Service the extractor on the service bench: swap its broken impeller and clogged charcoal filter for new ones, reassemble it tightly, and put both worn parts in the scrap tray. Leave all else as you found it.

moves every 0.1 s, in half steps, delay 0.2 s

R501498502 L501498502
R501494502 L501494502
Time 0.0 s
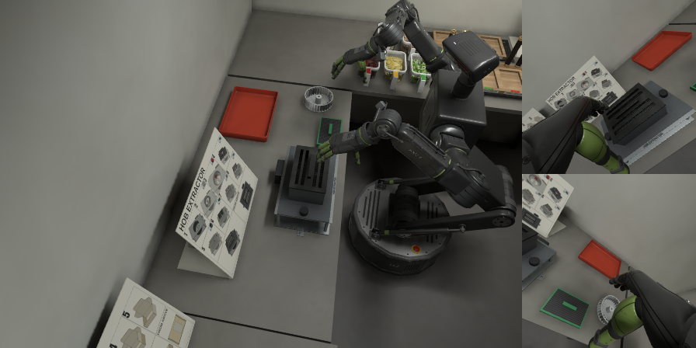C552 R581741547500600500403500525096t515488623i521606624m504606625r487607622l472604602e635712611 L560743448501600500597499475096t515512623i521394624m504394625r487393622l472396602e643726409

R502484501e499486498 L501482502e500486500
R502470501e499470498 L502468501e501472498
R501456502e501458498 L502456501e501460498
R501448502e501454496 L501448502e499454502
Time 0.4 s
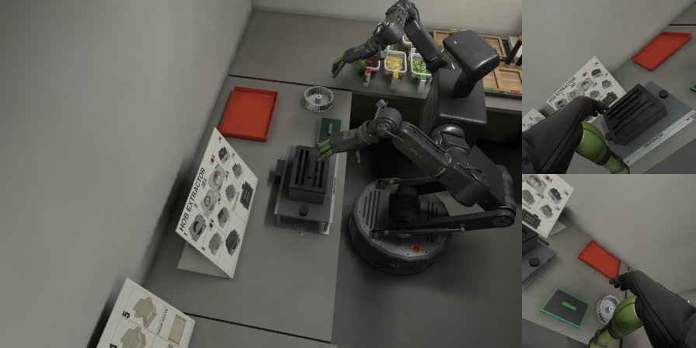C552 R581739547500600500403500525096t515488623i521606624m504606625r487607622l472604602e635711610 L560740448501600500597499475096t515512623i521394624m504394625r487393622l472396602e643724409

R501448502e501454496 L501446502e499454502
R502452501e499456496 L501450502e500456500
R501458502e499458498 L502458501e501460498
R501456502e499458498 L502456501e500460500
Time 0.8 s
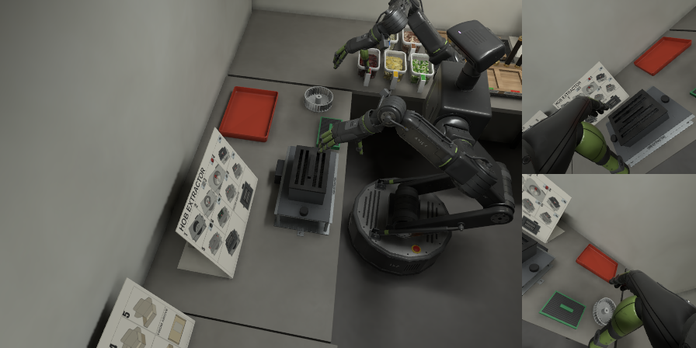C552 R581728548500600500403500525096t515488623i521606624m504606625r487607622l472604602e635701610 L560730448501600500597499475096t515512623i521394624m504394625r487393622l472396602e643714410

R503458503e500460500 L501456502e500462500
R504460501e499460498 L503458503e501462498
R502460501e499460498 L503458503e501462498
R502458501e499460498 L502458501e501462498
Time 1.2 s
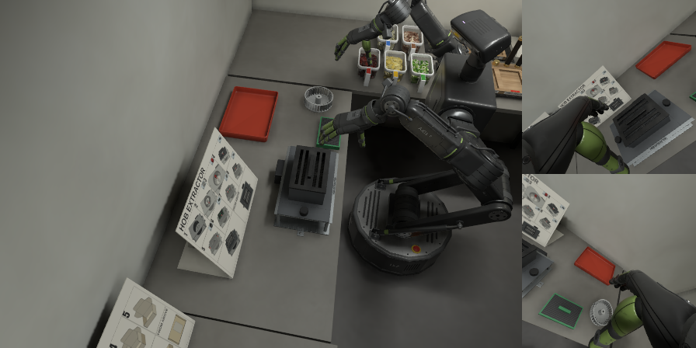C552 R581719548500600500403500525096t515488623i521606624m504606625r487607622l472604602e635692610 L560721448501600500597499475096t515512623i521394624m504394625r487393622l472396602e643705410

R501462502e498460499 L502462501e501464498
R503470503e498462501 L501470502e500468494
R503482503e498476501 L503480503e499482496
hold
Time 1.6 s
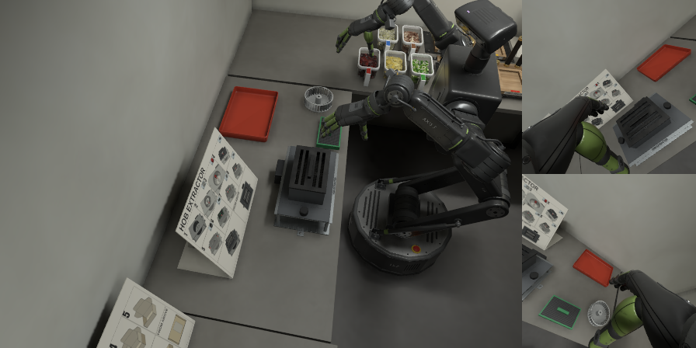C552 R581711547500600500403500525096t515488623i521606624m504606625r487607622l472604602e635684610 L560713448501600500597499475096t515512623i521394624m504394625r487393622l472396602e643697409

L504498501
hold
hold
hold
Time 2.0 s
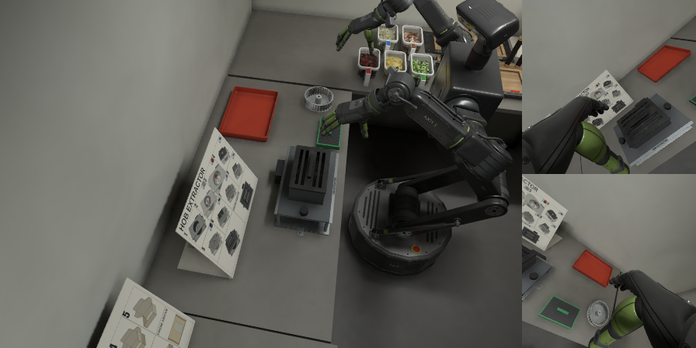C552 R581710548500600500403500525096t515488623i521606624m504606625r487607622l472604602e635681611 L560712448501600500597499475096t515512623i521394624m504394625r487393622l472396602e643695409

B500502500
B502507501
B504515502
B506523503
B507530503
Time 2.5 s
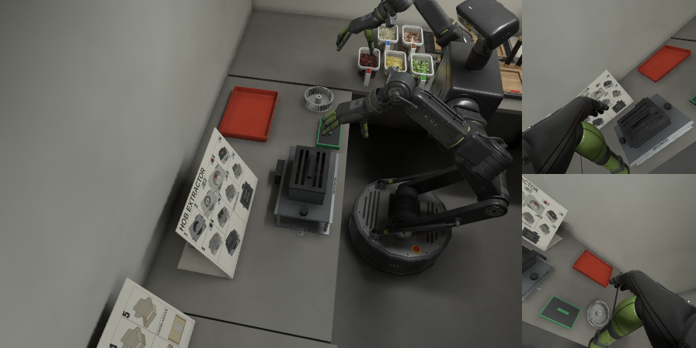C552 R581710547500600500403500525096t515488623i521606624m504606625r487607622l472604602e634681609 L560711448501600500597499475096t515512623i521394624m504394625r487393622l472396602e643694408

B509536504
B510542505
B511547505
B512551506
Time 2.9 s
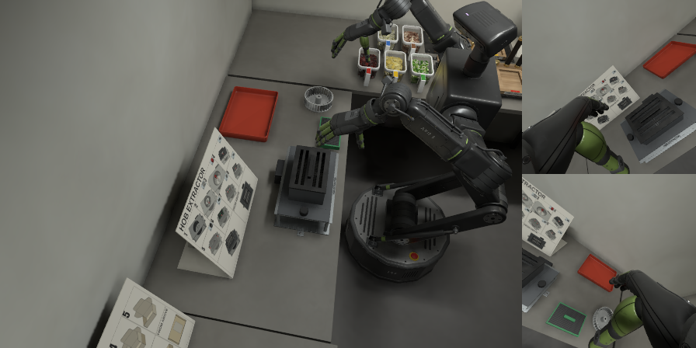C552 R575710535500600500403500524096t515488623i521606624m504606625r487607622l472604602e627681598 L554712435501600500597499476096t515512623i521394624m504394625r487393622l472396602e638695396

B513555506
B513557507
B514559507
B514559507
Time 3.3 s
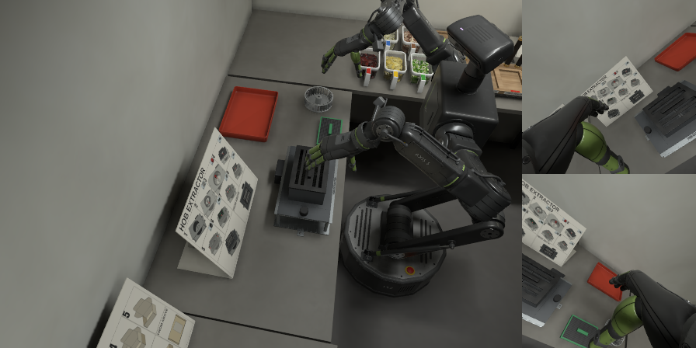C552 R564710513500600500403500522096t515488623i521606624m504606625r487607622l472604602e615681577 L545712413501600500597499478096t515512623i521394624m504394625r487393622l472396602e630695376

B514559506
B514558506
B514556506
B512552506
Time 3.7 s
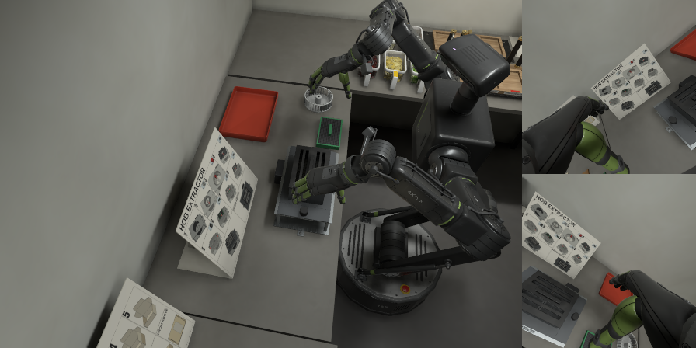C552 R552710487500600501402500520096t515488623i521606624m504606625r487607622l472604602e602681553 L535712387501600500598499480096t515512623i521394624m504394625r487393622l472396602e621694352

B511548506
B510543505
B509538504
B508531503
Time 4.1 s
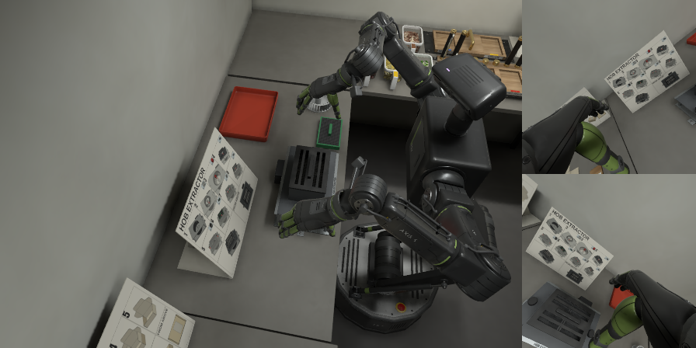C552 R541710464500600501402500519096t515488623i521606624m504606625r487607622l472604602e591681531 L527712363501600500598499481096t515512623i521394624m504394625r487393622l472396602e613694330

B506524503
B504516502
B502509501
hold
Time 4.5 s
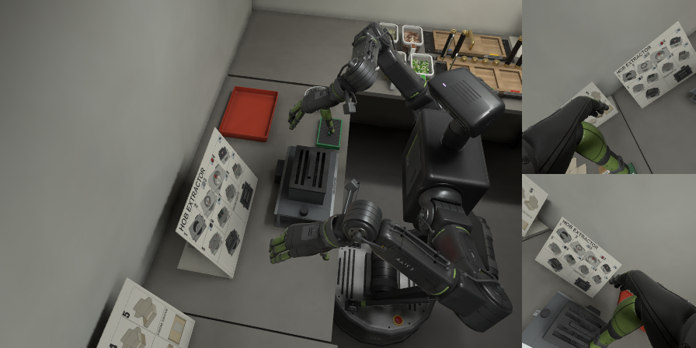C552 R535710449500600501402500518096t515488623i521606624m504606625r487607622l472604602e584681517 L522712349501600500598499482096t515512623i521394624m504394625r487393622l472396602e608694316

hold
hold
hold
hold
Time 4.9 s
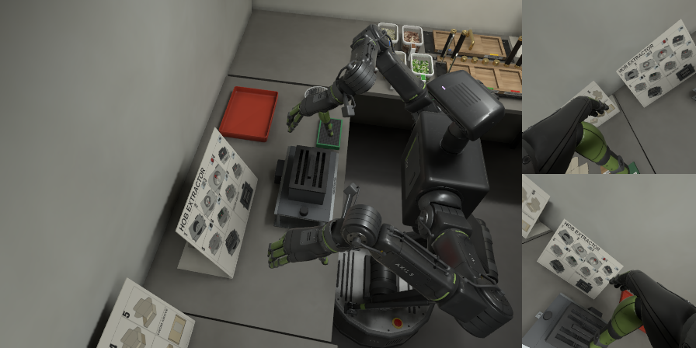C552 R535710448500600500402500518096t515488623i521606624m504606625r487607622l472604602e583681515 L521711347501600500598499483096t515512623i521394624m504394625r487393622l472396602e607694314

hold
hold
hold
L503496503 E499501
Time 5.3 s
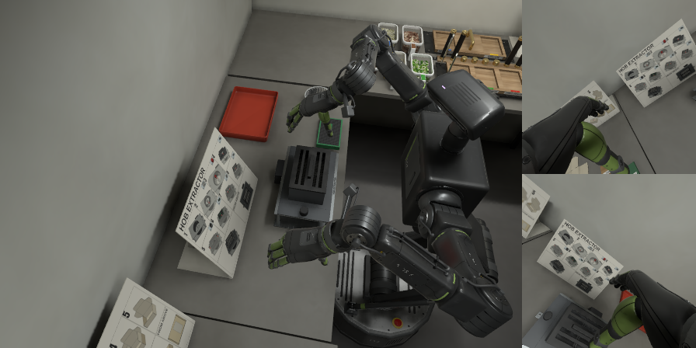C552 R534710447500600501402500518096t515488623i521606624m504606625r487607622l472604602e583681514 L521712347501600500598499483096t515512623i521394624m504394625r487393622l472396602e607694314

E484506
E455517
E421529
E393539
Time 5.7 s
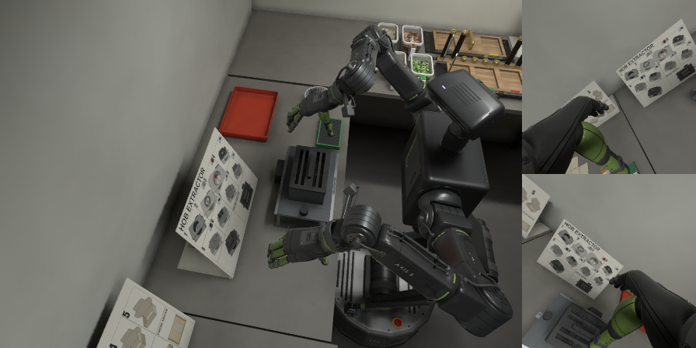C552 R535710447500600500402500517096t515488623i521606624m504606625r487607622l472604602e583681514 L521712347501600500598499483096t515512623i521394624m504394625r487393622l472396602e607694314

E381544
E389541
E413532
hold
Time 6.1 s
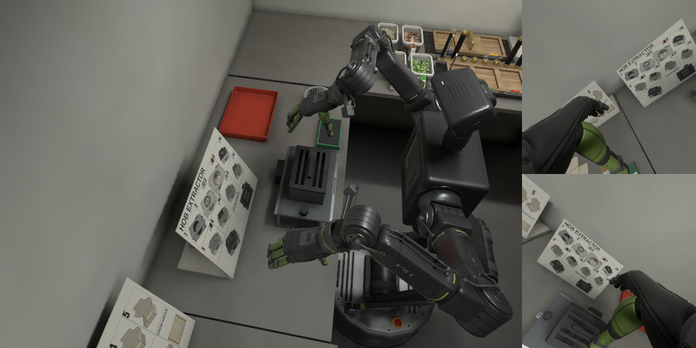C552 R535710447500600501402500517096t515488623i521606624m504606625r487607622l472604602e583681514 L521712347501600500598499483096t515512623i521394624m504394625r487393622l472396602e607694314

hold
R503498501
hold
hold
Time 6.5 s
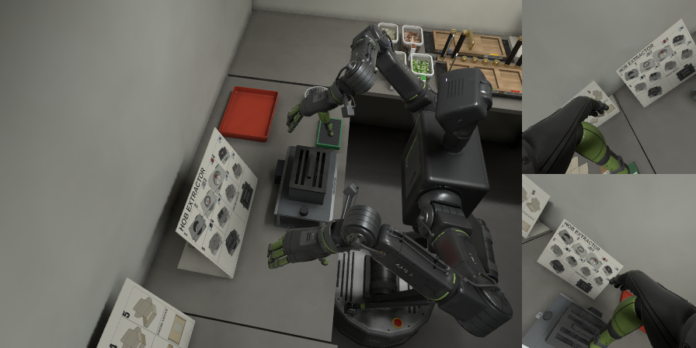C552 R535710447500600500402500518096t515488623i521606624m504606625r487607622l472604602e583681514 L521712347501600500598499483096t515512623i521394624m504394625r487393622l472396602e607694314

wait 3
Rr500497501
Ri501500500m501500500r500476499l501488505
Ri502500500m502500500r501442481l505457504
Ri502500500r502441455l507438480
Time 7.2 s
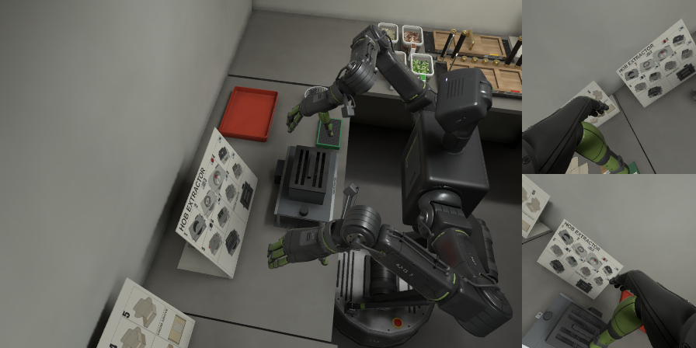C552 R535710447500600500402500517096t515488623i521606624m504606625r487604622l472604603e583681514 L521712347501600500598499483096t515512623i521394624m504394625r487393622l472396602e607694314

Rr503465451l505452456
Rl502481460
Rl501499477
Rl501500495
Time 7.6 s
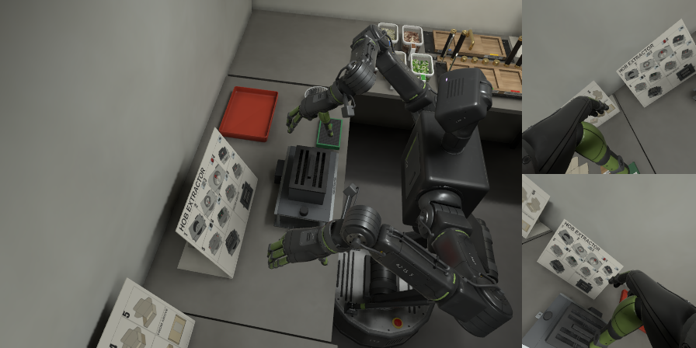C552 R535710447500600500402500518096t515488623i523605624m506606625r490540575l479538574e583681514 L521712347501600500598499483096t515512623i521394624m504394625r487393622l472396602e607694314

R503504503t500508501i500489501m500492500r500500496l500500496
R507522508t500512501i500485501m500488500
R510544516t500514501i501487500m500488500l500501498
R512568521t500512500i501489500m500488500
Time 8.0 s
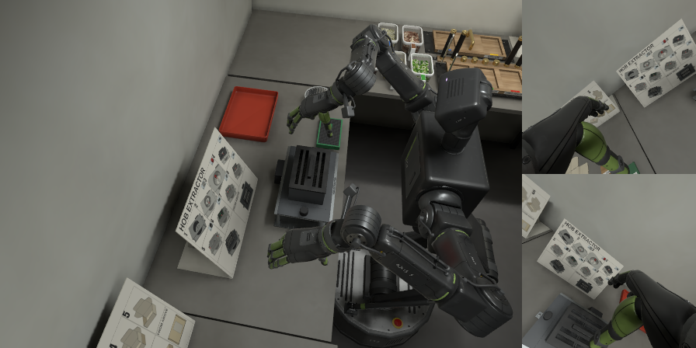C552 R535711447500600501402500517092t515493624i523598626m506601625r490540568l479538561e583681514 L521712347501600500598499483096t515512623i521394624m504394625r487393622l472396602e607694314

R514586527t500513500i500488500m500488500
R516594528t500513500i500488500m500488500e492536539
R517598530t500512500i500488500m501488500e494536538
R519598529t500510500i500489500m501488500e493540534
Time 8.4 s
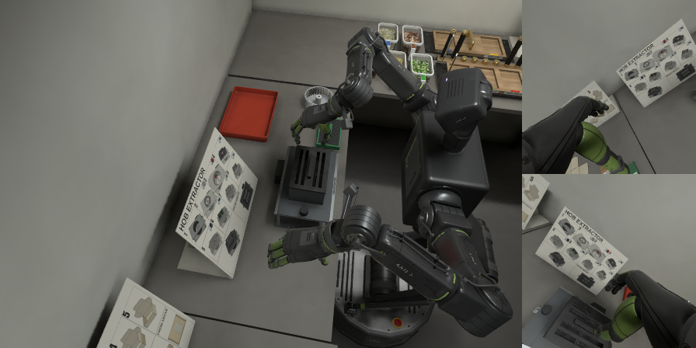C552 R537727452500600500402500517059t515509624i524581625m506585625r490540567l479539560e581687521 L521712347501600500598499483096t515512623i521394624m504394625r487393622l472396602e607694314

R518598528498502501500t500509500i500495500m500489500e492544530
R515586524t500502500i500497500m500495500e492540524
R514572523t500503500m500497500e494534519
R510550518t500504499i500496499m500497499r500500499
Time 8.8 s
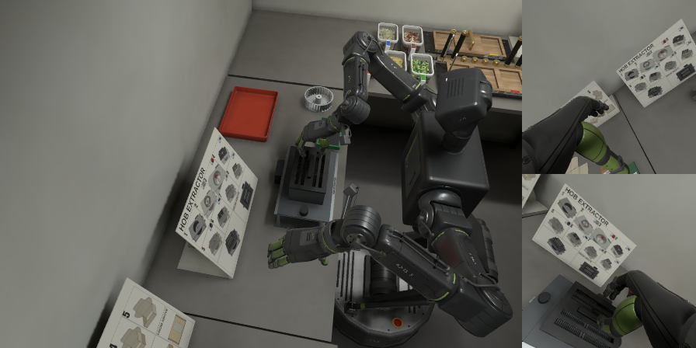C552 R540748458500600500402500518033t515522624i524570625m506571625r490540567l479539560e580695529 L521712347501600500598499483096t515512623i521394624m504394625r487393622l472396602e607695314

R508532510t500501500i500499500m500499500
R504512505t500506499i499497499m500497499l500500499
R503502503t500500501i500501500m500501500l501500500
Rl501500500
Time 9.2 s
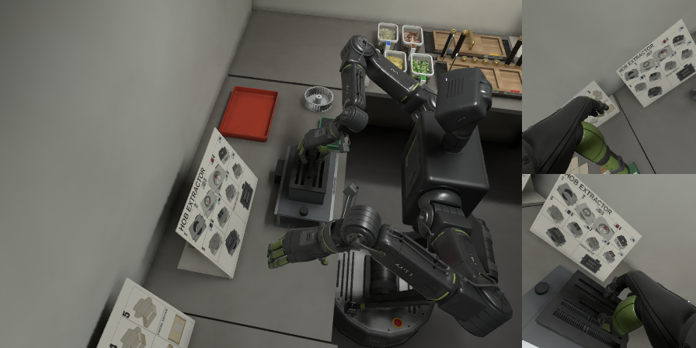C552 R542758461500600500402500518029t515524624i524568625m506568625r490540566l479539560e579701532 L521712347501600500598499483096t515512623i521394624m504394625r487393622l472396602e607695314

R503498501l500500501
hold
Rt500500499
hold
hold
Rl500500499
hold
R503496503
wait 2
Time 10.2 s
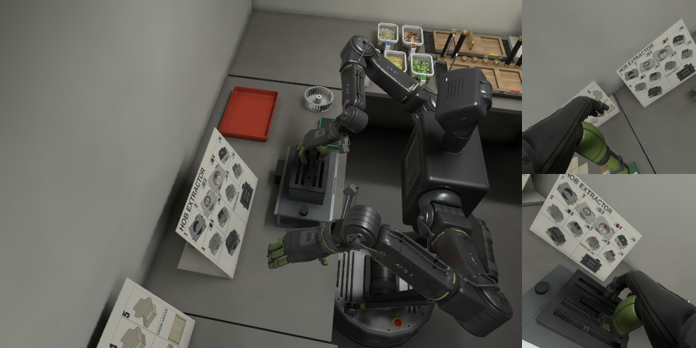C552 R542759461500600500402500518029t515525624i524568625m506569625r490540566l478539559e579702532 L521712347501600500598499483096t515512623i521394624m504394625r487393622l472396602e607695314

R505510507t500501500i500499500m500498500
R504524511500498500500t500504500i500497500m500496500
R504530511m500496500
R503528508t500503500i500496500m500496500
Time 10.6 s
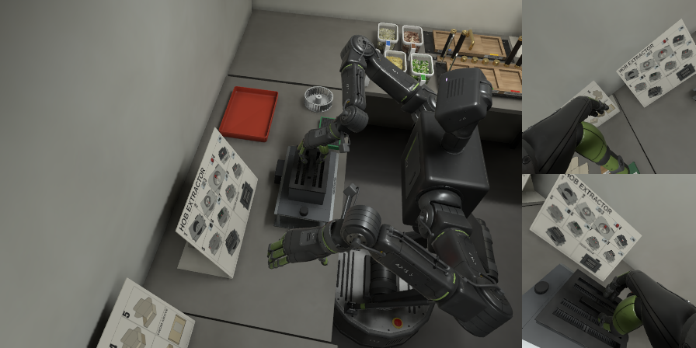C552 R542759461500600500402500518029t515525624i524568625m506569625r490540566l478539559e579702533 L521712347501600500598499483096t515512623i521394624m504394625r487393622l472396602e607694314

R504526505t500503500i500496500m500496500
R503522503t500503500m500496500
R503512501t500503500i500496500m500496500
Rt500503500i500496500m500496500
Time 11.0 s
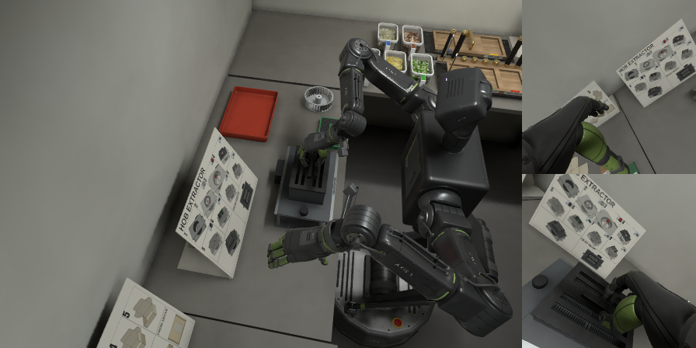C552 R542766463500600500402500518019t515529624i524564625m506563625r490540566l478539559e578706534 L521712347501600500598499483096t515512623i521394624m504394625r487393622l472396602e607695314

Rt500503500i500496500m500496500
Rt500503500i500496500m500501500
Rt500503500i500501500
Rt500501500
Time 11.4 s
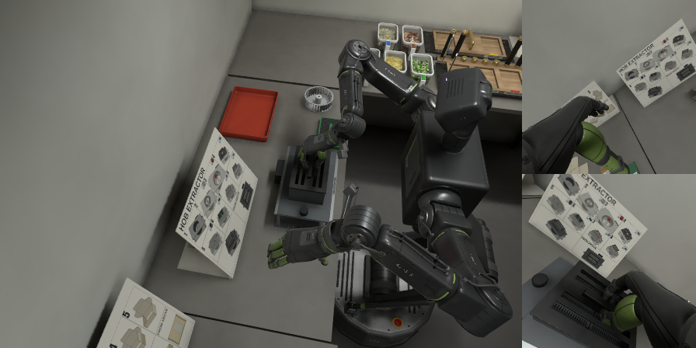C552 R542767463500600500402500518011t515533624i524559625m506559625r490540566l478539559e578707534 L521712347501600500598499483096t515512623i521394624m504394625r487393622l472396602e607695314

Rt500505499i499496499m500496499
Rt501511496i499492498m499492497r500500498l501500497
Rt502517494i498490497m499490496r500500497
Rr500500497
Ri498491497m500492497r500500497l501500498
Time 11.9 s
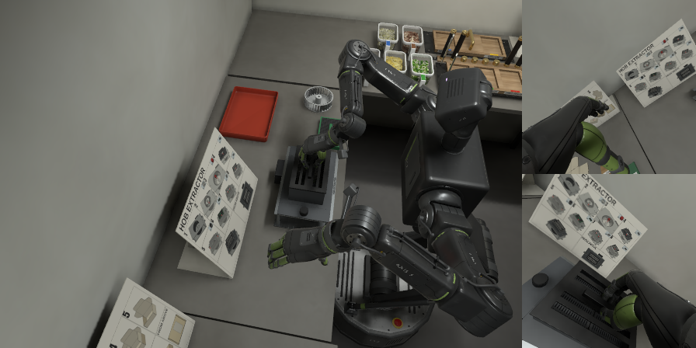C552 R542767463500600500402500518008t515536624i524558625m506558625r490540564l479539558e578707534 L521712347501600500598499483096t515512623i521394624m504394625r487393622l472396602e607695314

Rr500500497l501500498
R503496501r500500497l500500498
R503480501r500500497l500500498
R503460503
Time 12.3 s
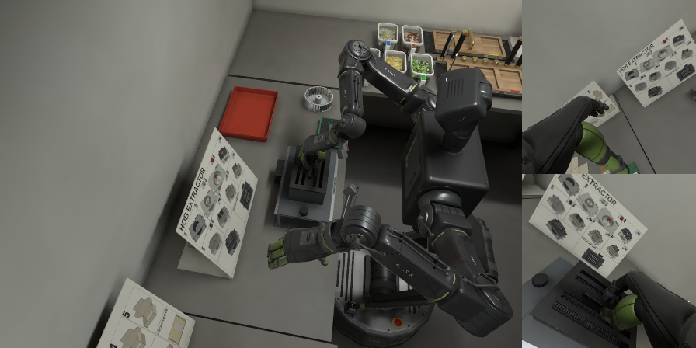C552 R542767463500600500402500518007t515536624i523558625m507558625r490539561l479539555e578707534 L521712347501600500598499483096t515512623i521394624m504394625r487393622l472396602e607695314

R502452512r500501498l500501498e517472507
R500456523
R497470546
R495484570500500500500t501516494r499501499l500501499
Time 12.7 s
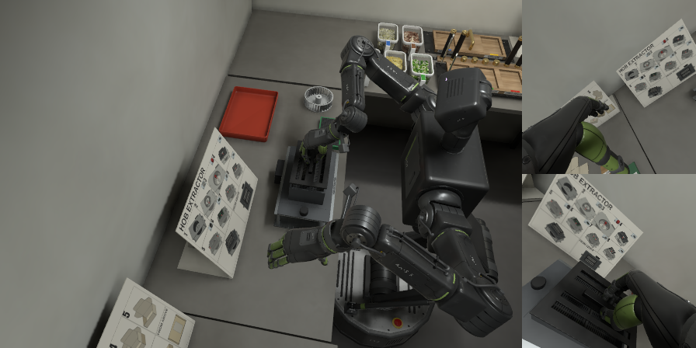C552 R542761464500600500402500518007t515536624i523558625m507558625r491540558l479540552e580704535 L521712347501600500598499483096t515512623i521394624m504394625r487393622l472396602e607694314

R494494591
R494496604
R493496608r500502499l500501499e577526568
R493496608e580524559
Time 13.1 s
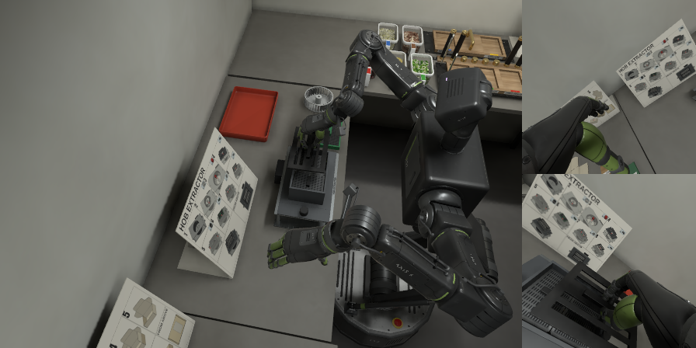C552 R540758480500600500402500517007t515536624i523558625m507558625r490541557l478541551e589705547 L521712347501600500598499483096t515512623i521394624m504394625r487393622l472396602e607694314

R495496608e580530553
R495500606e575532544
R495512606e572532536
R494524604503502501500
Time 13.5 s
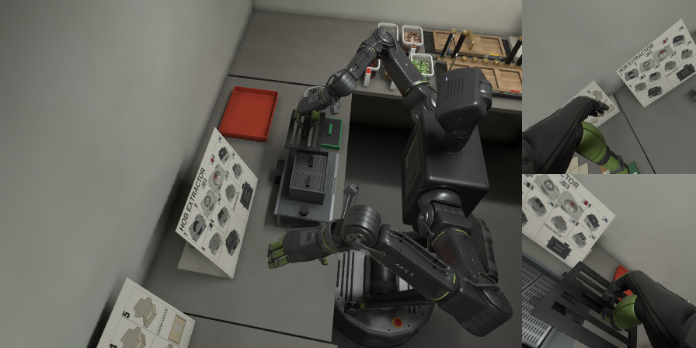C552 R539758503500600500402500517007t515536624i523558625m507558625r490543556l478542551e606712561 L521712347501600500598499483096t515512623i521394624m504394625r487393622l472396602e607695314

R494542593
R494556587
R496566580500500500500
R497570575
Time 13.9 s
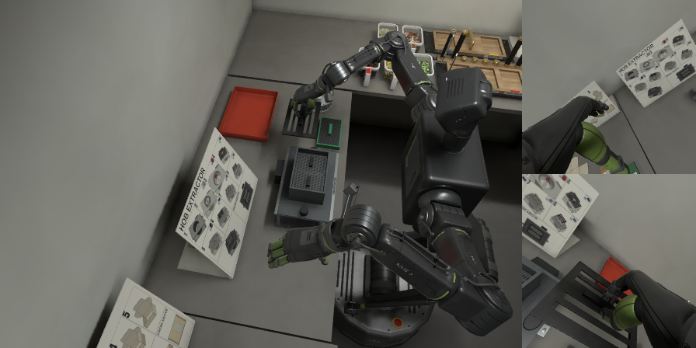C552 R537766524500600500402500518007t515536624i523558625m507558625r490543556l478542551e620719567 L521712347501600500598499483096t515512623i521394624m504394625r487393622l472396602e607695314

R496578567
R497582558
R498584549
R498580543e502514499
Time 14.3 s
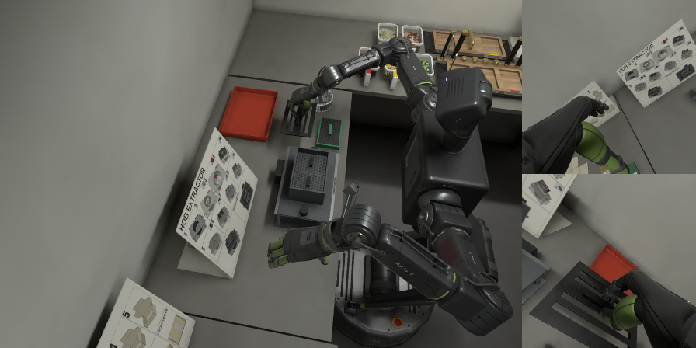C552 R535782540500600500402500518007t515536624i523558625m507558625r490543556l478542551e628727570 L521711347501600500598499483096t515512623i521394624m504394625r487393622l472396602e607695314

R500570530e496510499
R501556515e491508499
R502542506
R502528499
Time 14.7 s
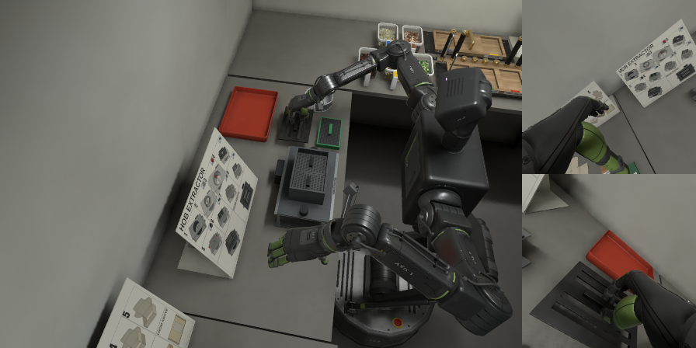C552 R535800548500600500402500518007t515536624i523558625m507558625r490543556l478542551e628730570 L521712347501600500598499483096t515512623i521394624m504394625r487393622l472396602e607695314

R501518497
R502512499
hold
hold
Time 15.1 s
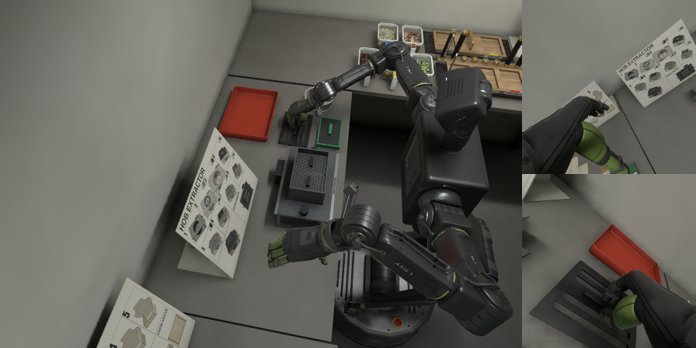C552 R535806549500600500402500518007t515535624i523557625m507557625r490543556l478542551e627732570 L521711347501600500598499483096t515512623i521394624m504394625r487393622l472396602e607695314

hold
hold
hold
R500498500500500500500
hold
hold
hold
R502496499
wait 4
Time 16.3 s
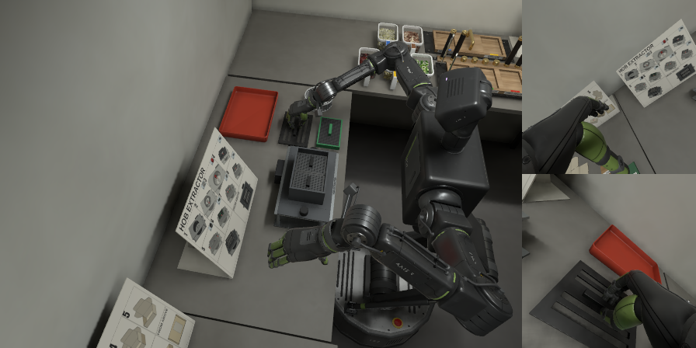C552 R535806548499600500402499518007t515536624i523558625m507558625r490543556l478542551e627732570 L521712347501600500598499483096t515512623i521394624m504394625r487393622l472396602e607695314

R500502500t500508497i500496498m500496498
R502506499500498500500t499500500i500499500m500499500
Rt500498500i500503500m500502500
R503502501499500498500t500496500i500505500m500505500
R503486501t500495500i500507500m500507500r500499502l500499501
R502468499i500508500m500507500r500497503l501497503
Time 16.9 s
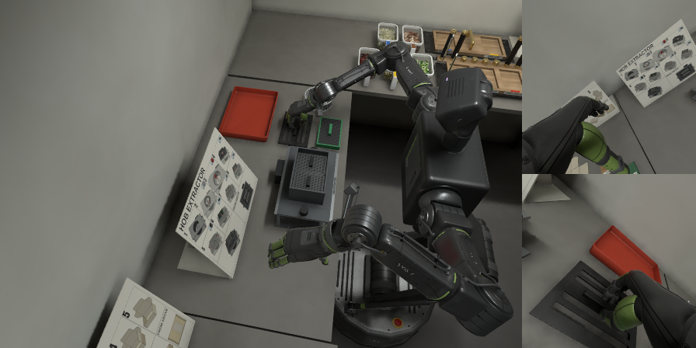C552 R534806548499600500402499517010t515533624i523558625m507559625r490543556l478542551e627732570 L521711347501600500598499483096t515512623i521394624m504394625r487393622l472396602e607695314

R502454495i500504500m500504500r500498506l500499504
R504452486m500501500r500499504l500499503
R506450464i500499500l501499505
R507450442r500500502
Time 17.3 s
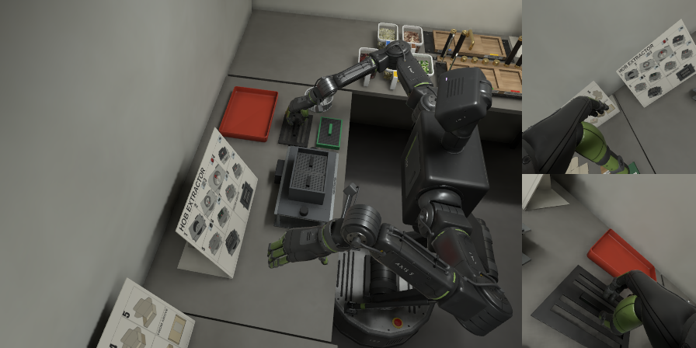C552 R535799548500600500402500518022t515529624i523566625m507566625r490540561l478540554e628731570 L521712347501600500598499483096t515512623i521394624m504394625r487393622l472396602e607695314

R509448423r500500502l501500504
R509444412r500500502l500500502
R511444409r500500502e463476492
R512444407r500500502e453468487
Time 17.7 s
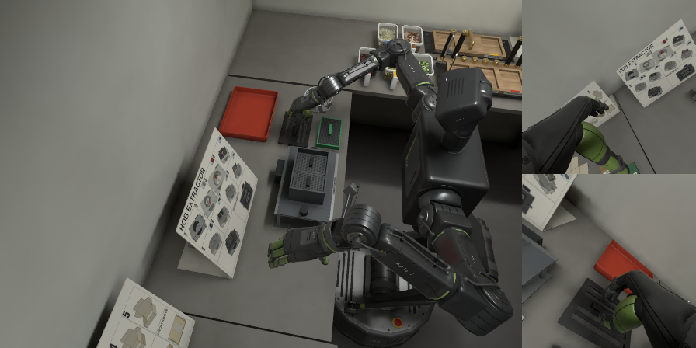C552 R536788534500600500402500517022t515528624i523565625m507566625r490540564l479539559e627729570 L521711347501600500598499483096t515512623i521394624m504394625r487393622l472396602e607695314

R513444409
R513444409
R513444409
R511446409
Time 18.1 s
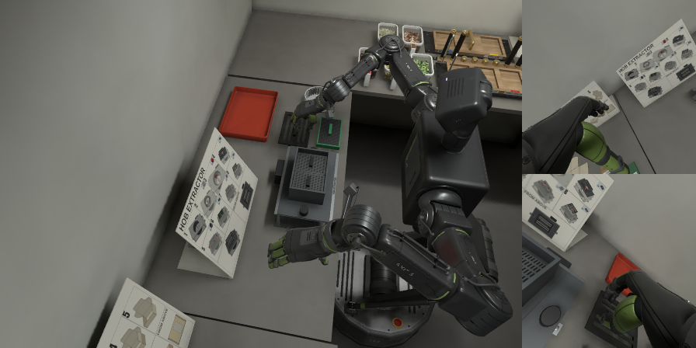C552 R539776515500600500402500518022t515528624i523565625m507566625r490540566l479539560e618723567 L521712347501600500598499483096t515512623i521394624m504394625r487393622l472396602e607695314

R511450405e428456457
R512460402e425454448
R514474402e424460442
R514488408e429468438
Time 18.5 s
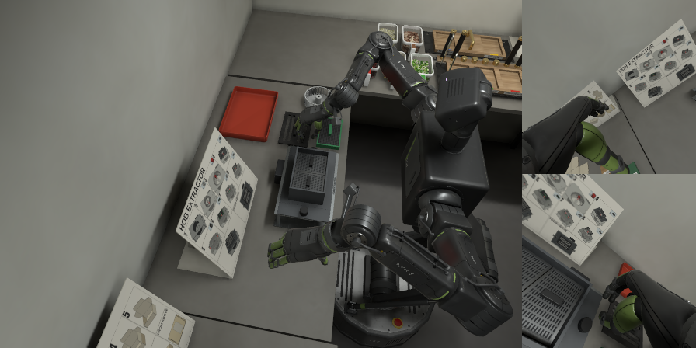C552 R541766494500600501402500518022t515528624i523565625m507566625r490540566l479539560e603715560 L521712347501600500598499483096t515512623i521394624m504394625r487393622l472396602e607695314

R510504426
R508516451
R506530475
R504540492
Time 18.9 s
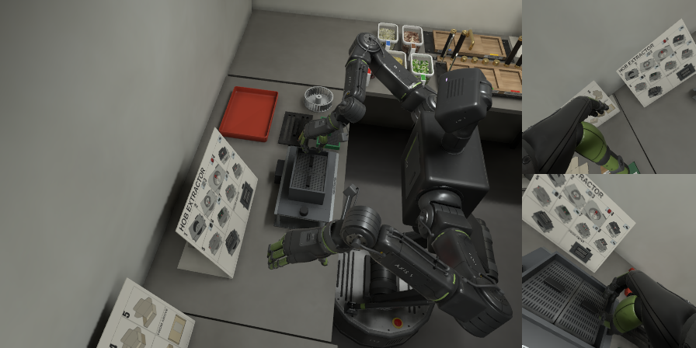C552 R544765476500600501402500518022t515528624i523565625m507566625r490540566l479539560e589708547 L521712346501600500598499483096t515512623i521394624m504394625r487393622l472396602e607695314

R503542501
R503536501
R502520499
hold
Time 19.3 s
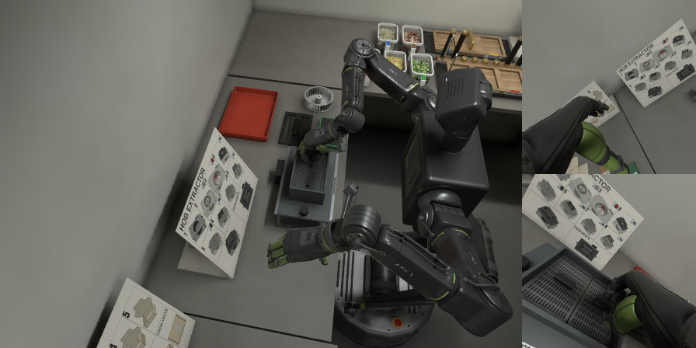C552 R544773474500600501402500518022t515528624i523565625m507566625r490540566l479539560e584712545 L521712347501600500598499483096t515512623i521394624m504394625r487393622l472396602e607695314

hold
Ri500500501
Rt501500501
hold
R503500503
Rt501499500
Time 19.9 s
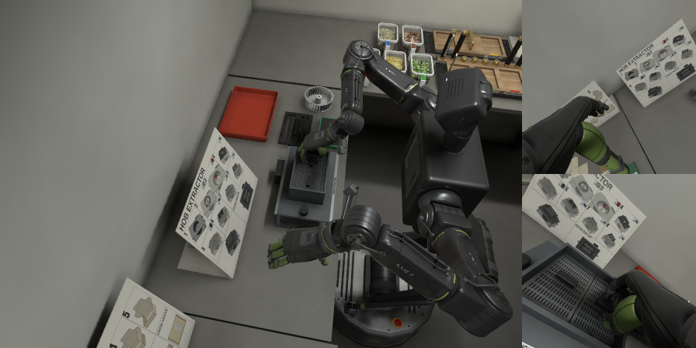C552 R544774474500600500402500517022t514529624i523565626m507566625r490540566l479539560e583714544 L521712347501600500598499483096t515512623i521394624m504394625r487393622l472396602e607695314

Rt501506500i500494500m500496501
R501502502t500506500
R501504502i500493500m500495500
Rt500507499i500493499m500494499
Rt500507499i500498499m500494499
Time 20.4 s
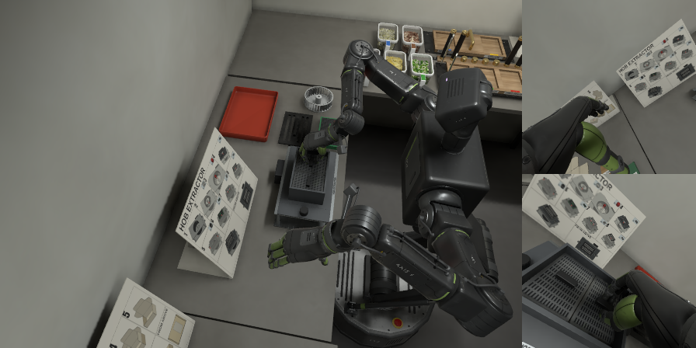C552 R544774474500600500402500517014t515532625i524560626m507562626r490540566l479539560e583714544 L521712347501600500598499483096t515512623i521394624m504394625r487393622l472396602e607695314

R503504501498500501500t500504500m500495500
Rt501506498i499495499m499498499
Rt501512496i499491498m499496497r500500498l500501498
Rt502517494i498489497m499493496r500500497l501500497
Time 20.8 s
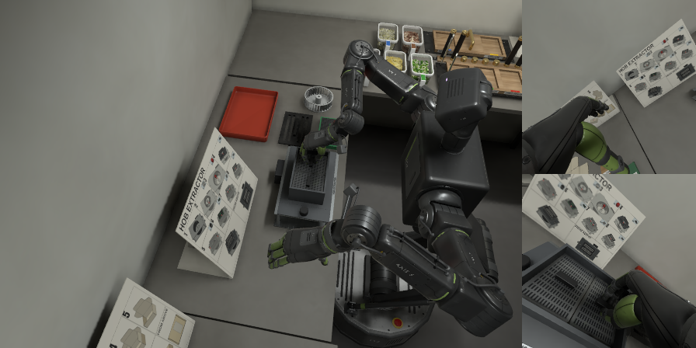C552 R544774474500600500402500518009t515535625i524559626m507558626r490540566l479539560e584714545 L521712347501600500598499483096t515512623i521394624m504394625r487393622l472396602e607695314

Rr500500497l501500497
Rt502517494r500500497l501501497
R503504501502500499500r500500497l501500498
Rr500500497l500500498
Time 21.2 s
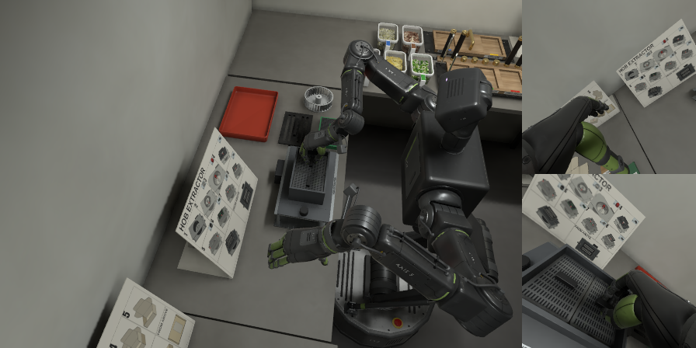C552 R544774474499600499402500518007t515536625i524558626m506558625r490540563l479539556e584714545 L521712347501600500598499483096t515512623i521394624m504394625r487393622l472396602e607695314

Ri498490496r500500497l500500498
R503504503
Rr500501498l500501498
Lr500502500
Li501500500m501500500r500520501l501508504
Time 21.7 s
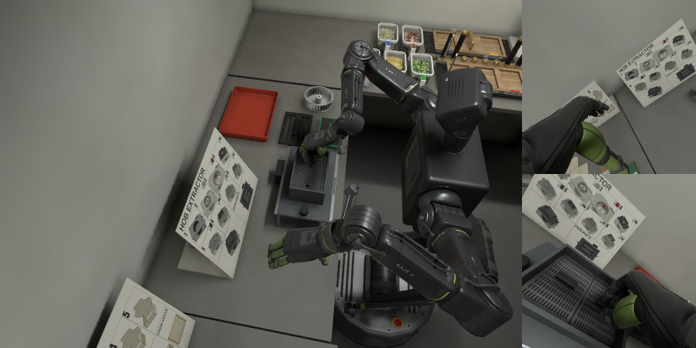C552 R544774474500600500402500518007t515536624i524558626m506558625r490540559l479540553e583714544 L521712347501600500598499483096t515512623i521394624m504394625r487393622l472396602e607695314

Rm500493497r499501499l500501499 Li502500500r501551487l503537506
Li502500500m502500500r502561457l507561486
Lr502540448l506552460
Rr500501499 Lr502513464l504525456
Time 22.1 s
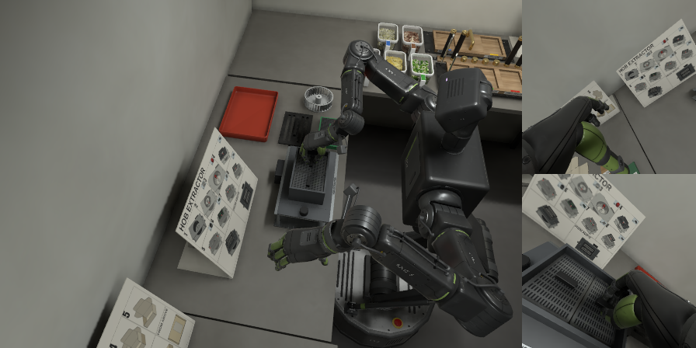C552 R544774474500600500402500518007t515536624i524558626m506558625r490541557l478541552e583714544 L521712347501600500598499483096t515512623i523395624m505394625r488434615l474423609e607695314

Lr501501488l500503472
Lr500500498l500500492
R503500501 Lr500500498l501500498
R503482501 Lr500499497l501500498
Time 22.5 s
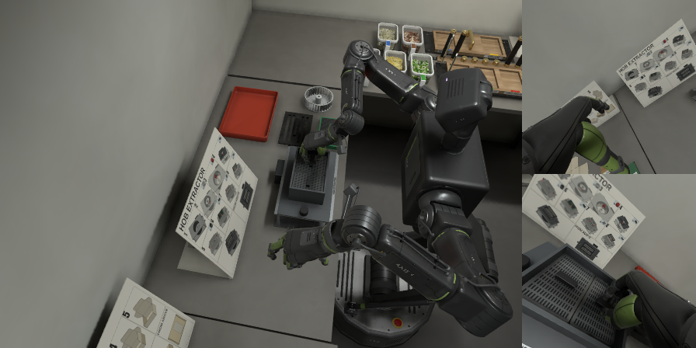C552 R544774474500600500402500518007t515536624i524558626m507558625r490542556l478541551e583714544 L521712347501600500598499483096t515512623i523394624m506394625r490460570l478462562e607695314

R503462501 Lr500500498l500499498
R503446501e511468502 Lr500500498
R501442504e513468502
R492448507e514472504
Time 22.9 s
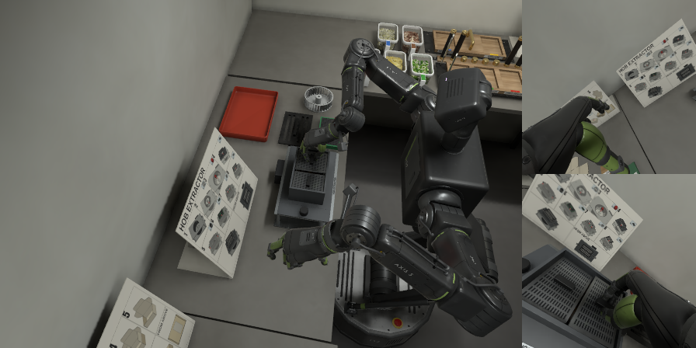C552 R544770474500600500402500518007t515536624i524558626m507558625r490542556l478541551e584712544 L521712347501600500598499483096t515512623i523394624m506394625r490460567l479461560e607695314

R479458514
R456474526
R435490540
R418500550
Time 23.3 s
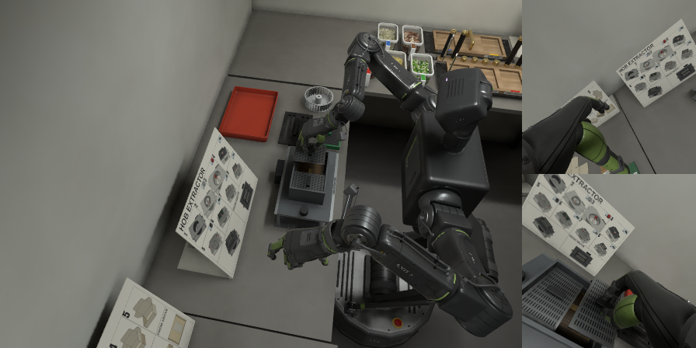C552 R540760475500600500402500518007t515536624i524557626m507558625r490542556l478541551e587707545 L521712347501600500598499483096t515512623i523394624m506394625r490460566l479461560e607695314

R408504553
R407516554e491520499
R410532551e488522496
R417550548e483532493
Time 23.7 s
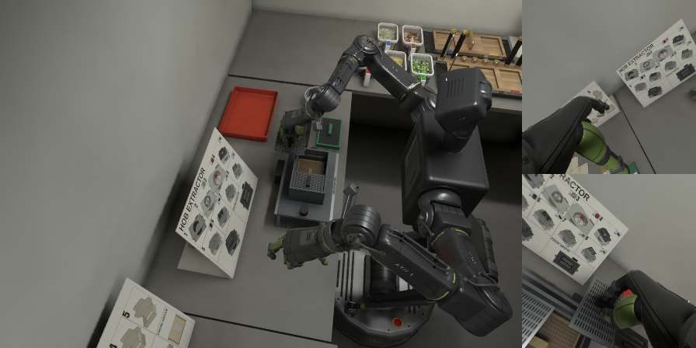C552 R522760486501600500402501518007t515536624i524557626m507558625r490542556l478541551e587711547 L521712347501600500598499483096t515512623i523394624m506394625r490460566l479461560e607695314

R424566544e480542492
R428574542e476544487
R432578541e478544485
R431576539e476544479
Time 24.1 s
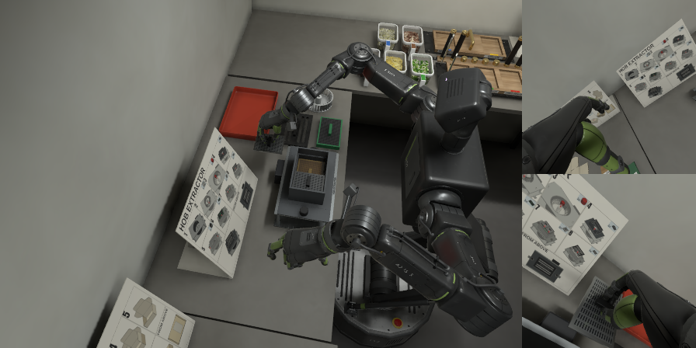C552 R503772495501600500402501517007t515536624i524557626m507558625r490542556l478541551e584717546 L521712347501600500598499483096t515512623i523394624m506394625r490460566l479461560e607695314

R431578539e471550472
R432574536e468550464
R434576536e471548459
R450568528
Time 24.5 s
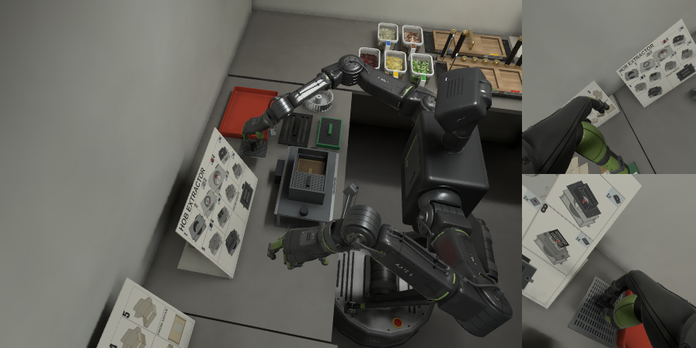C552 R488789504501600500402501518007t515536624i524557626m507558625r490542556l478541551e578727541 L521711347501600500598499483096t515512623i523394624m506394625r490460566l479461560e607695314

R471558519
R486546507
R496536501
R502524499
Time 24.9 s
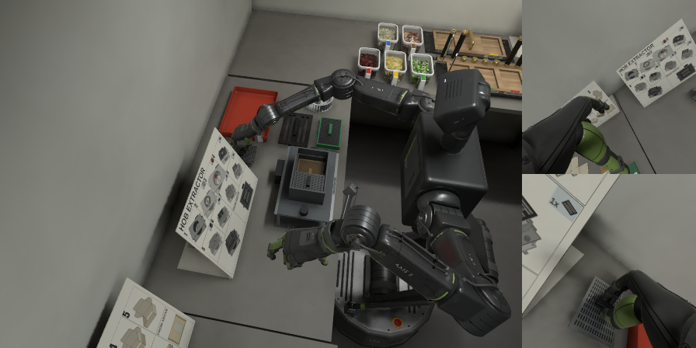C552 R478803509500600500402500518007t515536624i524557626m507558625r490542556l478541551e573736533 L521712347501600500598499483096t515512623i523394624m506394625r490460566l479461560e607695314

R503514501
R504510501
hold
hold
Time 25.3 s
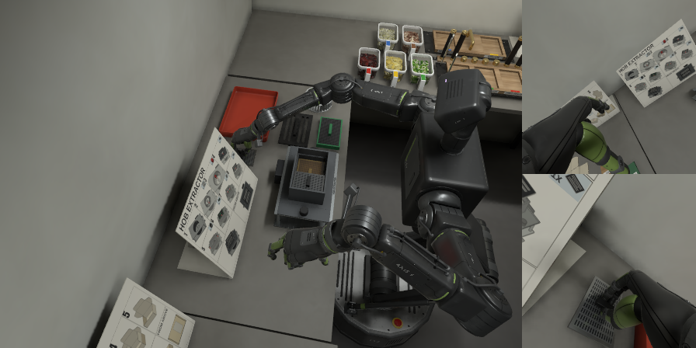C552 R478807509499600500402499518007t514536624i524557626m507558625r490542556l478541551e572740532 L521712347501600500598499483096t515512623i523394624m506394625r490460566l479461560e607695314

hold
hold
Lt500495501i500507501m500506500
Lt500488501i500515501m500512500
L503498501500498500500t500487501i501514501m500512500
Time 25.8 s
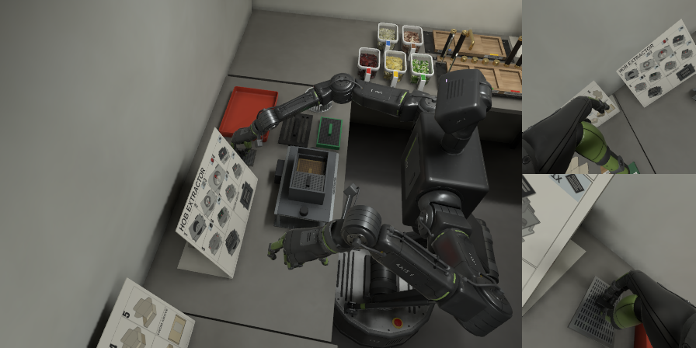C552 R478807509499600499402499518007t514536624i524557626m507558625r490542556l478541551e572740532 L521712347501600500598499483096t515512623i523395624m506394625r490460566l479461560e607695314

Lt500487500i501511500m500512500
L501498504t500488500i500511500m500512500
Lt500487500i500511500m500512500
Lt500488500i500511500m500512500
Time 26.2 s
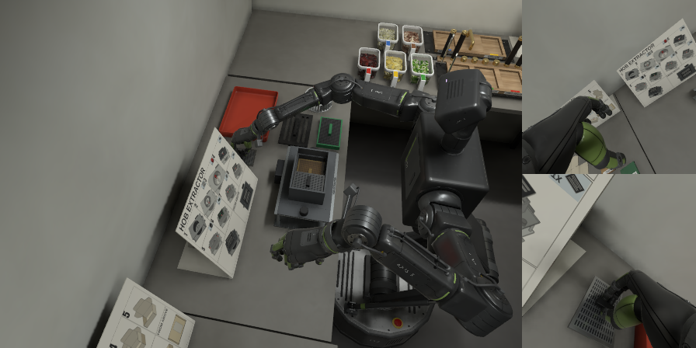C552 R478807509499600499402499518007t514536624i524557626m507558625r490542556l478541551e572740531 L521712347501600500599499483070t515496624i524413626m506410625r490460566l479461560e607695314

Rt504517494r500501499 Lt500489500i500512500m500512500
L503496503t500490500i500506500m500511500
Lt500493500i500505500m500505500
L501496504t500497500m500504500
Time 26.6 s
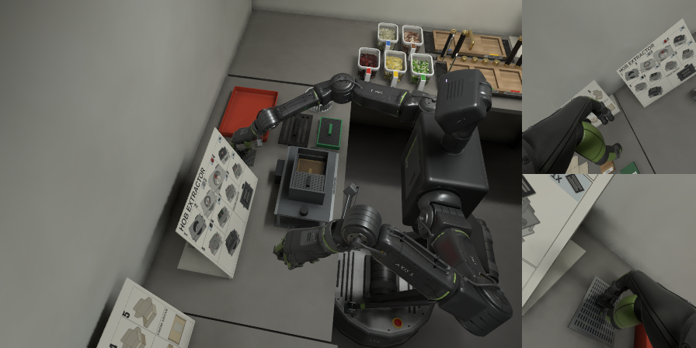C552 R478807509499600499402499518007t515536624i524557626m507558625r490543556l478541551e572740531 L521712347501600500599499483039t515481624i524428626m506426625r490460566l479461560e607695314

Lt500499499i500503499m500502499
Lt501488497i499508498m500508498r500500498l500500498
Lt500496499i500503499m500502499r500500499l500500499
L503498501t501490498i499504499m500504499r500500498l500500498
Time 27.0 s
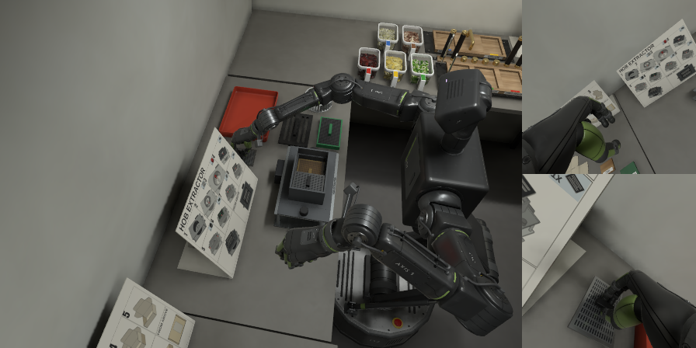C552 R478807509499600500402499518007t515536624i524557626m507558625r490543556l478541551e572740531 L521711347501600500599499483029t515476624i524432625m506431625r490460566l479461560e607695314

L503502497502498499500t499506502i500496501m500496501r500500501l500500501
L503512490506494498500
L505522483509492497500
L505532479511488494500
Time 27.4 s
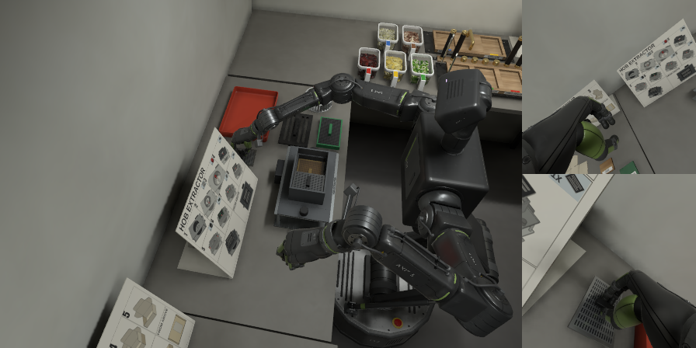C552 R478807509499600499402499518007t515536624i524557626m507558625r490543556l478541551e572740531 L522712346501600501599499485022t515471624i523434625m506433624r490460565l478461559e607695314

L507542478514484493500e505538479
L506554481518484490500e505550477
L504566486521482488500e497566478
L501578496523482486500e493574481
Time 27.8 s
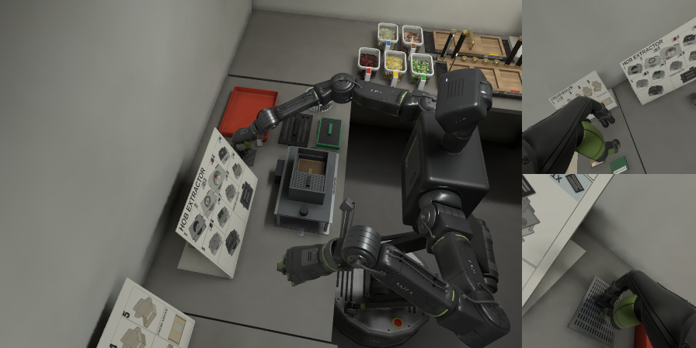C552 R478807509499600500402499518007t515536624i524557626m507558625r490543556l478541551e572740531 L523720342505599512600496494029t515475625i523432625m506431625r490460566l478461560e608702310

L498582511524484485500e486576486
L494586532524488483500e471586491
L489586553523490481500e458590500
L485584577521494480500e444588509
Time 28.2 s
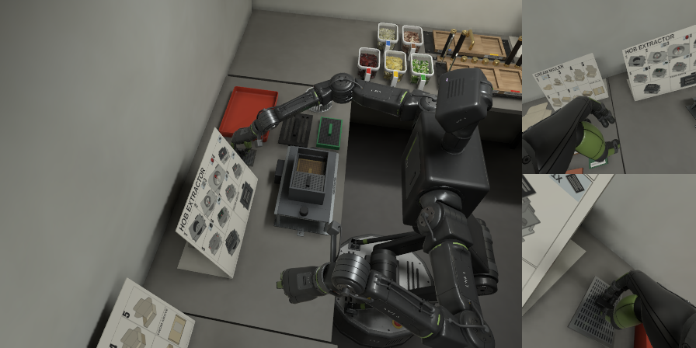C552 R478807509499600500402499518007t515536624i524557626m507558625r490543556l478541551e572740531 L523738343513594530599485505029t515475625i523432625m506431625r490460566l478461560e607718306

L484576601519500481500e431584522
L484560622516504484500e421572534
L488550642509508484500e410564546
L493534655504512488500e403542557
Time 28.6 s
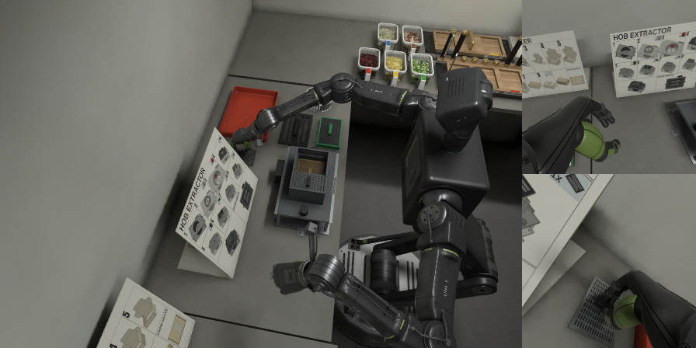C552 R477807509499600500402499518007t515536624i524557626m507558625r490543556l478541551e572739531 L520755361525586545595470504029t515475625i523432625m506431625r490460566l478461560e595737308

L501520661499514492500e402524566
L515510662495514498500e405512574
L525500661489516504500e405494584
L533492649484516508500e410476589
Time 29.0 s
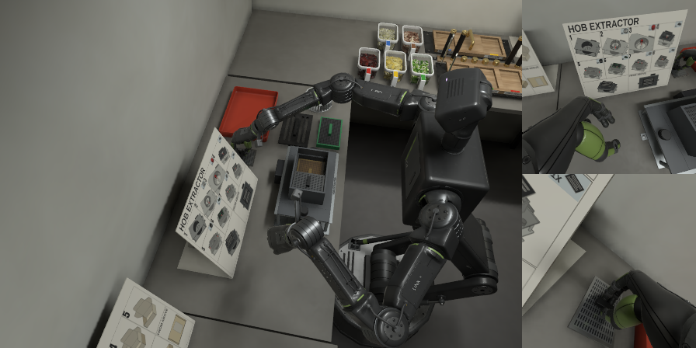C552 R477807509499600499402499518007t515536624i524557626m507558625r490543556l478541551e572739531 L519762395536583543592462495029t515475625i523432625m506431625r490460566l478461560e575747320

L539488637481516513500e420462592
L544488625481514517500e432452590
L547490609481512519500e444446588
L547492592480510522500e455440584
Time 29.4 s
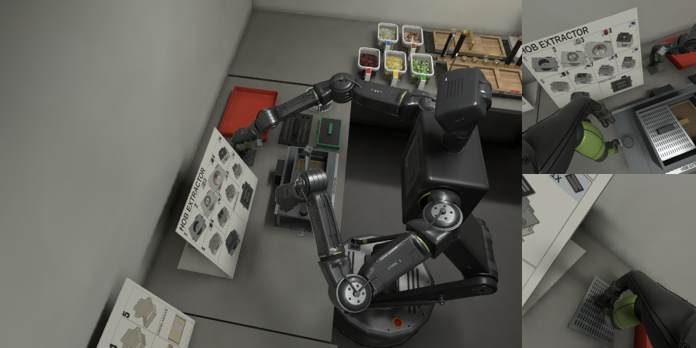C552 R477807509499600499402499518007t515536624i524557626m507558625r490543556l478541551e572739531 L526761425534590528594468489029t515475625i523432625m506431625r490460566l478461560e555743339

L541492575481510524500e467440581
L536494560481508526500e476442572
L533496546485506524500e486446562
L528496537488504521500e492450556
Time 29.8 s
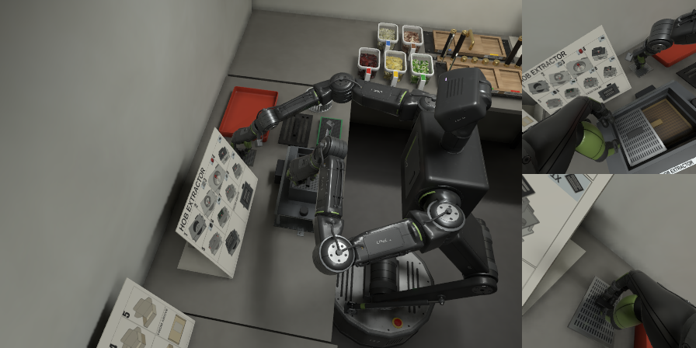C552 R477807509499600499402499518007t515536624i524557626m507558625r490543556l478541551e572739531 L534760444520597512597482485029t515475625i523432625m506431625r490460566l478461560e545730358

L520498527490504519500e497456546
L515500518491504516500e499466534
L510500511493502511500e500480523
L506498506e500488513
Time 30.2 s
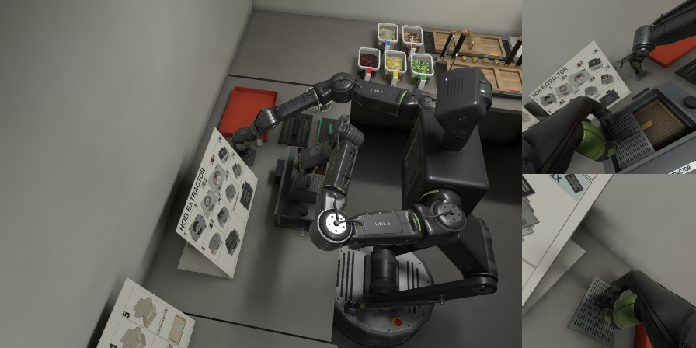C552 R477807509499600499402499518007t515536624i524557626m507558625r490543556l478541551e572739531 L539759451504600502598497483029t515475625i523432625m506431625r490460566l478461560e543719370

L503498503499500503500e499494504
hold
hold
hold
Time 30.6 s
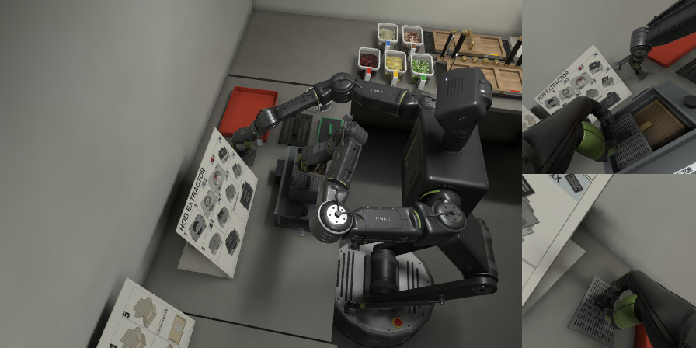C552 R477807509499600499402499518007t515536624i524557626m507558625r490543556l478541551e572739531 L540759452500600500598500482029t515475625i523432625m506431625r490460566l478461560e543715374

hold
L501498497
hold
L501500497
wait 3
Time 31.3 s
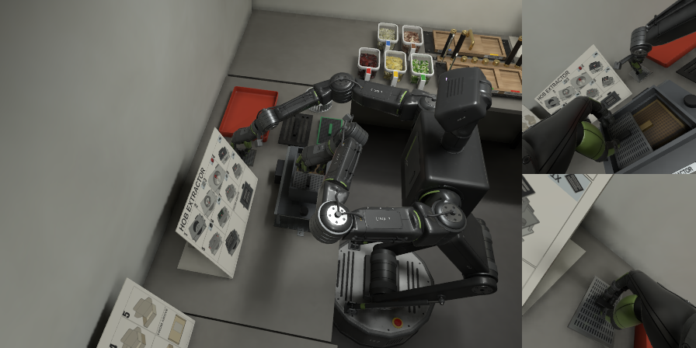C552 R477807509499600499402499518007t515536624i524557626m507558625r490543556l478541551e572739531 L540760452500600500598500482029t515475625i523432625m506431625r490460566l478461560e543716373

L500508500
L500520500502500499500
L502522499
L502518499
L502510499
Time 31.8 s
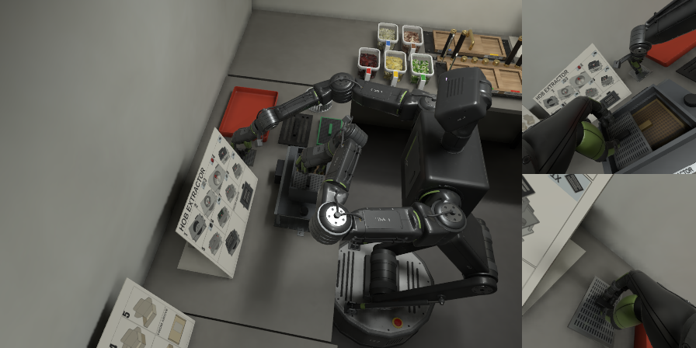C552 R477807509499600499402499518007t515536624i524557626m507558625r490543556l478541551e572739531 L540762452500600500598500482029t515475625i523432625m506431625r490460566l478461560e543717373

hold
hold
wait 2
L497512497t500493499i500504500m500504500
L494528496
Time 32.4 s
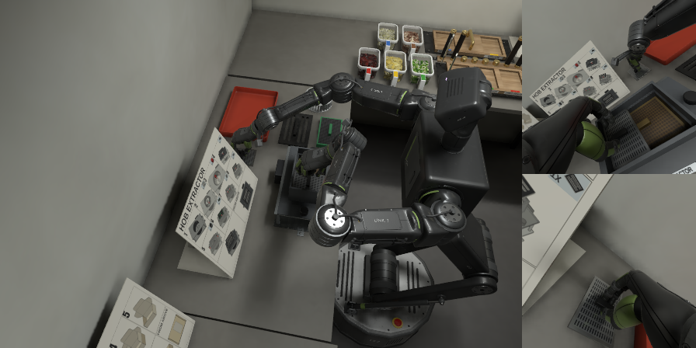C552 R477807509499600499402499518007t515536624i524557626m507558625r490543556l478541551e572739531 L540765452500600500598500482029t515475625i523432625m506431625r490460566l478461560e542719373

L494534496t500494500i500504500m500504500
Rt504517494i499491497m499492496 L497532497498500501500i500504500m500504500
L499530498t500498500i500504500m500504500
L502526499500500500500t500496500i500505500m500504500
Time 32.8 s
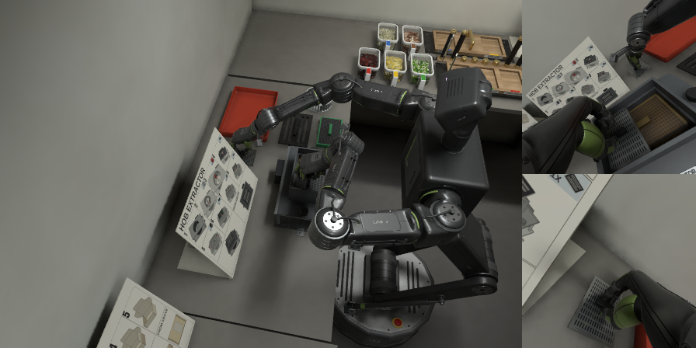C552 R477807509499600499402499518007t515536624i524557626m507558625r490543556l478541551e572739531 L539769451500600500598500482019t515469624i523436625m506435625r490460566l478461560e542722372

L502514499t500496500i500505500m500504500
Lt500496500i500505500m500504500
Lt500501500i501500500m500504500
L502500499t500497499i500502499m500501499
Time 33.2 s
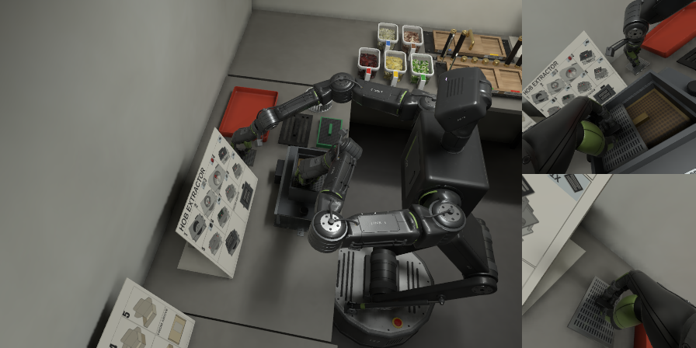C552 R477807509499600499402499518007t515536624i525557626m506558625r490543556l478541551e572739531 L539775451500600500598500482011t515466624i523441626m506440625r490460566l478461560e542725372

Lt501491497i499505498m500502498r500500499l501500499
Lt502484495i498507497m500505497r500500497l501500497
Lt502483494i498508497m500506497
Lt501485495r500500497l501500497
Lr500500497l501499497
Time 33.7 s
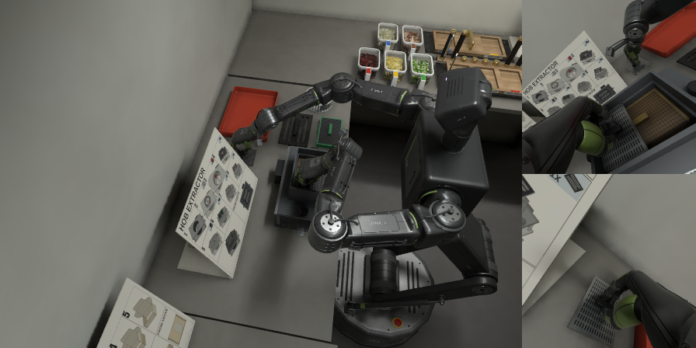C552 R477807509499600499402499518007t515536624i525557626m506558625r490543556l478541551e572739531 L539775451500600500598500482008t515465624i524442625m506442625r490460565l479461558e542725372

Lr500500497
R502498499500500500500 Lr500500497l500500498
Lr500500497l500500498
hold
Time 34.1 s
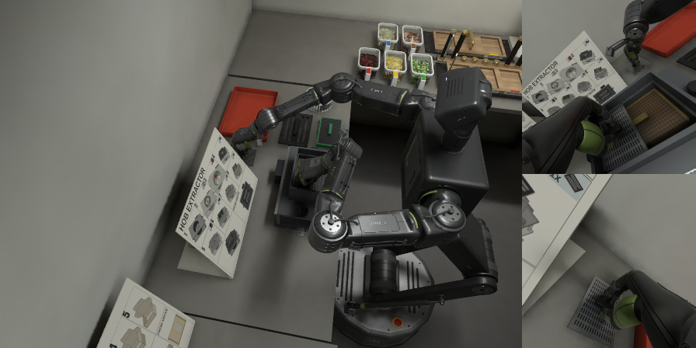C552 R477807509499600499402499518007t515536624i525557626m506558625r490543556l478541551e572739531 L539775451500600500598500482007t515464624i523442625m507442624r490460561l479460555e542725372

hold
Lt502485495m499506498r499499499l500499499
R502496499
hold
Lr500499499l500499499
hold
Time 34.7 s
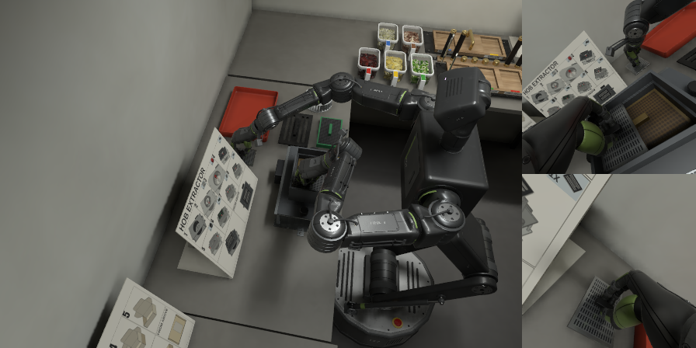C552 R477807510499600499402499518007t515536624i525557626m506558625r490543556l478541551e572739532 L538775451500600500598500482007t515464624i523442625m506442625r490459558l479459552e542725372

R504498499t502513496i498493498m499495498 L502496499
R504504499t501504499i499498499m500498499 L502480499r500498499
R504508499t500499500i500501500m500501500 L501460497
R506510498t500497500i500503500m500503500 L501448497
R504508499t500495500i500505500m500505500 L499448498
R504492499t500492500i500509500m500508500r500498504l500499502 L495450491
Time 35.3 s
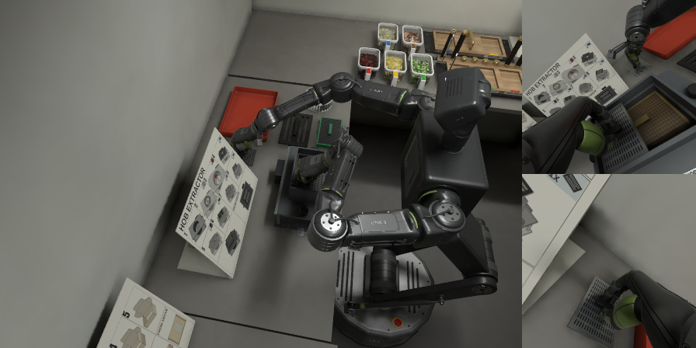C552 R477807510499600499402499518008t515535625i524558626m506559625r490543556l478541551e572739532 L539771451500600500598500482007t515464624i523442625m506442625r490457556l478458551e542723372

R504474499t500491500i500509499m500504500r500499503l500498505 L489458481500498500500
R507458502t500495500i499505499r500498506l501498505 L477474457500496500500
R517456505t500499500i499500500r500499504l500500502 L467488437500496500500
R532466514t500501500i500498500l501499503 L457498420500494500500e523506416
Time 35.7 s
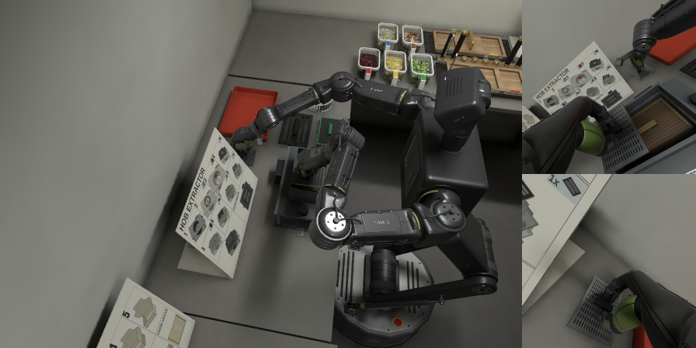C552 R478805510499600499402499518023t515528624i524566625m506566625r490541558l478540553e572738532 L537761449500600500599500483007t515464624i523442625m506442625r490457556l478458551e543718370

R551478525500498500500t500502500r500500502 L449502410500492500500
R568486536500496500500i500499500r500500502 L446508407500492500500
R583490543499496498500r500500502l500500501e562480569 L447516408501492502500
R591492549499496498500r500500502l500501501 L447524408501492502500
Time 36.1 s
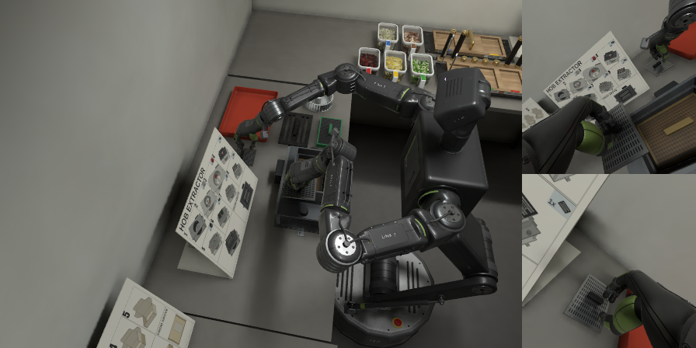C552 R484798513499600500401499517023t515527624i524566625m506565625r490540563l479539558e578734541 L528760433501600500599499487007t515464624i523442625m506442625r490457556l478458551e548719353

R591490549499494498500r500500502 L449528410500494500500e545524429
R589492547501494497500 L450528412500494500500e545516440
R589496547501494497500 L448530412501492502500
R584500545 L447534410501492502500
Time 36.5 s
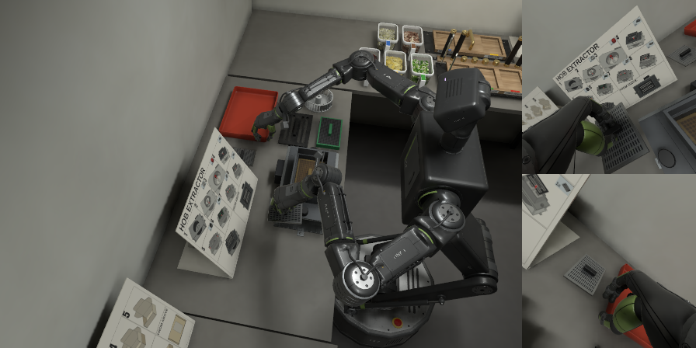C552 R502796523499600499401499514022t515528624i524566625m506565625r490540565l479539559e593731556 L516765413501600500600499492007t515464624i523442625m506442625r490457556l478458551e557725335

R573500538500496500500 L447532410500492500500
R554500528 L447530410500492500500
R539502520499498498500 L447530410501492502500
R520500510499498498500 L447532410499492503500
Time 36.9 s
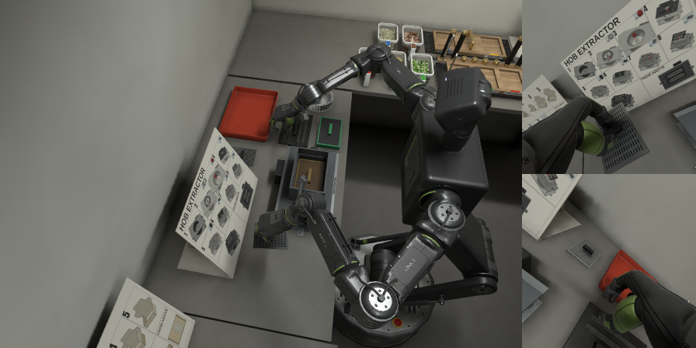C552 R520796532499600500401499511022t515528624i524566625m506565625r490540566l479539559e611731565 L504773394501600500600499498007t515464624i523442625m506442625r490457556l478458551e566729325

L447534410499492503500e521504482
L451544415500494500500
L456552422501494502500
L466568438501494502500
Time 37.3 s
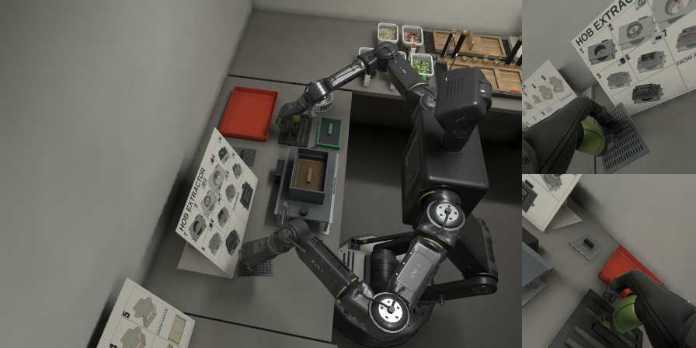C552 R525797535500600500400500509022t515528624i524566625m506565625r490540566l479539559e616731567 L493780374501600500600499504007t515464624i523442625m506442625r490457556l478458551e572732320

L473578452
L484574472500498500500
L493562486
L499544496
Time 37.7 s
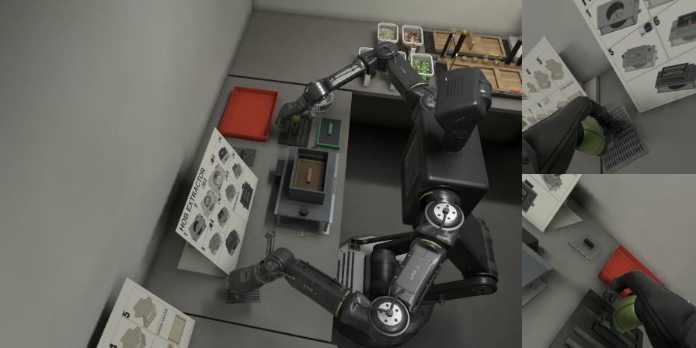C552 R525797535500600500400500509022t515528624i524566625m506565625r490540566l479539559e616731567 L484795360501600500600499507007t515464624i523442625m506442625r490457556l478458551e573736320

L502532499
L503522501
L503512501
L503506501
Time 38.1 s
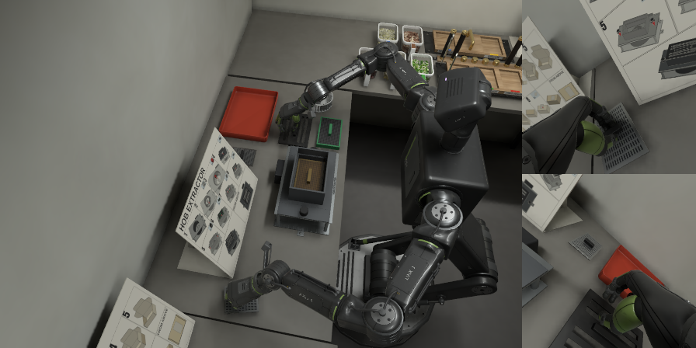C552 R525797535500600500400500509022t515528624i524566625m506565625r490540566l479539559e616731567 L483806358501600500600499508007t515464624i523442625m506442625r490457556l478458551e572740321

hold
hold
hold
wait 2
Lt501486495m500507497
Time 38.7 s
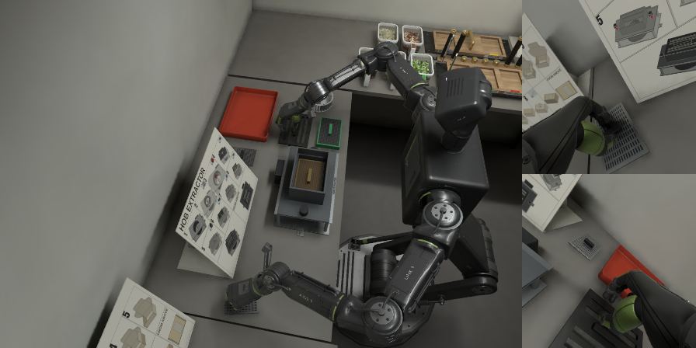C552 R525797535500600500400500509022t515528624i524566625m506565625r490540566l479539559e616731567 L483808358500600500600500508007t515464624i523442625m506442625r490457556l478458551e572740321

R499498498
hold
R502498499
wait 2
R505486485 L503500501500498500500t501489497i499506499m500505498
R510472467 Lt500496499i500502499m500502499
R511456447501502502500 Lt500501500i500499500m500499500
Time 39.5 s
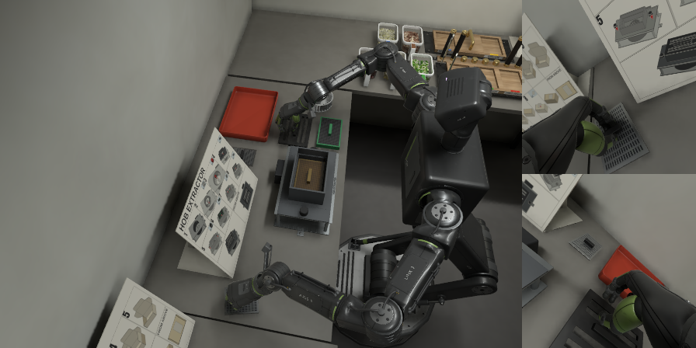C552 R525797535500600500400500509022t515528624i524566625m506565625r490540566l479539559e616731567 L483808358500600500600499508007t515464624i523442625m506442625r490457556l478458551e572740321

R515446433 L502500499500502500500t500503500i500496500m500497500
R518438424500502500500e473474488 L502488499t500505500i500495500m500495500
R520434419499504498500 L502476499t501507500i500494500m500494500r500502504l501502502
R520434419 L501466502m500496500r500501504l501502505
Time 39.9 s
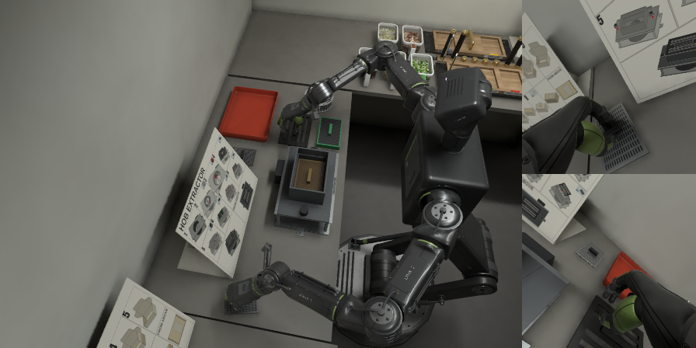C552 R527789525499600500401499510022t515528624i524566625m506565625r490540566l479539559e614729566 L483808358500600500600500508011t514466624i523440625m506440625r490457556l478458551e572740321

R520432419500502500500 L503464501t500502500i500498500r500502507l501502505
R522434418500502500500 L503466501l500501502e499482498
R523440416500502500500 L502472499r500501505l500500502e503488497
R521452410500504500500e441458457 L502482499499500503500r500500502l500500502e502494499
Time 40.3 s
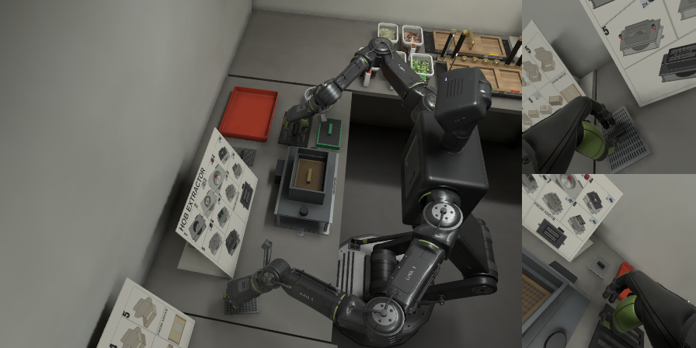C552 R531775507499600500401499513022t515528624i524566625m506565625r490540566l479539559e607722563 L483802358500600500600500508022t515472624i523435625m506435625r490459561l479461555e572739320

R522464405e435460448 Lr500500502
R524480400499502498500e433466441 L501496502500500500500l500500502
R526490400497504499500
R526496404
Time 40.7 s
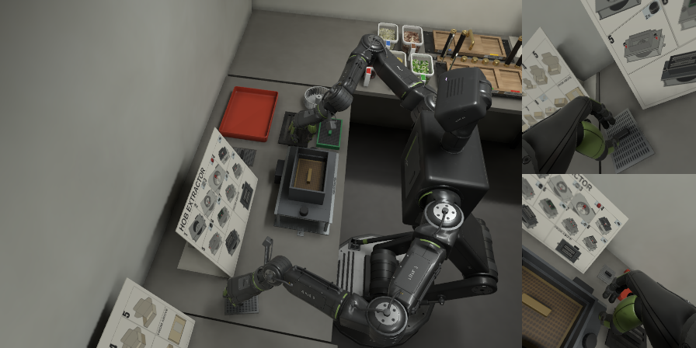C552 R536764488499600501401499515022t515528624i524566625m506565625r490540566l479539559e594714554 L483799358499600500600501508022t515472624i523435625m506435625r490460565l479461558e573737320

R522500418500502500500
R517512441
R513524464
R507536485
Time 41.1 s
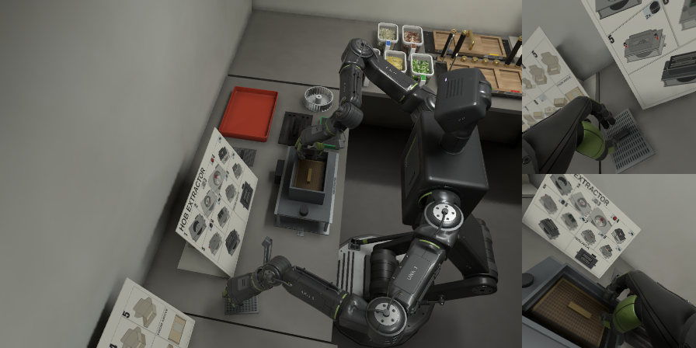C552 R540764467500600500401500517022t515528624i524566625m506565625r490540566l479539559e580710539 L483799358500600500600500508022t515472624i523435625m506435625r490460566l478461559e573737320

R503542497e488518491
R503546501
R503544501
R503540501
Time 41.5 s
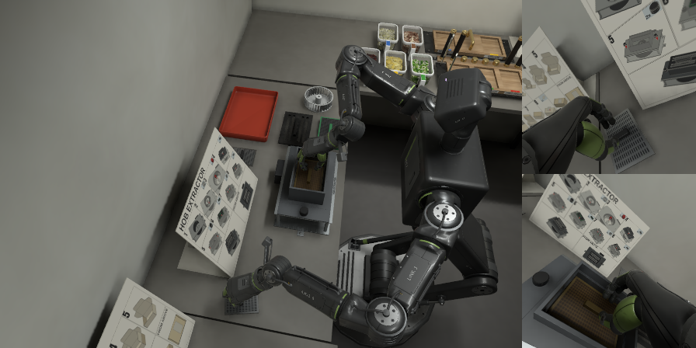C552 R542771462500600500402500517022t515528624i524566625m506565625r490540566l479539559e576712534 L483799358500600500600500508022t515472624i523435625m506435625r490460566l478461559e573737320

R503532501
R503518501
hold
hold
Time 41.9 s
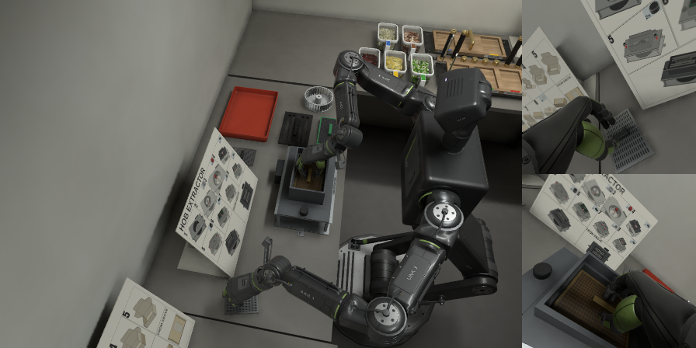C552 R542780462500600500401500517022t515528624i524566625m506565625r490540566l479539559e574718534 L483799358500600500600500508022t515472624i523435625m506435625r490460566l478461559e573737320

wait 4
R501498504 L503496503
hold
hold
hold
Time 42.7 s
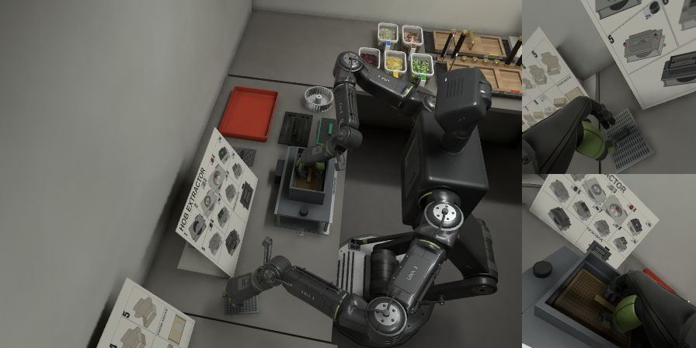C552 R542781462500600500401500517022t515528624i524566625m506565625r490540566l479539559e574718534 L483799358500600500600500508022t515472624i523435625m506435625r490460566l478461559e573737320

Rt500504500i500496500m500496500
hold
Rt500504500i500496500m500496500
Rt500504500i500496500m500496500
Rt500504500i500496500m500496500
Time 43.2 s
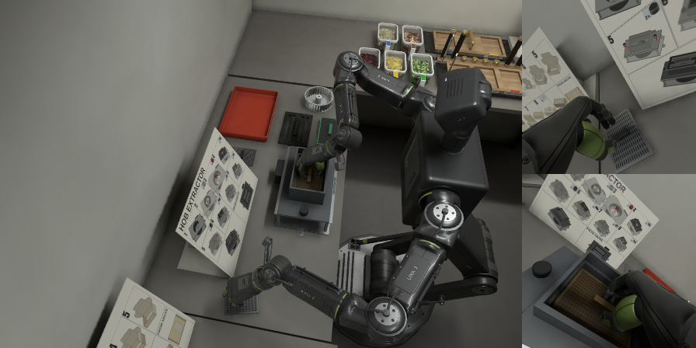C552 R542781462500600500401500517015t515532624i524562625m506562625r490540566l479539559e574718534 L483799358500600500600500508022t515472624i523435625m506435625r490460566l478461559e573737320

Rt500504500i500495500m500495500
Rt499500500i500499500m500499500
Rt500507497i499497498m500497498r500500499
Rt501515494i499494497m500494496r500500497l500500497
Rt502520493i498491497m499491496
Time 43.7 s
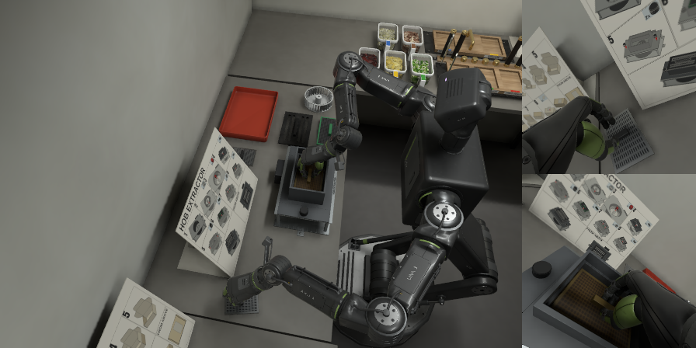C552 R542781462500600500401500517010t515534625i524559626m506559626r490540566l479539559e574718534 L483799358500600500600500508022t515472624i523435625m506435625r490460566l478461559e573737320

Rt502518493r500500497l501500497
Rr500500497l501501498
Rt502517494r500500497l501501498
Rr500500497l500500498
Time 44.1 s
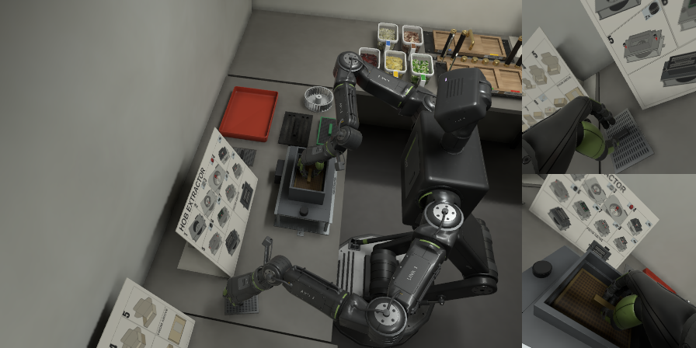C552 R542781462500600500401500517007t515536624i523558625m506558625r490540562l479539556e574718534 L483799358500600500600500508022t515472624i523435625m506435625r490460566l478461559e573737320

R503494503r500500497l500500498 L503492501
R503478503 L503472501
R501460502r500501498l500501498 L503452501
R503448501e508468499 L503446501
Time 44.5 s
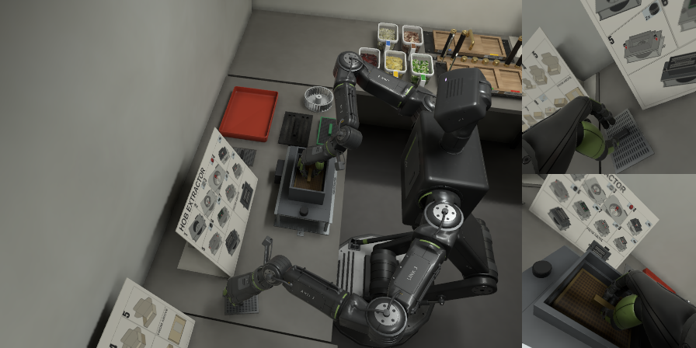C552 R542780463500600500401500517007t515536624i523558625m506558625r491540559l479540553e574718534 L483798358500600500600500508022t515472624i523435625m506435625r490460566l478461559e573737320

R503444501e509466501 L503452501
R503444501m500491496r499501499l500501499e509470501 L503470501
R501446502e509474501
R501448502e510472499
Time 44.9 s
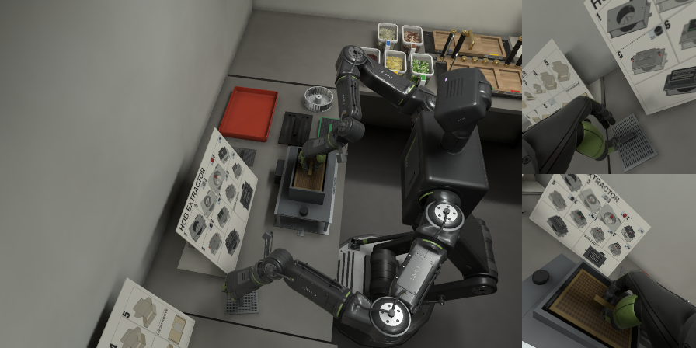C552 R542770463500600500401500517007t515536624i523558625m506558625r491541557l479541552e576713534 L483788358500600500600500508022t515472624i523435625m506435625r490460566l478461559e573734319

R501448504500502500500r500502499
R500450511500504500500
R498456524500508500500
R491472548500518500500
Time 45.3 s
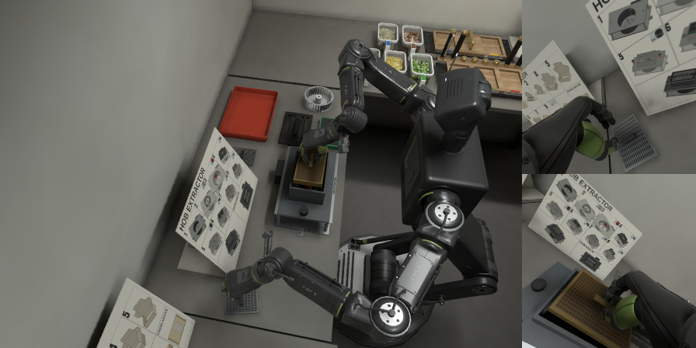C552 R542759463500600500402500518007t515536624i523558625m506558625r490543556l478542551e578707535 L483788358500600500600500508022t515472624i523435625m506435625r490460566l478461559e573734319

R483488572500528500500
R478498588500534500500
R477498597500536500500e534508541
R477498599500536500500e534506537
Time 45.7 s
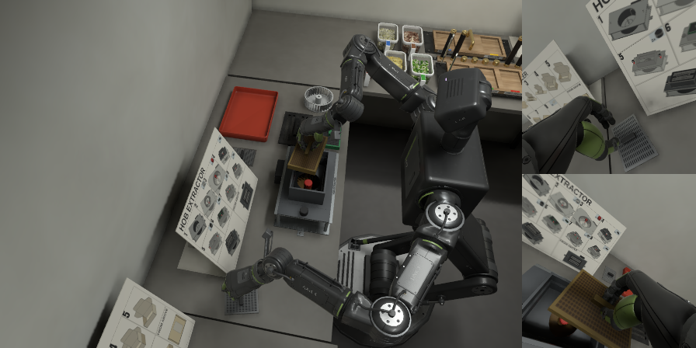C552 R538755474500600500406500533007t515536624i523558625m506558625r490543556l478542551e582705540 L483788358500600500600500508022t515472624i523435625m506435625r490460566l478461559e573734319

R477496599500538500500e531510534
R479500596501538502500e527512529
R477504597503538501500e524512526
R477514597502536499500e520514521
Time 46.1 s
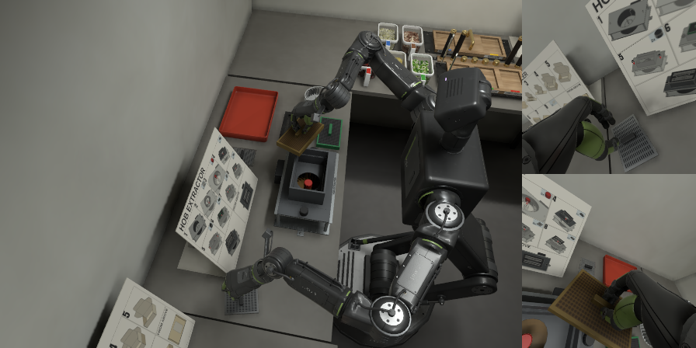C552 R533755495500600500419501558007t515536624i523558625m506558625r490543556l478542551e590707548 L483788358500600500600500508022t515472624i523435625m506435625r490460566l478461559e573734319

R475522598500536500500e517518519
R477532599500538500500e515522518
R477536597501536502500e508522512
R477538597501536502500
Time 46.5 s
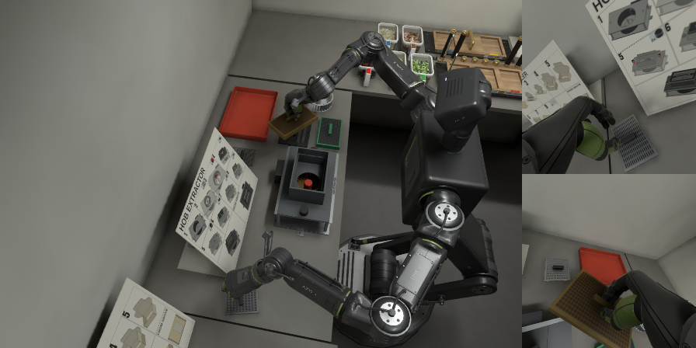C552 R527759516501600500438501578007t515536624i523558625m506558625r490543556l478542551e595711553 L483788358500600500600500508022t515472624i523435625m506435625r490460566l478461559e573734319

R477536597503538501500
R479538598502538499500
R477538597500538500500
R476538595501536502500e485516493
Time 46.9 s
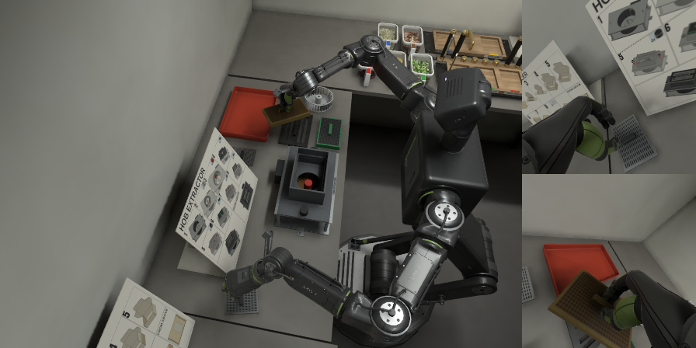C552 R521768538501600500462500592007t515536624i523558625m506558625r490543556l478542551e596716556 L483788358500600500600500508022t515472624i523435625m506435625r490460566l478461559e574734319

R476538595503536501500
R478536595503536501500
R478536595501536502500
R477536593501536502500
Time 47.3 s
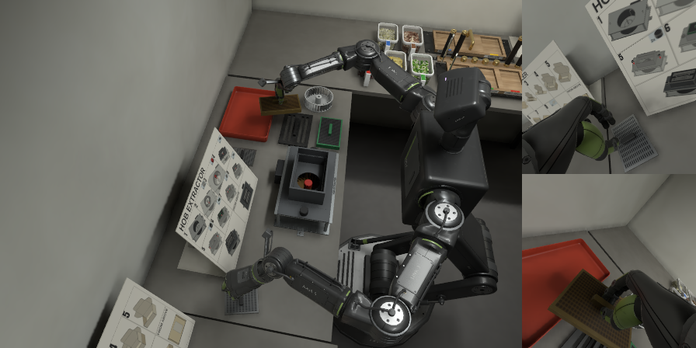C552 R516777559501600500489500599007t515536624i523558625m506558625r490543556l478542551e593720555 L483788358500600500600500508022t515472624i523435625m506435625r490460566l478461559e574734319

R480534581501532502500
R486530556503522501500
R493526528503512501500
R497514510
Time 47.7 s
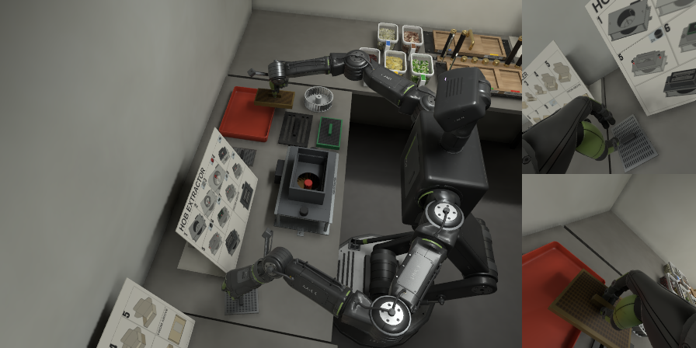C552 R511786578500600499514501599007t515536624i523559625m506558625r490543556l478542551e585727549 L483788358500600500600500508022t515472624i523435625m506435625r490460566l478461559e574734319

Rt501516494
R502496499500500500500
hold
hold
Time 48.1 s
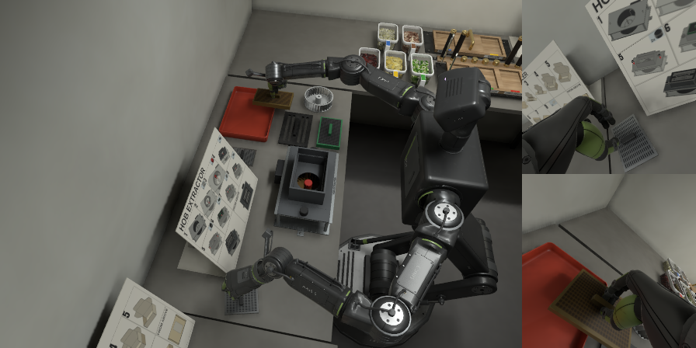C552 R510789580500600500517500599007t515536624i523558625m506558625r490543556l478542551e582730546 L483788358500600500600500508022t515472624i523435625m506435625r490460566l478461559e574734319

hold
hold
R503494497 L502498499
hold
hold
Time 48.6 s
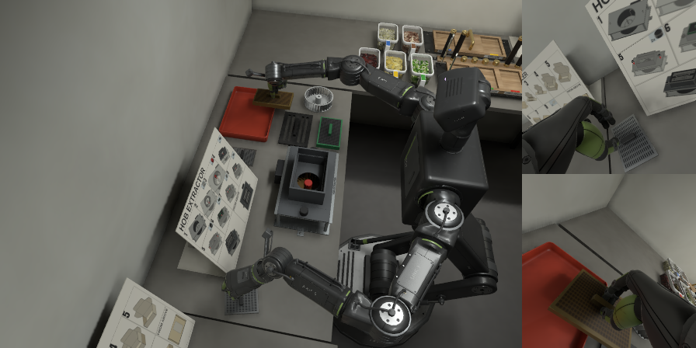C552 R510789580501600500517500598007t515536624i523558625m506558625r490543556l478542551e582730546 L483788358500600500600500508022t515472624i523435625m506435625r490460566l478461559e574734319

R502496499 L504498499
hold
L502498499
B503499500
B513497500
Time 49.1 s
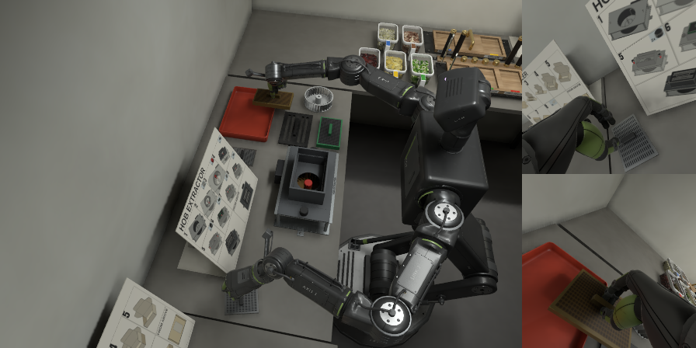C552 R510789580500600500517500598007t515536624i523558625m506558625r490543556l478542551e582730546 L483788358500600500600500508022t515472624i523435625m506435625r490460566l478461559e574734319

B527493500
B538491500
B543489500
B542490500
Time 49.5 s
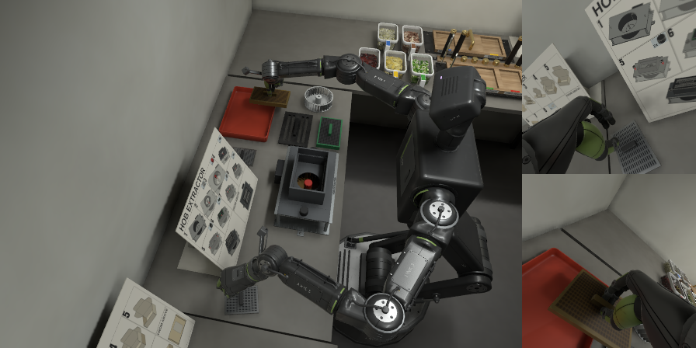C552 R504788582500600500517500598007t515536624i523558625m506558625r490543556l478542551e577731547 L477787361499600500600501508022t515472624i523435625m506435625r490460566l478461559e568734322

B534491500
B522494500
B509498500
hold
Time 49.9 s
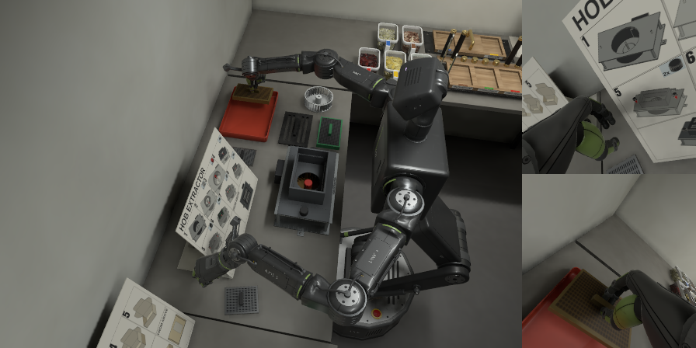C552 R486790590501600500517500598007t515536624i523558625m506558625r490543556l478542551e561730555 L459789369501600500600499508022t515472624i523435625m506435625r490460566l478461559e552734329

hold
hold
hold
hold
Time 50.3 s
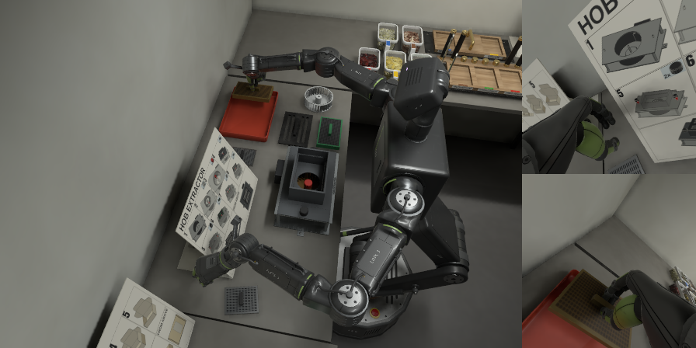C552 R487788590500600500517500598007t515536624i523558625m506558625r490543556l478542551e559730557 L461787368500600500600500508022t515472624i523435625m506435625r490460566l478461559e551734329

hold
Rt500516494m499491495
hold
hold
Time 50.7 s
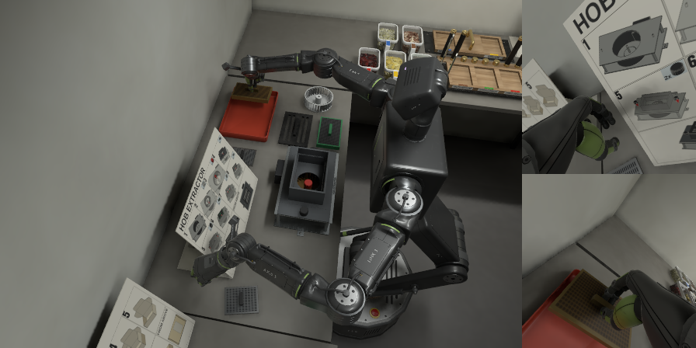C552 R486789590501600500517500598007t515536624i523558625m506558625r490543556l478542551e558730556 L459788369500600500600500508022t515472624i523435625m506435625r490460566l478461559e550734330

R508516499504498501500
R512536498507496502500
R513546500507496502500
R508542499
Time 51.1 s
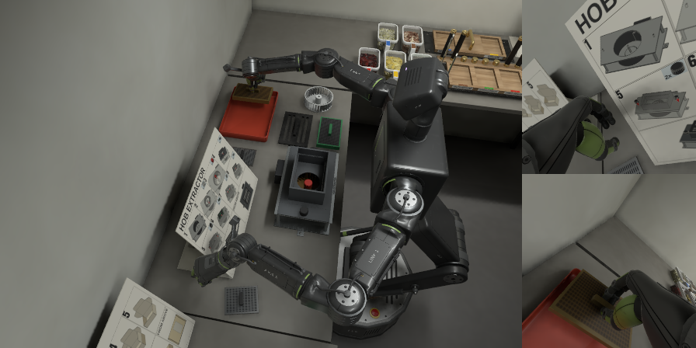C552 R487792590500600502516498599007t515536624i523558625m505558625r490543556l478542551e559731557 L460788368500600500600500508022t515472624i523435625m506435625r490460566l478461559e550734330

R504532499
R502520499
R502512499
R504508499
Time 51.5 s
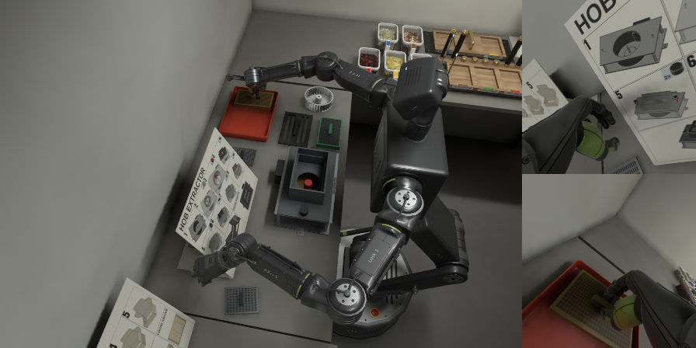C552 R488801590500600504515496599007t515536624i523558625m505558625r490543556l478542551e560736558 L460788369500600500600500508022t515472624i523435625m506435625r490460566l478461559e550734330

hold
R502504499
hold
hold
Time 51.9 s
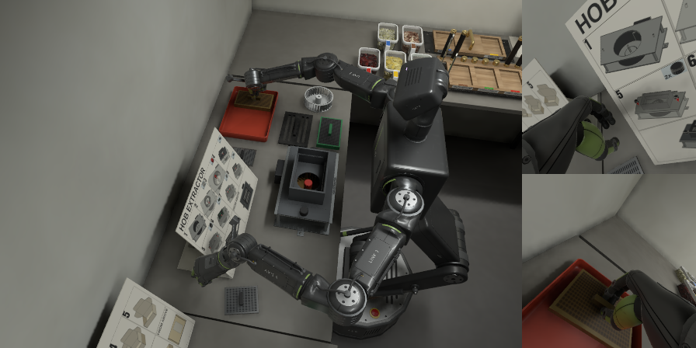C552 R488802590499600505515496599007t515536624i523558625m505558625r490543556l478542551e560737557 L460788368500600500600500508022t515472624i523435625m506435625r490460566l478461559e550734330

hold
R503498501500500500500
hold
hold
R502498499
R502496499
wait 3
R502502499t500511496i500494497m500494497 L505476502t500507500i500493500m500493500
R504506499500498500500t500503499i500498499m500498499 L506450506
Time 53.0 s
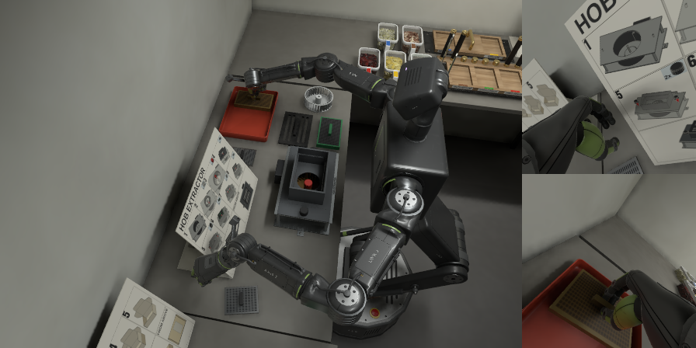C552 R488802590499600504515496599007t514536624i523558625m505558625r490543556l478542551e560737557 L460788369500600500600500508022t515472624i523435625m506435625r490460566l478461559e550734330

Rt500499500i500502500m500501500 L508424510500502500500
R502502499t500497500i499503500m500503500 L511406513
R502484499t500495500i499505500m500505500 L512394515
R504464499t500485500i500513500m500515500r500499502l500499501 L512392517500502500500
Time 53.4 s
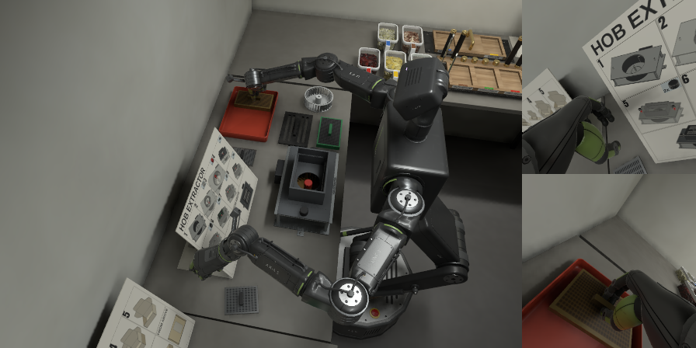C552 R488802590499600505514495599010t515535624i523560625m505559625r490543556l478542551e560737558 L461776370500600500600500507035t515478624i523428625m506428625r490460566l478461559e550732329

R506452494500498500500i501511500m501512500r500498506l501498505 L517396519500504500500e491464510
R509454484500494500500t500492500m501507500r500499504l500498504 L523406524
R518464466500482500500r500497504l500499506 L529436534498504501500
R525474449499470498500t501500501r500498504l500499504 L536470547500506500500
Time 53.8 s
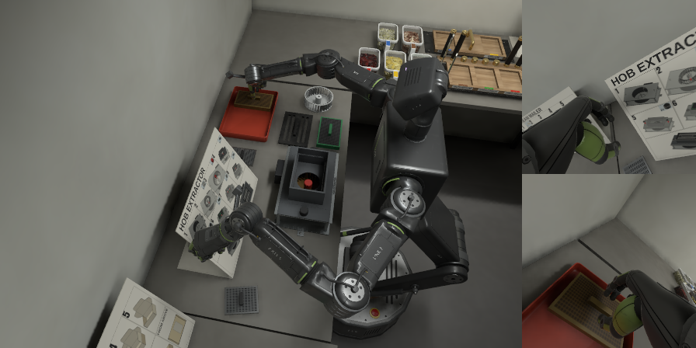C552 R489795589499600505513496599036t514522624i523572625m506573625r490541560l479540554e562734559 L464754374500600500600500506036t515479624i523428625m506428625r490460566l478461559e549725330

R529482439497464499500l501500503 L547500562499508498500
R532486434497464499500e542482530 L557516573499510498500
R531486432497462499500r500501502e541482526 L564530579500512500500
R529486433497462499500l500500501e533490520 L565536581500512500500
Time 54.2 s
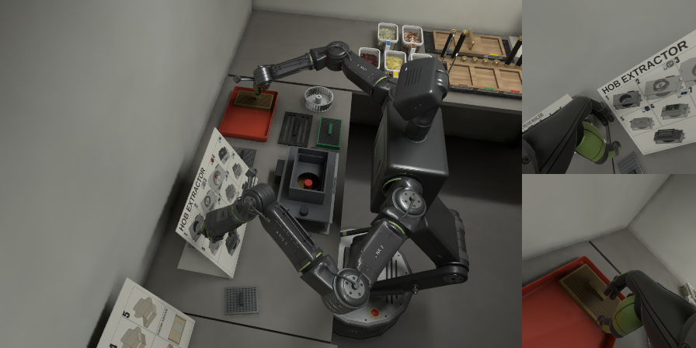C552 R494790578499600504491496599037t515521625i524573625m506573625r490539564l479539559e570730566 L472749385500600500600500501036t515479624i523428625m506428625r490460566l478461559e548723332

R530486434499464498500e532494518 L565538583501510497500
R532484434499464498500e531490517 L566536585502510499500
R532486434497464499500e525492512 L565538581500510500500
R532486434497462499500e525494512 L565538581499512498500
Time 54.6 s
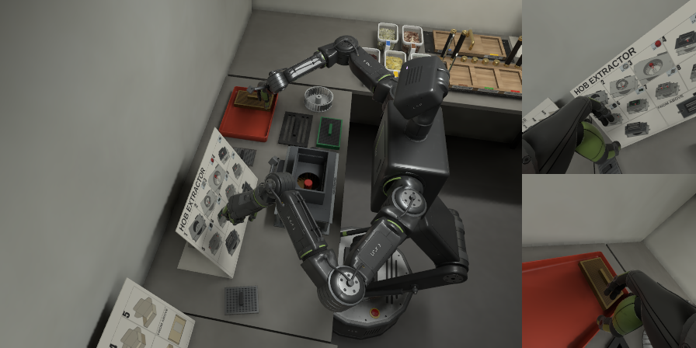C552 R500787563499600504464496593037t515521625i524573625m506573625r490540566l479539560e578727571 L486757403500600500600500493036t515479624i523428625m506428625r490460566l478461559e546723333

R529484433497462499500 L565536581501512497500
R529484433497464499500 L563536582502512499500
R529486433499464498500 L562538580500510500500
R531486432499462498500 L560536574500510500500
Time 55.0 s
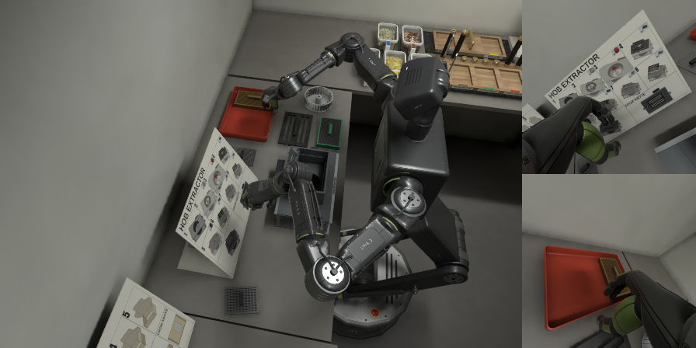C552 R507785549498600502439497579037t515521625i524573625m506573625r490540566l479539560e584725574 L499765421500600500599500484036t515479624i523428625m506428625r490460566l478461559e539725340

R532486434497462499500 L548528559500508500500e463504553
R532484434497464499500 L537520544500506500500
R531484432499464498500e503490501 L521508522
R529484431499462498500e500486500
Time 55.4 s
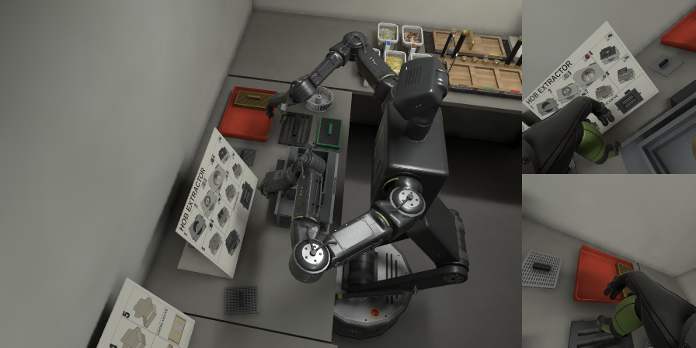C552 R513782534499600501419498559037t515521625i524573625m506573625r490540566l479539560e586725575 L510773436499600500598500478036t515479624i523428625m506428625r490460566l478461559e529727352

R529484431497462499500e499490498
R531486432497464499500e497496499
R531486436498466501500e494490496
R528486441499468498500e490490495
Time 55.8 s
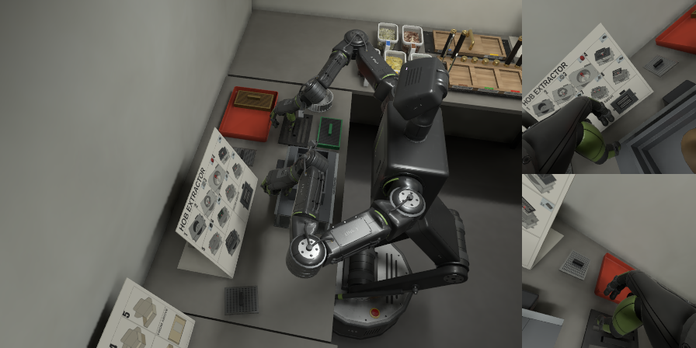C552 R520779520500600500406499535037t515521625i524573625m506573625r490540566l479539560e587723575 L512773438500600500597500477036t515479624i523428625m506428625r490460566l478461559e527727356

R521490457499476498500
R511494471498484501500
R505496485
R505496496500498500500
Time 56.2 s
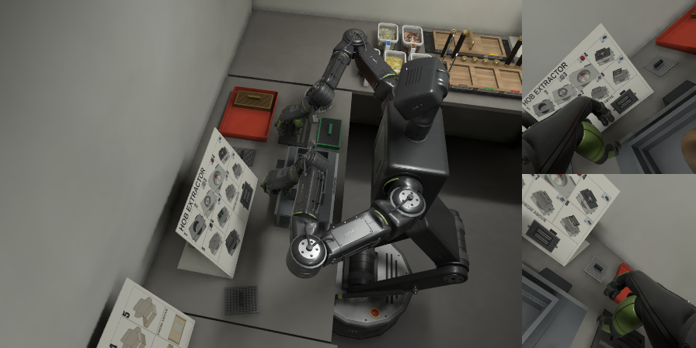C552 R525777509500600500401500515037t515521625i524573625m506573625r490540566l479539560e585721574 L512773438500600500597500477036t515479624i523428625m506428625r490460566l478461559e527727355

hold
R502498499
B499500500
B491503500
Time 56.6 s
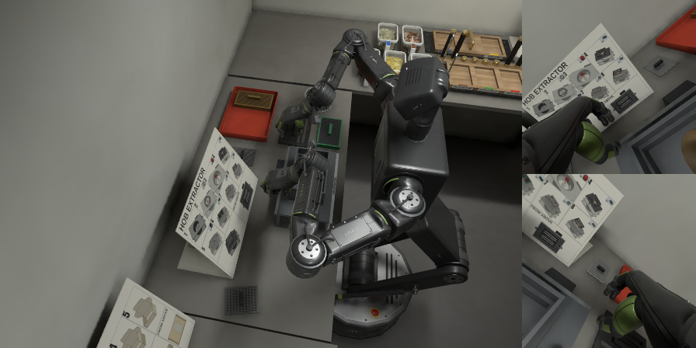C552 R525777508500600500401500513037t515521625i524573625m506573625r490540566l479539560e585721574 L512773438500600500597500477036t515479624i523428625m506428625r490460566l478461559e527727355

B477507500
B462510500
B454512500
L511494496 B455512500
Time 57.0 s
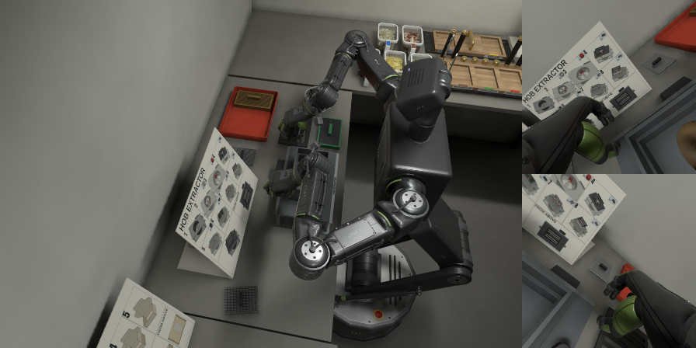C552 R530778506501600499401501513037t515521625i524573625m506573625r490540566l479539560e589721572 L516774436500600499597500477036t515479624i523428625m506428625r490460566l478461559e531727353

B464510500
B480506500
hold
hold
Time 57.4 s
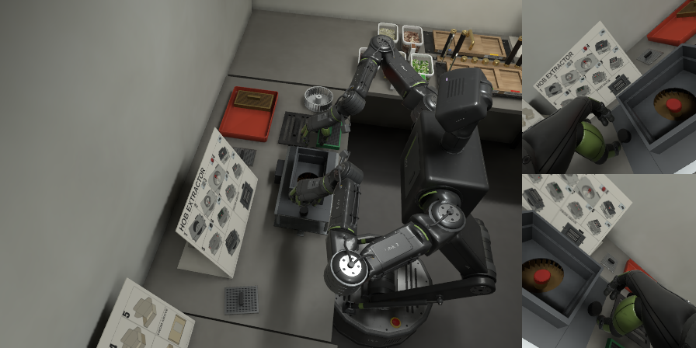C552 R549776497499600500401499513037t515521625i524573625m506573625r490540566l479539560e606721564 L536772427499600500597501477036t515479624i523428625m506428625r490460566l478461559e548727346

L495502504499500498500
hold
hold
hold
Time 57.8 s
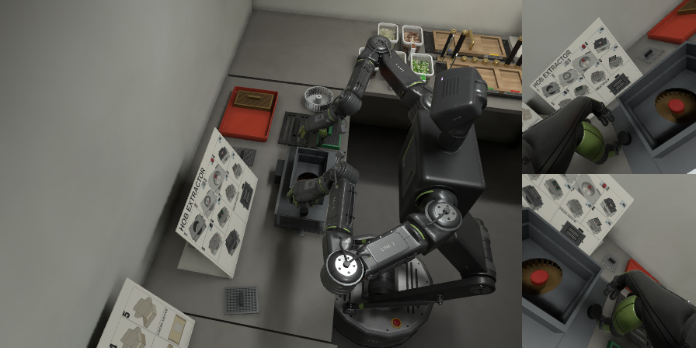C552 R546777498500600500401500513037t515521625i524573625m506573625r490540566l479539560e607721563 L533774428500600500597499477036t515479624i523428625m506428625r490460566l478461559e549727345

hold
hold
hold
R502498499
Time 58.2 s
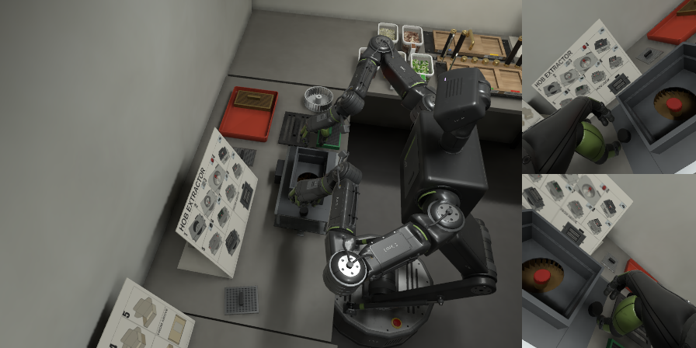C552 R548777497500600500401500513037t515521625i524573625m506573625r490540566l479539560e607721563 L534773427500600500597500477036t515479624i523428625m506428625r490460566l478461559e550727345

R504502499 L504504499
R504510501 L504516499
R504512501 L503526501
L503524501
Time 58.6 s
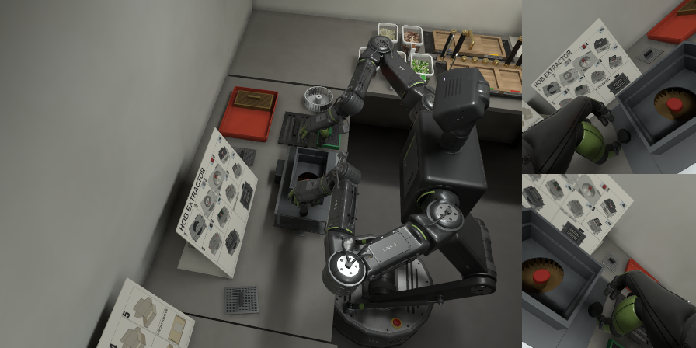C552 R548777497500600500401500513037t515521625i524573625m506573625r490540566l479539560e607722563 L534774427500600500597500477036t515479624i523428625m506428625r490460566l478461559e549727345

L502518499
hold
hold
hold
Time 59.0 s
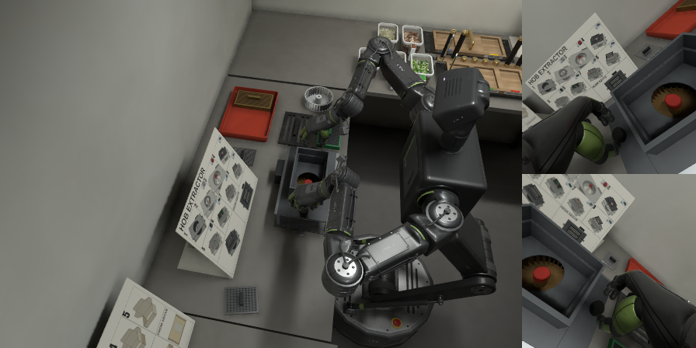C552 R548779498500600500401500513037t515521625i524573625m506573625r490540566l479539560e607723563 L534779428500600500597500477036t515479624i523428625m506428625r490460566l478461559e549730345

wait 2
R501514496 L499514498
R502528495 L499528496
R502532495 L501532496
R506526500 L504526501
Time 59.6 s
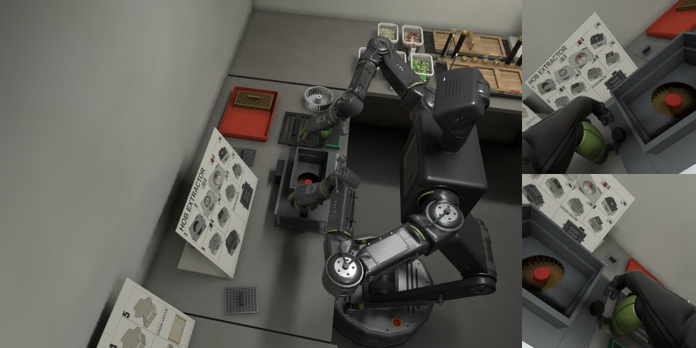C552 R548780497500600500401500513037t515521625i524573625m506573625r490540566l479539560e607723563 L534780428500600500597500477036t515479624i523428625m506428625r490460566l478461559e549731345

R526516519 L527516516
R541504532 L543504527
R527498505 L527498505
R505498466i500495500 L505498471e517492464
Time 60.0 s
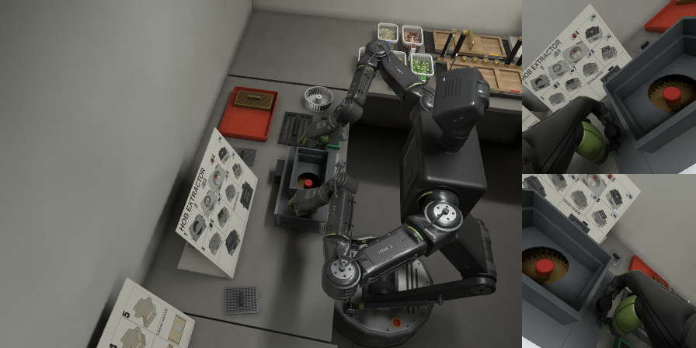C552 R550786498500600500401500513037t515521625i524573625m506573625r490540566l479539560e608726564 L536786428500600500597500477036t515479624i523428625m506427625r490460566l478461559e549735347

R498498441i500492500e433488471 L495500444m500509499
R496498436i501490500 L491500438m498511498
R466498459i500489499 L462500465m499510498
R436498493i500497499m501492499 L435498502i499508499m500501500
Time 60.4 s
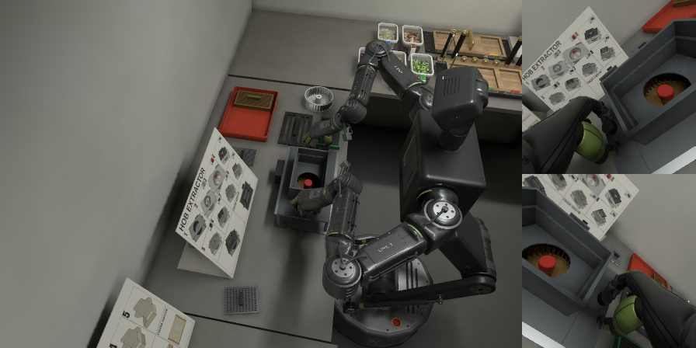C552 R551786496499600500401499514041t515521625i524579626m506576625r490540566l479539560e605726563 L537786426499600500597501477042t515479624i525422626m507422626r490460566l478461559e551734343

R455498529i500502500 L457496534500500500500i500502500m500497501
R493500547500500500500m500499500 L498498549
R507498557m500501500 L515498554i500499500e470498555
R508498561t490502499 L517496554t507499501
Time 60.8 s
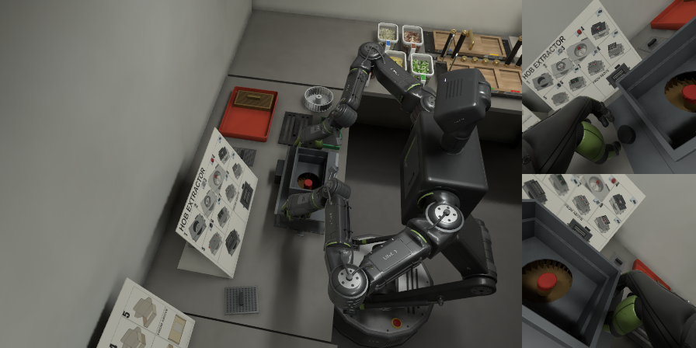C552 R543786493500600500401500513035t517521625i524570625m507572625r490540566l479539560e600726560 L528786424500600500597500477035t515479624i524428625m506429625r490460566l478461559e552734341

R536500543t489507499 L542496534t513494501
R567500509t491511498e545502518 L566498502t512489500
R551498471t498503500e497494499 L548498468t503496500
R512494449t501500500 L509498448t499499500
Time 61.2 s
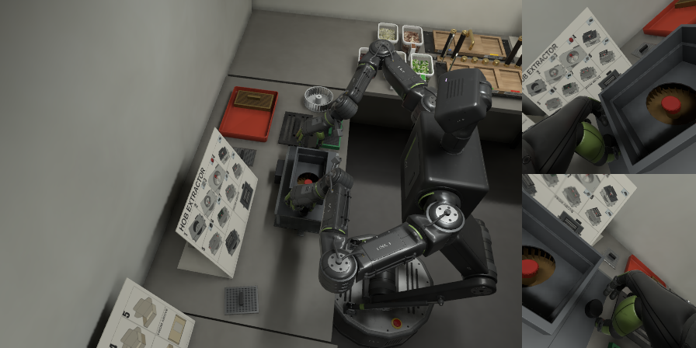C552 R546786503500600500401500513039t515519624i524572625m507573625r490540566l479539560e611727565 L533786433500600500597500477040t514482625i524427625m506427625r490460566l478461559e547734351

R496496434 L490500436t497501500
R494496430 L488500436m499509498
R466496459i500492499 L463500466i499505500m499508498
R439498496i500498499m500493499 L437498503i498508500m500501500e496490506
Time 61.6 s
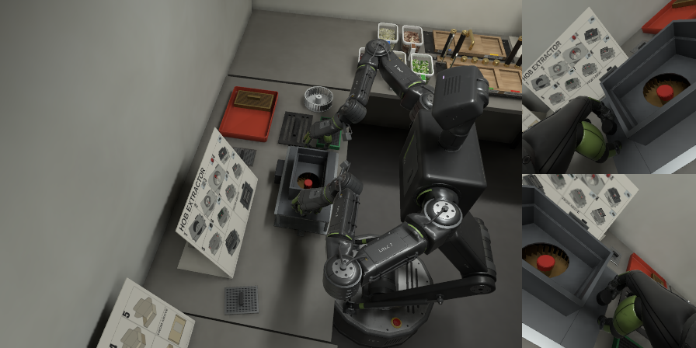C552 R551786496500600500401499514041t514521624i524579626m506575625r490540566l479539560e605726563 L537786426499600500597501476041t516478625i525422626m507422626r490460566l478461559e551734342

R456500530e511496507 L459496534i500502500
R493500547i500502500m500499500 L499498547
R507498557 L513498555m500499500
R510500560t491503500m500501500 L515496554t507498500
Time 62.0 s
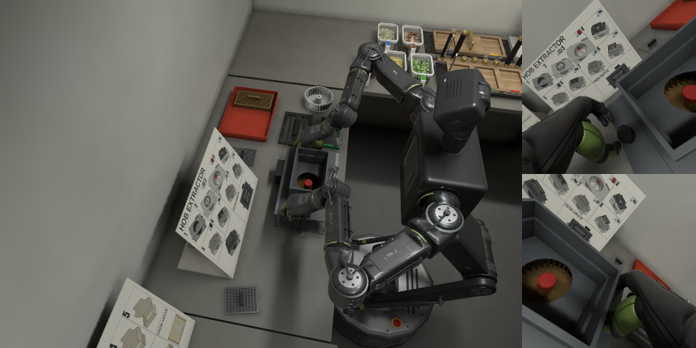C552 R543786493500600500401500513037t517520624i524572625m506572625r490540566l479539560e599725559 L529786424500600500597500477036t515479625i523428626m506428625r490460566l478461559e552733341

R539500544t489507500 L543496534t513493501
R565500511t490511499 L566498502t512489500
R550498472t498503499 L546500469t503496500
R513494447t501500500e451488481 L509498448t498500500
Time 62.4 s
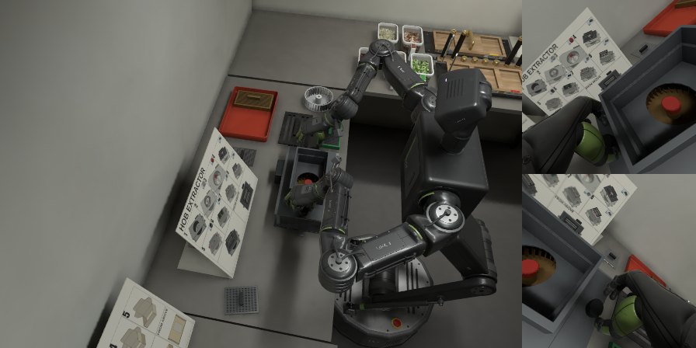C552 R547786503500600500401500513039t516519625i524573625m506573625r490540566l479539560e611726565 L534786433500600500597500477040t514482625i524428625m506427625r490460566l478461559e547734351

R496496436 L492500435
R495496432i501493500 L490500436m499509498
R466498459i501491500 L463500466i498505499m499508498e518494468
R437498495i500497500m501493499 L438498505i498508499m500501500e495492504
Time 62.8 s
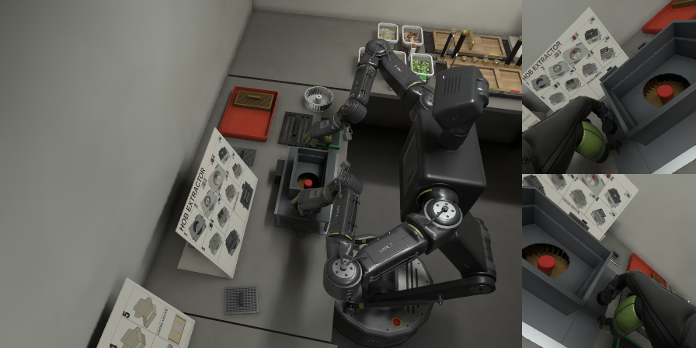C552 R551786496499600500401499514041t514521624i523579626m506575625r490540566l479539560e605725563 L537786426499600500597501476041t516479625i526422626m507422626r490460566l478461559e551734342

R456500530i500501500 L457496534500500500500i499502500e479494531
R494500549i500502500m500499500 L498498547
R508498559 L513496555i500499500m500499500
R508498561t491502500 L515496556
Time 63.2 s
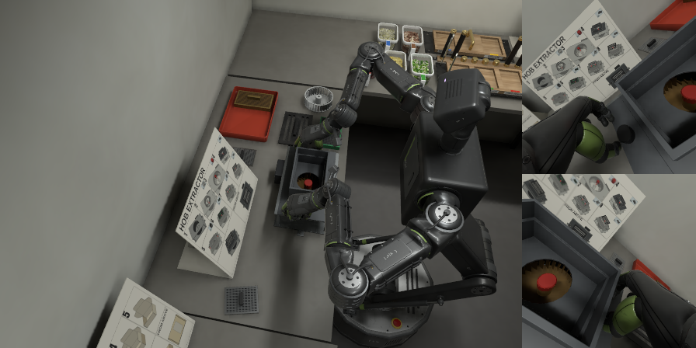C552 R542786493500600500401500513036t517520625i524572625m506573625r490540566l479539560e599725559 L529786424500600500597500477036t515479625i524428625m506428625r490460566l478461559e552733341

R536498543t489508499e555500523 L542496534t511493500
R567500509t491511498e545500518 L566498500t510489499
R549498470t498503499e495498498 L548500466t503496499
R514496449t501500500e454494482 L511498447t499500500
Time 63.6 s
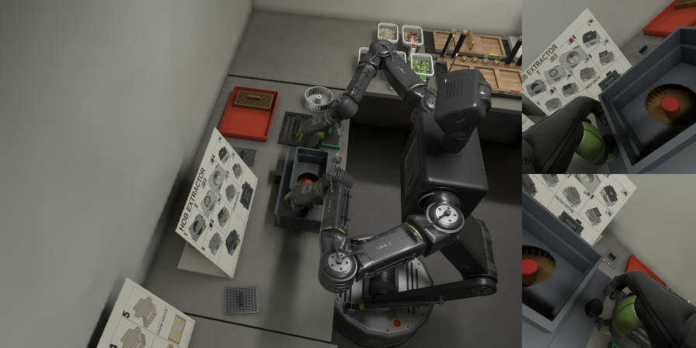C552 R547786503500600500401500513039t515519625i524573626m506572625r490540566l479539560e611726565 L534786433500600500597500477040t514482625i524427625m506427625r490460566l478461559e547734351

R496496436t503498501 L490500436
R495496432i501493499 L488500436t498501500m498510498
R466496459i500492499 L462500465m499509498
R439498494i500498500m501493499 L436498504i498509499m500502500
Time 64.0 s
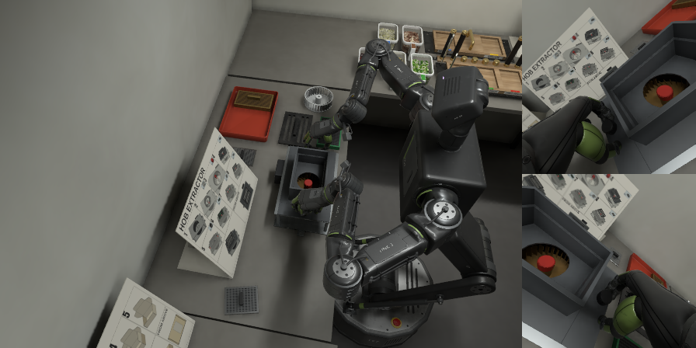C552 R551786496499600501401499514040t514521624i523579626m506575626r490540566l479539560e605725563 L537786426499600501597501476042t516479624i525422626m507422626r490460566l478461559e551734342

R456500530 L458496536i500503500m500499500e477492531
R494500549i500501500m500499500 L498498549i500501500
R507498557m500501500e554500528 L515498554i500499500
R508498559t491503499e553498524 L517496554i500499500
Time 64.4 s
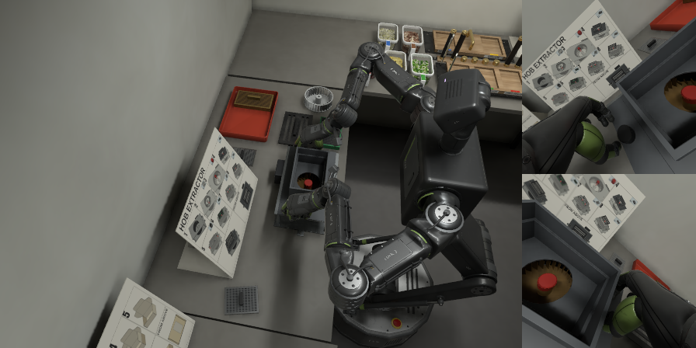C552 R543786493500600500401500513037t516520625i524572625m506572625r490540566l479539560e599726560 L529786424501600500597500477035t515479624i523428625m506429625r490460566l478461559e552733341

R536498543t489508499e554502521 L541496532t512493501
R565500511t491511498e547502520 L566498500t510490500
R550498472t498503500e501502502 L548500466t502496500
R513494447t501500500e451496481 L509498448t498500500
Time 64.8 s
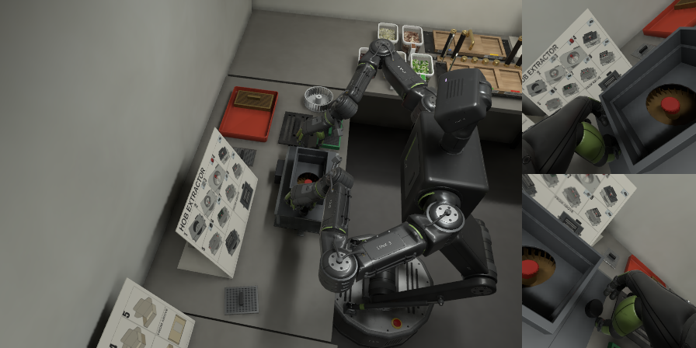C552 R547785503500600500401500513039t515519624i523572625m506573625r490540566l479539560e611726565 L534785433500600500597500477039t514482624i523428625m506428625r490460566l478461559e547733350

R498498433e427494468 L490502436
R500498434t502499500 L493502439m498510499
R493498479i501492499 L490502482m499508499
R481498526i500498500m500492499 L483498531i498509499m500501500
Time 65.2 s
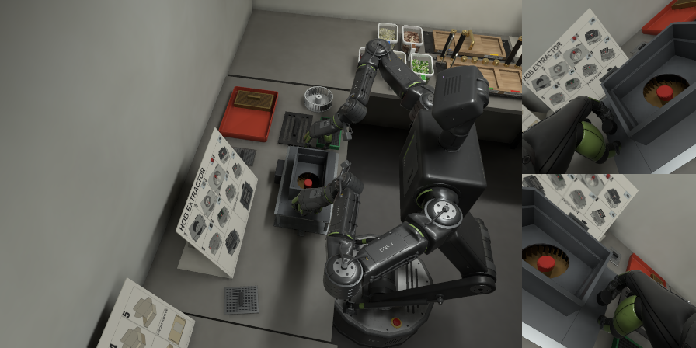C552 R551785496499600501401499514041t514522624i523579626m506576626r490540566l479539560e605725563 L537785426499600501597501476042t516479624i525422626m506422626r490460566l478461559e551733342

R482500538m500493498 L486496539i499507499
R492500520i500501500m500496499 L494498519i500505500m501498500
Rm500501500 Li501500500
Li500498500
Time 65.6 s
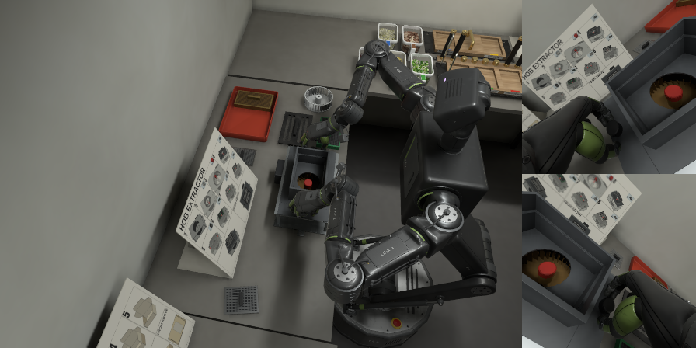C552 R548785496500600500401500513036t515521624i524572625m506572625r490540566l479539560e605725563 L535786427500600500597500477036t515479624i523428625m506428625r490460566l478461559e550733344

Li500497500
hold
hold
L501498497
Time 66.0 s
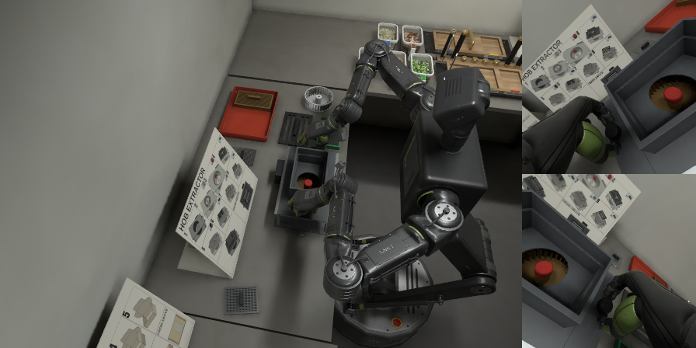C552 R548785497500600500401500513036t515521624i524573625m506573625r490540566l479539560e605725563 L534786427500600500597500477037t515479624i523428625m507427625r490460566l478461559e550733344

L501498497
hold
hold
R526498519 L526498519
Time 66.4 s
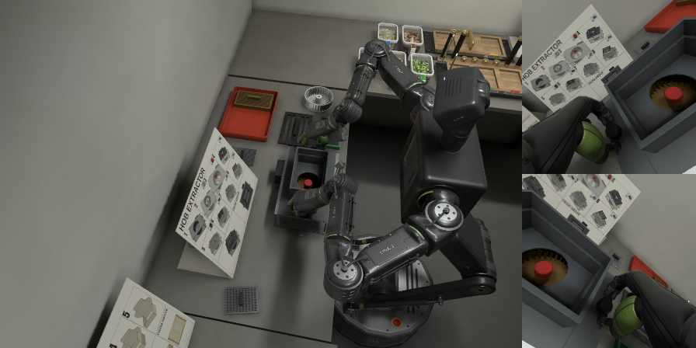C552 R548785497500600500401500513036t515521624i524573625m506573625r490540566l479539560e605725563 L534786427500600500597500477037t515479624i524427625m507427625r490460566l478461559e550733344

R545498531 L545498531
R530498507 L528498507
R506500468i499494500 L502498470m500506499
R498500441499498498500i500492499 L493500443m499509499
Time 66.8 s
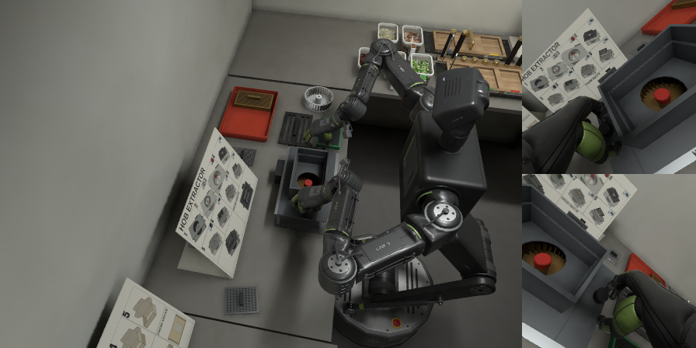C552 R552785501499600500401499513040t515521624i524579626m506573625r490540566l479539560e612726565 L539786431500600501597501477040t515479624i524427625m507421626r490460566l478461559e547734349

R496498434i500490499e434490468 L491500438m498511498
R466498457i500489499e448490472 L462500465i499505500m499510498e517494471
R439500494i500497500m501492499e471496483 L436498504i498509500m500501500e492492507
R455500529i500502500 L457496534i500503500m500497501
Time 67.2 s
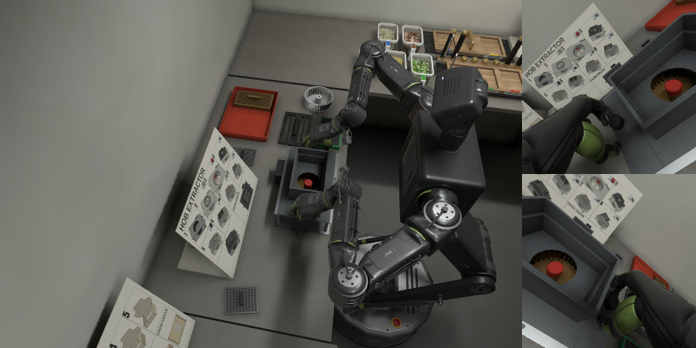C552 R550785491500600500401500513039t515521624i523572625m506578626r490540566l479539560e602725561 L536786422500600500597500477038t515479624i524423626m506429625r490460566l478461559e553734339

R494500549m500499500 L498498547
R507498557 L514498552i500499500
R508498559t491502500m500501500 L517496554t508498501i500499500
R537500540 L542496534t512493501
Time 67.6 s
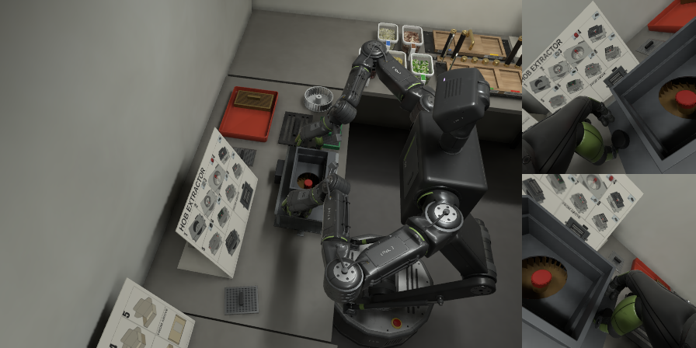C552 R544785496501600499401501512040t525517624i523572625m506572625r490540566l479539560e602725561 L529786427501600500597499477040t507483624i524428625m506428625r490460566l478461559e550733343

R567500509t492510499 L566498500t510489500e496498508
R550498472t499503500 L548500466t502496500
R512496449t501500500 L509498448500500500500t498500500
R496496434e431488471 L490500436
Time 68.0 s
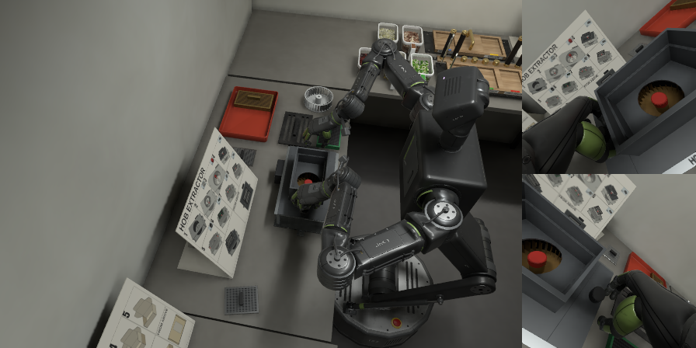C552 R552786502500600499401500513036t513521624i523573625m506573625r490540566l479539560e613727566 L539785432500600500597500476037t518478625i524427626m506426626r490460566l478461559e547734350

R494496430e431488467 L488500436m499509498
R468498458i501491500e450492471 L462500465m499508497
R439498496i501498500m501493499 L438498505i498508499m500502499
R456500530 L458498536i499502499m500499500
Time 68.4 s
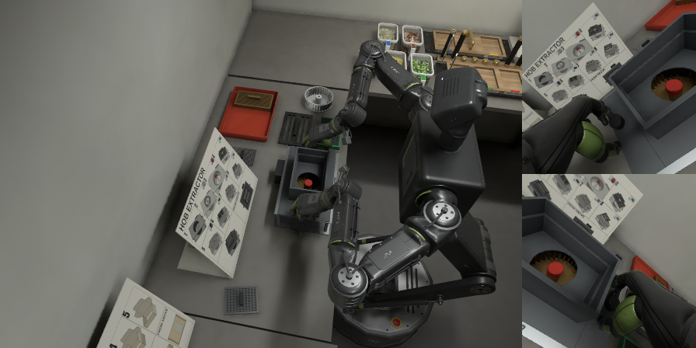C552 R550785491500600500401500513039t514521624i523573625m506577626r490540566l479539560e601725561 L536786421500600500597500477038t515479625i524424626m506427625r490460566l478461559e553733339

R491500548i500502500m500499500 L498498549
R507498557 L512496553m500499501e471496550
R508498559 L515496554t508498500i501499501
R536500543t489508499 L542496534t511493500
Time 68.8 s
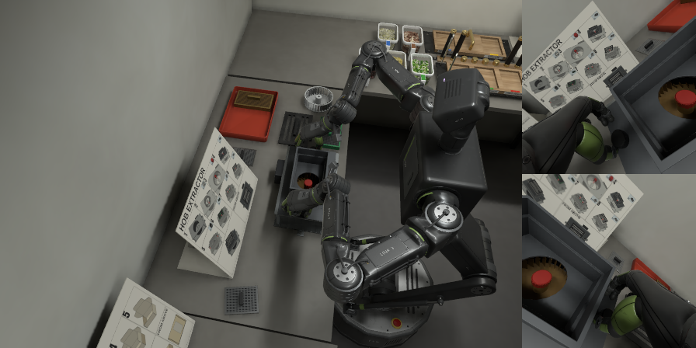C552 R543785496501600499401501512040t524517625i524572625m507572625r490540566l479539560e602725561 L530786427501600500597499477040t507483624i523428625m506428625r490460566l478461559e550734344

R567500510t492511499 L566498500t509489499
R551496471t499503500 L548498466t502497500
R513494447t501500500 L509498448t499500500
R496496434t502498500e427488468 L492500435t498501500e532492436
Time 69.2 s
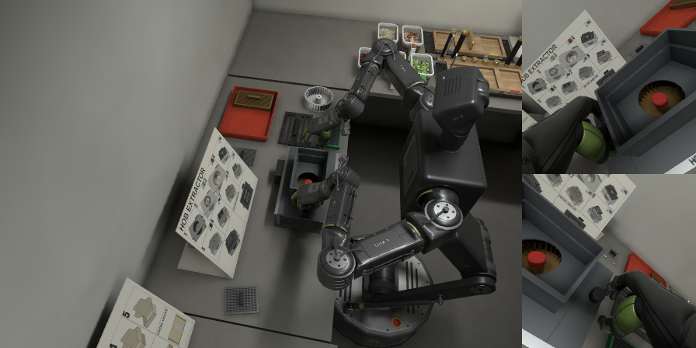C552 R552785502500600499401500513035t513522624i524573625m507572625r490540566l479539560e613726566 L539785432500600500597500476037t517478624i524427626m506426626r490460566l478461559e547734351

R495498432i501492499 L490500436m498509498
R468498458i501491499 L462500465i498505499m499508498
R439498496i500498500 L438498505i498509499m500502500
R456498530 L459498535i499503499m500499500
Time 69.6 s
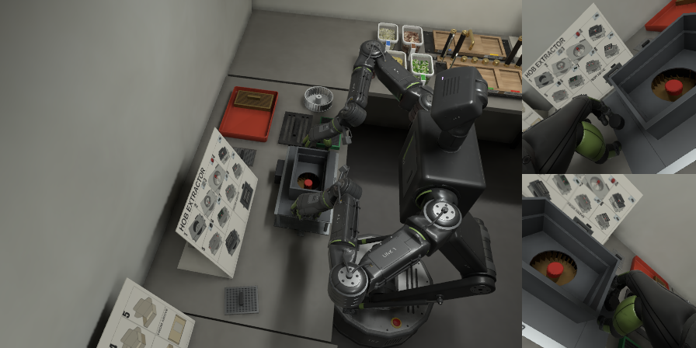C552 R550785491500600500401500513039t515521624i523573625m506577626r490540566l479539560e601725561 L536785421500600500597500476039t516479624i525423626m506428625r490460566l478461559e553733339

R493500547i500502500 L498498547i499500500
R507500557i500501500 L512498553i500499500e470494555
R508498559t493503500 L515496554e472496554
R537498538t493510499 L542496534t512493501e483500536
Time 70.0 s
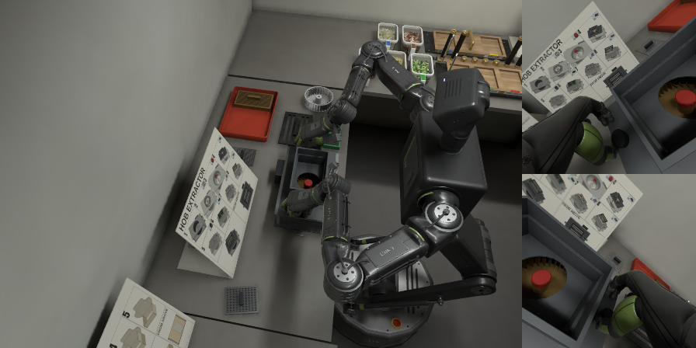C552 R544785496501600500401501512043t521515625i524572625m506573625r490540566l479539560e602726561 L530786427501600499597499477040t506483624i523428625m506428625r490460566l478461559e550733343

R567500504t498507499e541498515 L567500498t508490500
R551498469t500502500 L549498464t502497500
R513494447t502499500 L511498447t499500500
R496498436 L493502437t498501500
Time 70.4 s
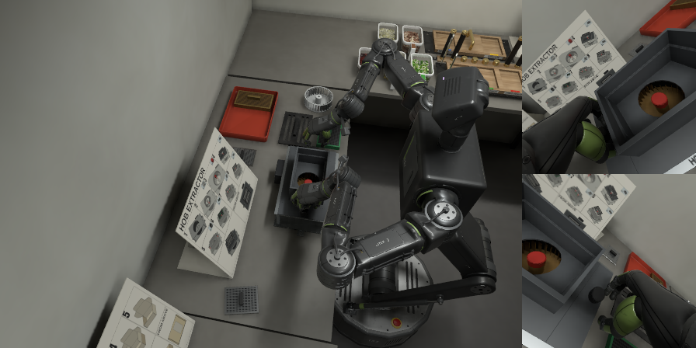C552 R552785502500600499401500513036t513522624i524573625m506573625r490540566l479539560e613726566 L539785432500600500597500476037t517478625i523427625m506426625r490460566l478461559e546733351

R497500437i501492499 L491502439t498501500m500509499
R468500464i500493499 L464500470m500506499
R438498498i500498500m500493498e474494486 L437498507i499507500m500501500
R454498531i500500501m500498499 L457498534i500502500
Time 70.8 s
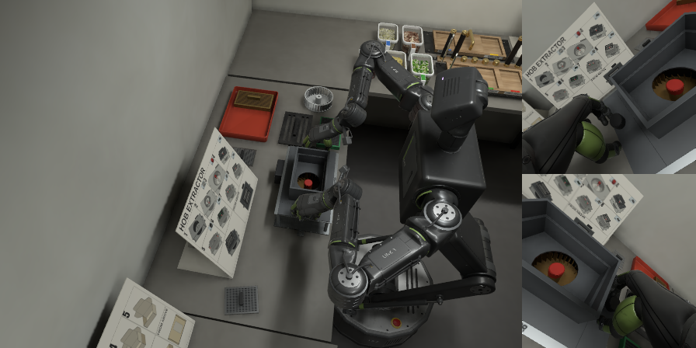C552 R550785491500600500401500512039t515521624i524573625m507576626r490540566l479539560e602725561 L536785421500600500597500477038t515479625i524425625m506427625r490460566l478461559e553733339

R493500547 L499498547m500499500e473498543
R508498554i500501500m500501501 L514496552i500499500e470496555
R505500556t492504500 L509496550t506496500e474498554
R512500517t492510500 L515498512t507491499e495502510
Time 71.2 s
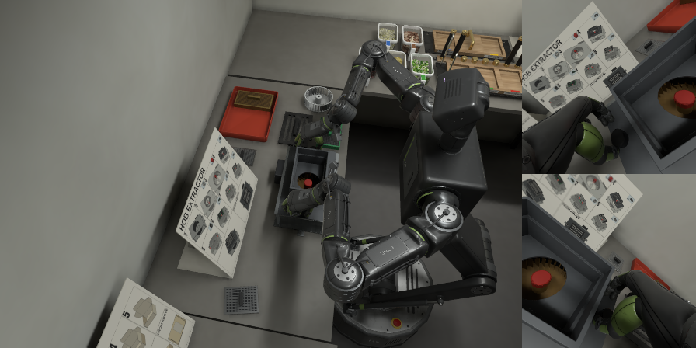C552 R544785496501600500401501512042t522515625i524572626m506572625r490540566l479539560e602725561 L530785428501600500597499477042t509485625i524428625m506428625r490460566l478461559e550733344

R530500470t497508500 L524500466t503491499e517498464
R527496463t500502500 L522498460t500498500
Rt502499500 L512498479
R505498496 Lt498502500
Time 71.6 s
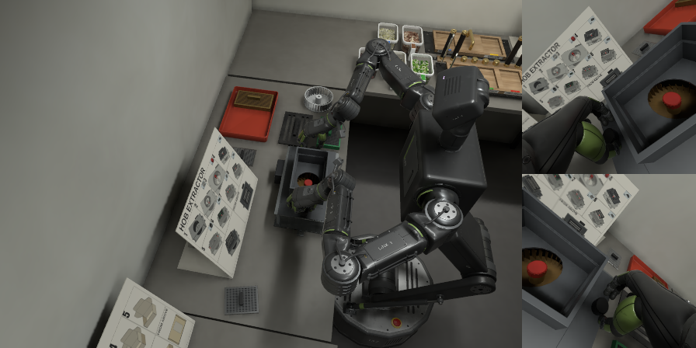C552 R547785498500600499401500512035t513523625i524573625m507573626r490540566l479539560e607725563 L534785428500600500597500477035t517478624i523427625m506427625r490460566l478461559e549733346

hold
hold
hold
hold
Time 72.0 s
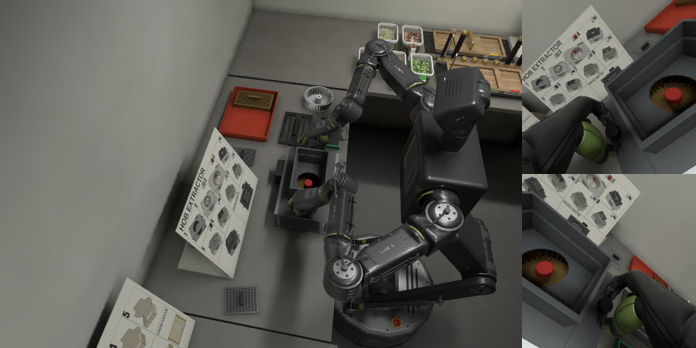C552 R548785497500600500401500513037t515521625i524573625m507573626r490540566l479539560e606725563 L534785427500600500597500477037t515479624i523427625m506427625r490460566l478461559e550732344

L504498499
hold
hold
hold
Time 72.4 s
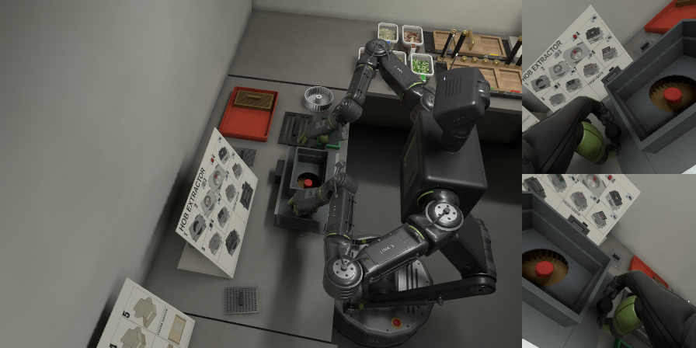C552 R548785497500600500401500513037t515521625i524573625m507573626r490540566l479539560e606725563 L534785427500600500597500477037t515479624i523427625m506427625r490460566l478461559e550732344

R501500497t500512500i500488500m500488500 L500500500t500488500i500512500m500512500
Rt500505499i500498500m500498499 L497502499
Rt500504500i500496500m500496500 L499502498t500498500i500502500m500501500
Rt500502499i499497499m500498499 Lt501495499i500501499m500500499r500500499
Rt501508498i499493499m500494499r500500499l500500499 Lt501488497i499503498m500502498r500500497l501500498
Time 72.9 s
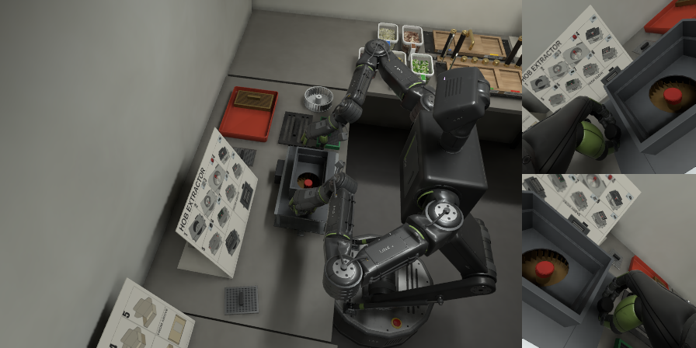C552 R548785497500600500401500513026t515527624i524568626m507568625r490540566l479539560e605725563 L534785427500600500597500477023t515474625i524436626m506436626r490460566l478461559e550733345

R500498500500498500500t501513497i499492499m499493498r500500497l501500497 L501498497500498500500t501486496i499506498m500506498
R500496500500486500500t501515496i499492498m499493498 L499496498500486500500m500505498r500500497l501499497
R502492499500474500500r500500497l501500497 L500492500500474500500t501486496i499508498m500506498r500500497
R502490499500470500500m500494498r500500497 L500490500500468500500r500500497l500500498
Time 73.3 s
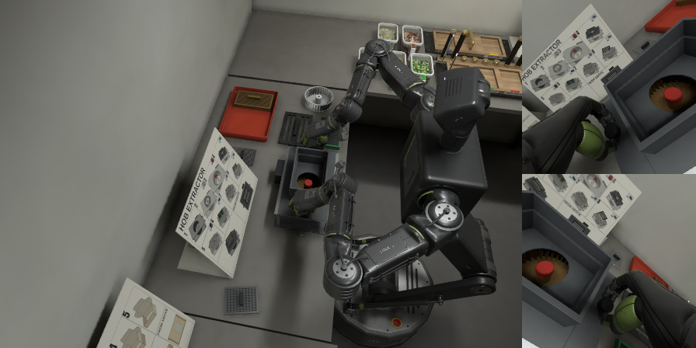C552 R548785497500600500401500511021t515528624i524565626m506564625r490540564l479539558e605725563 L534786427500600500598500478022t515472624i524434625m506435625r490460563l479461557e550733345

R502490499500468500500r500500497l500500498 L499486498501466502500r500500497l500500498
R502490499500468500500t501510498i499495499m500496499r500500497l500500498 L499484498499466503500t503486496r500500497l500500498
R502490499501470502500r500500497l500500498 L499484498498470501500
R501492497501480502500l500501498 L502492499500482500500t504486496r500499498l500499498
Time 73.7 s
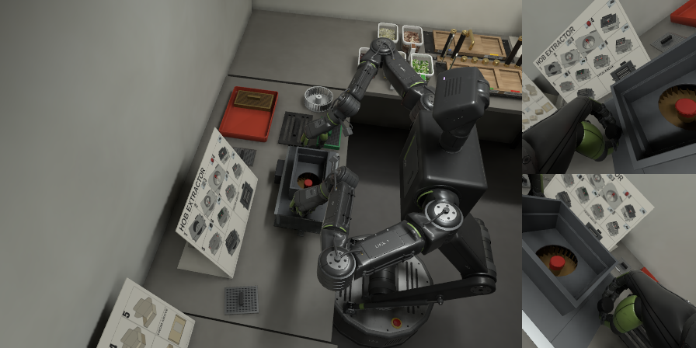C552 R548784497501600500401501488021t514529624i524565625m506564625r490540560l479540555e611725565 L534785427500600500600500502021t513472624i524436625m506436625r490460560l479460554e547734351

Ri499494498r500501498l500501498 L502498499500494500500
R501498497
Lr499499499l500499499
Rr499501499l500501499
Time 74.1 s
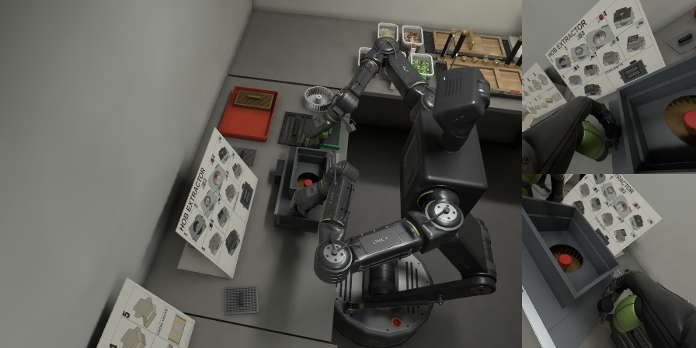C552 R548783497500600500403500476021t514528624i524565625m506565625r491540557l479541552e614725566 L534783428500600500599500513021t515472624i524435625m506436625r491459558l479459552e545733355

hold
Lt501486496r500499499l500500499
Rr500502499
hold
R504500499
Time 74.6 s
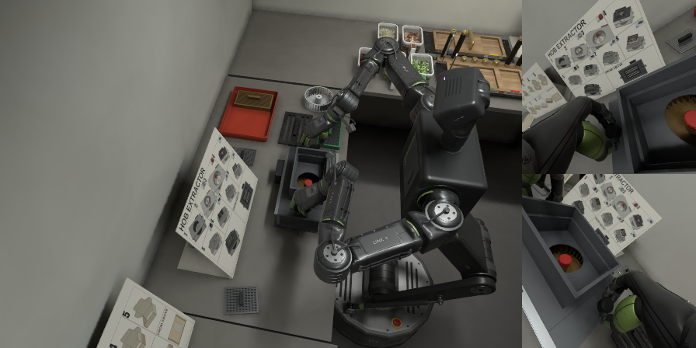C552 R548783497500600500403500476021t514528624i524565625m506565625r490542556l478542551e614725566 L534783427500600500599500513021t515472624i524435625m506436625r490458556l478458551e545733355

hold
hold
hold
R501478497 L499480496e499482498
R501458497e502494499 L494466494500498500500e502462495
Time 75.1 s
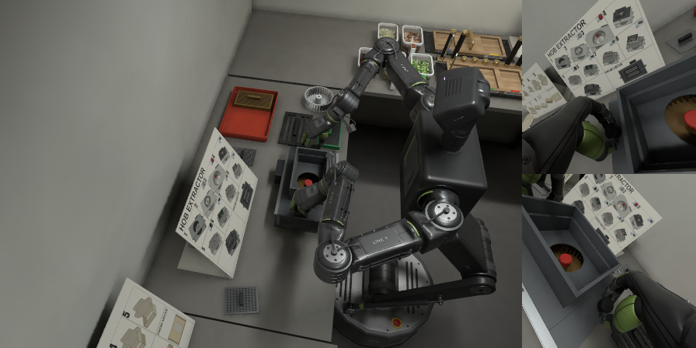C552 R548783497500600500403500476021t514528624i524565625m506565625r490543556l478542551e614725566 L534783427500600500599500513021t515472624i524435625m506436625r490458556l478458551e545733355

R499450498e504478499 L482470485500492500500e503458490
R496456501e502474499 L468484475500484500500e509476482
R482476510e499486498 L452498466500478500500e509494478
R466498518499498498500 L441510459500474500500
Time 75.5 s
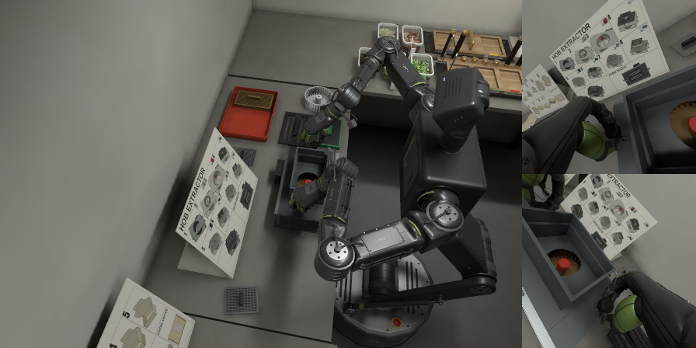C552 R548777497500600500403500476021t514528624i524565625m506565625r490543556l478542551e615723566 L532779426500600500599500515021t515472624i524435625m506436625r490458556l478458551e545727354

R445514532499494498500 L434518455500470500500
R429522544500492500500 L433528454500468500500
R420528549500492500500 L436544457501472502500
R417532553501492502500t501512497i499493499m500494498 L442560461501476502500
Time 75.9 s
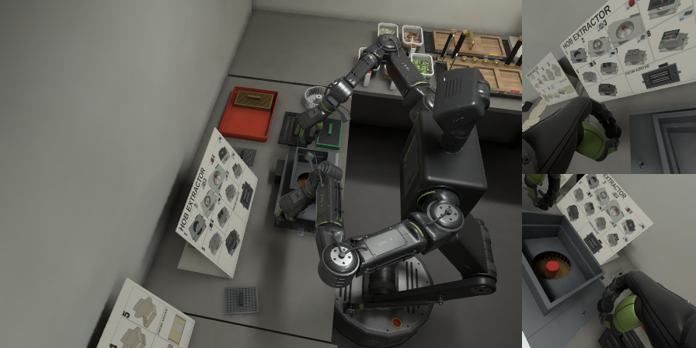C552 R540775501501600500403501474021t514528624i524565625m506565625r490543556l478542551e614722566 L520780418501600500594500534021t515472624i524435625m506436625r490458556l478458551e547728350

R422544549501494502500t501514496i499493498m500494497e463512485 L450570467501478502500e501530502
R430560543501494502500i499492498m500493497e461516484 L460576470501482502500e499530504
R449574531m500494497 L471568478501488502500
R469584519501498502500 L483558487500492500500
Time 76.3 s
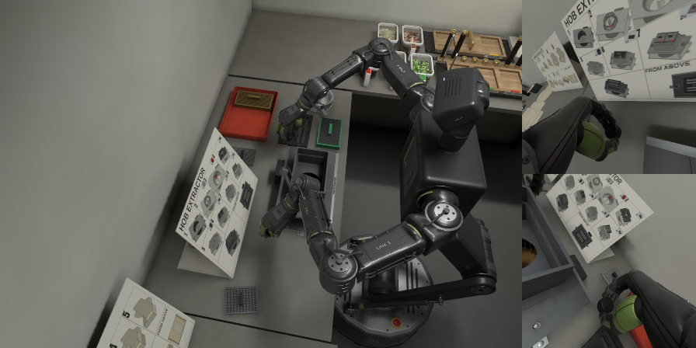C552 R523783512501600500405501469021t514528624i524565626m506564625r490543556l478542551e607725564 L507793410501600500586500551021t515472624i524435625m506436625r490458556l478458551e548734348

R486576509 L494540494t503486496r500499500
R497564503 L501526497
R501548502t502512497i499494498m500495498 L502518499
R502534499t501510498i499495499m500496499 L502512499
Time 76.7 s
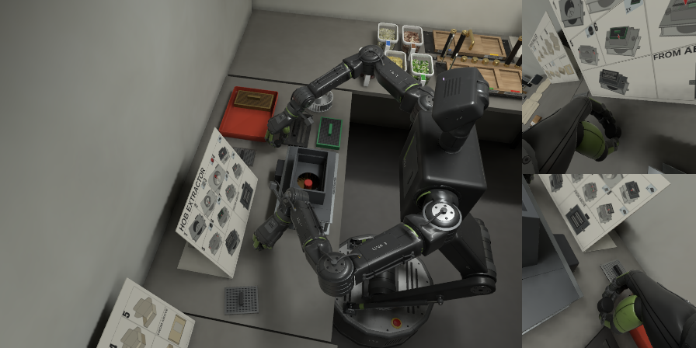C552 R514800517501600500406501467021t514529624i524565625m506564625r490543556l478542551e601731561 L502806406501600500582500557021t515472624i524435625m506436625r490458556l478458551e548740350

R501522497
R503514497
hold
R502504499t502512496i499494498m500495498
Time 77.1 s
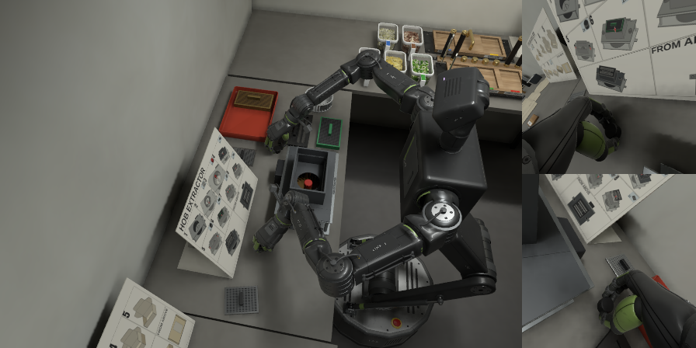C552 R514808517500600500406500467021t514528624i524565626m506565625r490543556l478542551e600735560 L502809406500600500582500557021t516472624i524435625m506436624r490457556l478458551e548742350

Rt502513496i499493498
Rt502515496m500494498 L502500499500498500500
hold
hold
Lt501490498i499506499m500503499
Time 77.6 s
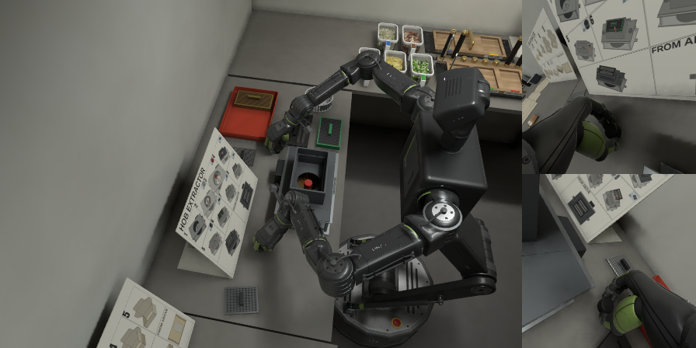C552 R514808517500600500406500467021t514528624i524564625m506564625r490543556l478542551e600735560 L502809406500600500582500557021t516472624i524435625m506436624r490457556l478458551e548742350

Lt500497500i500502500m500501500
Lt500501500i500499500m500499500
Lt500503500i500497500m500497500
Lt500505500i500495500m500495500
L500496500t500513500i499487500m500486501r500502503l500501504
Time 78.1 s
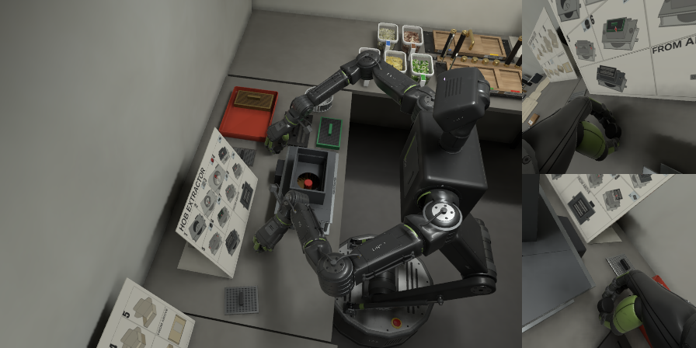C552 R514808517500600500406500467021t514528624i524564625m506564625r490543556l478542551e600735560 L502809406500600500582500557023t515473624i525434626m506435625r490457556l478458551e548742350

L500478500t500510500i499489500m500488501r500503504l500501503
L500460500i500494500m500493500r500500505l501502505
R504504499 L503450501i500499500r500501504l500500503
L506444504500502500500r500500502l500499503e497470499
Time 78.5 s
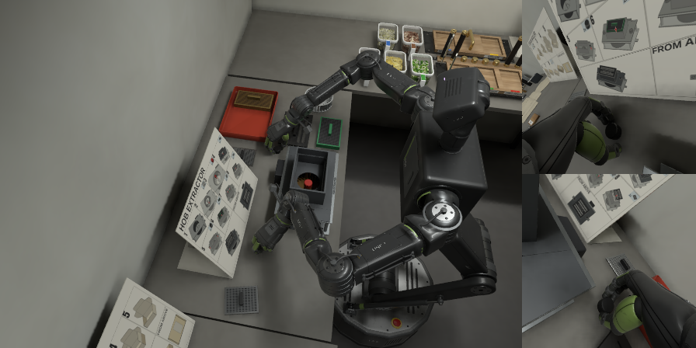C552 R514808517500600500406500467021t514528624i524564625m506564625r490543556l478542551e600735560 L502807406500600500582500557046t515483624i524422626m506423625r490459559l478459553e547741350

Re495496498 L512434515500506500500r500500502l500500502e496462501
L522422526500512500500r500500502
L531414540501516502500r500500502
L537416551498520501500r500500502l501500501
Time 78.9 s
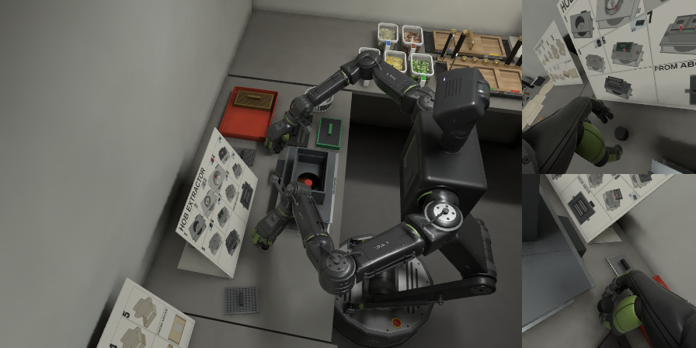C552 R514808517500600500406500467021t514528624i524564625m506564625r490543556l478542551e600735560 L503796408500600500583500556049t515485624i524421626m506422625r490459563l478459557e547735349

L543420561498524501500r500500502
L550428569501528502500e488458538
L553434573501530502500l500501501e489452542
L556440574498532501500e491444548
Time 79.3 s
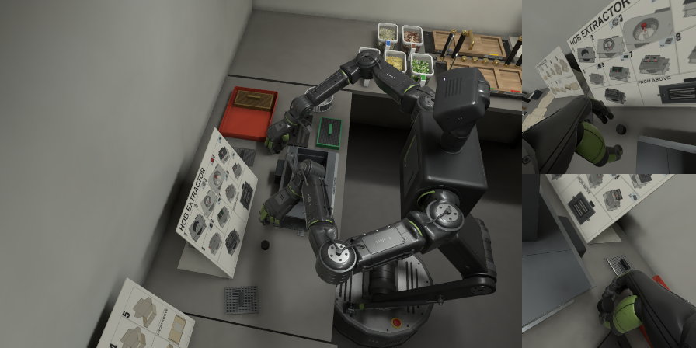C552 R514808517500600500406500467021t514528624i524564625m506564625r490543556l478542551e599734560 L511778419499600500590501543049t515485624i524421626m506422625r490459565l479460559e545727354

L558454579498534501500e491452554
L561470583501534502500e491468560
L562484586501536502500e491484565
L562492586501536502500e492492568
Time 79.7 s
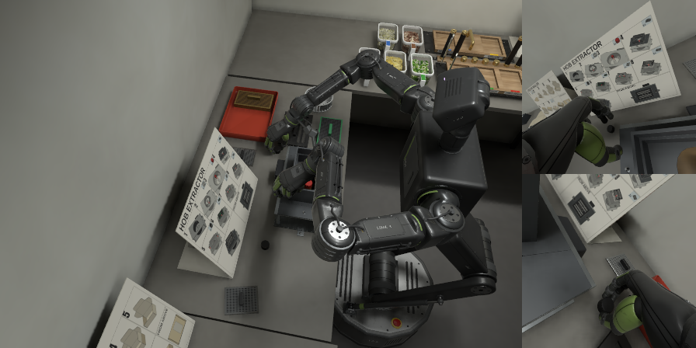C552 R514808517500600500406500467021t514528624i524564625m506564625r490543556l478542551e599734560 L522766436497600499598503520049t515485624i524421626m506422625r490459566l478461559e543716364

L558498579500534500500e495494563
L551500567500528500500
L536506547502520499500
L519512525502512499500
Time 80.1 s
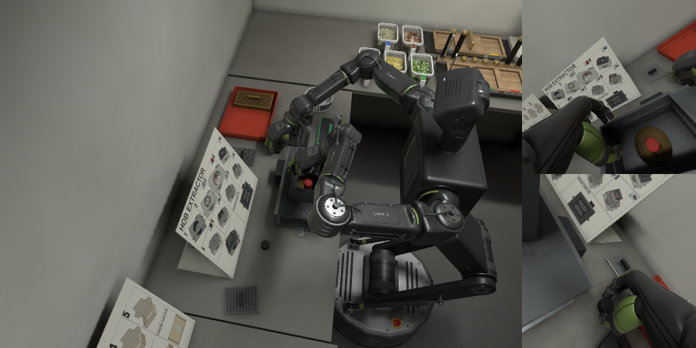C552 R514808517500600500406500467021t514528624i524565625m506564625r490543556l478542551e599735560 L535764455496600500600504494049t515485624i524421626m506422625r490459566l478461560e542714379

L510510509
hold
hold
hold
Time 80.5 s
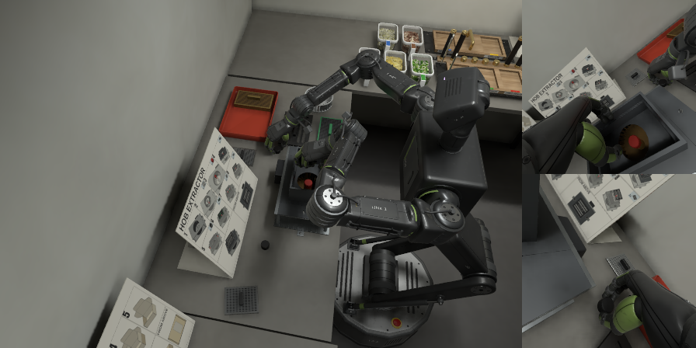C552 R514808517500600500406500467021t514528624i524564625m506564625r490543556l478542551e599735560 L540766462496600501599504484049t515485624i524421626m506422625r490459566l478461560e541715385

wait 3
L499498496
hold
hold
L501498497
hold
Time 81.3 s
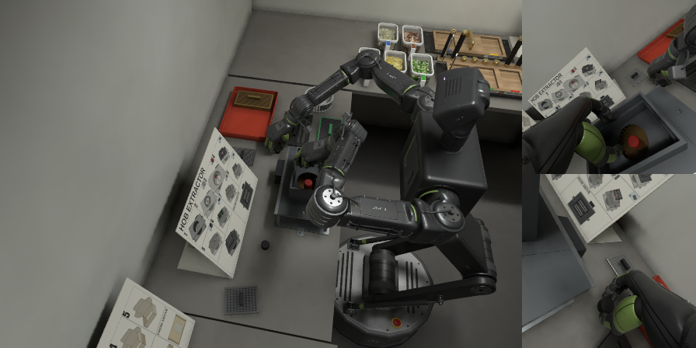C552 R514808517500600500406500467021t514528624i524564625m506564625r490543556l478542551e599735560 L540766462496600501599504484049t515485624i524421626m506422625r490459566l478461560e541715384

Rt503515496m500496499
Lt500506501i500492499m500496500r500500501
Lt499523499i500474495m500482498r499499515l501501505
Lt498537492i498464490m499470494r497477541l499493529
Lt500541484i497461484m498458486r496435544l494459545
Lt500528484i498474486r497419523l488422523
Lm498481490r501441498l491424492
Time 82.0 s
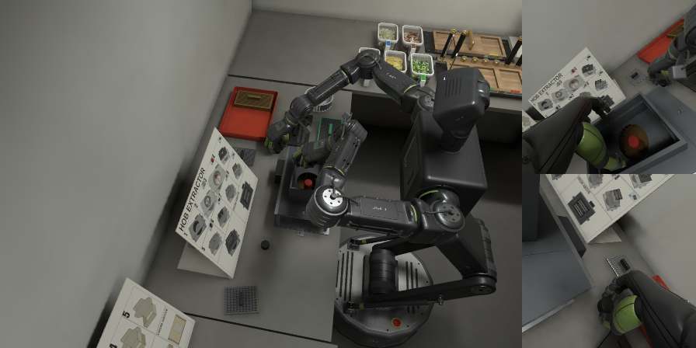C552 R514808517500600500406500467021t515528624i524564625m506564625r490543556l478542551e599735560 L540766462496600501599504484093t514508623i523396621m506403623r489457587l479462570e541715384

Lt501505495m499492495r502474491l496460482
Lr501487493l502488489
L501500497t501497503i500505504m500505504r500500502l503502502
L502510499501500502500t500495504r500503503l502502502
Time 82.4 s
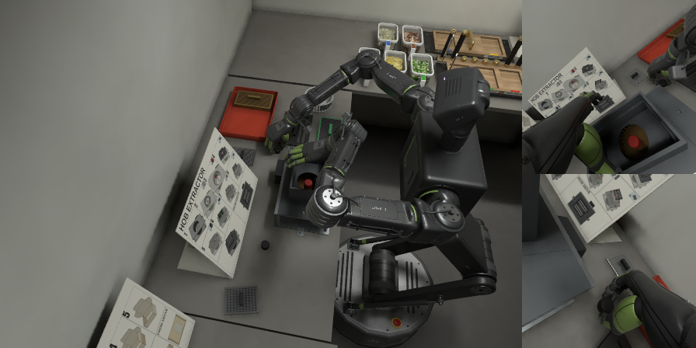C552 R514808517500600500406500467021t515528624i524564625m506564625r490543556l478542551e599735560 L540766462496600501599504484096t515536607i521371607m504371609r488377609l468380589e541715384

L504524499t500495504i500505504m500506504r500505504l501502502
L504530499t500495504i500505504m500505504r500504504l501502502
L502528499500502500500i500504504m500504504r500504503l501502502
L501526497t500497502i500504504m500504504r500505504l501502502
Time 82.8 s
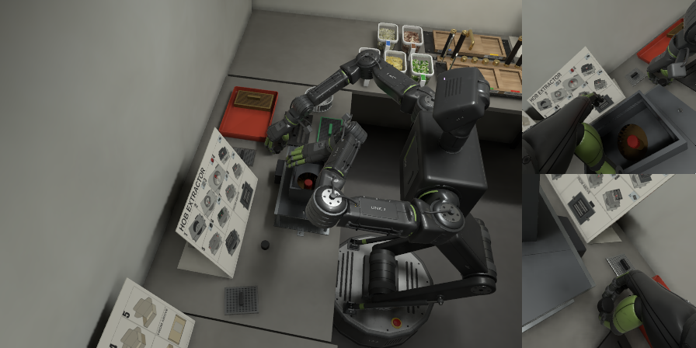C552 R514808517499600500406500467021t515528624i524565625m506564625r490543556l478542551e599735560 L540768462496600501599504484096t515532611i521375611m504376613r488376610l471381590e541716385

L501522497t500497502i500505504m500505504r500505504l500503503
L501512497i500507505m500506504r500505503l500503503
Lt500497502i500508505m500506504r500506504l500504503
Lt500497502i500508504m500506503r500506503l500504503
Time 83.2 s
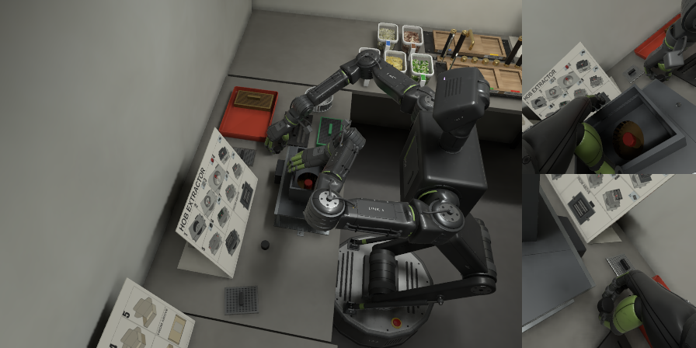C552 R514808517500600500406500467021t515528624i524564625m506564625r490543556l478542551e599735560 L541774462496600501599504483096t516527614i521381616m504381618r488382615l472384593e540720385

Lt500496502i500503501m500506503r500505503l500504504
Lt500498501i500505502m500501500r500501500l500508506
Lt500486504i499512504m500504500r500502501
Lt501472507i499520506m500510501r500505502
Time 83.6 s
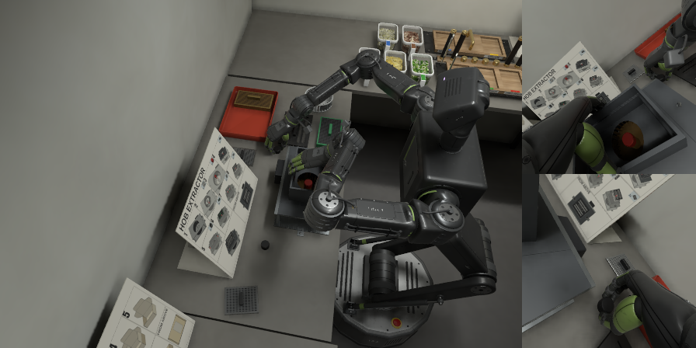C552 R514809517500600500406500467021t515528624i524564625m506564625r490543556l478542551e599735560 L540775462495600501598505483096t515524617i521386620m504388622r488388619l472389597e540720385

Lt502461507i499527507m500514502r500507502
Lr500508503
Lt501462506i499529507m500516503l500501501
R501498497500500500500
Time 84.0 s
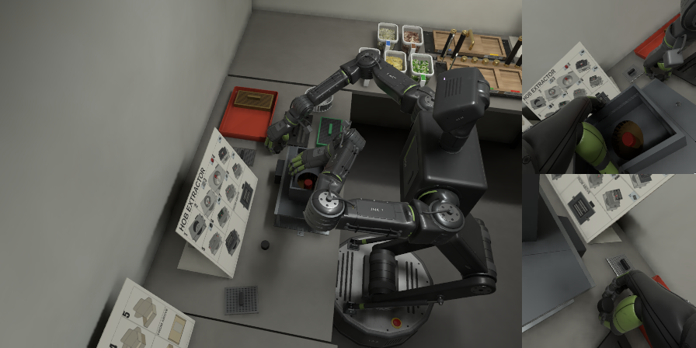C552 R514808517499600500406500467021t515528624i524565625m506564625r490543556l478542551e599735560 L541775462495600501598505483096t516519619i521387620m504388622r488387619l472396602e540720385

Lr500509503
hold
hold
R501498497
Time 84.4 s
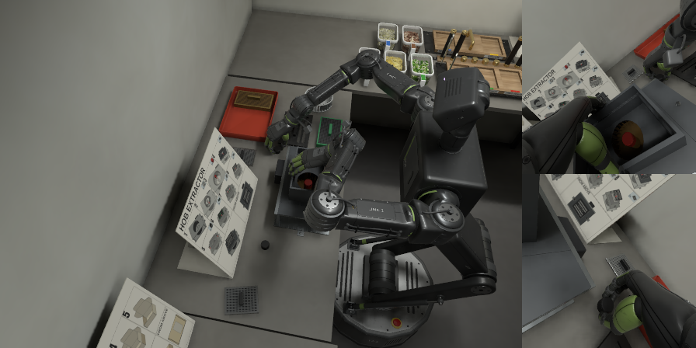C552 R514808517499600500406499467021t515528624i524565625m506564625r490543556l478542551e599735560 L541774462495600501598505483096t516519619i521386620m504388622r488387619l472396603e540720385

hold
Lt500464505i500530507r500510503
hold
Rt501514496
R502500499t501507498i499496499m500498499
R502504499500498500500t500499500i500501500m500501500
R504504499t500498500i500502500m500502500 Lt499465505i499531507m500517502
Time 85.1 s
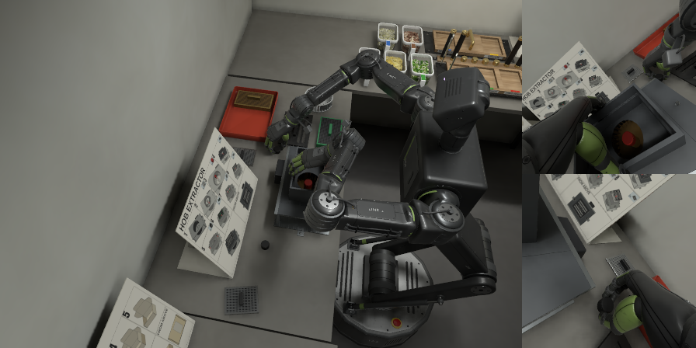C552 R514808517499600500406499467021t515528624i524565625m506564625r490543556l478542551e599734560 L541774462496600501598504482096t516519620i521386620m504387622r488387619l472397603e540720385

R504504499501500497500t500496500i500504500m500504500
Rt500488500i500512500m500512500r500498502l500499501
Rt500485500i500515500m500514500r500499504l501497503
R502492499t501485500i500516500r500497505l501498505 L500492500499496503500
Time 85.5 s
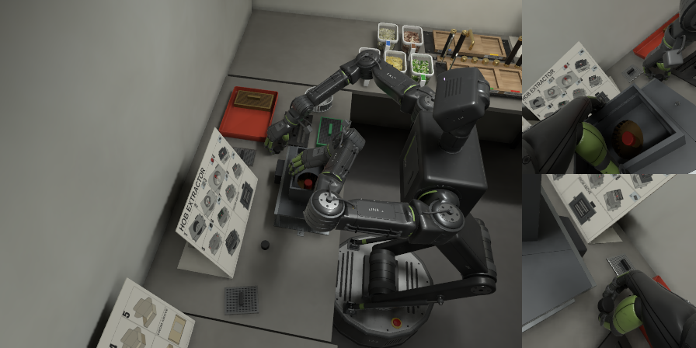C552 R514809517500600500406500466027t515526624i524567625m506568625r490543556l478542551e599735560 L541774462497600501598504482096t516519620i521386620m504387622r488387619l472397603e540720385

R502474499t500494500i499512500m500506500r500499506l500499503 L500476500
R500458500t500501500i500503500m500501500l500500502 L502458499t499466505i500532507
R504452499t500504500i500496500m500499500r500501503l500500502 L501448496
R504456501m500498500r500500502 L499450492
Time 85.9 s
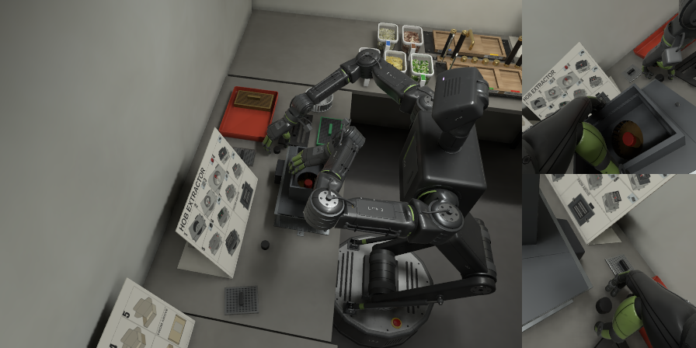C552 R514806517500600500406500466057t515511624i523584625m506581625r490540562l478539556e600734560 L541772462497600500598503483096t516519620i521386620m504387622r488387619l472397603e540719385

R509466507500502500500i500496500r500500502l501500502 L496450489
R512478517500510500500 L490462476t496467505r501510503
R517488524500518500500r500500501l500500502 L478476457
R521492529500524500500 L469488435e505500424
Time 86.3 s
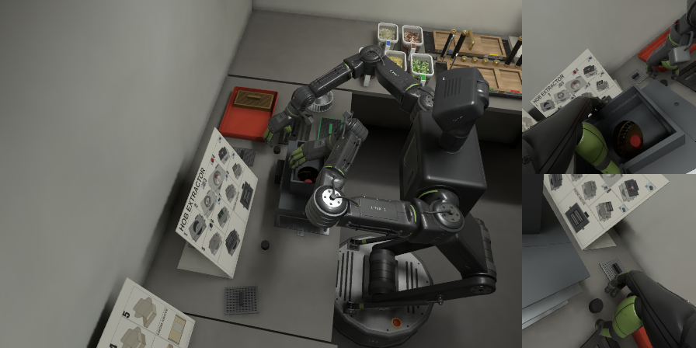C552 R515798519500600500405500468050t515514624i524579625m506579625r490540565l479539558e602731562 L540763461496600500599504484096t517519620i521386620m504388622r488388619l472397603e541714384

R522494533500530500500l500500501 L461492414t495467505m501517503e512504401
R526494538500534500500 L457494401503500501500e522510386
R529494541500534500500 L460494398e530516386
R527494539500530500500 L468494397t494468505i499532507e540514391
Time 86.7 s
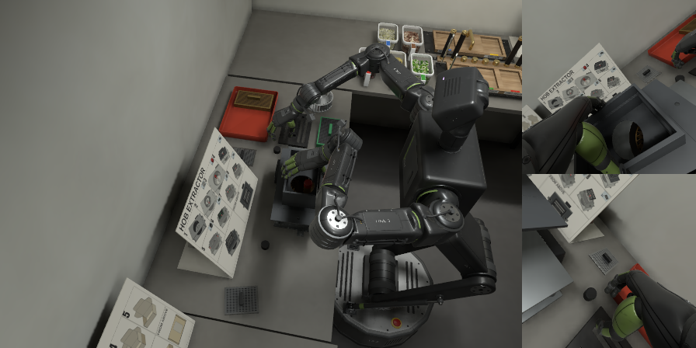C552 R519797526500600500401500487049t515515624i524579625m506579625r490540566l478539560e608730564 L532761446496600500599504484096t517519620i521386620m504388623r488388619l472397603e543714368

R523494534500524500500 L476494394e551512391
R515496520500516500500 L483494391
L489494389
R502498499 L498496391
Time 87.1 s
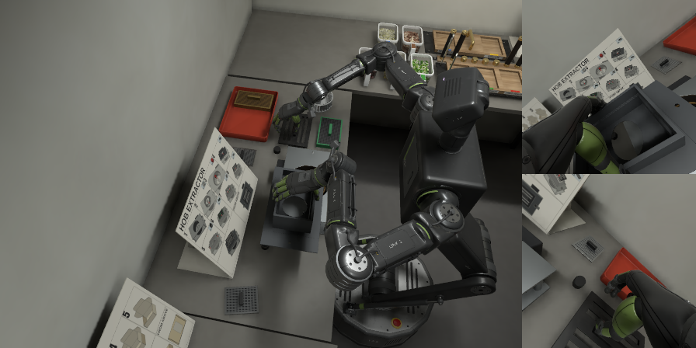C552 R524796534500600499400500507049t515515624i524579625m506579625r490540566l479539560e615730567 L525761423495600501599505484096t516520620i521387620m504388623r488387619l472397603e551718344

L507496392
L513496392
L520498393
L521506404t495469505i499533507
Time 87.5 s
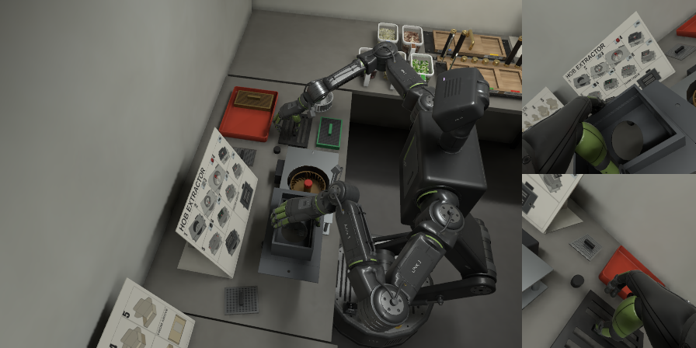C552 R524796534500600499400500509049t515515624i524579625m506579625r490540566l479539560e616730567 L525762399495600501599505484096t515520620i521387620m504388623r488388619l472397603e569723322

L523518420
L519542438
L516568454
L511584466
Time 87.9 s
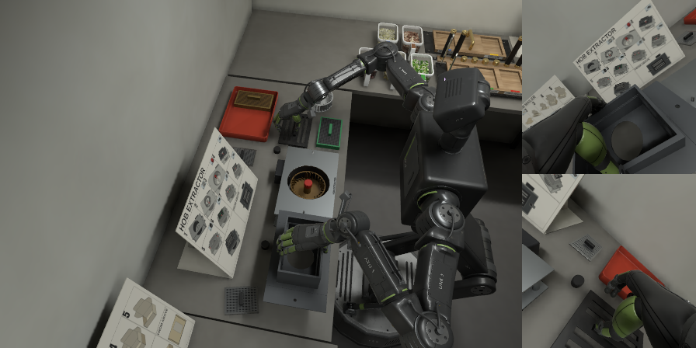C552 R524796534500600499400500509049t515515624i524579625m506579625r490540566l479539560e616730567 L529765380495600501599505484096t515520619i521387620m504388623r488388619l472397603e591728309

L509586478
L508576487
L506562494
L504548499t497469505r500511503
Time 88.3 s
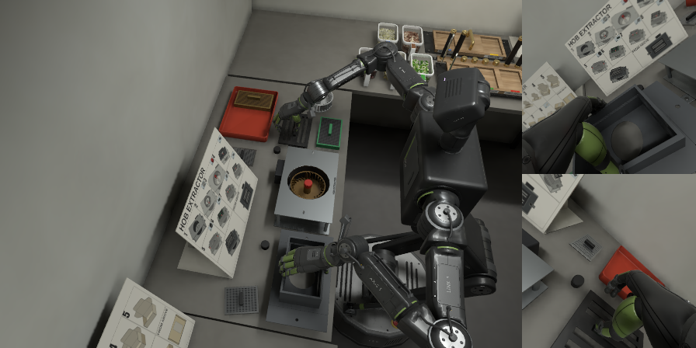C552 R524796534500600499400500509049t515515624i524579625m506579625r490540566l479539560e615730567 L531784373496600500599504484096t515520619i521387621m504388623r488388619l472397603e602731306

L503534501
L503522501
L502512499
L504504499
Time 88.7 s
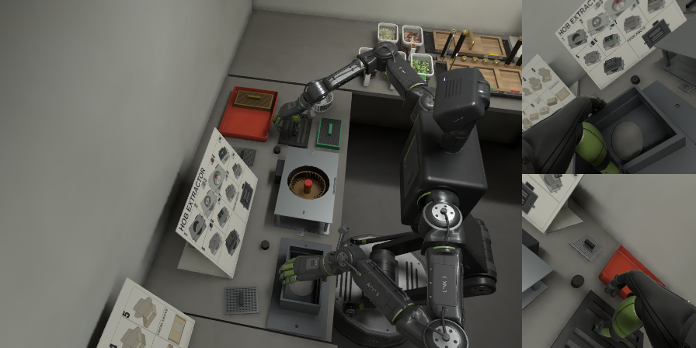C552 R524796534500600499400500509049t515515624i524579625m506579625r490540566l479539560e615730567 L531795372496600500599504484096t515520619i521387620m504388623r488388619l472397603e602732306

L504504499
L504504499501502502500
hold
hold
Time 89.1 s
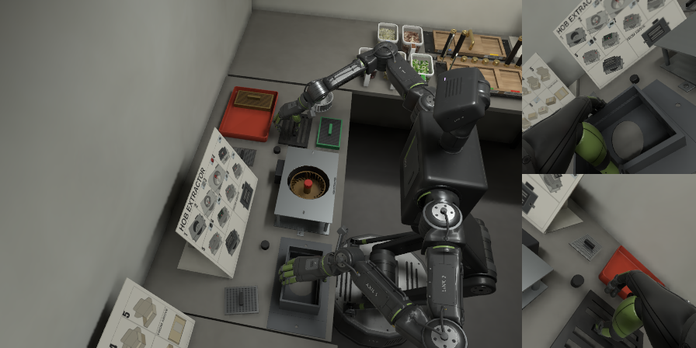C552 R524796534500600499400500509049t515515624i524579625m506579625r490540566l479539560e615730567 L531796372496600501599504484096t515520619i521387620m504388623r488388619l472397603e601732306

hold
hold
R500498500 Li500534507m501517502
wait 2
R501496497t500501500i500499500m500499500
R506484481500496500500t500505500i500495500m500495500
R510470463500490500500
R515454440500484500500t500501500i500499500m500499500
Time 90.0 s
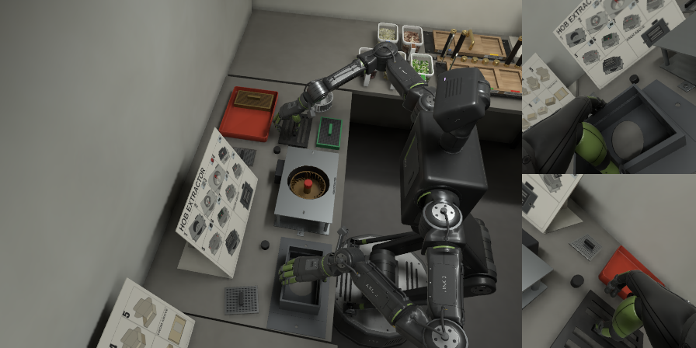C552 R524796534500600499400500509049t515515624i524579625m506579625r490540566l479539560e615730567 L531796372496600501598504483096t516520619i521387620m504388623r488388619l472397603e601732306

R521446421500482500500t500504500i500498500m500499500l500500499e487474494
R524452405501478502500t500502500m500499500l501500500
R526466398500476500500t500504500m500497500
R524480394500474500500t500499500i500501500m500501500
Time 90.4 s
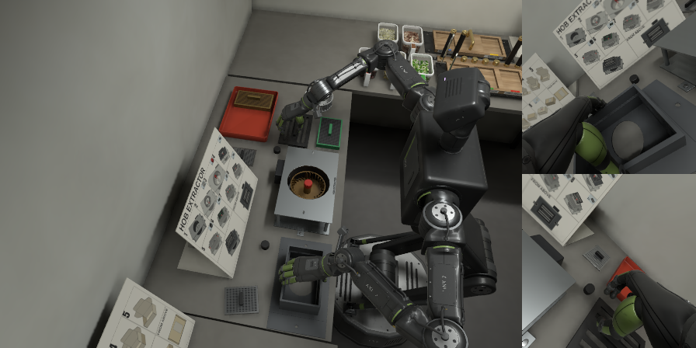C552 R527788522500600499400500499041t515519624i524575625m506575625r490540566l479539559e614727566 L531796372496600501598504483096t516520619i521387620m504388623r488388619l472397603e601732306

R526490391500472500500t500499500i500500501m500500501
R527496391500474500500i500500501 Li500535507r501511503
R529496388500474500500i500499500m500499500e441492470
R527498391500474500500e436488461
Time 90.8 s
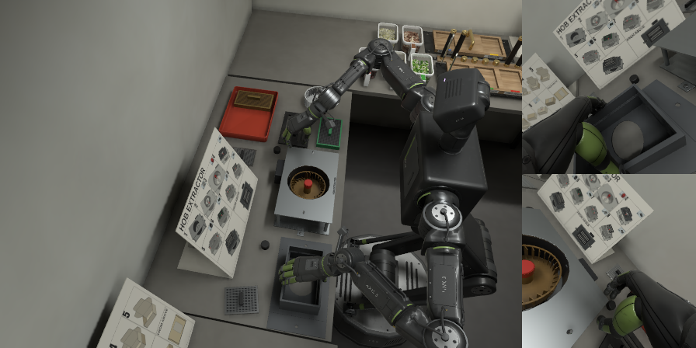C552 R533783500500600500402500480039t515520624i524574626m506574625r490540566l479539559e606725563 L531796372496600501598504483096t516520619i521387620m504388623r488388619l472397603e601733306

R527500395499474498500e437490459
R526498404497476499500e443496458
R523498416498480501500e450498460
R516508442500486500500
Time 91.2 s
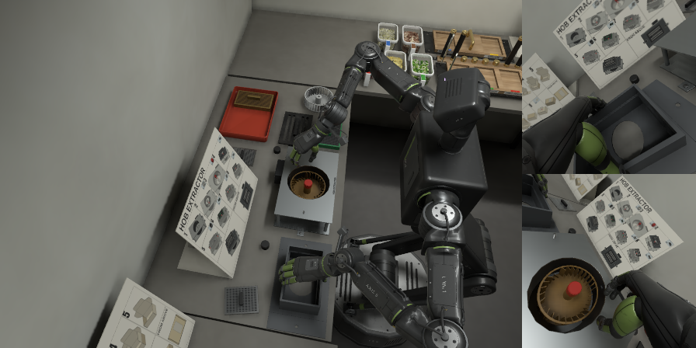C552 R538783476500600501408500461038t515520624i524573626m506573625r490540566l479539559e593723555 L531796372496600501598504483096t516520619i521387620m504388623r488388619l472397603e601732306

R510516467500492500500
R504510488498496501500
hold
R501498502
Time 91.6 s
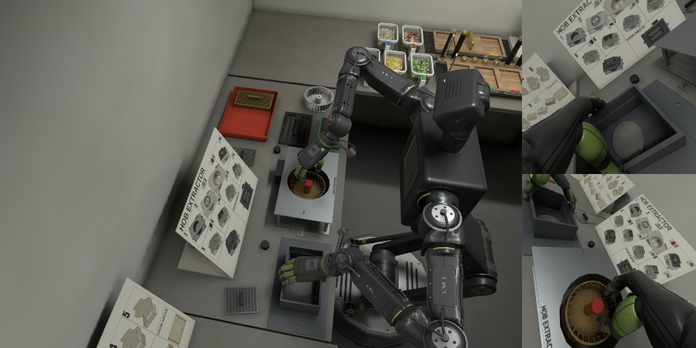C552 R542785463500600501413501451038t515520624i524573626m506573625r490540566l479539559e584724548 L531796372496600501598504483096t516520619i522387621m504388623r488388619l472397603e601733306

hold
hold
R499516503
R497532503
R499536503
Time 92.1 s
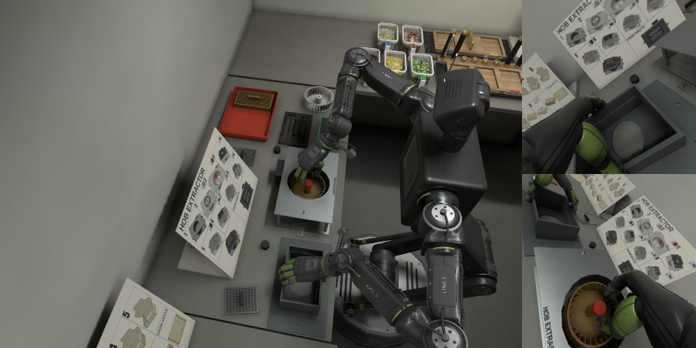C552 R542785462500600500413500450038t515520624i524573626m506573625r490540566l479539559e584724548 L531796372496600501598504483096t516520619i522387621m504388623r488388619l472397603e601733306

R502530506
R509516531
R513504550
R518498521
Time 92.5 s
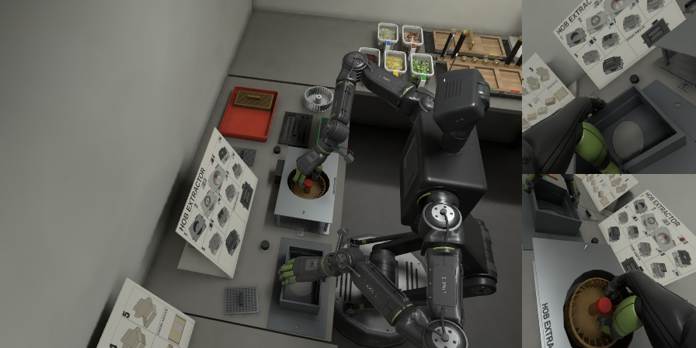C552 R541792463500600500413500450038t515520624i524573626m506573625r490540566l479539559e583729548 L531796372496600501598504483096t516520619i522387621m504388623r488388619l472397603e601733306

R523500475e482498485
R534500452i500492499e466500470
R535498448i501489499e465504468
R495500449i500489498m501495499e458500460
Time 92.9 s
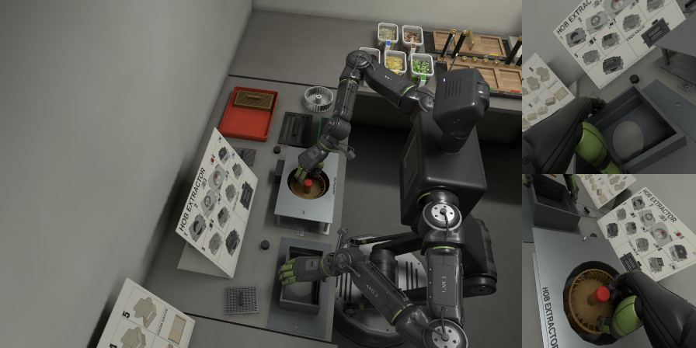C552 R543793466499600500413499451042t516520624i523581626m506573625r490540566l479539559e587729551 L531796372496600501599504483096t516520619i522387621m504388623r488388619l472397603e601733306

R449500458i500498499m501491498
R447496493i500502500 Lt495469505i499536507r501511503
R471500531i500504501m500499500
R473498550t497502500m500501500
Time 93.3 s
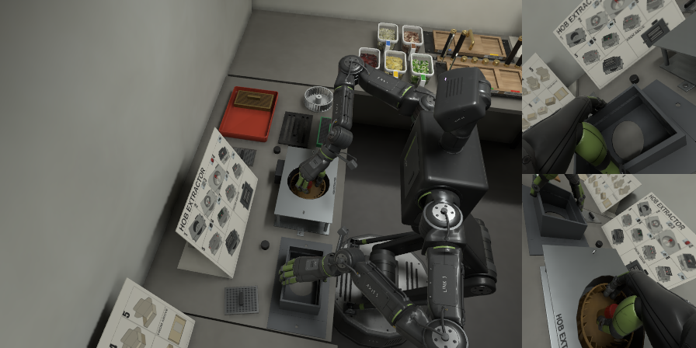C552 R541793456500600500413500451036t516520624i524570624m506573625r490540566l479539559e578729543 L531796372496600501598504483096t516520619i522387621m504388623r488388619l472397603e601732306

R470498553t493504500
R505498556t489510499m500501500
R555498547t493511499
R558498509t499502500
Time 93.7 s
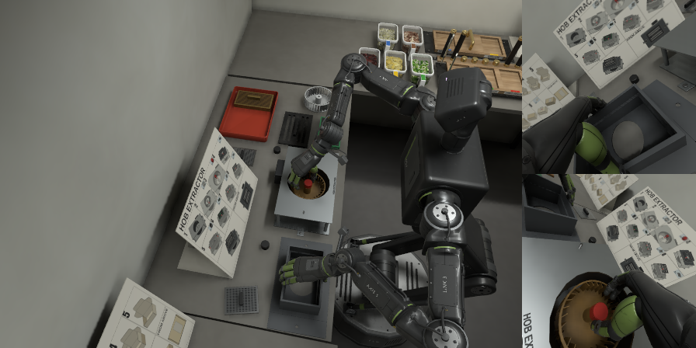C552 R536793463500600500413500451045t518513625i524573625m507573625r490540566l479539559e582729547 L532796372496600501598504483096t516520619i521387621m504388623r488388619l472397603e601732306

R536498470t501499500
R533500448t502497500i501495499e467502471
R534500446i501490499e463500466
R496500446i500490499e457498456
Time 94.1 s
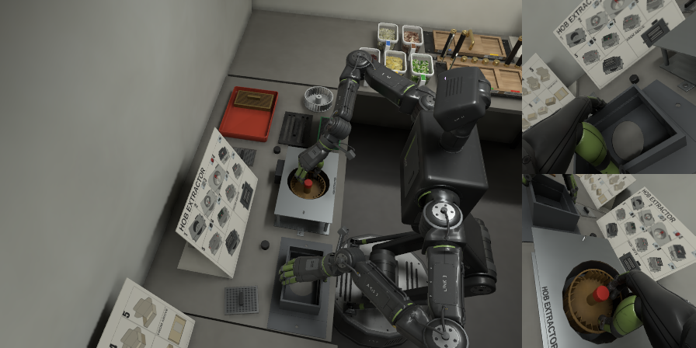C552 R543792467499600500413499451040t514522624i523581626m507573625r490540566l479539559e587730551 L531796372496600501598504483096t516521619i521387621m504388623r488388619l472397603e601732306

R451500456i500497500m500491499
R447498493i500501501m500496500
R469496532m500499500
R471498550i500504500
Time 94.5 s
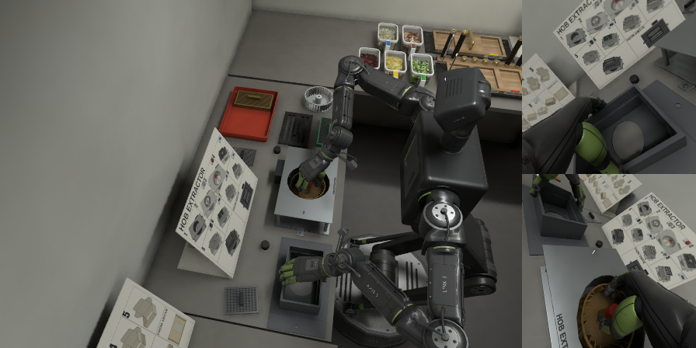C552 R541793456500600500413500451037t515520624i524571625m506574625r490540566l479539559e578730543 L531796372496600501598504483096t516521619i521387621m504389623r488389619l472397603e601732306

R469498556t493503500m500501500
R507498555t489510500i500501500
R554500545t494510499
R558500509t499502500e524498521
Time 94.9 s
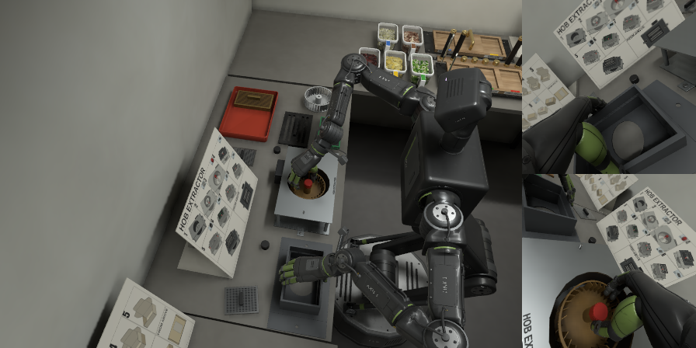C552 R535792464500600500413500451045t518513625i524573625m506573625r490540566l479539559e583729547 L532796372496600501598504483096t516521619i521387621m504389623r488389619l472397603e601732306

R536498470i500499500 Le500504500
R533498448
R533498444t501499500i501490499
R497502448i500490499
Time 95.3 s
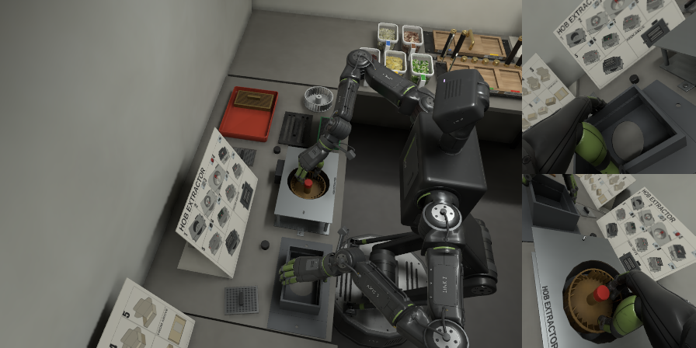C552 R544792467499600500413499451041t514521624i522582626m506573625r490540566l479539559e587729551 L532796372496600501598504483096t515521619i521387621m504389623r488389619l472397603e602733306

R451500458i500497500m501491499
R447498493i500501500m500496499
R469498532m500499500
R471498550m500501500
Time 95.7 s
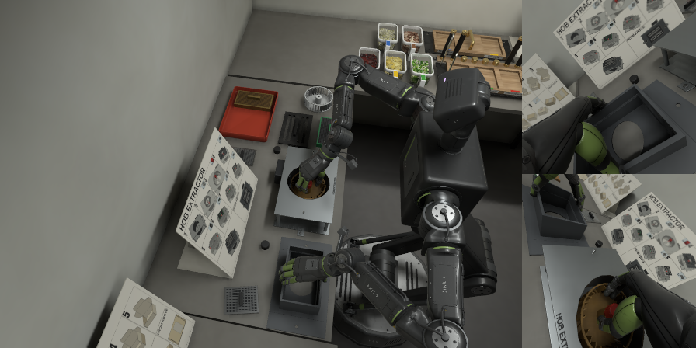C552 R541793456500600500413500451037t515521624i524571625m506574625r490540566l479539559e579729543 L531796372496600501598504483096t516521619i521387621m504389623r488389619l472397603e601732306

R470498553t493504499
R507498555t489510499
R554498545t494510499
R558498509t499502500
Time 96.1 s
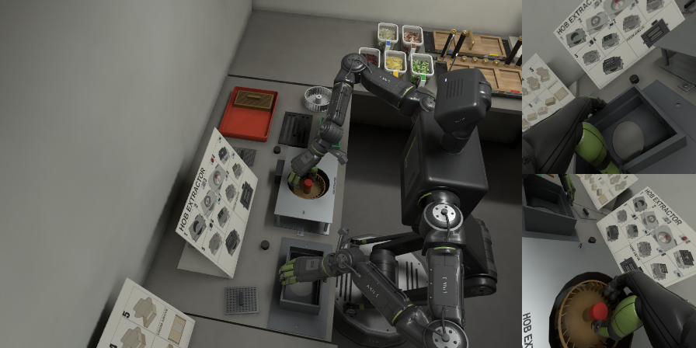C552 R536792464500600500413500451044t518514625i524573625m506573625r490540566l479539559e583729547 L531796372496600501598504483096t516521619i521387621m504389623r488389619l472397603e601732306

R536498470t501499500e485498486
R533500448 Le500500500
R535500443i501491499
R496500446i501489499
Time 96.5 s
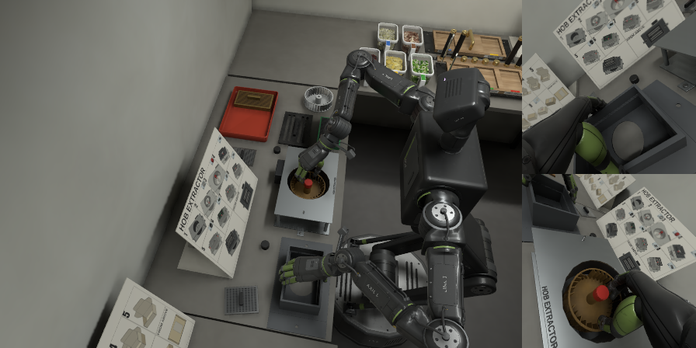C552 R543792467499600500413499452040t514521624i522581626m506573625r490540566l479539559e587729551 L531796372496600501598504483096t515521619i521388621m504389623r488389619l472397603e602733306

R451502456i500496500m501491499
R447498493i500501500m500496499
R469498532m500499500
R472498552i500502500m500501500
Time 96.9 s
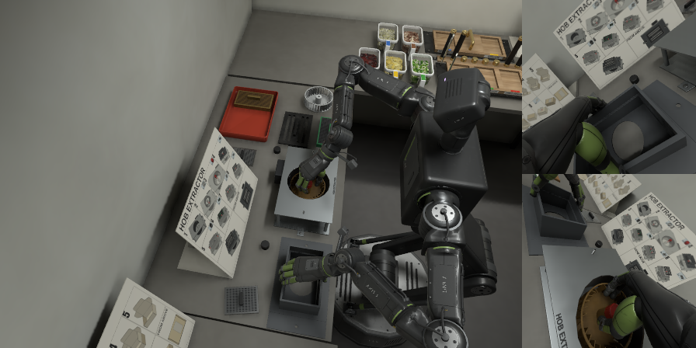C552 R541792456500600500413500451037t515520624i524571625m506574625r490540566l479539559e578729543 L531796372496600501598504483096t515521619i521387621m504389623r488389619l472397603e601732306

R470498555t493504500
R507498555t493510500
R554498545t495509499
R558498509t498502500
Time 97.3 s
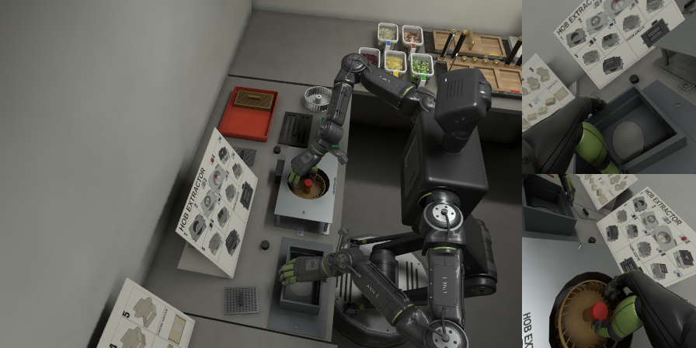C552 R536792464500600500413500451044t518514625i524573625m507573625r490540566l479539559e583729547 L531796372496600501598504483096t516521619i521387621m504389623r488389619l472397603e601732306

R536498470t499499500
R533500448e464500470
R535500449i501490500e466498470 Le498502501
R505500477i500489499 Lt497468505m500517502r500511503
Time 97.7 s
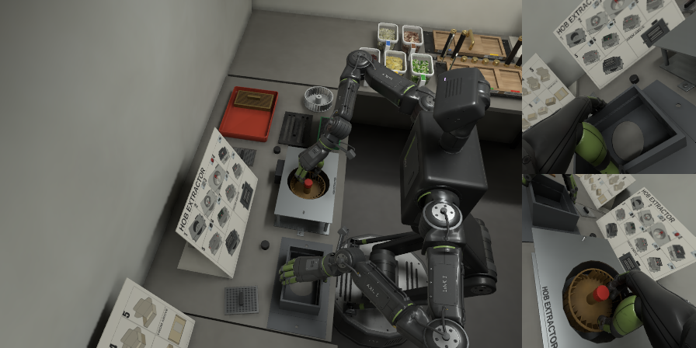C552 R543792467499600500413499452041t514521624i522581626m507573625r490540566l479539559e587730551 L531796372496600501598504483096t515521619i521388621m504389623r488389619l472397603e602732306

R468502507i500496500m501490498
R465498516i500501500m500491498
R486498509
Rm500501500
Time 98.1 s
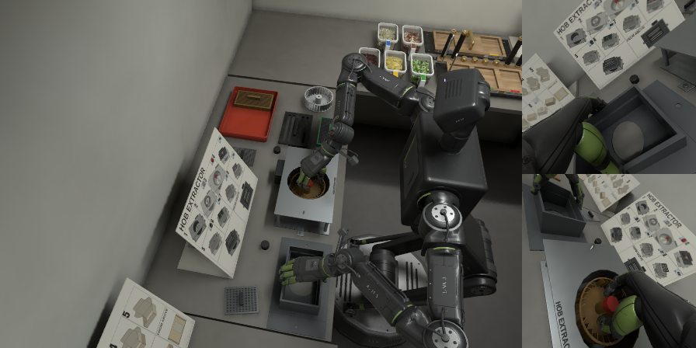C552 R543792462500600500413500451037t515520624i523571625m507575625r490540566l479539559e583729548 L531796372496600501598504483096t516521619i521387621m504389623r488389619l472397603e601732306

R500498500m500502501
R502498506
R506498530
R513498549
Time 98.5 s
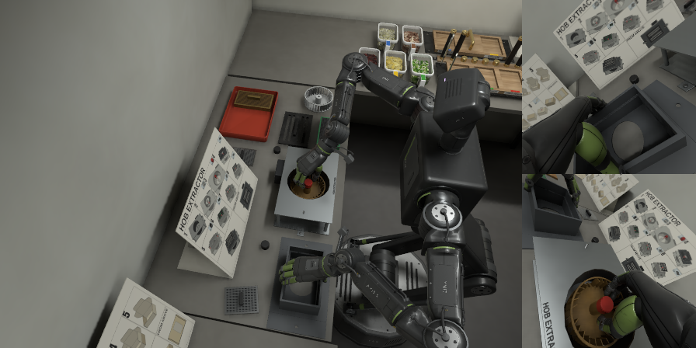C552 R541792463500600500413500450037t515520624i523573625m507572625r490540566l479539559e583729548 L531796372496600501598504483096t516521619i521387621m504389623r488389619l472397603e601732306

R517498519i500499500
R521500476
R532500451i501493499e467502471
R535500448i501490499e463500466
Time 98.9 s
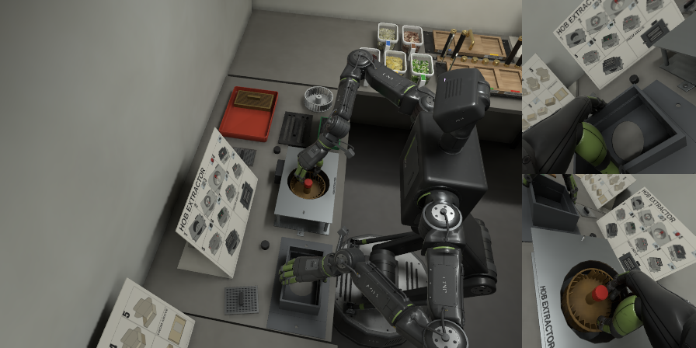C552 R543792468499600500413499451040t515520624i523579626m507573625r490540566l479539559e588729552 L531796372496600501598504483096t515521619i521387621m504389623r488389619l472397603e601732306

R497500448i500490499e457498456 Le498498501
R449500456i500497500m500491498
R447500493i500502500
R469496532m499500500
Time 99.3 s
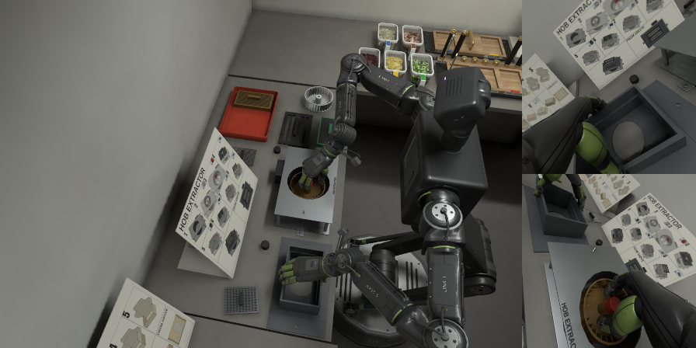C552 R545792458499600500413500451038t515520624i524571625m507576626r490540566l479539559e581729545 L531796372496600501598504483096t516521619i521387621m504389623r488389619l472397603e601731306

R473498550m500501500
R470498555t493504499
R505498556t492511499
R552498545t494511499
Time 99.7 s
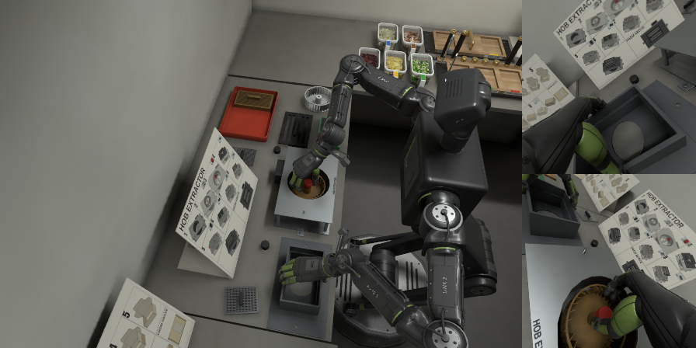C552 R537792460501600500413500450046t524511625i524573625m506573625r490540566l479539559e581729545 L531796372496600501598504483096t516521619i521387621m504389623r488389619l472397603e601732306

R558498509t498502500e524498521
R536498470
R533500448t501498500
R533500444i501491499
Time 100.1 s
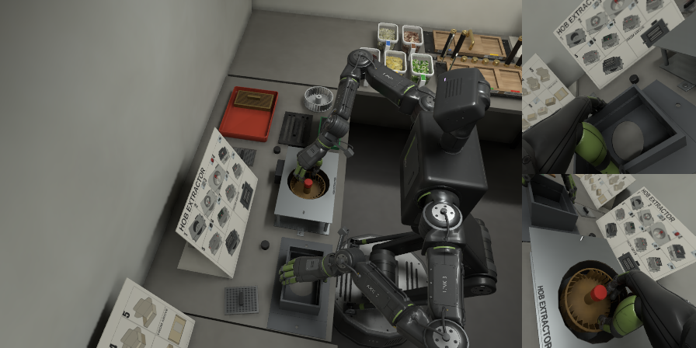C552 R542792469499600500413499451038t514522624i523577625m506573625r490540566l479539559e589729553 L531796372496600501598504483096t515521619i521387621m504389623r488389619l472397603e602733306

R495502449i500491499
R448502459i500498500m500492499
R446498496i500501500
R469498532m500499500e514488514
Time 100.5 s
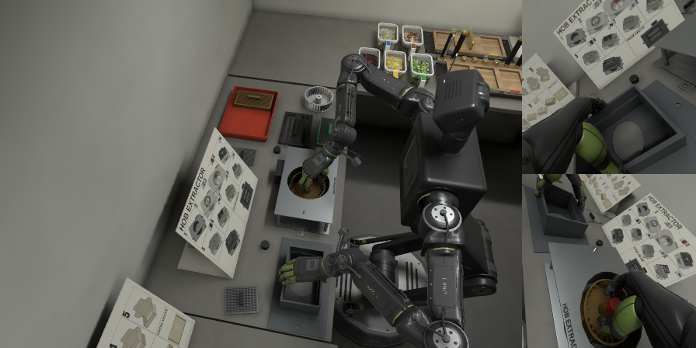C552 R545792458500600500413500451038t515520624i524572625m506575625r490540566l479539559e581730545 L531796372496600501598504483096t516521619i521387621m504389623r488389619l472397603e602733306

R474498552i500501500m500501500e527488529
R469498549t493505500
R501500521t493512499
R542496494t498508499
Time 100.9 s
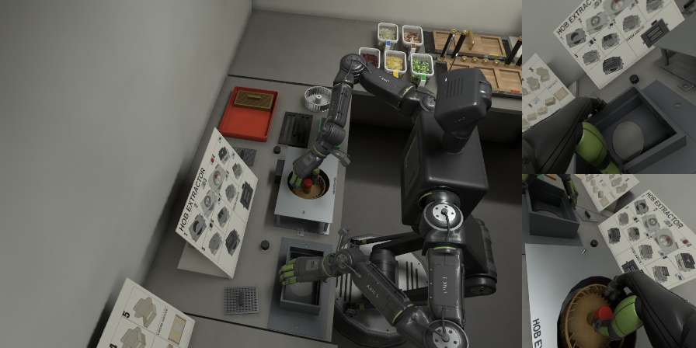C552 R537792461500600500413500450048t520510625i524573625m506573625r490540566l479539559e581728546 L532796372496600501598504483096t516521619i521387621m504389623r488389619l472397603e601732306

R543498489t500502500
hold
Rt501498500
hold
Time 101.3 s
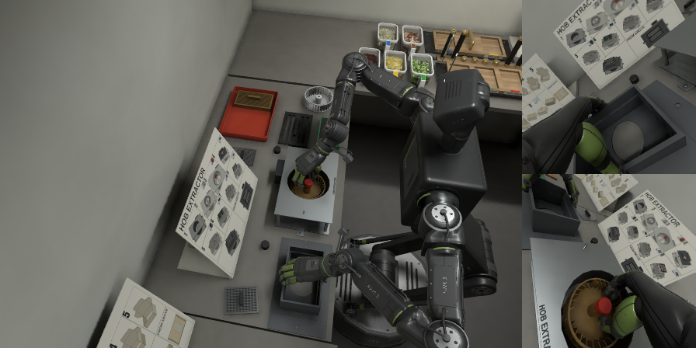C552 R541791462500600500413500450036t513522624i524573625m506574625r490540566l479539559e583729548 L532796372496600501598504483096t516521619i521387621m504389623r488389619l472397603e602733306

R501500502t501499500
hold
R501500502
R501502504
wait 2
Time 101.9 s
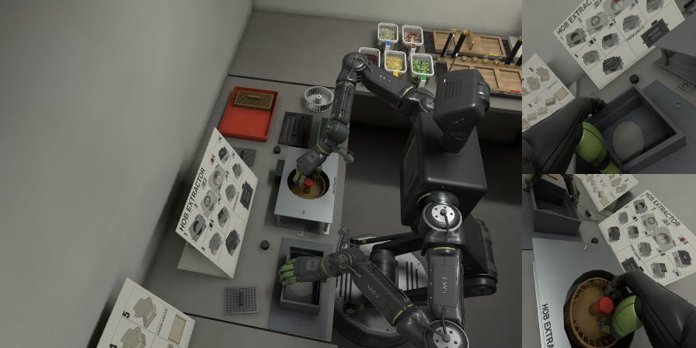C552 R541792462500600500413500450038t515520624i524573625m506574625r490540566l479539559e583729548 L532796372496600501598504483096t516521619i521387621m504389623r488389619l472397603e602733306

hold
R500498500t500511500i500489500m500489500
R499498498
Rt500505500i500495500m500495500
Rt501504498i499500499m500502499r500500499l500500499 Li500534506r501512503
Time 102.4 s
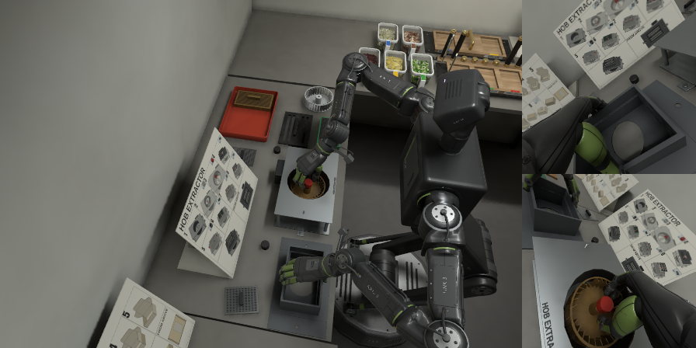C552 R541792463500600500413500450033t515523624i524570625m506571625r490540566l479539559e583729548 L532796372496600501598504483096t516521619i521387621m504389623r488389619l472397603e602733306

R501500502t501510497i499498499m500500499r500500497l500500498
R501500502500498500500t502514496i499496498m500496498l500500497
R500496500500486500500t502512497r500500497
R498492501500474500500t502512497i499493498m500495498r500500497l501500497
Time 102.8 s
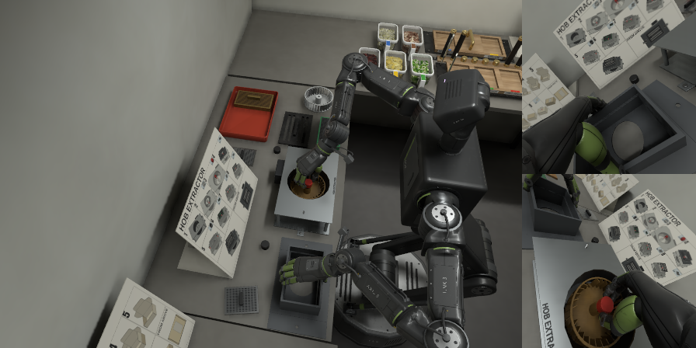C552 R541792462500600500413500450024t515527624i523567625m506566624r490540564l479539558e583729548 L532796372496600501598504483096t516521619i521388621m504389623r488389619l472397603e602733306

R500490500500470500500t501512497m500496499r500500497
R500488500500468500500r500500497l501501498
R500486500500466500500t499513497r500500497l500500498e506476504
R501490502500470500500l500500498
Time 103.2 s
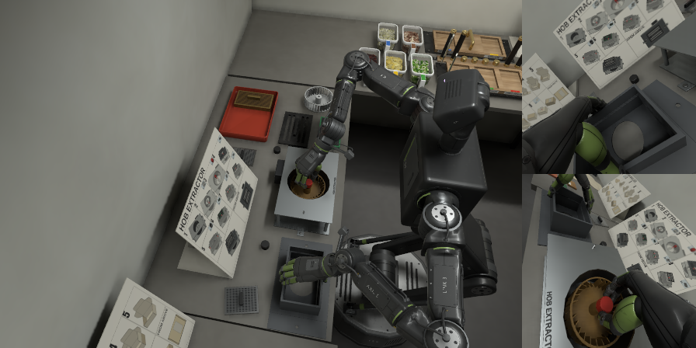C552 R541792462500600501424500435023t517528624i523567625m506565624r491540561l479539555e585728549 L532796372496600501598504483096t516521619i521388621m504389623r488389619l472397603e602733306

R501494502500482500500
Rr499501498l500501499
hold
hold
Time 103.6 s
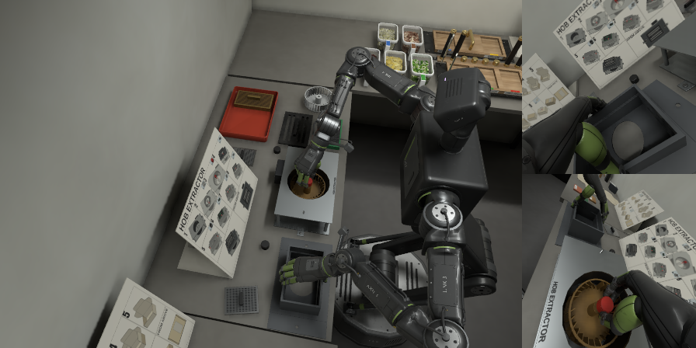C552 R541789462500600501436500423022t515528624i523567625m506565625r491540558l479539552e585724550 L532796372496600501598504483096t516521619i521388621m504389623r488389619l472397603e601732306

R501480502m500495498r500501499l500501499
R504462505
R512460517
R522470533i500493499r500502499l500501500
R538484554
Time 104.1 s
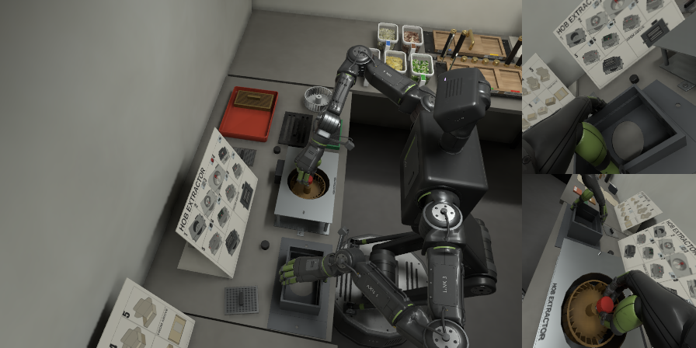C552 R541786463500600501436500423022t515528624i523567625m506565624r490541556l478541551e586723550 L532796372496600501598504483096t516521619i521388621m504389623r488389619l472397603e601732306

R550494571
R558498581499502498500e598506557
R558500581e605508550
R547506566e589512537
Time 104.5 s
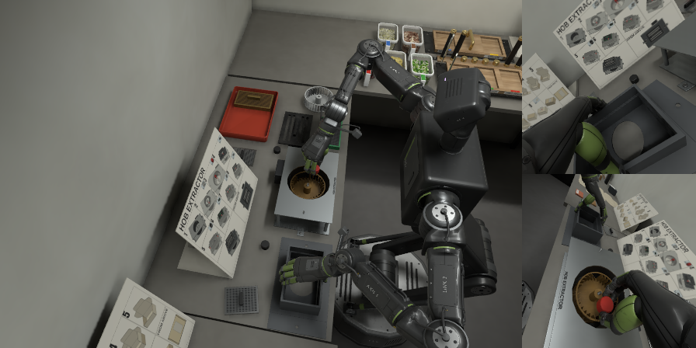C552 R549782473499600501436500423022t515528624i524567625m506565624r490543556l478542551e599722559 L532796372496600501598504483096t516521619i521388621m504389623r488389619l472397603e601732306

R533512546500500500500
R517520524
R505526509
R499522503
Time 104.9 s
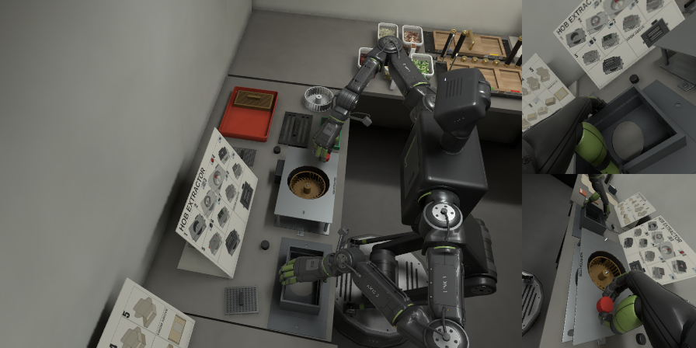C552 R559783487500600500435499424022t515528624i524567625m506565624r490543556l478542551e618725567 L532796372496600501598504483096t516521619i521388621m504389623r488389619l472397603e601732306

R498516501
hold
hold
hold
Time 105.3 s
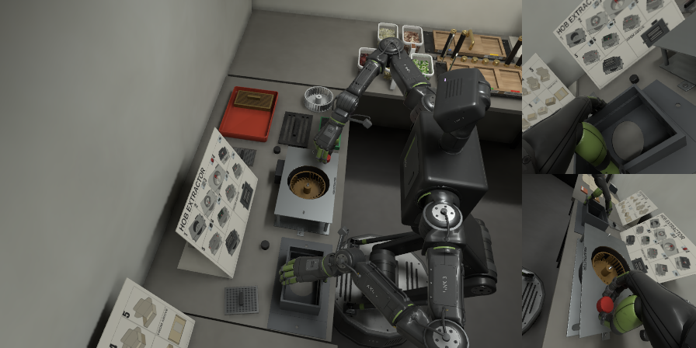C552 R560787488499600500436499424022t515528624i524566625m506565624r490543556l478542551e619726568 L532796372496600501598504483096t516521619i521388621m504389623r488389619l472397603e601732306

hold
hold
R500500500
hold
hold
hold
R500500500
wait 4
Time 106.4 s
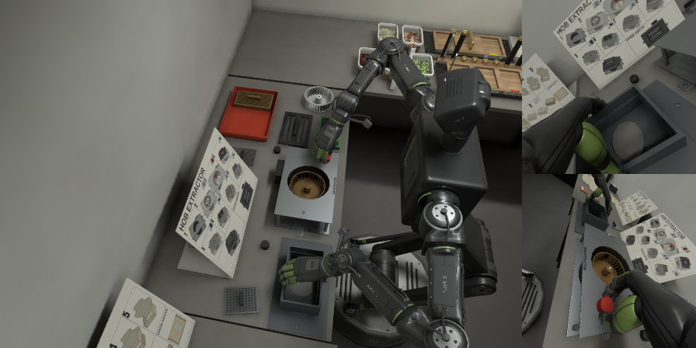C552 R560787488500600500435500424022t515528624i524566625m506565624r490543556l478542551e619726568 L532796372496600501598504483096t516521619i521388621m504389623r488389619l472397603e601732306

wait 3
R500502500t501510497i499494498m500497499
R500506500t500504499i499498499m500499499
Rt500499500i500501500m500501500
R501504502t500497500i500503500m500503500
Rt500496500i500505500m500505500 Lt495468506i500533507m501518503
R501498502t500488500i500512500m500512501r500499502l500500502
R500482500t501486500i500509500m500510501r500498506l501498505
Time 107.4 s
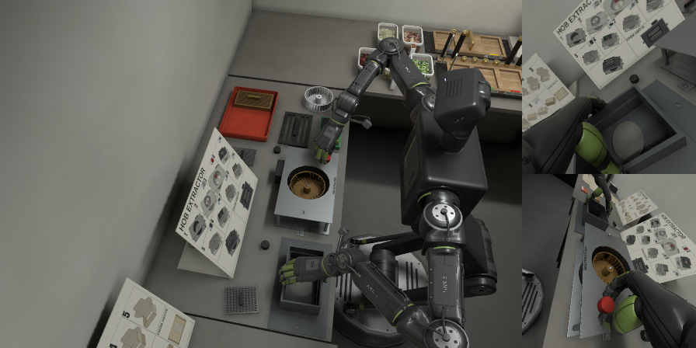C552 R560788488500600500435500424026t515526624i524568625m506567624r490543556l478542551e619726568 L532796372496600501598504483096t516521619i521388621m504389623r488389619l472397603e601732306

R498464501t501488500r500498504l501497504
R496454499t500497500r500497504l501498504
R492456496500504500500t500501500r500498504l500500503 Lt496468506r501511503
R483470489500516500500t500503500l500500503
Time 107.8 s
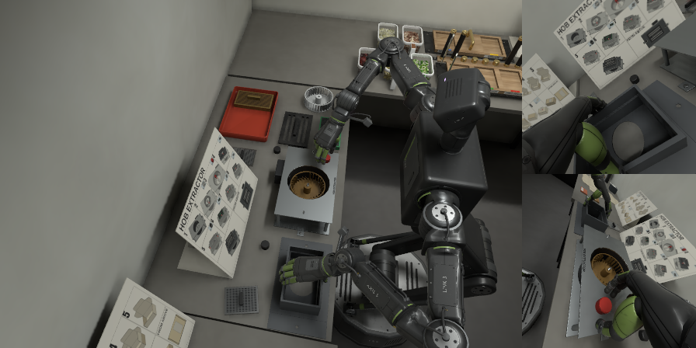C552 R560784488500600500435500424049t515513624i524578625m506578625r490541560l479540555e619725568 L531796372496600501598504483096t515522619i521388621m504390624r488390620l472397603e601732306

R473484484500528500500
R468492482500534500500r500501501
R467496480500536500500r500501501l500500501
R471498476500536500500r500501501e450480479
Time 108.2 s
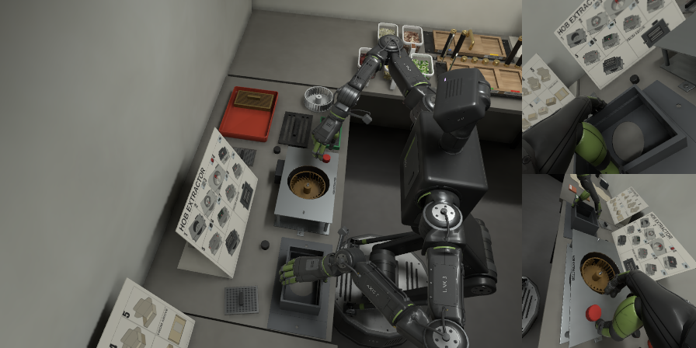C552 R556778486500600500427500431048t515515624i524578625m506578625r490539564l478539559e615723566 L531796372495600501598505483096t515522619i521388621m504389624r488389620l472397603e601732306

R472500476500536500500r500500501
R474500473500536500500
R475502471498536501500
R478504467499536503500
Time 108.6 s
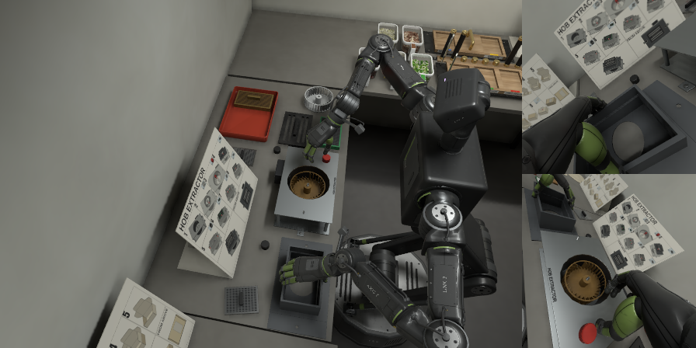C552 R550777482500600500412500453048t515515624i524578625m506578625r490540565l478539559e605719562 L531796372495600501598505483096t515522619i521388621m504389624r488389620l472397603e602732306

R482508466500534500500
R486510467500534500500
R488508466501536502500
R491510463500536500500e438496439
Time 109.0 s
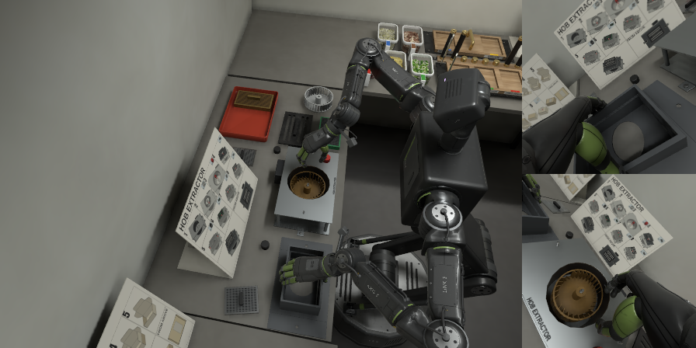C552 R545779475500600500403500478048t515515624i524578625m506578625r490540566l478539560e591719553 L531796372495600501598505483096t515522619i521388621m504389624r488389620l472397603e602732306

R493512462500534500500e442496438
R494516466500532500500
R494522470498528501500
R498534484500516500500
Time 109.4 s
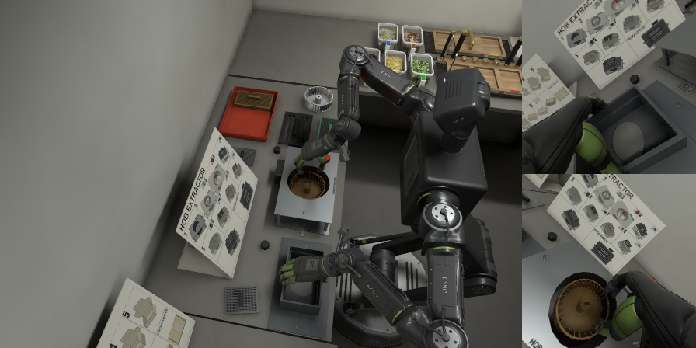C552 R542781467500600500400500504048t515515624i524578625m506578625r490540566l478539560e579718541 L531796372496600501598505483096t515522619i521388621m504389624r488389620l472397603e602732306

R501542496500506500500
R502546499
R503546501e494524496
R501542502
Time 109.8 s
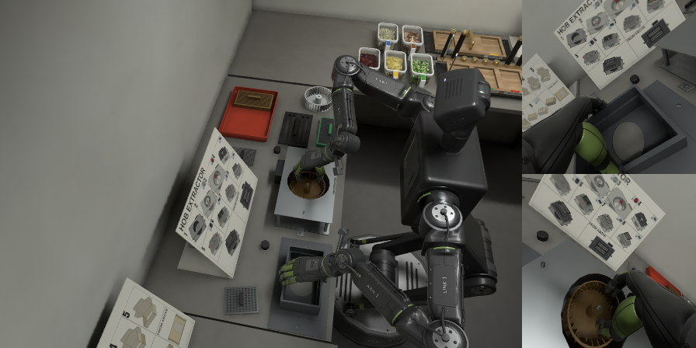C552 R541788462500600500402500518048t515515624i524578625m506578625r490540566l478539560e572723533 L531796372496600501598505483096t516522619i521388621m504390624r488390620l472397603e601732306

R501534502
R503520501
hold
Rm500502501
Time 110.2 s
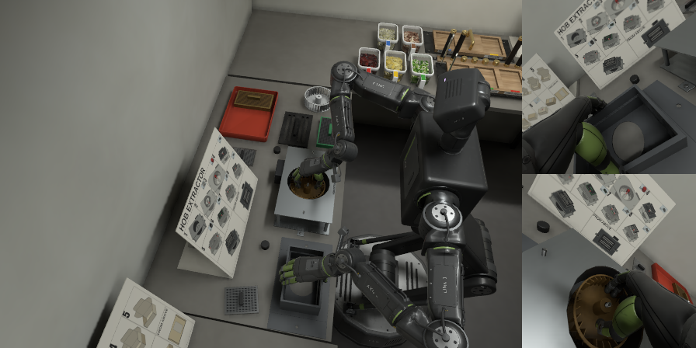C552 R541797462500600499402500517048t515515624i524578625m506577625r490540566l478539560e571728532 L531796372496600501598505483096t516522619i521388621m504390624r488390620l472397603e602732306

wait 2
Rt500505500i500495500m500495500
hold
Rm500494500
Rt500504501i500496501m500495500
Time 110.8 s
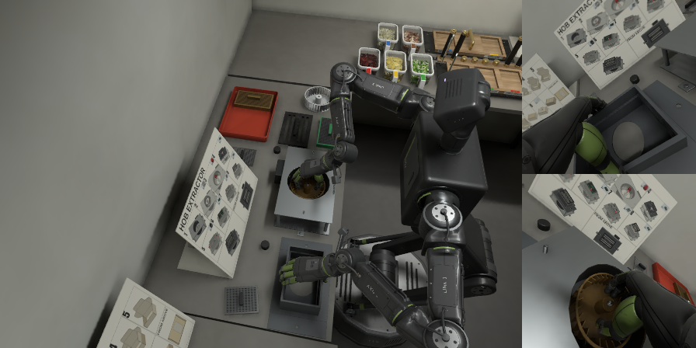C552 R542798462500600499402500517043t515518624i524576625m506575626r490540566l478539560e571729532 L531796372496600501598505483096t515522619i521388621m504390624r488390620l472397603e601732306

Ri500496501m500495500
Rt499504500i499495500m500495500
Rt499505500i499493500m500495500
Rt500506500i500494500m500495500
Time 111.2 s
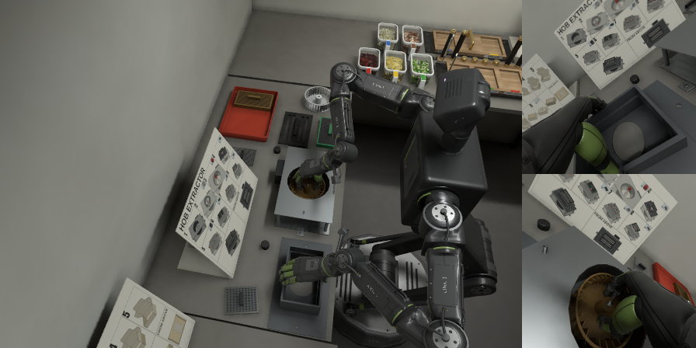C552 R542798462500600499402500517032t516522625i524571626m506568625r490540566l478539560e571729532 L531796372496600501598505483096t515522619i521388621m504390624r488390620l472397603e602732306

Rt500505500i500494500m500494500
Rt500505500i500493500m500494500
Rt500504499i500497499m500498499
R501500502t501512497i499494498m500496498r500501498l501500498
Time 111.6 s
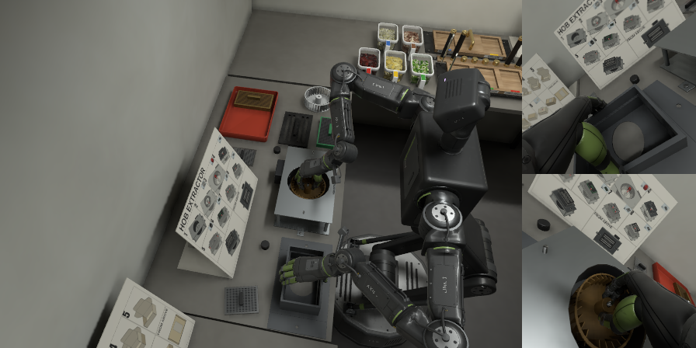C552 R541798462500600499402500517022t515527625i524564626m506563626r490540566l478539560e571729532 L531796372496600501598505483096t515522619i521388621m504390624r488390620l472397603e602732306

Rt502520494i498491497m499493496r500500497
Rt502521493i498490497m499491496r500500497l501500497
Rt502522493i498488496m499490496r500500497
Rt502521493m500490496r500500497l501500498
Rr500500497l500500498
Rr500500497l500500498
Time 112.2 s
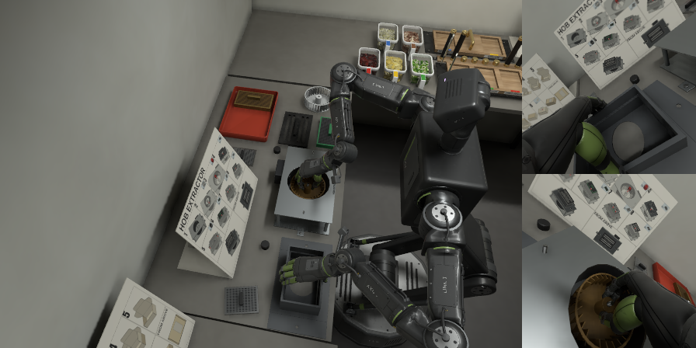C552 R541798462500600499402500517018t515529624i524563626m506562625r490540562l479539556e571729532 L531796372496600501598505483096t516522619i521388621m504390624r488390620l472397603e602732306

R501494502
R501480502r499501498l500501498
R501464502 Lt497468506m501516502
R502456499
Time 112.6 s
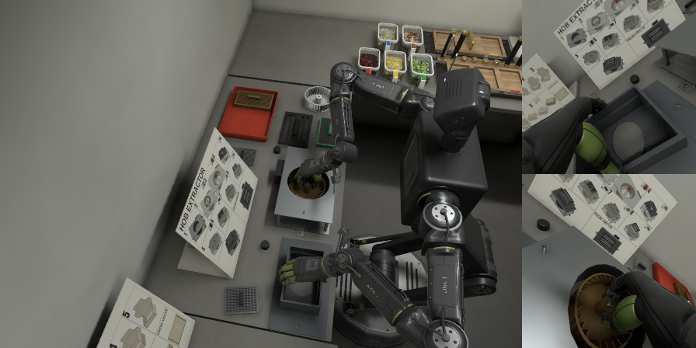C552 R541798463500600499402500518018t515529624i524563626m506562625r491540559l479539554e571729532 L531796372496600501598505483096t515522619i521388621m504390624r488390620l472397603e602732306

R502454499r500501499l500501498
R501454502e506468504
R501452502e506462500
R501452502r500501499e507468502
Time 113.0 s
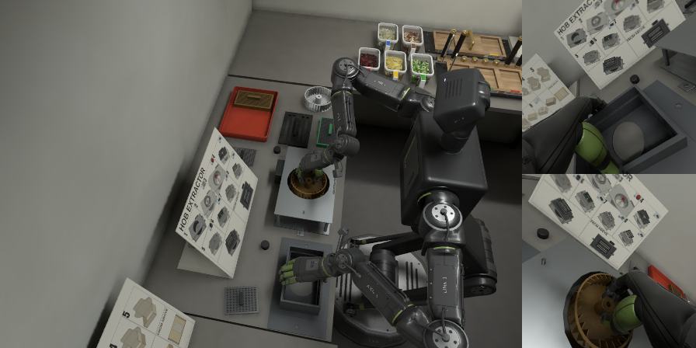C552 R541789462500600499402500517018t515529624i524563626m506562625r490541557l478541552e572724533 L531796372496600501598505483096t516522619i522388621m504389624r488390620l472397603e602732306

R501454502
R495456510
R488462521500502500500
R476474540500504500500
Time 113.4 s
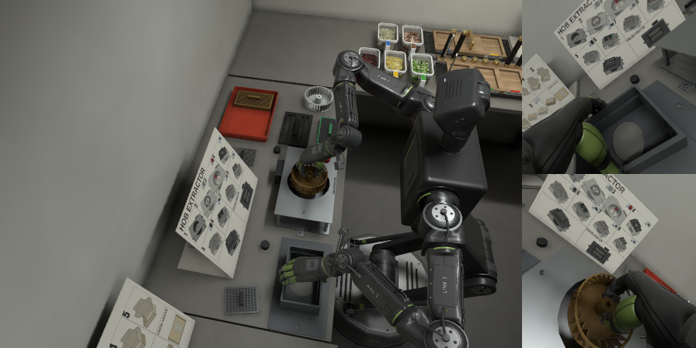C552 R541779462500600499402500517018t515529624i524563626m506562625r490542556l478541551e573718534 L531796372496600501598505483096t516522619i522388621m504389624r488390620l472397603e602732306

R465488559500504500500
R453496578500506500500
R446500589500508500500e543506551
R444500594500508500500e543504544
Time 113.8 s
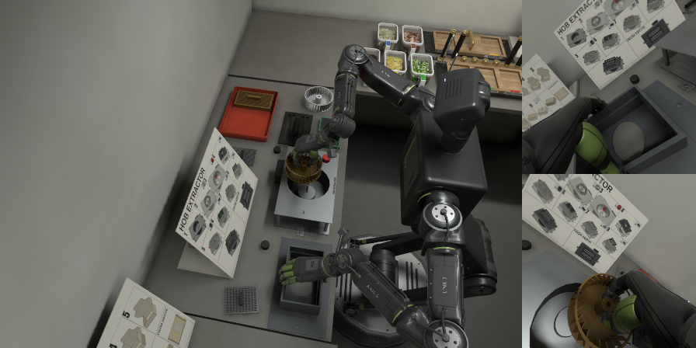C552 R535775472500600499402500520018t515529624i524563626m506562625r490542556l478541551e578716540 L531796372496600501598505483096t516522619i522388621m504389624r488390620l472397603e602732306

R446498593501506502500e539510537
R446498593501506502500e535510532
R445498591500508500500
R445498591500508500500
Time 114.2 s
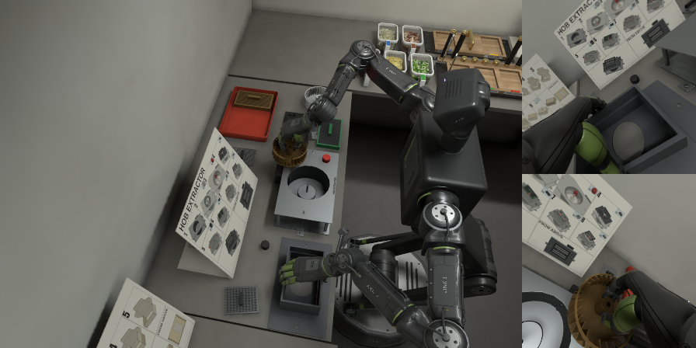C552 R523775492500600500403500525018t515529624i524563626m506562625r490542556l478541551e587718550 L531796372496600501598505483096t516522619i522388621m504389624r488390620l472397603e602732306

R444500594501508502500
R445504591501508502500
R445510591500508500500
R446516589500508500500e497508499
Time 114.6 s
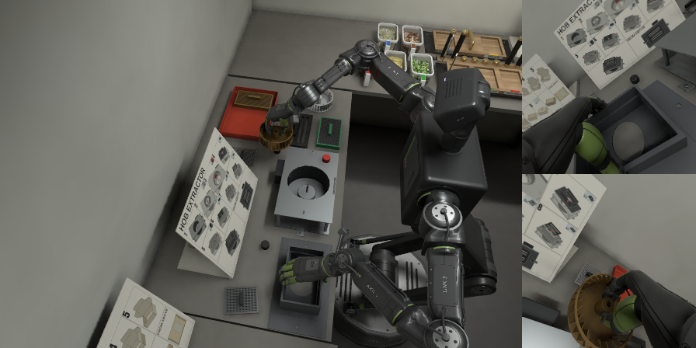C552 R510775512500600499405500531018t515529624i524563626m506562625r490542556l478541551e592720554 L531796372496600501598505483096t516522619i522388621m504389624r488390620l472397603e602732306

R446522589501508502500
R446524587501508502500
R446526587501506502500
R446526587501506502500
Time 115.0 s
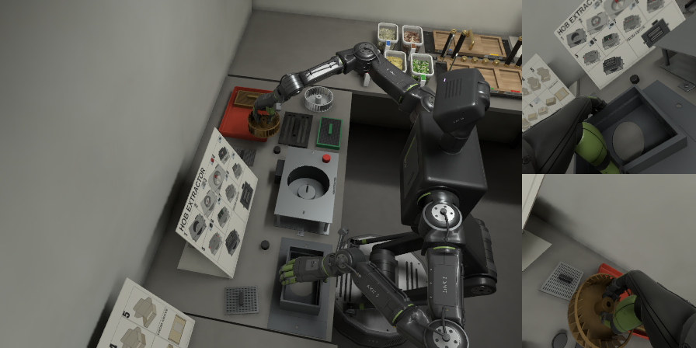C552 R498780531500600499407501536018t515529624i524563626m506562625r490542556l478541551e592723554 L531796372496600501598505483096t516522619i522388621m504389624r488389620l472397603e602733306

R447526584501508502500
R454524573501508502500
R465524559501506502500
R478528535
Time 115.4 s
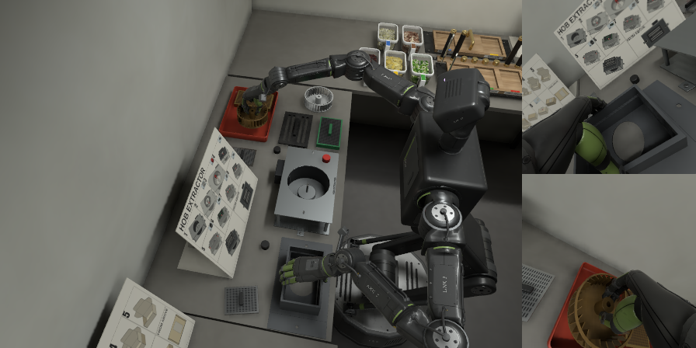C552 R486786550500600499409501541018t515529624i524563626m506562625r490542556l478541551e586728550 L531796372496600501598505483096t516522619i522388621m504389624r488390620l472397603e602733306

R488530515
R497520503
hold
hold
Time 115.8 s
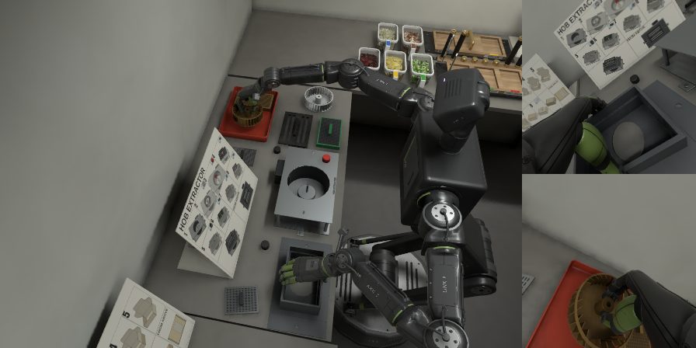C552 R482792557500600499410500543018t515529624i524563626m506562625r490542556l478541551e580734545 L531796372496600501598505483096t516522619i522388621m504390624r488390620l472397603e602732306

hold
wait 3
R501496497
hold
hold
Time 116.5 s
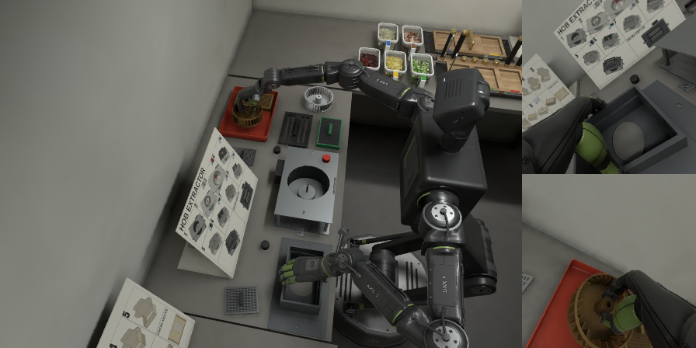C552 R482792557499600499410500543018t515529624i524563626m506562625r490542556l478541551e580734545 L531796372496600501598505483096t516522619i522388621m504389624r488390620l472397603e602732306

hold
R501514496496500499500t503521494i498487496r500501499l500501500
R499532492493500498500e492510488
R497542492496500499500e489518487
R499536498e493520492
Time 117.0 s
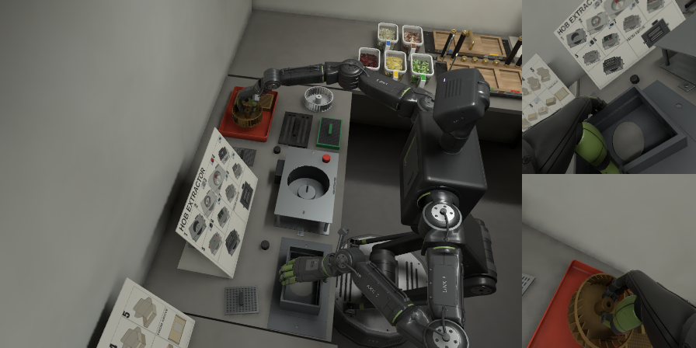C552 R482793556500600498410500543018t515529624i524563626m506561625r490542556l478542551e580735544 L531796372496600501598505483096t516522619i522388621m504389624r488390620l472397603e602732306

R502530499e498518494
R500514500
R502512499
R503508501
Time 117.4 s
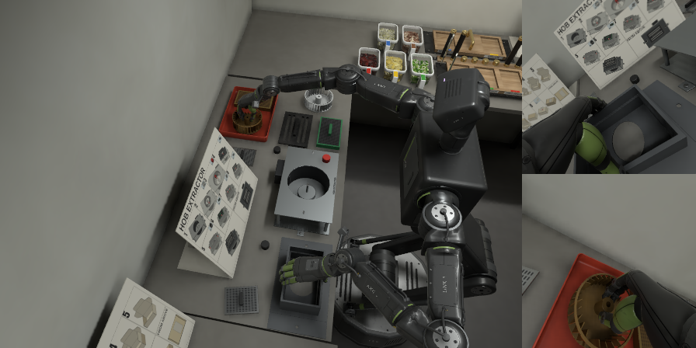C552 R481801555500600496410502543018t515529625i524563626m506561625r490543556l478542551e579738542 L531796372496600501598505483096t516522619i522388621m504390624r488390620l472397603e602732306

R503510501t503522493m500492497
hold
hold
hold
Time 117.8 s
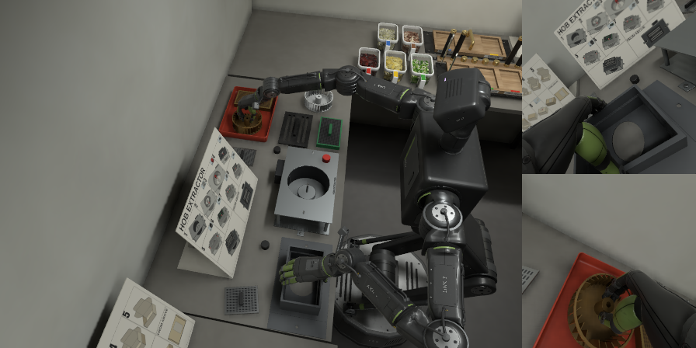C552 R481803555499600496410501543018t515528625i523563626m506561625r490543556l478542551e578739542 L531796372496600501598505483096t516522619i522388621m504389624r488390620l472397603e601732306

hold
R501500502500500500500
hold
hold
hold
R500498500
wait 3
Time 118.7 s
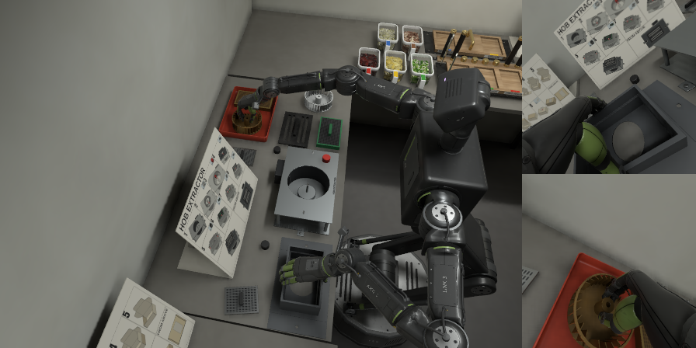C552 R481802555499600496410501543018t515528625i524563626m506561625r490543556l478542551e578739542 L531796372496600501598505483096t516522619i522388621m504389624r488390620l472397603e602732306

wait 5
R504504501t502513496i499493498m500495498
R504510501499498498500t500502500i500499500m500499500
Rt500498500i500502500m500502500
R504506501499500498500t500496500i500504500m500504500
R504486499t500493500i499507500m500509500r500499501l500499501
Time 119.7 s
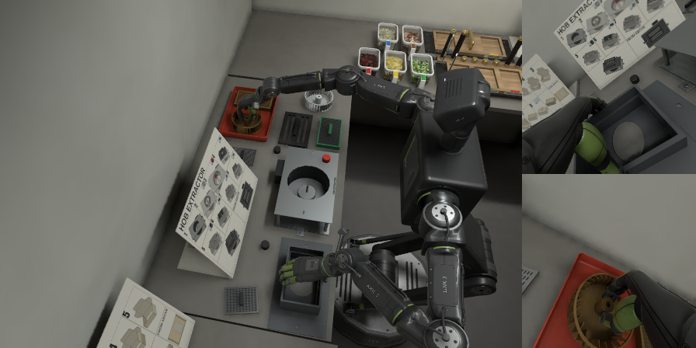C552 R481803555499600496409501542019t515528625i524563626m507561625r490543556l478542551e578739542 L531796372496600501598505483096t516522619i522388621m504389624r488390620l472397603e602732306

R504462499500502500500t500487500i500516499m500518500r500499502l501497503
R503448501t500491499i500512499m500513499r500498506l501497504
R506448504i500506500m500506500r500499504l501499505
R520460510500498500500t500499500
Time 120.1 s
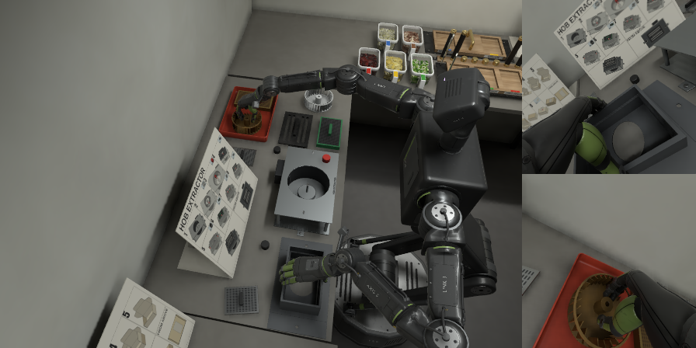C552 R481800555500600496410502543037t515520625i523573626m507572626r490542557l478541552e579738543 L531796372496600501598505483096t516522619i522388621m504390624r488390620l472397603e602732306

R540472518500496500500i500499500r500498503l501499503
R564486531500494500500r500498503l500500502
R583494539500492500500r500499503l500500502e581484567
R596498545500490500500
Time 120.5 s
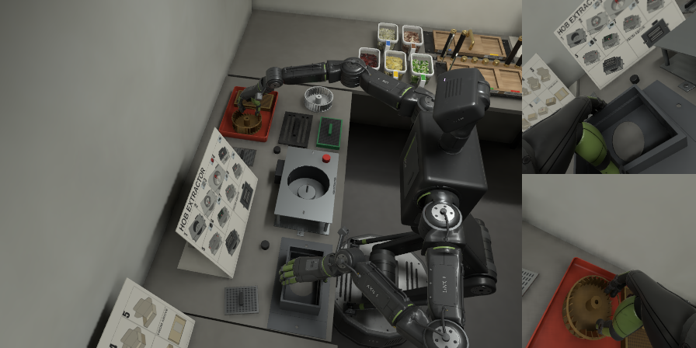C552 R486792557500600496409501542049t515515624i523579626m507578626r490540562l479539557e584734549 L531796372496600501598505483096t516522619i522388621m504390624r488390620l472397603e602732306

R603500546500490500500r500501501l500500501
R603500546502490499500r500501501
R601500547502490499500r500501501
R603500546500490500500
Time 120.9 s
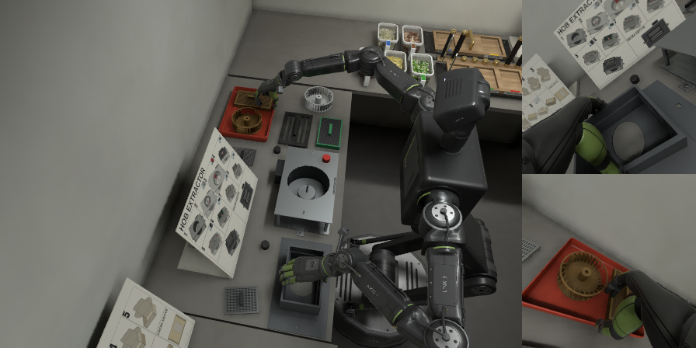C552 R505791566500600497407501536048t515515625i524578625m507578626r490539565l479539559e604731562 L531796372496600501598505483096t516522619i522388621m504389624r488390620l472397603e602732306

R603500546499490498500
R601500547501492497500
R604502548501492497500
R603500546500490500500
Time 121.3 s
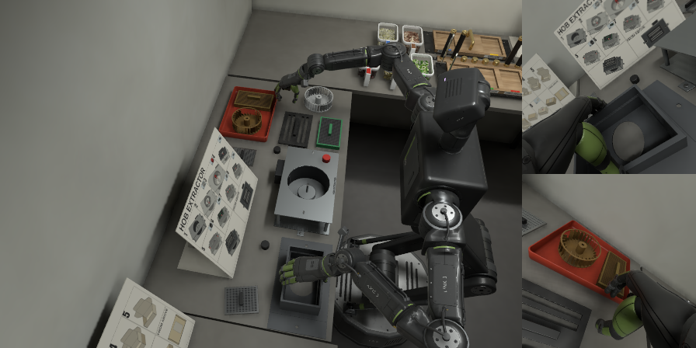C552 R527792576500600498404500529048t515515625i524578625m507578626r490540566l478539559e626732569 L531796372495600501598505483096t516522619i522388621m504389624r488389620l472397603e602732306

R599500546500490500500
R594500543502492499500
R583502537501492497500
R558508526
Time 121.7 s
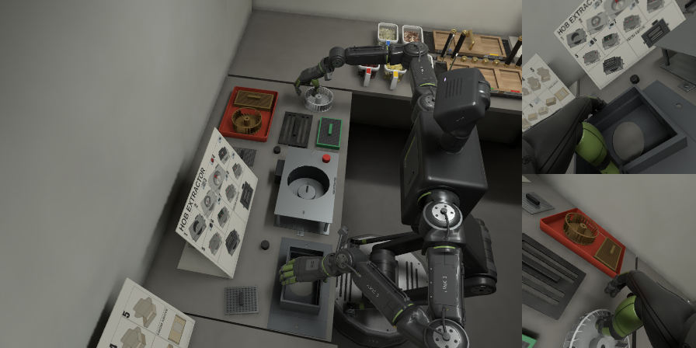C552 R549792587500600499403500522048t515515625i524578625m507578626r490540566l478539559e647732570 L531796372495600501598505483096t516522619i522388621m504389624r488389620l472397603e602732306

R532516514500496500500 L503504501500500500500
R513512506
Lt498468506i499533506m500516502r501512503
hold
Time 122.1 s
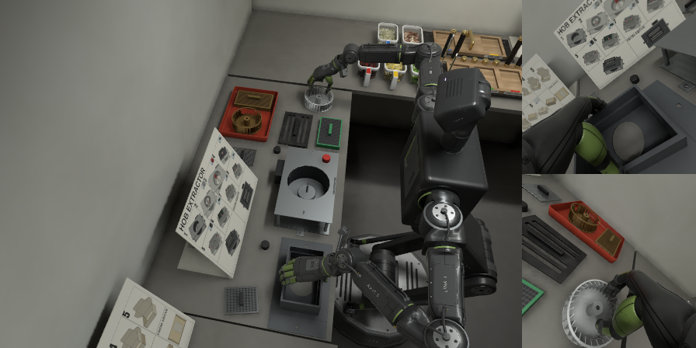C552 R562794593500600500402500518048t515515625i524578625m507578626r490540566l478539559e657732568 L531796372496600501598504483096t516522619i522388621m504389624r488389620l472397603e601732306

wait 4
R497500499
hold
hold
hold
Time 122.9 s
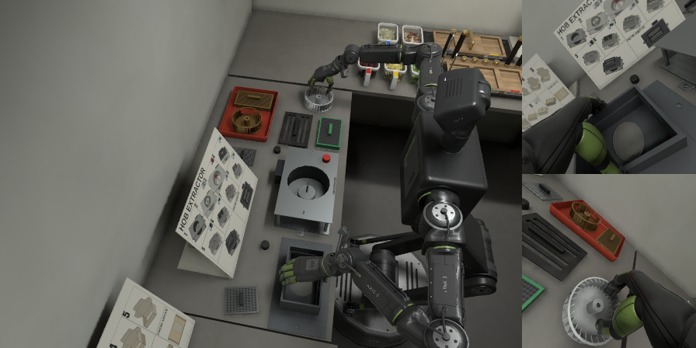C552 R563795593500600500402500518048t515515625i524578625m507578626r490540566l478539559e657732568 L531796372496600501598504483096t516522619i521388621m504389624r488389620l472397603e601732306

R497512497t500506500i500495500m500495500
R494524494
R494528496i500495500m500494500
R497526497t500505500i500495500m500494500
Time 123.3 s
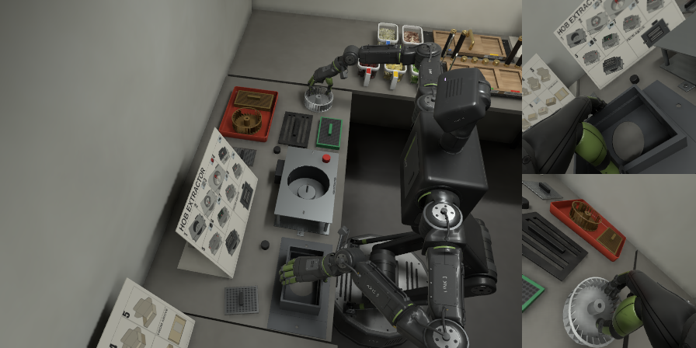C552 R562797593500600500402500518043t515518625i524576625m507576626r490540566l478539559e657732568 L531796372496600501598504483096t516522619i521388621m504389624r488389620l472397603e601732306

R499526496t500505500i500495500m500494500
R499522498t500505500i500495500m500494500
R500512500t500505500i500495500m500494500
Rt500505500i500495500m500494500
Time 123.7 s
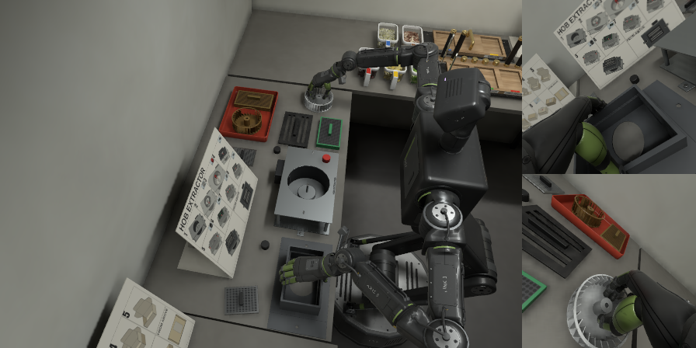C552 R562803592500600500402500518030t515524625i524569625m507568626r490540566l478539559e655732569 L531796372496600501598504483096t516522619i521388621m504389624r488389620l472397603e601732306

Rt500506500i500495500m500494500
Rt500500499i500495500m500499500
Rt500506498i500498499m500497498
Rt501514496i499495498m499493497r500500498l501500498
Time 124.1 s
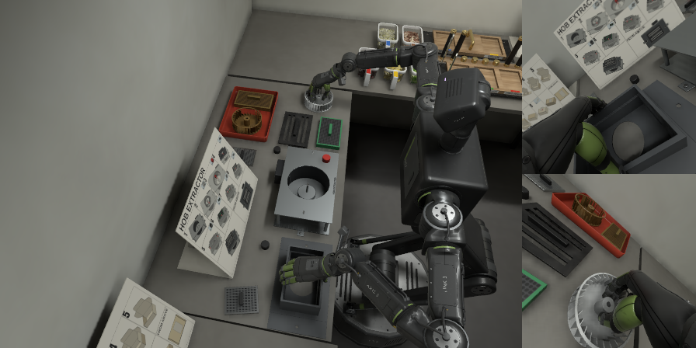C552 R562804592500600500402500518022t515527625i524565626m507563626r490540566l478539559e654732569 L531796372496600501598504483096t516522619i521388621m504389624r488389620l472397603e601732306

Rt502522494i499493497m499491496r500500497
Rt502522493i499491497m499490496l501500497
Rr500500497
Rt502520494i498490497m500490496r500500497l500500498
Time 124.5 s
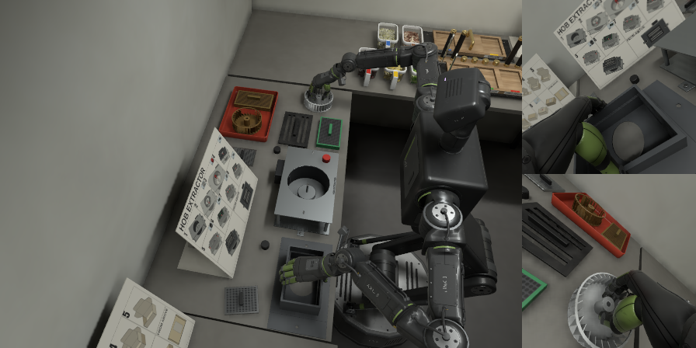C552 R562804592500600500402500518019t515529624i524564625m506562625r490540563l479539557e654732569 L531796372496600501598504483096t516522619i521388621m504389624r488389620l472397603e602732306

Rl500500498
Rr500500497l500501498
R499494498
R499478496r499501497l500501498
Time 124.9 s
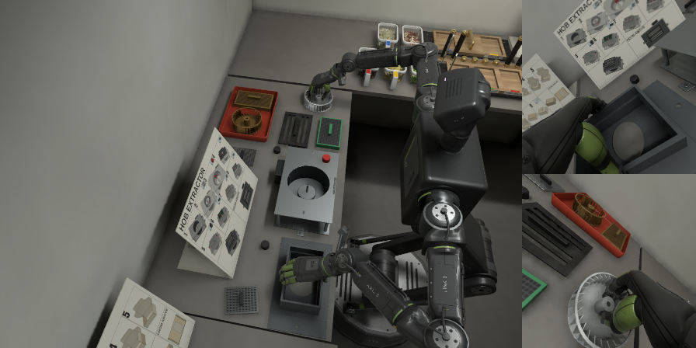C552 R562804592500600500402500518019t515529624i524564625m506562625r491540560l479539555e654732569 L531796372496600501598504483096t516522619i521388621m504389624r488389620l472397603e602732306

R497460491
R491446474
R486442454t501520494r500501499l500501499
R479444429
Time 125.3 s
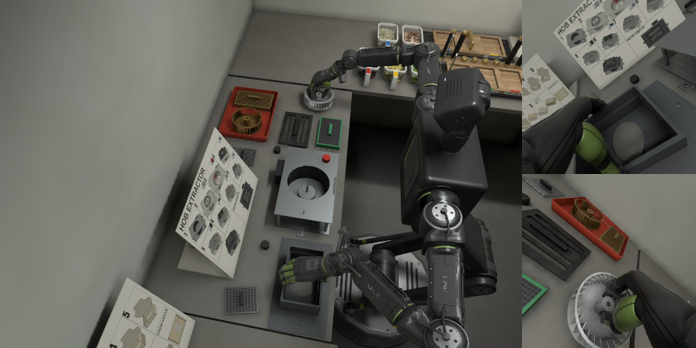C552 R561799591500600500402500518018t516529624i523564625m506562625r490541557l478541552e655732569 L531796372496600501598504483096t516522619i521388621m504389624r488389620l472397603e602732306

R475448409
R471460400r500501499l500501499
R472470395
R471474394 Li500533506r500512503
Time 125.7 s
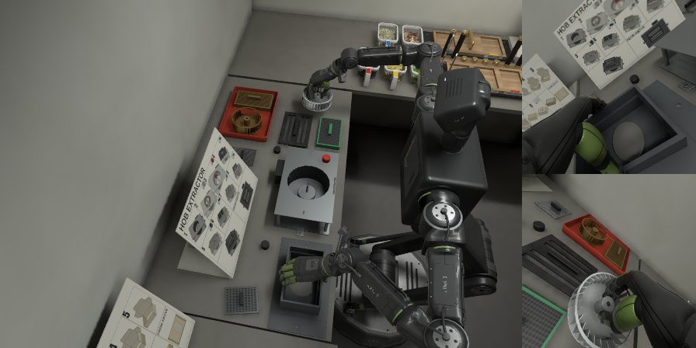C552 R557787575500600500402500518018t515529624i523564625m506562625r490542557l478542552e657731568 L531796372496600501598504483096t516522619i521388621m504389624r488389620l472397603e601732306

R472474391
R474474390
R477474392e441494506 Le502500499
R477474392
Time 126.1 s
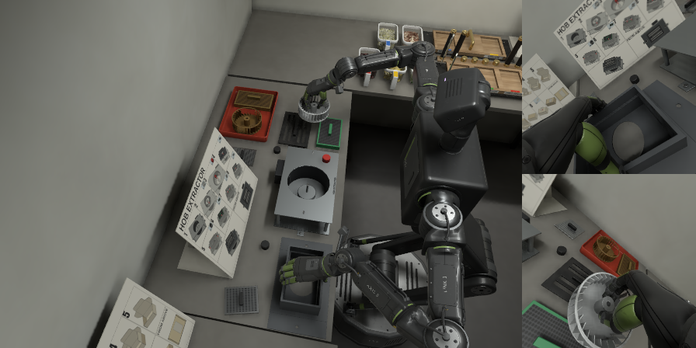C552 R551782552500600501402500518018t515529624i523564625m506562625r490542556l478542551e650731570 L531796372496600501598504483096t516522619i521388621m504389624r488390620l472397603e601732306

R479470393
R483476391
R482476390
R484482389
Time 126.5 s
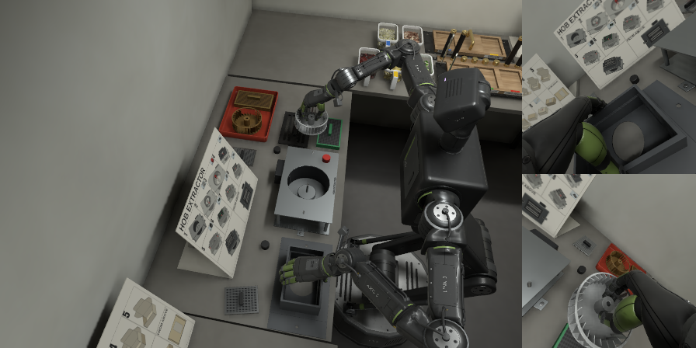C552 R547776529501600501402500518018t515529624i523564625m506562625r490542556l478542551e635730570 L531796372496600501598504483096t516522619i521388621m504389624r488390620l472397603e601732306

R487486390e395482471
R489492389t500519494r500501500e391478460
R488494388498500501500e389480448
R492496386e392484438
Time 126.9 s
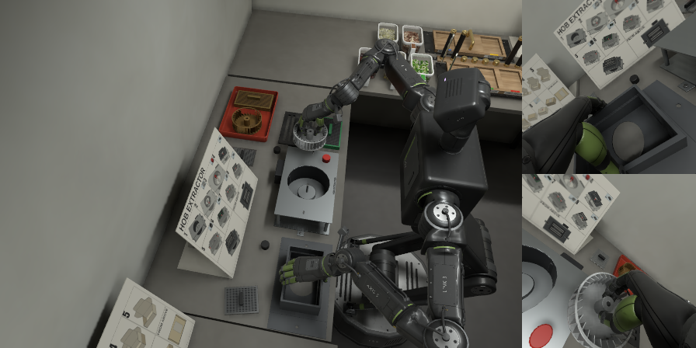C552 R544773505501600501402500518018t515529624i523564625m506562625r490542556l478542551e613727566 L531796372496600501598504483096t516522619i521388621m504389624r488390620l472397603e601732306

R493496388
R494504392
R495514396
R497526412
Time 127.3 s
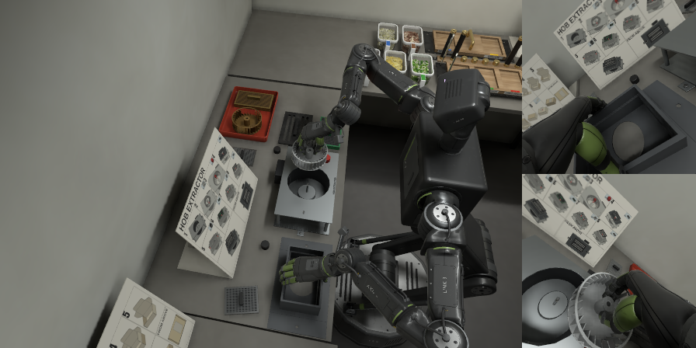C552 R542773480501600500402500518018t515529624i523564625m506562625r490543556l478542551e590723553 L531796372496600501598504483096t516522619i521388621m504390624r488390620l472397603e602733306

R498534435e450512435
R500538464
R502538487
R502522499
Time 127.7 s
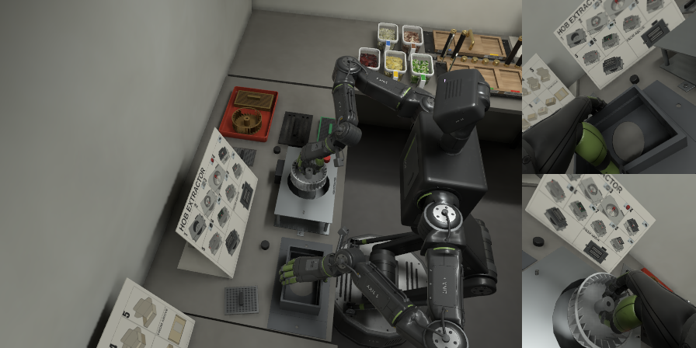C552 R541779463501600501402501518018t515529624i523564625m506562625r490543556l478542551e574725536 L531796372496600501598504483096t516522619i521388621m504390624r488390620l472397603e602733306

R501506502
hold
hold
hold
hold
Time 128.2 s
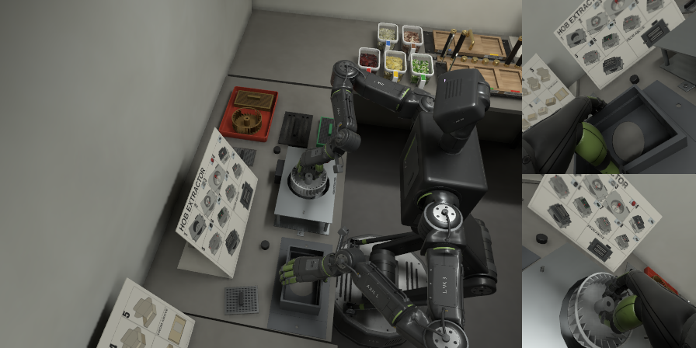C552 R541784462501600500402501518018t515529624i523564625m506562625r490543556l478542551e572728534 L531796372496600501598504483096t516522619i521388621m504390624r488390620l472397603e602733306

hold
R504498505
hold
R501498504 Lt496468506
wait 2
R501504502
R501508502
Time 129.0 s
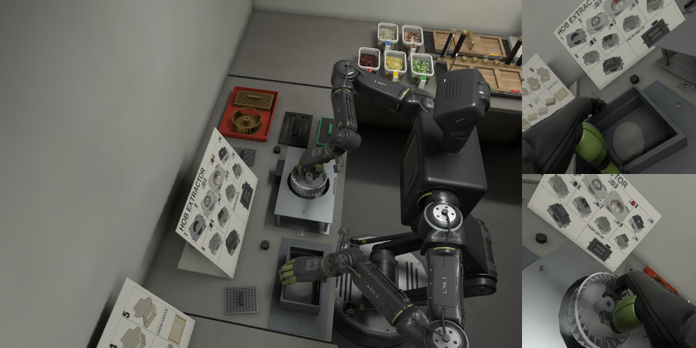C552 R542784463501600500402501518018t515529624i523564625m506562625r490543556l478542551e573728535 L531796372496600501598504483096t516522619i521388621m504390624r488390620l472397603e602733306

R501506502
hold
hold
hold
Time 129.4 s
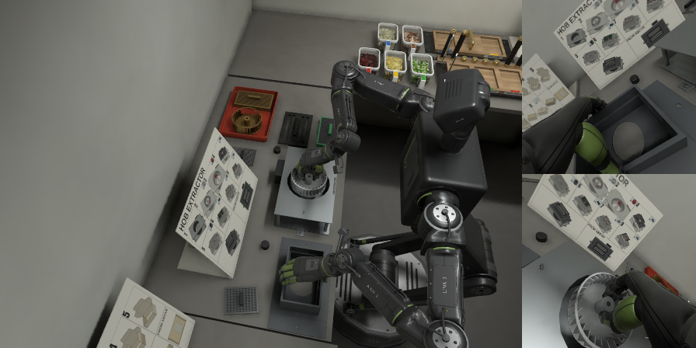C552 R542785463501600500402501518018t515529624i523564625m506562625r490543556l478542551e572729535 L531796372496600501598504483096t516522619i521388621m504390624r488390620l472397603e602733306

R503498501
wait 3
R501500502
hold
R501502502
R503506501
R503510501
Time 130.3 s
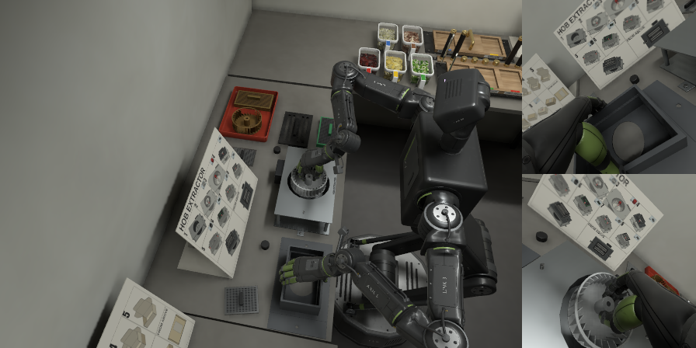C552 R542785463501600500402501518018t515529624i523564625m506562625r490543556l478542551e572729535 L531796372496600501598504483096t516522619i521388621m504390624r488390620l472397603e602733306

R501510502
R501510502
R501510502
R501510502
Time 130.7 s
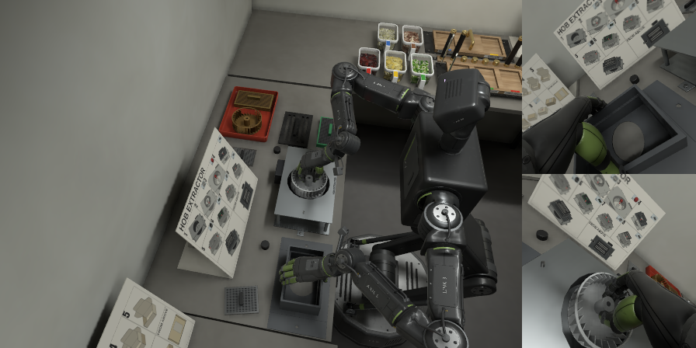C552 R542787462501600500402501518018t515529624i523564625m506562625r490543556l478542551e572730535 L531796372496600501598504483096t516522619i521388621m504390624r488390620l472397603e602733306

R501508502
R501508502
R503510501
R503510501
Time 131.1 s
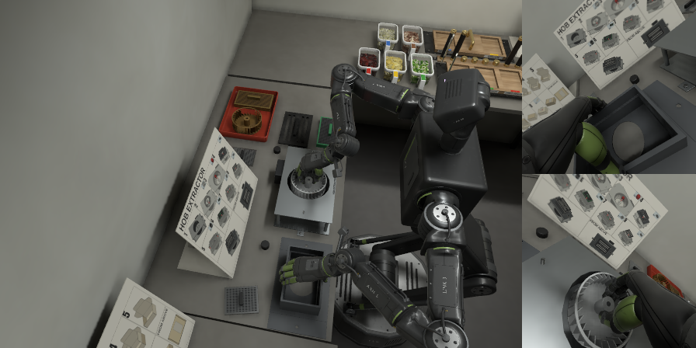C552 R542790463501600500402501518018t515529624i523564625m506562625r490543556l478542551e572732534 L531796372496600501598504483096t516522619i521388621m504390624r488390620l472397603e602733306

R501508502
R501508502
R501510502
R501510502e499498496
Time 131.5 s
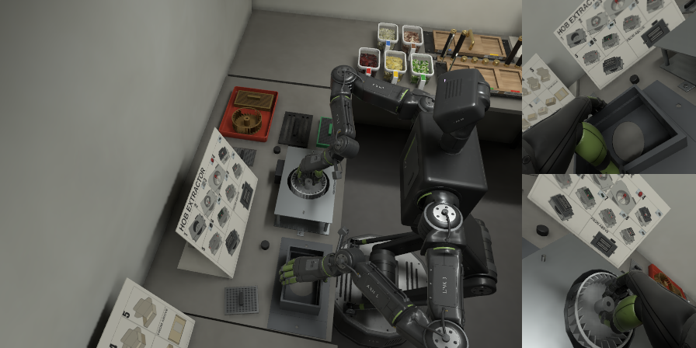C552 R542792462501600500402501518018t515529624i523564625m506562625r490543556l478542551e572733534 L531796372496600501598504483096t516522619i521388621m504390624r488390620l472397603e602733306

R501510502
R501508502
R503510501
R503510501
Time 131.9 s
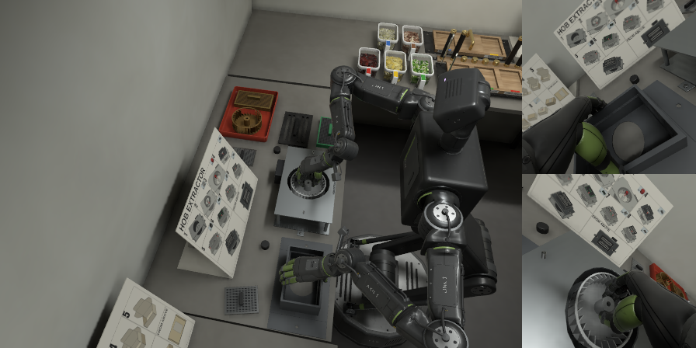C552 R542795462501600500402501518018t515529624i523564625m506562625r490543556l478542551e572734534 L531796372496600501598504483096t516522619i521389621m504390624r488390620l472397603e601732306

R501510502
R501508502 Lt495468506r502512503
R501508502
R501510502t499519494i499489497
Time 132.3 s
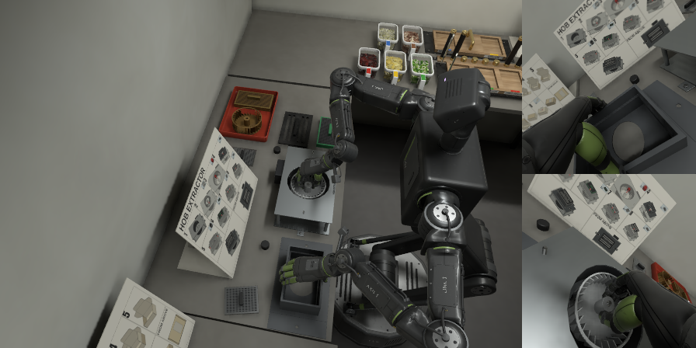C552 R542797462501600500402501518018t515529624i523564625m506562625r490543556l478542551e572736534 L531796372496600501598504483096t516522619i521389621m504390624r488390620l472397603e601732306

R501510502
R503508501
R503498501 L501494502
hold
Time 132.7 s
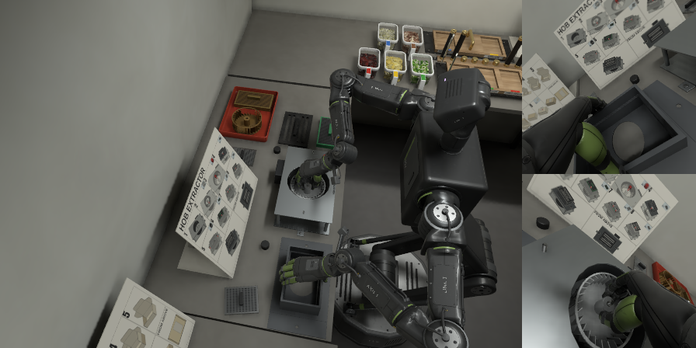C552 R542799462500600500402500518018t514529624i524564625m506562625r490543556l478542551e572737534 L531796372496600501598505483096t516522619i522389621m504390624r489390620l472397603e601732306

R501498502
Rt502520494
hold
hold
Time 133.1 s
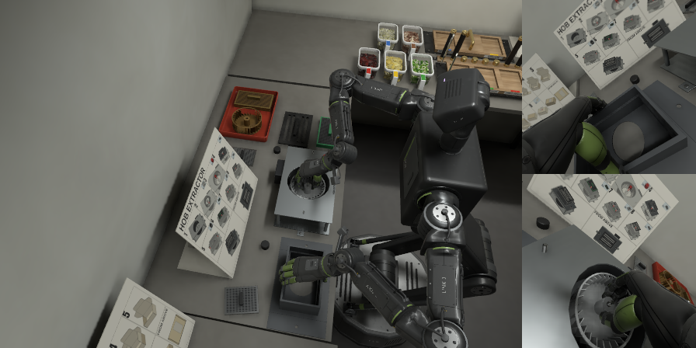C552 R541799462501600500402501518018t513529624i524563625m506562625r490543556l478542551e572737534 L531796372496600501598504483096t516522619i522389621m504390624r489390620l472397603e601732306

Rt501510497i499495498m500495498
Rt499500500i500499500m500499500
R503500501t500498500i500502500m500502500
R503496501t500497500i500504500m500504500
R504480501t501491500i500511500m500512500r500499502l500499501
R503460501t501486500i500515500m500517500r500497503l501498505
R503450501t501490500i500511500m500512500r500499505l500499503
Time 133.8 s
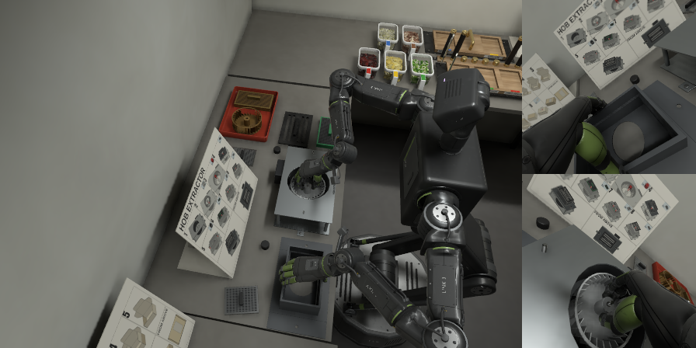C552 R542798462501600500402501518025t513526625i524567625m506565625r490543556l478542551e572737534 L531796372496600501598504483096t516522619i522389621m504390624r489390620l472397603e601732306

R503448503t501495500r500499503l501498505 Lt496468506r500512503
R502450506r500500502l500500503
R501454510500496500500r500500502l500500502e508466512
R505466521500482500500i499500500r500500502l500500502
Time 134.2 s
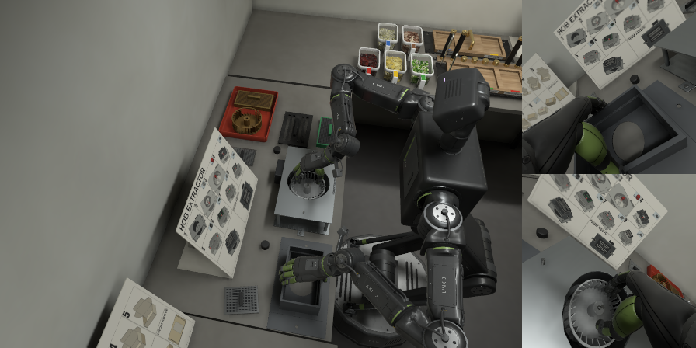C552 R542788463501600500402501518050t514514625i524580625m506580626r490541561l478540556e572732535 L531796372496600501598504483096t516522619i522389621m504390624r488390620l472397603e601732306

R509478533500470500500r500500502
R512486540500464500500r500500502
R513490542500462500500r500500502l501500501
R515492542500462500500r500500502 L503496501
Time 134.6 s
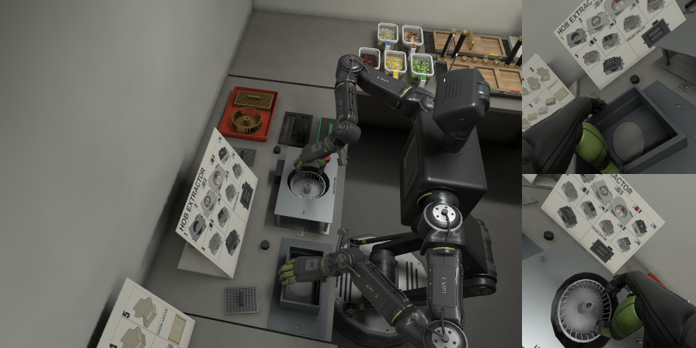C552 R543782468501600501400501502051t515514625i523580625m506580626r490541563l478540558e578727542 L531796372496600501598504483096t516522619i522389621m504390624r488390620l472397603e601732306

R518492538500464500500l501499501
R521492535498464501500r500499501
R523494534498462501500
R526494533500462500500
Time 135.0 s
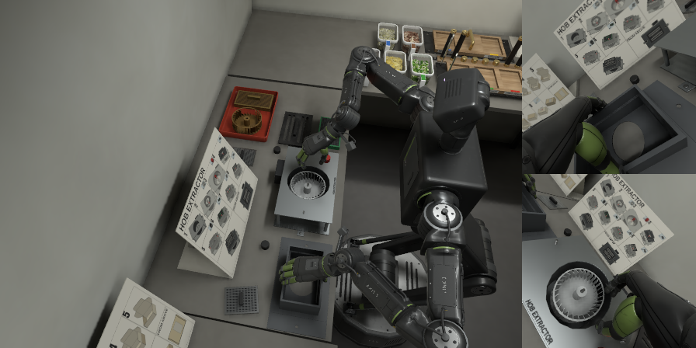C552 R546780476501600501403501475051t515514625i523580625m506580626r490541565l479539560e591727554 L531796372496600501598504483096t516522619i522389621m504390624r488390620l472397603e601732306

R528492531500464500500
R531492529500464500500
R535492526500462500500
R536492525500462500500
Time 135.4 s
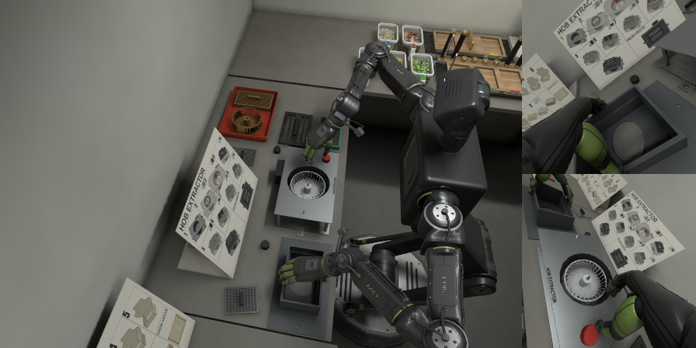C552 R551779482500600500414500449051t515514625i523580625m506580626r490540566l479539560e605727563 L531796372496600501598504483096t516522619i522389621m504390624r488390620l472397603e601732306

R536494523500464500500e550498516
R529504517500472500500e535496509
R519514510500482500500e522506507
R511512507e509508501
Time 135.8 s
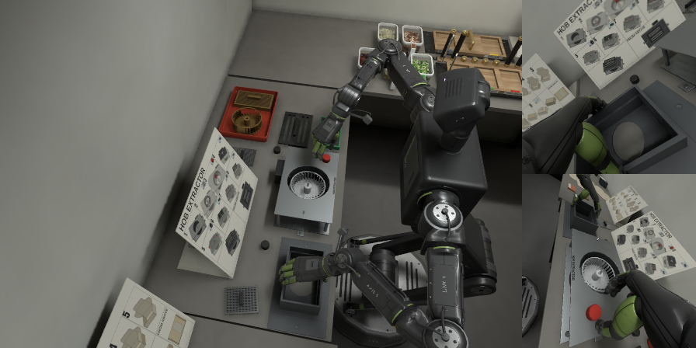C552 R558778487500600500431500428051t515514625i523580625m506580626r490540566l479539560e617727567 L531796372496600501598504483096t516522619i522389621m504390624r488390620l472397603e601732306

hold
hold
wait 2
R500514500500498500500t500512500i500488500m500488500
R500530500499496498500
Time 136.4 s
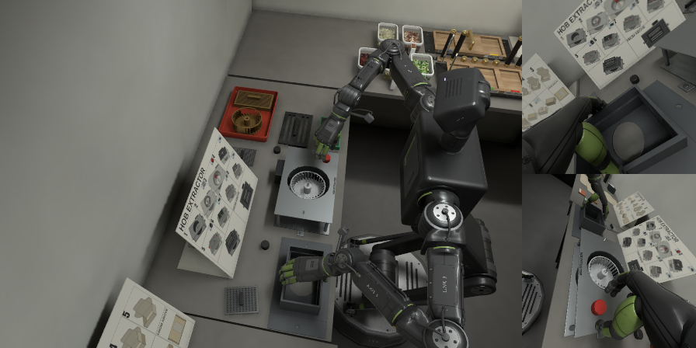C552 R560780488500600500435500424051t515514625i523580625m506580626r490540566l479539560e620728568 L531796372496600501598504483096t516522619i522389621m504390624r488390620l472397603e601732306

R500534500t500512500i500488500m500487500
R500528500t500510500i500493500m500494500
R503516501t500504500i500495500m500494500
Rt501504499i500499500m500498499
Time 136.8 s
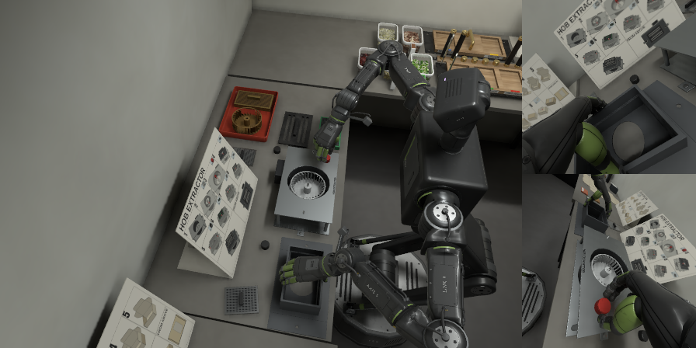C552 R560785488501600500436501423027t515525625i523568625m506567626r490540566l479539560e619730568 L531796372496600501598504483096t516522619i522389621m504390624r488390620l472397603e601732306

Rt502509497i499496499m500496498r500501498l500500498
Rt502515496i499494498m499494497r500500497l500500497
Rt502514496i499493498l501500497
Rt501515496i499491498m500492498r500500497l501500497
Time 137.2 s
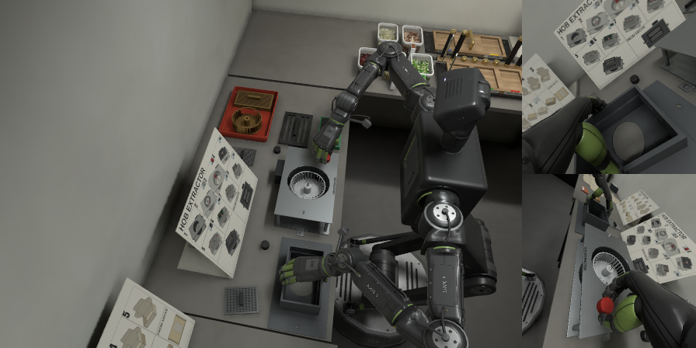C552 R560787488501600500436500423023t515527625i524566626m507565626r490540565l479539559e619730568 L531796372496600501598504483096t516522619i522389621m504390624r488390620l472397603e601732306

Rr500500497
Rl500500497
Rt501515496r499500497
hold
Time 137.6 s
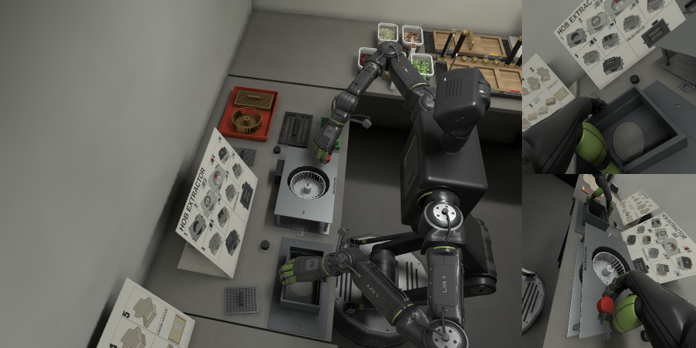C552 R560787488501600500436500423022t515528624i524566626m506564626r491540561l480539556e619730568 L531796372496600501598504483096t516522619i522389621m504390624r488390620l472397603e601732306

Rr500501498l500501498
hold
R500498500
R499484498r499501499l500501499
R495470493
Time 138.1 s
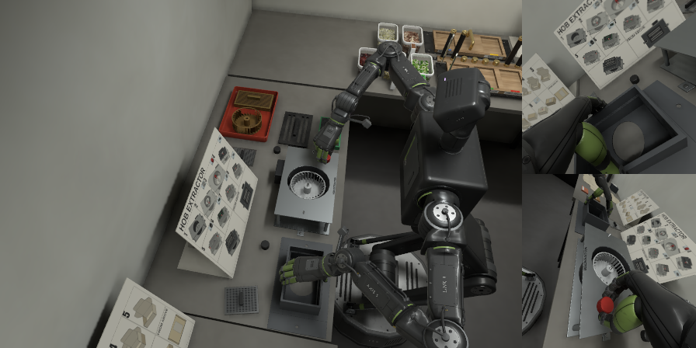C552 R560787488501600500436500423022t515528625i524565626m506564626r490541558l479540552e619730568 L531796372496600501598504483096t516522619i522389621m504390624r488390620l472397603e601732306

R486470477499502503500
R473480461498504501500r500501499l500501499
R461490444500506500500e419484467
R450496431500506500500
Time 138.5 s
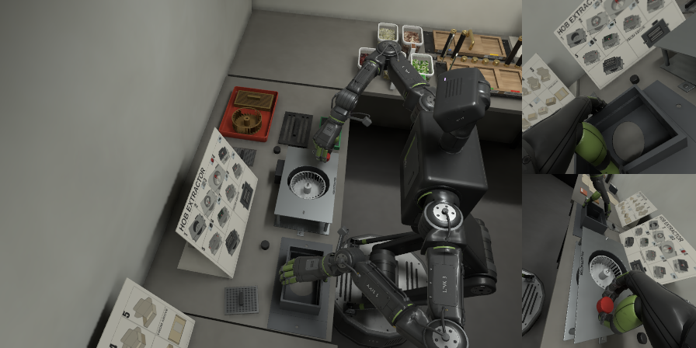C552 R558783486500600500435500424022t515528625i524565626m507564626r490541557l478541552e616729567 L531796372496600501598504483096t516522619i522389621m504390624r488390620l472397603e601732306

R448498425501506502500
R452500430501506502500 Lt497468506i499533506m501515501
R464506445498506501500
R476514462498504501500
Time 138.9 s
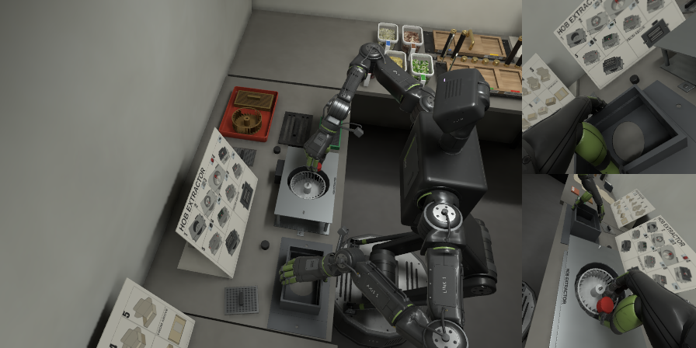C552 R548782472501600500432501427022t515528625i524565626m507564626r490542556l478541551e597727558 L531796372496600501598504483096t516522619i522389621m504390624r488390620l472397603e602733306

R488524483
R496528495
R503518501
hold
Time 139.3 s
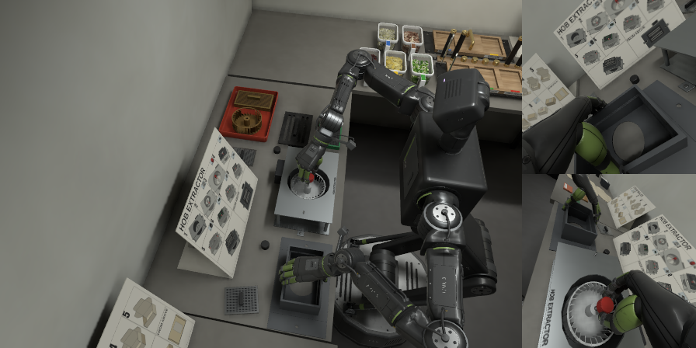C552 R542785462501600500430500428022t515528625i524565626m507564626r490542556l478541551e587729551 L531796372496600501598504483096t516522619i522389621m505390624r488390620l472397603e602733306

hold
hold
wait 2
R501504502
R500508500
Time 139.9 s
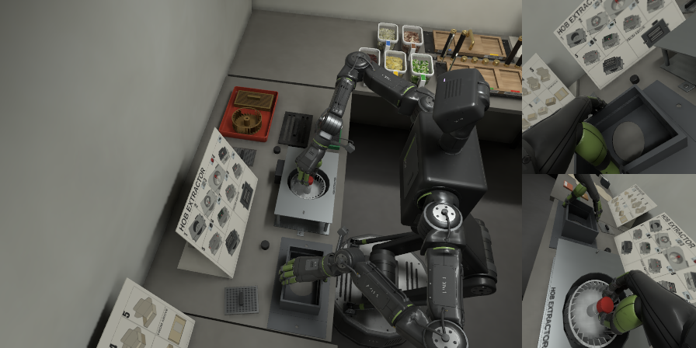C552 R542788462500600500430500428022t515528625i524565626m507564626r490542556l478541551e587730551 L531796372496600501598504483096t516522619i522389621m505390624r488390620l472397603e602733306

hold
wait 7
R501500502
R501504502
R503506501
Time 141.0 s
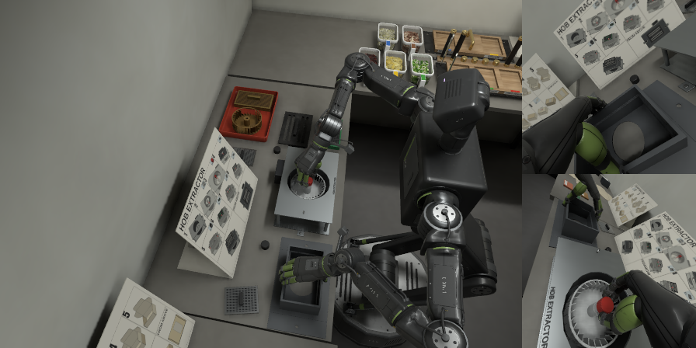C552 R541789462500600500430500428022t515528625i524565626m507564626r490542556l478541551e586731551 L531796372496600501598504483096t516522619i522389621m505390624r488390620l472397603e602733306

R503506501
R503508501
R503508501
R503508503
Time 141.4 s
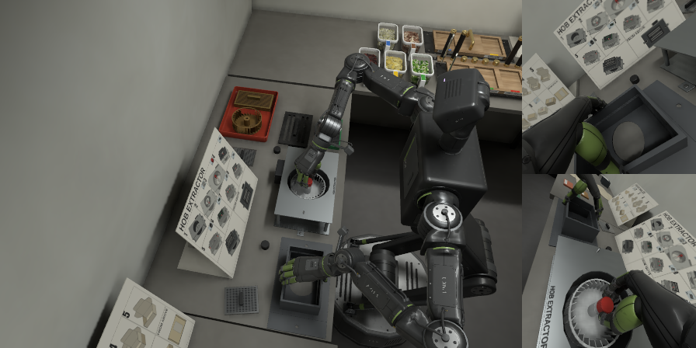C552 R541790462500600500430500428022t515528625i524565626m507564626r490542556l478541551e586732551 L531796372496600501598504483096t516522619i522389621m505390624r488390620l472397603e602733306

R503506503500508500500i498491497r500501499
R503502501500524500500e494500494
R503502501500534500500
R503502503500538500500
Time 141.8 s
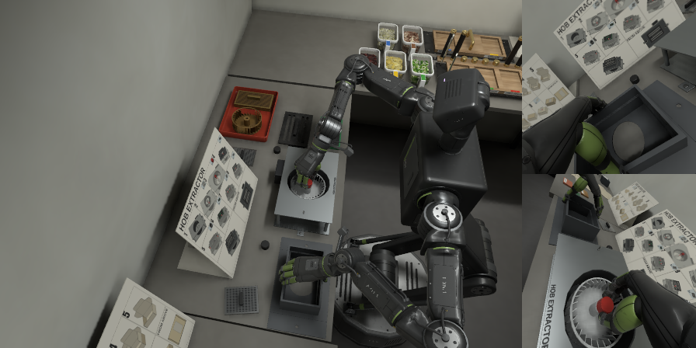C552 R541792462500600499429500430022t515528625i524565626m507564626r490542556l478541551e586733550 L531796372496600501598504483096t516522619i522389621m505390624r488390620l472397603e602733306

R501502504500530500500
hold
R503502501500504500500
hold
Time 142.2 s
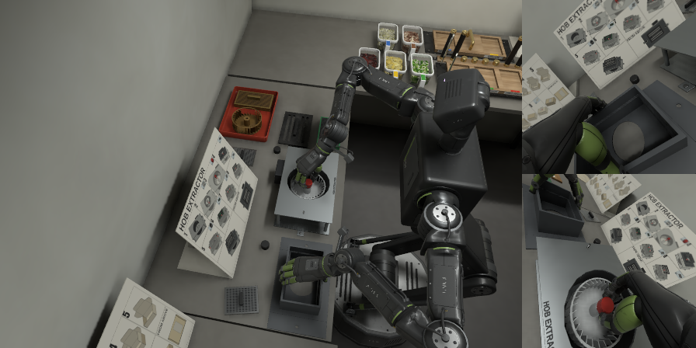C552 R541792462500600499414500449022t514527625i523565625m507564626r490543556l478542551e584734549 L531796372496600501598504483096t516522619i522389621m505390624r488390620l472397603e601733306

hold
R501498502
hold
hold
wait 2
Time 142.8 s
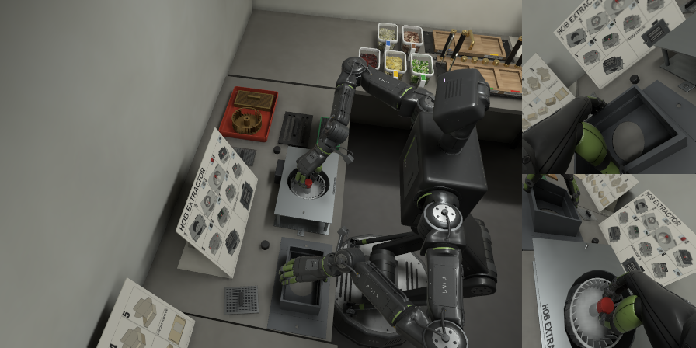C552 R541792462500600499413500450022t514527625i523565625m507564626r490543556l478542551e584734548 L531796372496600501598504483096t516522619i522389621m505390624r488390620l472397603e602733306

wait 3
R503500501t502511497i499494498m500495498
R503502503t501503500i500498500m500499500
R503500503t500499500i500501500m500501500
R507496502502500499500t500497500i500503500m500503500
R532496493t500495500i500505500m500506500r500500501
R552496486t500494499i500508499m500510499r500499502l500499501
R531498504i500507499m500506498r500498506l501498505
R494500532500500500500t501498500i500503500m499498497r500499504l500499504
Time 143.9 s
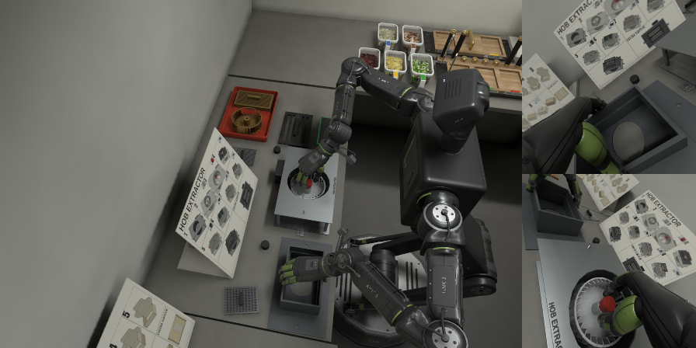C552 R544792461500600500413500451035t514523625i524570626m507575627r490543556l478541551e584734548 L531796372496600501598504483096t516522619i522389621m505390624r488390620l472397603e602733306

R478500552500500500500i500499501m499493498r500499506l501499506
R477500550t501501500m499491498r500499505
R453502518t500501500i498491499m500493499l501499504
R436502476i498489499m500498501r500500502l500500502e455494461
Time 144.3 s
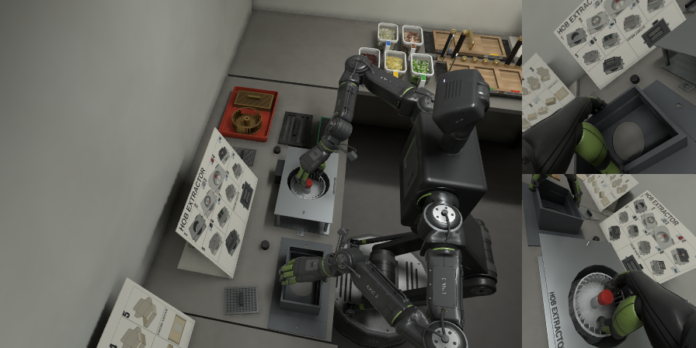C552 R543791467500600500414500450045t515519624i526582626m506577625r490541563l479539557e588735552 L531796372496600501598504483096t516522619i522389621m505390624r488390620l472397603e601733306

R467498454i499497499
R515496457i500501500
R529496456
R531496451t508502500
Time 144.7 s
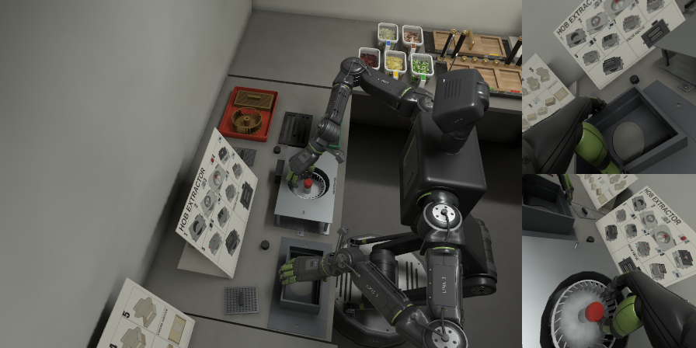C552 R535792463500600501413501450038t511519624i523572625m506573625r490540566l479539560e583734547 L531796372496600501598504483096t517522619i522389621m505390624r488390620l472397603e602733306

R552496480t513509500
R567496521t511513500
R538498548t502504500e543494544
R494500551t498500500e535488534
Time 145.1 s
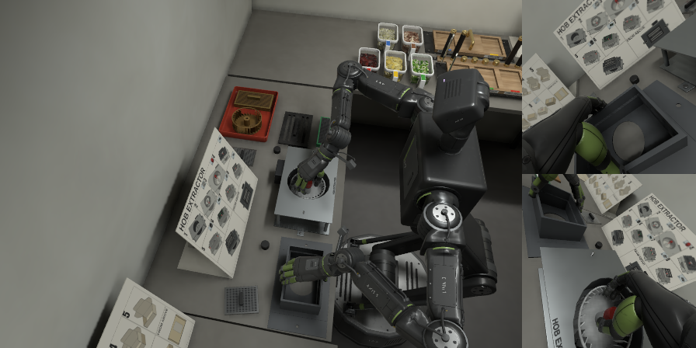C552 R544792457500600501413500450039t516520624i524573625m506573625r490540566l479539560e580735544 L531796372496600501598504483096t517522619i522389621m505390624r488390620l472397603e602733306

R476502557m499493499 Lt494468506i500532506m500515502
R474502553m499490498
R454502520t499499500i498492499m499492498
R436500476i498490499m500499499
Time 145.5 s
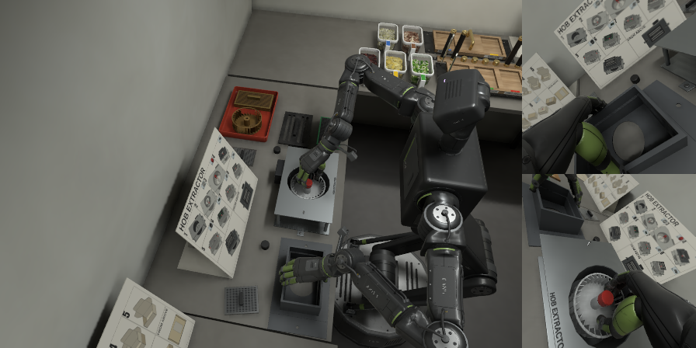C552 R543792466500600500414499450042t516521624i526582626m506575626r490540566l479539560e587734552 L531796371496600501599504483096t517522619i522389621m504390624r488390620l472397603e601733306

R467498454i500497500m500501500
R512498456i500501500m500502501
R531498455
R534496452t508502501
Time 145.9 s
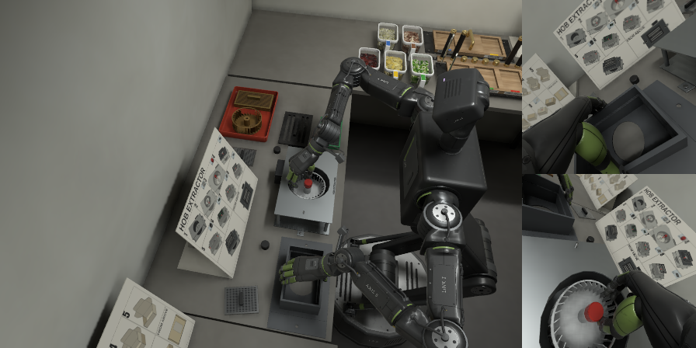C552 R535792463500600501413501450037t511520624i524572625m506572625r490540566l479539560e583734547 L531796372496600501598504483096t516522619i522389621m504390624r488390620l472397603e601733306

R552496480t513508501e497496499
R567496521t511513500
R537498546t502504500
R494500551t498500500
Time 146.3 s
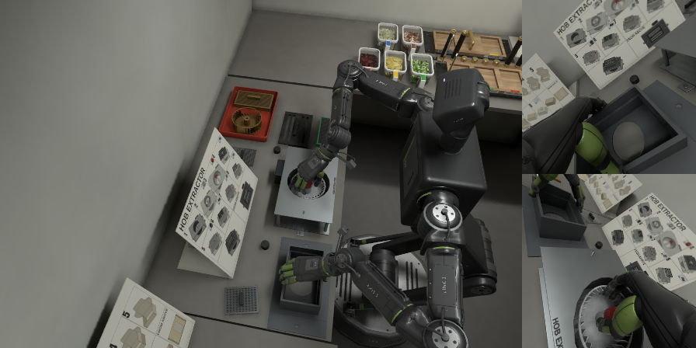C552 R544792457500600500413500450039t516519625i524573625m506573625r490540566l479539560e580734544 L531796372496600501598504483096t516522619i522389621m504390624r488390620l472397603e602733306

R476502557
R474502553m499489498
R453502518t499499500i498492500m500492498
R436500476i498490500m500499500
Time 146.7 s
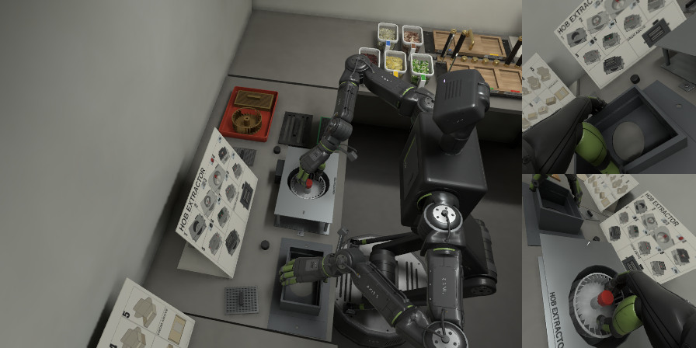C552 R543792466500600500414500450042t516521625i525582626m506575626r490540566l479539560e587734552 L531796371496600501599504483096t516522619i522389621m504390624r488390620l472397603e602733306

R468498456i500497500m500502500
R512498456i501500500
R528498454e474498473
R531498451t508502500i500501500
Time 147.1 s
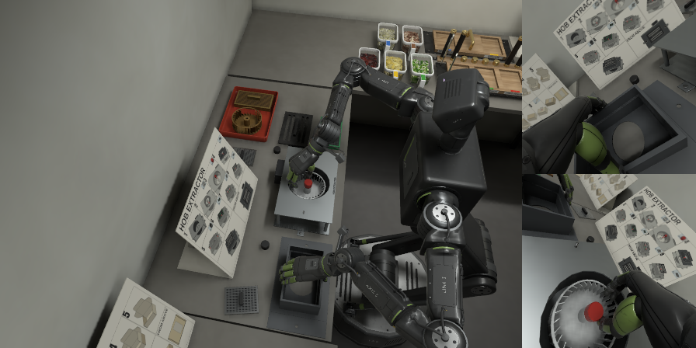C552 R535792463500600501413501450037t511520624i523572625m506572625r490540566l479539560e583734547 L531796372496600501598504483096t516522619i522389621m504390624r488390620l472397603e602733306

R552496480t513508500
R567496521t511513500
R537498546t502504500
R494500551t498500500
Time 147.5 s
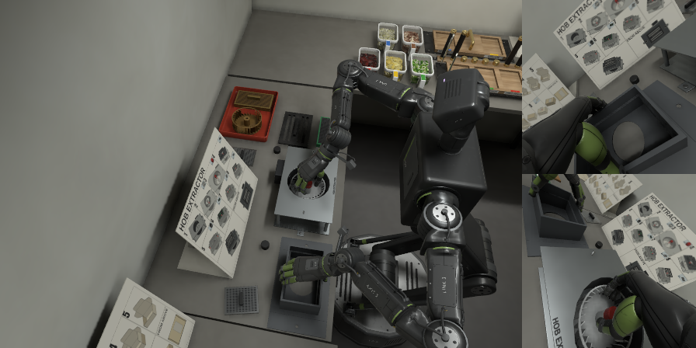C552 R544792457500600500413500450039t516519624i524573625m506573625r490540566l479539560e580734544 L531796372496600501598504483096t516522619i522389621m505390624r488390620l472397603e602733306

R476502557
R474502553m498490499
R453502518i498492499m499492499
R437500478i498490499m500498500e454492459
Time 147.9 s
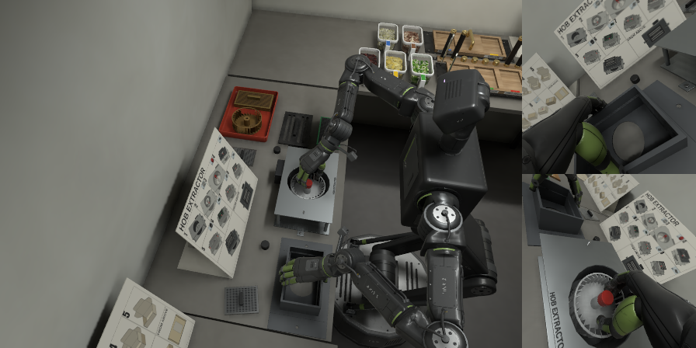C552 R543792466500600500414499450043t516521624i526582626m506575625r490540566l479539560e587734552 L531796371496600501599504483096t516522619i522389621m504390624r488390620l472397603e601733306

R468498456i500497500m500501500
R512498456i500501500
R528498454m500503500
R530496451m500501500
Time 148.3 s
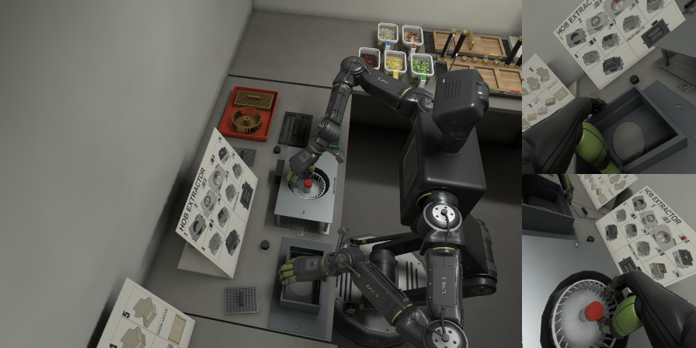C552 R535792463500600501413501450037t511519624i524572625m506572625r490540566l479539560e583733547 L531796372496600501598504483096t516522619i522389621m505390624r488390620l472397603e602733306

R550496480t512509500
R567496521t510513500
R539498546t503504500
R494500551t499500500
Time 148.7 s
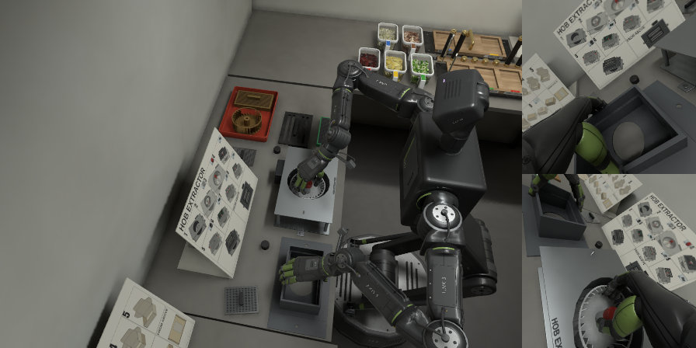C552 R544792457500600500413500450039t516519624i523573625m506573625r490540566l479539560e579734544 L531796372496600501598504483096t516522619i522389621m505390624r488390620l472397603e602733306

R476502557t497498500m499493499e534486530
R479502554m499490498
R485502512i498492500m500492499
R489500463i498489499m500499500
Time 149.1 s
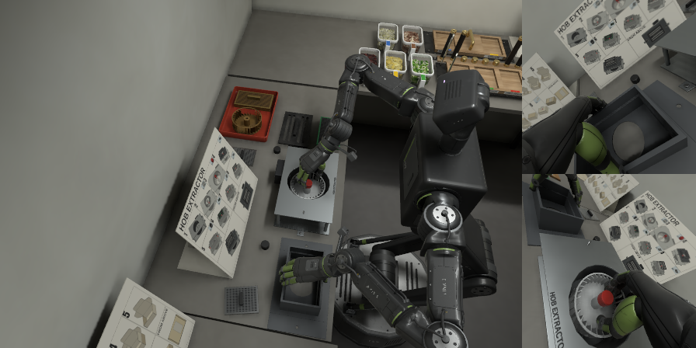C552 R543792466500600500414500450043t516521624i525582626m506575625r490540566l479539560e587734551 L531796371496600501599504483096t516522619i522389621m504390624r488390620l472397603e602733306

R494498460i500491499
Rm500502500 Lt497468506i499532506
R502498499i500501500
hold
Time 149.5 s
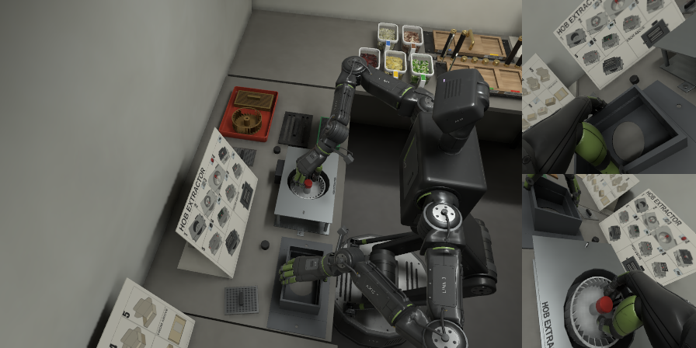C552 R541792463500600500413500450036t515520624i523570625m506572625r490540566l479539560e584734549 L531796372496600501598504483096t516522619i522389621m505390624r488390620l472397603e602733306

R506498500i500503500
R531498491
R552498484
R527498505498500501500
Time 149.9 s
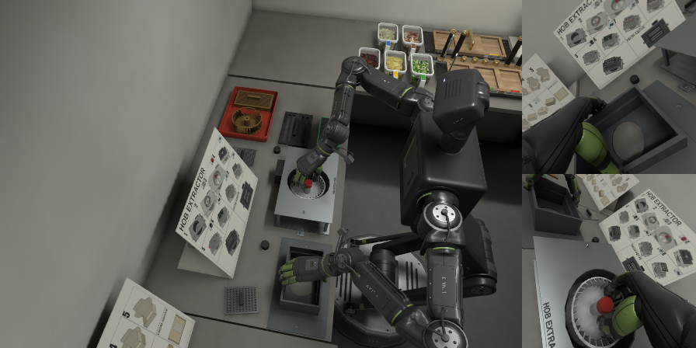C552 R542792462500600500413500450037t515520624i523572625m506573625r490540566l479539560e584734548 L531796372496600501598504483096t516522619i522389621m504390624r488390620l472397603e602733306

R494500532
R476502553i500500501m499491499
R474502554m499488498e527484522
R454502520m499490498e491486493
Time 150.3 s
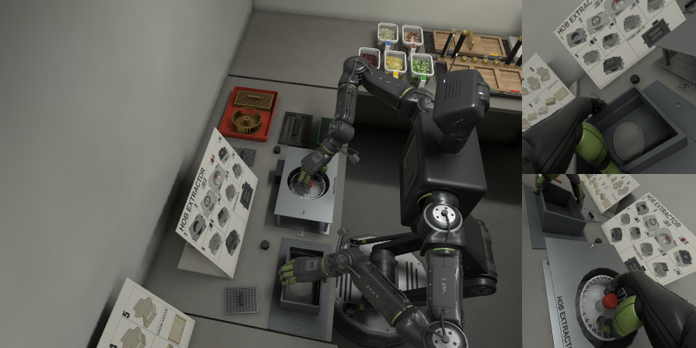C552 R545792463499600499414499449043t515520624i525577625m507581626r490540566l479539560e586735550 L531796372496600501598504483096t516522619i522389621m504390624r488390620l472397603e602733306

R437500478i498490499m500499500
R468498456i500497499m500503501
R513496457i500500499
R529496456i500502500m500504501
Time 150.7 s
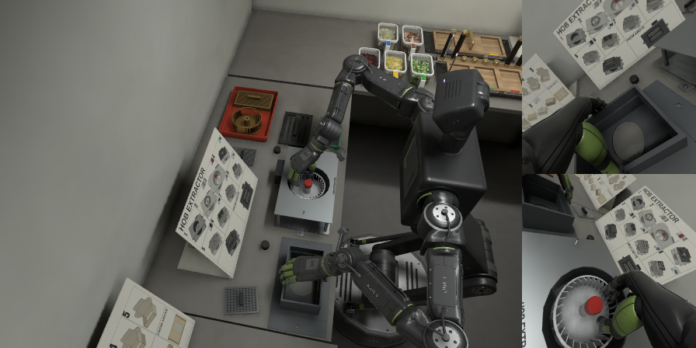C552 R535793464500600499413500450036t515520624i523572625m506570624r490540566l479539560e585733549 L531796372496600501598504483096t516522619i521389621m504390624r488390620l472397603e602733306

R531498451t508503500
R550496480t513510501m500501500
R565496522t510513500
R537498546t502504500m500499500
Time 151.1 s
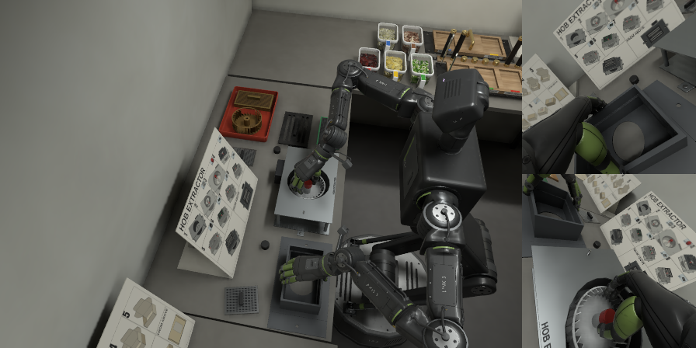C552 R540793456500600500414500450043t513515624i523572625m506574626r490540566l479539560e579734543 L531796372496600501598504483096t516522619i521389621m504390624r488390620l472397603e602733306

R494500551500500500500t498500500
R476502557t497498500e534484530
R474502554m498490498e531488527
R450502522i498493500m499490498e492492494
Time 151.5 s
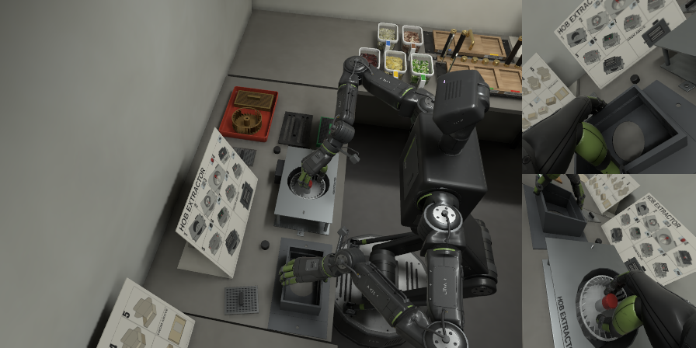C552 R545792463499600499414499449042t516522624i524577626m507581627r490540566l479539560e586734550 L531796371496600501599504483096t517522619i521389621m504390624r488390620l472397603e602733305

R437500478i498490499m500498499
R468496456i500497500m500501500
R512496456m500503501 Lt495468506r501512503
R528498454i500501500m500503501
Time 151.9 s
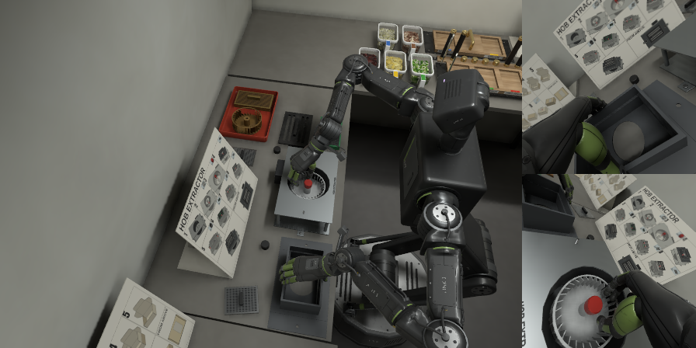C552 R535792464500600499413500450035t515520624i523572625m506570624r490540566l479539560e585732549 L531796372496600501598504483096t517522619i521389621m504390624r488390620l472397603e602733306

R531498451t508501501i500501500
R558496478t517503502
R580496510t524507502
R540496541t510507500
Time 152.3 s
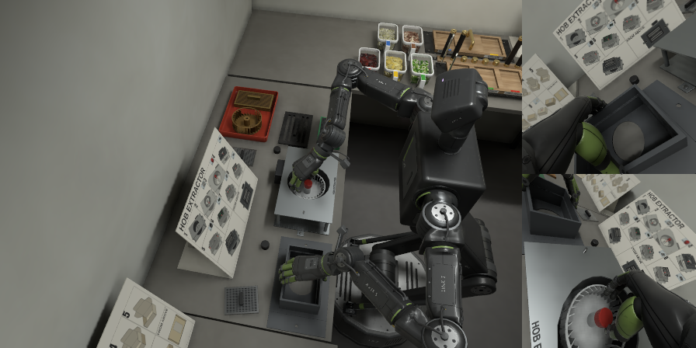C552 R539793458500600500414500450047t501512623i523573625m506574625r490540566l479539560e580733544 L531795373496600501598504483096t516522619i521389621m504390624r488390620l472397603e602733306

R494500549t500501500
R473502556t496499500m499493499e534488530
R475502555m498489498e531486527
R479502518m499488498
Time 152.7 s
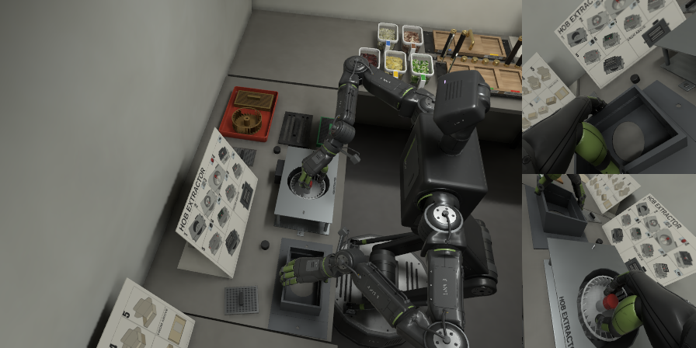C552 R545792463499600499414499449042t518521625i525574626m507582627r490540566l479539560e586734550 L532796371496600501599504483096t516522619i521389621m504390624r488390620l472397603e602733305

R489502470i497490499m500497499
R495498461i499492499m500501500
R498496482m500503500
R501496497i501500500
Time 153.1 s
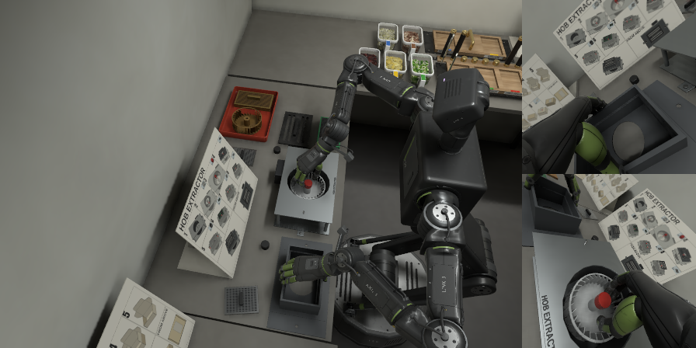C552 R542793463500600500413500450037t515520624i523573625m506571625r490540566l479539560e586733550 L531796372496600501598504483096t516522619i521389621m504390624r488390620l472397603e601733306

Ri501502500
hold
hold
R503500501t500512500i500489500m500489500
R503502501
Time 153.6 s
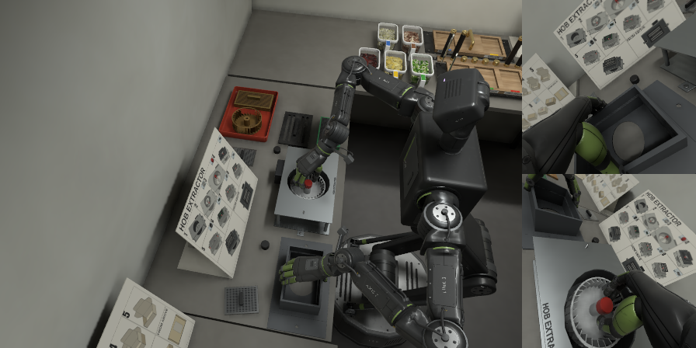C552 R541792462500600500413500450038t515520624i524573625m506573625r490540566l479539560e584733548 L531796372496600501598504483096t516522619i522389621m504390624r488390620l472397603e601733306

Rt500505500i500495500m500495500
R501498502500502500500t501509497i499498499m500499499r500500499l500500499
R501498502500514500500t502522492i498492497m500494496r500500497l500500497
R501498502500526500500t504533486i497486495m500488494l501500497
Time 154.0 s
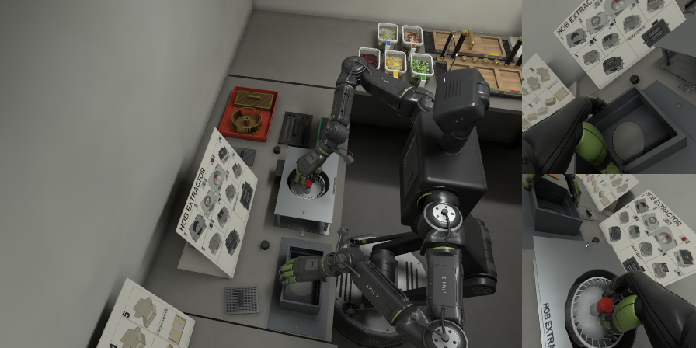C552 R541793462500600500413500450024t515526625i524566626m506565625r490540566l479539560e584733548 L531796372496600501598504483096t516522619i522389621m504390624r488390620l472397603e601733306

R500498500499532503500i498485495r500500497
R500496500501534502500t505532487i498483495m499487495r500500497l501501498
R498496501500534500500t507532487i498484495l501500498e479502478
R498496501500534500500m499486495r500500497l500500498
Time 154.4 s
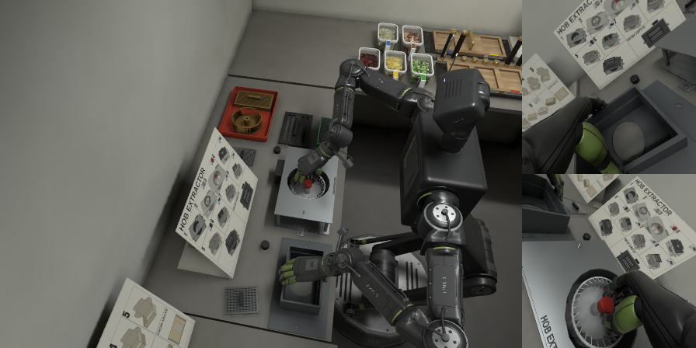C552 R542793462500600500406500467021t512529624i524565625m507565624r490540562l479539556e582735546 L531795372496600501598504483096t516522619i522389621m504390624r488390620l472397603e601733306

R500496500501534502500t510532487l500500498
R501498502501534502500t512532487r500501497l500500498
R499498503500534500500
R499496503500532500500t514532487l500501498e479500471
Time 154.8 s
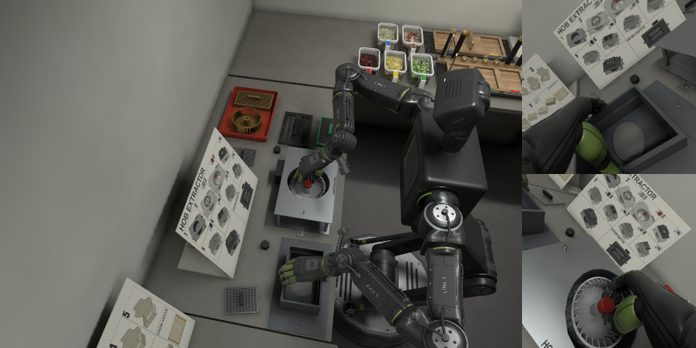C552 R542793462500600500400500491019t509530623i525563625m506564624r490540559l479540554e578736542 L531796372496600501598504483096t516522619i522389621m504390624r488390620l472397603e601733306

R499496503500526500500t515532487r499501498
R498496501500518500500
R503498501500500500500 L503494501500500500500
Rt517533486i496485494r500502499l500501499
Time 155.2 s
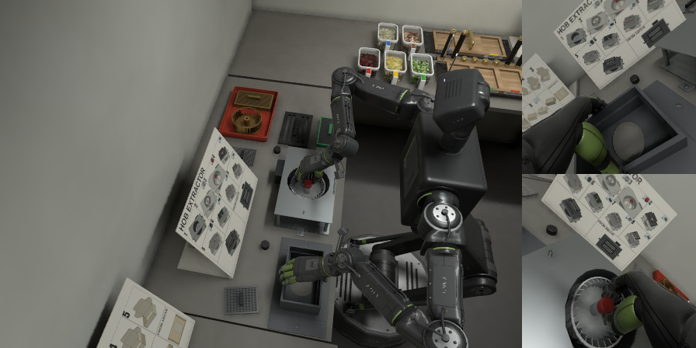C552 R542793462500600500401500510019t508530623i525563625m506564624r490542557l479541551e574737537 L531795372496600501598504483096t516522619i522389621m504390624r488390620l472397603e601733306

hold
hold
Rt517532486i496484494
Rt517531487
Rt509515496i498492498m500494498 L501482502
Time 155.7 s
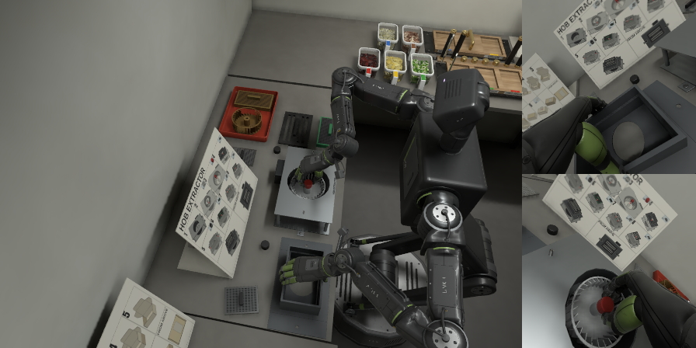C552 R542793462500600500400500508019t509530623i525564625m506564624r490543555l478542550e574737537 L531795372496600501599504483096t516522619i522389621m504390624r488390620l472397603e602733306

Rt499500500i500501500m500501500 L501464504
Rt500498500i500502500m500502500 L500448506
Rt500496500i500504500m500504500 L499440509
Rt503488500i500512500m500512500r500498502l500499502 L495426515
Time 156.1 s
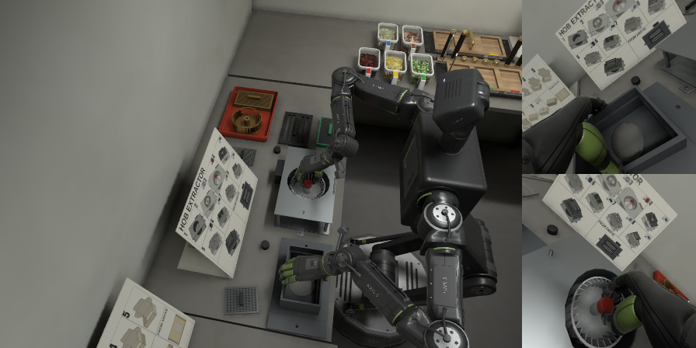C552 R542793462500600500400500508021t509529624i526565625m506564625r490543555l478542550e574737537 L531792372496600501599504483096t516522619i522389621m504390624r488390620l472397603e602732305

Rt506484500i499514500m500515500r500499504l501498505 L491408522
R501486504t505489500i499509500m500509500r500498507l500499504 L486406532498500501500
R501468504t503497500i499503500l501499506 L479416543
R502456506i499500500r500500504 L474438558
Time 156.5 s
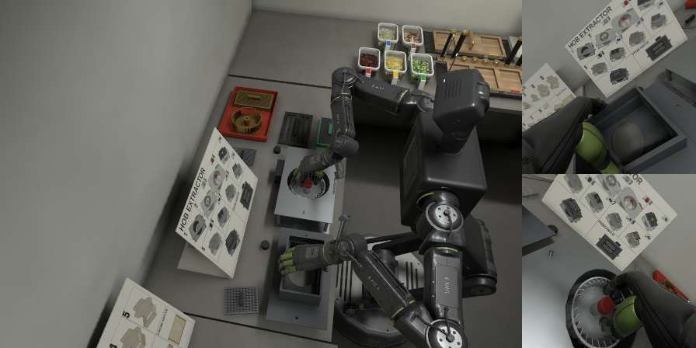C552 R542793462500600500400500509044t511517624i525576625m506576625r490542558l478540553e574737537 L530778375496600501599504483096t516522619i522389621m504390624r488390620l472397603e599731306

R503452509m500500501r500500502 L470460572
R503458527r500500502l500500502 L467478586e402480553
R503472550 L468488596e402478564
R502482578r500499501 L474490602e407478573
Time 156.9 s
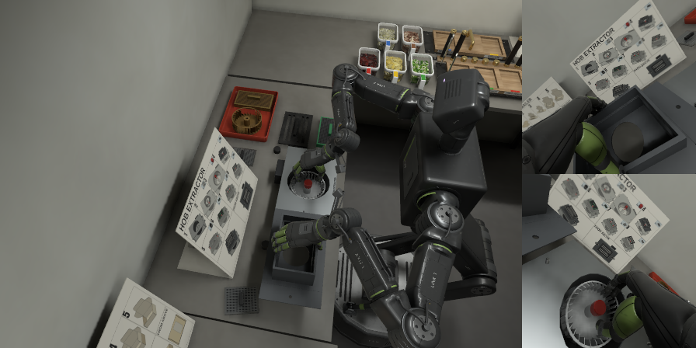C552 R541785463500600500400500509050t514514624i524579625m506579625r490541564l479539558e575733538 L524765386496600501599504483096t516522619i522389621m504390624r488390620l472397603e582728313

R505486598r500499501e580488578 L482492606e412482582
R508486607e595490579 L493492606e422484585
R509486611e604498574 L505494606
R513492610e609504563 L517496604
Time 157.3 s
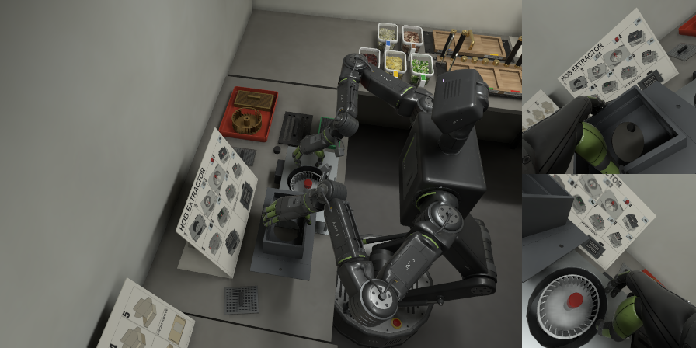C552 R541781478500600500400500509050t514514624i524579625m506579626r490540565l479539560e587730551 L517764408496600501599504483096t516522619i522389621m504390624r488390620l472397603e562724328

R515500609e611502552 L527494601
R518510606 L538494597500500500500
R519522603500502500500 L548494594
R521528596 L555494589
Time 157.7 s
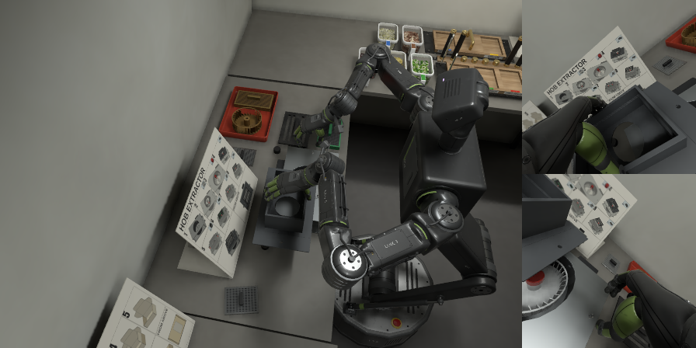C552 R543780502500600500400500508050t514514624i524579625m506579626r490540566l479539560e610730565 L520764431496600501599504484096t516522619i522389621m504390624r488390620l472397603e548721349

R520530588 L561496583e479486598
R516524571 L560496574e487484591
R513516550 L554494564
R509510526 L539500544
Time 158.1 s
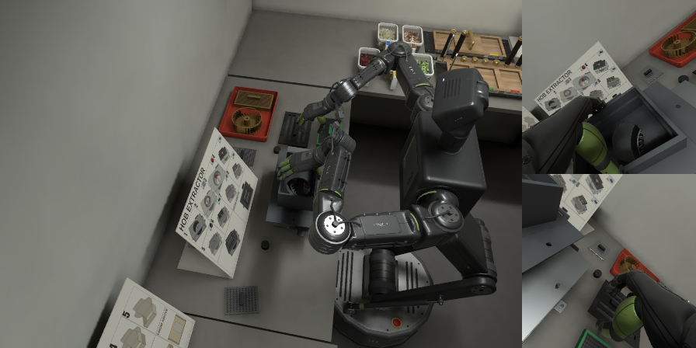C552 R547785523500600499400500509050t514514624i524579625m506579626r490540566l479539560e632732570 L531764451496600500599504484096t516522619i522389621m504390624r488390620l472397603e542719371

L523508524
L512512509
hold
R501496497
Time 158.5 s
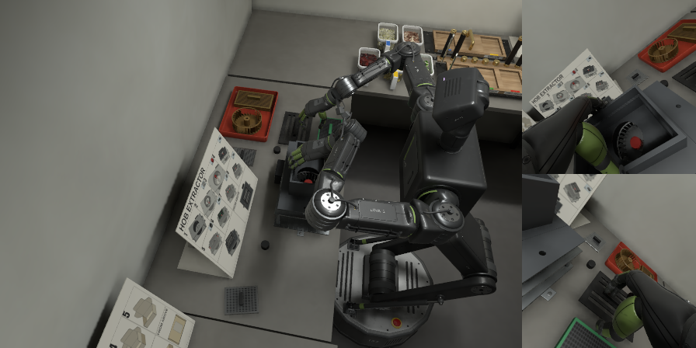C552 R549788531500600499400500509050t514514624i524579625m506579626r490540566l479539560e638733570 L540765462496600500599504484096t516522619i522389621m504390624r488390620l472397603e541718384

hold
hold
hold
hold
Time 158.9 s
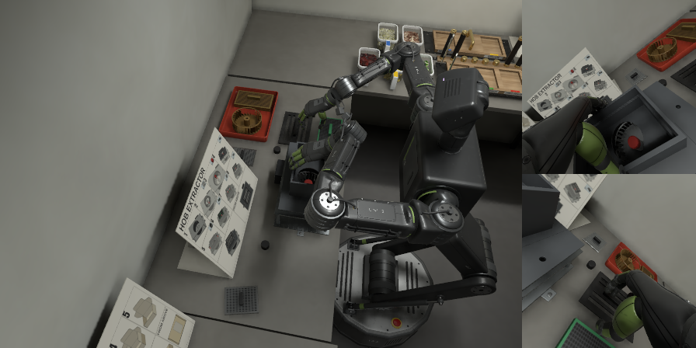C552 R549788531500600499400500509050t514514624i524579625m506579626r490540566l479539560e638733570 L540767462496600501599504484096t516522619i522389621m504390624r488390620l472397603e541719385

hold
hold
R502496495
R502496493
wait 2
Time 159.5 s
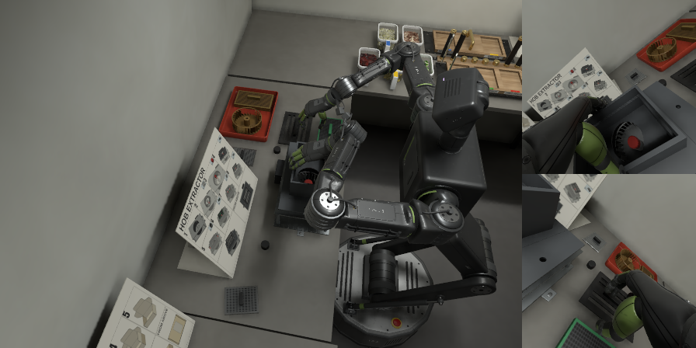C552 R549788530500600499400500509050t514514624i524579625m506579626r490540566l479539560e638733570 L540766462496600501599504484096t516522619i522389621m504390624r488390620l472397603e541719385

hold
L501500496504502499500
L501504496506504498500
L501502496
L501496496503500501500
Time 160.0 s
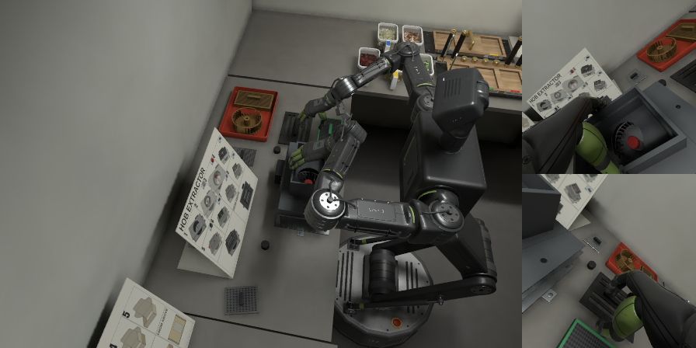C552 R549788530500600499400500509050t514514624i524579625m506579626r490540566l479539560e637733570 L540767462496600502598504483096t516522619i522389621m504390624r488390620l472397603e540719384

hold
hold
hold
hold
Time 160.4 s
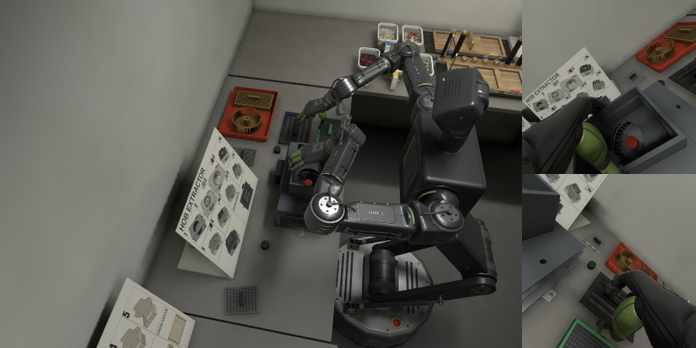C552 R549788530500600499400500509050t514514624i524579625m506579626r490540566l479539560e637733570 L540768462496600504598504482096t516522619i522389621m504390624r488390620l472397603e540720382

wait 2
L499496498
L499498498
L501502497499500498500
L503504497
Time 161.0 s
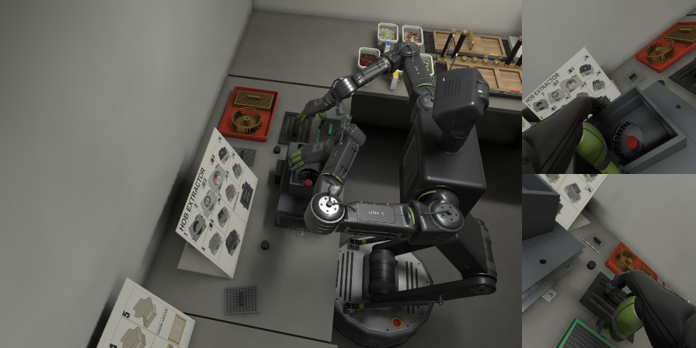C552 R549788530500600499400500509050t514514624i524579625m506579626r490540566l479539560e637733570 L540768462496600504598504482096t516522619i522389621m504390624r488390620l472397603e540721382

L504506499t496468506m501516502r500512503
L502506499
L501504497
L501504497
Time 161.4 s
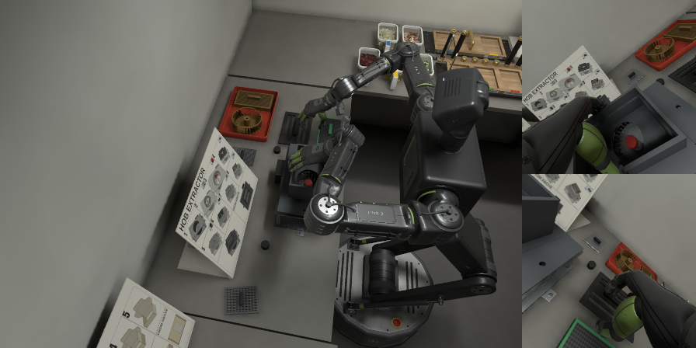C552 R549788530500600499400500509050t514514624i524579625m506579626r490540566l479539560e637733570 L540770462497600503598503482096t516522619i522389621m504390624r488390620l472397603e540722383

L501504497
L501504497
L503504497
L503504497
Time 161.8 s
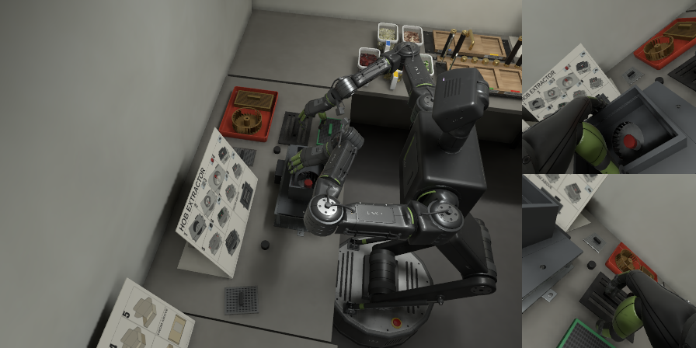C552 R549788530500600499400500509050t514514624i524579625m506579626r490540566l479539560e637733570 L540772462497600503598503482096t516522619i522389621m504390624r488390620l472397603e540723383

hold
hold
L501498497t498475506i499524506m501512502r500509503
Lt499492503i500508503m500504501r500503501
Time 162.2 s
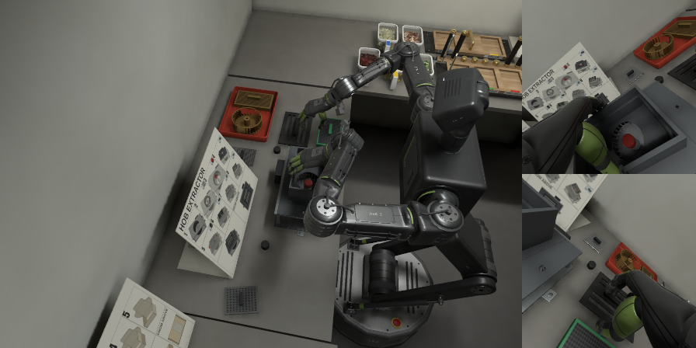C552 R549788530500600499400500509050t514514624i524579625m506579626r490540566l479539560e637733570 L540774462497600503598504482096t516522619i522389621m505390624r488390620l472397603e540724383

Lt500501499i500499499m500499499r500499499l500499500
L499496498t500503498i500497498m500497498r500497498l500497498
L499480498t499504497i500496497m500495497r500495497l500496497
L501464497t499509492i500485488m500484487r500485489l498481484
L503458497500500500500t499512487i500485488m500487489r500488491e503470497
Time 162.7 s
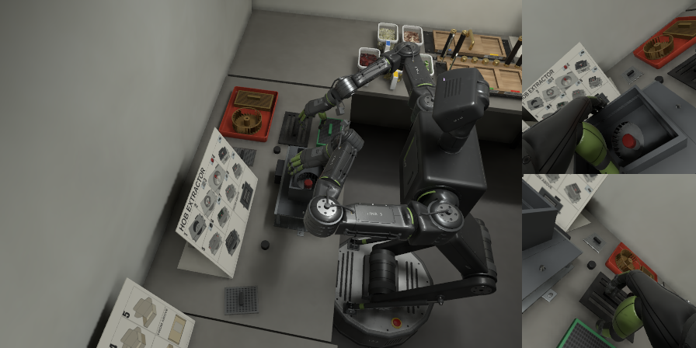C552 R549788530500600499400500509050t514514624i524579625m506579626r490540566l479539560e637733570 L540773462497600503598504482096t516525617i522386620m504387622r488387618l472396603e540724383

L503456497t499508492i500490492m500489491r500492493
L502460499497500497500t500503496r499494495l499495494
L500468500493500492500l499497496
L500482500t500499501i499500500
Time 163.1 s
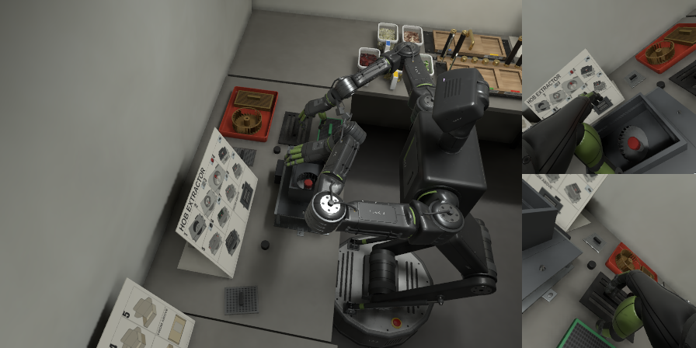C552 R549788530500600499400500509050t514514624i524579625m506579626r490540566l479539560e637733570 L540765462497600503598503482096t515536606i522371608m504372610r488374608l470378587e541719382

L501492497
hold
Ll500498497
hold
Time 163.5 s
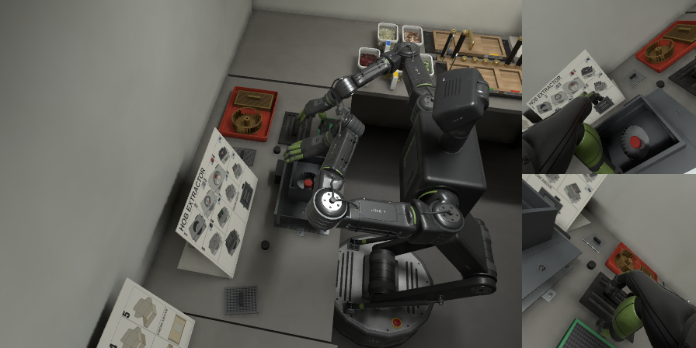C552 R549788530500600499400500509050t514514624i524579625m506579626r490540566l479539560e637733570 L540761462501600500598499482096t515535607i521371608m504370609r487370605l470378587e541716383

Lt500498502i501503503m500501501r500502501
Lt501492507i502510509m500507505r500524509l500505505
Lt502485512i503513511m501515511r500567501l503539518
Lt502481512i502522513m502519513r502579475l507572502
Lt500485508i501515508m502516510r503557452l508571467
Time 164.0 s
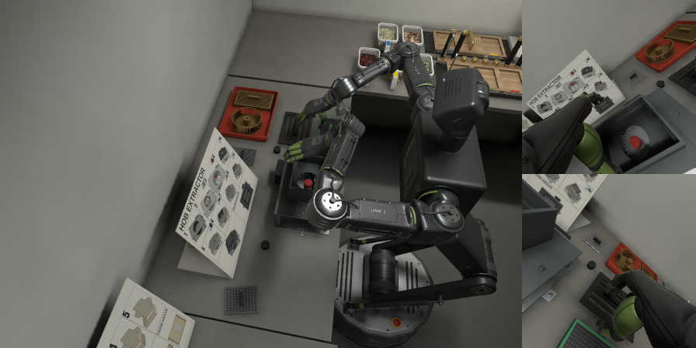C552 R549788530500600499400500509050t514514624i524579625m506579626r490540566l479539560e637733570 L540761462500600500598500482096t515533610i522375612m504373611r487377609l471380589e541716383

Ll504540457
Ll502509471
Ll501500493
Lr500500499l501500498
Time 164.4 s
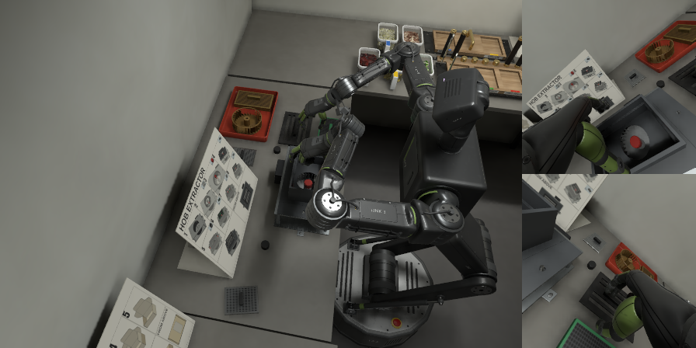C552 R549788530500600499400500509050t514514624i524579625m506579626r490540566l479539560e637733570 L540762462501600500598500482096t516513622i524394624m506393625r490459571l478461570e541716383

Lr500500499l501500498
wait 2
Ll500499499
R494500496500498500500 L497498491500496500500t499483502i500515501m500511500
R477504489500492500500 L484500474500490500500t499482502i500516501m500512500
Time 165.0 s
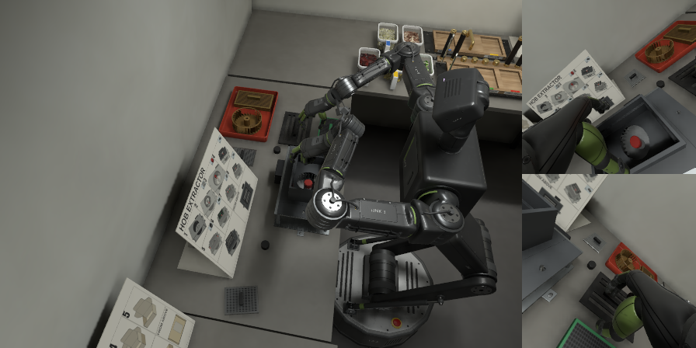C552 R549788530500600499400500509050t514514624i524579625m506579626r490540566l479539560e637733570 L540762462500600500598500482096t516512623i524394624m507394625r490460566l479461560e541716383

R457510481502484499500 L471504453500482500500t500485501i500513500m500512500
R436514474502478499500 L458506434500476500500t500489500i500512500m500512500
R424518470500472500500 L449504420500470500500t500495500i500511500m500512500e505502443
R417520468501470502500 L445506415500466500500t500494500i500505500m500512500e512480438
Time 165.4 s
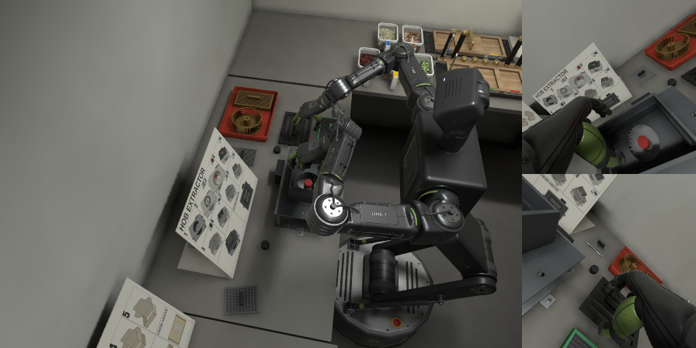C552 R542790528500600500400500501050t514514624i524579625m506579626r490540566l479539560e632733570 L535762455501600500600499491070t515495625i524411625m506407625r490460566l479461560e541717379

R417520468501468502500 L445510415500466500500t500496500i500503500m500505500e515482440
R422518470501468502500 L447520417498466501500m500504500e512504443
R434516474501472502500 L448532419498468501500t500501500i500501500m500501500e510520450
R451516481501482502500 L450546424500470500500t500493499i500505500m500505499r500500499l500500499e509528454
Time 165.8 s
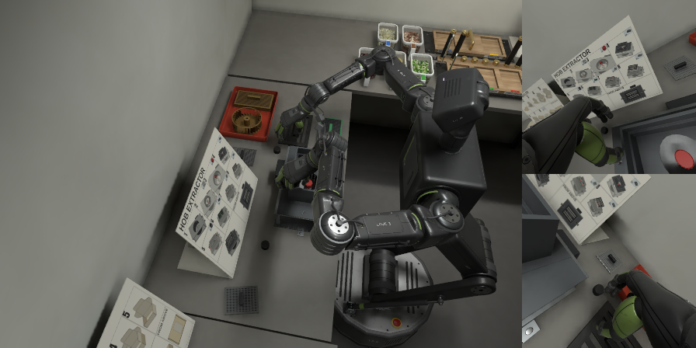C552 R524795521501600500402501478050t514514624i524579625m506579626r490540566l479539560e614735566 L523765438501600500599499516053t515488625i524420625m506419625r490460566l479461560e543715366

R468518488e467504484 L453554427500470500500t500498500i500501500m500501500r501500500l500501500
R485522493500498500500 L456560429499470503500t500492499i500504499m500504499r500500499l500500499
R494518496500498500500 L458566434499472503500t500502500i500498500m500498500r500500501l500500501
R501510497 L462574441500476500500t500502500
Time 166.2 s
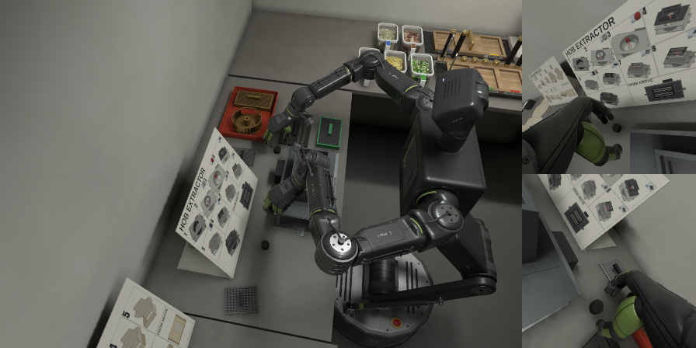C552 R514799518500600500405500467050t514514624i524579625m506579626r490540566l479539560e603736562 L512775421501600500592499539046t515484624i524423625m506423625r490460566l479461559e545721355

R502502499 L467578448500482500500
L475576458501484502500
L483568470501488502500e501528497
L490550482500494500500
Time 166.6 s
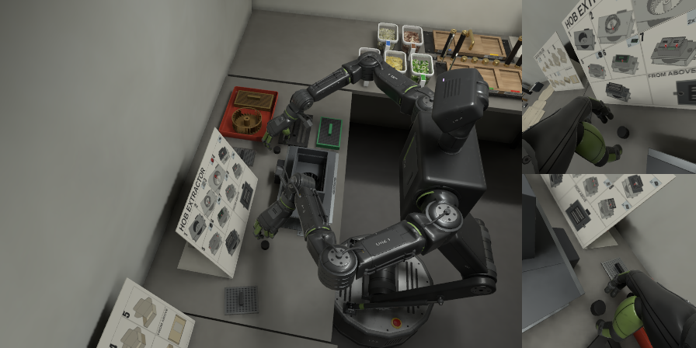C552 R513801517500600500406500467050t514514624i524579625m506579626r490540566l479539560e602737561 L504792409501600500585500553048t515485624i524422625m506421625r490460566l478461560e547730350

L497532492500498500500
L501514497
hold
hold
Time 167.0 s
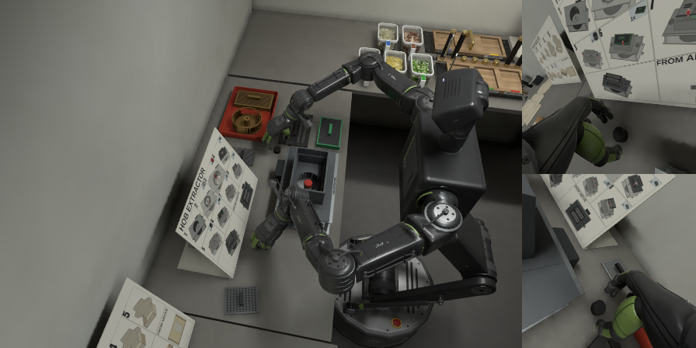C552 R513801517500600500406500467050t514514624i524579625m506579626r490540566l479539560e602737561 L502802406501600500582500557049t515485624i524422625m506421625r490460566l478461560e547735349

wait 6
R501514497t501511501i500490501m500489500 L503512501t500489500i500511500m500510500
R501528497499500503500t501512501i500488501m500488500 L503526501501498502500t500488500i500512500m500511500
R502534499t500511500i500488500m500487500 L503532501t500488500i500512500m500511500
R502528499t500511499i500492499m500494499 L500528500t500491500m500510500
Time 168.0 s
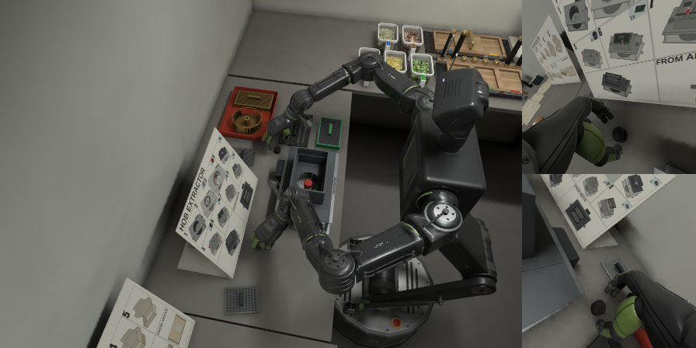C552 R513803517500600500406500467045t515517624i524577626m506577626r490540566l479539560e602738561 L502803406500600500582500557044t515482624i524424626m506423625r490460566l478461560e547736350

R501516497500498500500t500504500i500493500m500494500 L502516499t500503500i500501500m500504500
Rt501502499i499497499m500499499 Lt500500499i500502499m500499500
Rt501507497i499495498m500497498r500501498l500500498 Lt501494498i499504499m500501499r500500499l501500499
Rt502513496i499493497m500495497r500500497l501500497 Lt501487497i499506498m500504498r500500497l501500497
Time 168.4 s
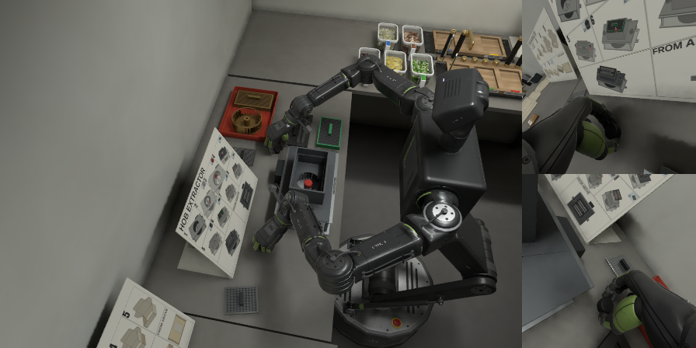C552 R513808517499600500406499466023t515527625i524566626m506564625r490540566l479539560e601741560 L502809406499600500582500557024t515474625i524434626m506435625r490460566l478461560e547739351

Ri499493498r500500497 Li499505499
Rt501513497i499493498r500500497l501501497 Lt501490498r500500497l501500497
Rr500500497 Lr500500497l501500497
Rr500500497l500500498 Li499506499r500500497
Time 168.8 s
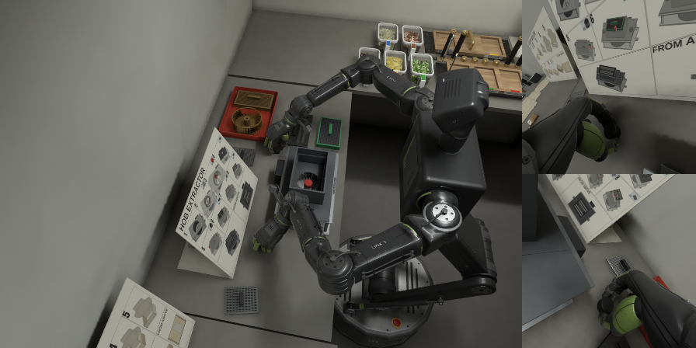C552 R513809517499600500406499466021t515527624i524565625m506563624r490540563l479539557e601741560 L502809406500600500582500557022t515472624i524435625m507435624r490460564l479461558e547739351

Rr500500497l500500498 Lr500500497l500500498
Lt501490498r500500497l500500498
Rr500501497l500501498 Ll500500498
Lr500499498l500499498
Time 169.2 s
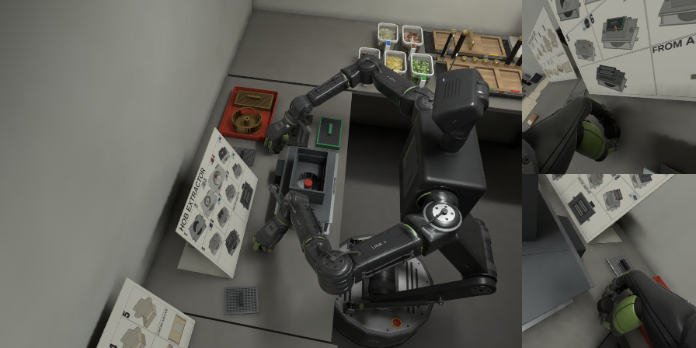C552 R513809517499600500406499466021t515528624i524565625m506563624r490540559l479540554e601741560 L502809406500600500582500557022t515472624i524435626m507435624r490460560l479461555e547739351

R502496499 L502496499
R502480499t502512497r499501499l500501499 L502480499r500499499l500499499
R504458499t502510498m500497500 L504464501500502500500
R509438495500502500500t501508498i499495499m500498500r500501499l500501499 L510452505500504500500r499499499l500499499
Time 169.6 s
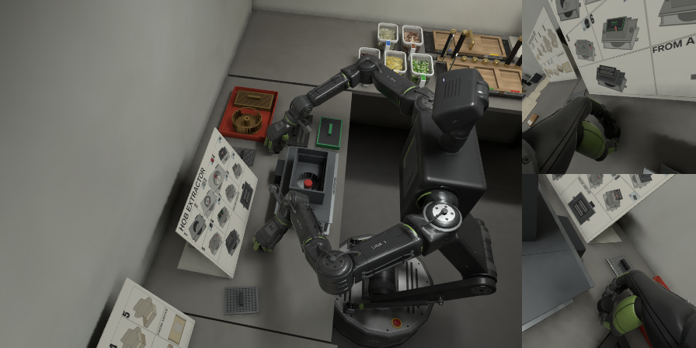C552 R513809517500600500406500466021t515528624i524565625m506563624r490541557l479541552e601741560 L502809406500600500582500557022t515472624i524435626m507435624r490459558l479460552e547739351

R514424491r500502499e509466507 L520442510500508500500e501468496
R522412484500502500500m500497499 L534432518500516500500t502489497i499507498m499504499r499499499l500499499e500462494
R536408477500504500500e508478506 L543426525500520500500r500499499e502462493
R557424463500510500500e528474513 L550430529500522500500m500505499r500498499e502478499
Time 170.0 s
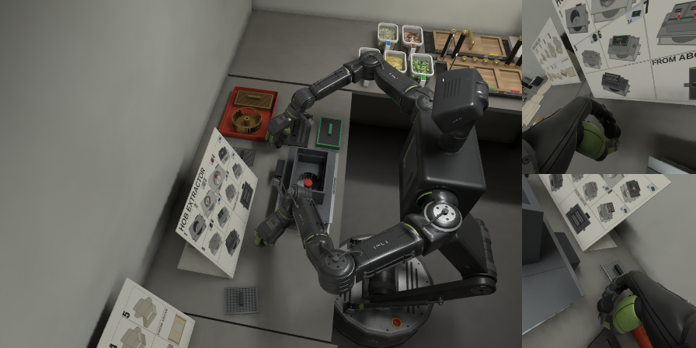C552 R515797516500600500406500467022t515528624i524565625m506564625r490542556l478542551e603736562 L504800408500600500584500555022t515472624i524435626m507435624r490458557l478459551e547734349

R577450454500514500500t501510497i498493498m500496498e533476516 L554440532500522500500t501487497i499508498m500506498e501470502
R589466445500516500500t502512497i498492498m500495498e529482511 L556454533500526500500
R594480442499516498500 L559468535499530498500
R585484447500514500500 L564478537499532498500
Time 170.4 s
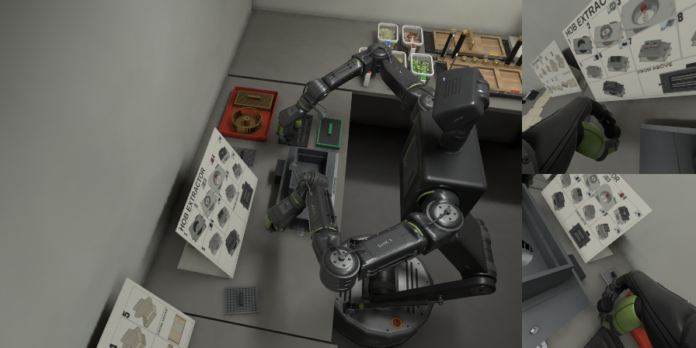C552 R526781509499600500404499473021t515528624i524565625m506563625r490543556l478542551e610730565 L514785414499600500591501541021t515472624i524435626m506436625r490457556l478458551e548727348

R570490457500512500500t501512497 L564482539500532500500
R546504469 L562486538500530500500
R528516482499502498500 L554492532500526500500
R512514492t501510498i499493498m500497499 L537504521502518499500
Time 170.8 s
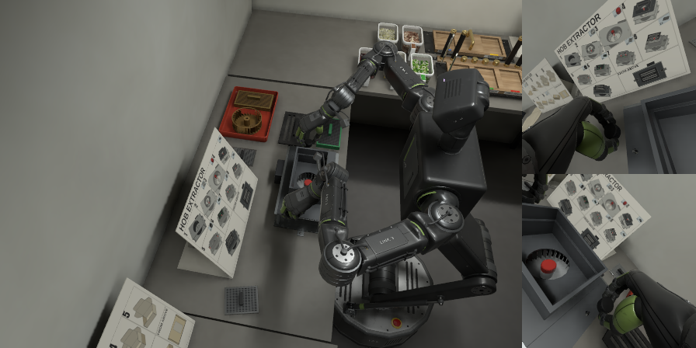C552 R544778499499600500401499484021t516528624i524565626m506563625r490543556l478542551e613729566 L527780422499600500598501519021t514472624i524435626m506436625r490457556l478458551e547724350

Rt500508498i499494498m500498499 L521514512501508497500
L510512503
L504504499500502500500
Rt501508498
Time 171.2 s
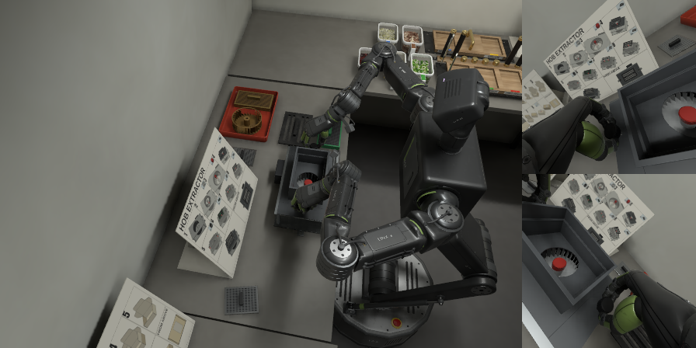C552 R548781497499600500401499485022t515527624i524565625m506563625r490543556l478542551e613730566 L535781428500600500600500505021t514472624i524435626m506436625r490457556l478458551e546725353

hold
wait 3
R502500499 Lt503487497
hold
R502498499500502500500
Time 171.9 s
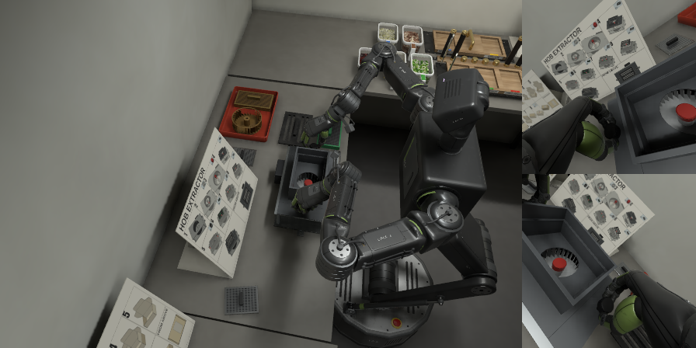C552 R548781497500600500401500485022t515527624i524565625m506563625r490543556l478542551e613730566 L536781428500600500600500504021t514472624i524435626m506436625r490457556l478458551e546725353

hold
hold
R503502497 L497502499
R505508496 L493508498
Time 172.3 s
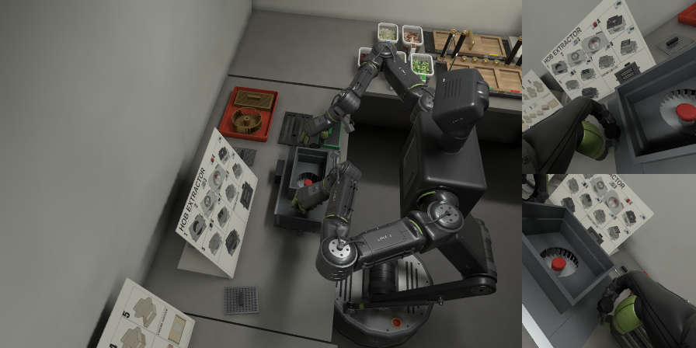C552 R548781497500600500401500486022t515527624i524565625m506563625r490543556l478542551e613730566 L536781428500600500600500504021t515472624i524435626m506436625r490457556l478458551e546725353

hold
hold
L502498499
hold
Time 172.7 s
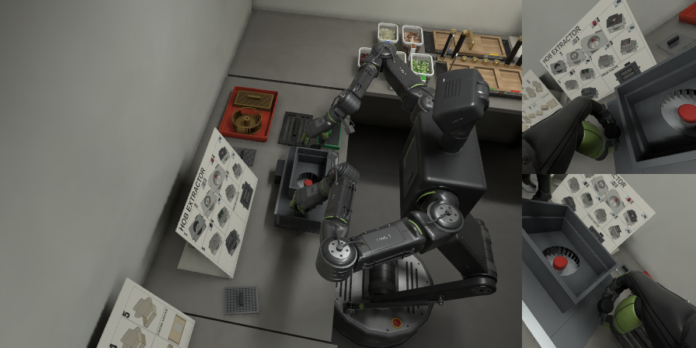C552 R548783497500600500401500486022t515527624i524565625m506563625r490543556l478542551e613731566 L534783428500600500600500504021t515472624i524435626m506436625r490457556l478458551e546726353

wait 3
Lt501487497
R501500497
R499502498 L502500499
R501504497 L502504499
R502506499 L502508499e499498503
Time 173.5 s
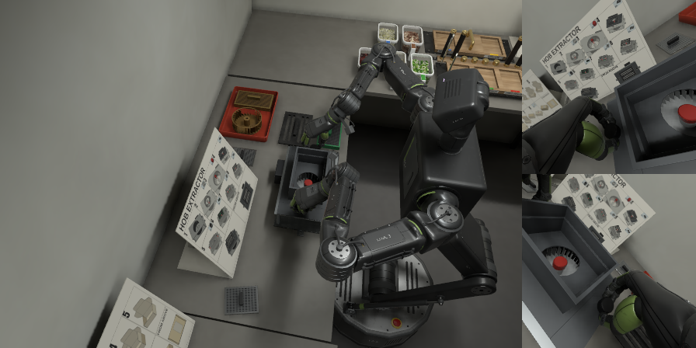C552 R548783496500600500401500486022t515527624i524565625m506563625r490543556l478542551e613731566 L534783428500600500600500504021t515472624i524435626m506436625r490457556l478458551e546726353

R502508499 L502508499
R502508499 L502506499
R501508497 L503508497
R501506497500508500500 L501508497500508500500
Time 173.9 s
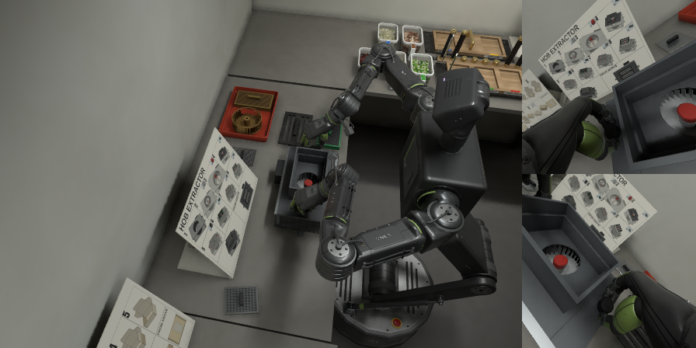C552 R548785497500600500401500486022t515527624i524565625m506563625r490543556l478542551e613731566 L534784428500600500600500504021t514472624i524435626m506436625r490457556l478458551e545726354

R502502499500522500500 L502502499500522500500
R503498497500532500500t503510498m500497499 L503498501501534502500
R503498497500538500500t503511498m500496499 L502498499503538501500
R501498497500530500500t504512497i499493498 L502498499502530499500
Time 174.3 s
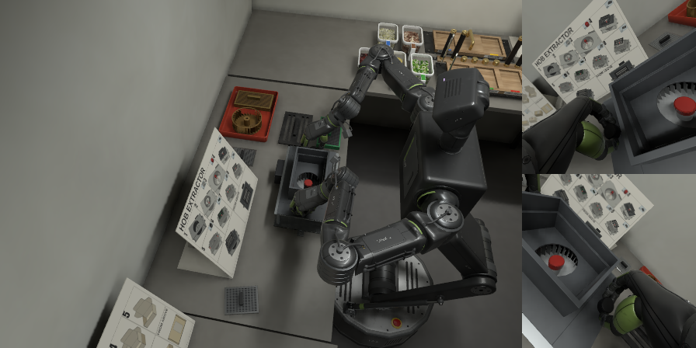C552 R548786497500600500400500496022t514527624i524565625m506564625r490543556l478542551e611732565 L534786428500600500600500493021t514472624i524436626m506435625r490457556l478458551e546727352

R501498497t504513497m500495498
L503498501
R501498497501500502500
hold
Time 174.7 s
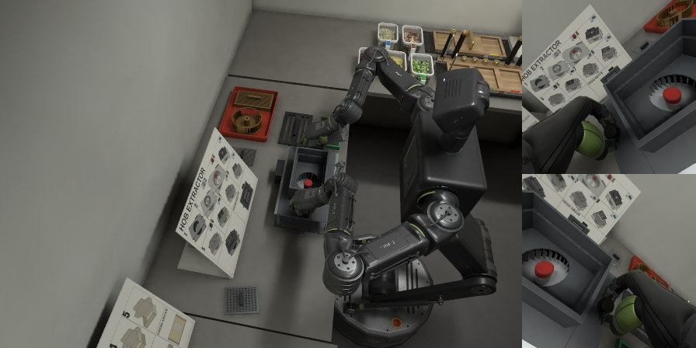C552 R548786497500600500401500513021t514528624i524564625m506563625r490543556l478542551e606733563 L534786428500600500597500477021t514472624i524436626m506436625r490457556l478458551e549727345

R501498497500500500500
Rt502506498i500496499m500498499 Lt501493498i499504499m500503499
Rt500499500i500499500m500499500 Lt499500500i500501500m500501500
R501498497500498500500t500498500i500502500m500502500 L502496499500498500500t500502500i500498500m500498500
R502494499499498498500t500496500i500505500m500504500 L501496497t500504500i500496500m500496500
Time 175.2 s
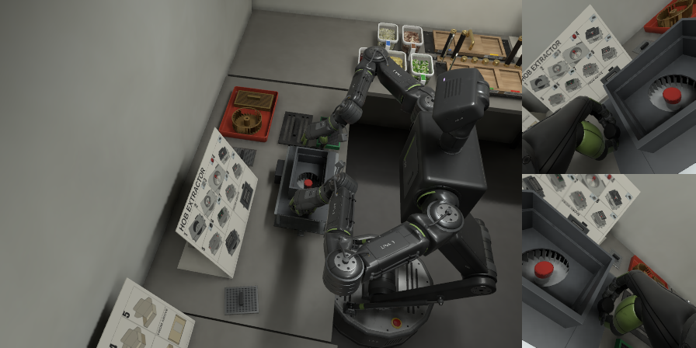C552 R548786497499600500401499513022t514527624i524564625m506564624r490543556l478542551e606733563 L534786428500600500597500477022t514472624i524435626m506435625r490457556l478458551e549727345

R512492485t501495500i500507500m500508500r500499502l500499501e488490496 L507496483t501507500i500491500m500492500r500501502l500501501
R527494461m500508500r500496504l501498505e469492485 L521496457i500493500m500493500r500504504l501502505
R529498469m500505500r500499505l500499503 L526498465t501503500m500496500r500501505l500501504
R517498507i500501500r500499503l501498505 L517500507i499503499r500501503l501502504
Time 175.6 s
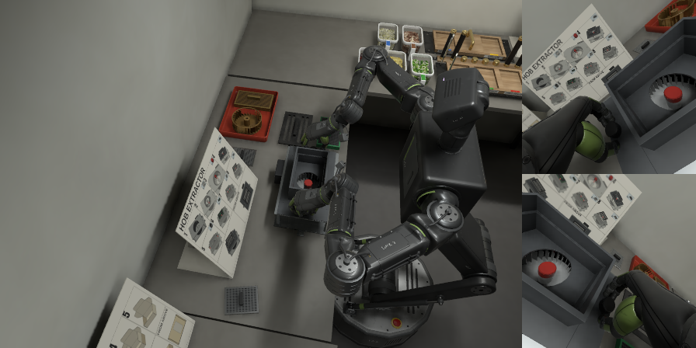C552 R549785495500600500401500513034t514522624i524571625m506572625r490542557l478541552e605732563 L535785425500600500597500477035t514478625i524427626m506429625r490457557l478459551e550727344

R511500545m500494499r500501504l501499504 L515500543i499506499r500499504l501501504e470494553
R517502562m499492499 L523498560i499509499l501501504e465492569
R498502554m499491499r500500503l500500502 L501498552i499510499m501501500r500500503
R452502534r500500502 L458498538m501508499r500500502
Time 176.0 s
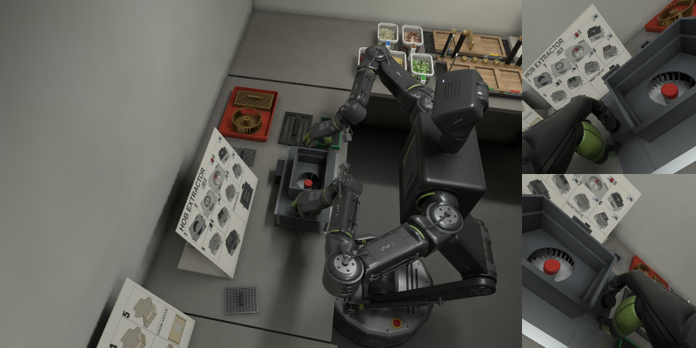C552 R551785497500600500401500512042t515521624i526578626m507578626r490541562l479539558e607732564 L537785427500600500598501478042t515480625i524422626m505423626r490459563l479461557e549727345

R439498500i498494499m500500501l500500501 L439498509i501500500m501506499l500500501
R467498465i499499500m500502500r500499501 L462500471i501498500m500501500r500501501
R490498448r500499501 L484500448r500501501
R490496442t504501501e443494471 L484500442e529496445
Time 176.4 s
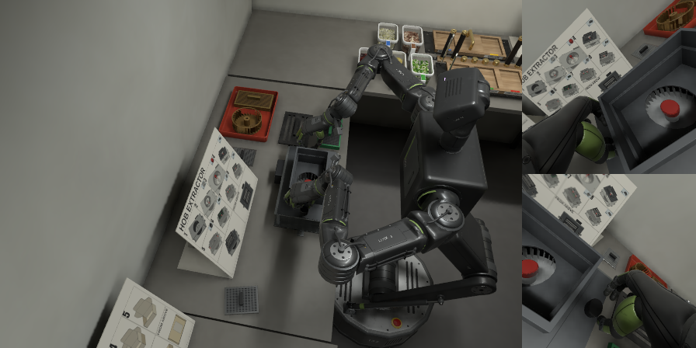C552 R544785501501600499401501513036t514520624i523572625m506572625r490541565l479539559e609732565 L531785433500600500597500477037t516480625i524429625m506428625r490459565l479461559e546726351

R509496446t510505501 L502500444t489495499
R548496462t512512500 L543500453t488489499
R564500495 L563502486
R541498532t500501500i501500500 L543498527t500499500
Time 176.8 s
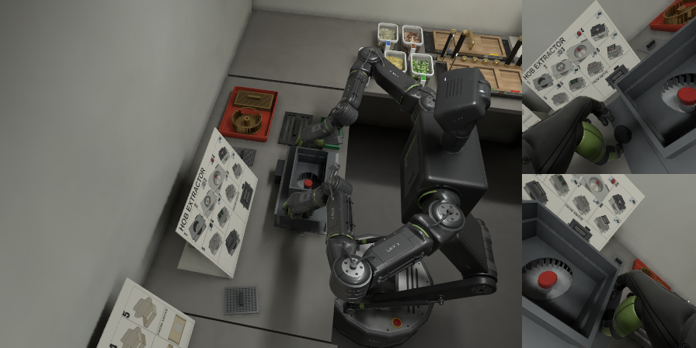C552 R545785491500600500401500512039t515518625i523572625m506573625r490540566l479539559e599731560 L531785422500600500598500478039t515481625i524428625m506427625r490460566l479461560e552726341

R519498555t498499500 L523496553t502501500
R516502564m499493499 L524498564e464494572
R498502554m499491499 L504498554i500509500
R454502533t499499500i498492499 L459498540
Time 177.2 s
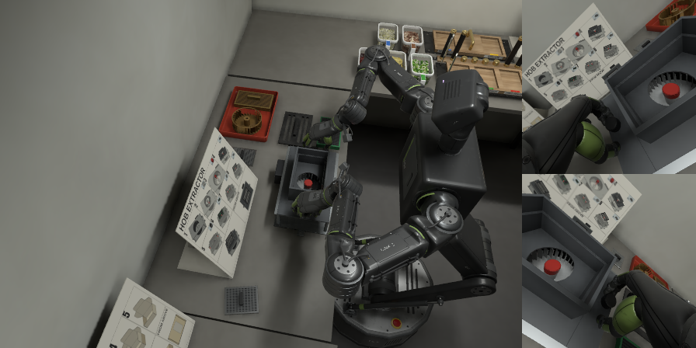C552 R551785496500600500401500512041t516522624i525577626m506578626r490540566l479539559e607732564 L537786427500600500598500479041t514479624i524422626m506424626r490460566l479461560e549727345

R439498500m501500500 L439498509i500501500m500506498
R465498466i499499500m500501500 L462500471i500498499m500501499
R490498446i500501500e445496477 L484500448i500498500
R490496442m500501500 L484498442m500499501
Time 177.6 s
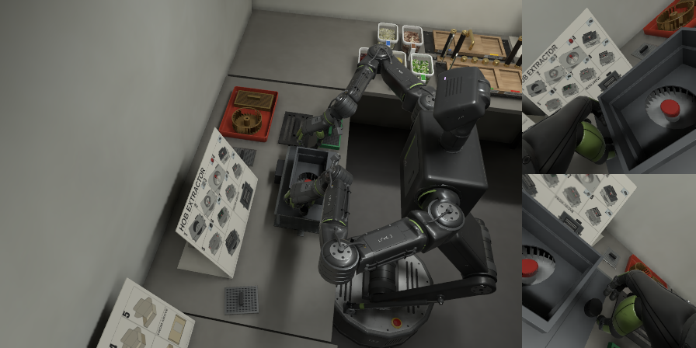C552 R544785502501600499401501513036t515521624i524572625m506572625r490540566l479539559e609732565 L531785433500600500597500477037t516480624i524429625m506428625r490460566l479461560e546727351

R509496446t510505501 L502500444
R547496460t512511500 L543500453t488489499e522496467
R564498495 L563500486e502492499
R541498532t500501500 L543496527t500498500
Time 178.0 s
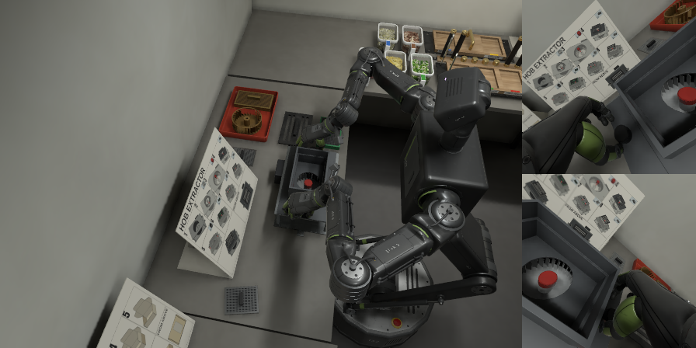C552 R545785491500600500401500512039t514518625i524573625m506573625r490540566l479539559e599732560 L531786422500600500598500478040t516482624i523427626m506427626r490460566l479461560e552727341

R517498554t498499500 L523498553t502501501
R516502564m498493498 L524500564t502501500
R498502554m498491498 L504498554i501509499
R454502533t499500500i498493500m499497500 L458498538m501507498
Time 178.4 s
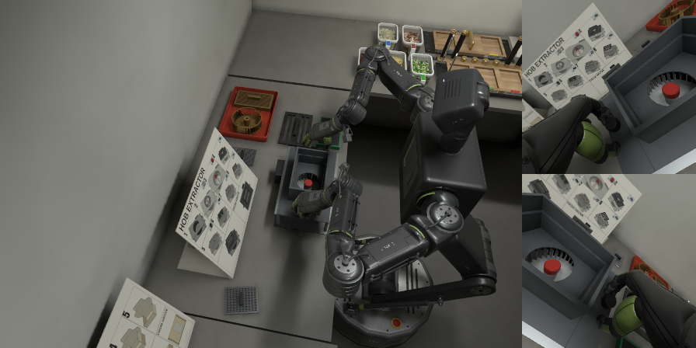C552 R551785497500600500401500512041t516521624i525577625m507577626r490540566l479539559e607732564 L537786427500600500598501479041t514479625i523422626m506424626r490460566l479461560e549727345

R439498500i499495500m500500501 L439498509i500501500m501506498
R465496466i500499500e448492478 L462500471i500498500m500501499e516494467
R490496446m501501500 L484500448m500499500
R492496441 L484498442t495499500m500499501
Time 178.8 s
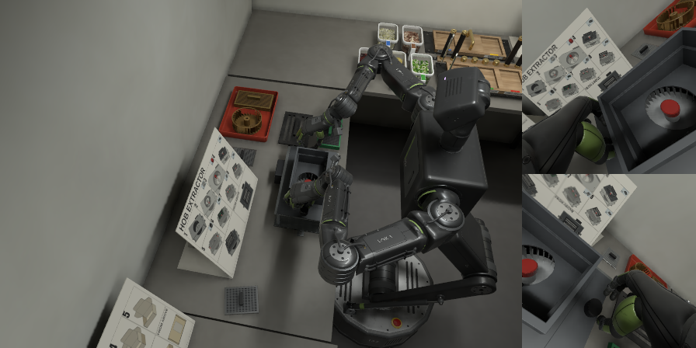C552 R544786502501600499401501513036t515521624i524572625m506572625r490540566l479539559e610732565 L530786433500600500597500477036t516480624i524429625m507428625r490460566l479461560e546727351

R509496446t510504501 L502500444
R547496460t513511500 L543500453t488488499
R563498493t506507500 L563500486
R541498532t500501500 L543498527t500498500
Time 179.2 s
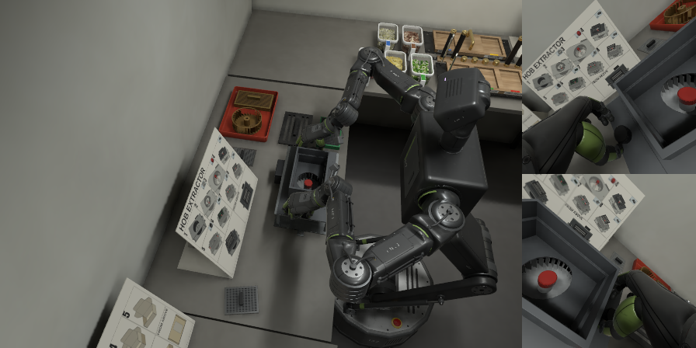C552 R545785491500600500401500512039t514518625i524573625m507573625r490540566l479539559e599731560 L531786422500600500598500478040t515482625i523427625m507427625r490460566l479461560e552727341

R517500555 L523496553t502501500e465492559
R516502564t498499500m498494499 L524498564i501505500
R498502554m498491498 L502498554t501501500i501509499
R454502533m499497499e496494501 L459498540
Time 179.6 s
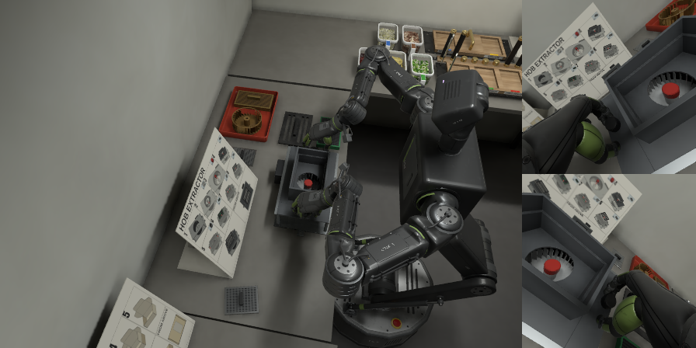C552 R551785497500600500401500512040t516521624i525577626m507577626r490540566l479539559e607732564 L537786427499600500598501479041t514478624i523422626m506424626r490460566l479461560e549727345

R439498500i499496500 L439498509i500501500m500505498
R465498466m500501500 L462500471i500498500m500501499
R490498446 L486500448
R492496441 L484498442i500499500
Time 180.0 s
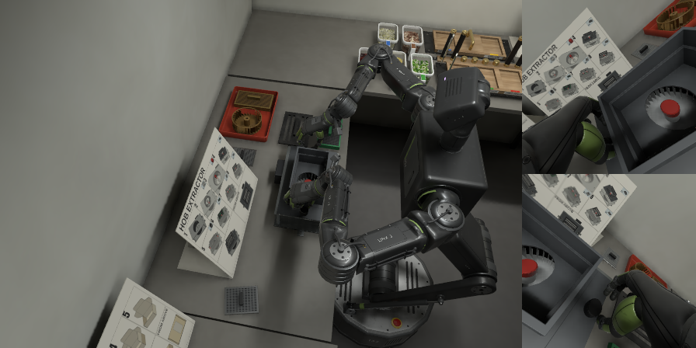C552 R544786502501600499401501513036t515521624i524573625m506572625r490540566l479539559e609731565 L530786433500600500597500477037t516480624i524429625m506428625r490460566l479461560e546727351

R510496445t510504501i500501500 L502500444t490495500
R547496460t512511500e487496494 L543500453t488489499e522496467
R563498493 L563500486t495493499
R539498533t500502500 L542496528t500499500m500500501
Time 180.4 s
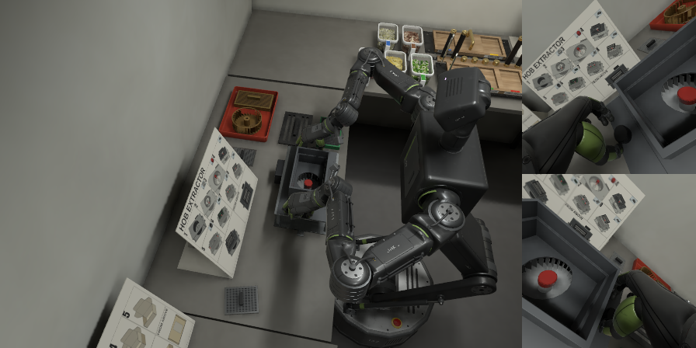C552 R545786491500600500401500512039t514518625i524573626m506572625r490540566l479539559e599732560 L531786422500600500598500478039t515481625i524427625m506427625r490460566l479461560e552728341

R517498555t498499500 L523496553t503501500
R516502564 L524498564
R509502539m499492499 L514498540i501509500
R483500495i498492499m500497500 L485500499m501507498
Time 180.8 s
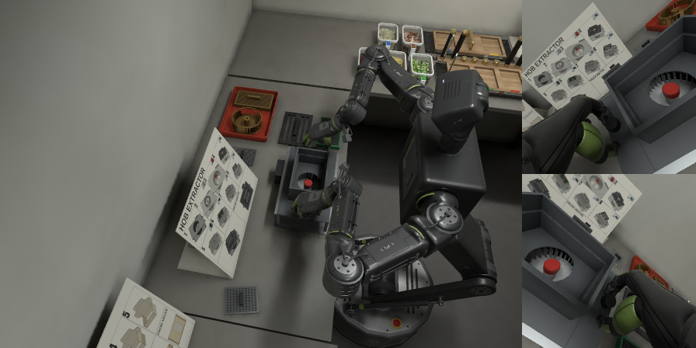C552 R551785497500600500401500512040t516521624i525577626m506577626r490540566l479539559e607732564 L537786427500600500598501479041t514479624i523422626m506424626r490460566l479461560e549727345

R470498468i499492499m501500500 L467500473i500501500m500508498
R480498473i499494499m500501500 L477500476m500505498
R495498491502500499500i500499500m500501500 Li500498500m500501500
Ri500502500 Li500499500m500499500
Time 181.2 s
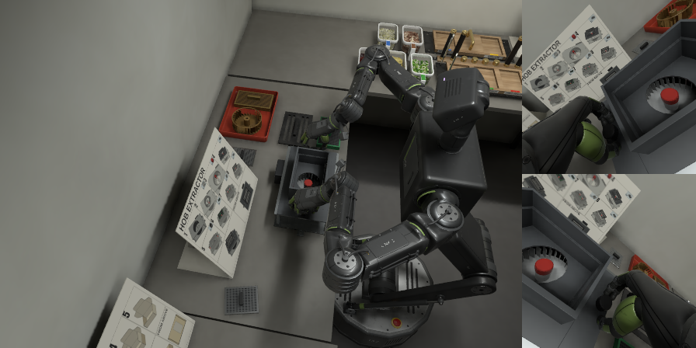C552 R548786497500600500401500512036t515521624i523572625m506572625r490540566l479539559e607732564 L534786428500600500597500478036t515479624i524429625m507428625r490460566l479461560e549728346

Lm500498501
hold
R502498495 L504498494
R516498473 L518498473e514494474
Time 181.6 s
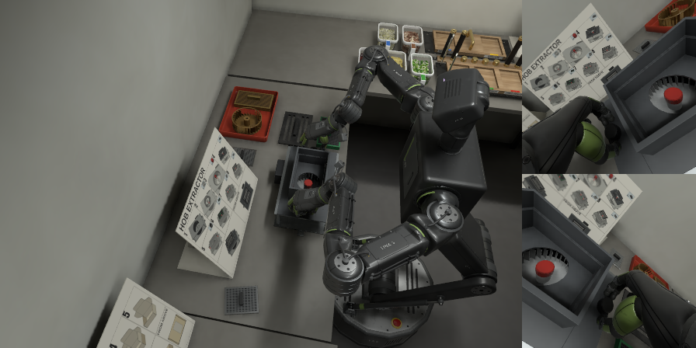C552 R548786497501600500401501512037t515521624i523573625m506573625r490540566l479539559e606732563 L534786428500600500597500477037t515479624i524427625m507427625r490460566l479461560e549728345

R530496460499500503500 L527496457e524494460
R523496488 L523496486e506494492
R514498527 L517500526i499506499
R515500554m500492498 L520500552i500508499
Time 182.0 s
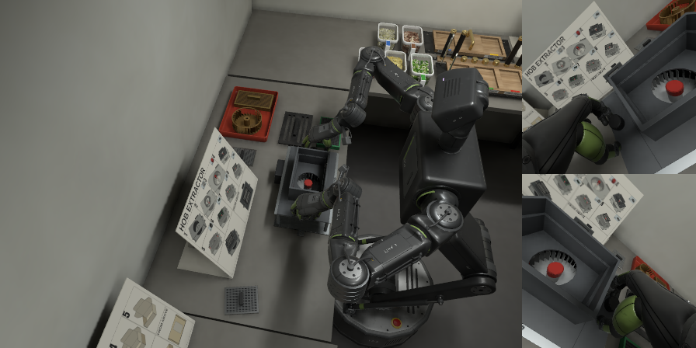C552 R551785492499600500401499512040t515521624i523573625m506579626r490540566l479539559e603732562 L537786422500600500598500478040t515479624i524421626m507427625r490460566l479461560e552727341

R512500559m499490498 L520498559i500510499
R475500545i499494500m499492499e520494508 L483498548i500510499
R437500520i499492500m500499500e473494490 L442500529i500502500m500509498
R447498482i500498500m500502501e453494480 L445500489i500498500m500503499
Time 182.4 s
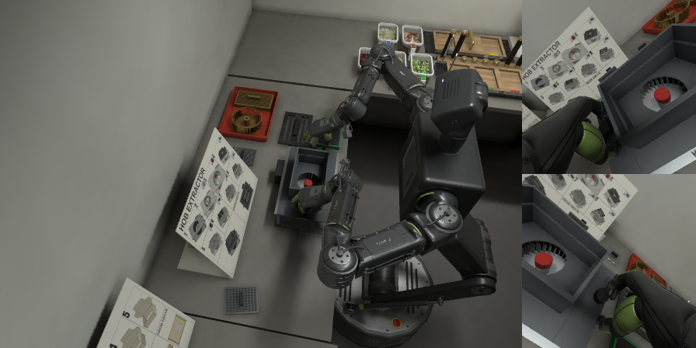C552 R551786501500600499401500512038t515521624i524576625m506571625r490540566l479539559e613732566 L538786432500600500597500478039t515479624i524429625m506422626r490460566l479461560e547727350

R480498454m500503501 L477500457
R493496443i500501500 L489498445501500502500i500498500
R497496442m500501500 L488498443t492498500
R528496452t513508501 L520498448t489492499
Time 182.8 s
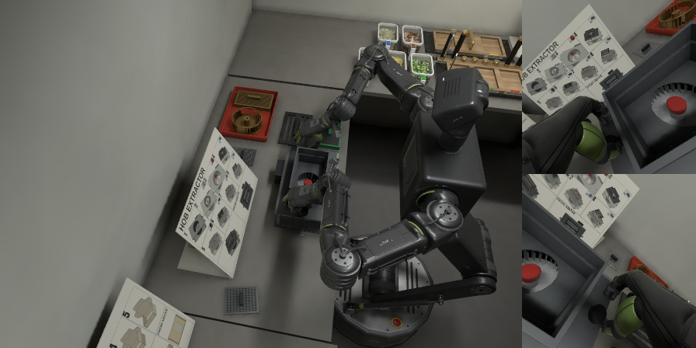C552 R543786499500600500401500513040t506517624i524572625m506572626r490540566l479539559e606731563 L530786430501600500597499477040t524483624i524428625m506428625r490460566l479461560e548727348

R561496474500500500500t512512500 L558500467t491489499e514498478
R554498515t503505500 L556500508t498497500e488492521
R527498546500500500500t499500500 L530496544t502500500e469496551
R515500561t497499500 L521496560e465500563
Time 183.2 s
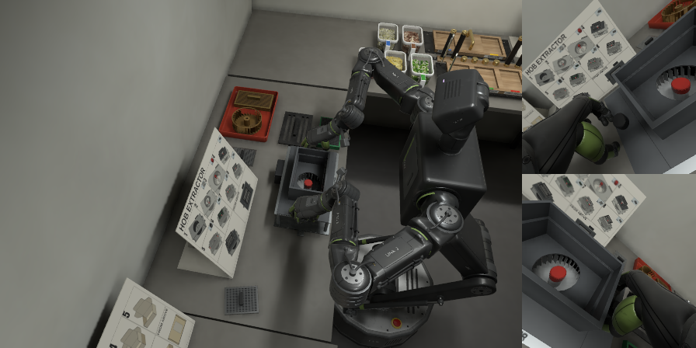C552 R550786490500600500401500512036t518522624i523573626m506574626r490540566l479539559e600732561 L536786421500600500598500478036t512478624i524427625m506428625r490460566l479461560e553728339

R513502561m499492498 L520498563t502501500e467502564
R477500544 L483498548i501508500e481500543
R437498520i499492499m500499500 L443498526i500502500m500507499e495500515
R445500483i500498500 L447500487e510500480
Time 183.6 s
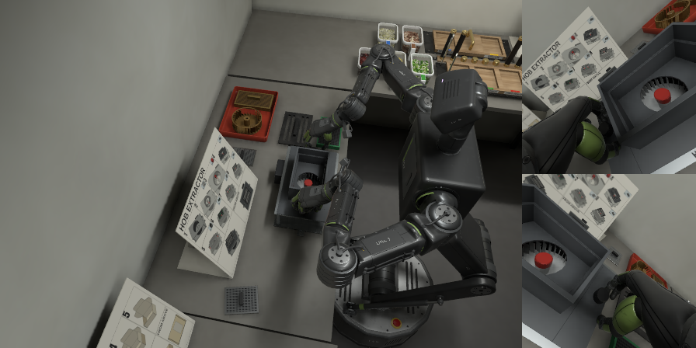C552 R552786502500600500401500512038t515521624i524576626m506572625r490540566l479539559e613732566 L538786432500600500597500478039t515479624i524427625m506423626r490460566l479461560e547727350

R482500453m500501500 L477500457i500498500
R495496443i500501500 L487498445
R497494442t507501500 L488498443t492498500m500499500
R528494452t513506501e472498487 L522500448t489493499
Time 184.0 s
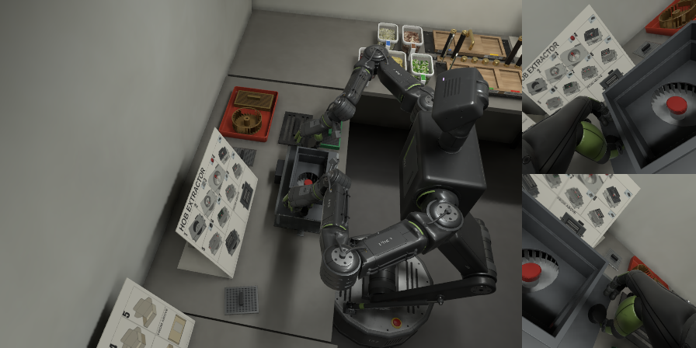C552 R543786499501600500401501512039t506518624i524572626m506573625r490540566l479539559e606732563 L530786430500600500597500477040t524483625i524428625m506428625r490460566l479461560e548727348

R560496472t512511500e506496504 L558500467t490489499
R553500513t503505500 L556498508t498496500
R525498546t499501500 L530496543t501500500
R515500562t497499500 L521498560
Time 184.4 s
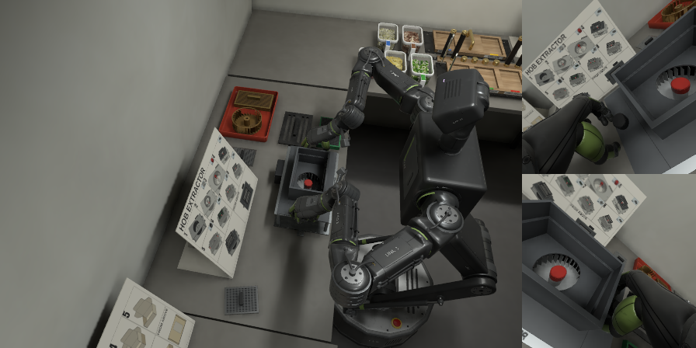C552 R550786490500600500401500512037t518521625i524573625m506574625r490540566l479539559e600731560 L536786421500600500598500478037t512478624i524427625m506427625r490460566l479461560e553728339

R513502561m498492499 L520498563t502501500i501508499e467498564
R477502542 L483498548i500508499e482494538
R438498517i499493499m500499500 L441498525i500502500m501508499e495496510
R447496482i500498500 L447498487m500503500e509498478
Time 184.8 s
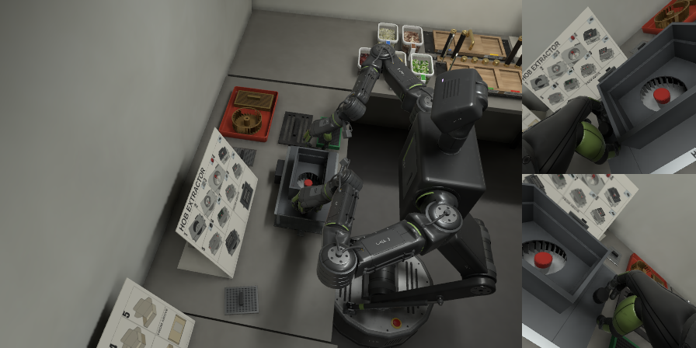C552 R551786502500600500401500512038t515521625i524576626m506572625r490540566l479539559e613732566 L538786432500600500597500478039t515479624i524427625m506423626r490460566l479461560e547728350

R480498454 L477500457i500498500m500501500
R493500443m500501500 L489500445
R497496442t507502500 L488500443t491498500m500499500
R528496452t513508500i500501500e472500487 L520500448
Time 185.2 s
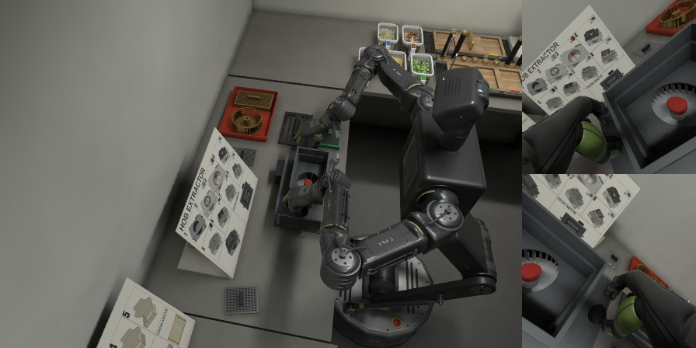C552 R543786499500600500401500512040t506517624i524572625m506572625r490540566l479539559e606731563 L530786430500600500597500477040t525483625i524428625m506428625r490460566l479461560e548727348

R560498472t513512500e509496507 L558502465t489489499
R556500514t504505500 L558500507t497496499
R528498545t499500500 L530496543t501500500
R515500562t497499500 L521498560i501502500e464492568
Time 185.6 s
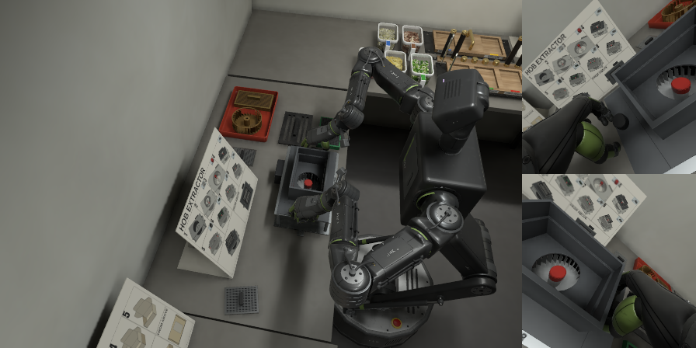C552 R550786491500600500401500512037t518522624i524573625m506574625r490540566l479539559e600731560 L536787421500600500598500478037t513479624i523427625m506427625r490460566l479461560e553728339

R512500564m498492499 L520498565i502506500e467494564
R475502549i498496499m499492498 L484498552i501509500e481498543
R440500521t499499500i498493499m500498499 L445496530i500503500m501508499
R449498482i499498500m500501500 L447496489i500499500
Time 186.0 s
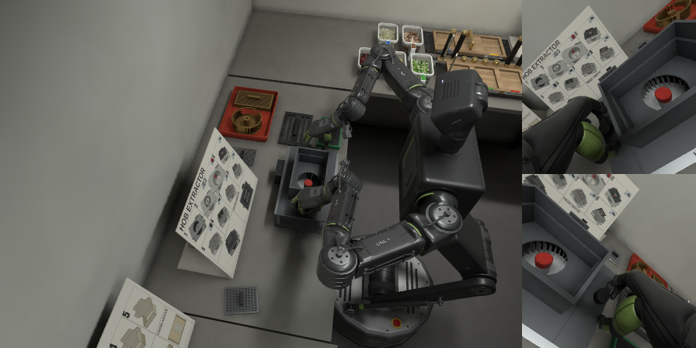C552 R551786502500600500401500512038t516522624i525576626m506573625r490540566l479539559e613732566 L538787432500600500598500478040t514479624i524427626m506422626r490460566l479461560e547727350

R482498453 L477500457m500501500
R493496443 L487500445
R493496445t507501501 L485500446m500499500
R516496473t516502502e490498495 L511502471t485498500
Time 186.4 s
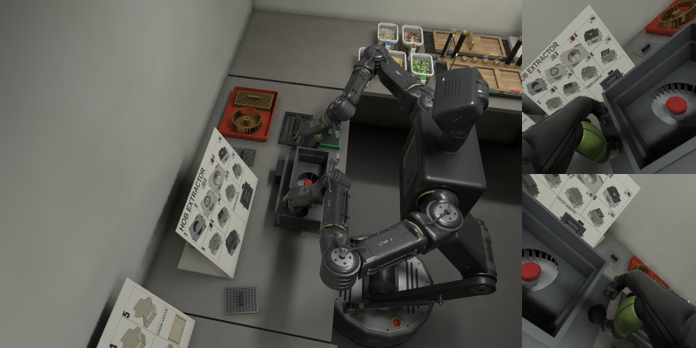C552 R543786499500600500401500512038t505520623i523572625m506573625r490540566l479539559e606732563 L530786430500600501597500477038t526481625i524427626m506428625r490460566l479461560e548727348

R538494499t522505502e536494517 L536502494t478496500
R532494508t521508501 L534502501t477498500
Lt489497499
R505500507t498500500 Lt501500500
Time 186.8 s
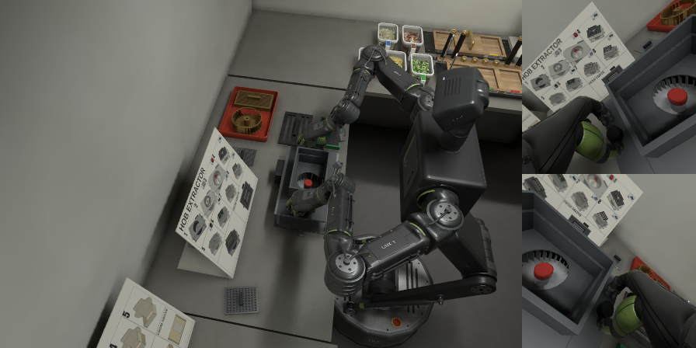C552 R547786496500600500401500511037t517520625i523572625m506573625r490540566l479539559e604731562 L533787427500600500598500478038t515480625i524427626m506427625r490460566l479461560e550728344

Rt494498500 Lt504501500
Rt494498500 Lt505501500
Rt497499500
R504496499 L504498499
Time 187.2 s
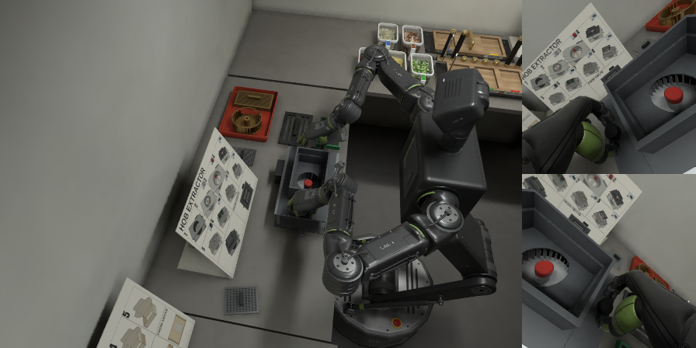C552 R547786497500600500401500512036t517521625i523572625m506573625r490540566l479539559e606731563 L534787428500600500597500478037t513479624i524427626m506427625r490460566l479461560e549728345

Rt499500500
hold
R502498499
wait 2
R501498497t500512500i500488500m500489500 L501498497t500489500i500512500m500512500
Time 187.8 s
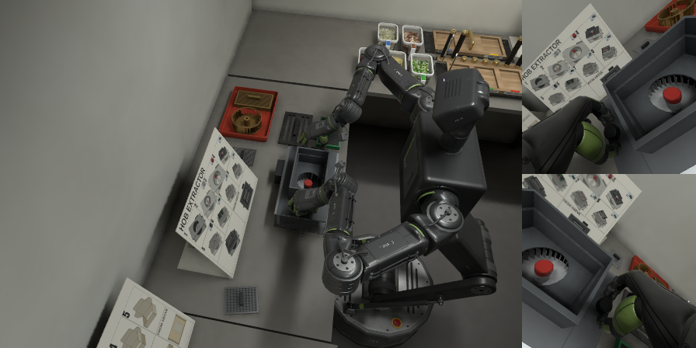C552 R548786497500600500401500512036t515521625i523572625m506573625r490540566l479539559e607731564 L534787428500600500597500478037t515479624i524427626m506427625r490460566l479461560e549728346

R501500496
Rt500504499i500498499m500498499 L501498497t500498500i500503499m500501499
R501498497500502500500t502514496i499496498m500498498r500500499l500500499 L501500497500502500500t501491497i499504498m500504497r500500499l500500499
R502498499500514500500t503526490i499489496m500492496r500500497l501500497 L501500497500514500500t502478492i498510496m500510495r500500497l501500497
R501498497500526500500t504529489i498486496m500489496 L501498497500526500500t502476492i498512497m500512496e514492474
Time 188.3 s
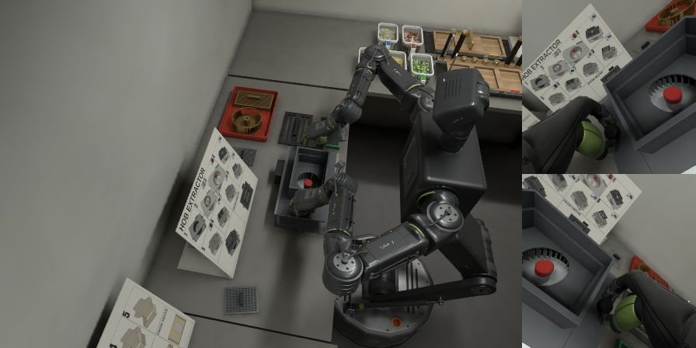C552 R548786497500600500401500512023t514526625i524565626m506564625r490540566l479539559e606731563 L534786428500600500597500478024t515473625i524435626m506434626r490460566l479461560e549728346

R499496498501532502500t505530487i498484494m500489495r500500497l501501497 L499496498501532502500t501479493i499511497m500510496r500500497l501499497
R499496498501534502500t506529488r500500497 L500496500503532501500t500477492i498513496m500511496r500500497l501500497
R499496498500534500500t508529488l500500498 L502496499502532499500t499473489i498514495m500511495l500500498
R500496500500534500500t510529488i497486495r500500497l500500498 L503496501500534500500t498470488i498516495m499512495r500500497l500500498
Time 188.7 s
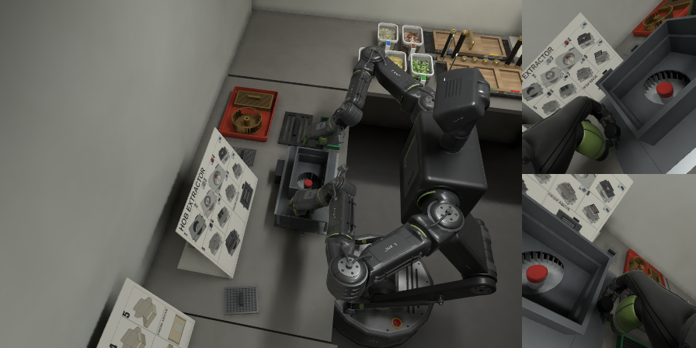C552 R548786497500600500404500527019t512530623i524565625m506564624r490540562l479540556e602732561 L534787427499600500593500462021t518471624i524435625m506436624r490460563l479461557e551727341

R500496500500534500500t512529488m499488495l500500498 L503496501500534500500t496470488l500500498
R500496500500534500500t514529488r500501497l500501498 L503496501501532502500i498516494m500512495r500499497l500499498
R500496500500526500500 L500496500503524501500t494471488l500499498
R503498501500490500500t517529488l500501498 L503498501500490500500
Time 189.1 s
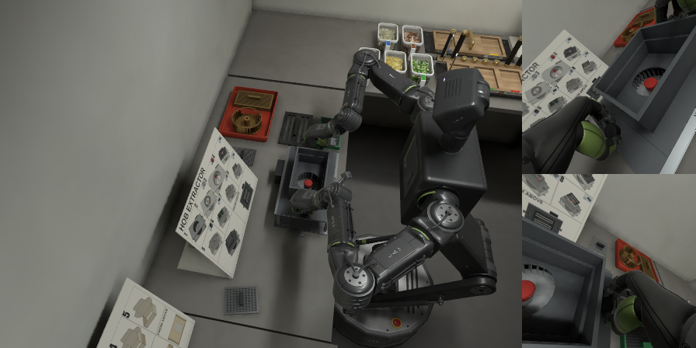C552 R548787496500600500413500549018t507531623i524564624m507564624r490540559l479540554e595733557 L534787427500600500581500441019t521470624i524435625m505437624r490460559l479461554e555727336

Rt518530488m499486494r499501499 Lt493471488r500499499l500499499
hold
hold
Rt516530487i497485495r500502499 Lt494471488r499499499l500499499
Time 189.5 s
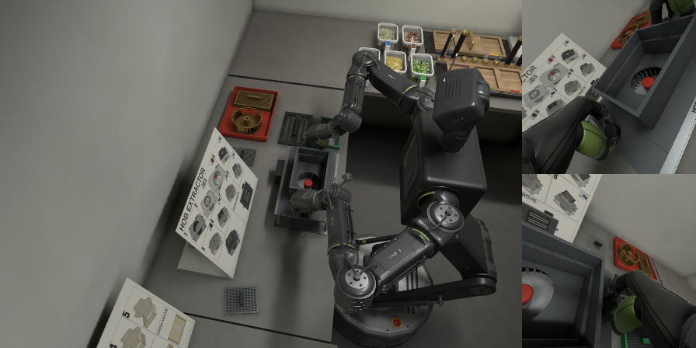C552 R548786496500600499413500550019t509531623i524564624m506565624r490541557l478541551e595733557 L534787427499600500580500441020t519470624i523435625m505437624r490459557l478460552e555728336

L503498501499506498500
L503498501500518500500
L503498501500528500500
Rt515530487 L503496501500532500500t493471488r500499500
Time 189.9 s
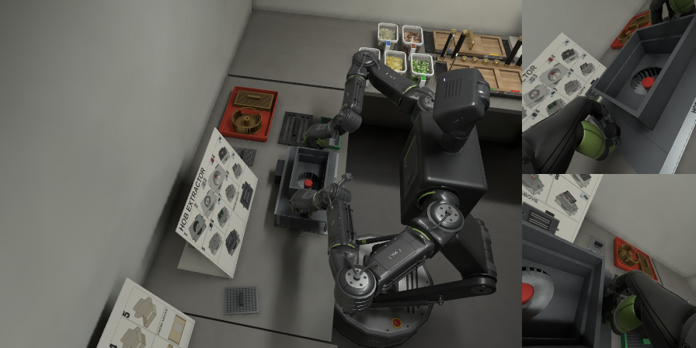C552 R548786496500600500413500550019t512530624i524564625m506565624r490543556l478541551e595733557 L534787427500600500580500440020t518470624i523435625m505437624r490458556l478458551e555728336

R503498501500500500500 L503498501500494500500
hold
hold
Lt494471488i499516495
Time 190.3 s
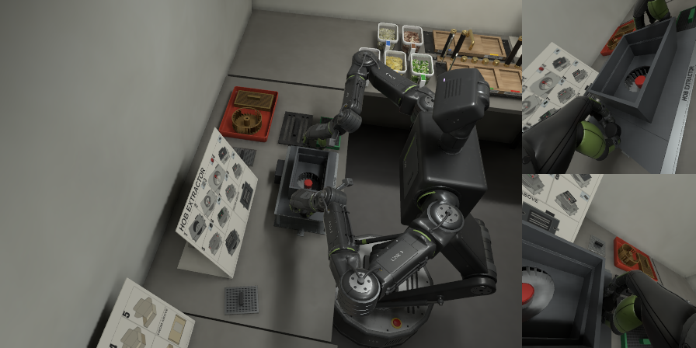C552 R548786496500600500413500550019t513530624i525564625m506565624r490543556l478541551e595733557 L534787427500600499573500432020t518470624i523434625m505437624r490457556l478458551e556728334

hold
Rt510522492i497489497m500490496
Rt503507498i499497499m500497499
Rt500499500i500501500m500501500
Rt500497500i500503500m500503500
Rt501494500i500505500m500505500 Lt493471487i497515495
Rt502491500i499508500m500508500r500500503l501498503
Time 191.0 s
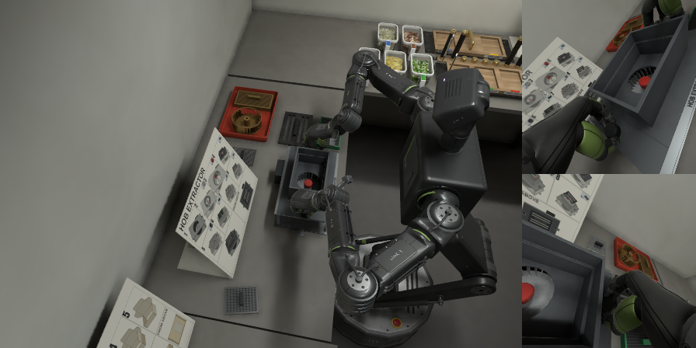C552 R548786496500600500413500550023t513528624i525566625m506566624r490543556l478541551e595733557 L534787427500600499576500435019t516470624i525435625m505437624r490457556l478458551e556728335

R502494499t501494500i499506500m500504501r500498506l500498505
R502478499i499502500r500496505
R501460502500498500500r500498505
R501454508r500499505l501500502
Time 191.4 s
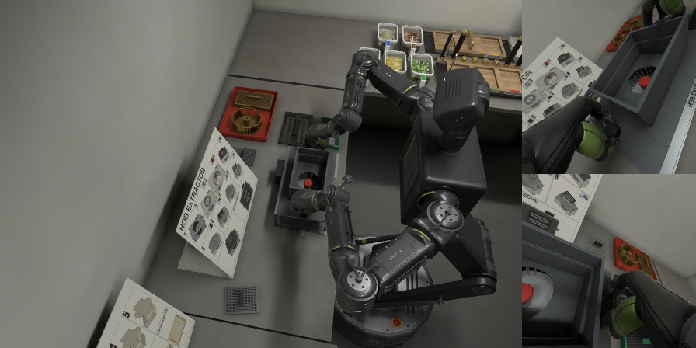C552 R548786496500600500413500550038t515520624i524574625m506573625r490542560l478539555e595733557 L534787427500600499576500435019t515470624i524435625m505437624r490457556l478458551e556728335

R501458521500496500500r500501503
R499476547500492500500r500500502l501500502
R500496572500488500500l500500502
R507514593500484500500
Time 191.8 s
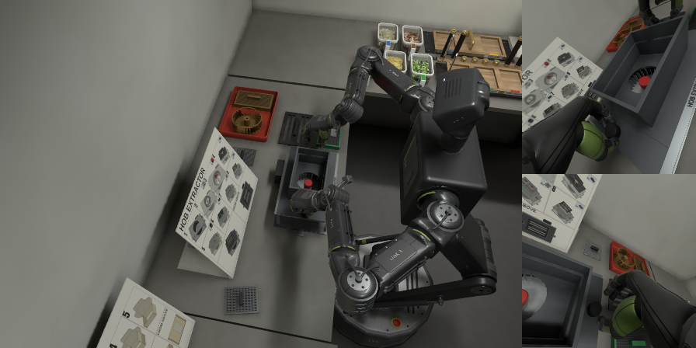C552 R548777500500600500412500548038t515520624i524573625m506572625r490540565l479539557e597729559 L534787427500600500576500435019t515470624i524435625m505437624r490457556l478458551e556728335

R516528600500482500500
R531538599501482502500
R544540595501480502500
R559538583501480502500
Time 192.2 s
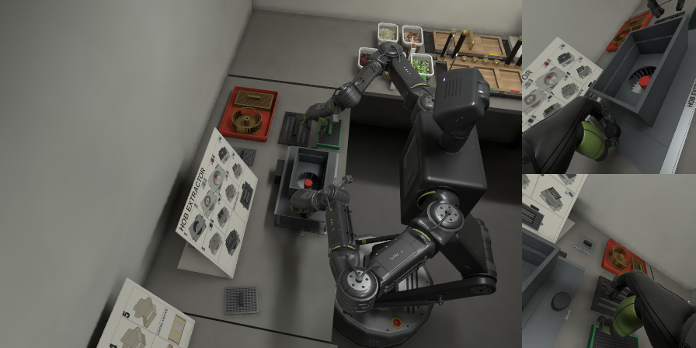C552 R550781519501600499407501537038t515520624i523573625m506572625r490540566l478539559e620731568 L534787427500600499576500435019t515470624i524435625m505437624r490457556l478458551e556728335

R569538575502482499500
R573534563502484499500
R566528549500486500500e601492479
R547528532500490500500e567498485
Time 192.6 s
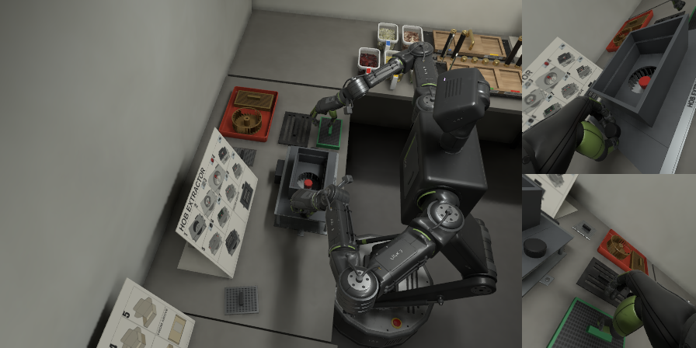C552 R562790537500600500403500524038t515520624i523573625m506572625r490540566l478539559e649732570 L534787427499600499576500435019t515470624i524435625m505437624r490457556l478458551e556728335

R525526517
R510514505500498500500
R504504501
hold
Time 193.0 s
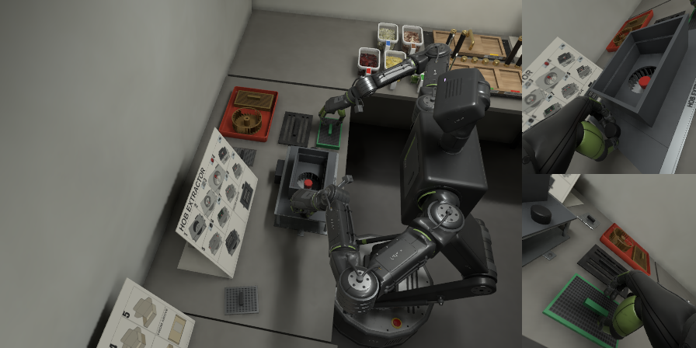C552 R571796543500600500402500518038t515520624i523573625m506572625r490540566l478539559e664731566 L534787427499600499576500435019t515470624i524435625m505437624r490457556l478458551e556728335

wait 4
R497498499
R495500498
hold
hold
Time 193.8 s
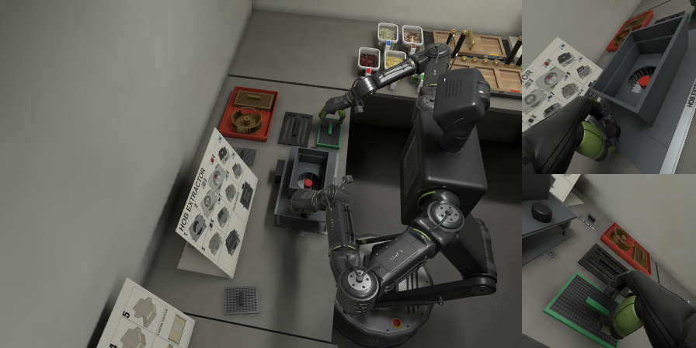C552 R570796543500600500402500517038t515520624i523573625m506572625r490540566l478539559e665731566 L534787427499600499576500435019t515470624i524435625m505437624r490457556l478458551e556728335

R502500499m500499500
R502512495t500504500i500496500m500495500
R503524490500502500500
R501528491m500495500
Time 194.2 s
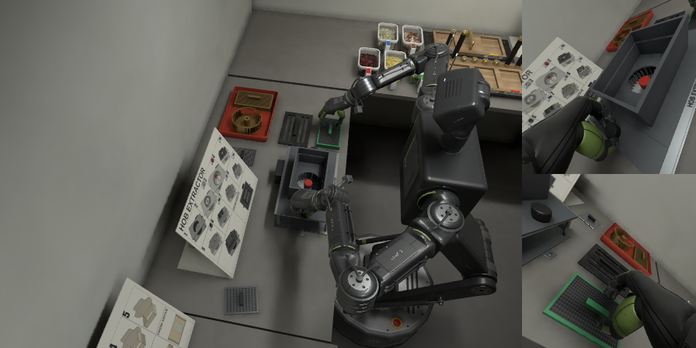C552 R570797543500600500402500518037t515520624i523573625m506572625r490540566l478539559e664731566 L534787427499600499576500435019t515470624i524435625m505437624r490457556l478458551e556728335

R501526496t500503500i500496500m500495500
R500516500m500495500
Rt500503500i500497500m500495500
Rt500503500i500496500m500495500
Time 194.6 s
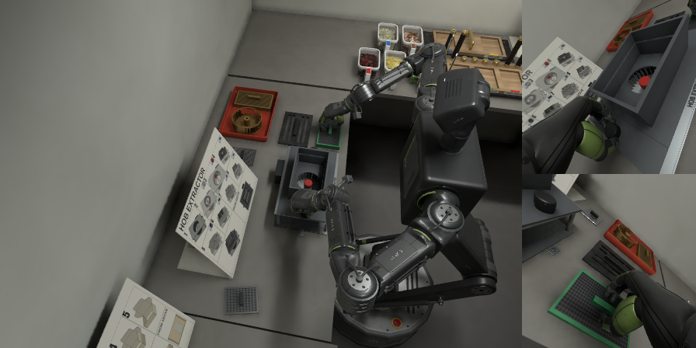C552 R570803542500600500402500518026t515525624i523568625m506565625r490540566l478539559e661731567 L534787427499600499576500435019t515470624i524435625m505437624r490457556l478458551e556728335

Rt500503500m500495500
Rt500503500i500496500m500495500
Rt500503500i500496500m500495500
Rt500503501m501500500
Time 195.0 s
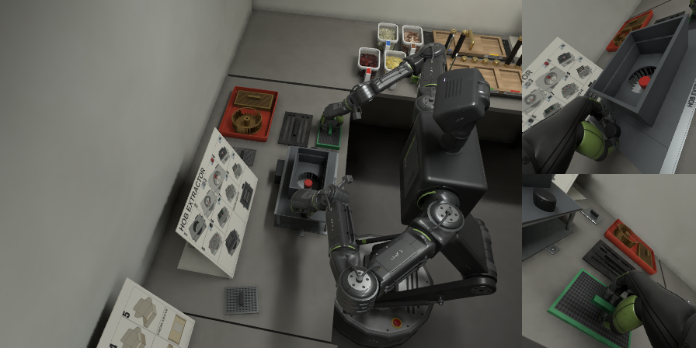C552 R570803542500600500402500518018t515528624i523563625m506559625r490540566l478539559e661731567 L534787427499600499576500435019t515470624i524435625m505437624r490457556l478458551e556728335

Rt500504500i500496500m500501499
Rt500504500i500496500
Rt500506500i500496500m500501500
Rt500501500i500496500
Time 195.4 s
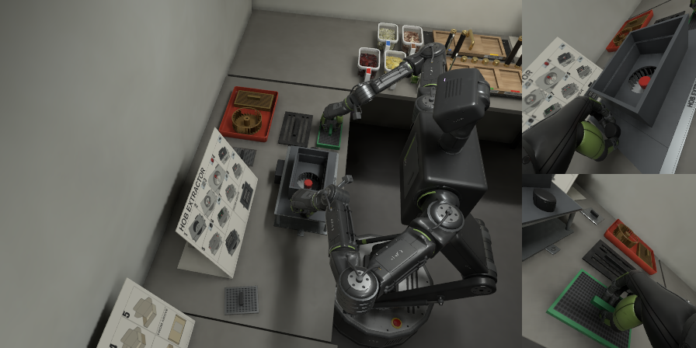C552 R570803542500600500402500518012t515531624i524559625m506558625r490540566l478539559e661731567 L534787427499600499576500435019t515470624i524435625m505437624r490457556l478458551e556728335

Rt500504499i500499500m500499500
Rt501511496i499496498m500495498r500501498l501500499
Rt502519493i498492496m499492496r500500497l501500497
Rt502520493i498491496m499492496r500500497
Ri498490496m499492496r500500497l501500497
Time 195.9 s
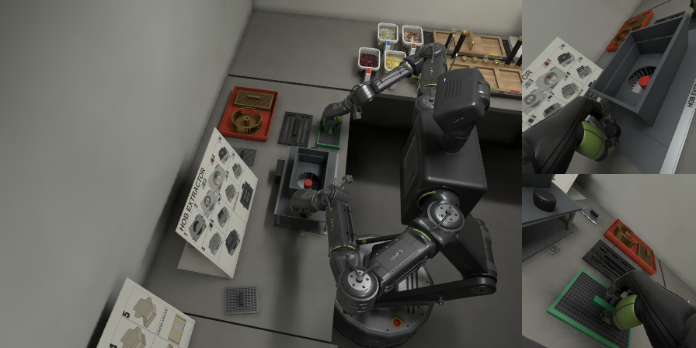C552 R570803542500600500402500518008t515534624i524557625m506557625r490540565l479539558e661731567 L534787427499600499576500435019t515470624i524435625m505437624r490457556l478458551e556728335

R501496497r500500497 Lt495478491i498512496m500509496
R499480498r500500497l500500498 Lt498492498i499504499m500503499
R494460496r500500497l500500498 Lt500501500i500499500m500499500
R485448486 Lt500503500i500497500m500496500
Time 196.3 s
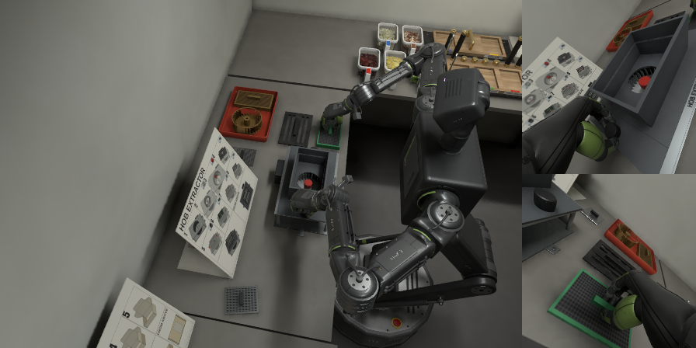C552 R570803542500600500402500518007t515535624i523557625m506557624r490540561l479539555e661731567 L534787427499600499576500435020t515471624i524435625m505437624r490457556l478458551e556728335

R473440478r500501497l500501498 Lt499504500i500495500m500495500
R457432468 L501498497500500500500t500507500i500493500m501492500r500502503l500502504
R443424459 L501496497i500496500r500503504l500501503
R437422452r499501499l500501499 L499480498t500503500r500502507l501502505
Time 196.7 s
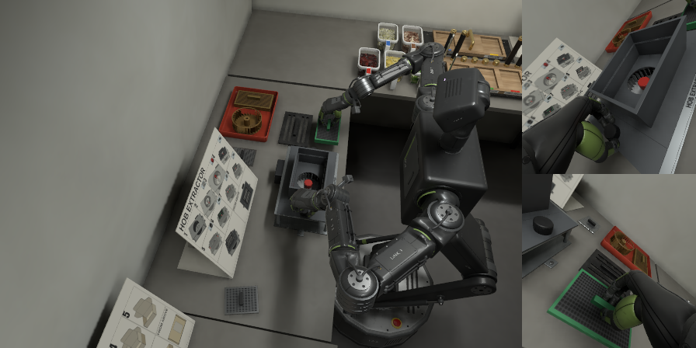C552 R566792539500600500402500518007t515535624i523557625m506557624r490540558l479540552e659731568 L534787428500600499576500434029t515475624i524430625m505432625r490457556l478458551e556728335

R438422450 L499462498l501501503
R438426445e401484501 L501450496r500501503
R439428441r500502499e396476494 L500450494r500500502l500500502
R441430436e396472488 L492464484500494500500r500500502
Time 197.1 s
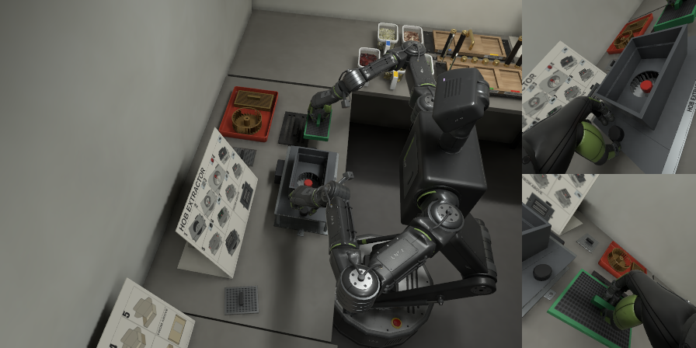C552 R553776529500600500402500518007t515535624i523557625m506557624r490541557l478541551e641731570 L534782428500600499576500435037t515479624i524427625m506427625r490460563l478461556e556726335

R448434431e400472480 L481482469500490500500l500500502
R454440423e404470474 L466500451501484502500r500500501
R464454415e408470467 L453518434500478500500r500500501l501500501
R474474403e410472460 L445528422500474500500l501500501
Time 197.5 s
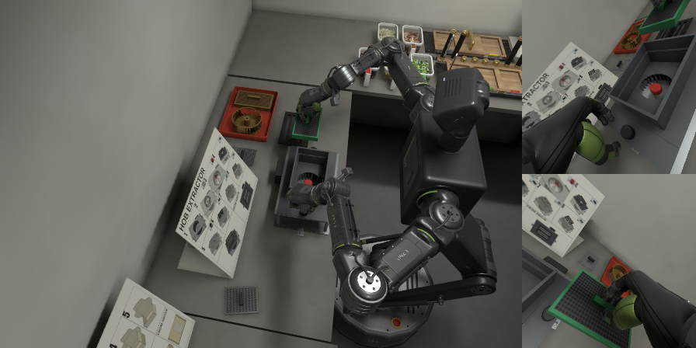C552 R540762515500600500402500518007t515535624i523557625m506557624r490543556l478541551e619726568 L531775423499600499579500439037t515479624i524427625m506427625r490460565l478461558e559723332

R484488395e411474453 L440530415500472500500
R498496391 L437530412500472500500
R507496392 L438530414501472502500
R515496393498498501500 L438530414501472502500
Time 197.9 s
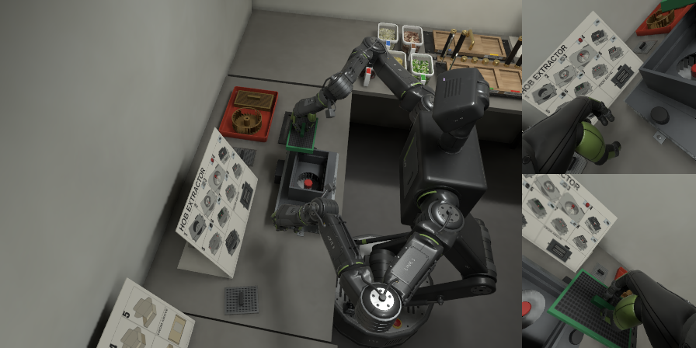C552 R535758494501600501402500518007t515535624i523557625m506557624r490543556l478541551e598719558 L518782406500600499589499455037t515479624i524427625m506427625r490460566l479461559e566726324

R521496397 L438530414501470502500e522506484
R523498409 L439530416500470500500
R522500424e454484440 L436528414500472500500
R515508452e470492457 L437530416500472500500
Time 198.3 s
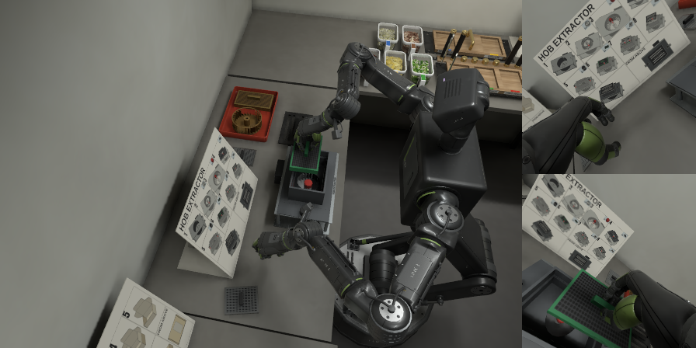C552 R538758471500600501402500517007t515535624i523557625m506557624r490543556l478541551e582716544 L505789387500600500597500476037t515479624i524427625m506427625r490460566l479461559e573729319

R508516476e484502478 L439528417499472503500
R506512494 L443526422499474503500
R504502501 L448524429501476502500
L463526449500482500500
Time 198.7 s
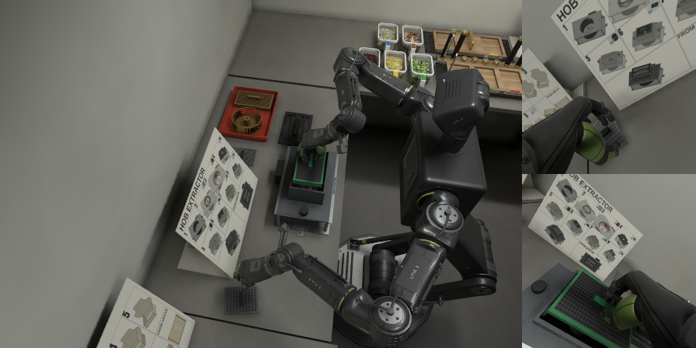C552 R541760462500600501402500518007t515535624i523557625m506557624r490543556l478541551e574714534 L491796368500600500600500496037t515479624i524427625m506427625r490460566l479461559e573731318

L480524473498490501500
L492514490499494503500
L499504498
L503498501
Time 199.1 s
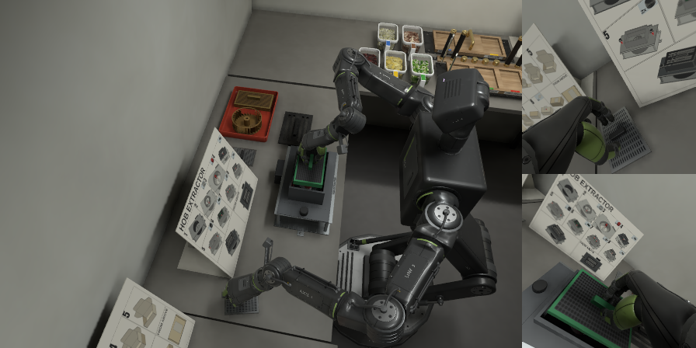C552 R541761462500600500402500517007t515535624i523557625m506557624r490543556l478541551e574714534 L483802358501600500600499508037t515479624i524427625m506427625r490460566l479461559e571733320

hold
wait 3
R503496503
L501496504
R505496502
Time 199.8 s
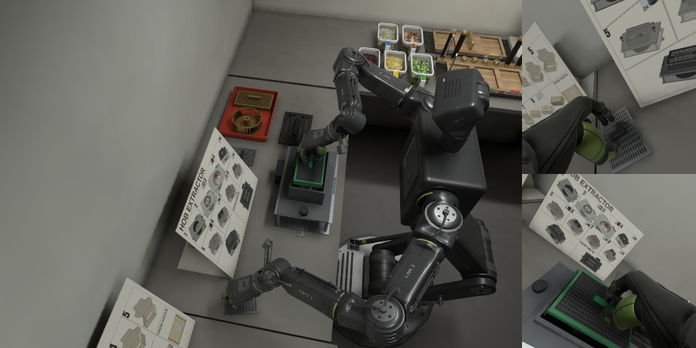C552 R541761462500600500402500517007t515535624i523557625m506557624r490543556l478541551e574714534 L483802358500600500600500508037t515479624i524427625m506427625r490460566l479461559e571733320

hold
hold
L503496501
R503502503
R505510507500502500500
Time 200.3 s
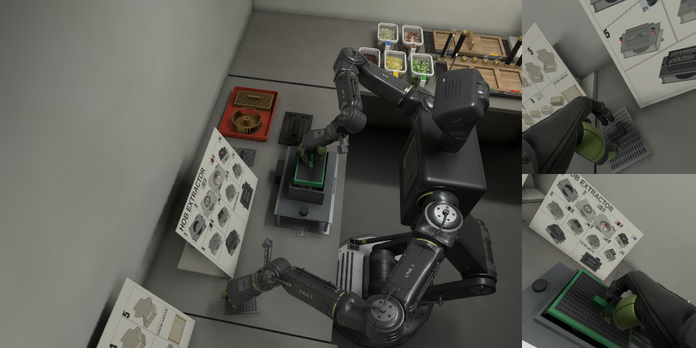C552 R541760462500600500402500517007t515535624i523557625m506557624r490543556l478541551e574714534 L483802358500600500600500508037t515479624i524427625m506427625r490460566l479461559e571733320

R505520507500504500500
R503526503
R503530501
R504528501
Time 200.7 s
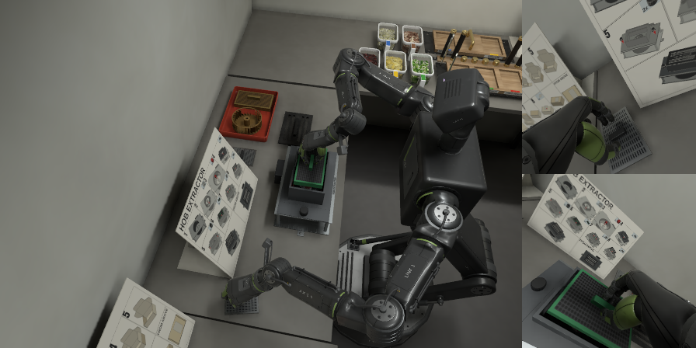C552 R541763463501600500402501519007t515535624i523557625m506557624r490543556l478541551e574716535 L483802358500600500600500508037t515479624i524427625m506427625r490460566l479461559e571733320

R504520501
R503506501
hold
hold
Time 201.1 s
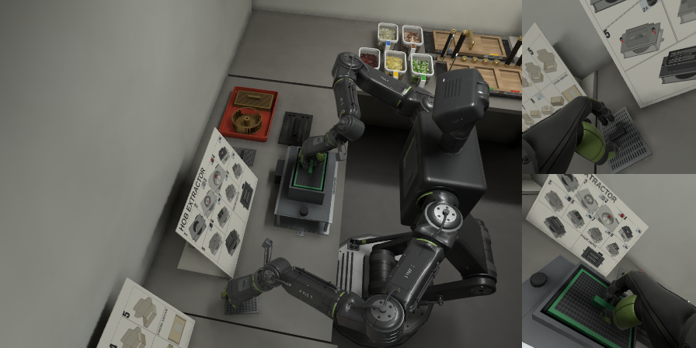C552 R542769463501600501402500519007t515535624i523557625m506557624r490543556l478541551e573720535 L483802358500600500600500508037t515479624i524427625m506427625r490460566l479461559e571733320

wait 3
R501498502
R500502500
R500506500
R503508501
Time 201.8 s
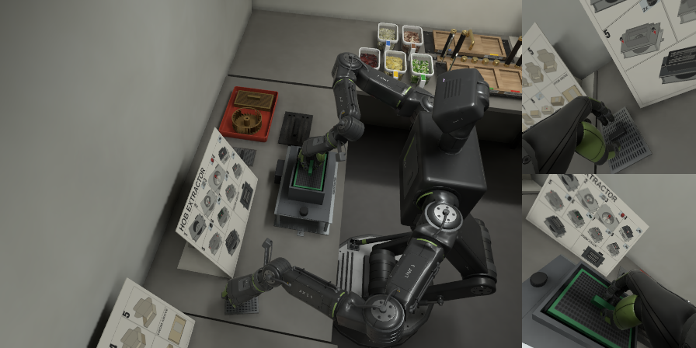C552 R541770463501600500402500519007t515535624i523557625m506557624r490543556l478541551e573720535 L483802358500600500600500508037t515479624i524427625m506427625r490460566l479461559e571733320

R503508503
R503508503t501518493i498489496m500493497l500501500
R503506501
R503508501
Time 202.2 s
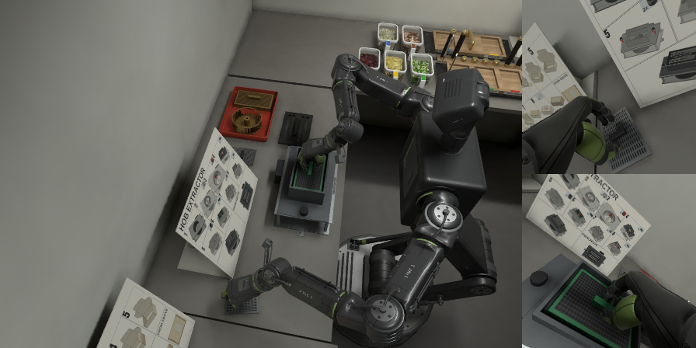C552 R541772463501600501402500519007t515535624i523557625m506557624r490543556l478541551e573721535 L483802358500600500600500508037t515479624i524427625m506427625r490460566l479461559e571733320

R503508501
R503508501
R503508501
R503508501
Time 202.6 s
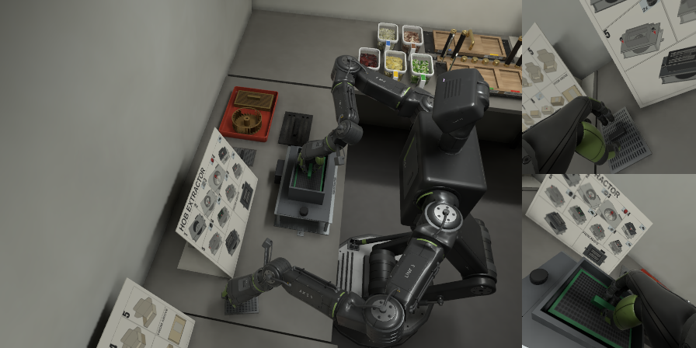C552 R541774463501600500402500519007t514535624i524556625m506557625r490543556l478542551e573723535 L483802358500600500600500508037t515479624i524427625m506427625r490460566l479461559e571733320

R503508501
R503508501
R503508501
R503508501
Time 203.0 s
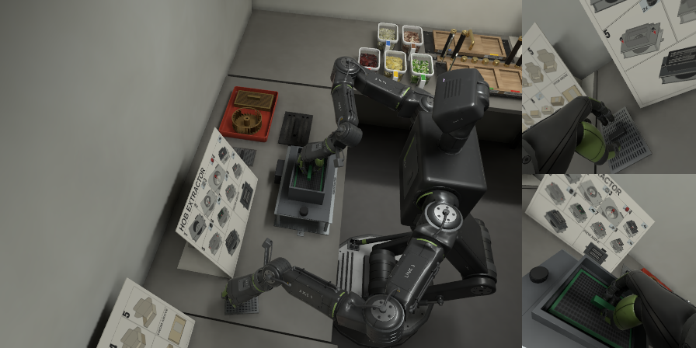C552 R541777463501600500402500519007t514535624i524556625m506557625r490543556l478542551e573724535 L483802358500600500600500508037t515479624i524427625m506427625r490460566l479461559e571733320

R503508501e499500496
R503508501e499498496
R503506501
R503508501
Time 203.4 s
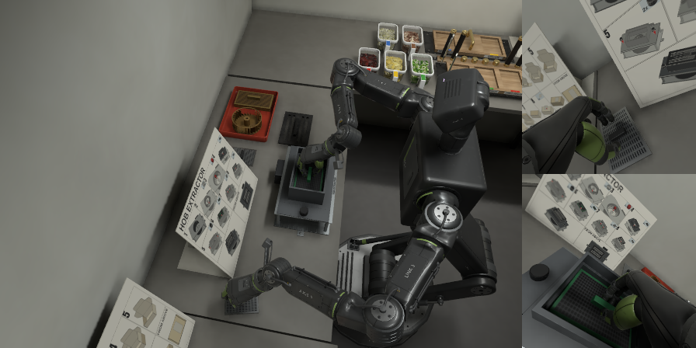C552 R541779463501600500402501519007t514535624i524556625m506557625r490543556l478542551e573725534 L483802358500600500600500508037t515479624i524427625m506427625r490460566l479461559e571733320

R503508503
R503506503
R503496501
hold
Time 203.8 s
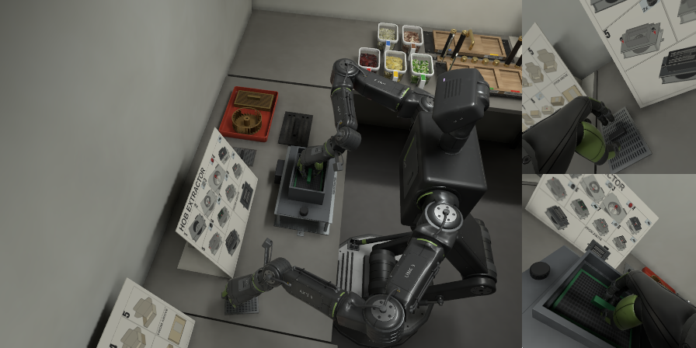C552 R541781462500600500402500519007t514535624i524556625m506557625r490543556l478542551e572726534 L483802358500600500600500508037t515479624i524427625m506427625r490460566l479461559e571733320

hold
hold
hold
hold
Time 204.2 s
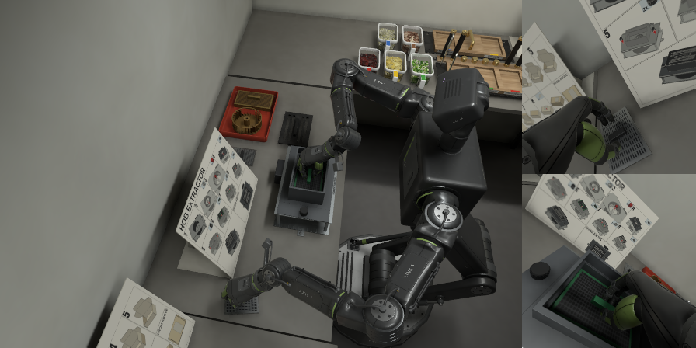C552 R541781462500600500402500519007t514535624i524556625m506557625r490543556l478542551e572726534 L483802358500600500600500508037t515479624i524427625m506427625r490460566l479461559e571733320

L502508499t500496500i500504500m500504500
R503498503 L503520497500502500500
L504526499i500504500
L503522501t500497500i500504500m501504500
L503512501i500504500
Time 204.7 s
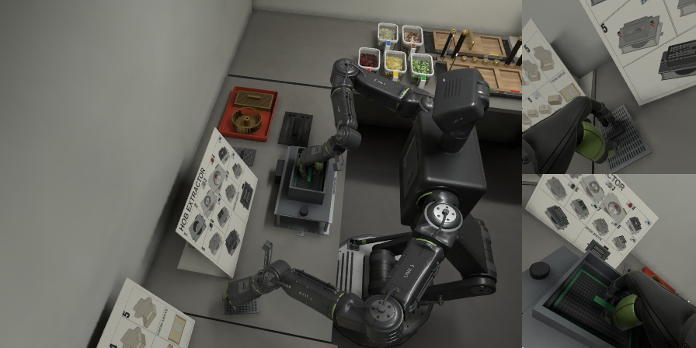C552 R541781463500600500402500519007t514535624i524556625m506557625r490543556l478542551e572726534 L483805358500600500600500507030t515476624i524431625m506430625r490460566l479461559e571734320

L503502501t500497500i500504500m500504500
Rt503518494i498489495 Lt500497500i500504500m500504500
Lt500497500i500504500m500504500
Lt500497500i500504500m500504500
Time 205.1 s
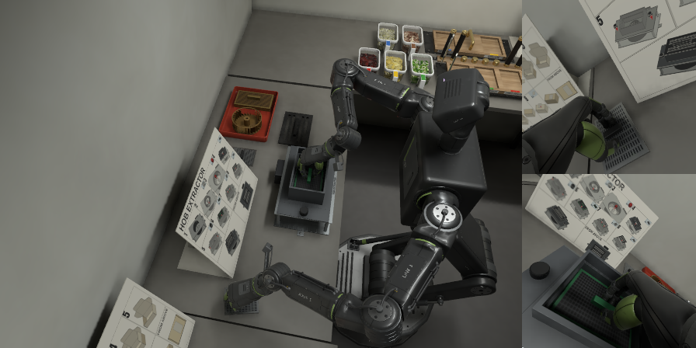C552 R541781463500600500402500519007t514535624i524556625m506557625r490543556l478542551e572726534 L483808358500600500600500507023t515473624i524436625m506434625r490460566l479461559e570735320

Lt500497500i500504500m500504500
Lt500496500i500504500m500504500
Lt500501500i499500500m500504500
Lm500504500
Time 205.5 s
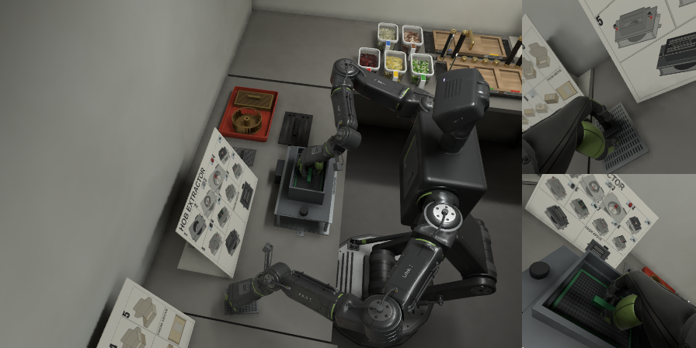C552 R541781463501600500402500519007t515535624i524556625m506557625r490543556l478542551e572726534 L483808358500600500600500507015t515470624i524440625m506439625r490460566l479461559e570735320

Lt500500501i500501500m500499500
Lt501493499i500504499m500501499r500500499
Lt501487497i499507498m499504498r500500497l500500497
Lt501484495i499508497m499507497
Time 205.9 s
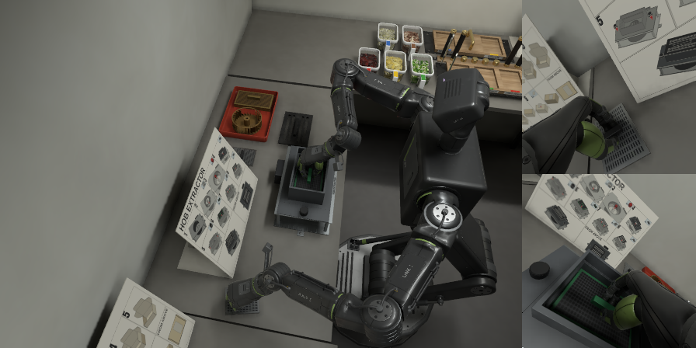C552 R541781463501600501402500519007t515535624i524556625m506557625r490543556l478542551e572726534 L483808358500600500600500507014t515470624i524441625m507442625r490460566l479461559e570735320

Lr500500497
Li499508498r500500497l501499498
Lm500506498l501499498
Rt502514496i498491497m500495498 Lr500500497l501499498
Rt501505499i499497499m500498499 Ll500500498
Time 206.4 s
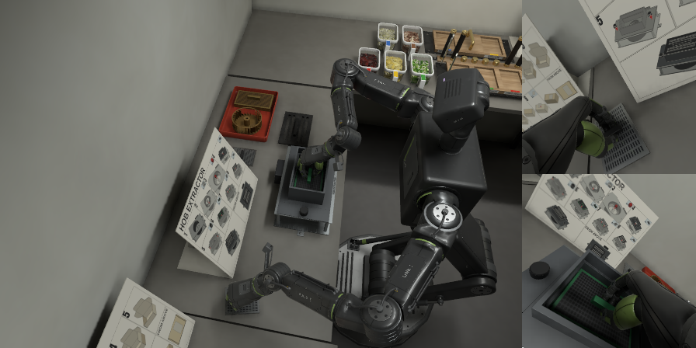C552 R541781463501600501402500519007t515535624i524556625m506557625r490543556l478542551e572726534 L483808358500600500600500507008t515466624i524443625m506443624r490460562l479460556e570735320

R503498501501498502500t500499500i500501500m500501500 L503494501r500499497l500500498
Rt500497500i500503500m500503500 L503478501
R503496501500500500500t500495500i500505500m500505500 L504460505r500499498l500499498
R503480501t500491500i500511500m500510500r500498504l501498503 L507444513
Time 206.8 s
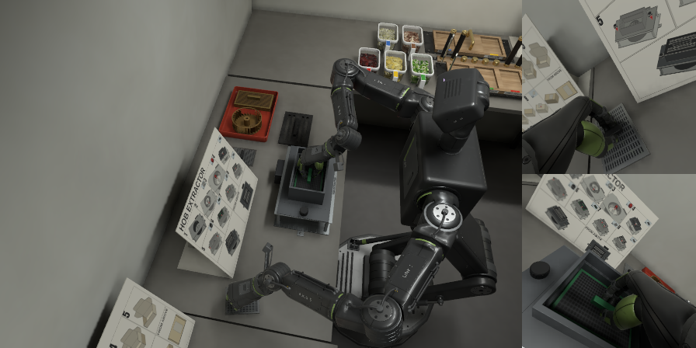C552 R541781463500600501402500518010t515533624i524558625m506558625r490543556l478542551e572726534 L483808358500600500600500507007t515466624i524444625m506443625r490460559l479460553e570735320

R501462502t500493500r500499503l500499503 L511434519
R501452502t500496500r500498506l500499504 L520424533500502500500r500499499l500499499
R503450501r500499504l500499502 L531420546500504500500
R501450504r500500504l500500502 L540426565500506500500e499476503
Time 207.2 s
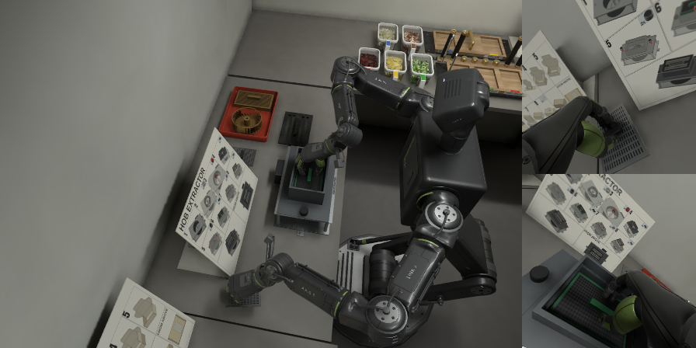C552 R541776463500600501402500519028t514525624i524568625m506568625r490542559l478541554e573724535 L485796360500600500600500507007t515466624i524444625m506443625r490459557l478459551e572733319

R496452508r500500502l501498503 L547440579499506498500t502487496i498507497r499499499e490476508
R481464517r500500502 L551456586499508498500e482482515
R464476530r500500502l501499503 L555462589500508500500e479486518
R444488545r500500502 L555466589500506500500e474486522
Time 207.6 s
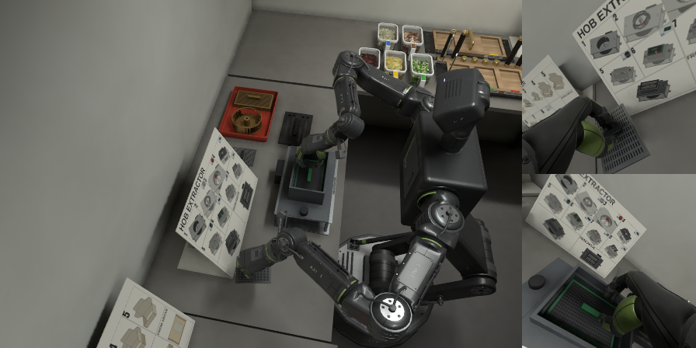C552 R540766463500600501402500519029t514524624i524569625m506568625r490541564l478539557e574718535 L493782375500600500600500503007t515466624i524444625m506443625r490458556l478458551e572728319

R429496557 L555464591499506498500e468482528
R421508564r500499501 L555466591501508497500e465478533
R419518565 L555464591502508499500
R422530561 L552464588500506500500
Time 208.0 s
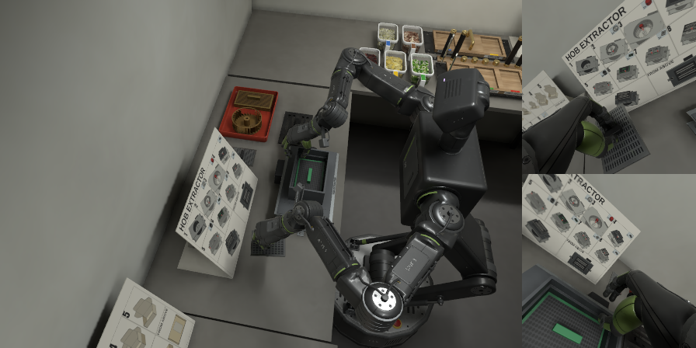C552 R527764473501600501402501519029t514524624i524569625m506568625r490541566l479539559e578719540 L505775394500600500600500498007t515466624i523444625m506443625r490458556l478458551e567725324

R426544560e507530513 L555466589499508498500
R429554557499498503500e502528506 L554466587499508498500
R429560557 L555466589500508500500
R431562556 L555472591500506500500
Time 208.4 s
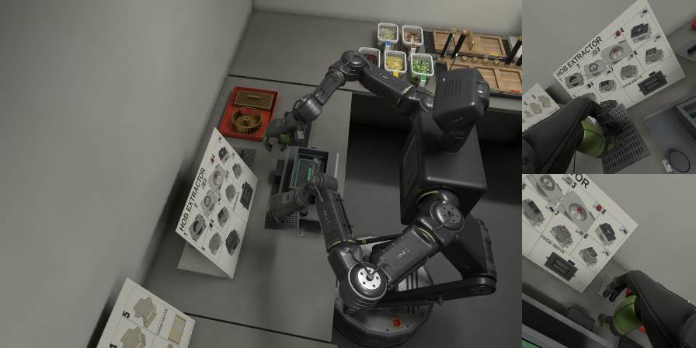C552 R509772486501600500402501518029t514524624i524569625m506568625r490540566l479539560e580724544 L516767413500600501600500492007t515466624i523444625m506444625r490458556l478458551e558720334

R432560554 L555480591500506500500e461470583
R431560552 L555488589500508500500e467474586
R431560550 L556492588502508499500e470480591
R434556548 L549496580502506499500e477486584
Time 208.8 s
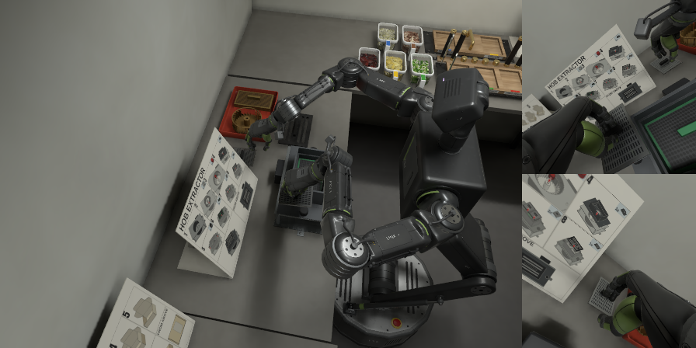C552 R494785498501600500402501518029t514524624i524569625m506568625r490540566l479539560e579731543 L527762433499600500599501488007t515466624i523444625m506444625r490458556l478458551e549714350

R441552542 L540500566500506500500
R459546529 L528510543
R479534514 L516518522502502499500
R492518503 L508514506
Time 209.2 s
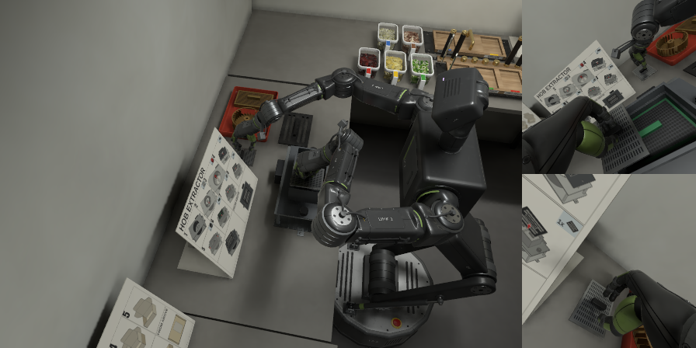C552 R480797509500600499402501518029t514524624i524569625m506568625r490540566l479539560e574738537 L537762450499600501599501483007t515466624i523444625m506444625r490458556l478458551e544710368

R499506496
hold
hold
hold
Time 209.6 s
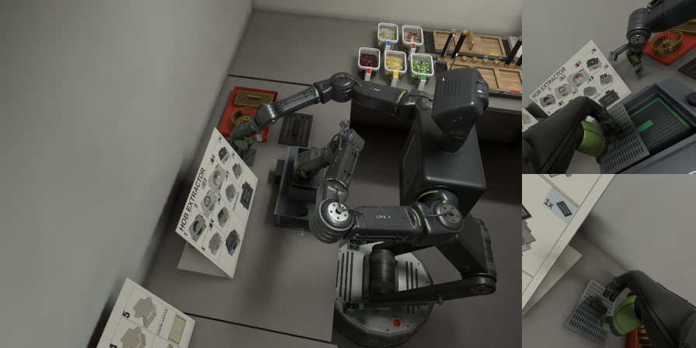C552 R478801510500600500402500518029t514524624i524569625m506568625r490540566l479539560e573741534 L538765451500600501598501483007t515466624i523444625m506444625r490458556l478458551e543711372

hold
hold
R502496495 L501498496
hold
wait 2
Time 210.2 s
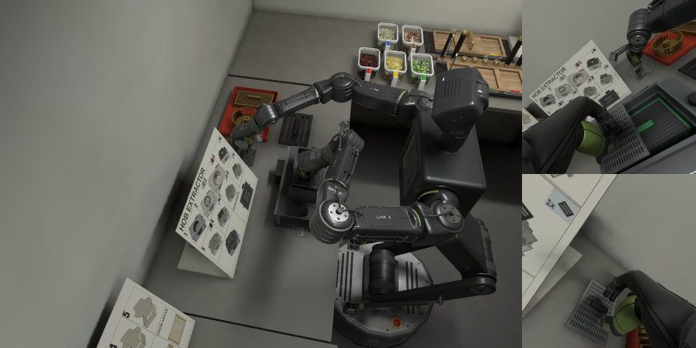C552 R478801509500600500402500518029t514524624i524569625m506568625r490540566l479539560e573741534 L538765451500600502598501483007t515466624i523444625m506444625r490458556l478458551e543711371

L504504499499500503500
L504508499
hold
L502500499501500502500
hold
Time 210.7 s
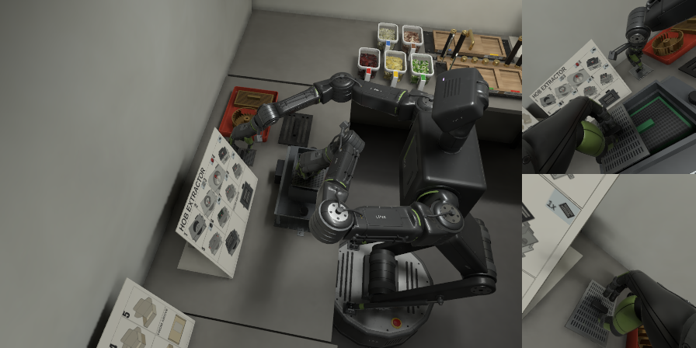C552 R478801509500600500402500518029t514524624i524569625m506568625r490540566l479539560e573741534 L538766451499600501598501482007t515466624i523444625m506444625r490458556l478458551e543712372

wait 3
L502498499
L503500501
L503504501
L502508499
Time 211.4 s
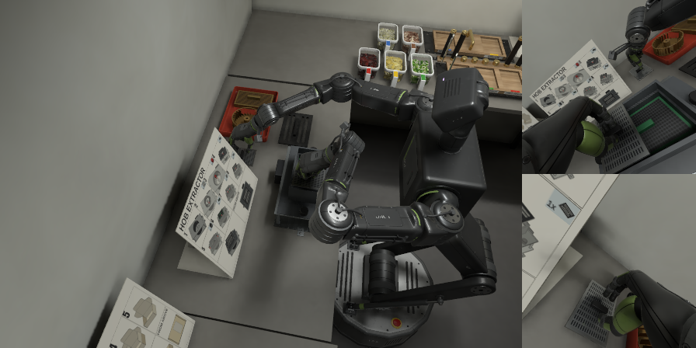C552 R478801509500600500402500518029t514524624i524569625m506568625r490540566l479539560e573741534 L538767451498600501598502482007t515466624i523444625m506444625r490458556l478458551e543712372

L501510497
L501508497t501487496m500506497r500499500
L501508497
L502508499
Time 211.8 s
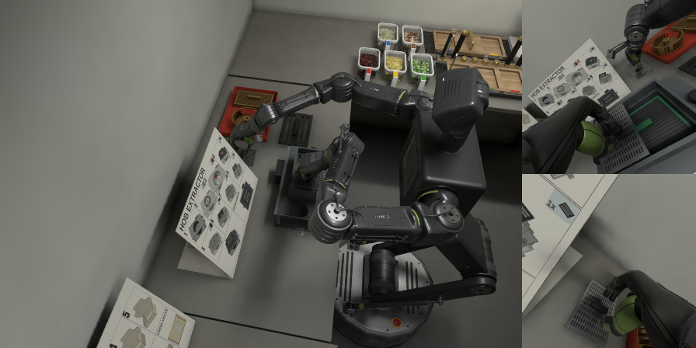C552 R478801509500600500402500518029t514524624i524569625m506568625r490540566l479539560e573741534 L538769451498600501598502482007t515466624i523444625m506444625r490458556l478458551e542713372

L502508499
L504508499
L504508499
L502508499
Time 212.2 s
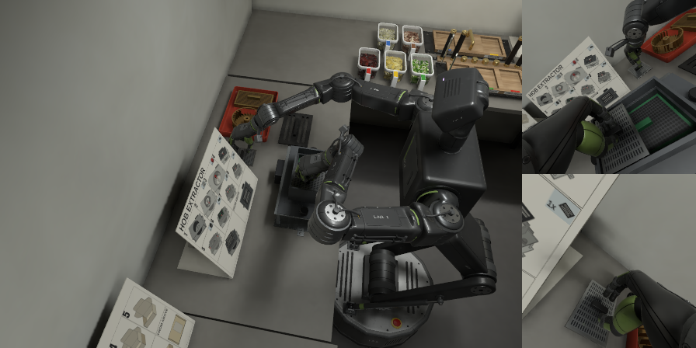C552 R478801509500600500402500518029t514524624i524569625m506568625r490540566l479539560e573741534 L538771451498600501598502482007t515466624i523444625m507444625r490457556l478458551e542714373

L501508497
L501508497
L501508497
L502508499
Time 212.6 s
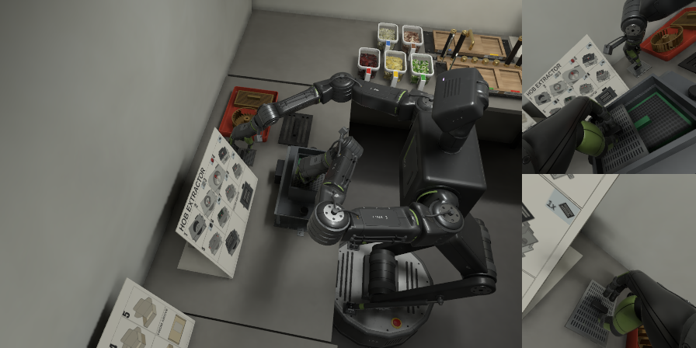C552 R478801509500600500402500518029t514524624i524569625m506568625r490540566l479539560e573741534 L538773451498600501598502482007t515466624i523444625m507444625r490457556l478458551e542716373

L502508499
L502506499
L502498499
hold
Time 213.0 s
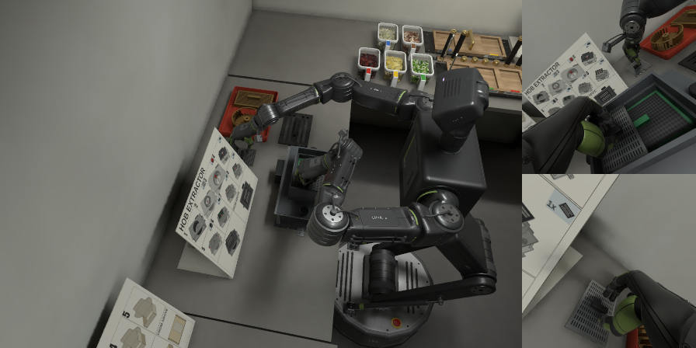C552 R478801509500600500402500518029t514524624i524569625m506568625r490540566l479539560e573741534 L538775451498600501598502482007t515466624i523444625m507444625r490457556l478458551e541717373

hold
hold
L503498497
hold
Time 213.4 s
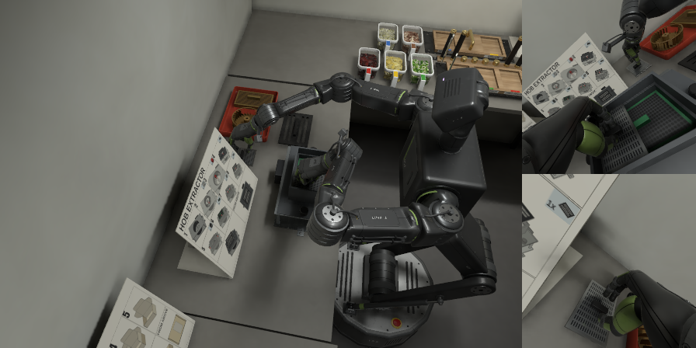C552 R478801509500600499402500518029t514524624i524569625m506568625r490540566l479539560e573741534 L538775451498600501598502482007t515466624i523444625m507444625r490457556l478458551e541717373

R502502499t501506500i500496500m500496500
R501516497500498500500
R503526497502496499500t500505500i500496500m500496500
R503526497t500504500i500496500m500496500
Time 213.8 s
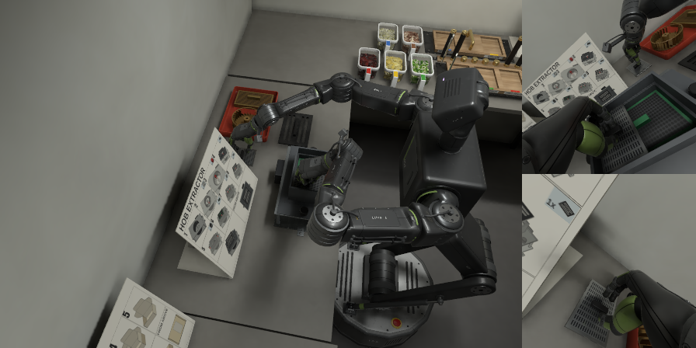C552 R478802509500600500402500518024t515527624i524567625m506566625r490540566l479539560e573741534 L538775451498600501598502482007t515466624i523444625m507444625r490457556l478458551e541717373

R501518497t500504500i500496500m500496500
R502508499t500504500i500496500m500496500
Rt500505500i500496500m500496500
Rt500505499i500496500m500496500
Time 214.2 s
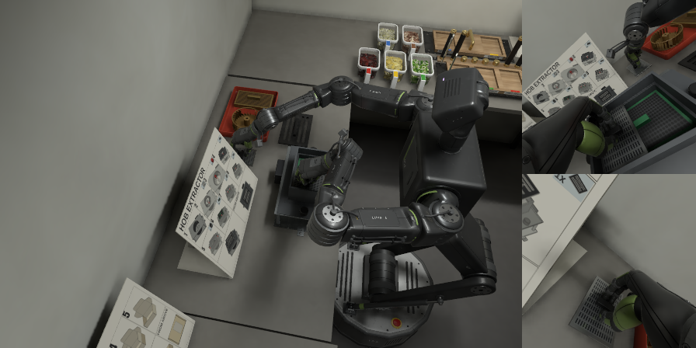C552 R478807509500600500401500516014t515532625i524562625m506561625r490540566l479539560e573744533 L538775451498600501598502482007t515466624i523444625m507444625r490457556l478458551e541717373

Rt500506500i499500500m500501500
Rt500502500i499499500m500499500
Rt501508497i499496498m500496498r500500498l500500499
Rt501513495i499492498m500492497r500500497l500500497
Rt502515494i499492497m499492496r500500497l501500497
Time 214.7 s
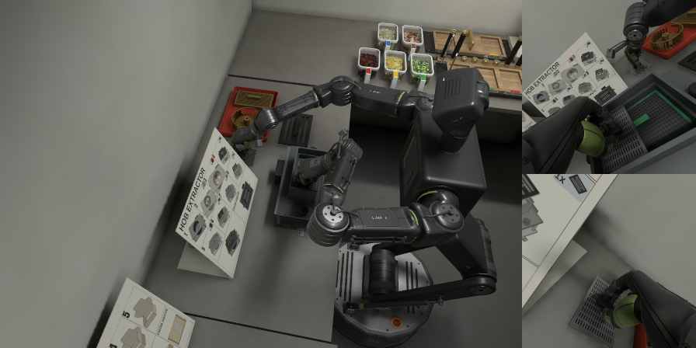C552 R478807509500600500401500516009t515536625i523560626m506560626r490540566l479539559e573744533 L538775451498600501598502482007t515466624i523444625m507444625r490457556l478458551e541717373

Rr500500497l501501497
Rr500500497l501501497
Rr500500497
Rt501514495r500500497l500500498
R504492499 Lt501493498i499504499m499504498
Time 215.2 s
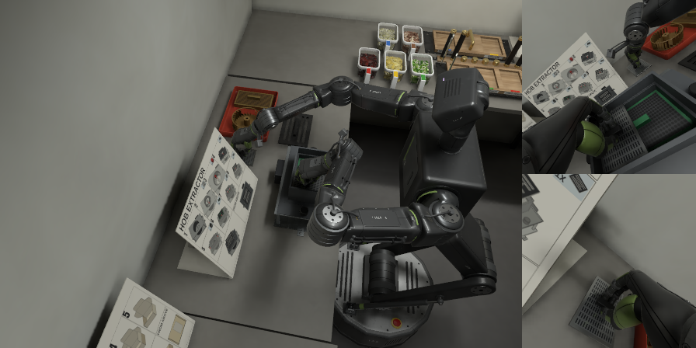C552 R478807509500600500401500516007t515537624i523559625m506559625r490540561l479540555e573744533 L538775451498600501598502483007t515466624i523444625m507444625r490457556l478458551e541717373

R506474498r500501497l500501498 Lt500499500i500501500m500501500
R514452491 Lt500502500i500498500m500498500
R530440483 Lt500504500i500496500m501496500
R548434473r499501499l500501499 L502490499t500505500i500492500m500492500r500501502l500501501
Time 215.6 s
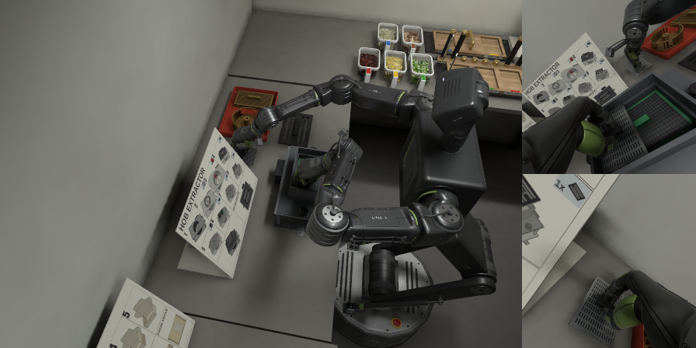C552 R478804509500600500401500516007t515537624i523559625m506559625r490540558l479540552e573743534 L538775451498600501598502482009t515467624i523444625m507443625r490457556l478458551e541717373

R560426466500502500500e520458533 L502472499t500506500r500502504l500502504
R568420464e525454534 L501458497t500501500r500503505l501503504
R572420462r500501499e521460529 L501452491r500501506l501501505
R571420460e517462519 L497458480i500499500
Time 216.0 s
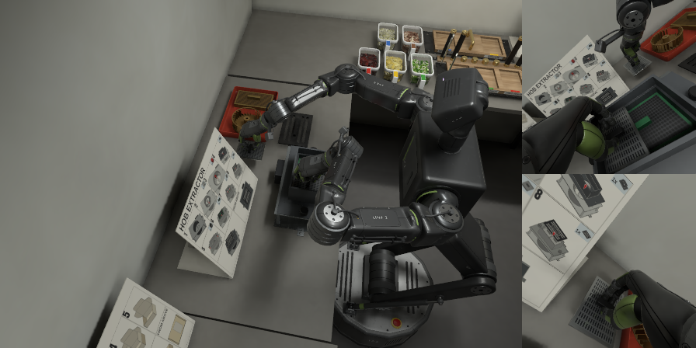C552 R489790503499600501401499517007t515537624i523559625m506559625r490541557l478542551e577736541 L538771451498600501598502482022t515473624i523436625m507435625r490459559l478460553e542716373

R570424458e516462516 L492476458r500500504l500500503
R570422458499500498500e512458509 L485488433r500500502
R576426456 L480498412499500498500r500500502l500500502
R581438453499502498500 L478504400r500500501
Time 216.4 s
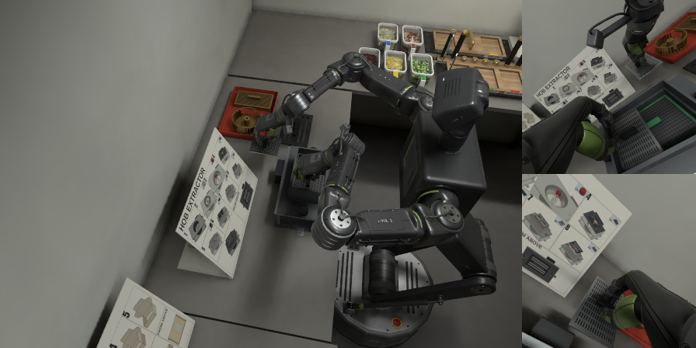C552 R504773495499600501401499517007t515537624i523559625m506559625r490542556l478542551e582728546 L536764445498600501598502482022t515472624i523435625m507435625r490460565l478461558e544712367

R588458450 L478510395l501500501
R594474448 L477512393e560524388
R598488447 L476514396499500498500
R592496449e492484488 L477512404
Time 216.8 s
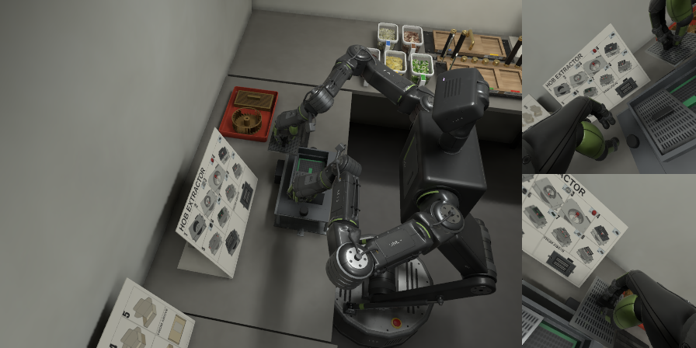C552 R522762485499600500402499518007t515537624i523559625m506559625r490542556l478542551e584721548 L531766423499600501598501482022t515472624i523435625m507435625r490460566l479461559e551716344

R582500454e488484483 L480512412
R564504465e486492484 L482508426
R541514477e487500488 L488506449
R522518490499502498500 L494504470
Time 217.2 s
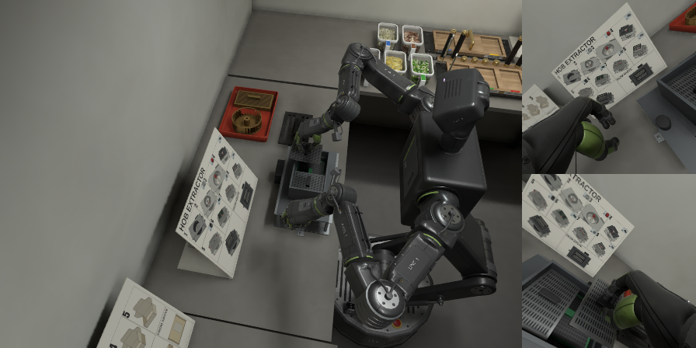C552 R540762475499600501402499518007t515537624i523559625m506559625r490542556l478542551e583718546 L526769403500600500598500482022t515472624i523435625m507435625r490460566l479461559e567722324

hold
R503502501499500498500
L503496501
hold
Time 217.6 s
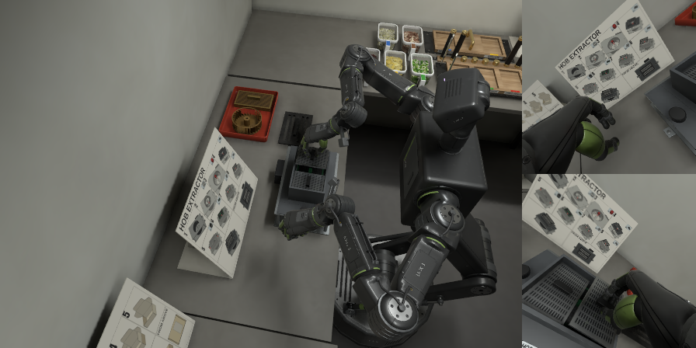C552 R544765473500600501402500519007t515537624i523559625m506559625r490542556l478542551e582718545 L525770397500600500598500482022t515472624i523435625m507435625r490460566l479461559e573724319

hold
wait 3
R503498503 L502498506
hold
R501498504
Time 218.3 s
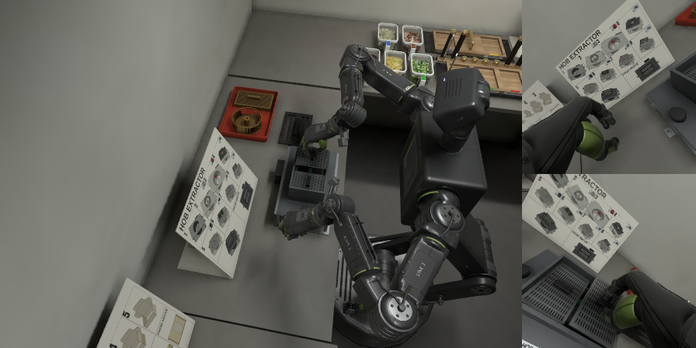C552 R544765473501600500402501519007t515537624i523559625m506559625r490542556l478542551e582718545 L525770397500600500598500482022t515472624i523435625m507435625r490460566l479461559e573724319

hold
R503498501
hold
R503502501498498501500
R503506501496496501500
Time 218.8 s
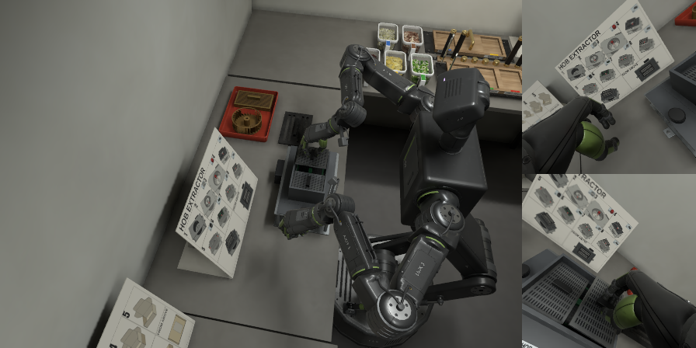C552 R544765474501600500402501519007t515537624i523559625m506559625r490542556l478542551e582718545 L525770397500600500598500482022t515472624i523435625m507435625r490460566l479461559e573724319

R503506503
hold
Rt500514496m500493498r500501499
hold
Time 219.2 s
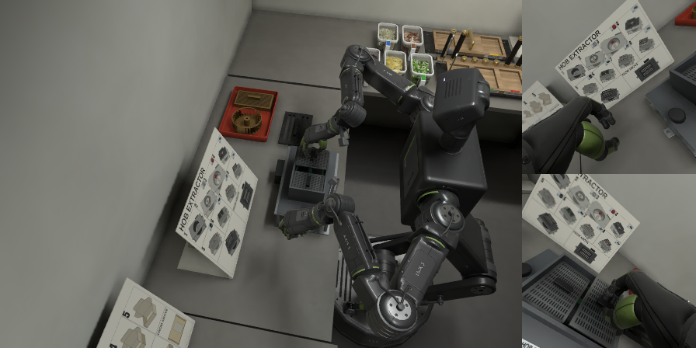C552 R544766474500600499401501517007t515537624i523559625m506559625r490542556l478542551e583720546 L525770397500600500598500482022t515472624i523435625m507435625r490460566l479461559e573724319

hold
hold
hold
R502498499
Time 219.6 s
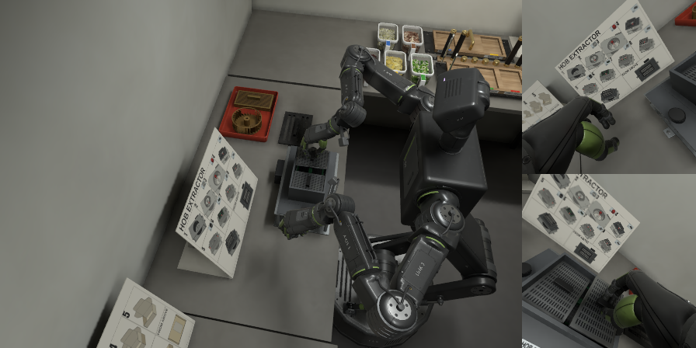C552 R544766474500600499401501517007t514537624i523559625m506559625r490543556l478542551e583720546 L525770397500600500598500482022t515472624i523435625m507435625r490460566l479461559e573724319

R501498497500502500500
R502502499
R503506501
R503508501
R503510501
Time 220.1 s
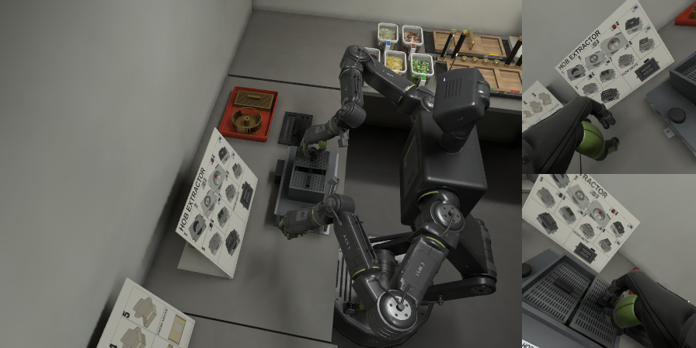C552 R544767473501600499402501518007t514537624i523559625m506559625r490543556l478542551e582720546 L525770397500600500598500483022t515472624i523435625m507435625r490460566l479461559e573724319

R503510501
R503508501
R503508501
R503508501
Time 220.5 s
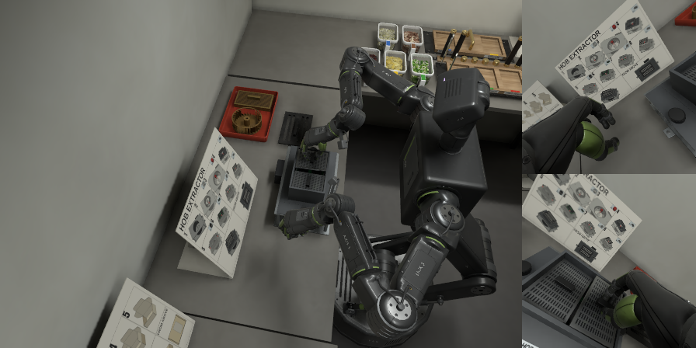C552 R544769473501600499402501518007t514537624i523559625m506559625r490543556l478542551e582721546 L525770397500600500598500482022t515472624i523435625m507435625r490460566l479461559e573724319

R503508501
R503508501
R502508499
R502508499
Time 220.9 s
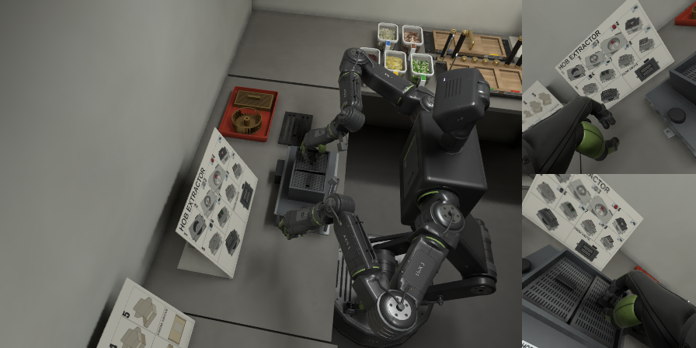C552 R544772473501600499402501518007t514537624i523559625m506559625r490543556l478542551e582723546 L525770397500600500598500482022t515472624i523435625m507435625r490460566l479461559e573724319

R503508501t501514495i499493498m500492496
R503508501
R503510501
R503510501
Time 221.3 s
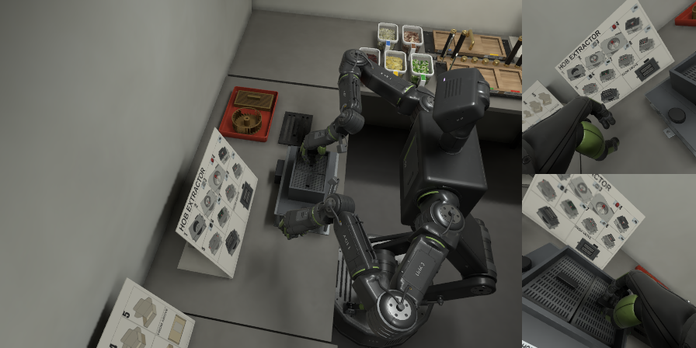C552 R544774473500600499402501518007t515536624i524559625m506559625r490543556l478542551e582724546 L525770397500600500598500482022t515472624i523435625m507435625r490460566l479461559e573724319

R503498501
hold
hold
hold
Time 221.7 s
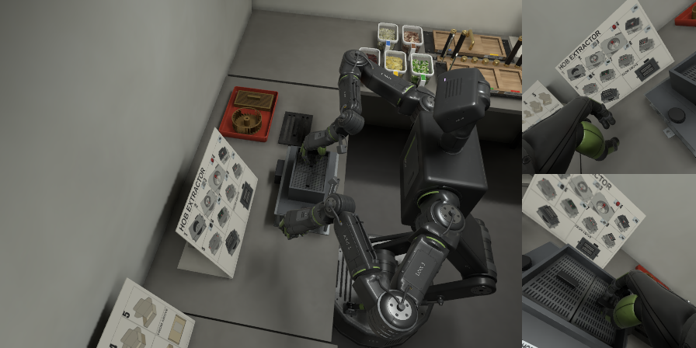C552 R544774473501600499402501518007t515536624i524559625m507559625r490543556l478542551e582725546 L525770397500600500598500483022t515472624i523435625m507435625r490460566l479461559e573724319

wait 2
Rt501512496i499494498m499494497
Rt500505498i500498499m500497499
Rt500499500i500501500m500501500
R503496501t500497500i500503500m500503500
R503478501t500496500i500505500m500505500
R501460502t500489500i500510500m500510500r500499504l500500502
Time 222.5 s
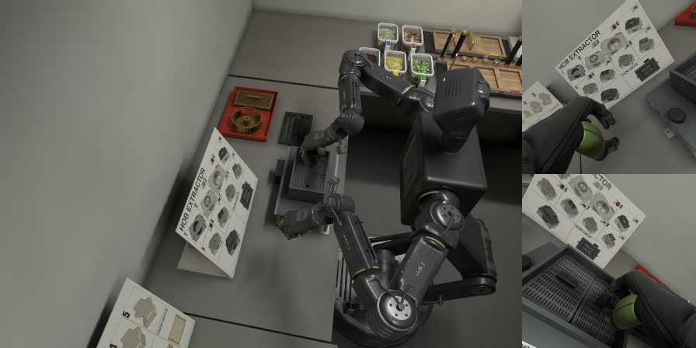C552 R544774473501600499402501518010t515535624i524560625m507560625r490543556l478542551e581725546 L525770397500600500598500482022t515472624i523435625m507435625r490460566l479461559e573724319

R501452508t500491500i500507500m500507500l500499503
R500456519r500498507l501498506
R498470543
R493488566r500500503l500500503
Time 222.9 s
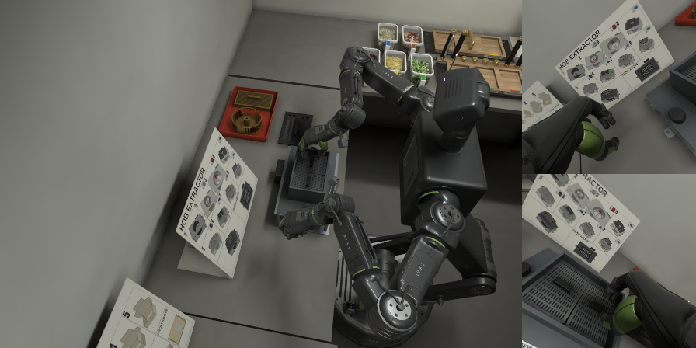C552 R544767474500600499402501518028t515525624i524569625m507569625r490542559l478541554e582721546 L525770397500600500598500482022t515472624i523435625m507435625r490460566l479461559e573724319

R491504590r500500502l500500502
R490518603501500502500r500500502e588520563
R490532605
R491544601r500500501l500499501
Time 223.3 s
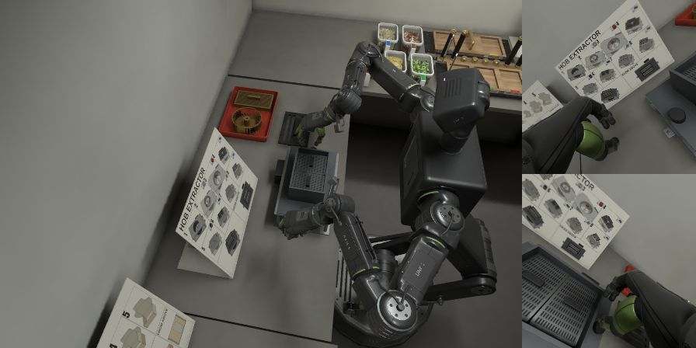C552 R542765490500600499402501518029t514524624i524569625m507569625r490541564l479540558e593722556 L525770397500600500598500482022t515472624i523435625m507435625r490460566l479461559e573724319

R491552601
R490554599502500499500
R491554596
R491556596
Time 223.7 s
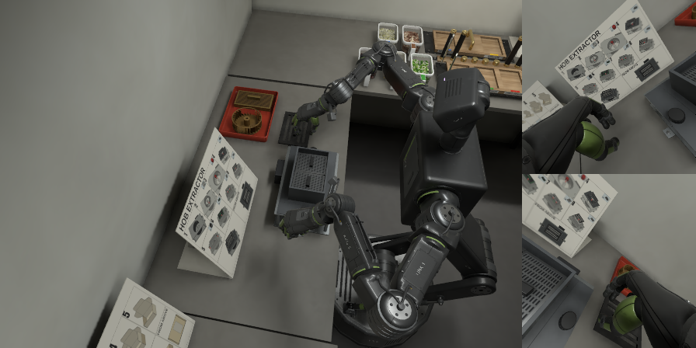C552 R539775512500600499402500518029t514524624i524569625m507569625r490541565l478539559e612729566 L525770398500600500598500482022t515472624i523435625m507435625r490460566l479461559e573724319

R491554594
R491554596
R491550590
R493548583503502501500e520502503
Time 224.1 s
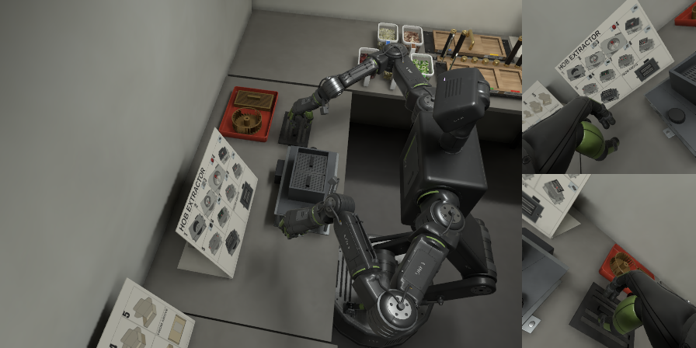C552 R536788532501600499402501518029t514524624i524569625m507569625r490541566l478539559e625733569 L525770398500600500598500482022t515472624i523435625m507435625r490460566l479461559e573724319

R495542557
R499534532501500502500
R500520513
hold
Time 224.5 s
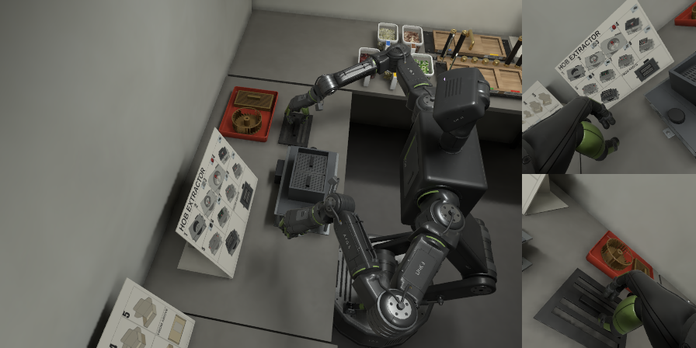C552 R535798548500600500402500518029t514524624i524569625m507569625r490541566l478539559e629734570 L525770398500600500598500482022t515472624i523435625m507435625r490460566l479461559e573724319

R501496497
hold
hold
hold
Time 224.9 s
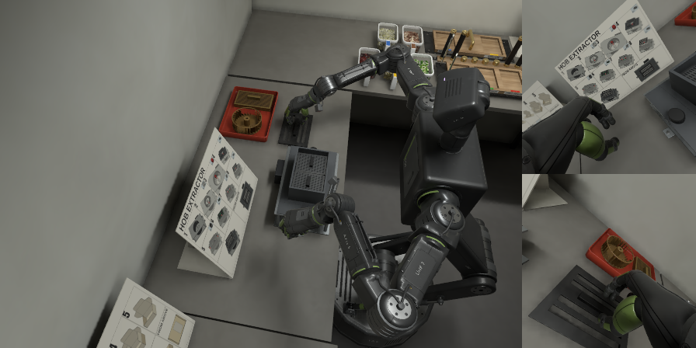C552 R535800549500600500402500518029t514524624i524569625m507569625r490541566l478539559e629735570 L525770398500600500598500482022t515472624i523435625m507435625r490460566l479461559e573724319

hold
hold
R501496497
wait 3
R502510495t501505500i500496500m500495500
R504524494502500499500
R505528496t500505500i500496500m500495500
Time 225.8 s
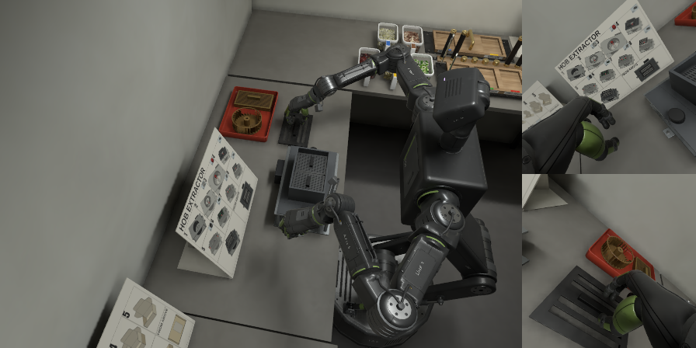C552 R534800549500600500402500518029t514525624i524569625m507569625r490541566l478539559e629735570 L525770398500600500598500482022t515472624i523435625m507435625r490460566l479461559e573724319

R503524497t500504500i500496500m500495500
R501512497t500504500i500496500m500495500
R502504499t500504500i500495500m500495500
Rt500504500i500501500m500495500
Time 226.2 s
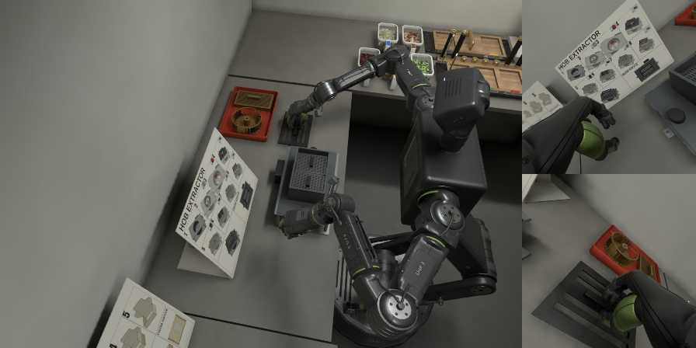C552 R535806548500600500402500518016t515531624i524563625m507562625r490541566l478539559e628736569 L525770398500600500598500482022t515472624i523435625m507435625r490460566l479461559e573724319

Rt500504500i500501500m499500500
Rt500502500
Rt500506498i499495499m500496498
Rt501512496i499492498m500491497r500500497l501501498
Rt502517494i498489497m500489496
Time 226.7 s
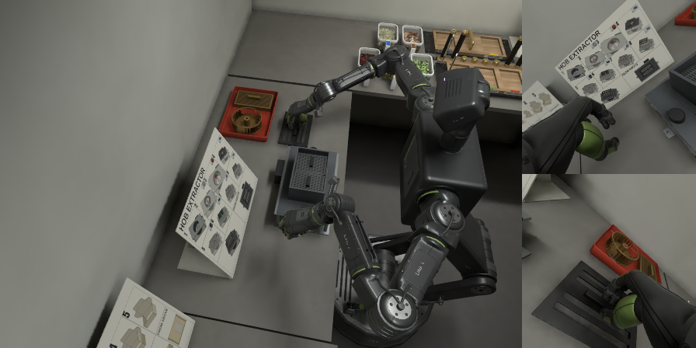C552 R535806548500600500402500518011t515535625i524562625m506560625r490541566l478539559e628736569 L525770398500600500598500483022t515472624i523435625m507435625r490460566l479461559e573724319

Rr500500497l501501497
Rt502517494r500500497
Ri499493498m499489496l500500498
Rm499489495r500500497l500500498
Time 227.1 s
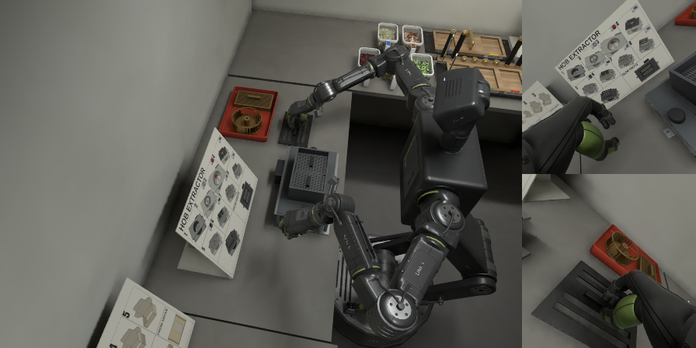C552 R535806548500600500402500518007t515536624i523558625m507558625r490541562l479540557e628736569 L525770398500600500598500483022t515472624i523435625m507435625r490460566l479461559e573724319

R504496499
R503480497t501517493r500501497l500501498
R502458493
R500436483r500501498l500501498
R502422470
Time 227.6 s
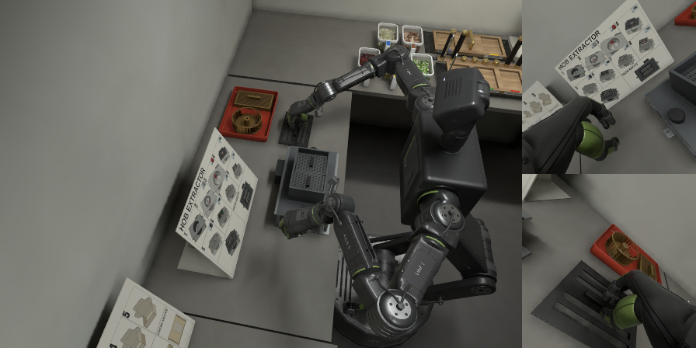C552 R535805548501600501402501518007t516536624i523558625m507558625r490541559l479540554e628736570 L525770398500600500598500482022t515472624i523435625m507435625r490460566l479461559e573724319

R502410457t501517494r499501498l500501498
R502402446
R505404435e478476497 Le500500500
R506414426e466474495
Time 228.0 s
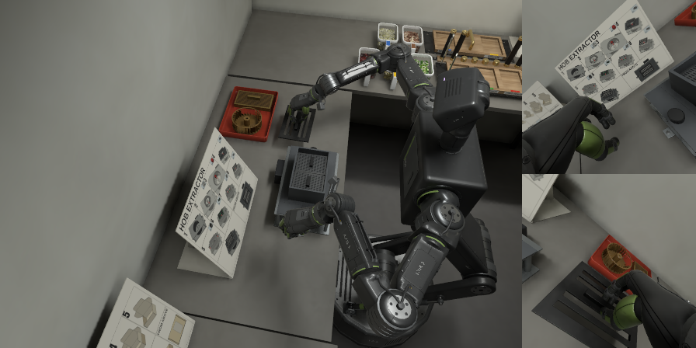C552 R535790542500600500402500518007t516536624i523558625m507558625r490542557l478541552e629733570 L525770398500600500598500482022t515472624i523435625m507435625r490460566l479461559e573724319

R507420417e457472492
R507426411500500500500
R507438406
R509450399498500501500
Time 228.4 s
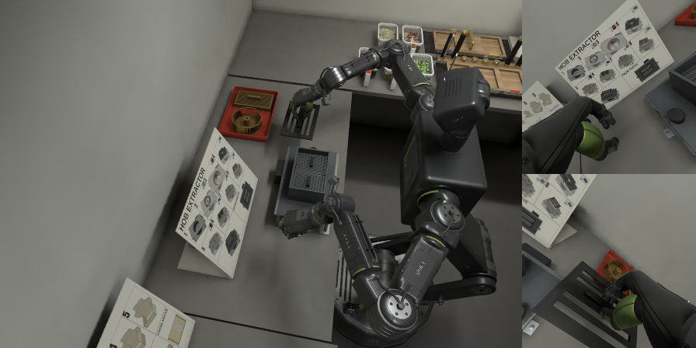C552 R537772527500600501402500518007t516536624i523558625m507557625r490542556l478542551e622728569 L525770398500600500598500483022t515472624i523435625m507435625r490460566l479461559e573724319

R509468393
R510482390500500500500
R510490389e410474449
R510494389e408474437
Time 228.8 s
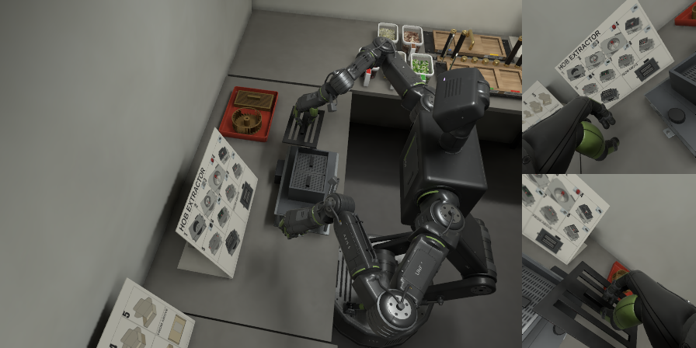C552 R538762505500600500402499518007t516536624i523558625m507557625r490542556l478542551e607723563 L525770398500600500598500483022t515472624i523435625m507435625r490460566l479461559e573724319

R510496390e411476427
R510496390e415478420
R510496401e427480420
R511498416
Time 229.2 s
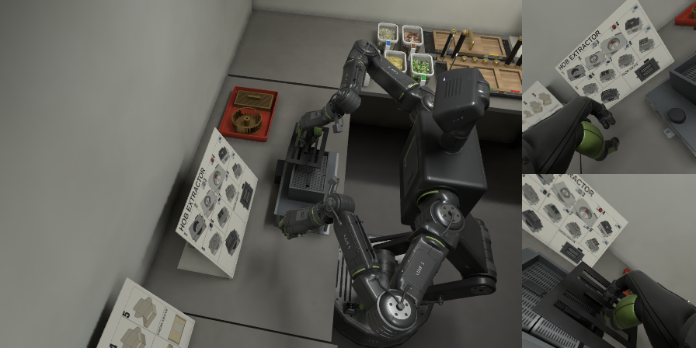C552 R540761481500600501402499518007t516536624i523558625m507557625r490542556l478542551e587718550 L525770397500600500598500483022t515472624i523435625m507435625r490460566l479461559e573724319

R508508444
R505516471
R504512492
hold
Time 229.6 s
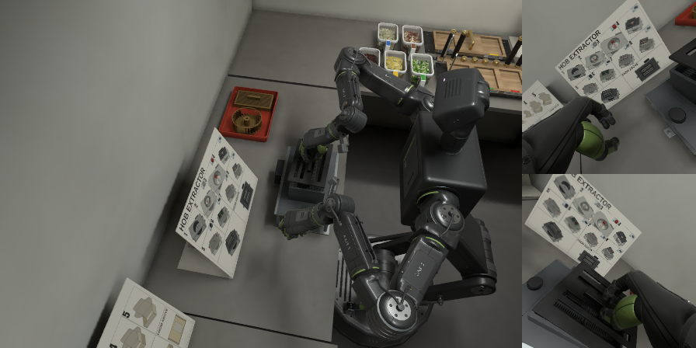C552 R542762463500600501402499519007t516536624i523558625m507557625r490542556l478542551e575715535 L525770397500600500598500482022t515472624i523435625m507435625r490460566l479461559e573724319

R503496501499500503500t499517494m498490495r500501500
hold
hold
hold
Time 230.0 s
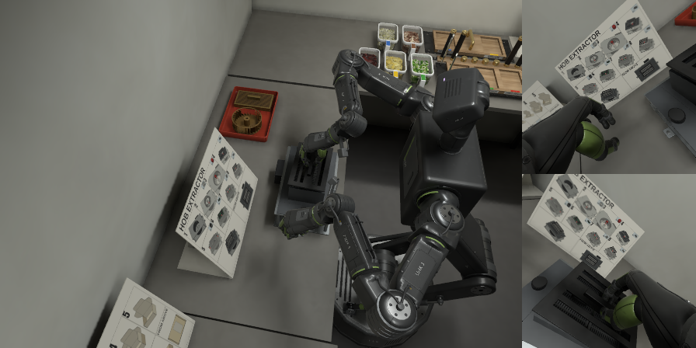C552 R542764462499600501402499519007t516536624i523558625m507557625r490542556l478542551e574716534 L525770397500600500598500482022t515472624i523435625m507435625r490460566l479461559e573724319

hold
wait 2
R504498505
hold
hold
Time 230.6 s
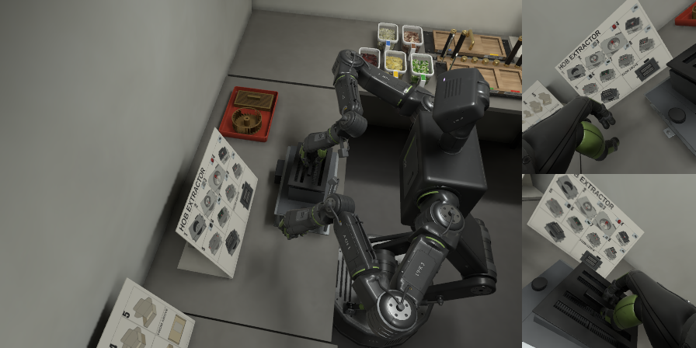C552 R542764462499600501402499519007t515536624i523558625m506557625r490543556l478542551e574716534 L525770397500600500598500483022t515472624i523435625m507435625r490460566l479461559e573724319

hold
R503500503499496503500
R503504503498492505500
hold
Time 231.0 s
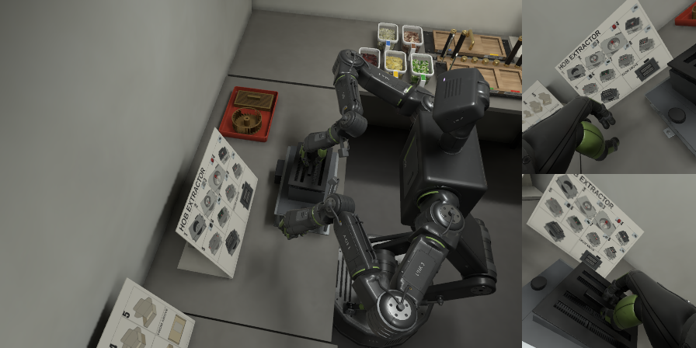C552 R542764462499600501402499519007t515536624i523558625m506557625r490543556l478542551e574717534 L525770397500600500598500482022t515472624i523435625m507435625r490460566l479461559e573724319

hold
R503496501500498500500
hold
hold
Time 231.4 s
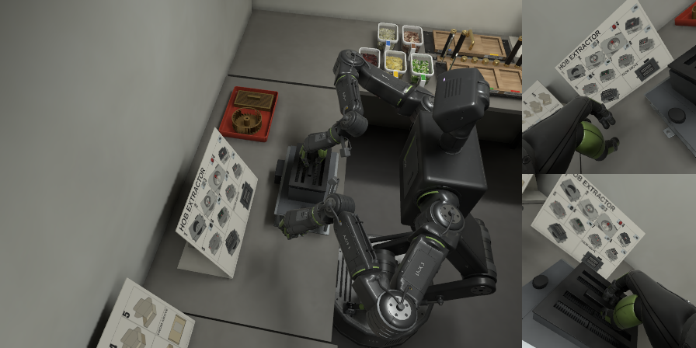C552 R542765463497600500401497515007t515536624i523558625m506557625r490543556l478542551e575718536 L525770397500600500598500482022t515472624i523435625m507435625r490460566l479461559e573724319

hold
hold
R502498499
R502500499
R502504499
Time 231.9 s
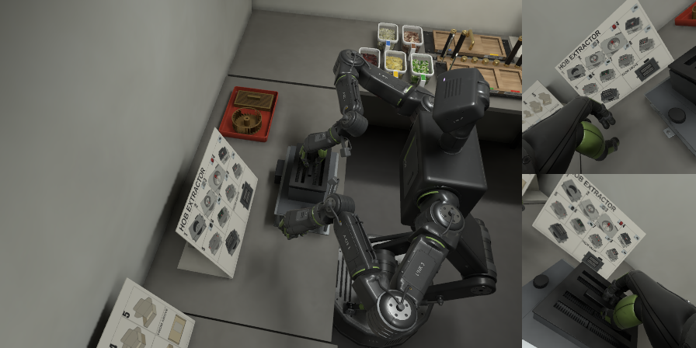C552 R542765463497600500401497514007t515536624i523558625m506557625r490543556l478542551e575718536 L525770397500600500598500482022t515472624i523435625m507435625r490460566l479461559e573724319

R503506501
R503506501
R501506502
R503506501
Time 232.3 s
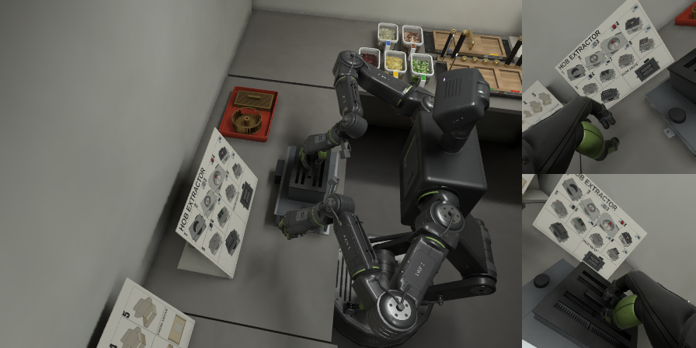C552 R542767462497600500401497514007t515536624i523558625m506557625r490543556l478542551e574719536 L525770397500600500598500482022t515472624i523435625m507435625r490460566l479461559e573724319

R503496501
hold
hold
hold
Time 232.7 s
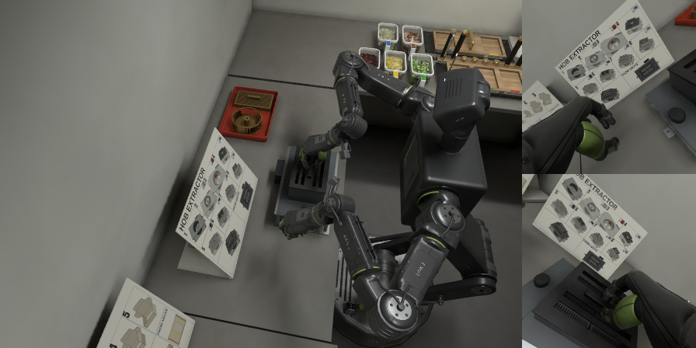C552 R542767462497600500401497514007t515536624i523558625m506557625r490543556l478542551e574719536 L525770397500600500598500483022t515472624i523435625m507435625r490460566l479461559e573724319

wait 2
R503498503t500512496i500495498m500493497
R503498503500498500500t500503499i500499499m500498499
Rt500499500i500501500m500501500
R503496501500500500500t500497500i499503500m500503500
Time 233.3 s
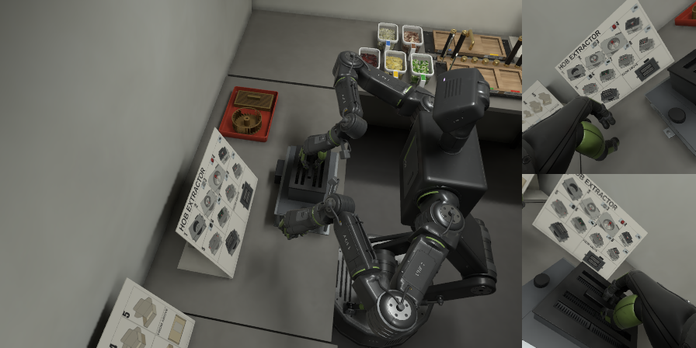C552 R542767462497600500401497514007t515536624i523559625m506558626r490543556l478542551e574719536 L525770397500600500598500482022t515472624i523435625m507435625r490460566l479461559e573724319

R503480501t500495500i500505500m500506500
R501462504t500481500i500517500m500518499r500499502l500499501
R501456515t500476500i500522500m500524499r500498506l501498505
R501462527t500482500m500518500r500499505l500498504
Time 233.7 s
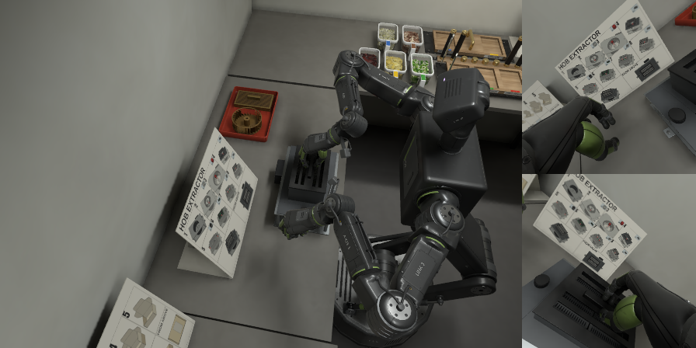C552 R542765462497600500401497514017t515531624i523563625m506563626r490543556l478542551e575718536 L525770397500600500598500483022t515472624i523435625m507435625r490460566l479461559e573724319

R500476553i500508500r500497504l501499506
R500488578r500498504
R504494596l501500503
R507494604e586514576
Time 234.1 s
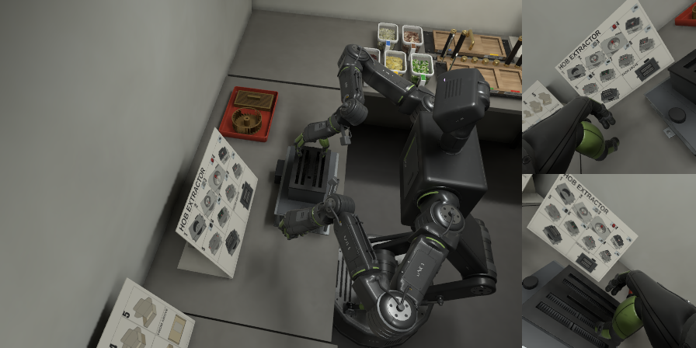C552 R541758470497600500401497514059t515510624i523584625m506584625r490540562l478539557e579716541 L525770397500600500598500482022t515472624i523435625m507435625r490460566l479461559e573724319

R512494606r500501501l500500501e598512574
R518494606r500501501
R526494605r500501501
R531494601
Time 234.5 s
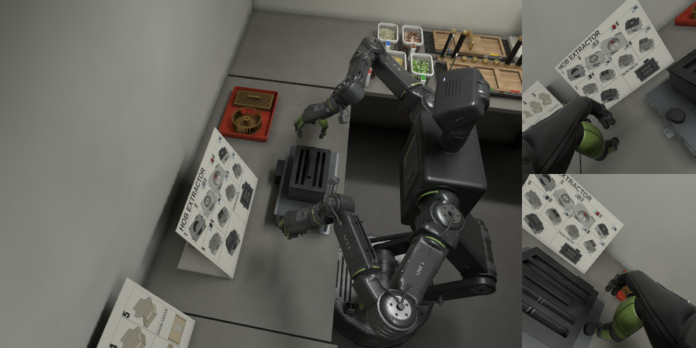C552 R543757492497600499401497514060t515509624i523584625m506584625r490540565l479539559e597719558 L525770398500600500598500482022t515472624i523435625m507435625r490460566l479461559e573724319

R534494592r500500501
R535494581
R530496562
R521496541
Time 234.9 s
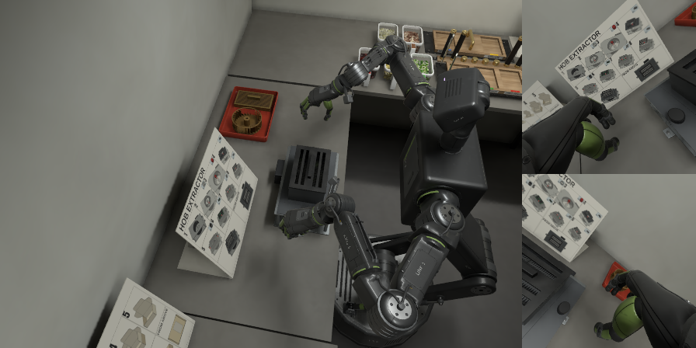C552 R549756513497600499401497514060t515509624i523584625m506584625r490540566l479539559e621724568 L525770398500600500598500482022t515472624i523435625m507435625r490460566l479461559e573724319

R511496519
hold
R500498500
hold
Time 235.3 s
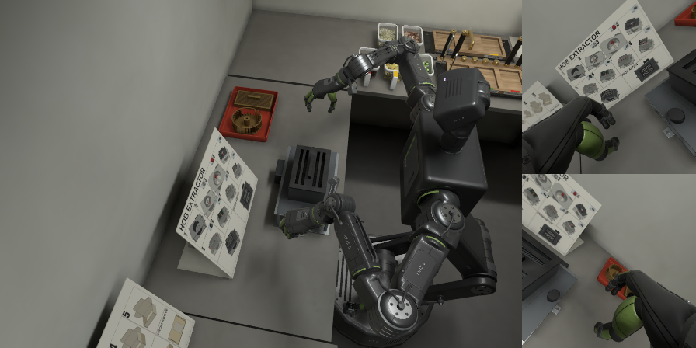C552 R553756521497600499401497513060t515509624i523584625m506584625r490540566l479539560e633727570 L525770398500600500598500483022t515472624i523435625m507435625r490460566l479461559e573724319

hold
hold
R501498497
R501498496
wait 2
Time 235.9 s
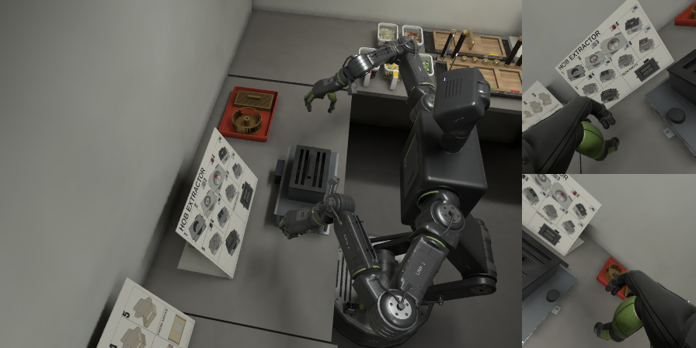C552 R552756521497600499401497514060t515509624i523584625m506584625r490540566l479539560e633726570 L525770398500600500598500482022t515472624i523435625m507435625r490460566l479461559e573724319

hold
hold
hold
hold
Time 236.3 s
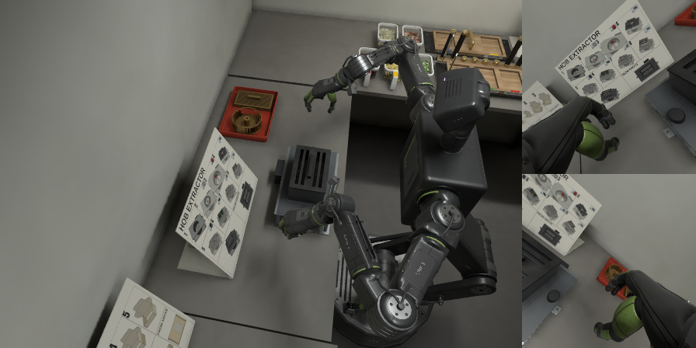C552 R552756521497600499401497514060t515509624i523584625m506584625r490540566l479539560e632726570 L525770398500600500598500482022t515472624i523435625m507435625r490460566l479461559e573724319

hold
hold
hold
hold
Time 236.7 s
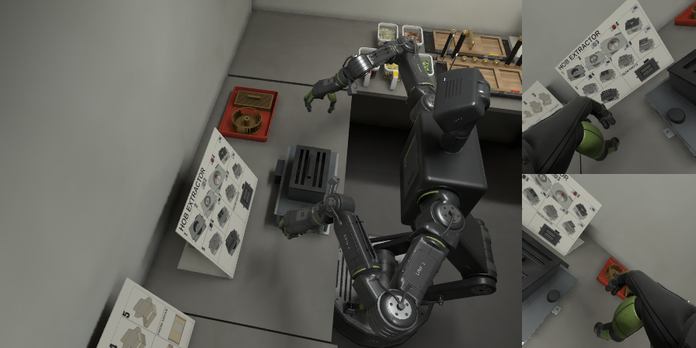C552 R552756521497600499401497514060t515509624i523584625m506584625r490540566l479539560e632726570 L525770398500600500598500482022t515472624i523435625m507435625r490460566l479461559e573724319

done
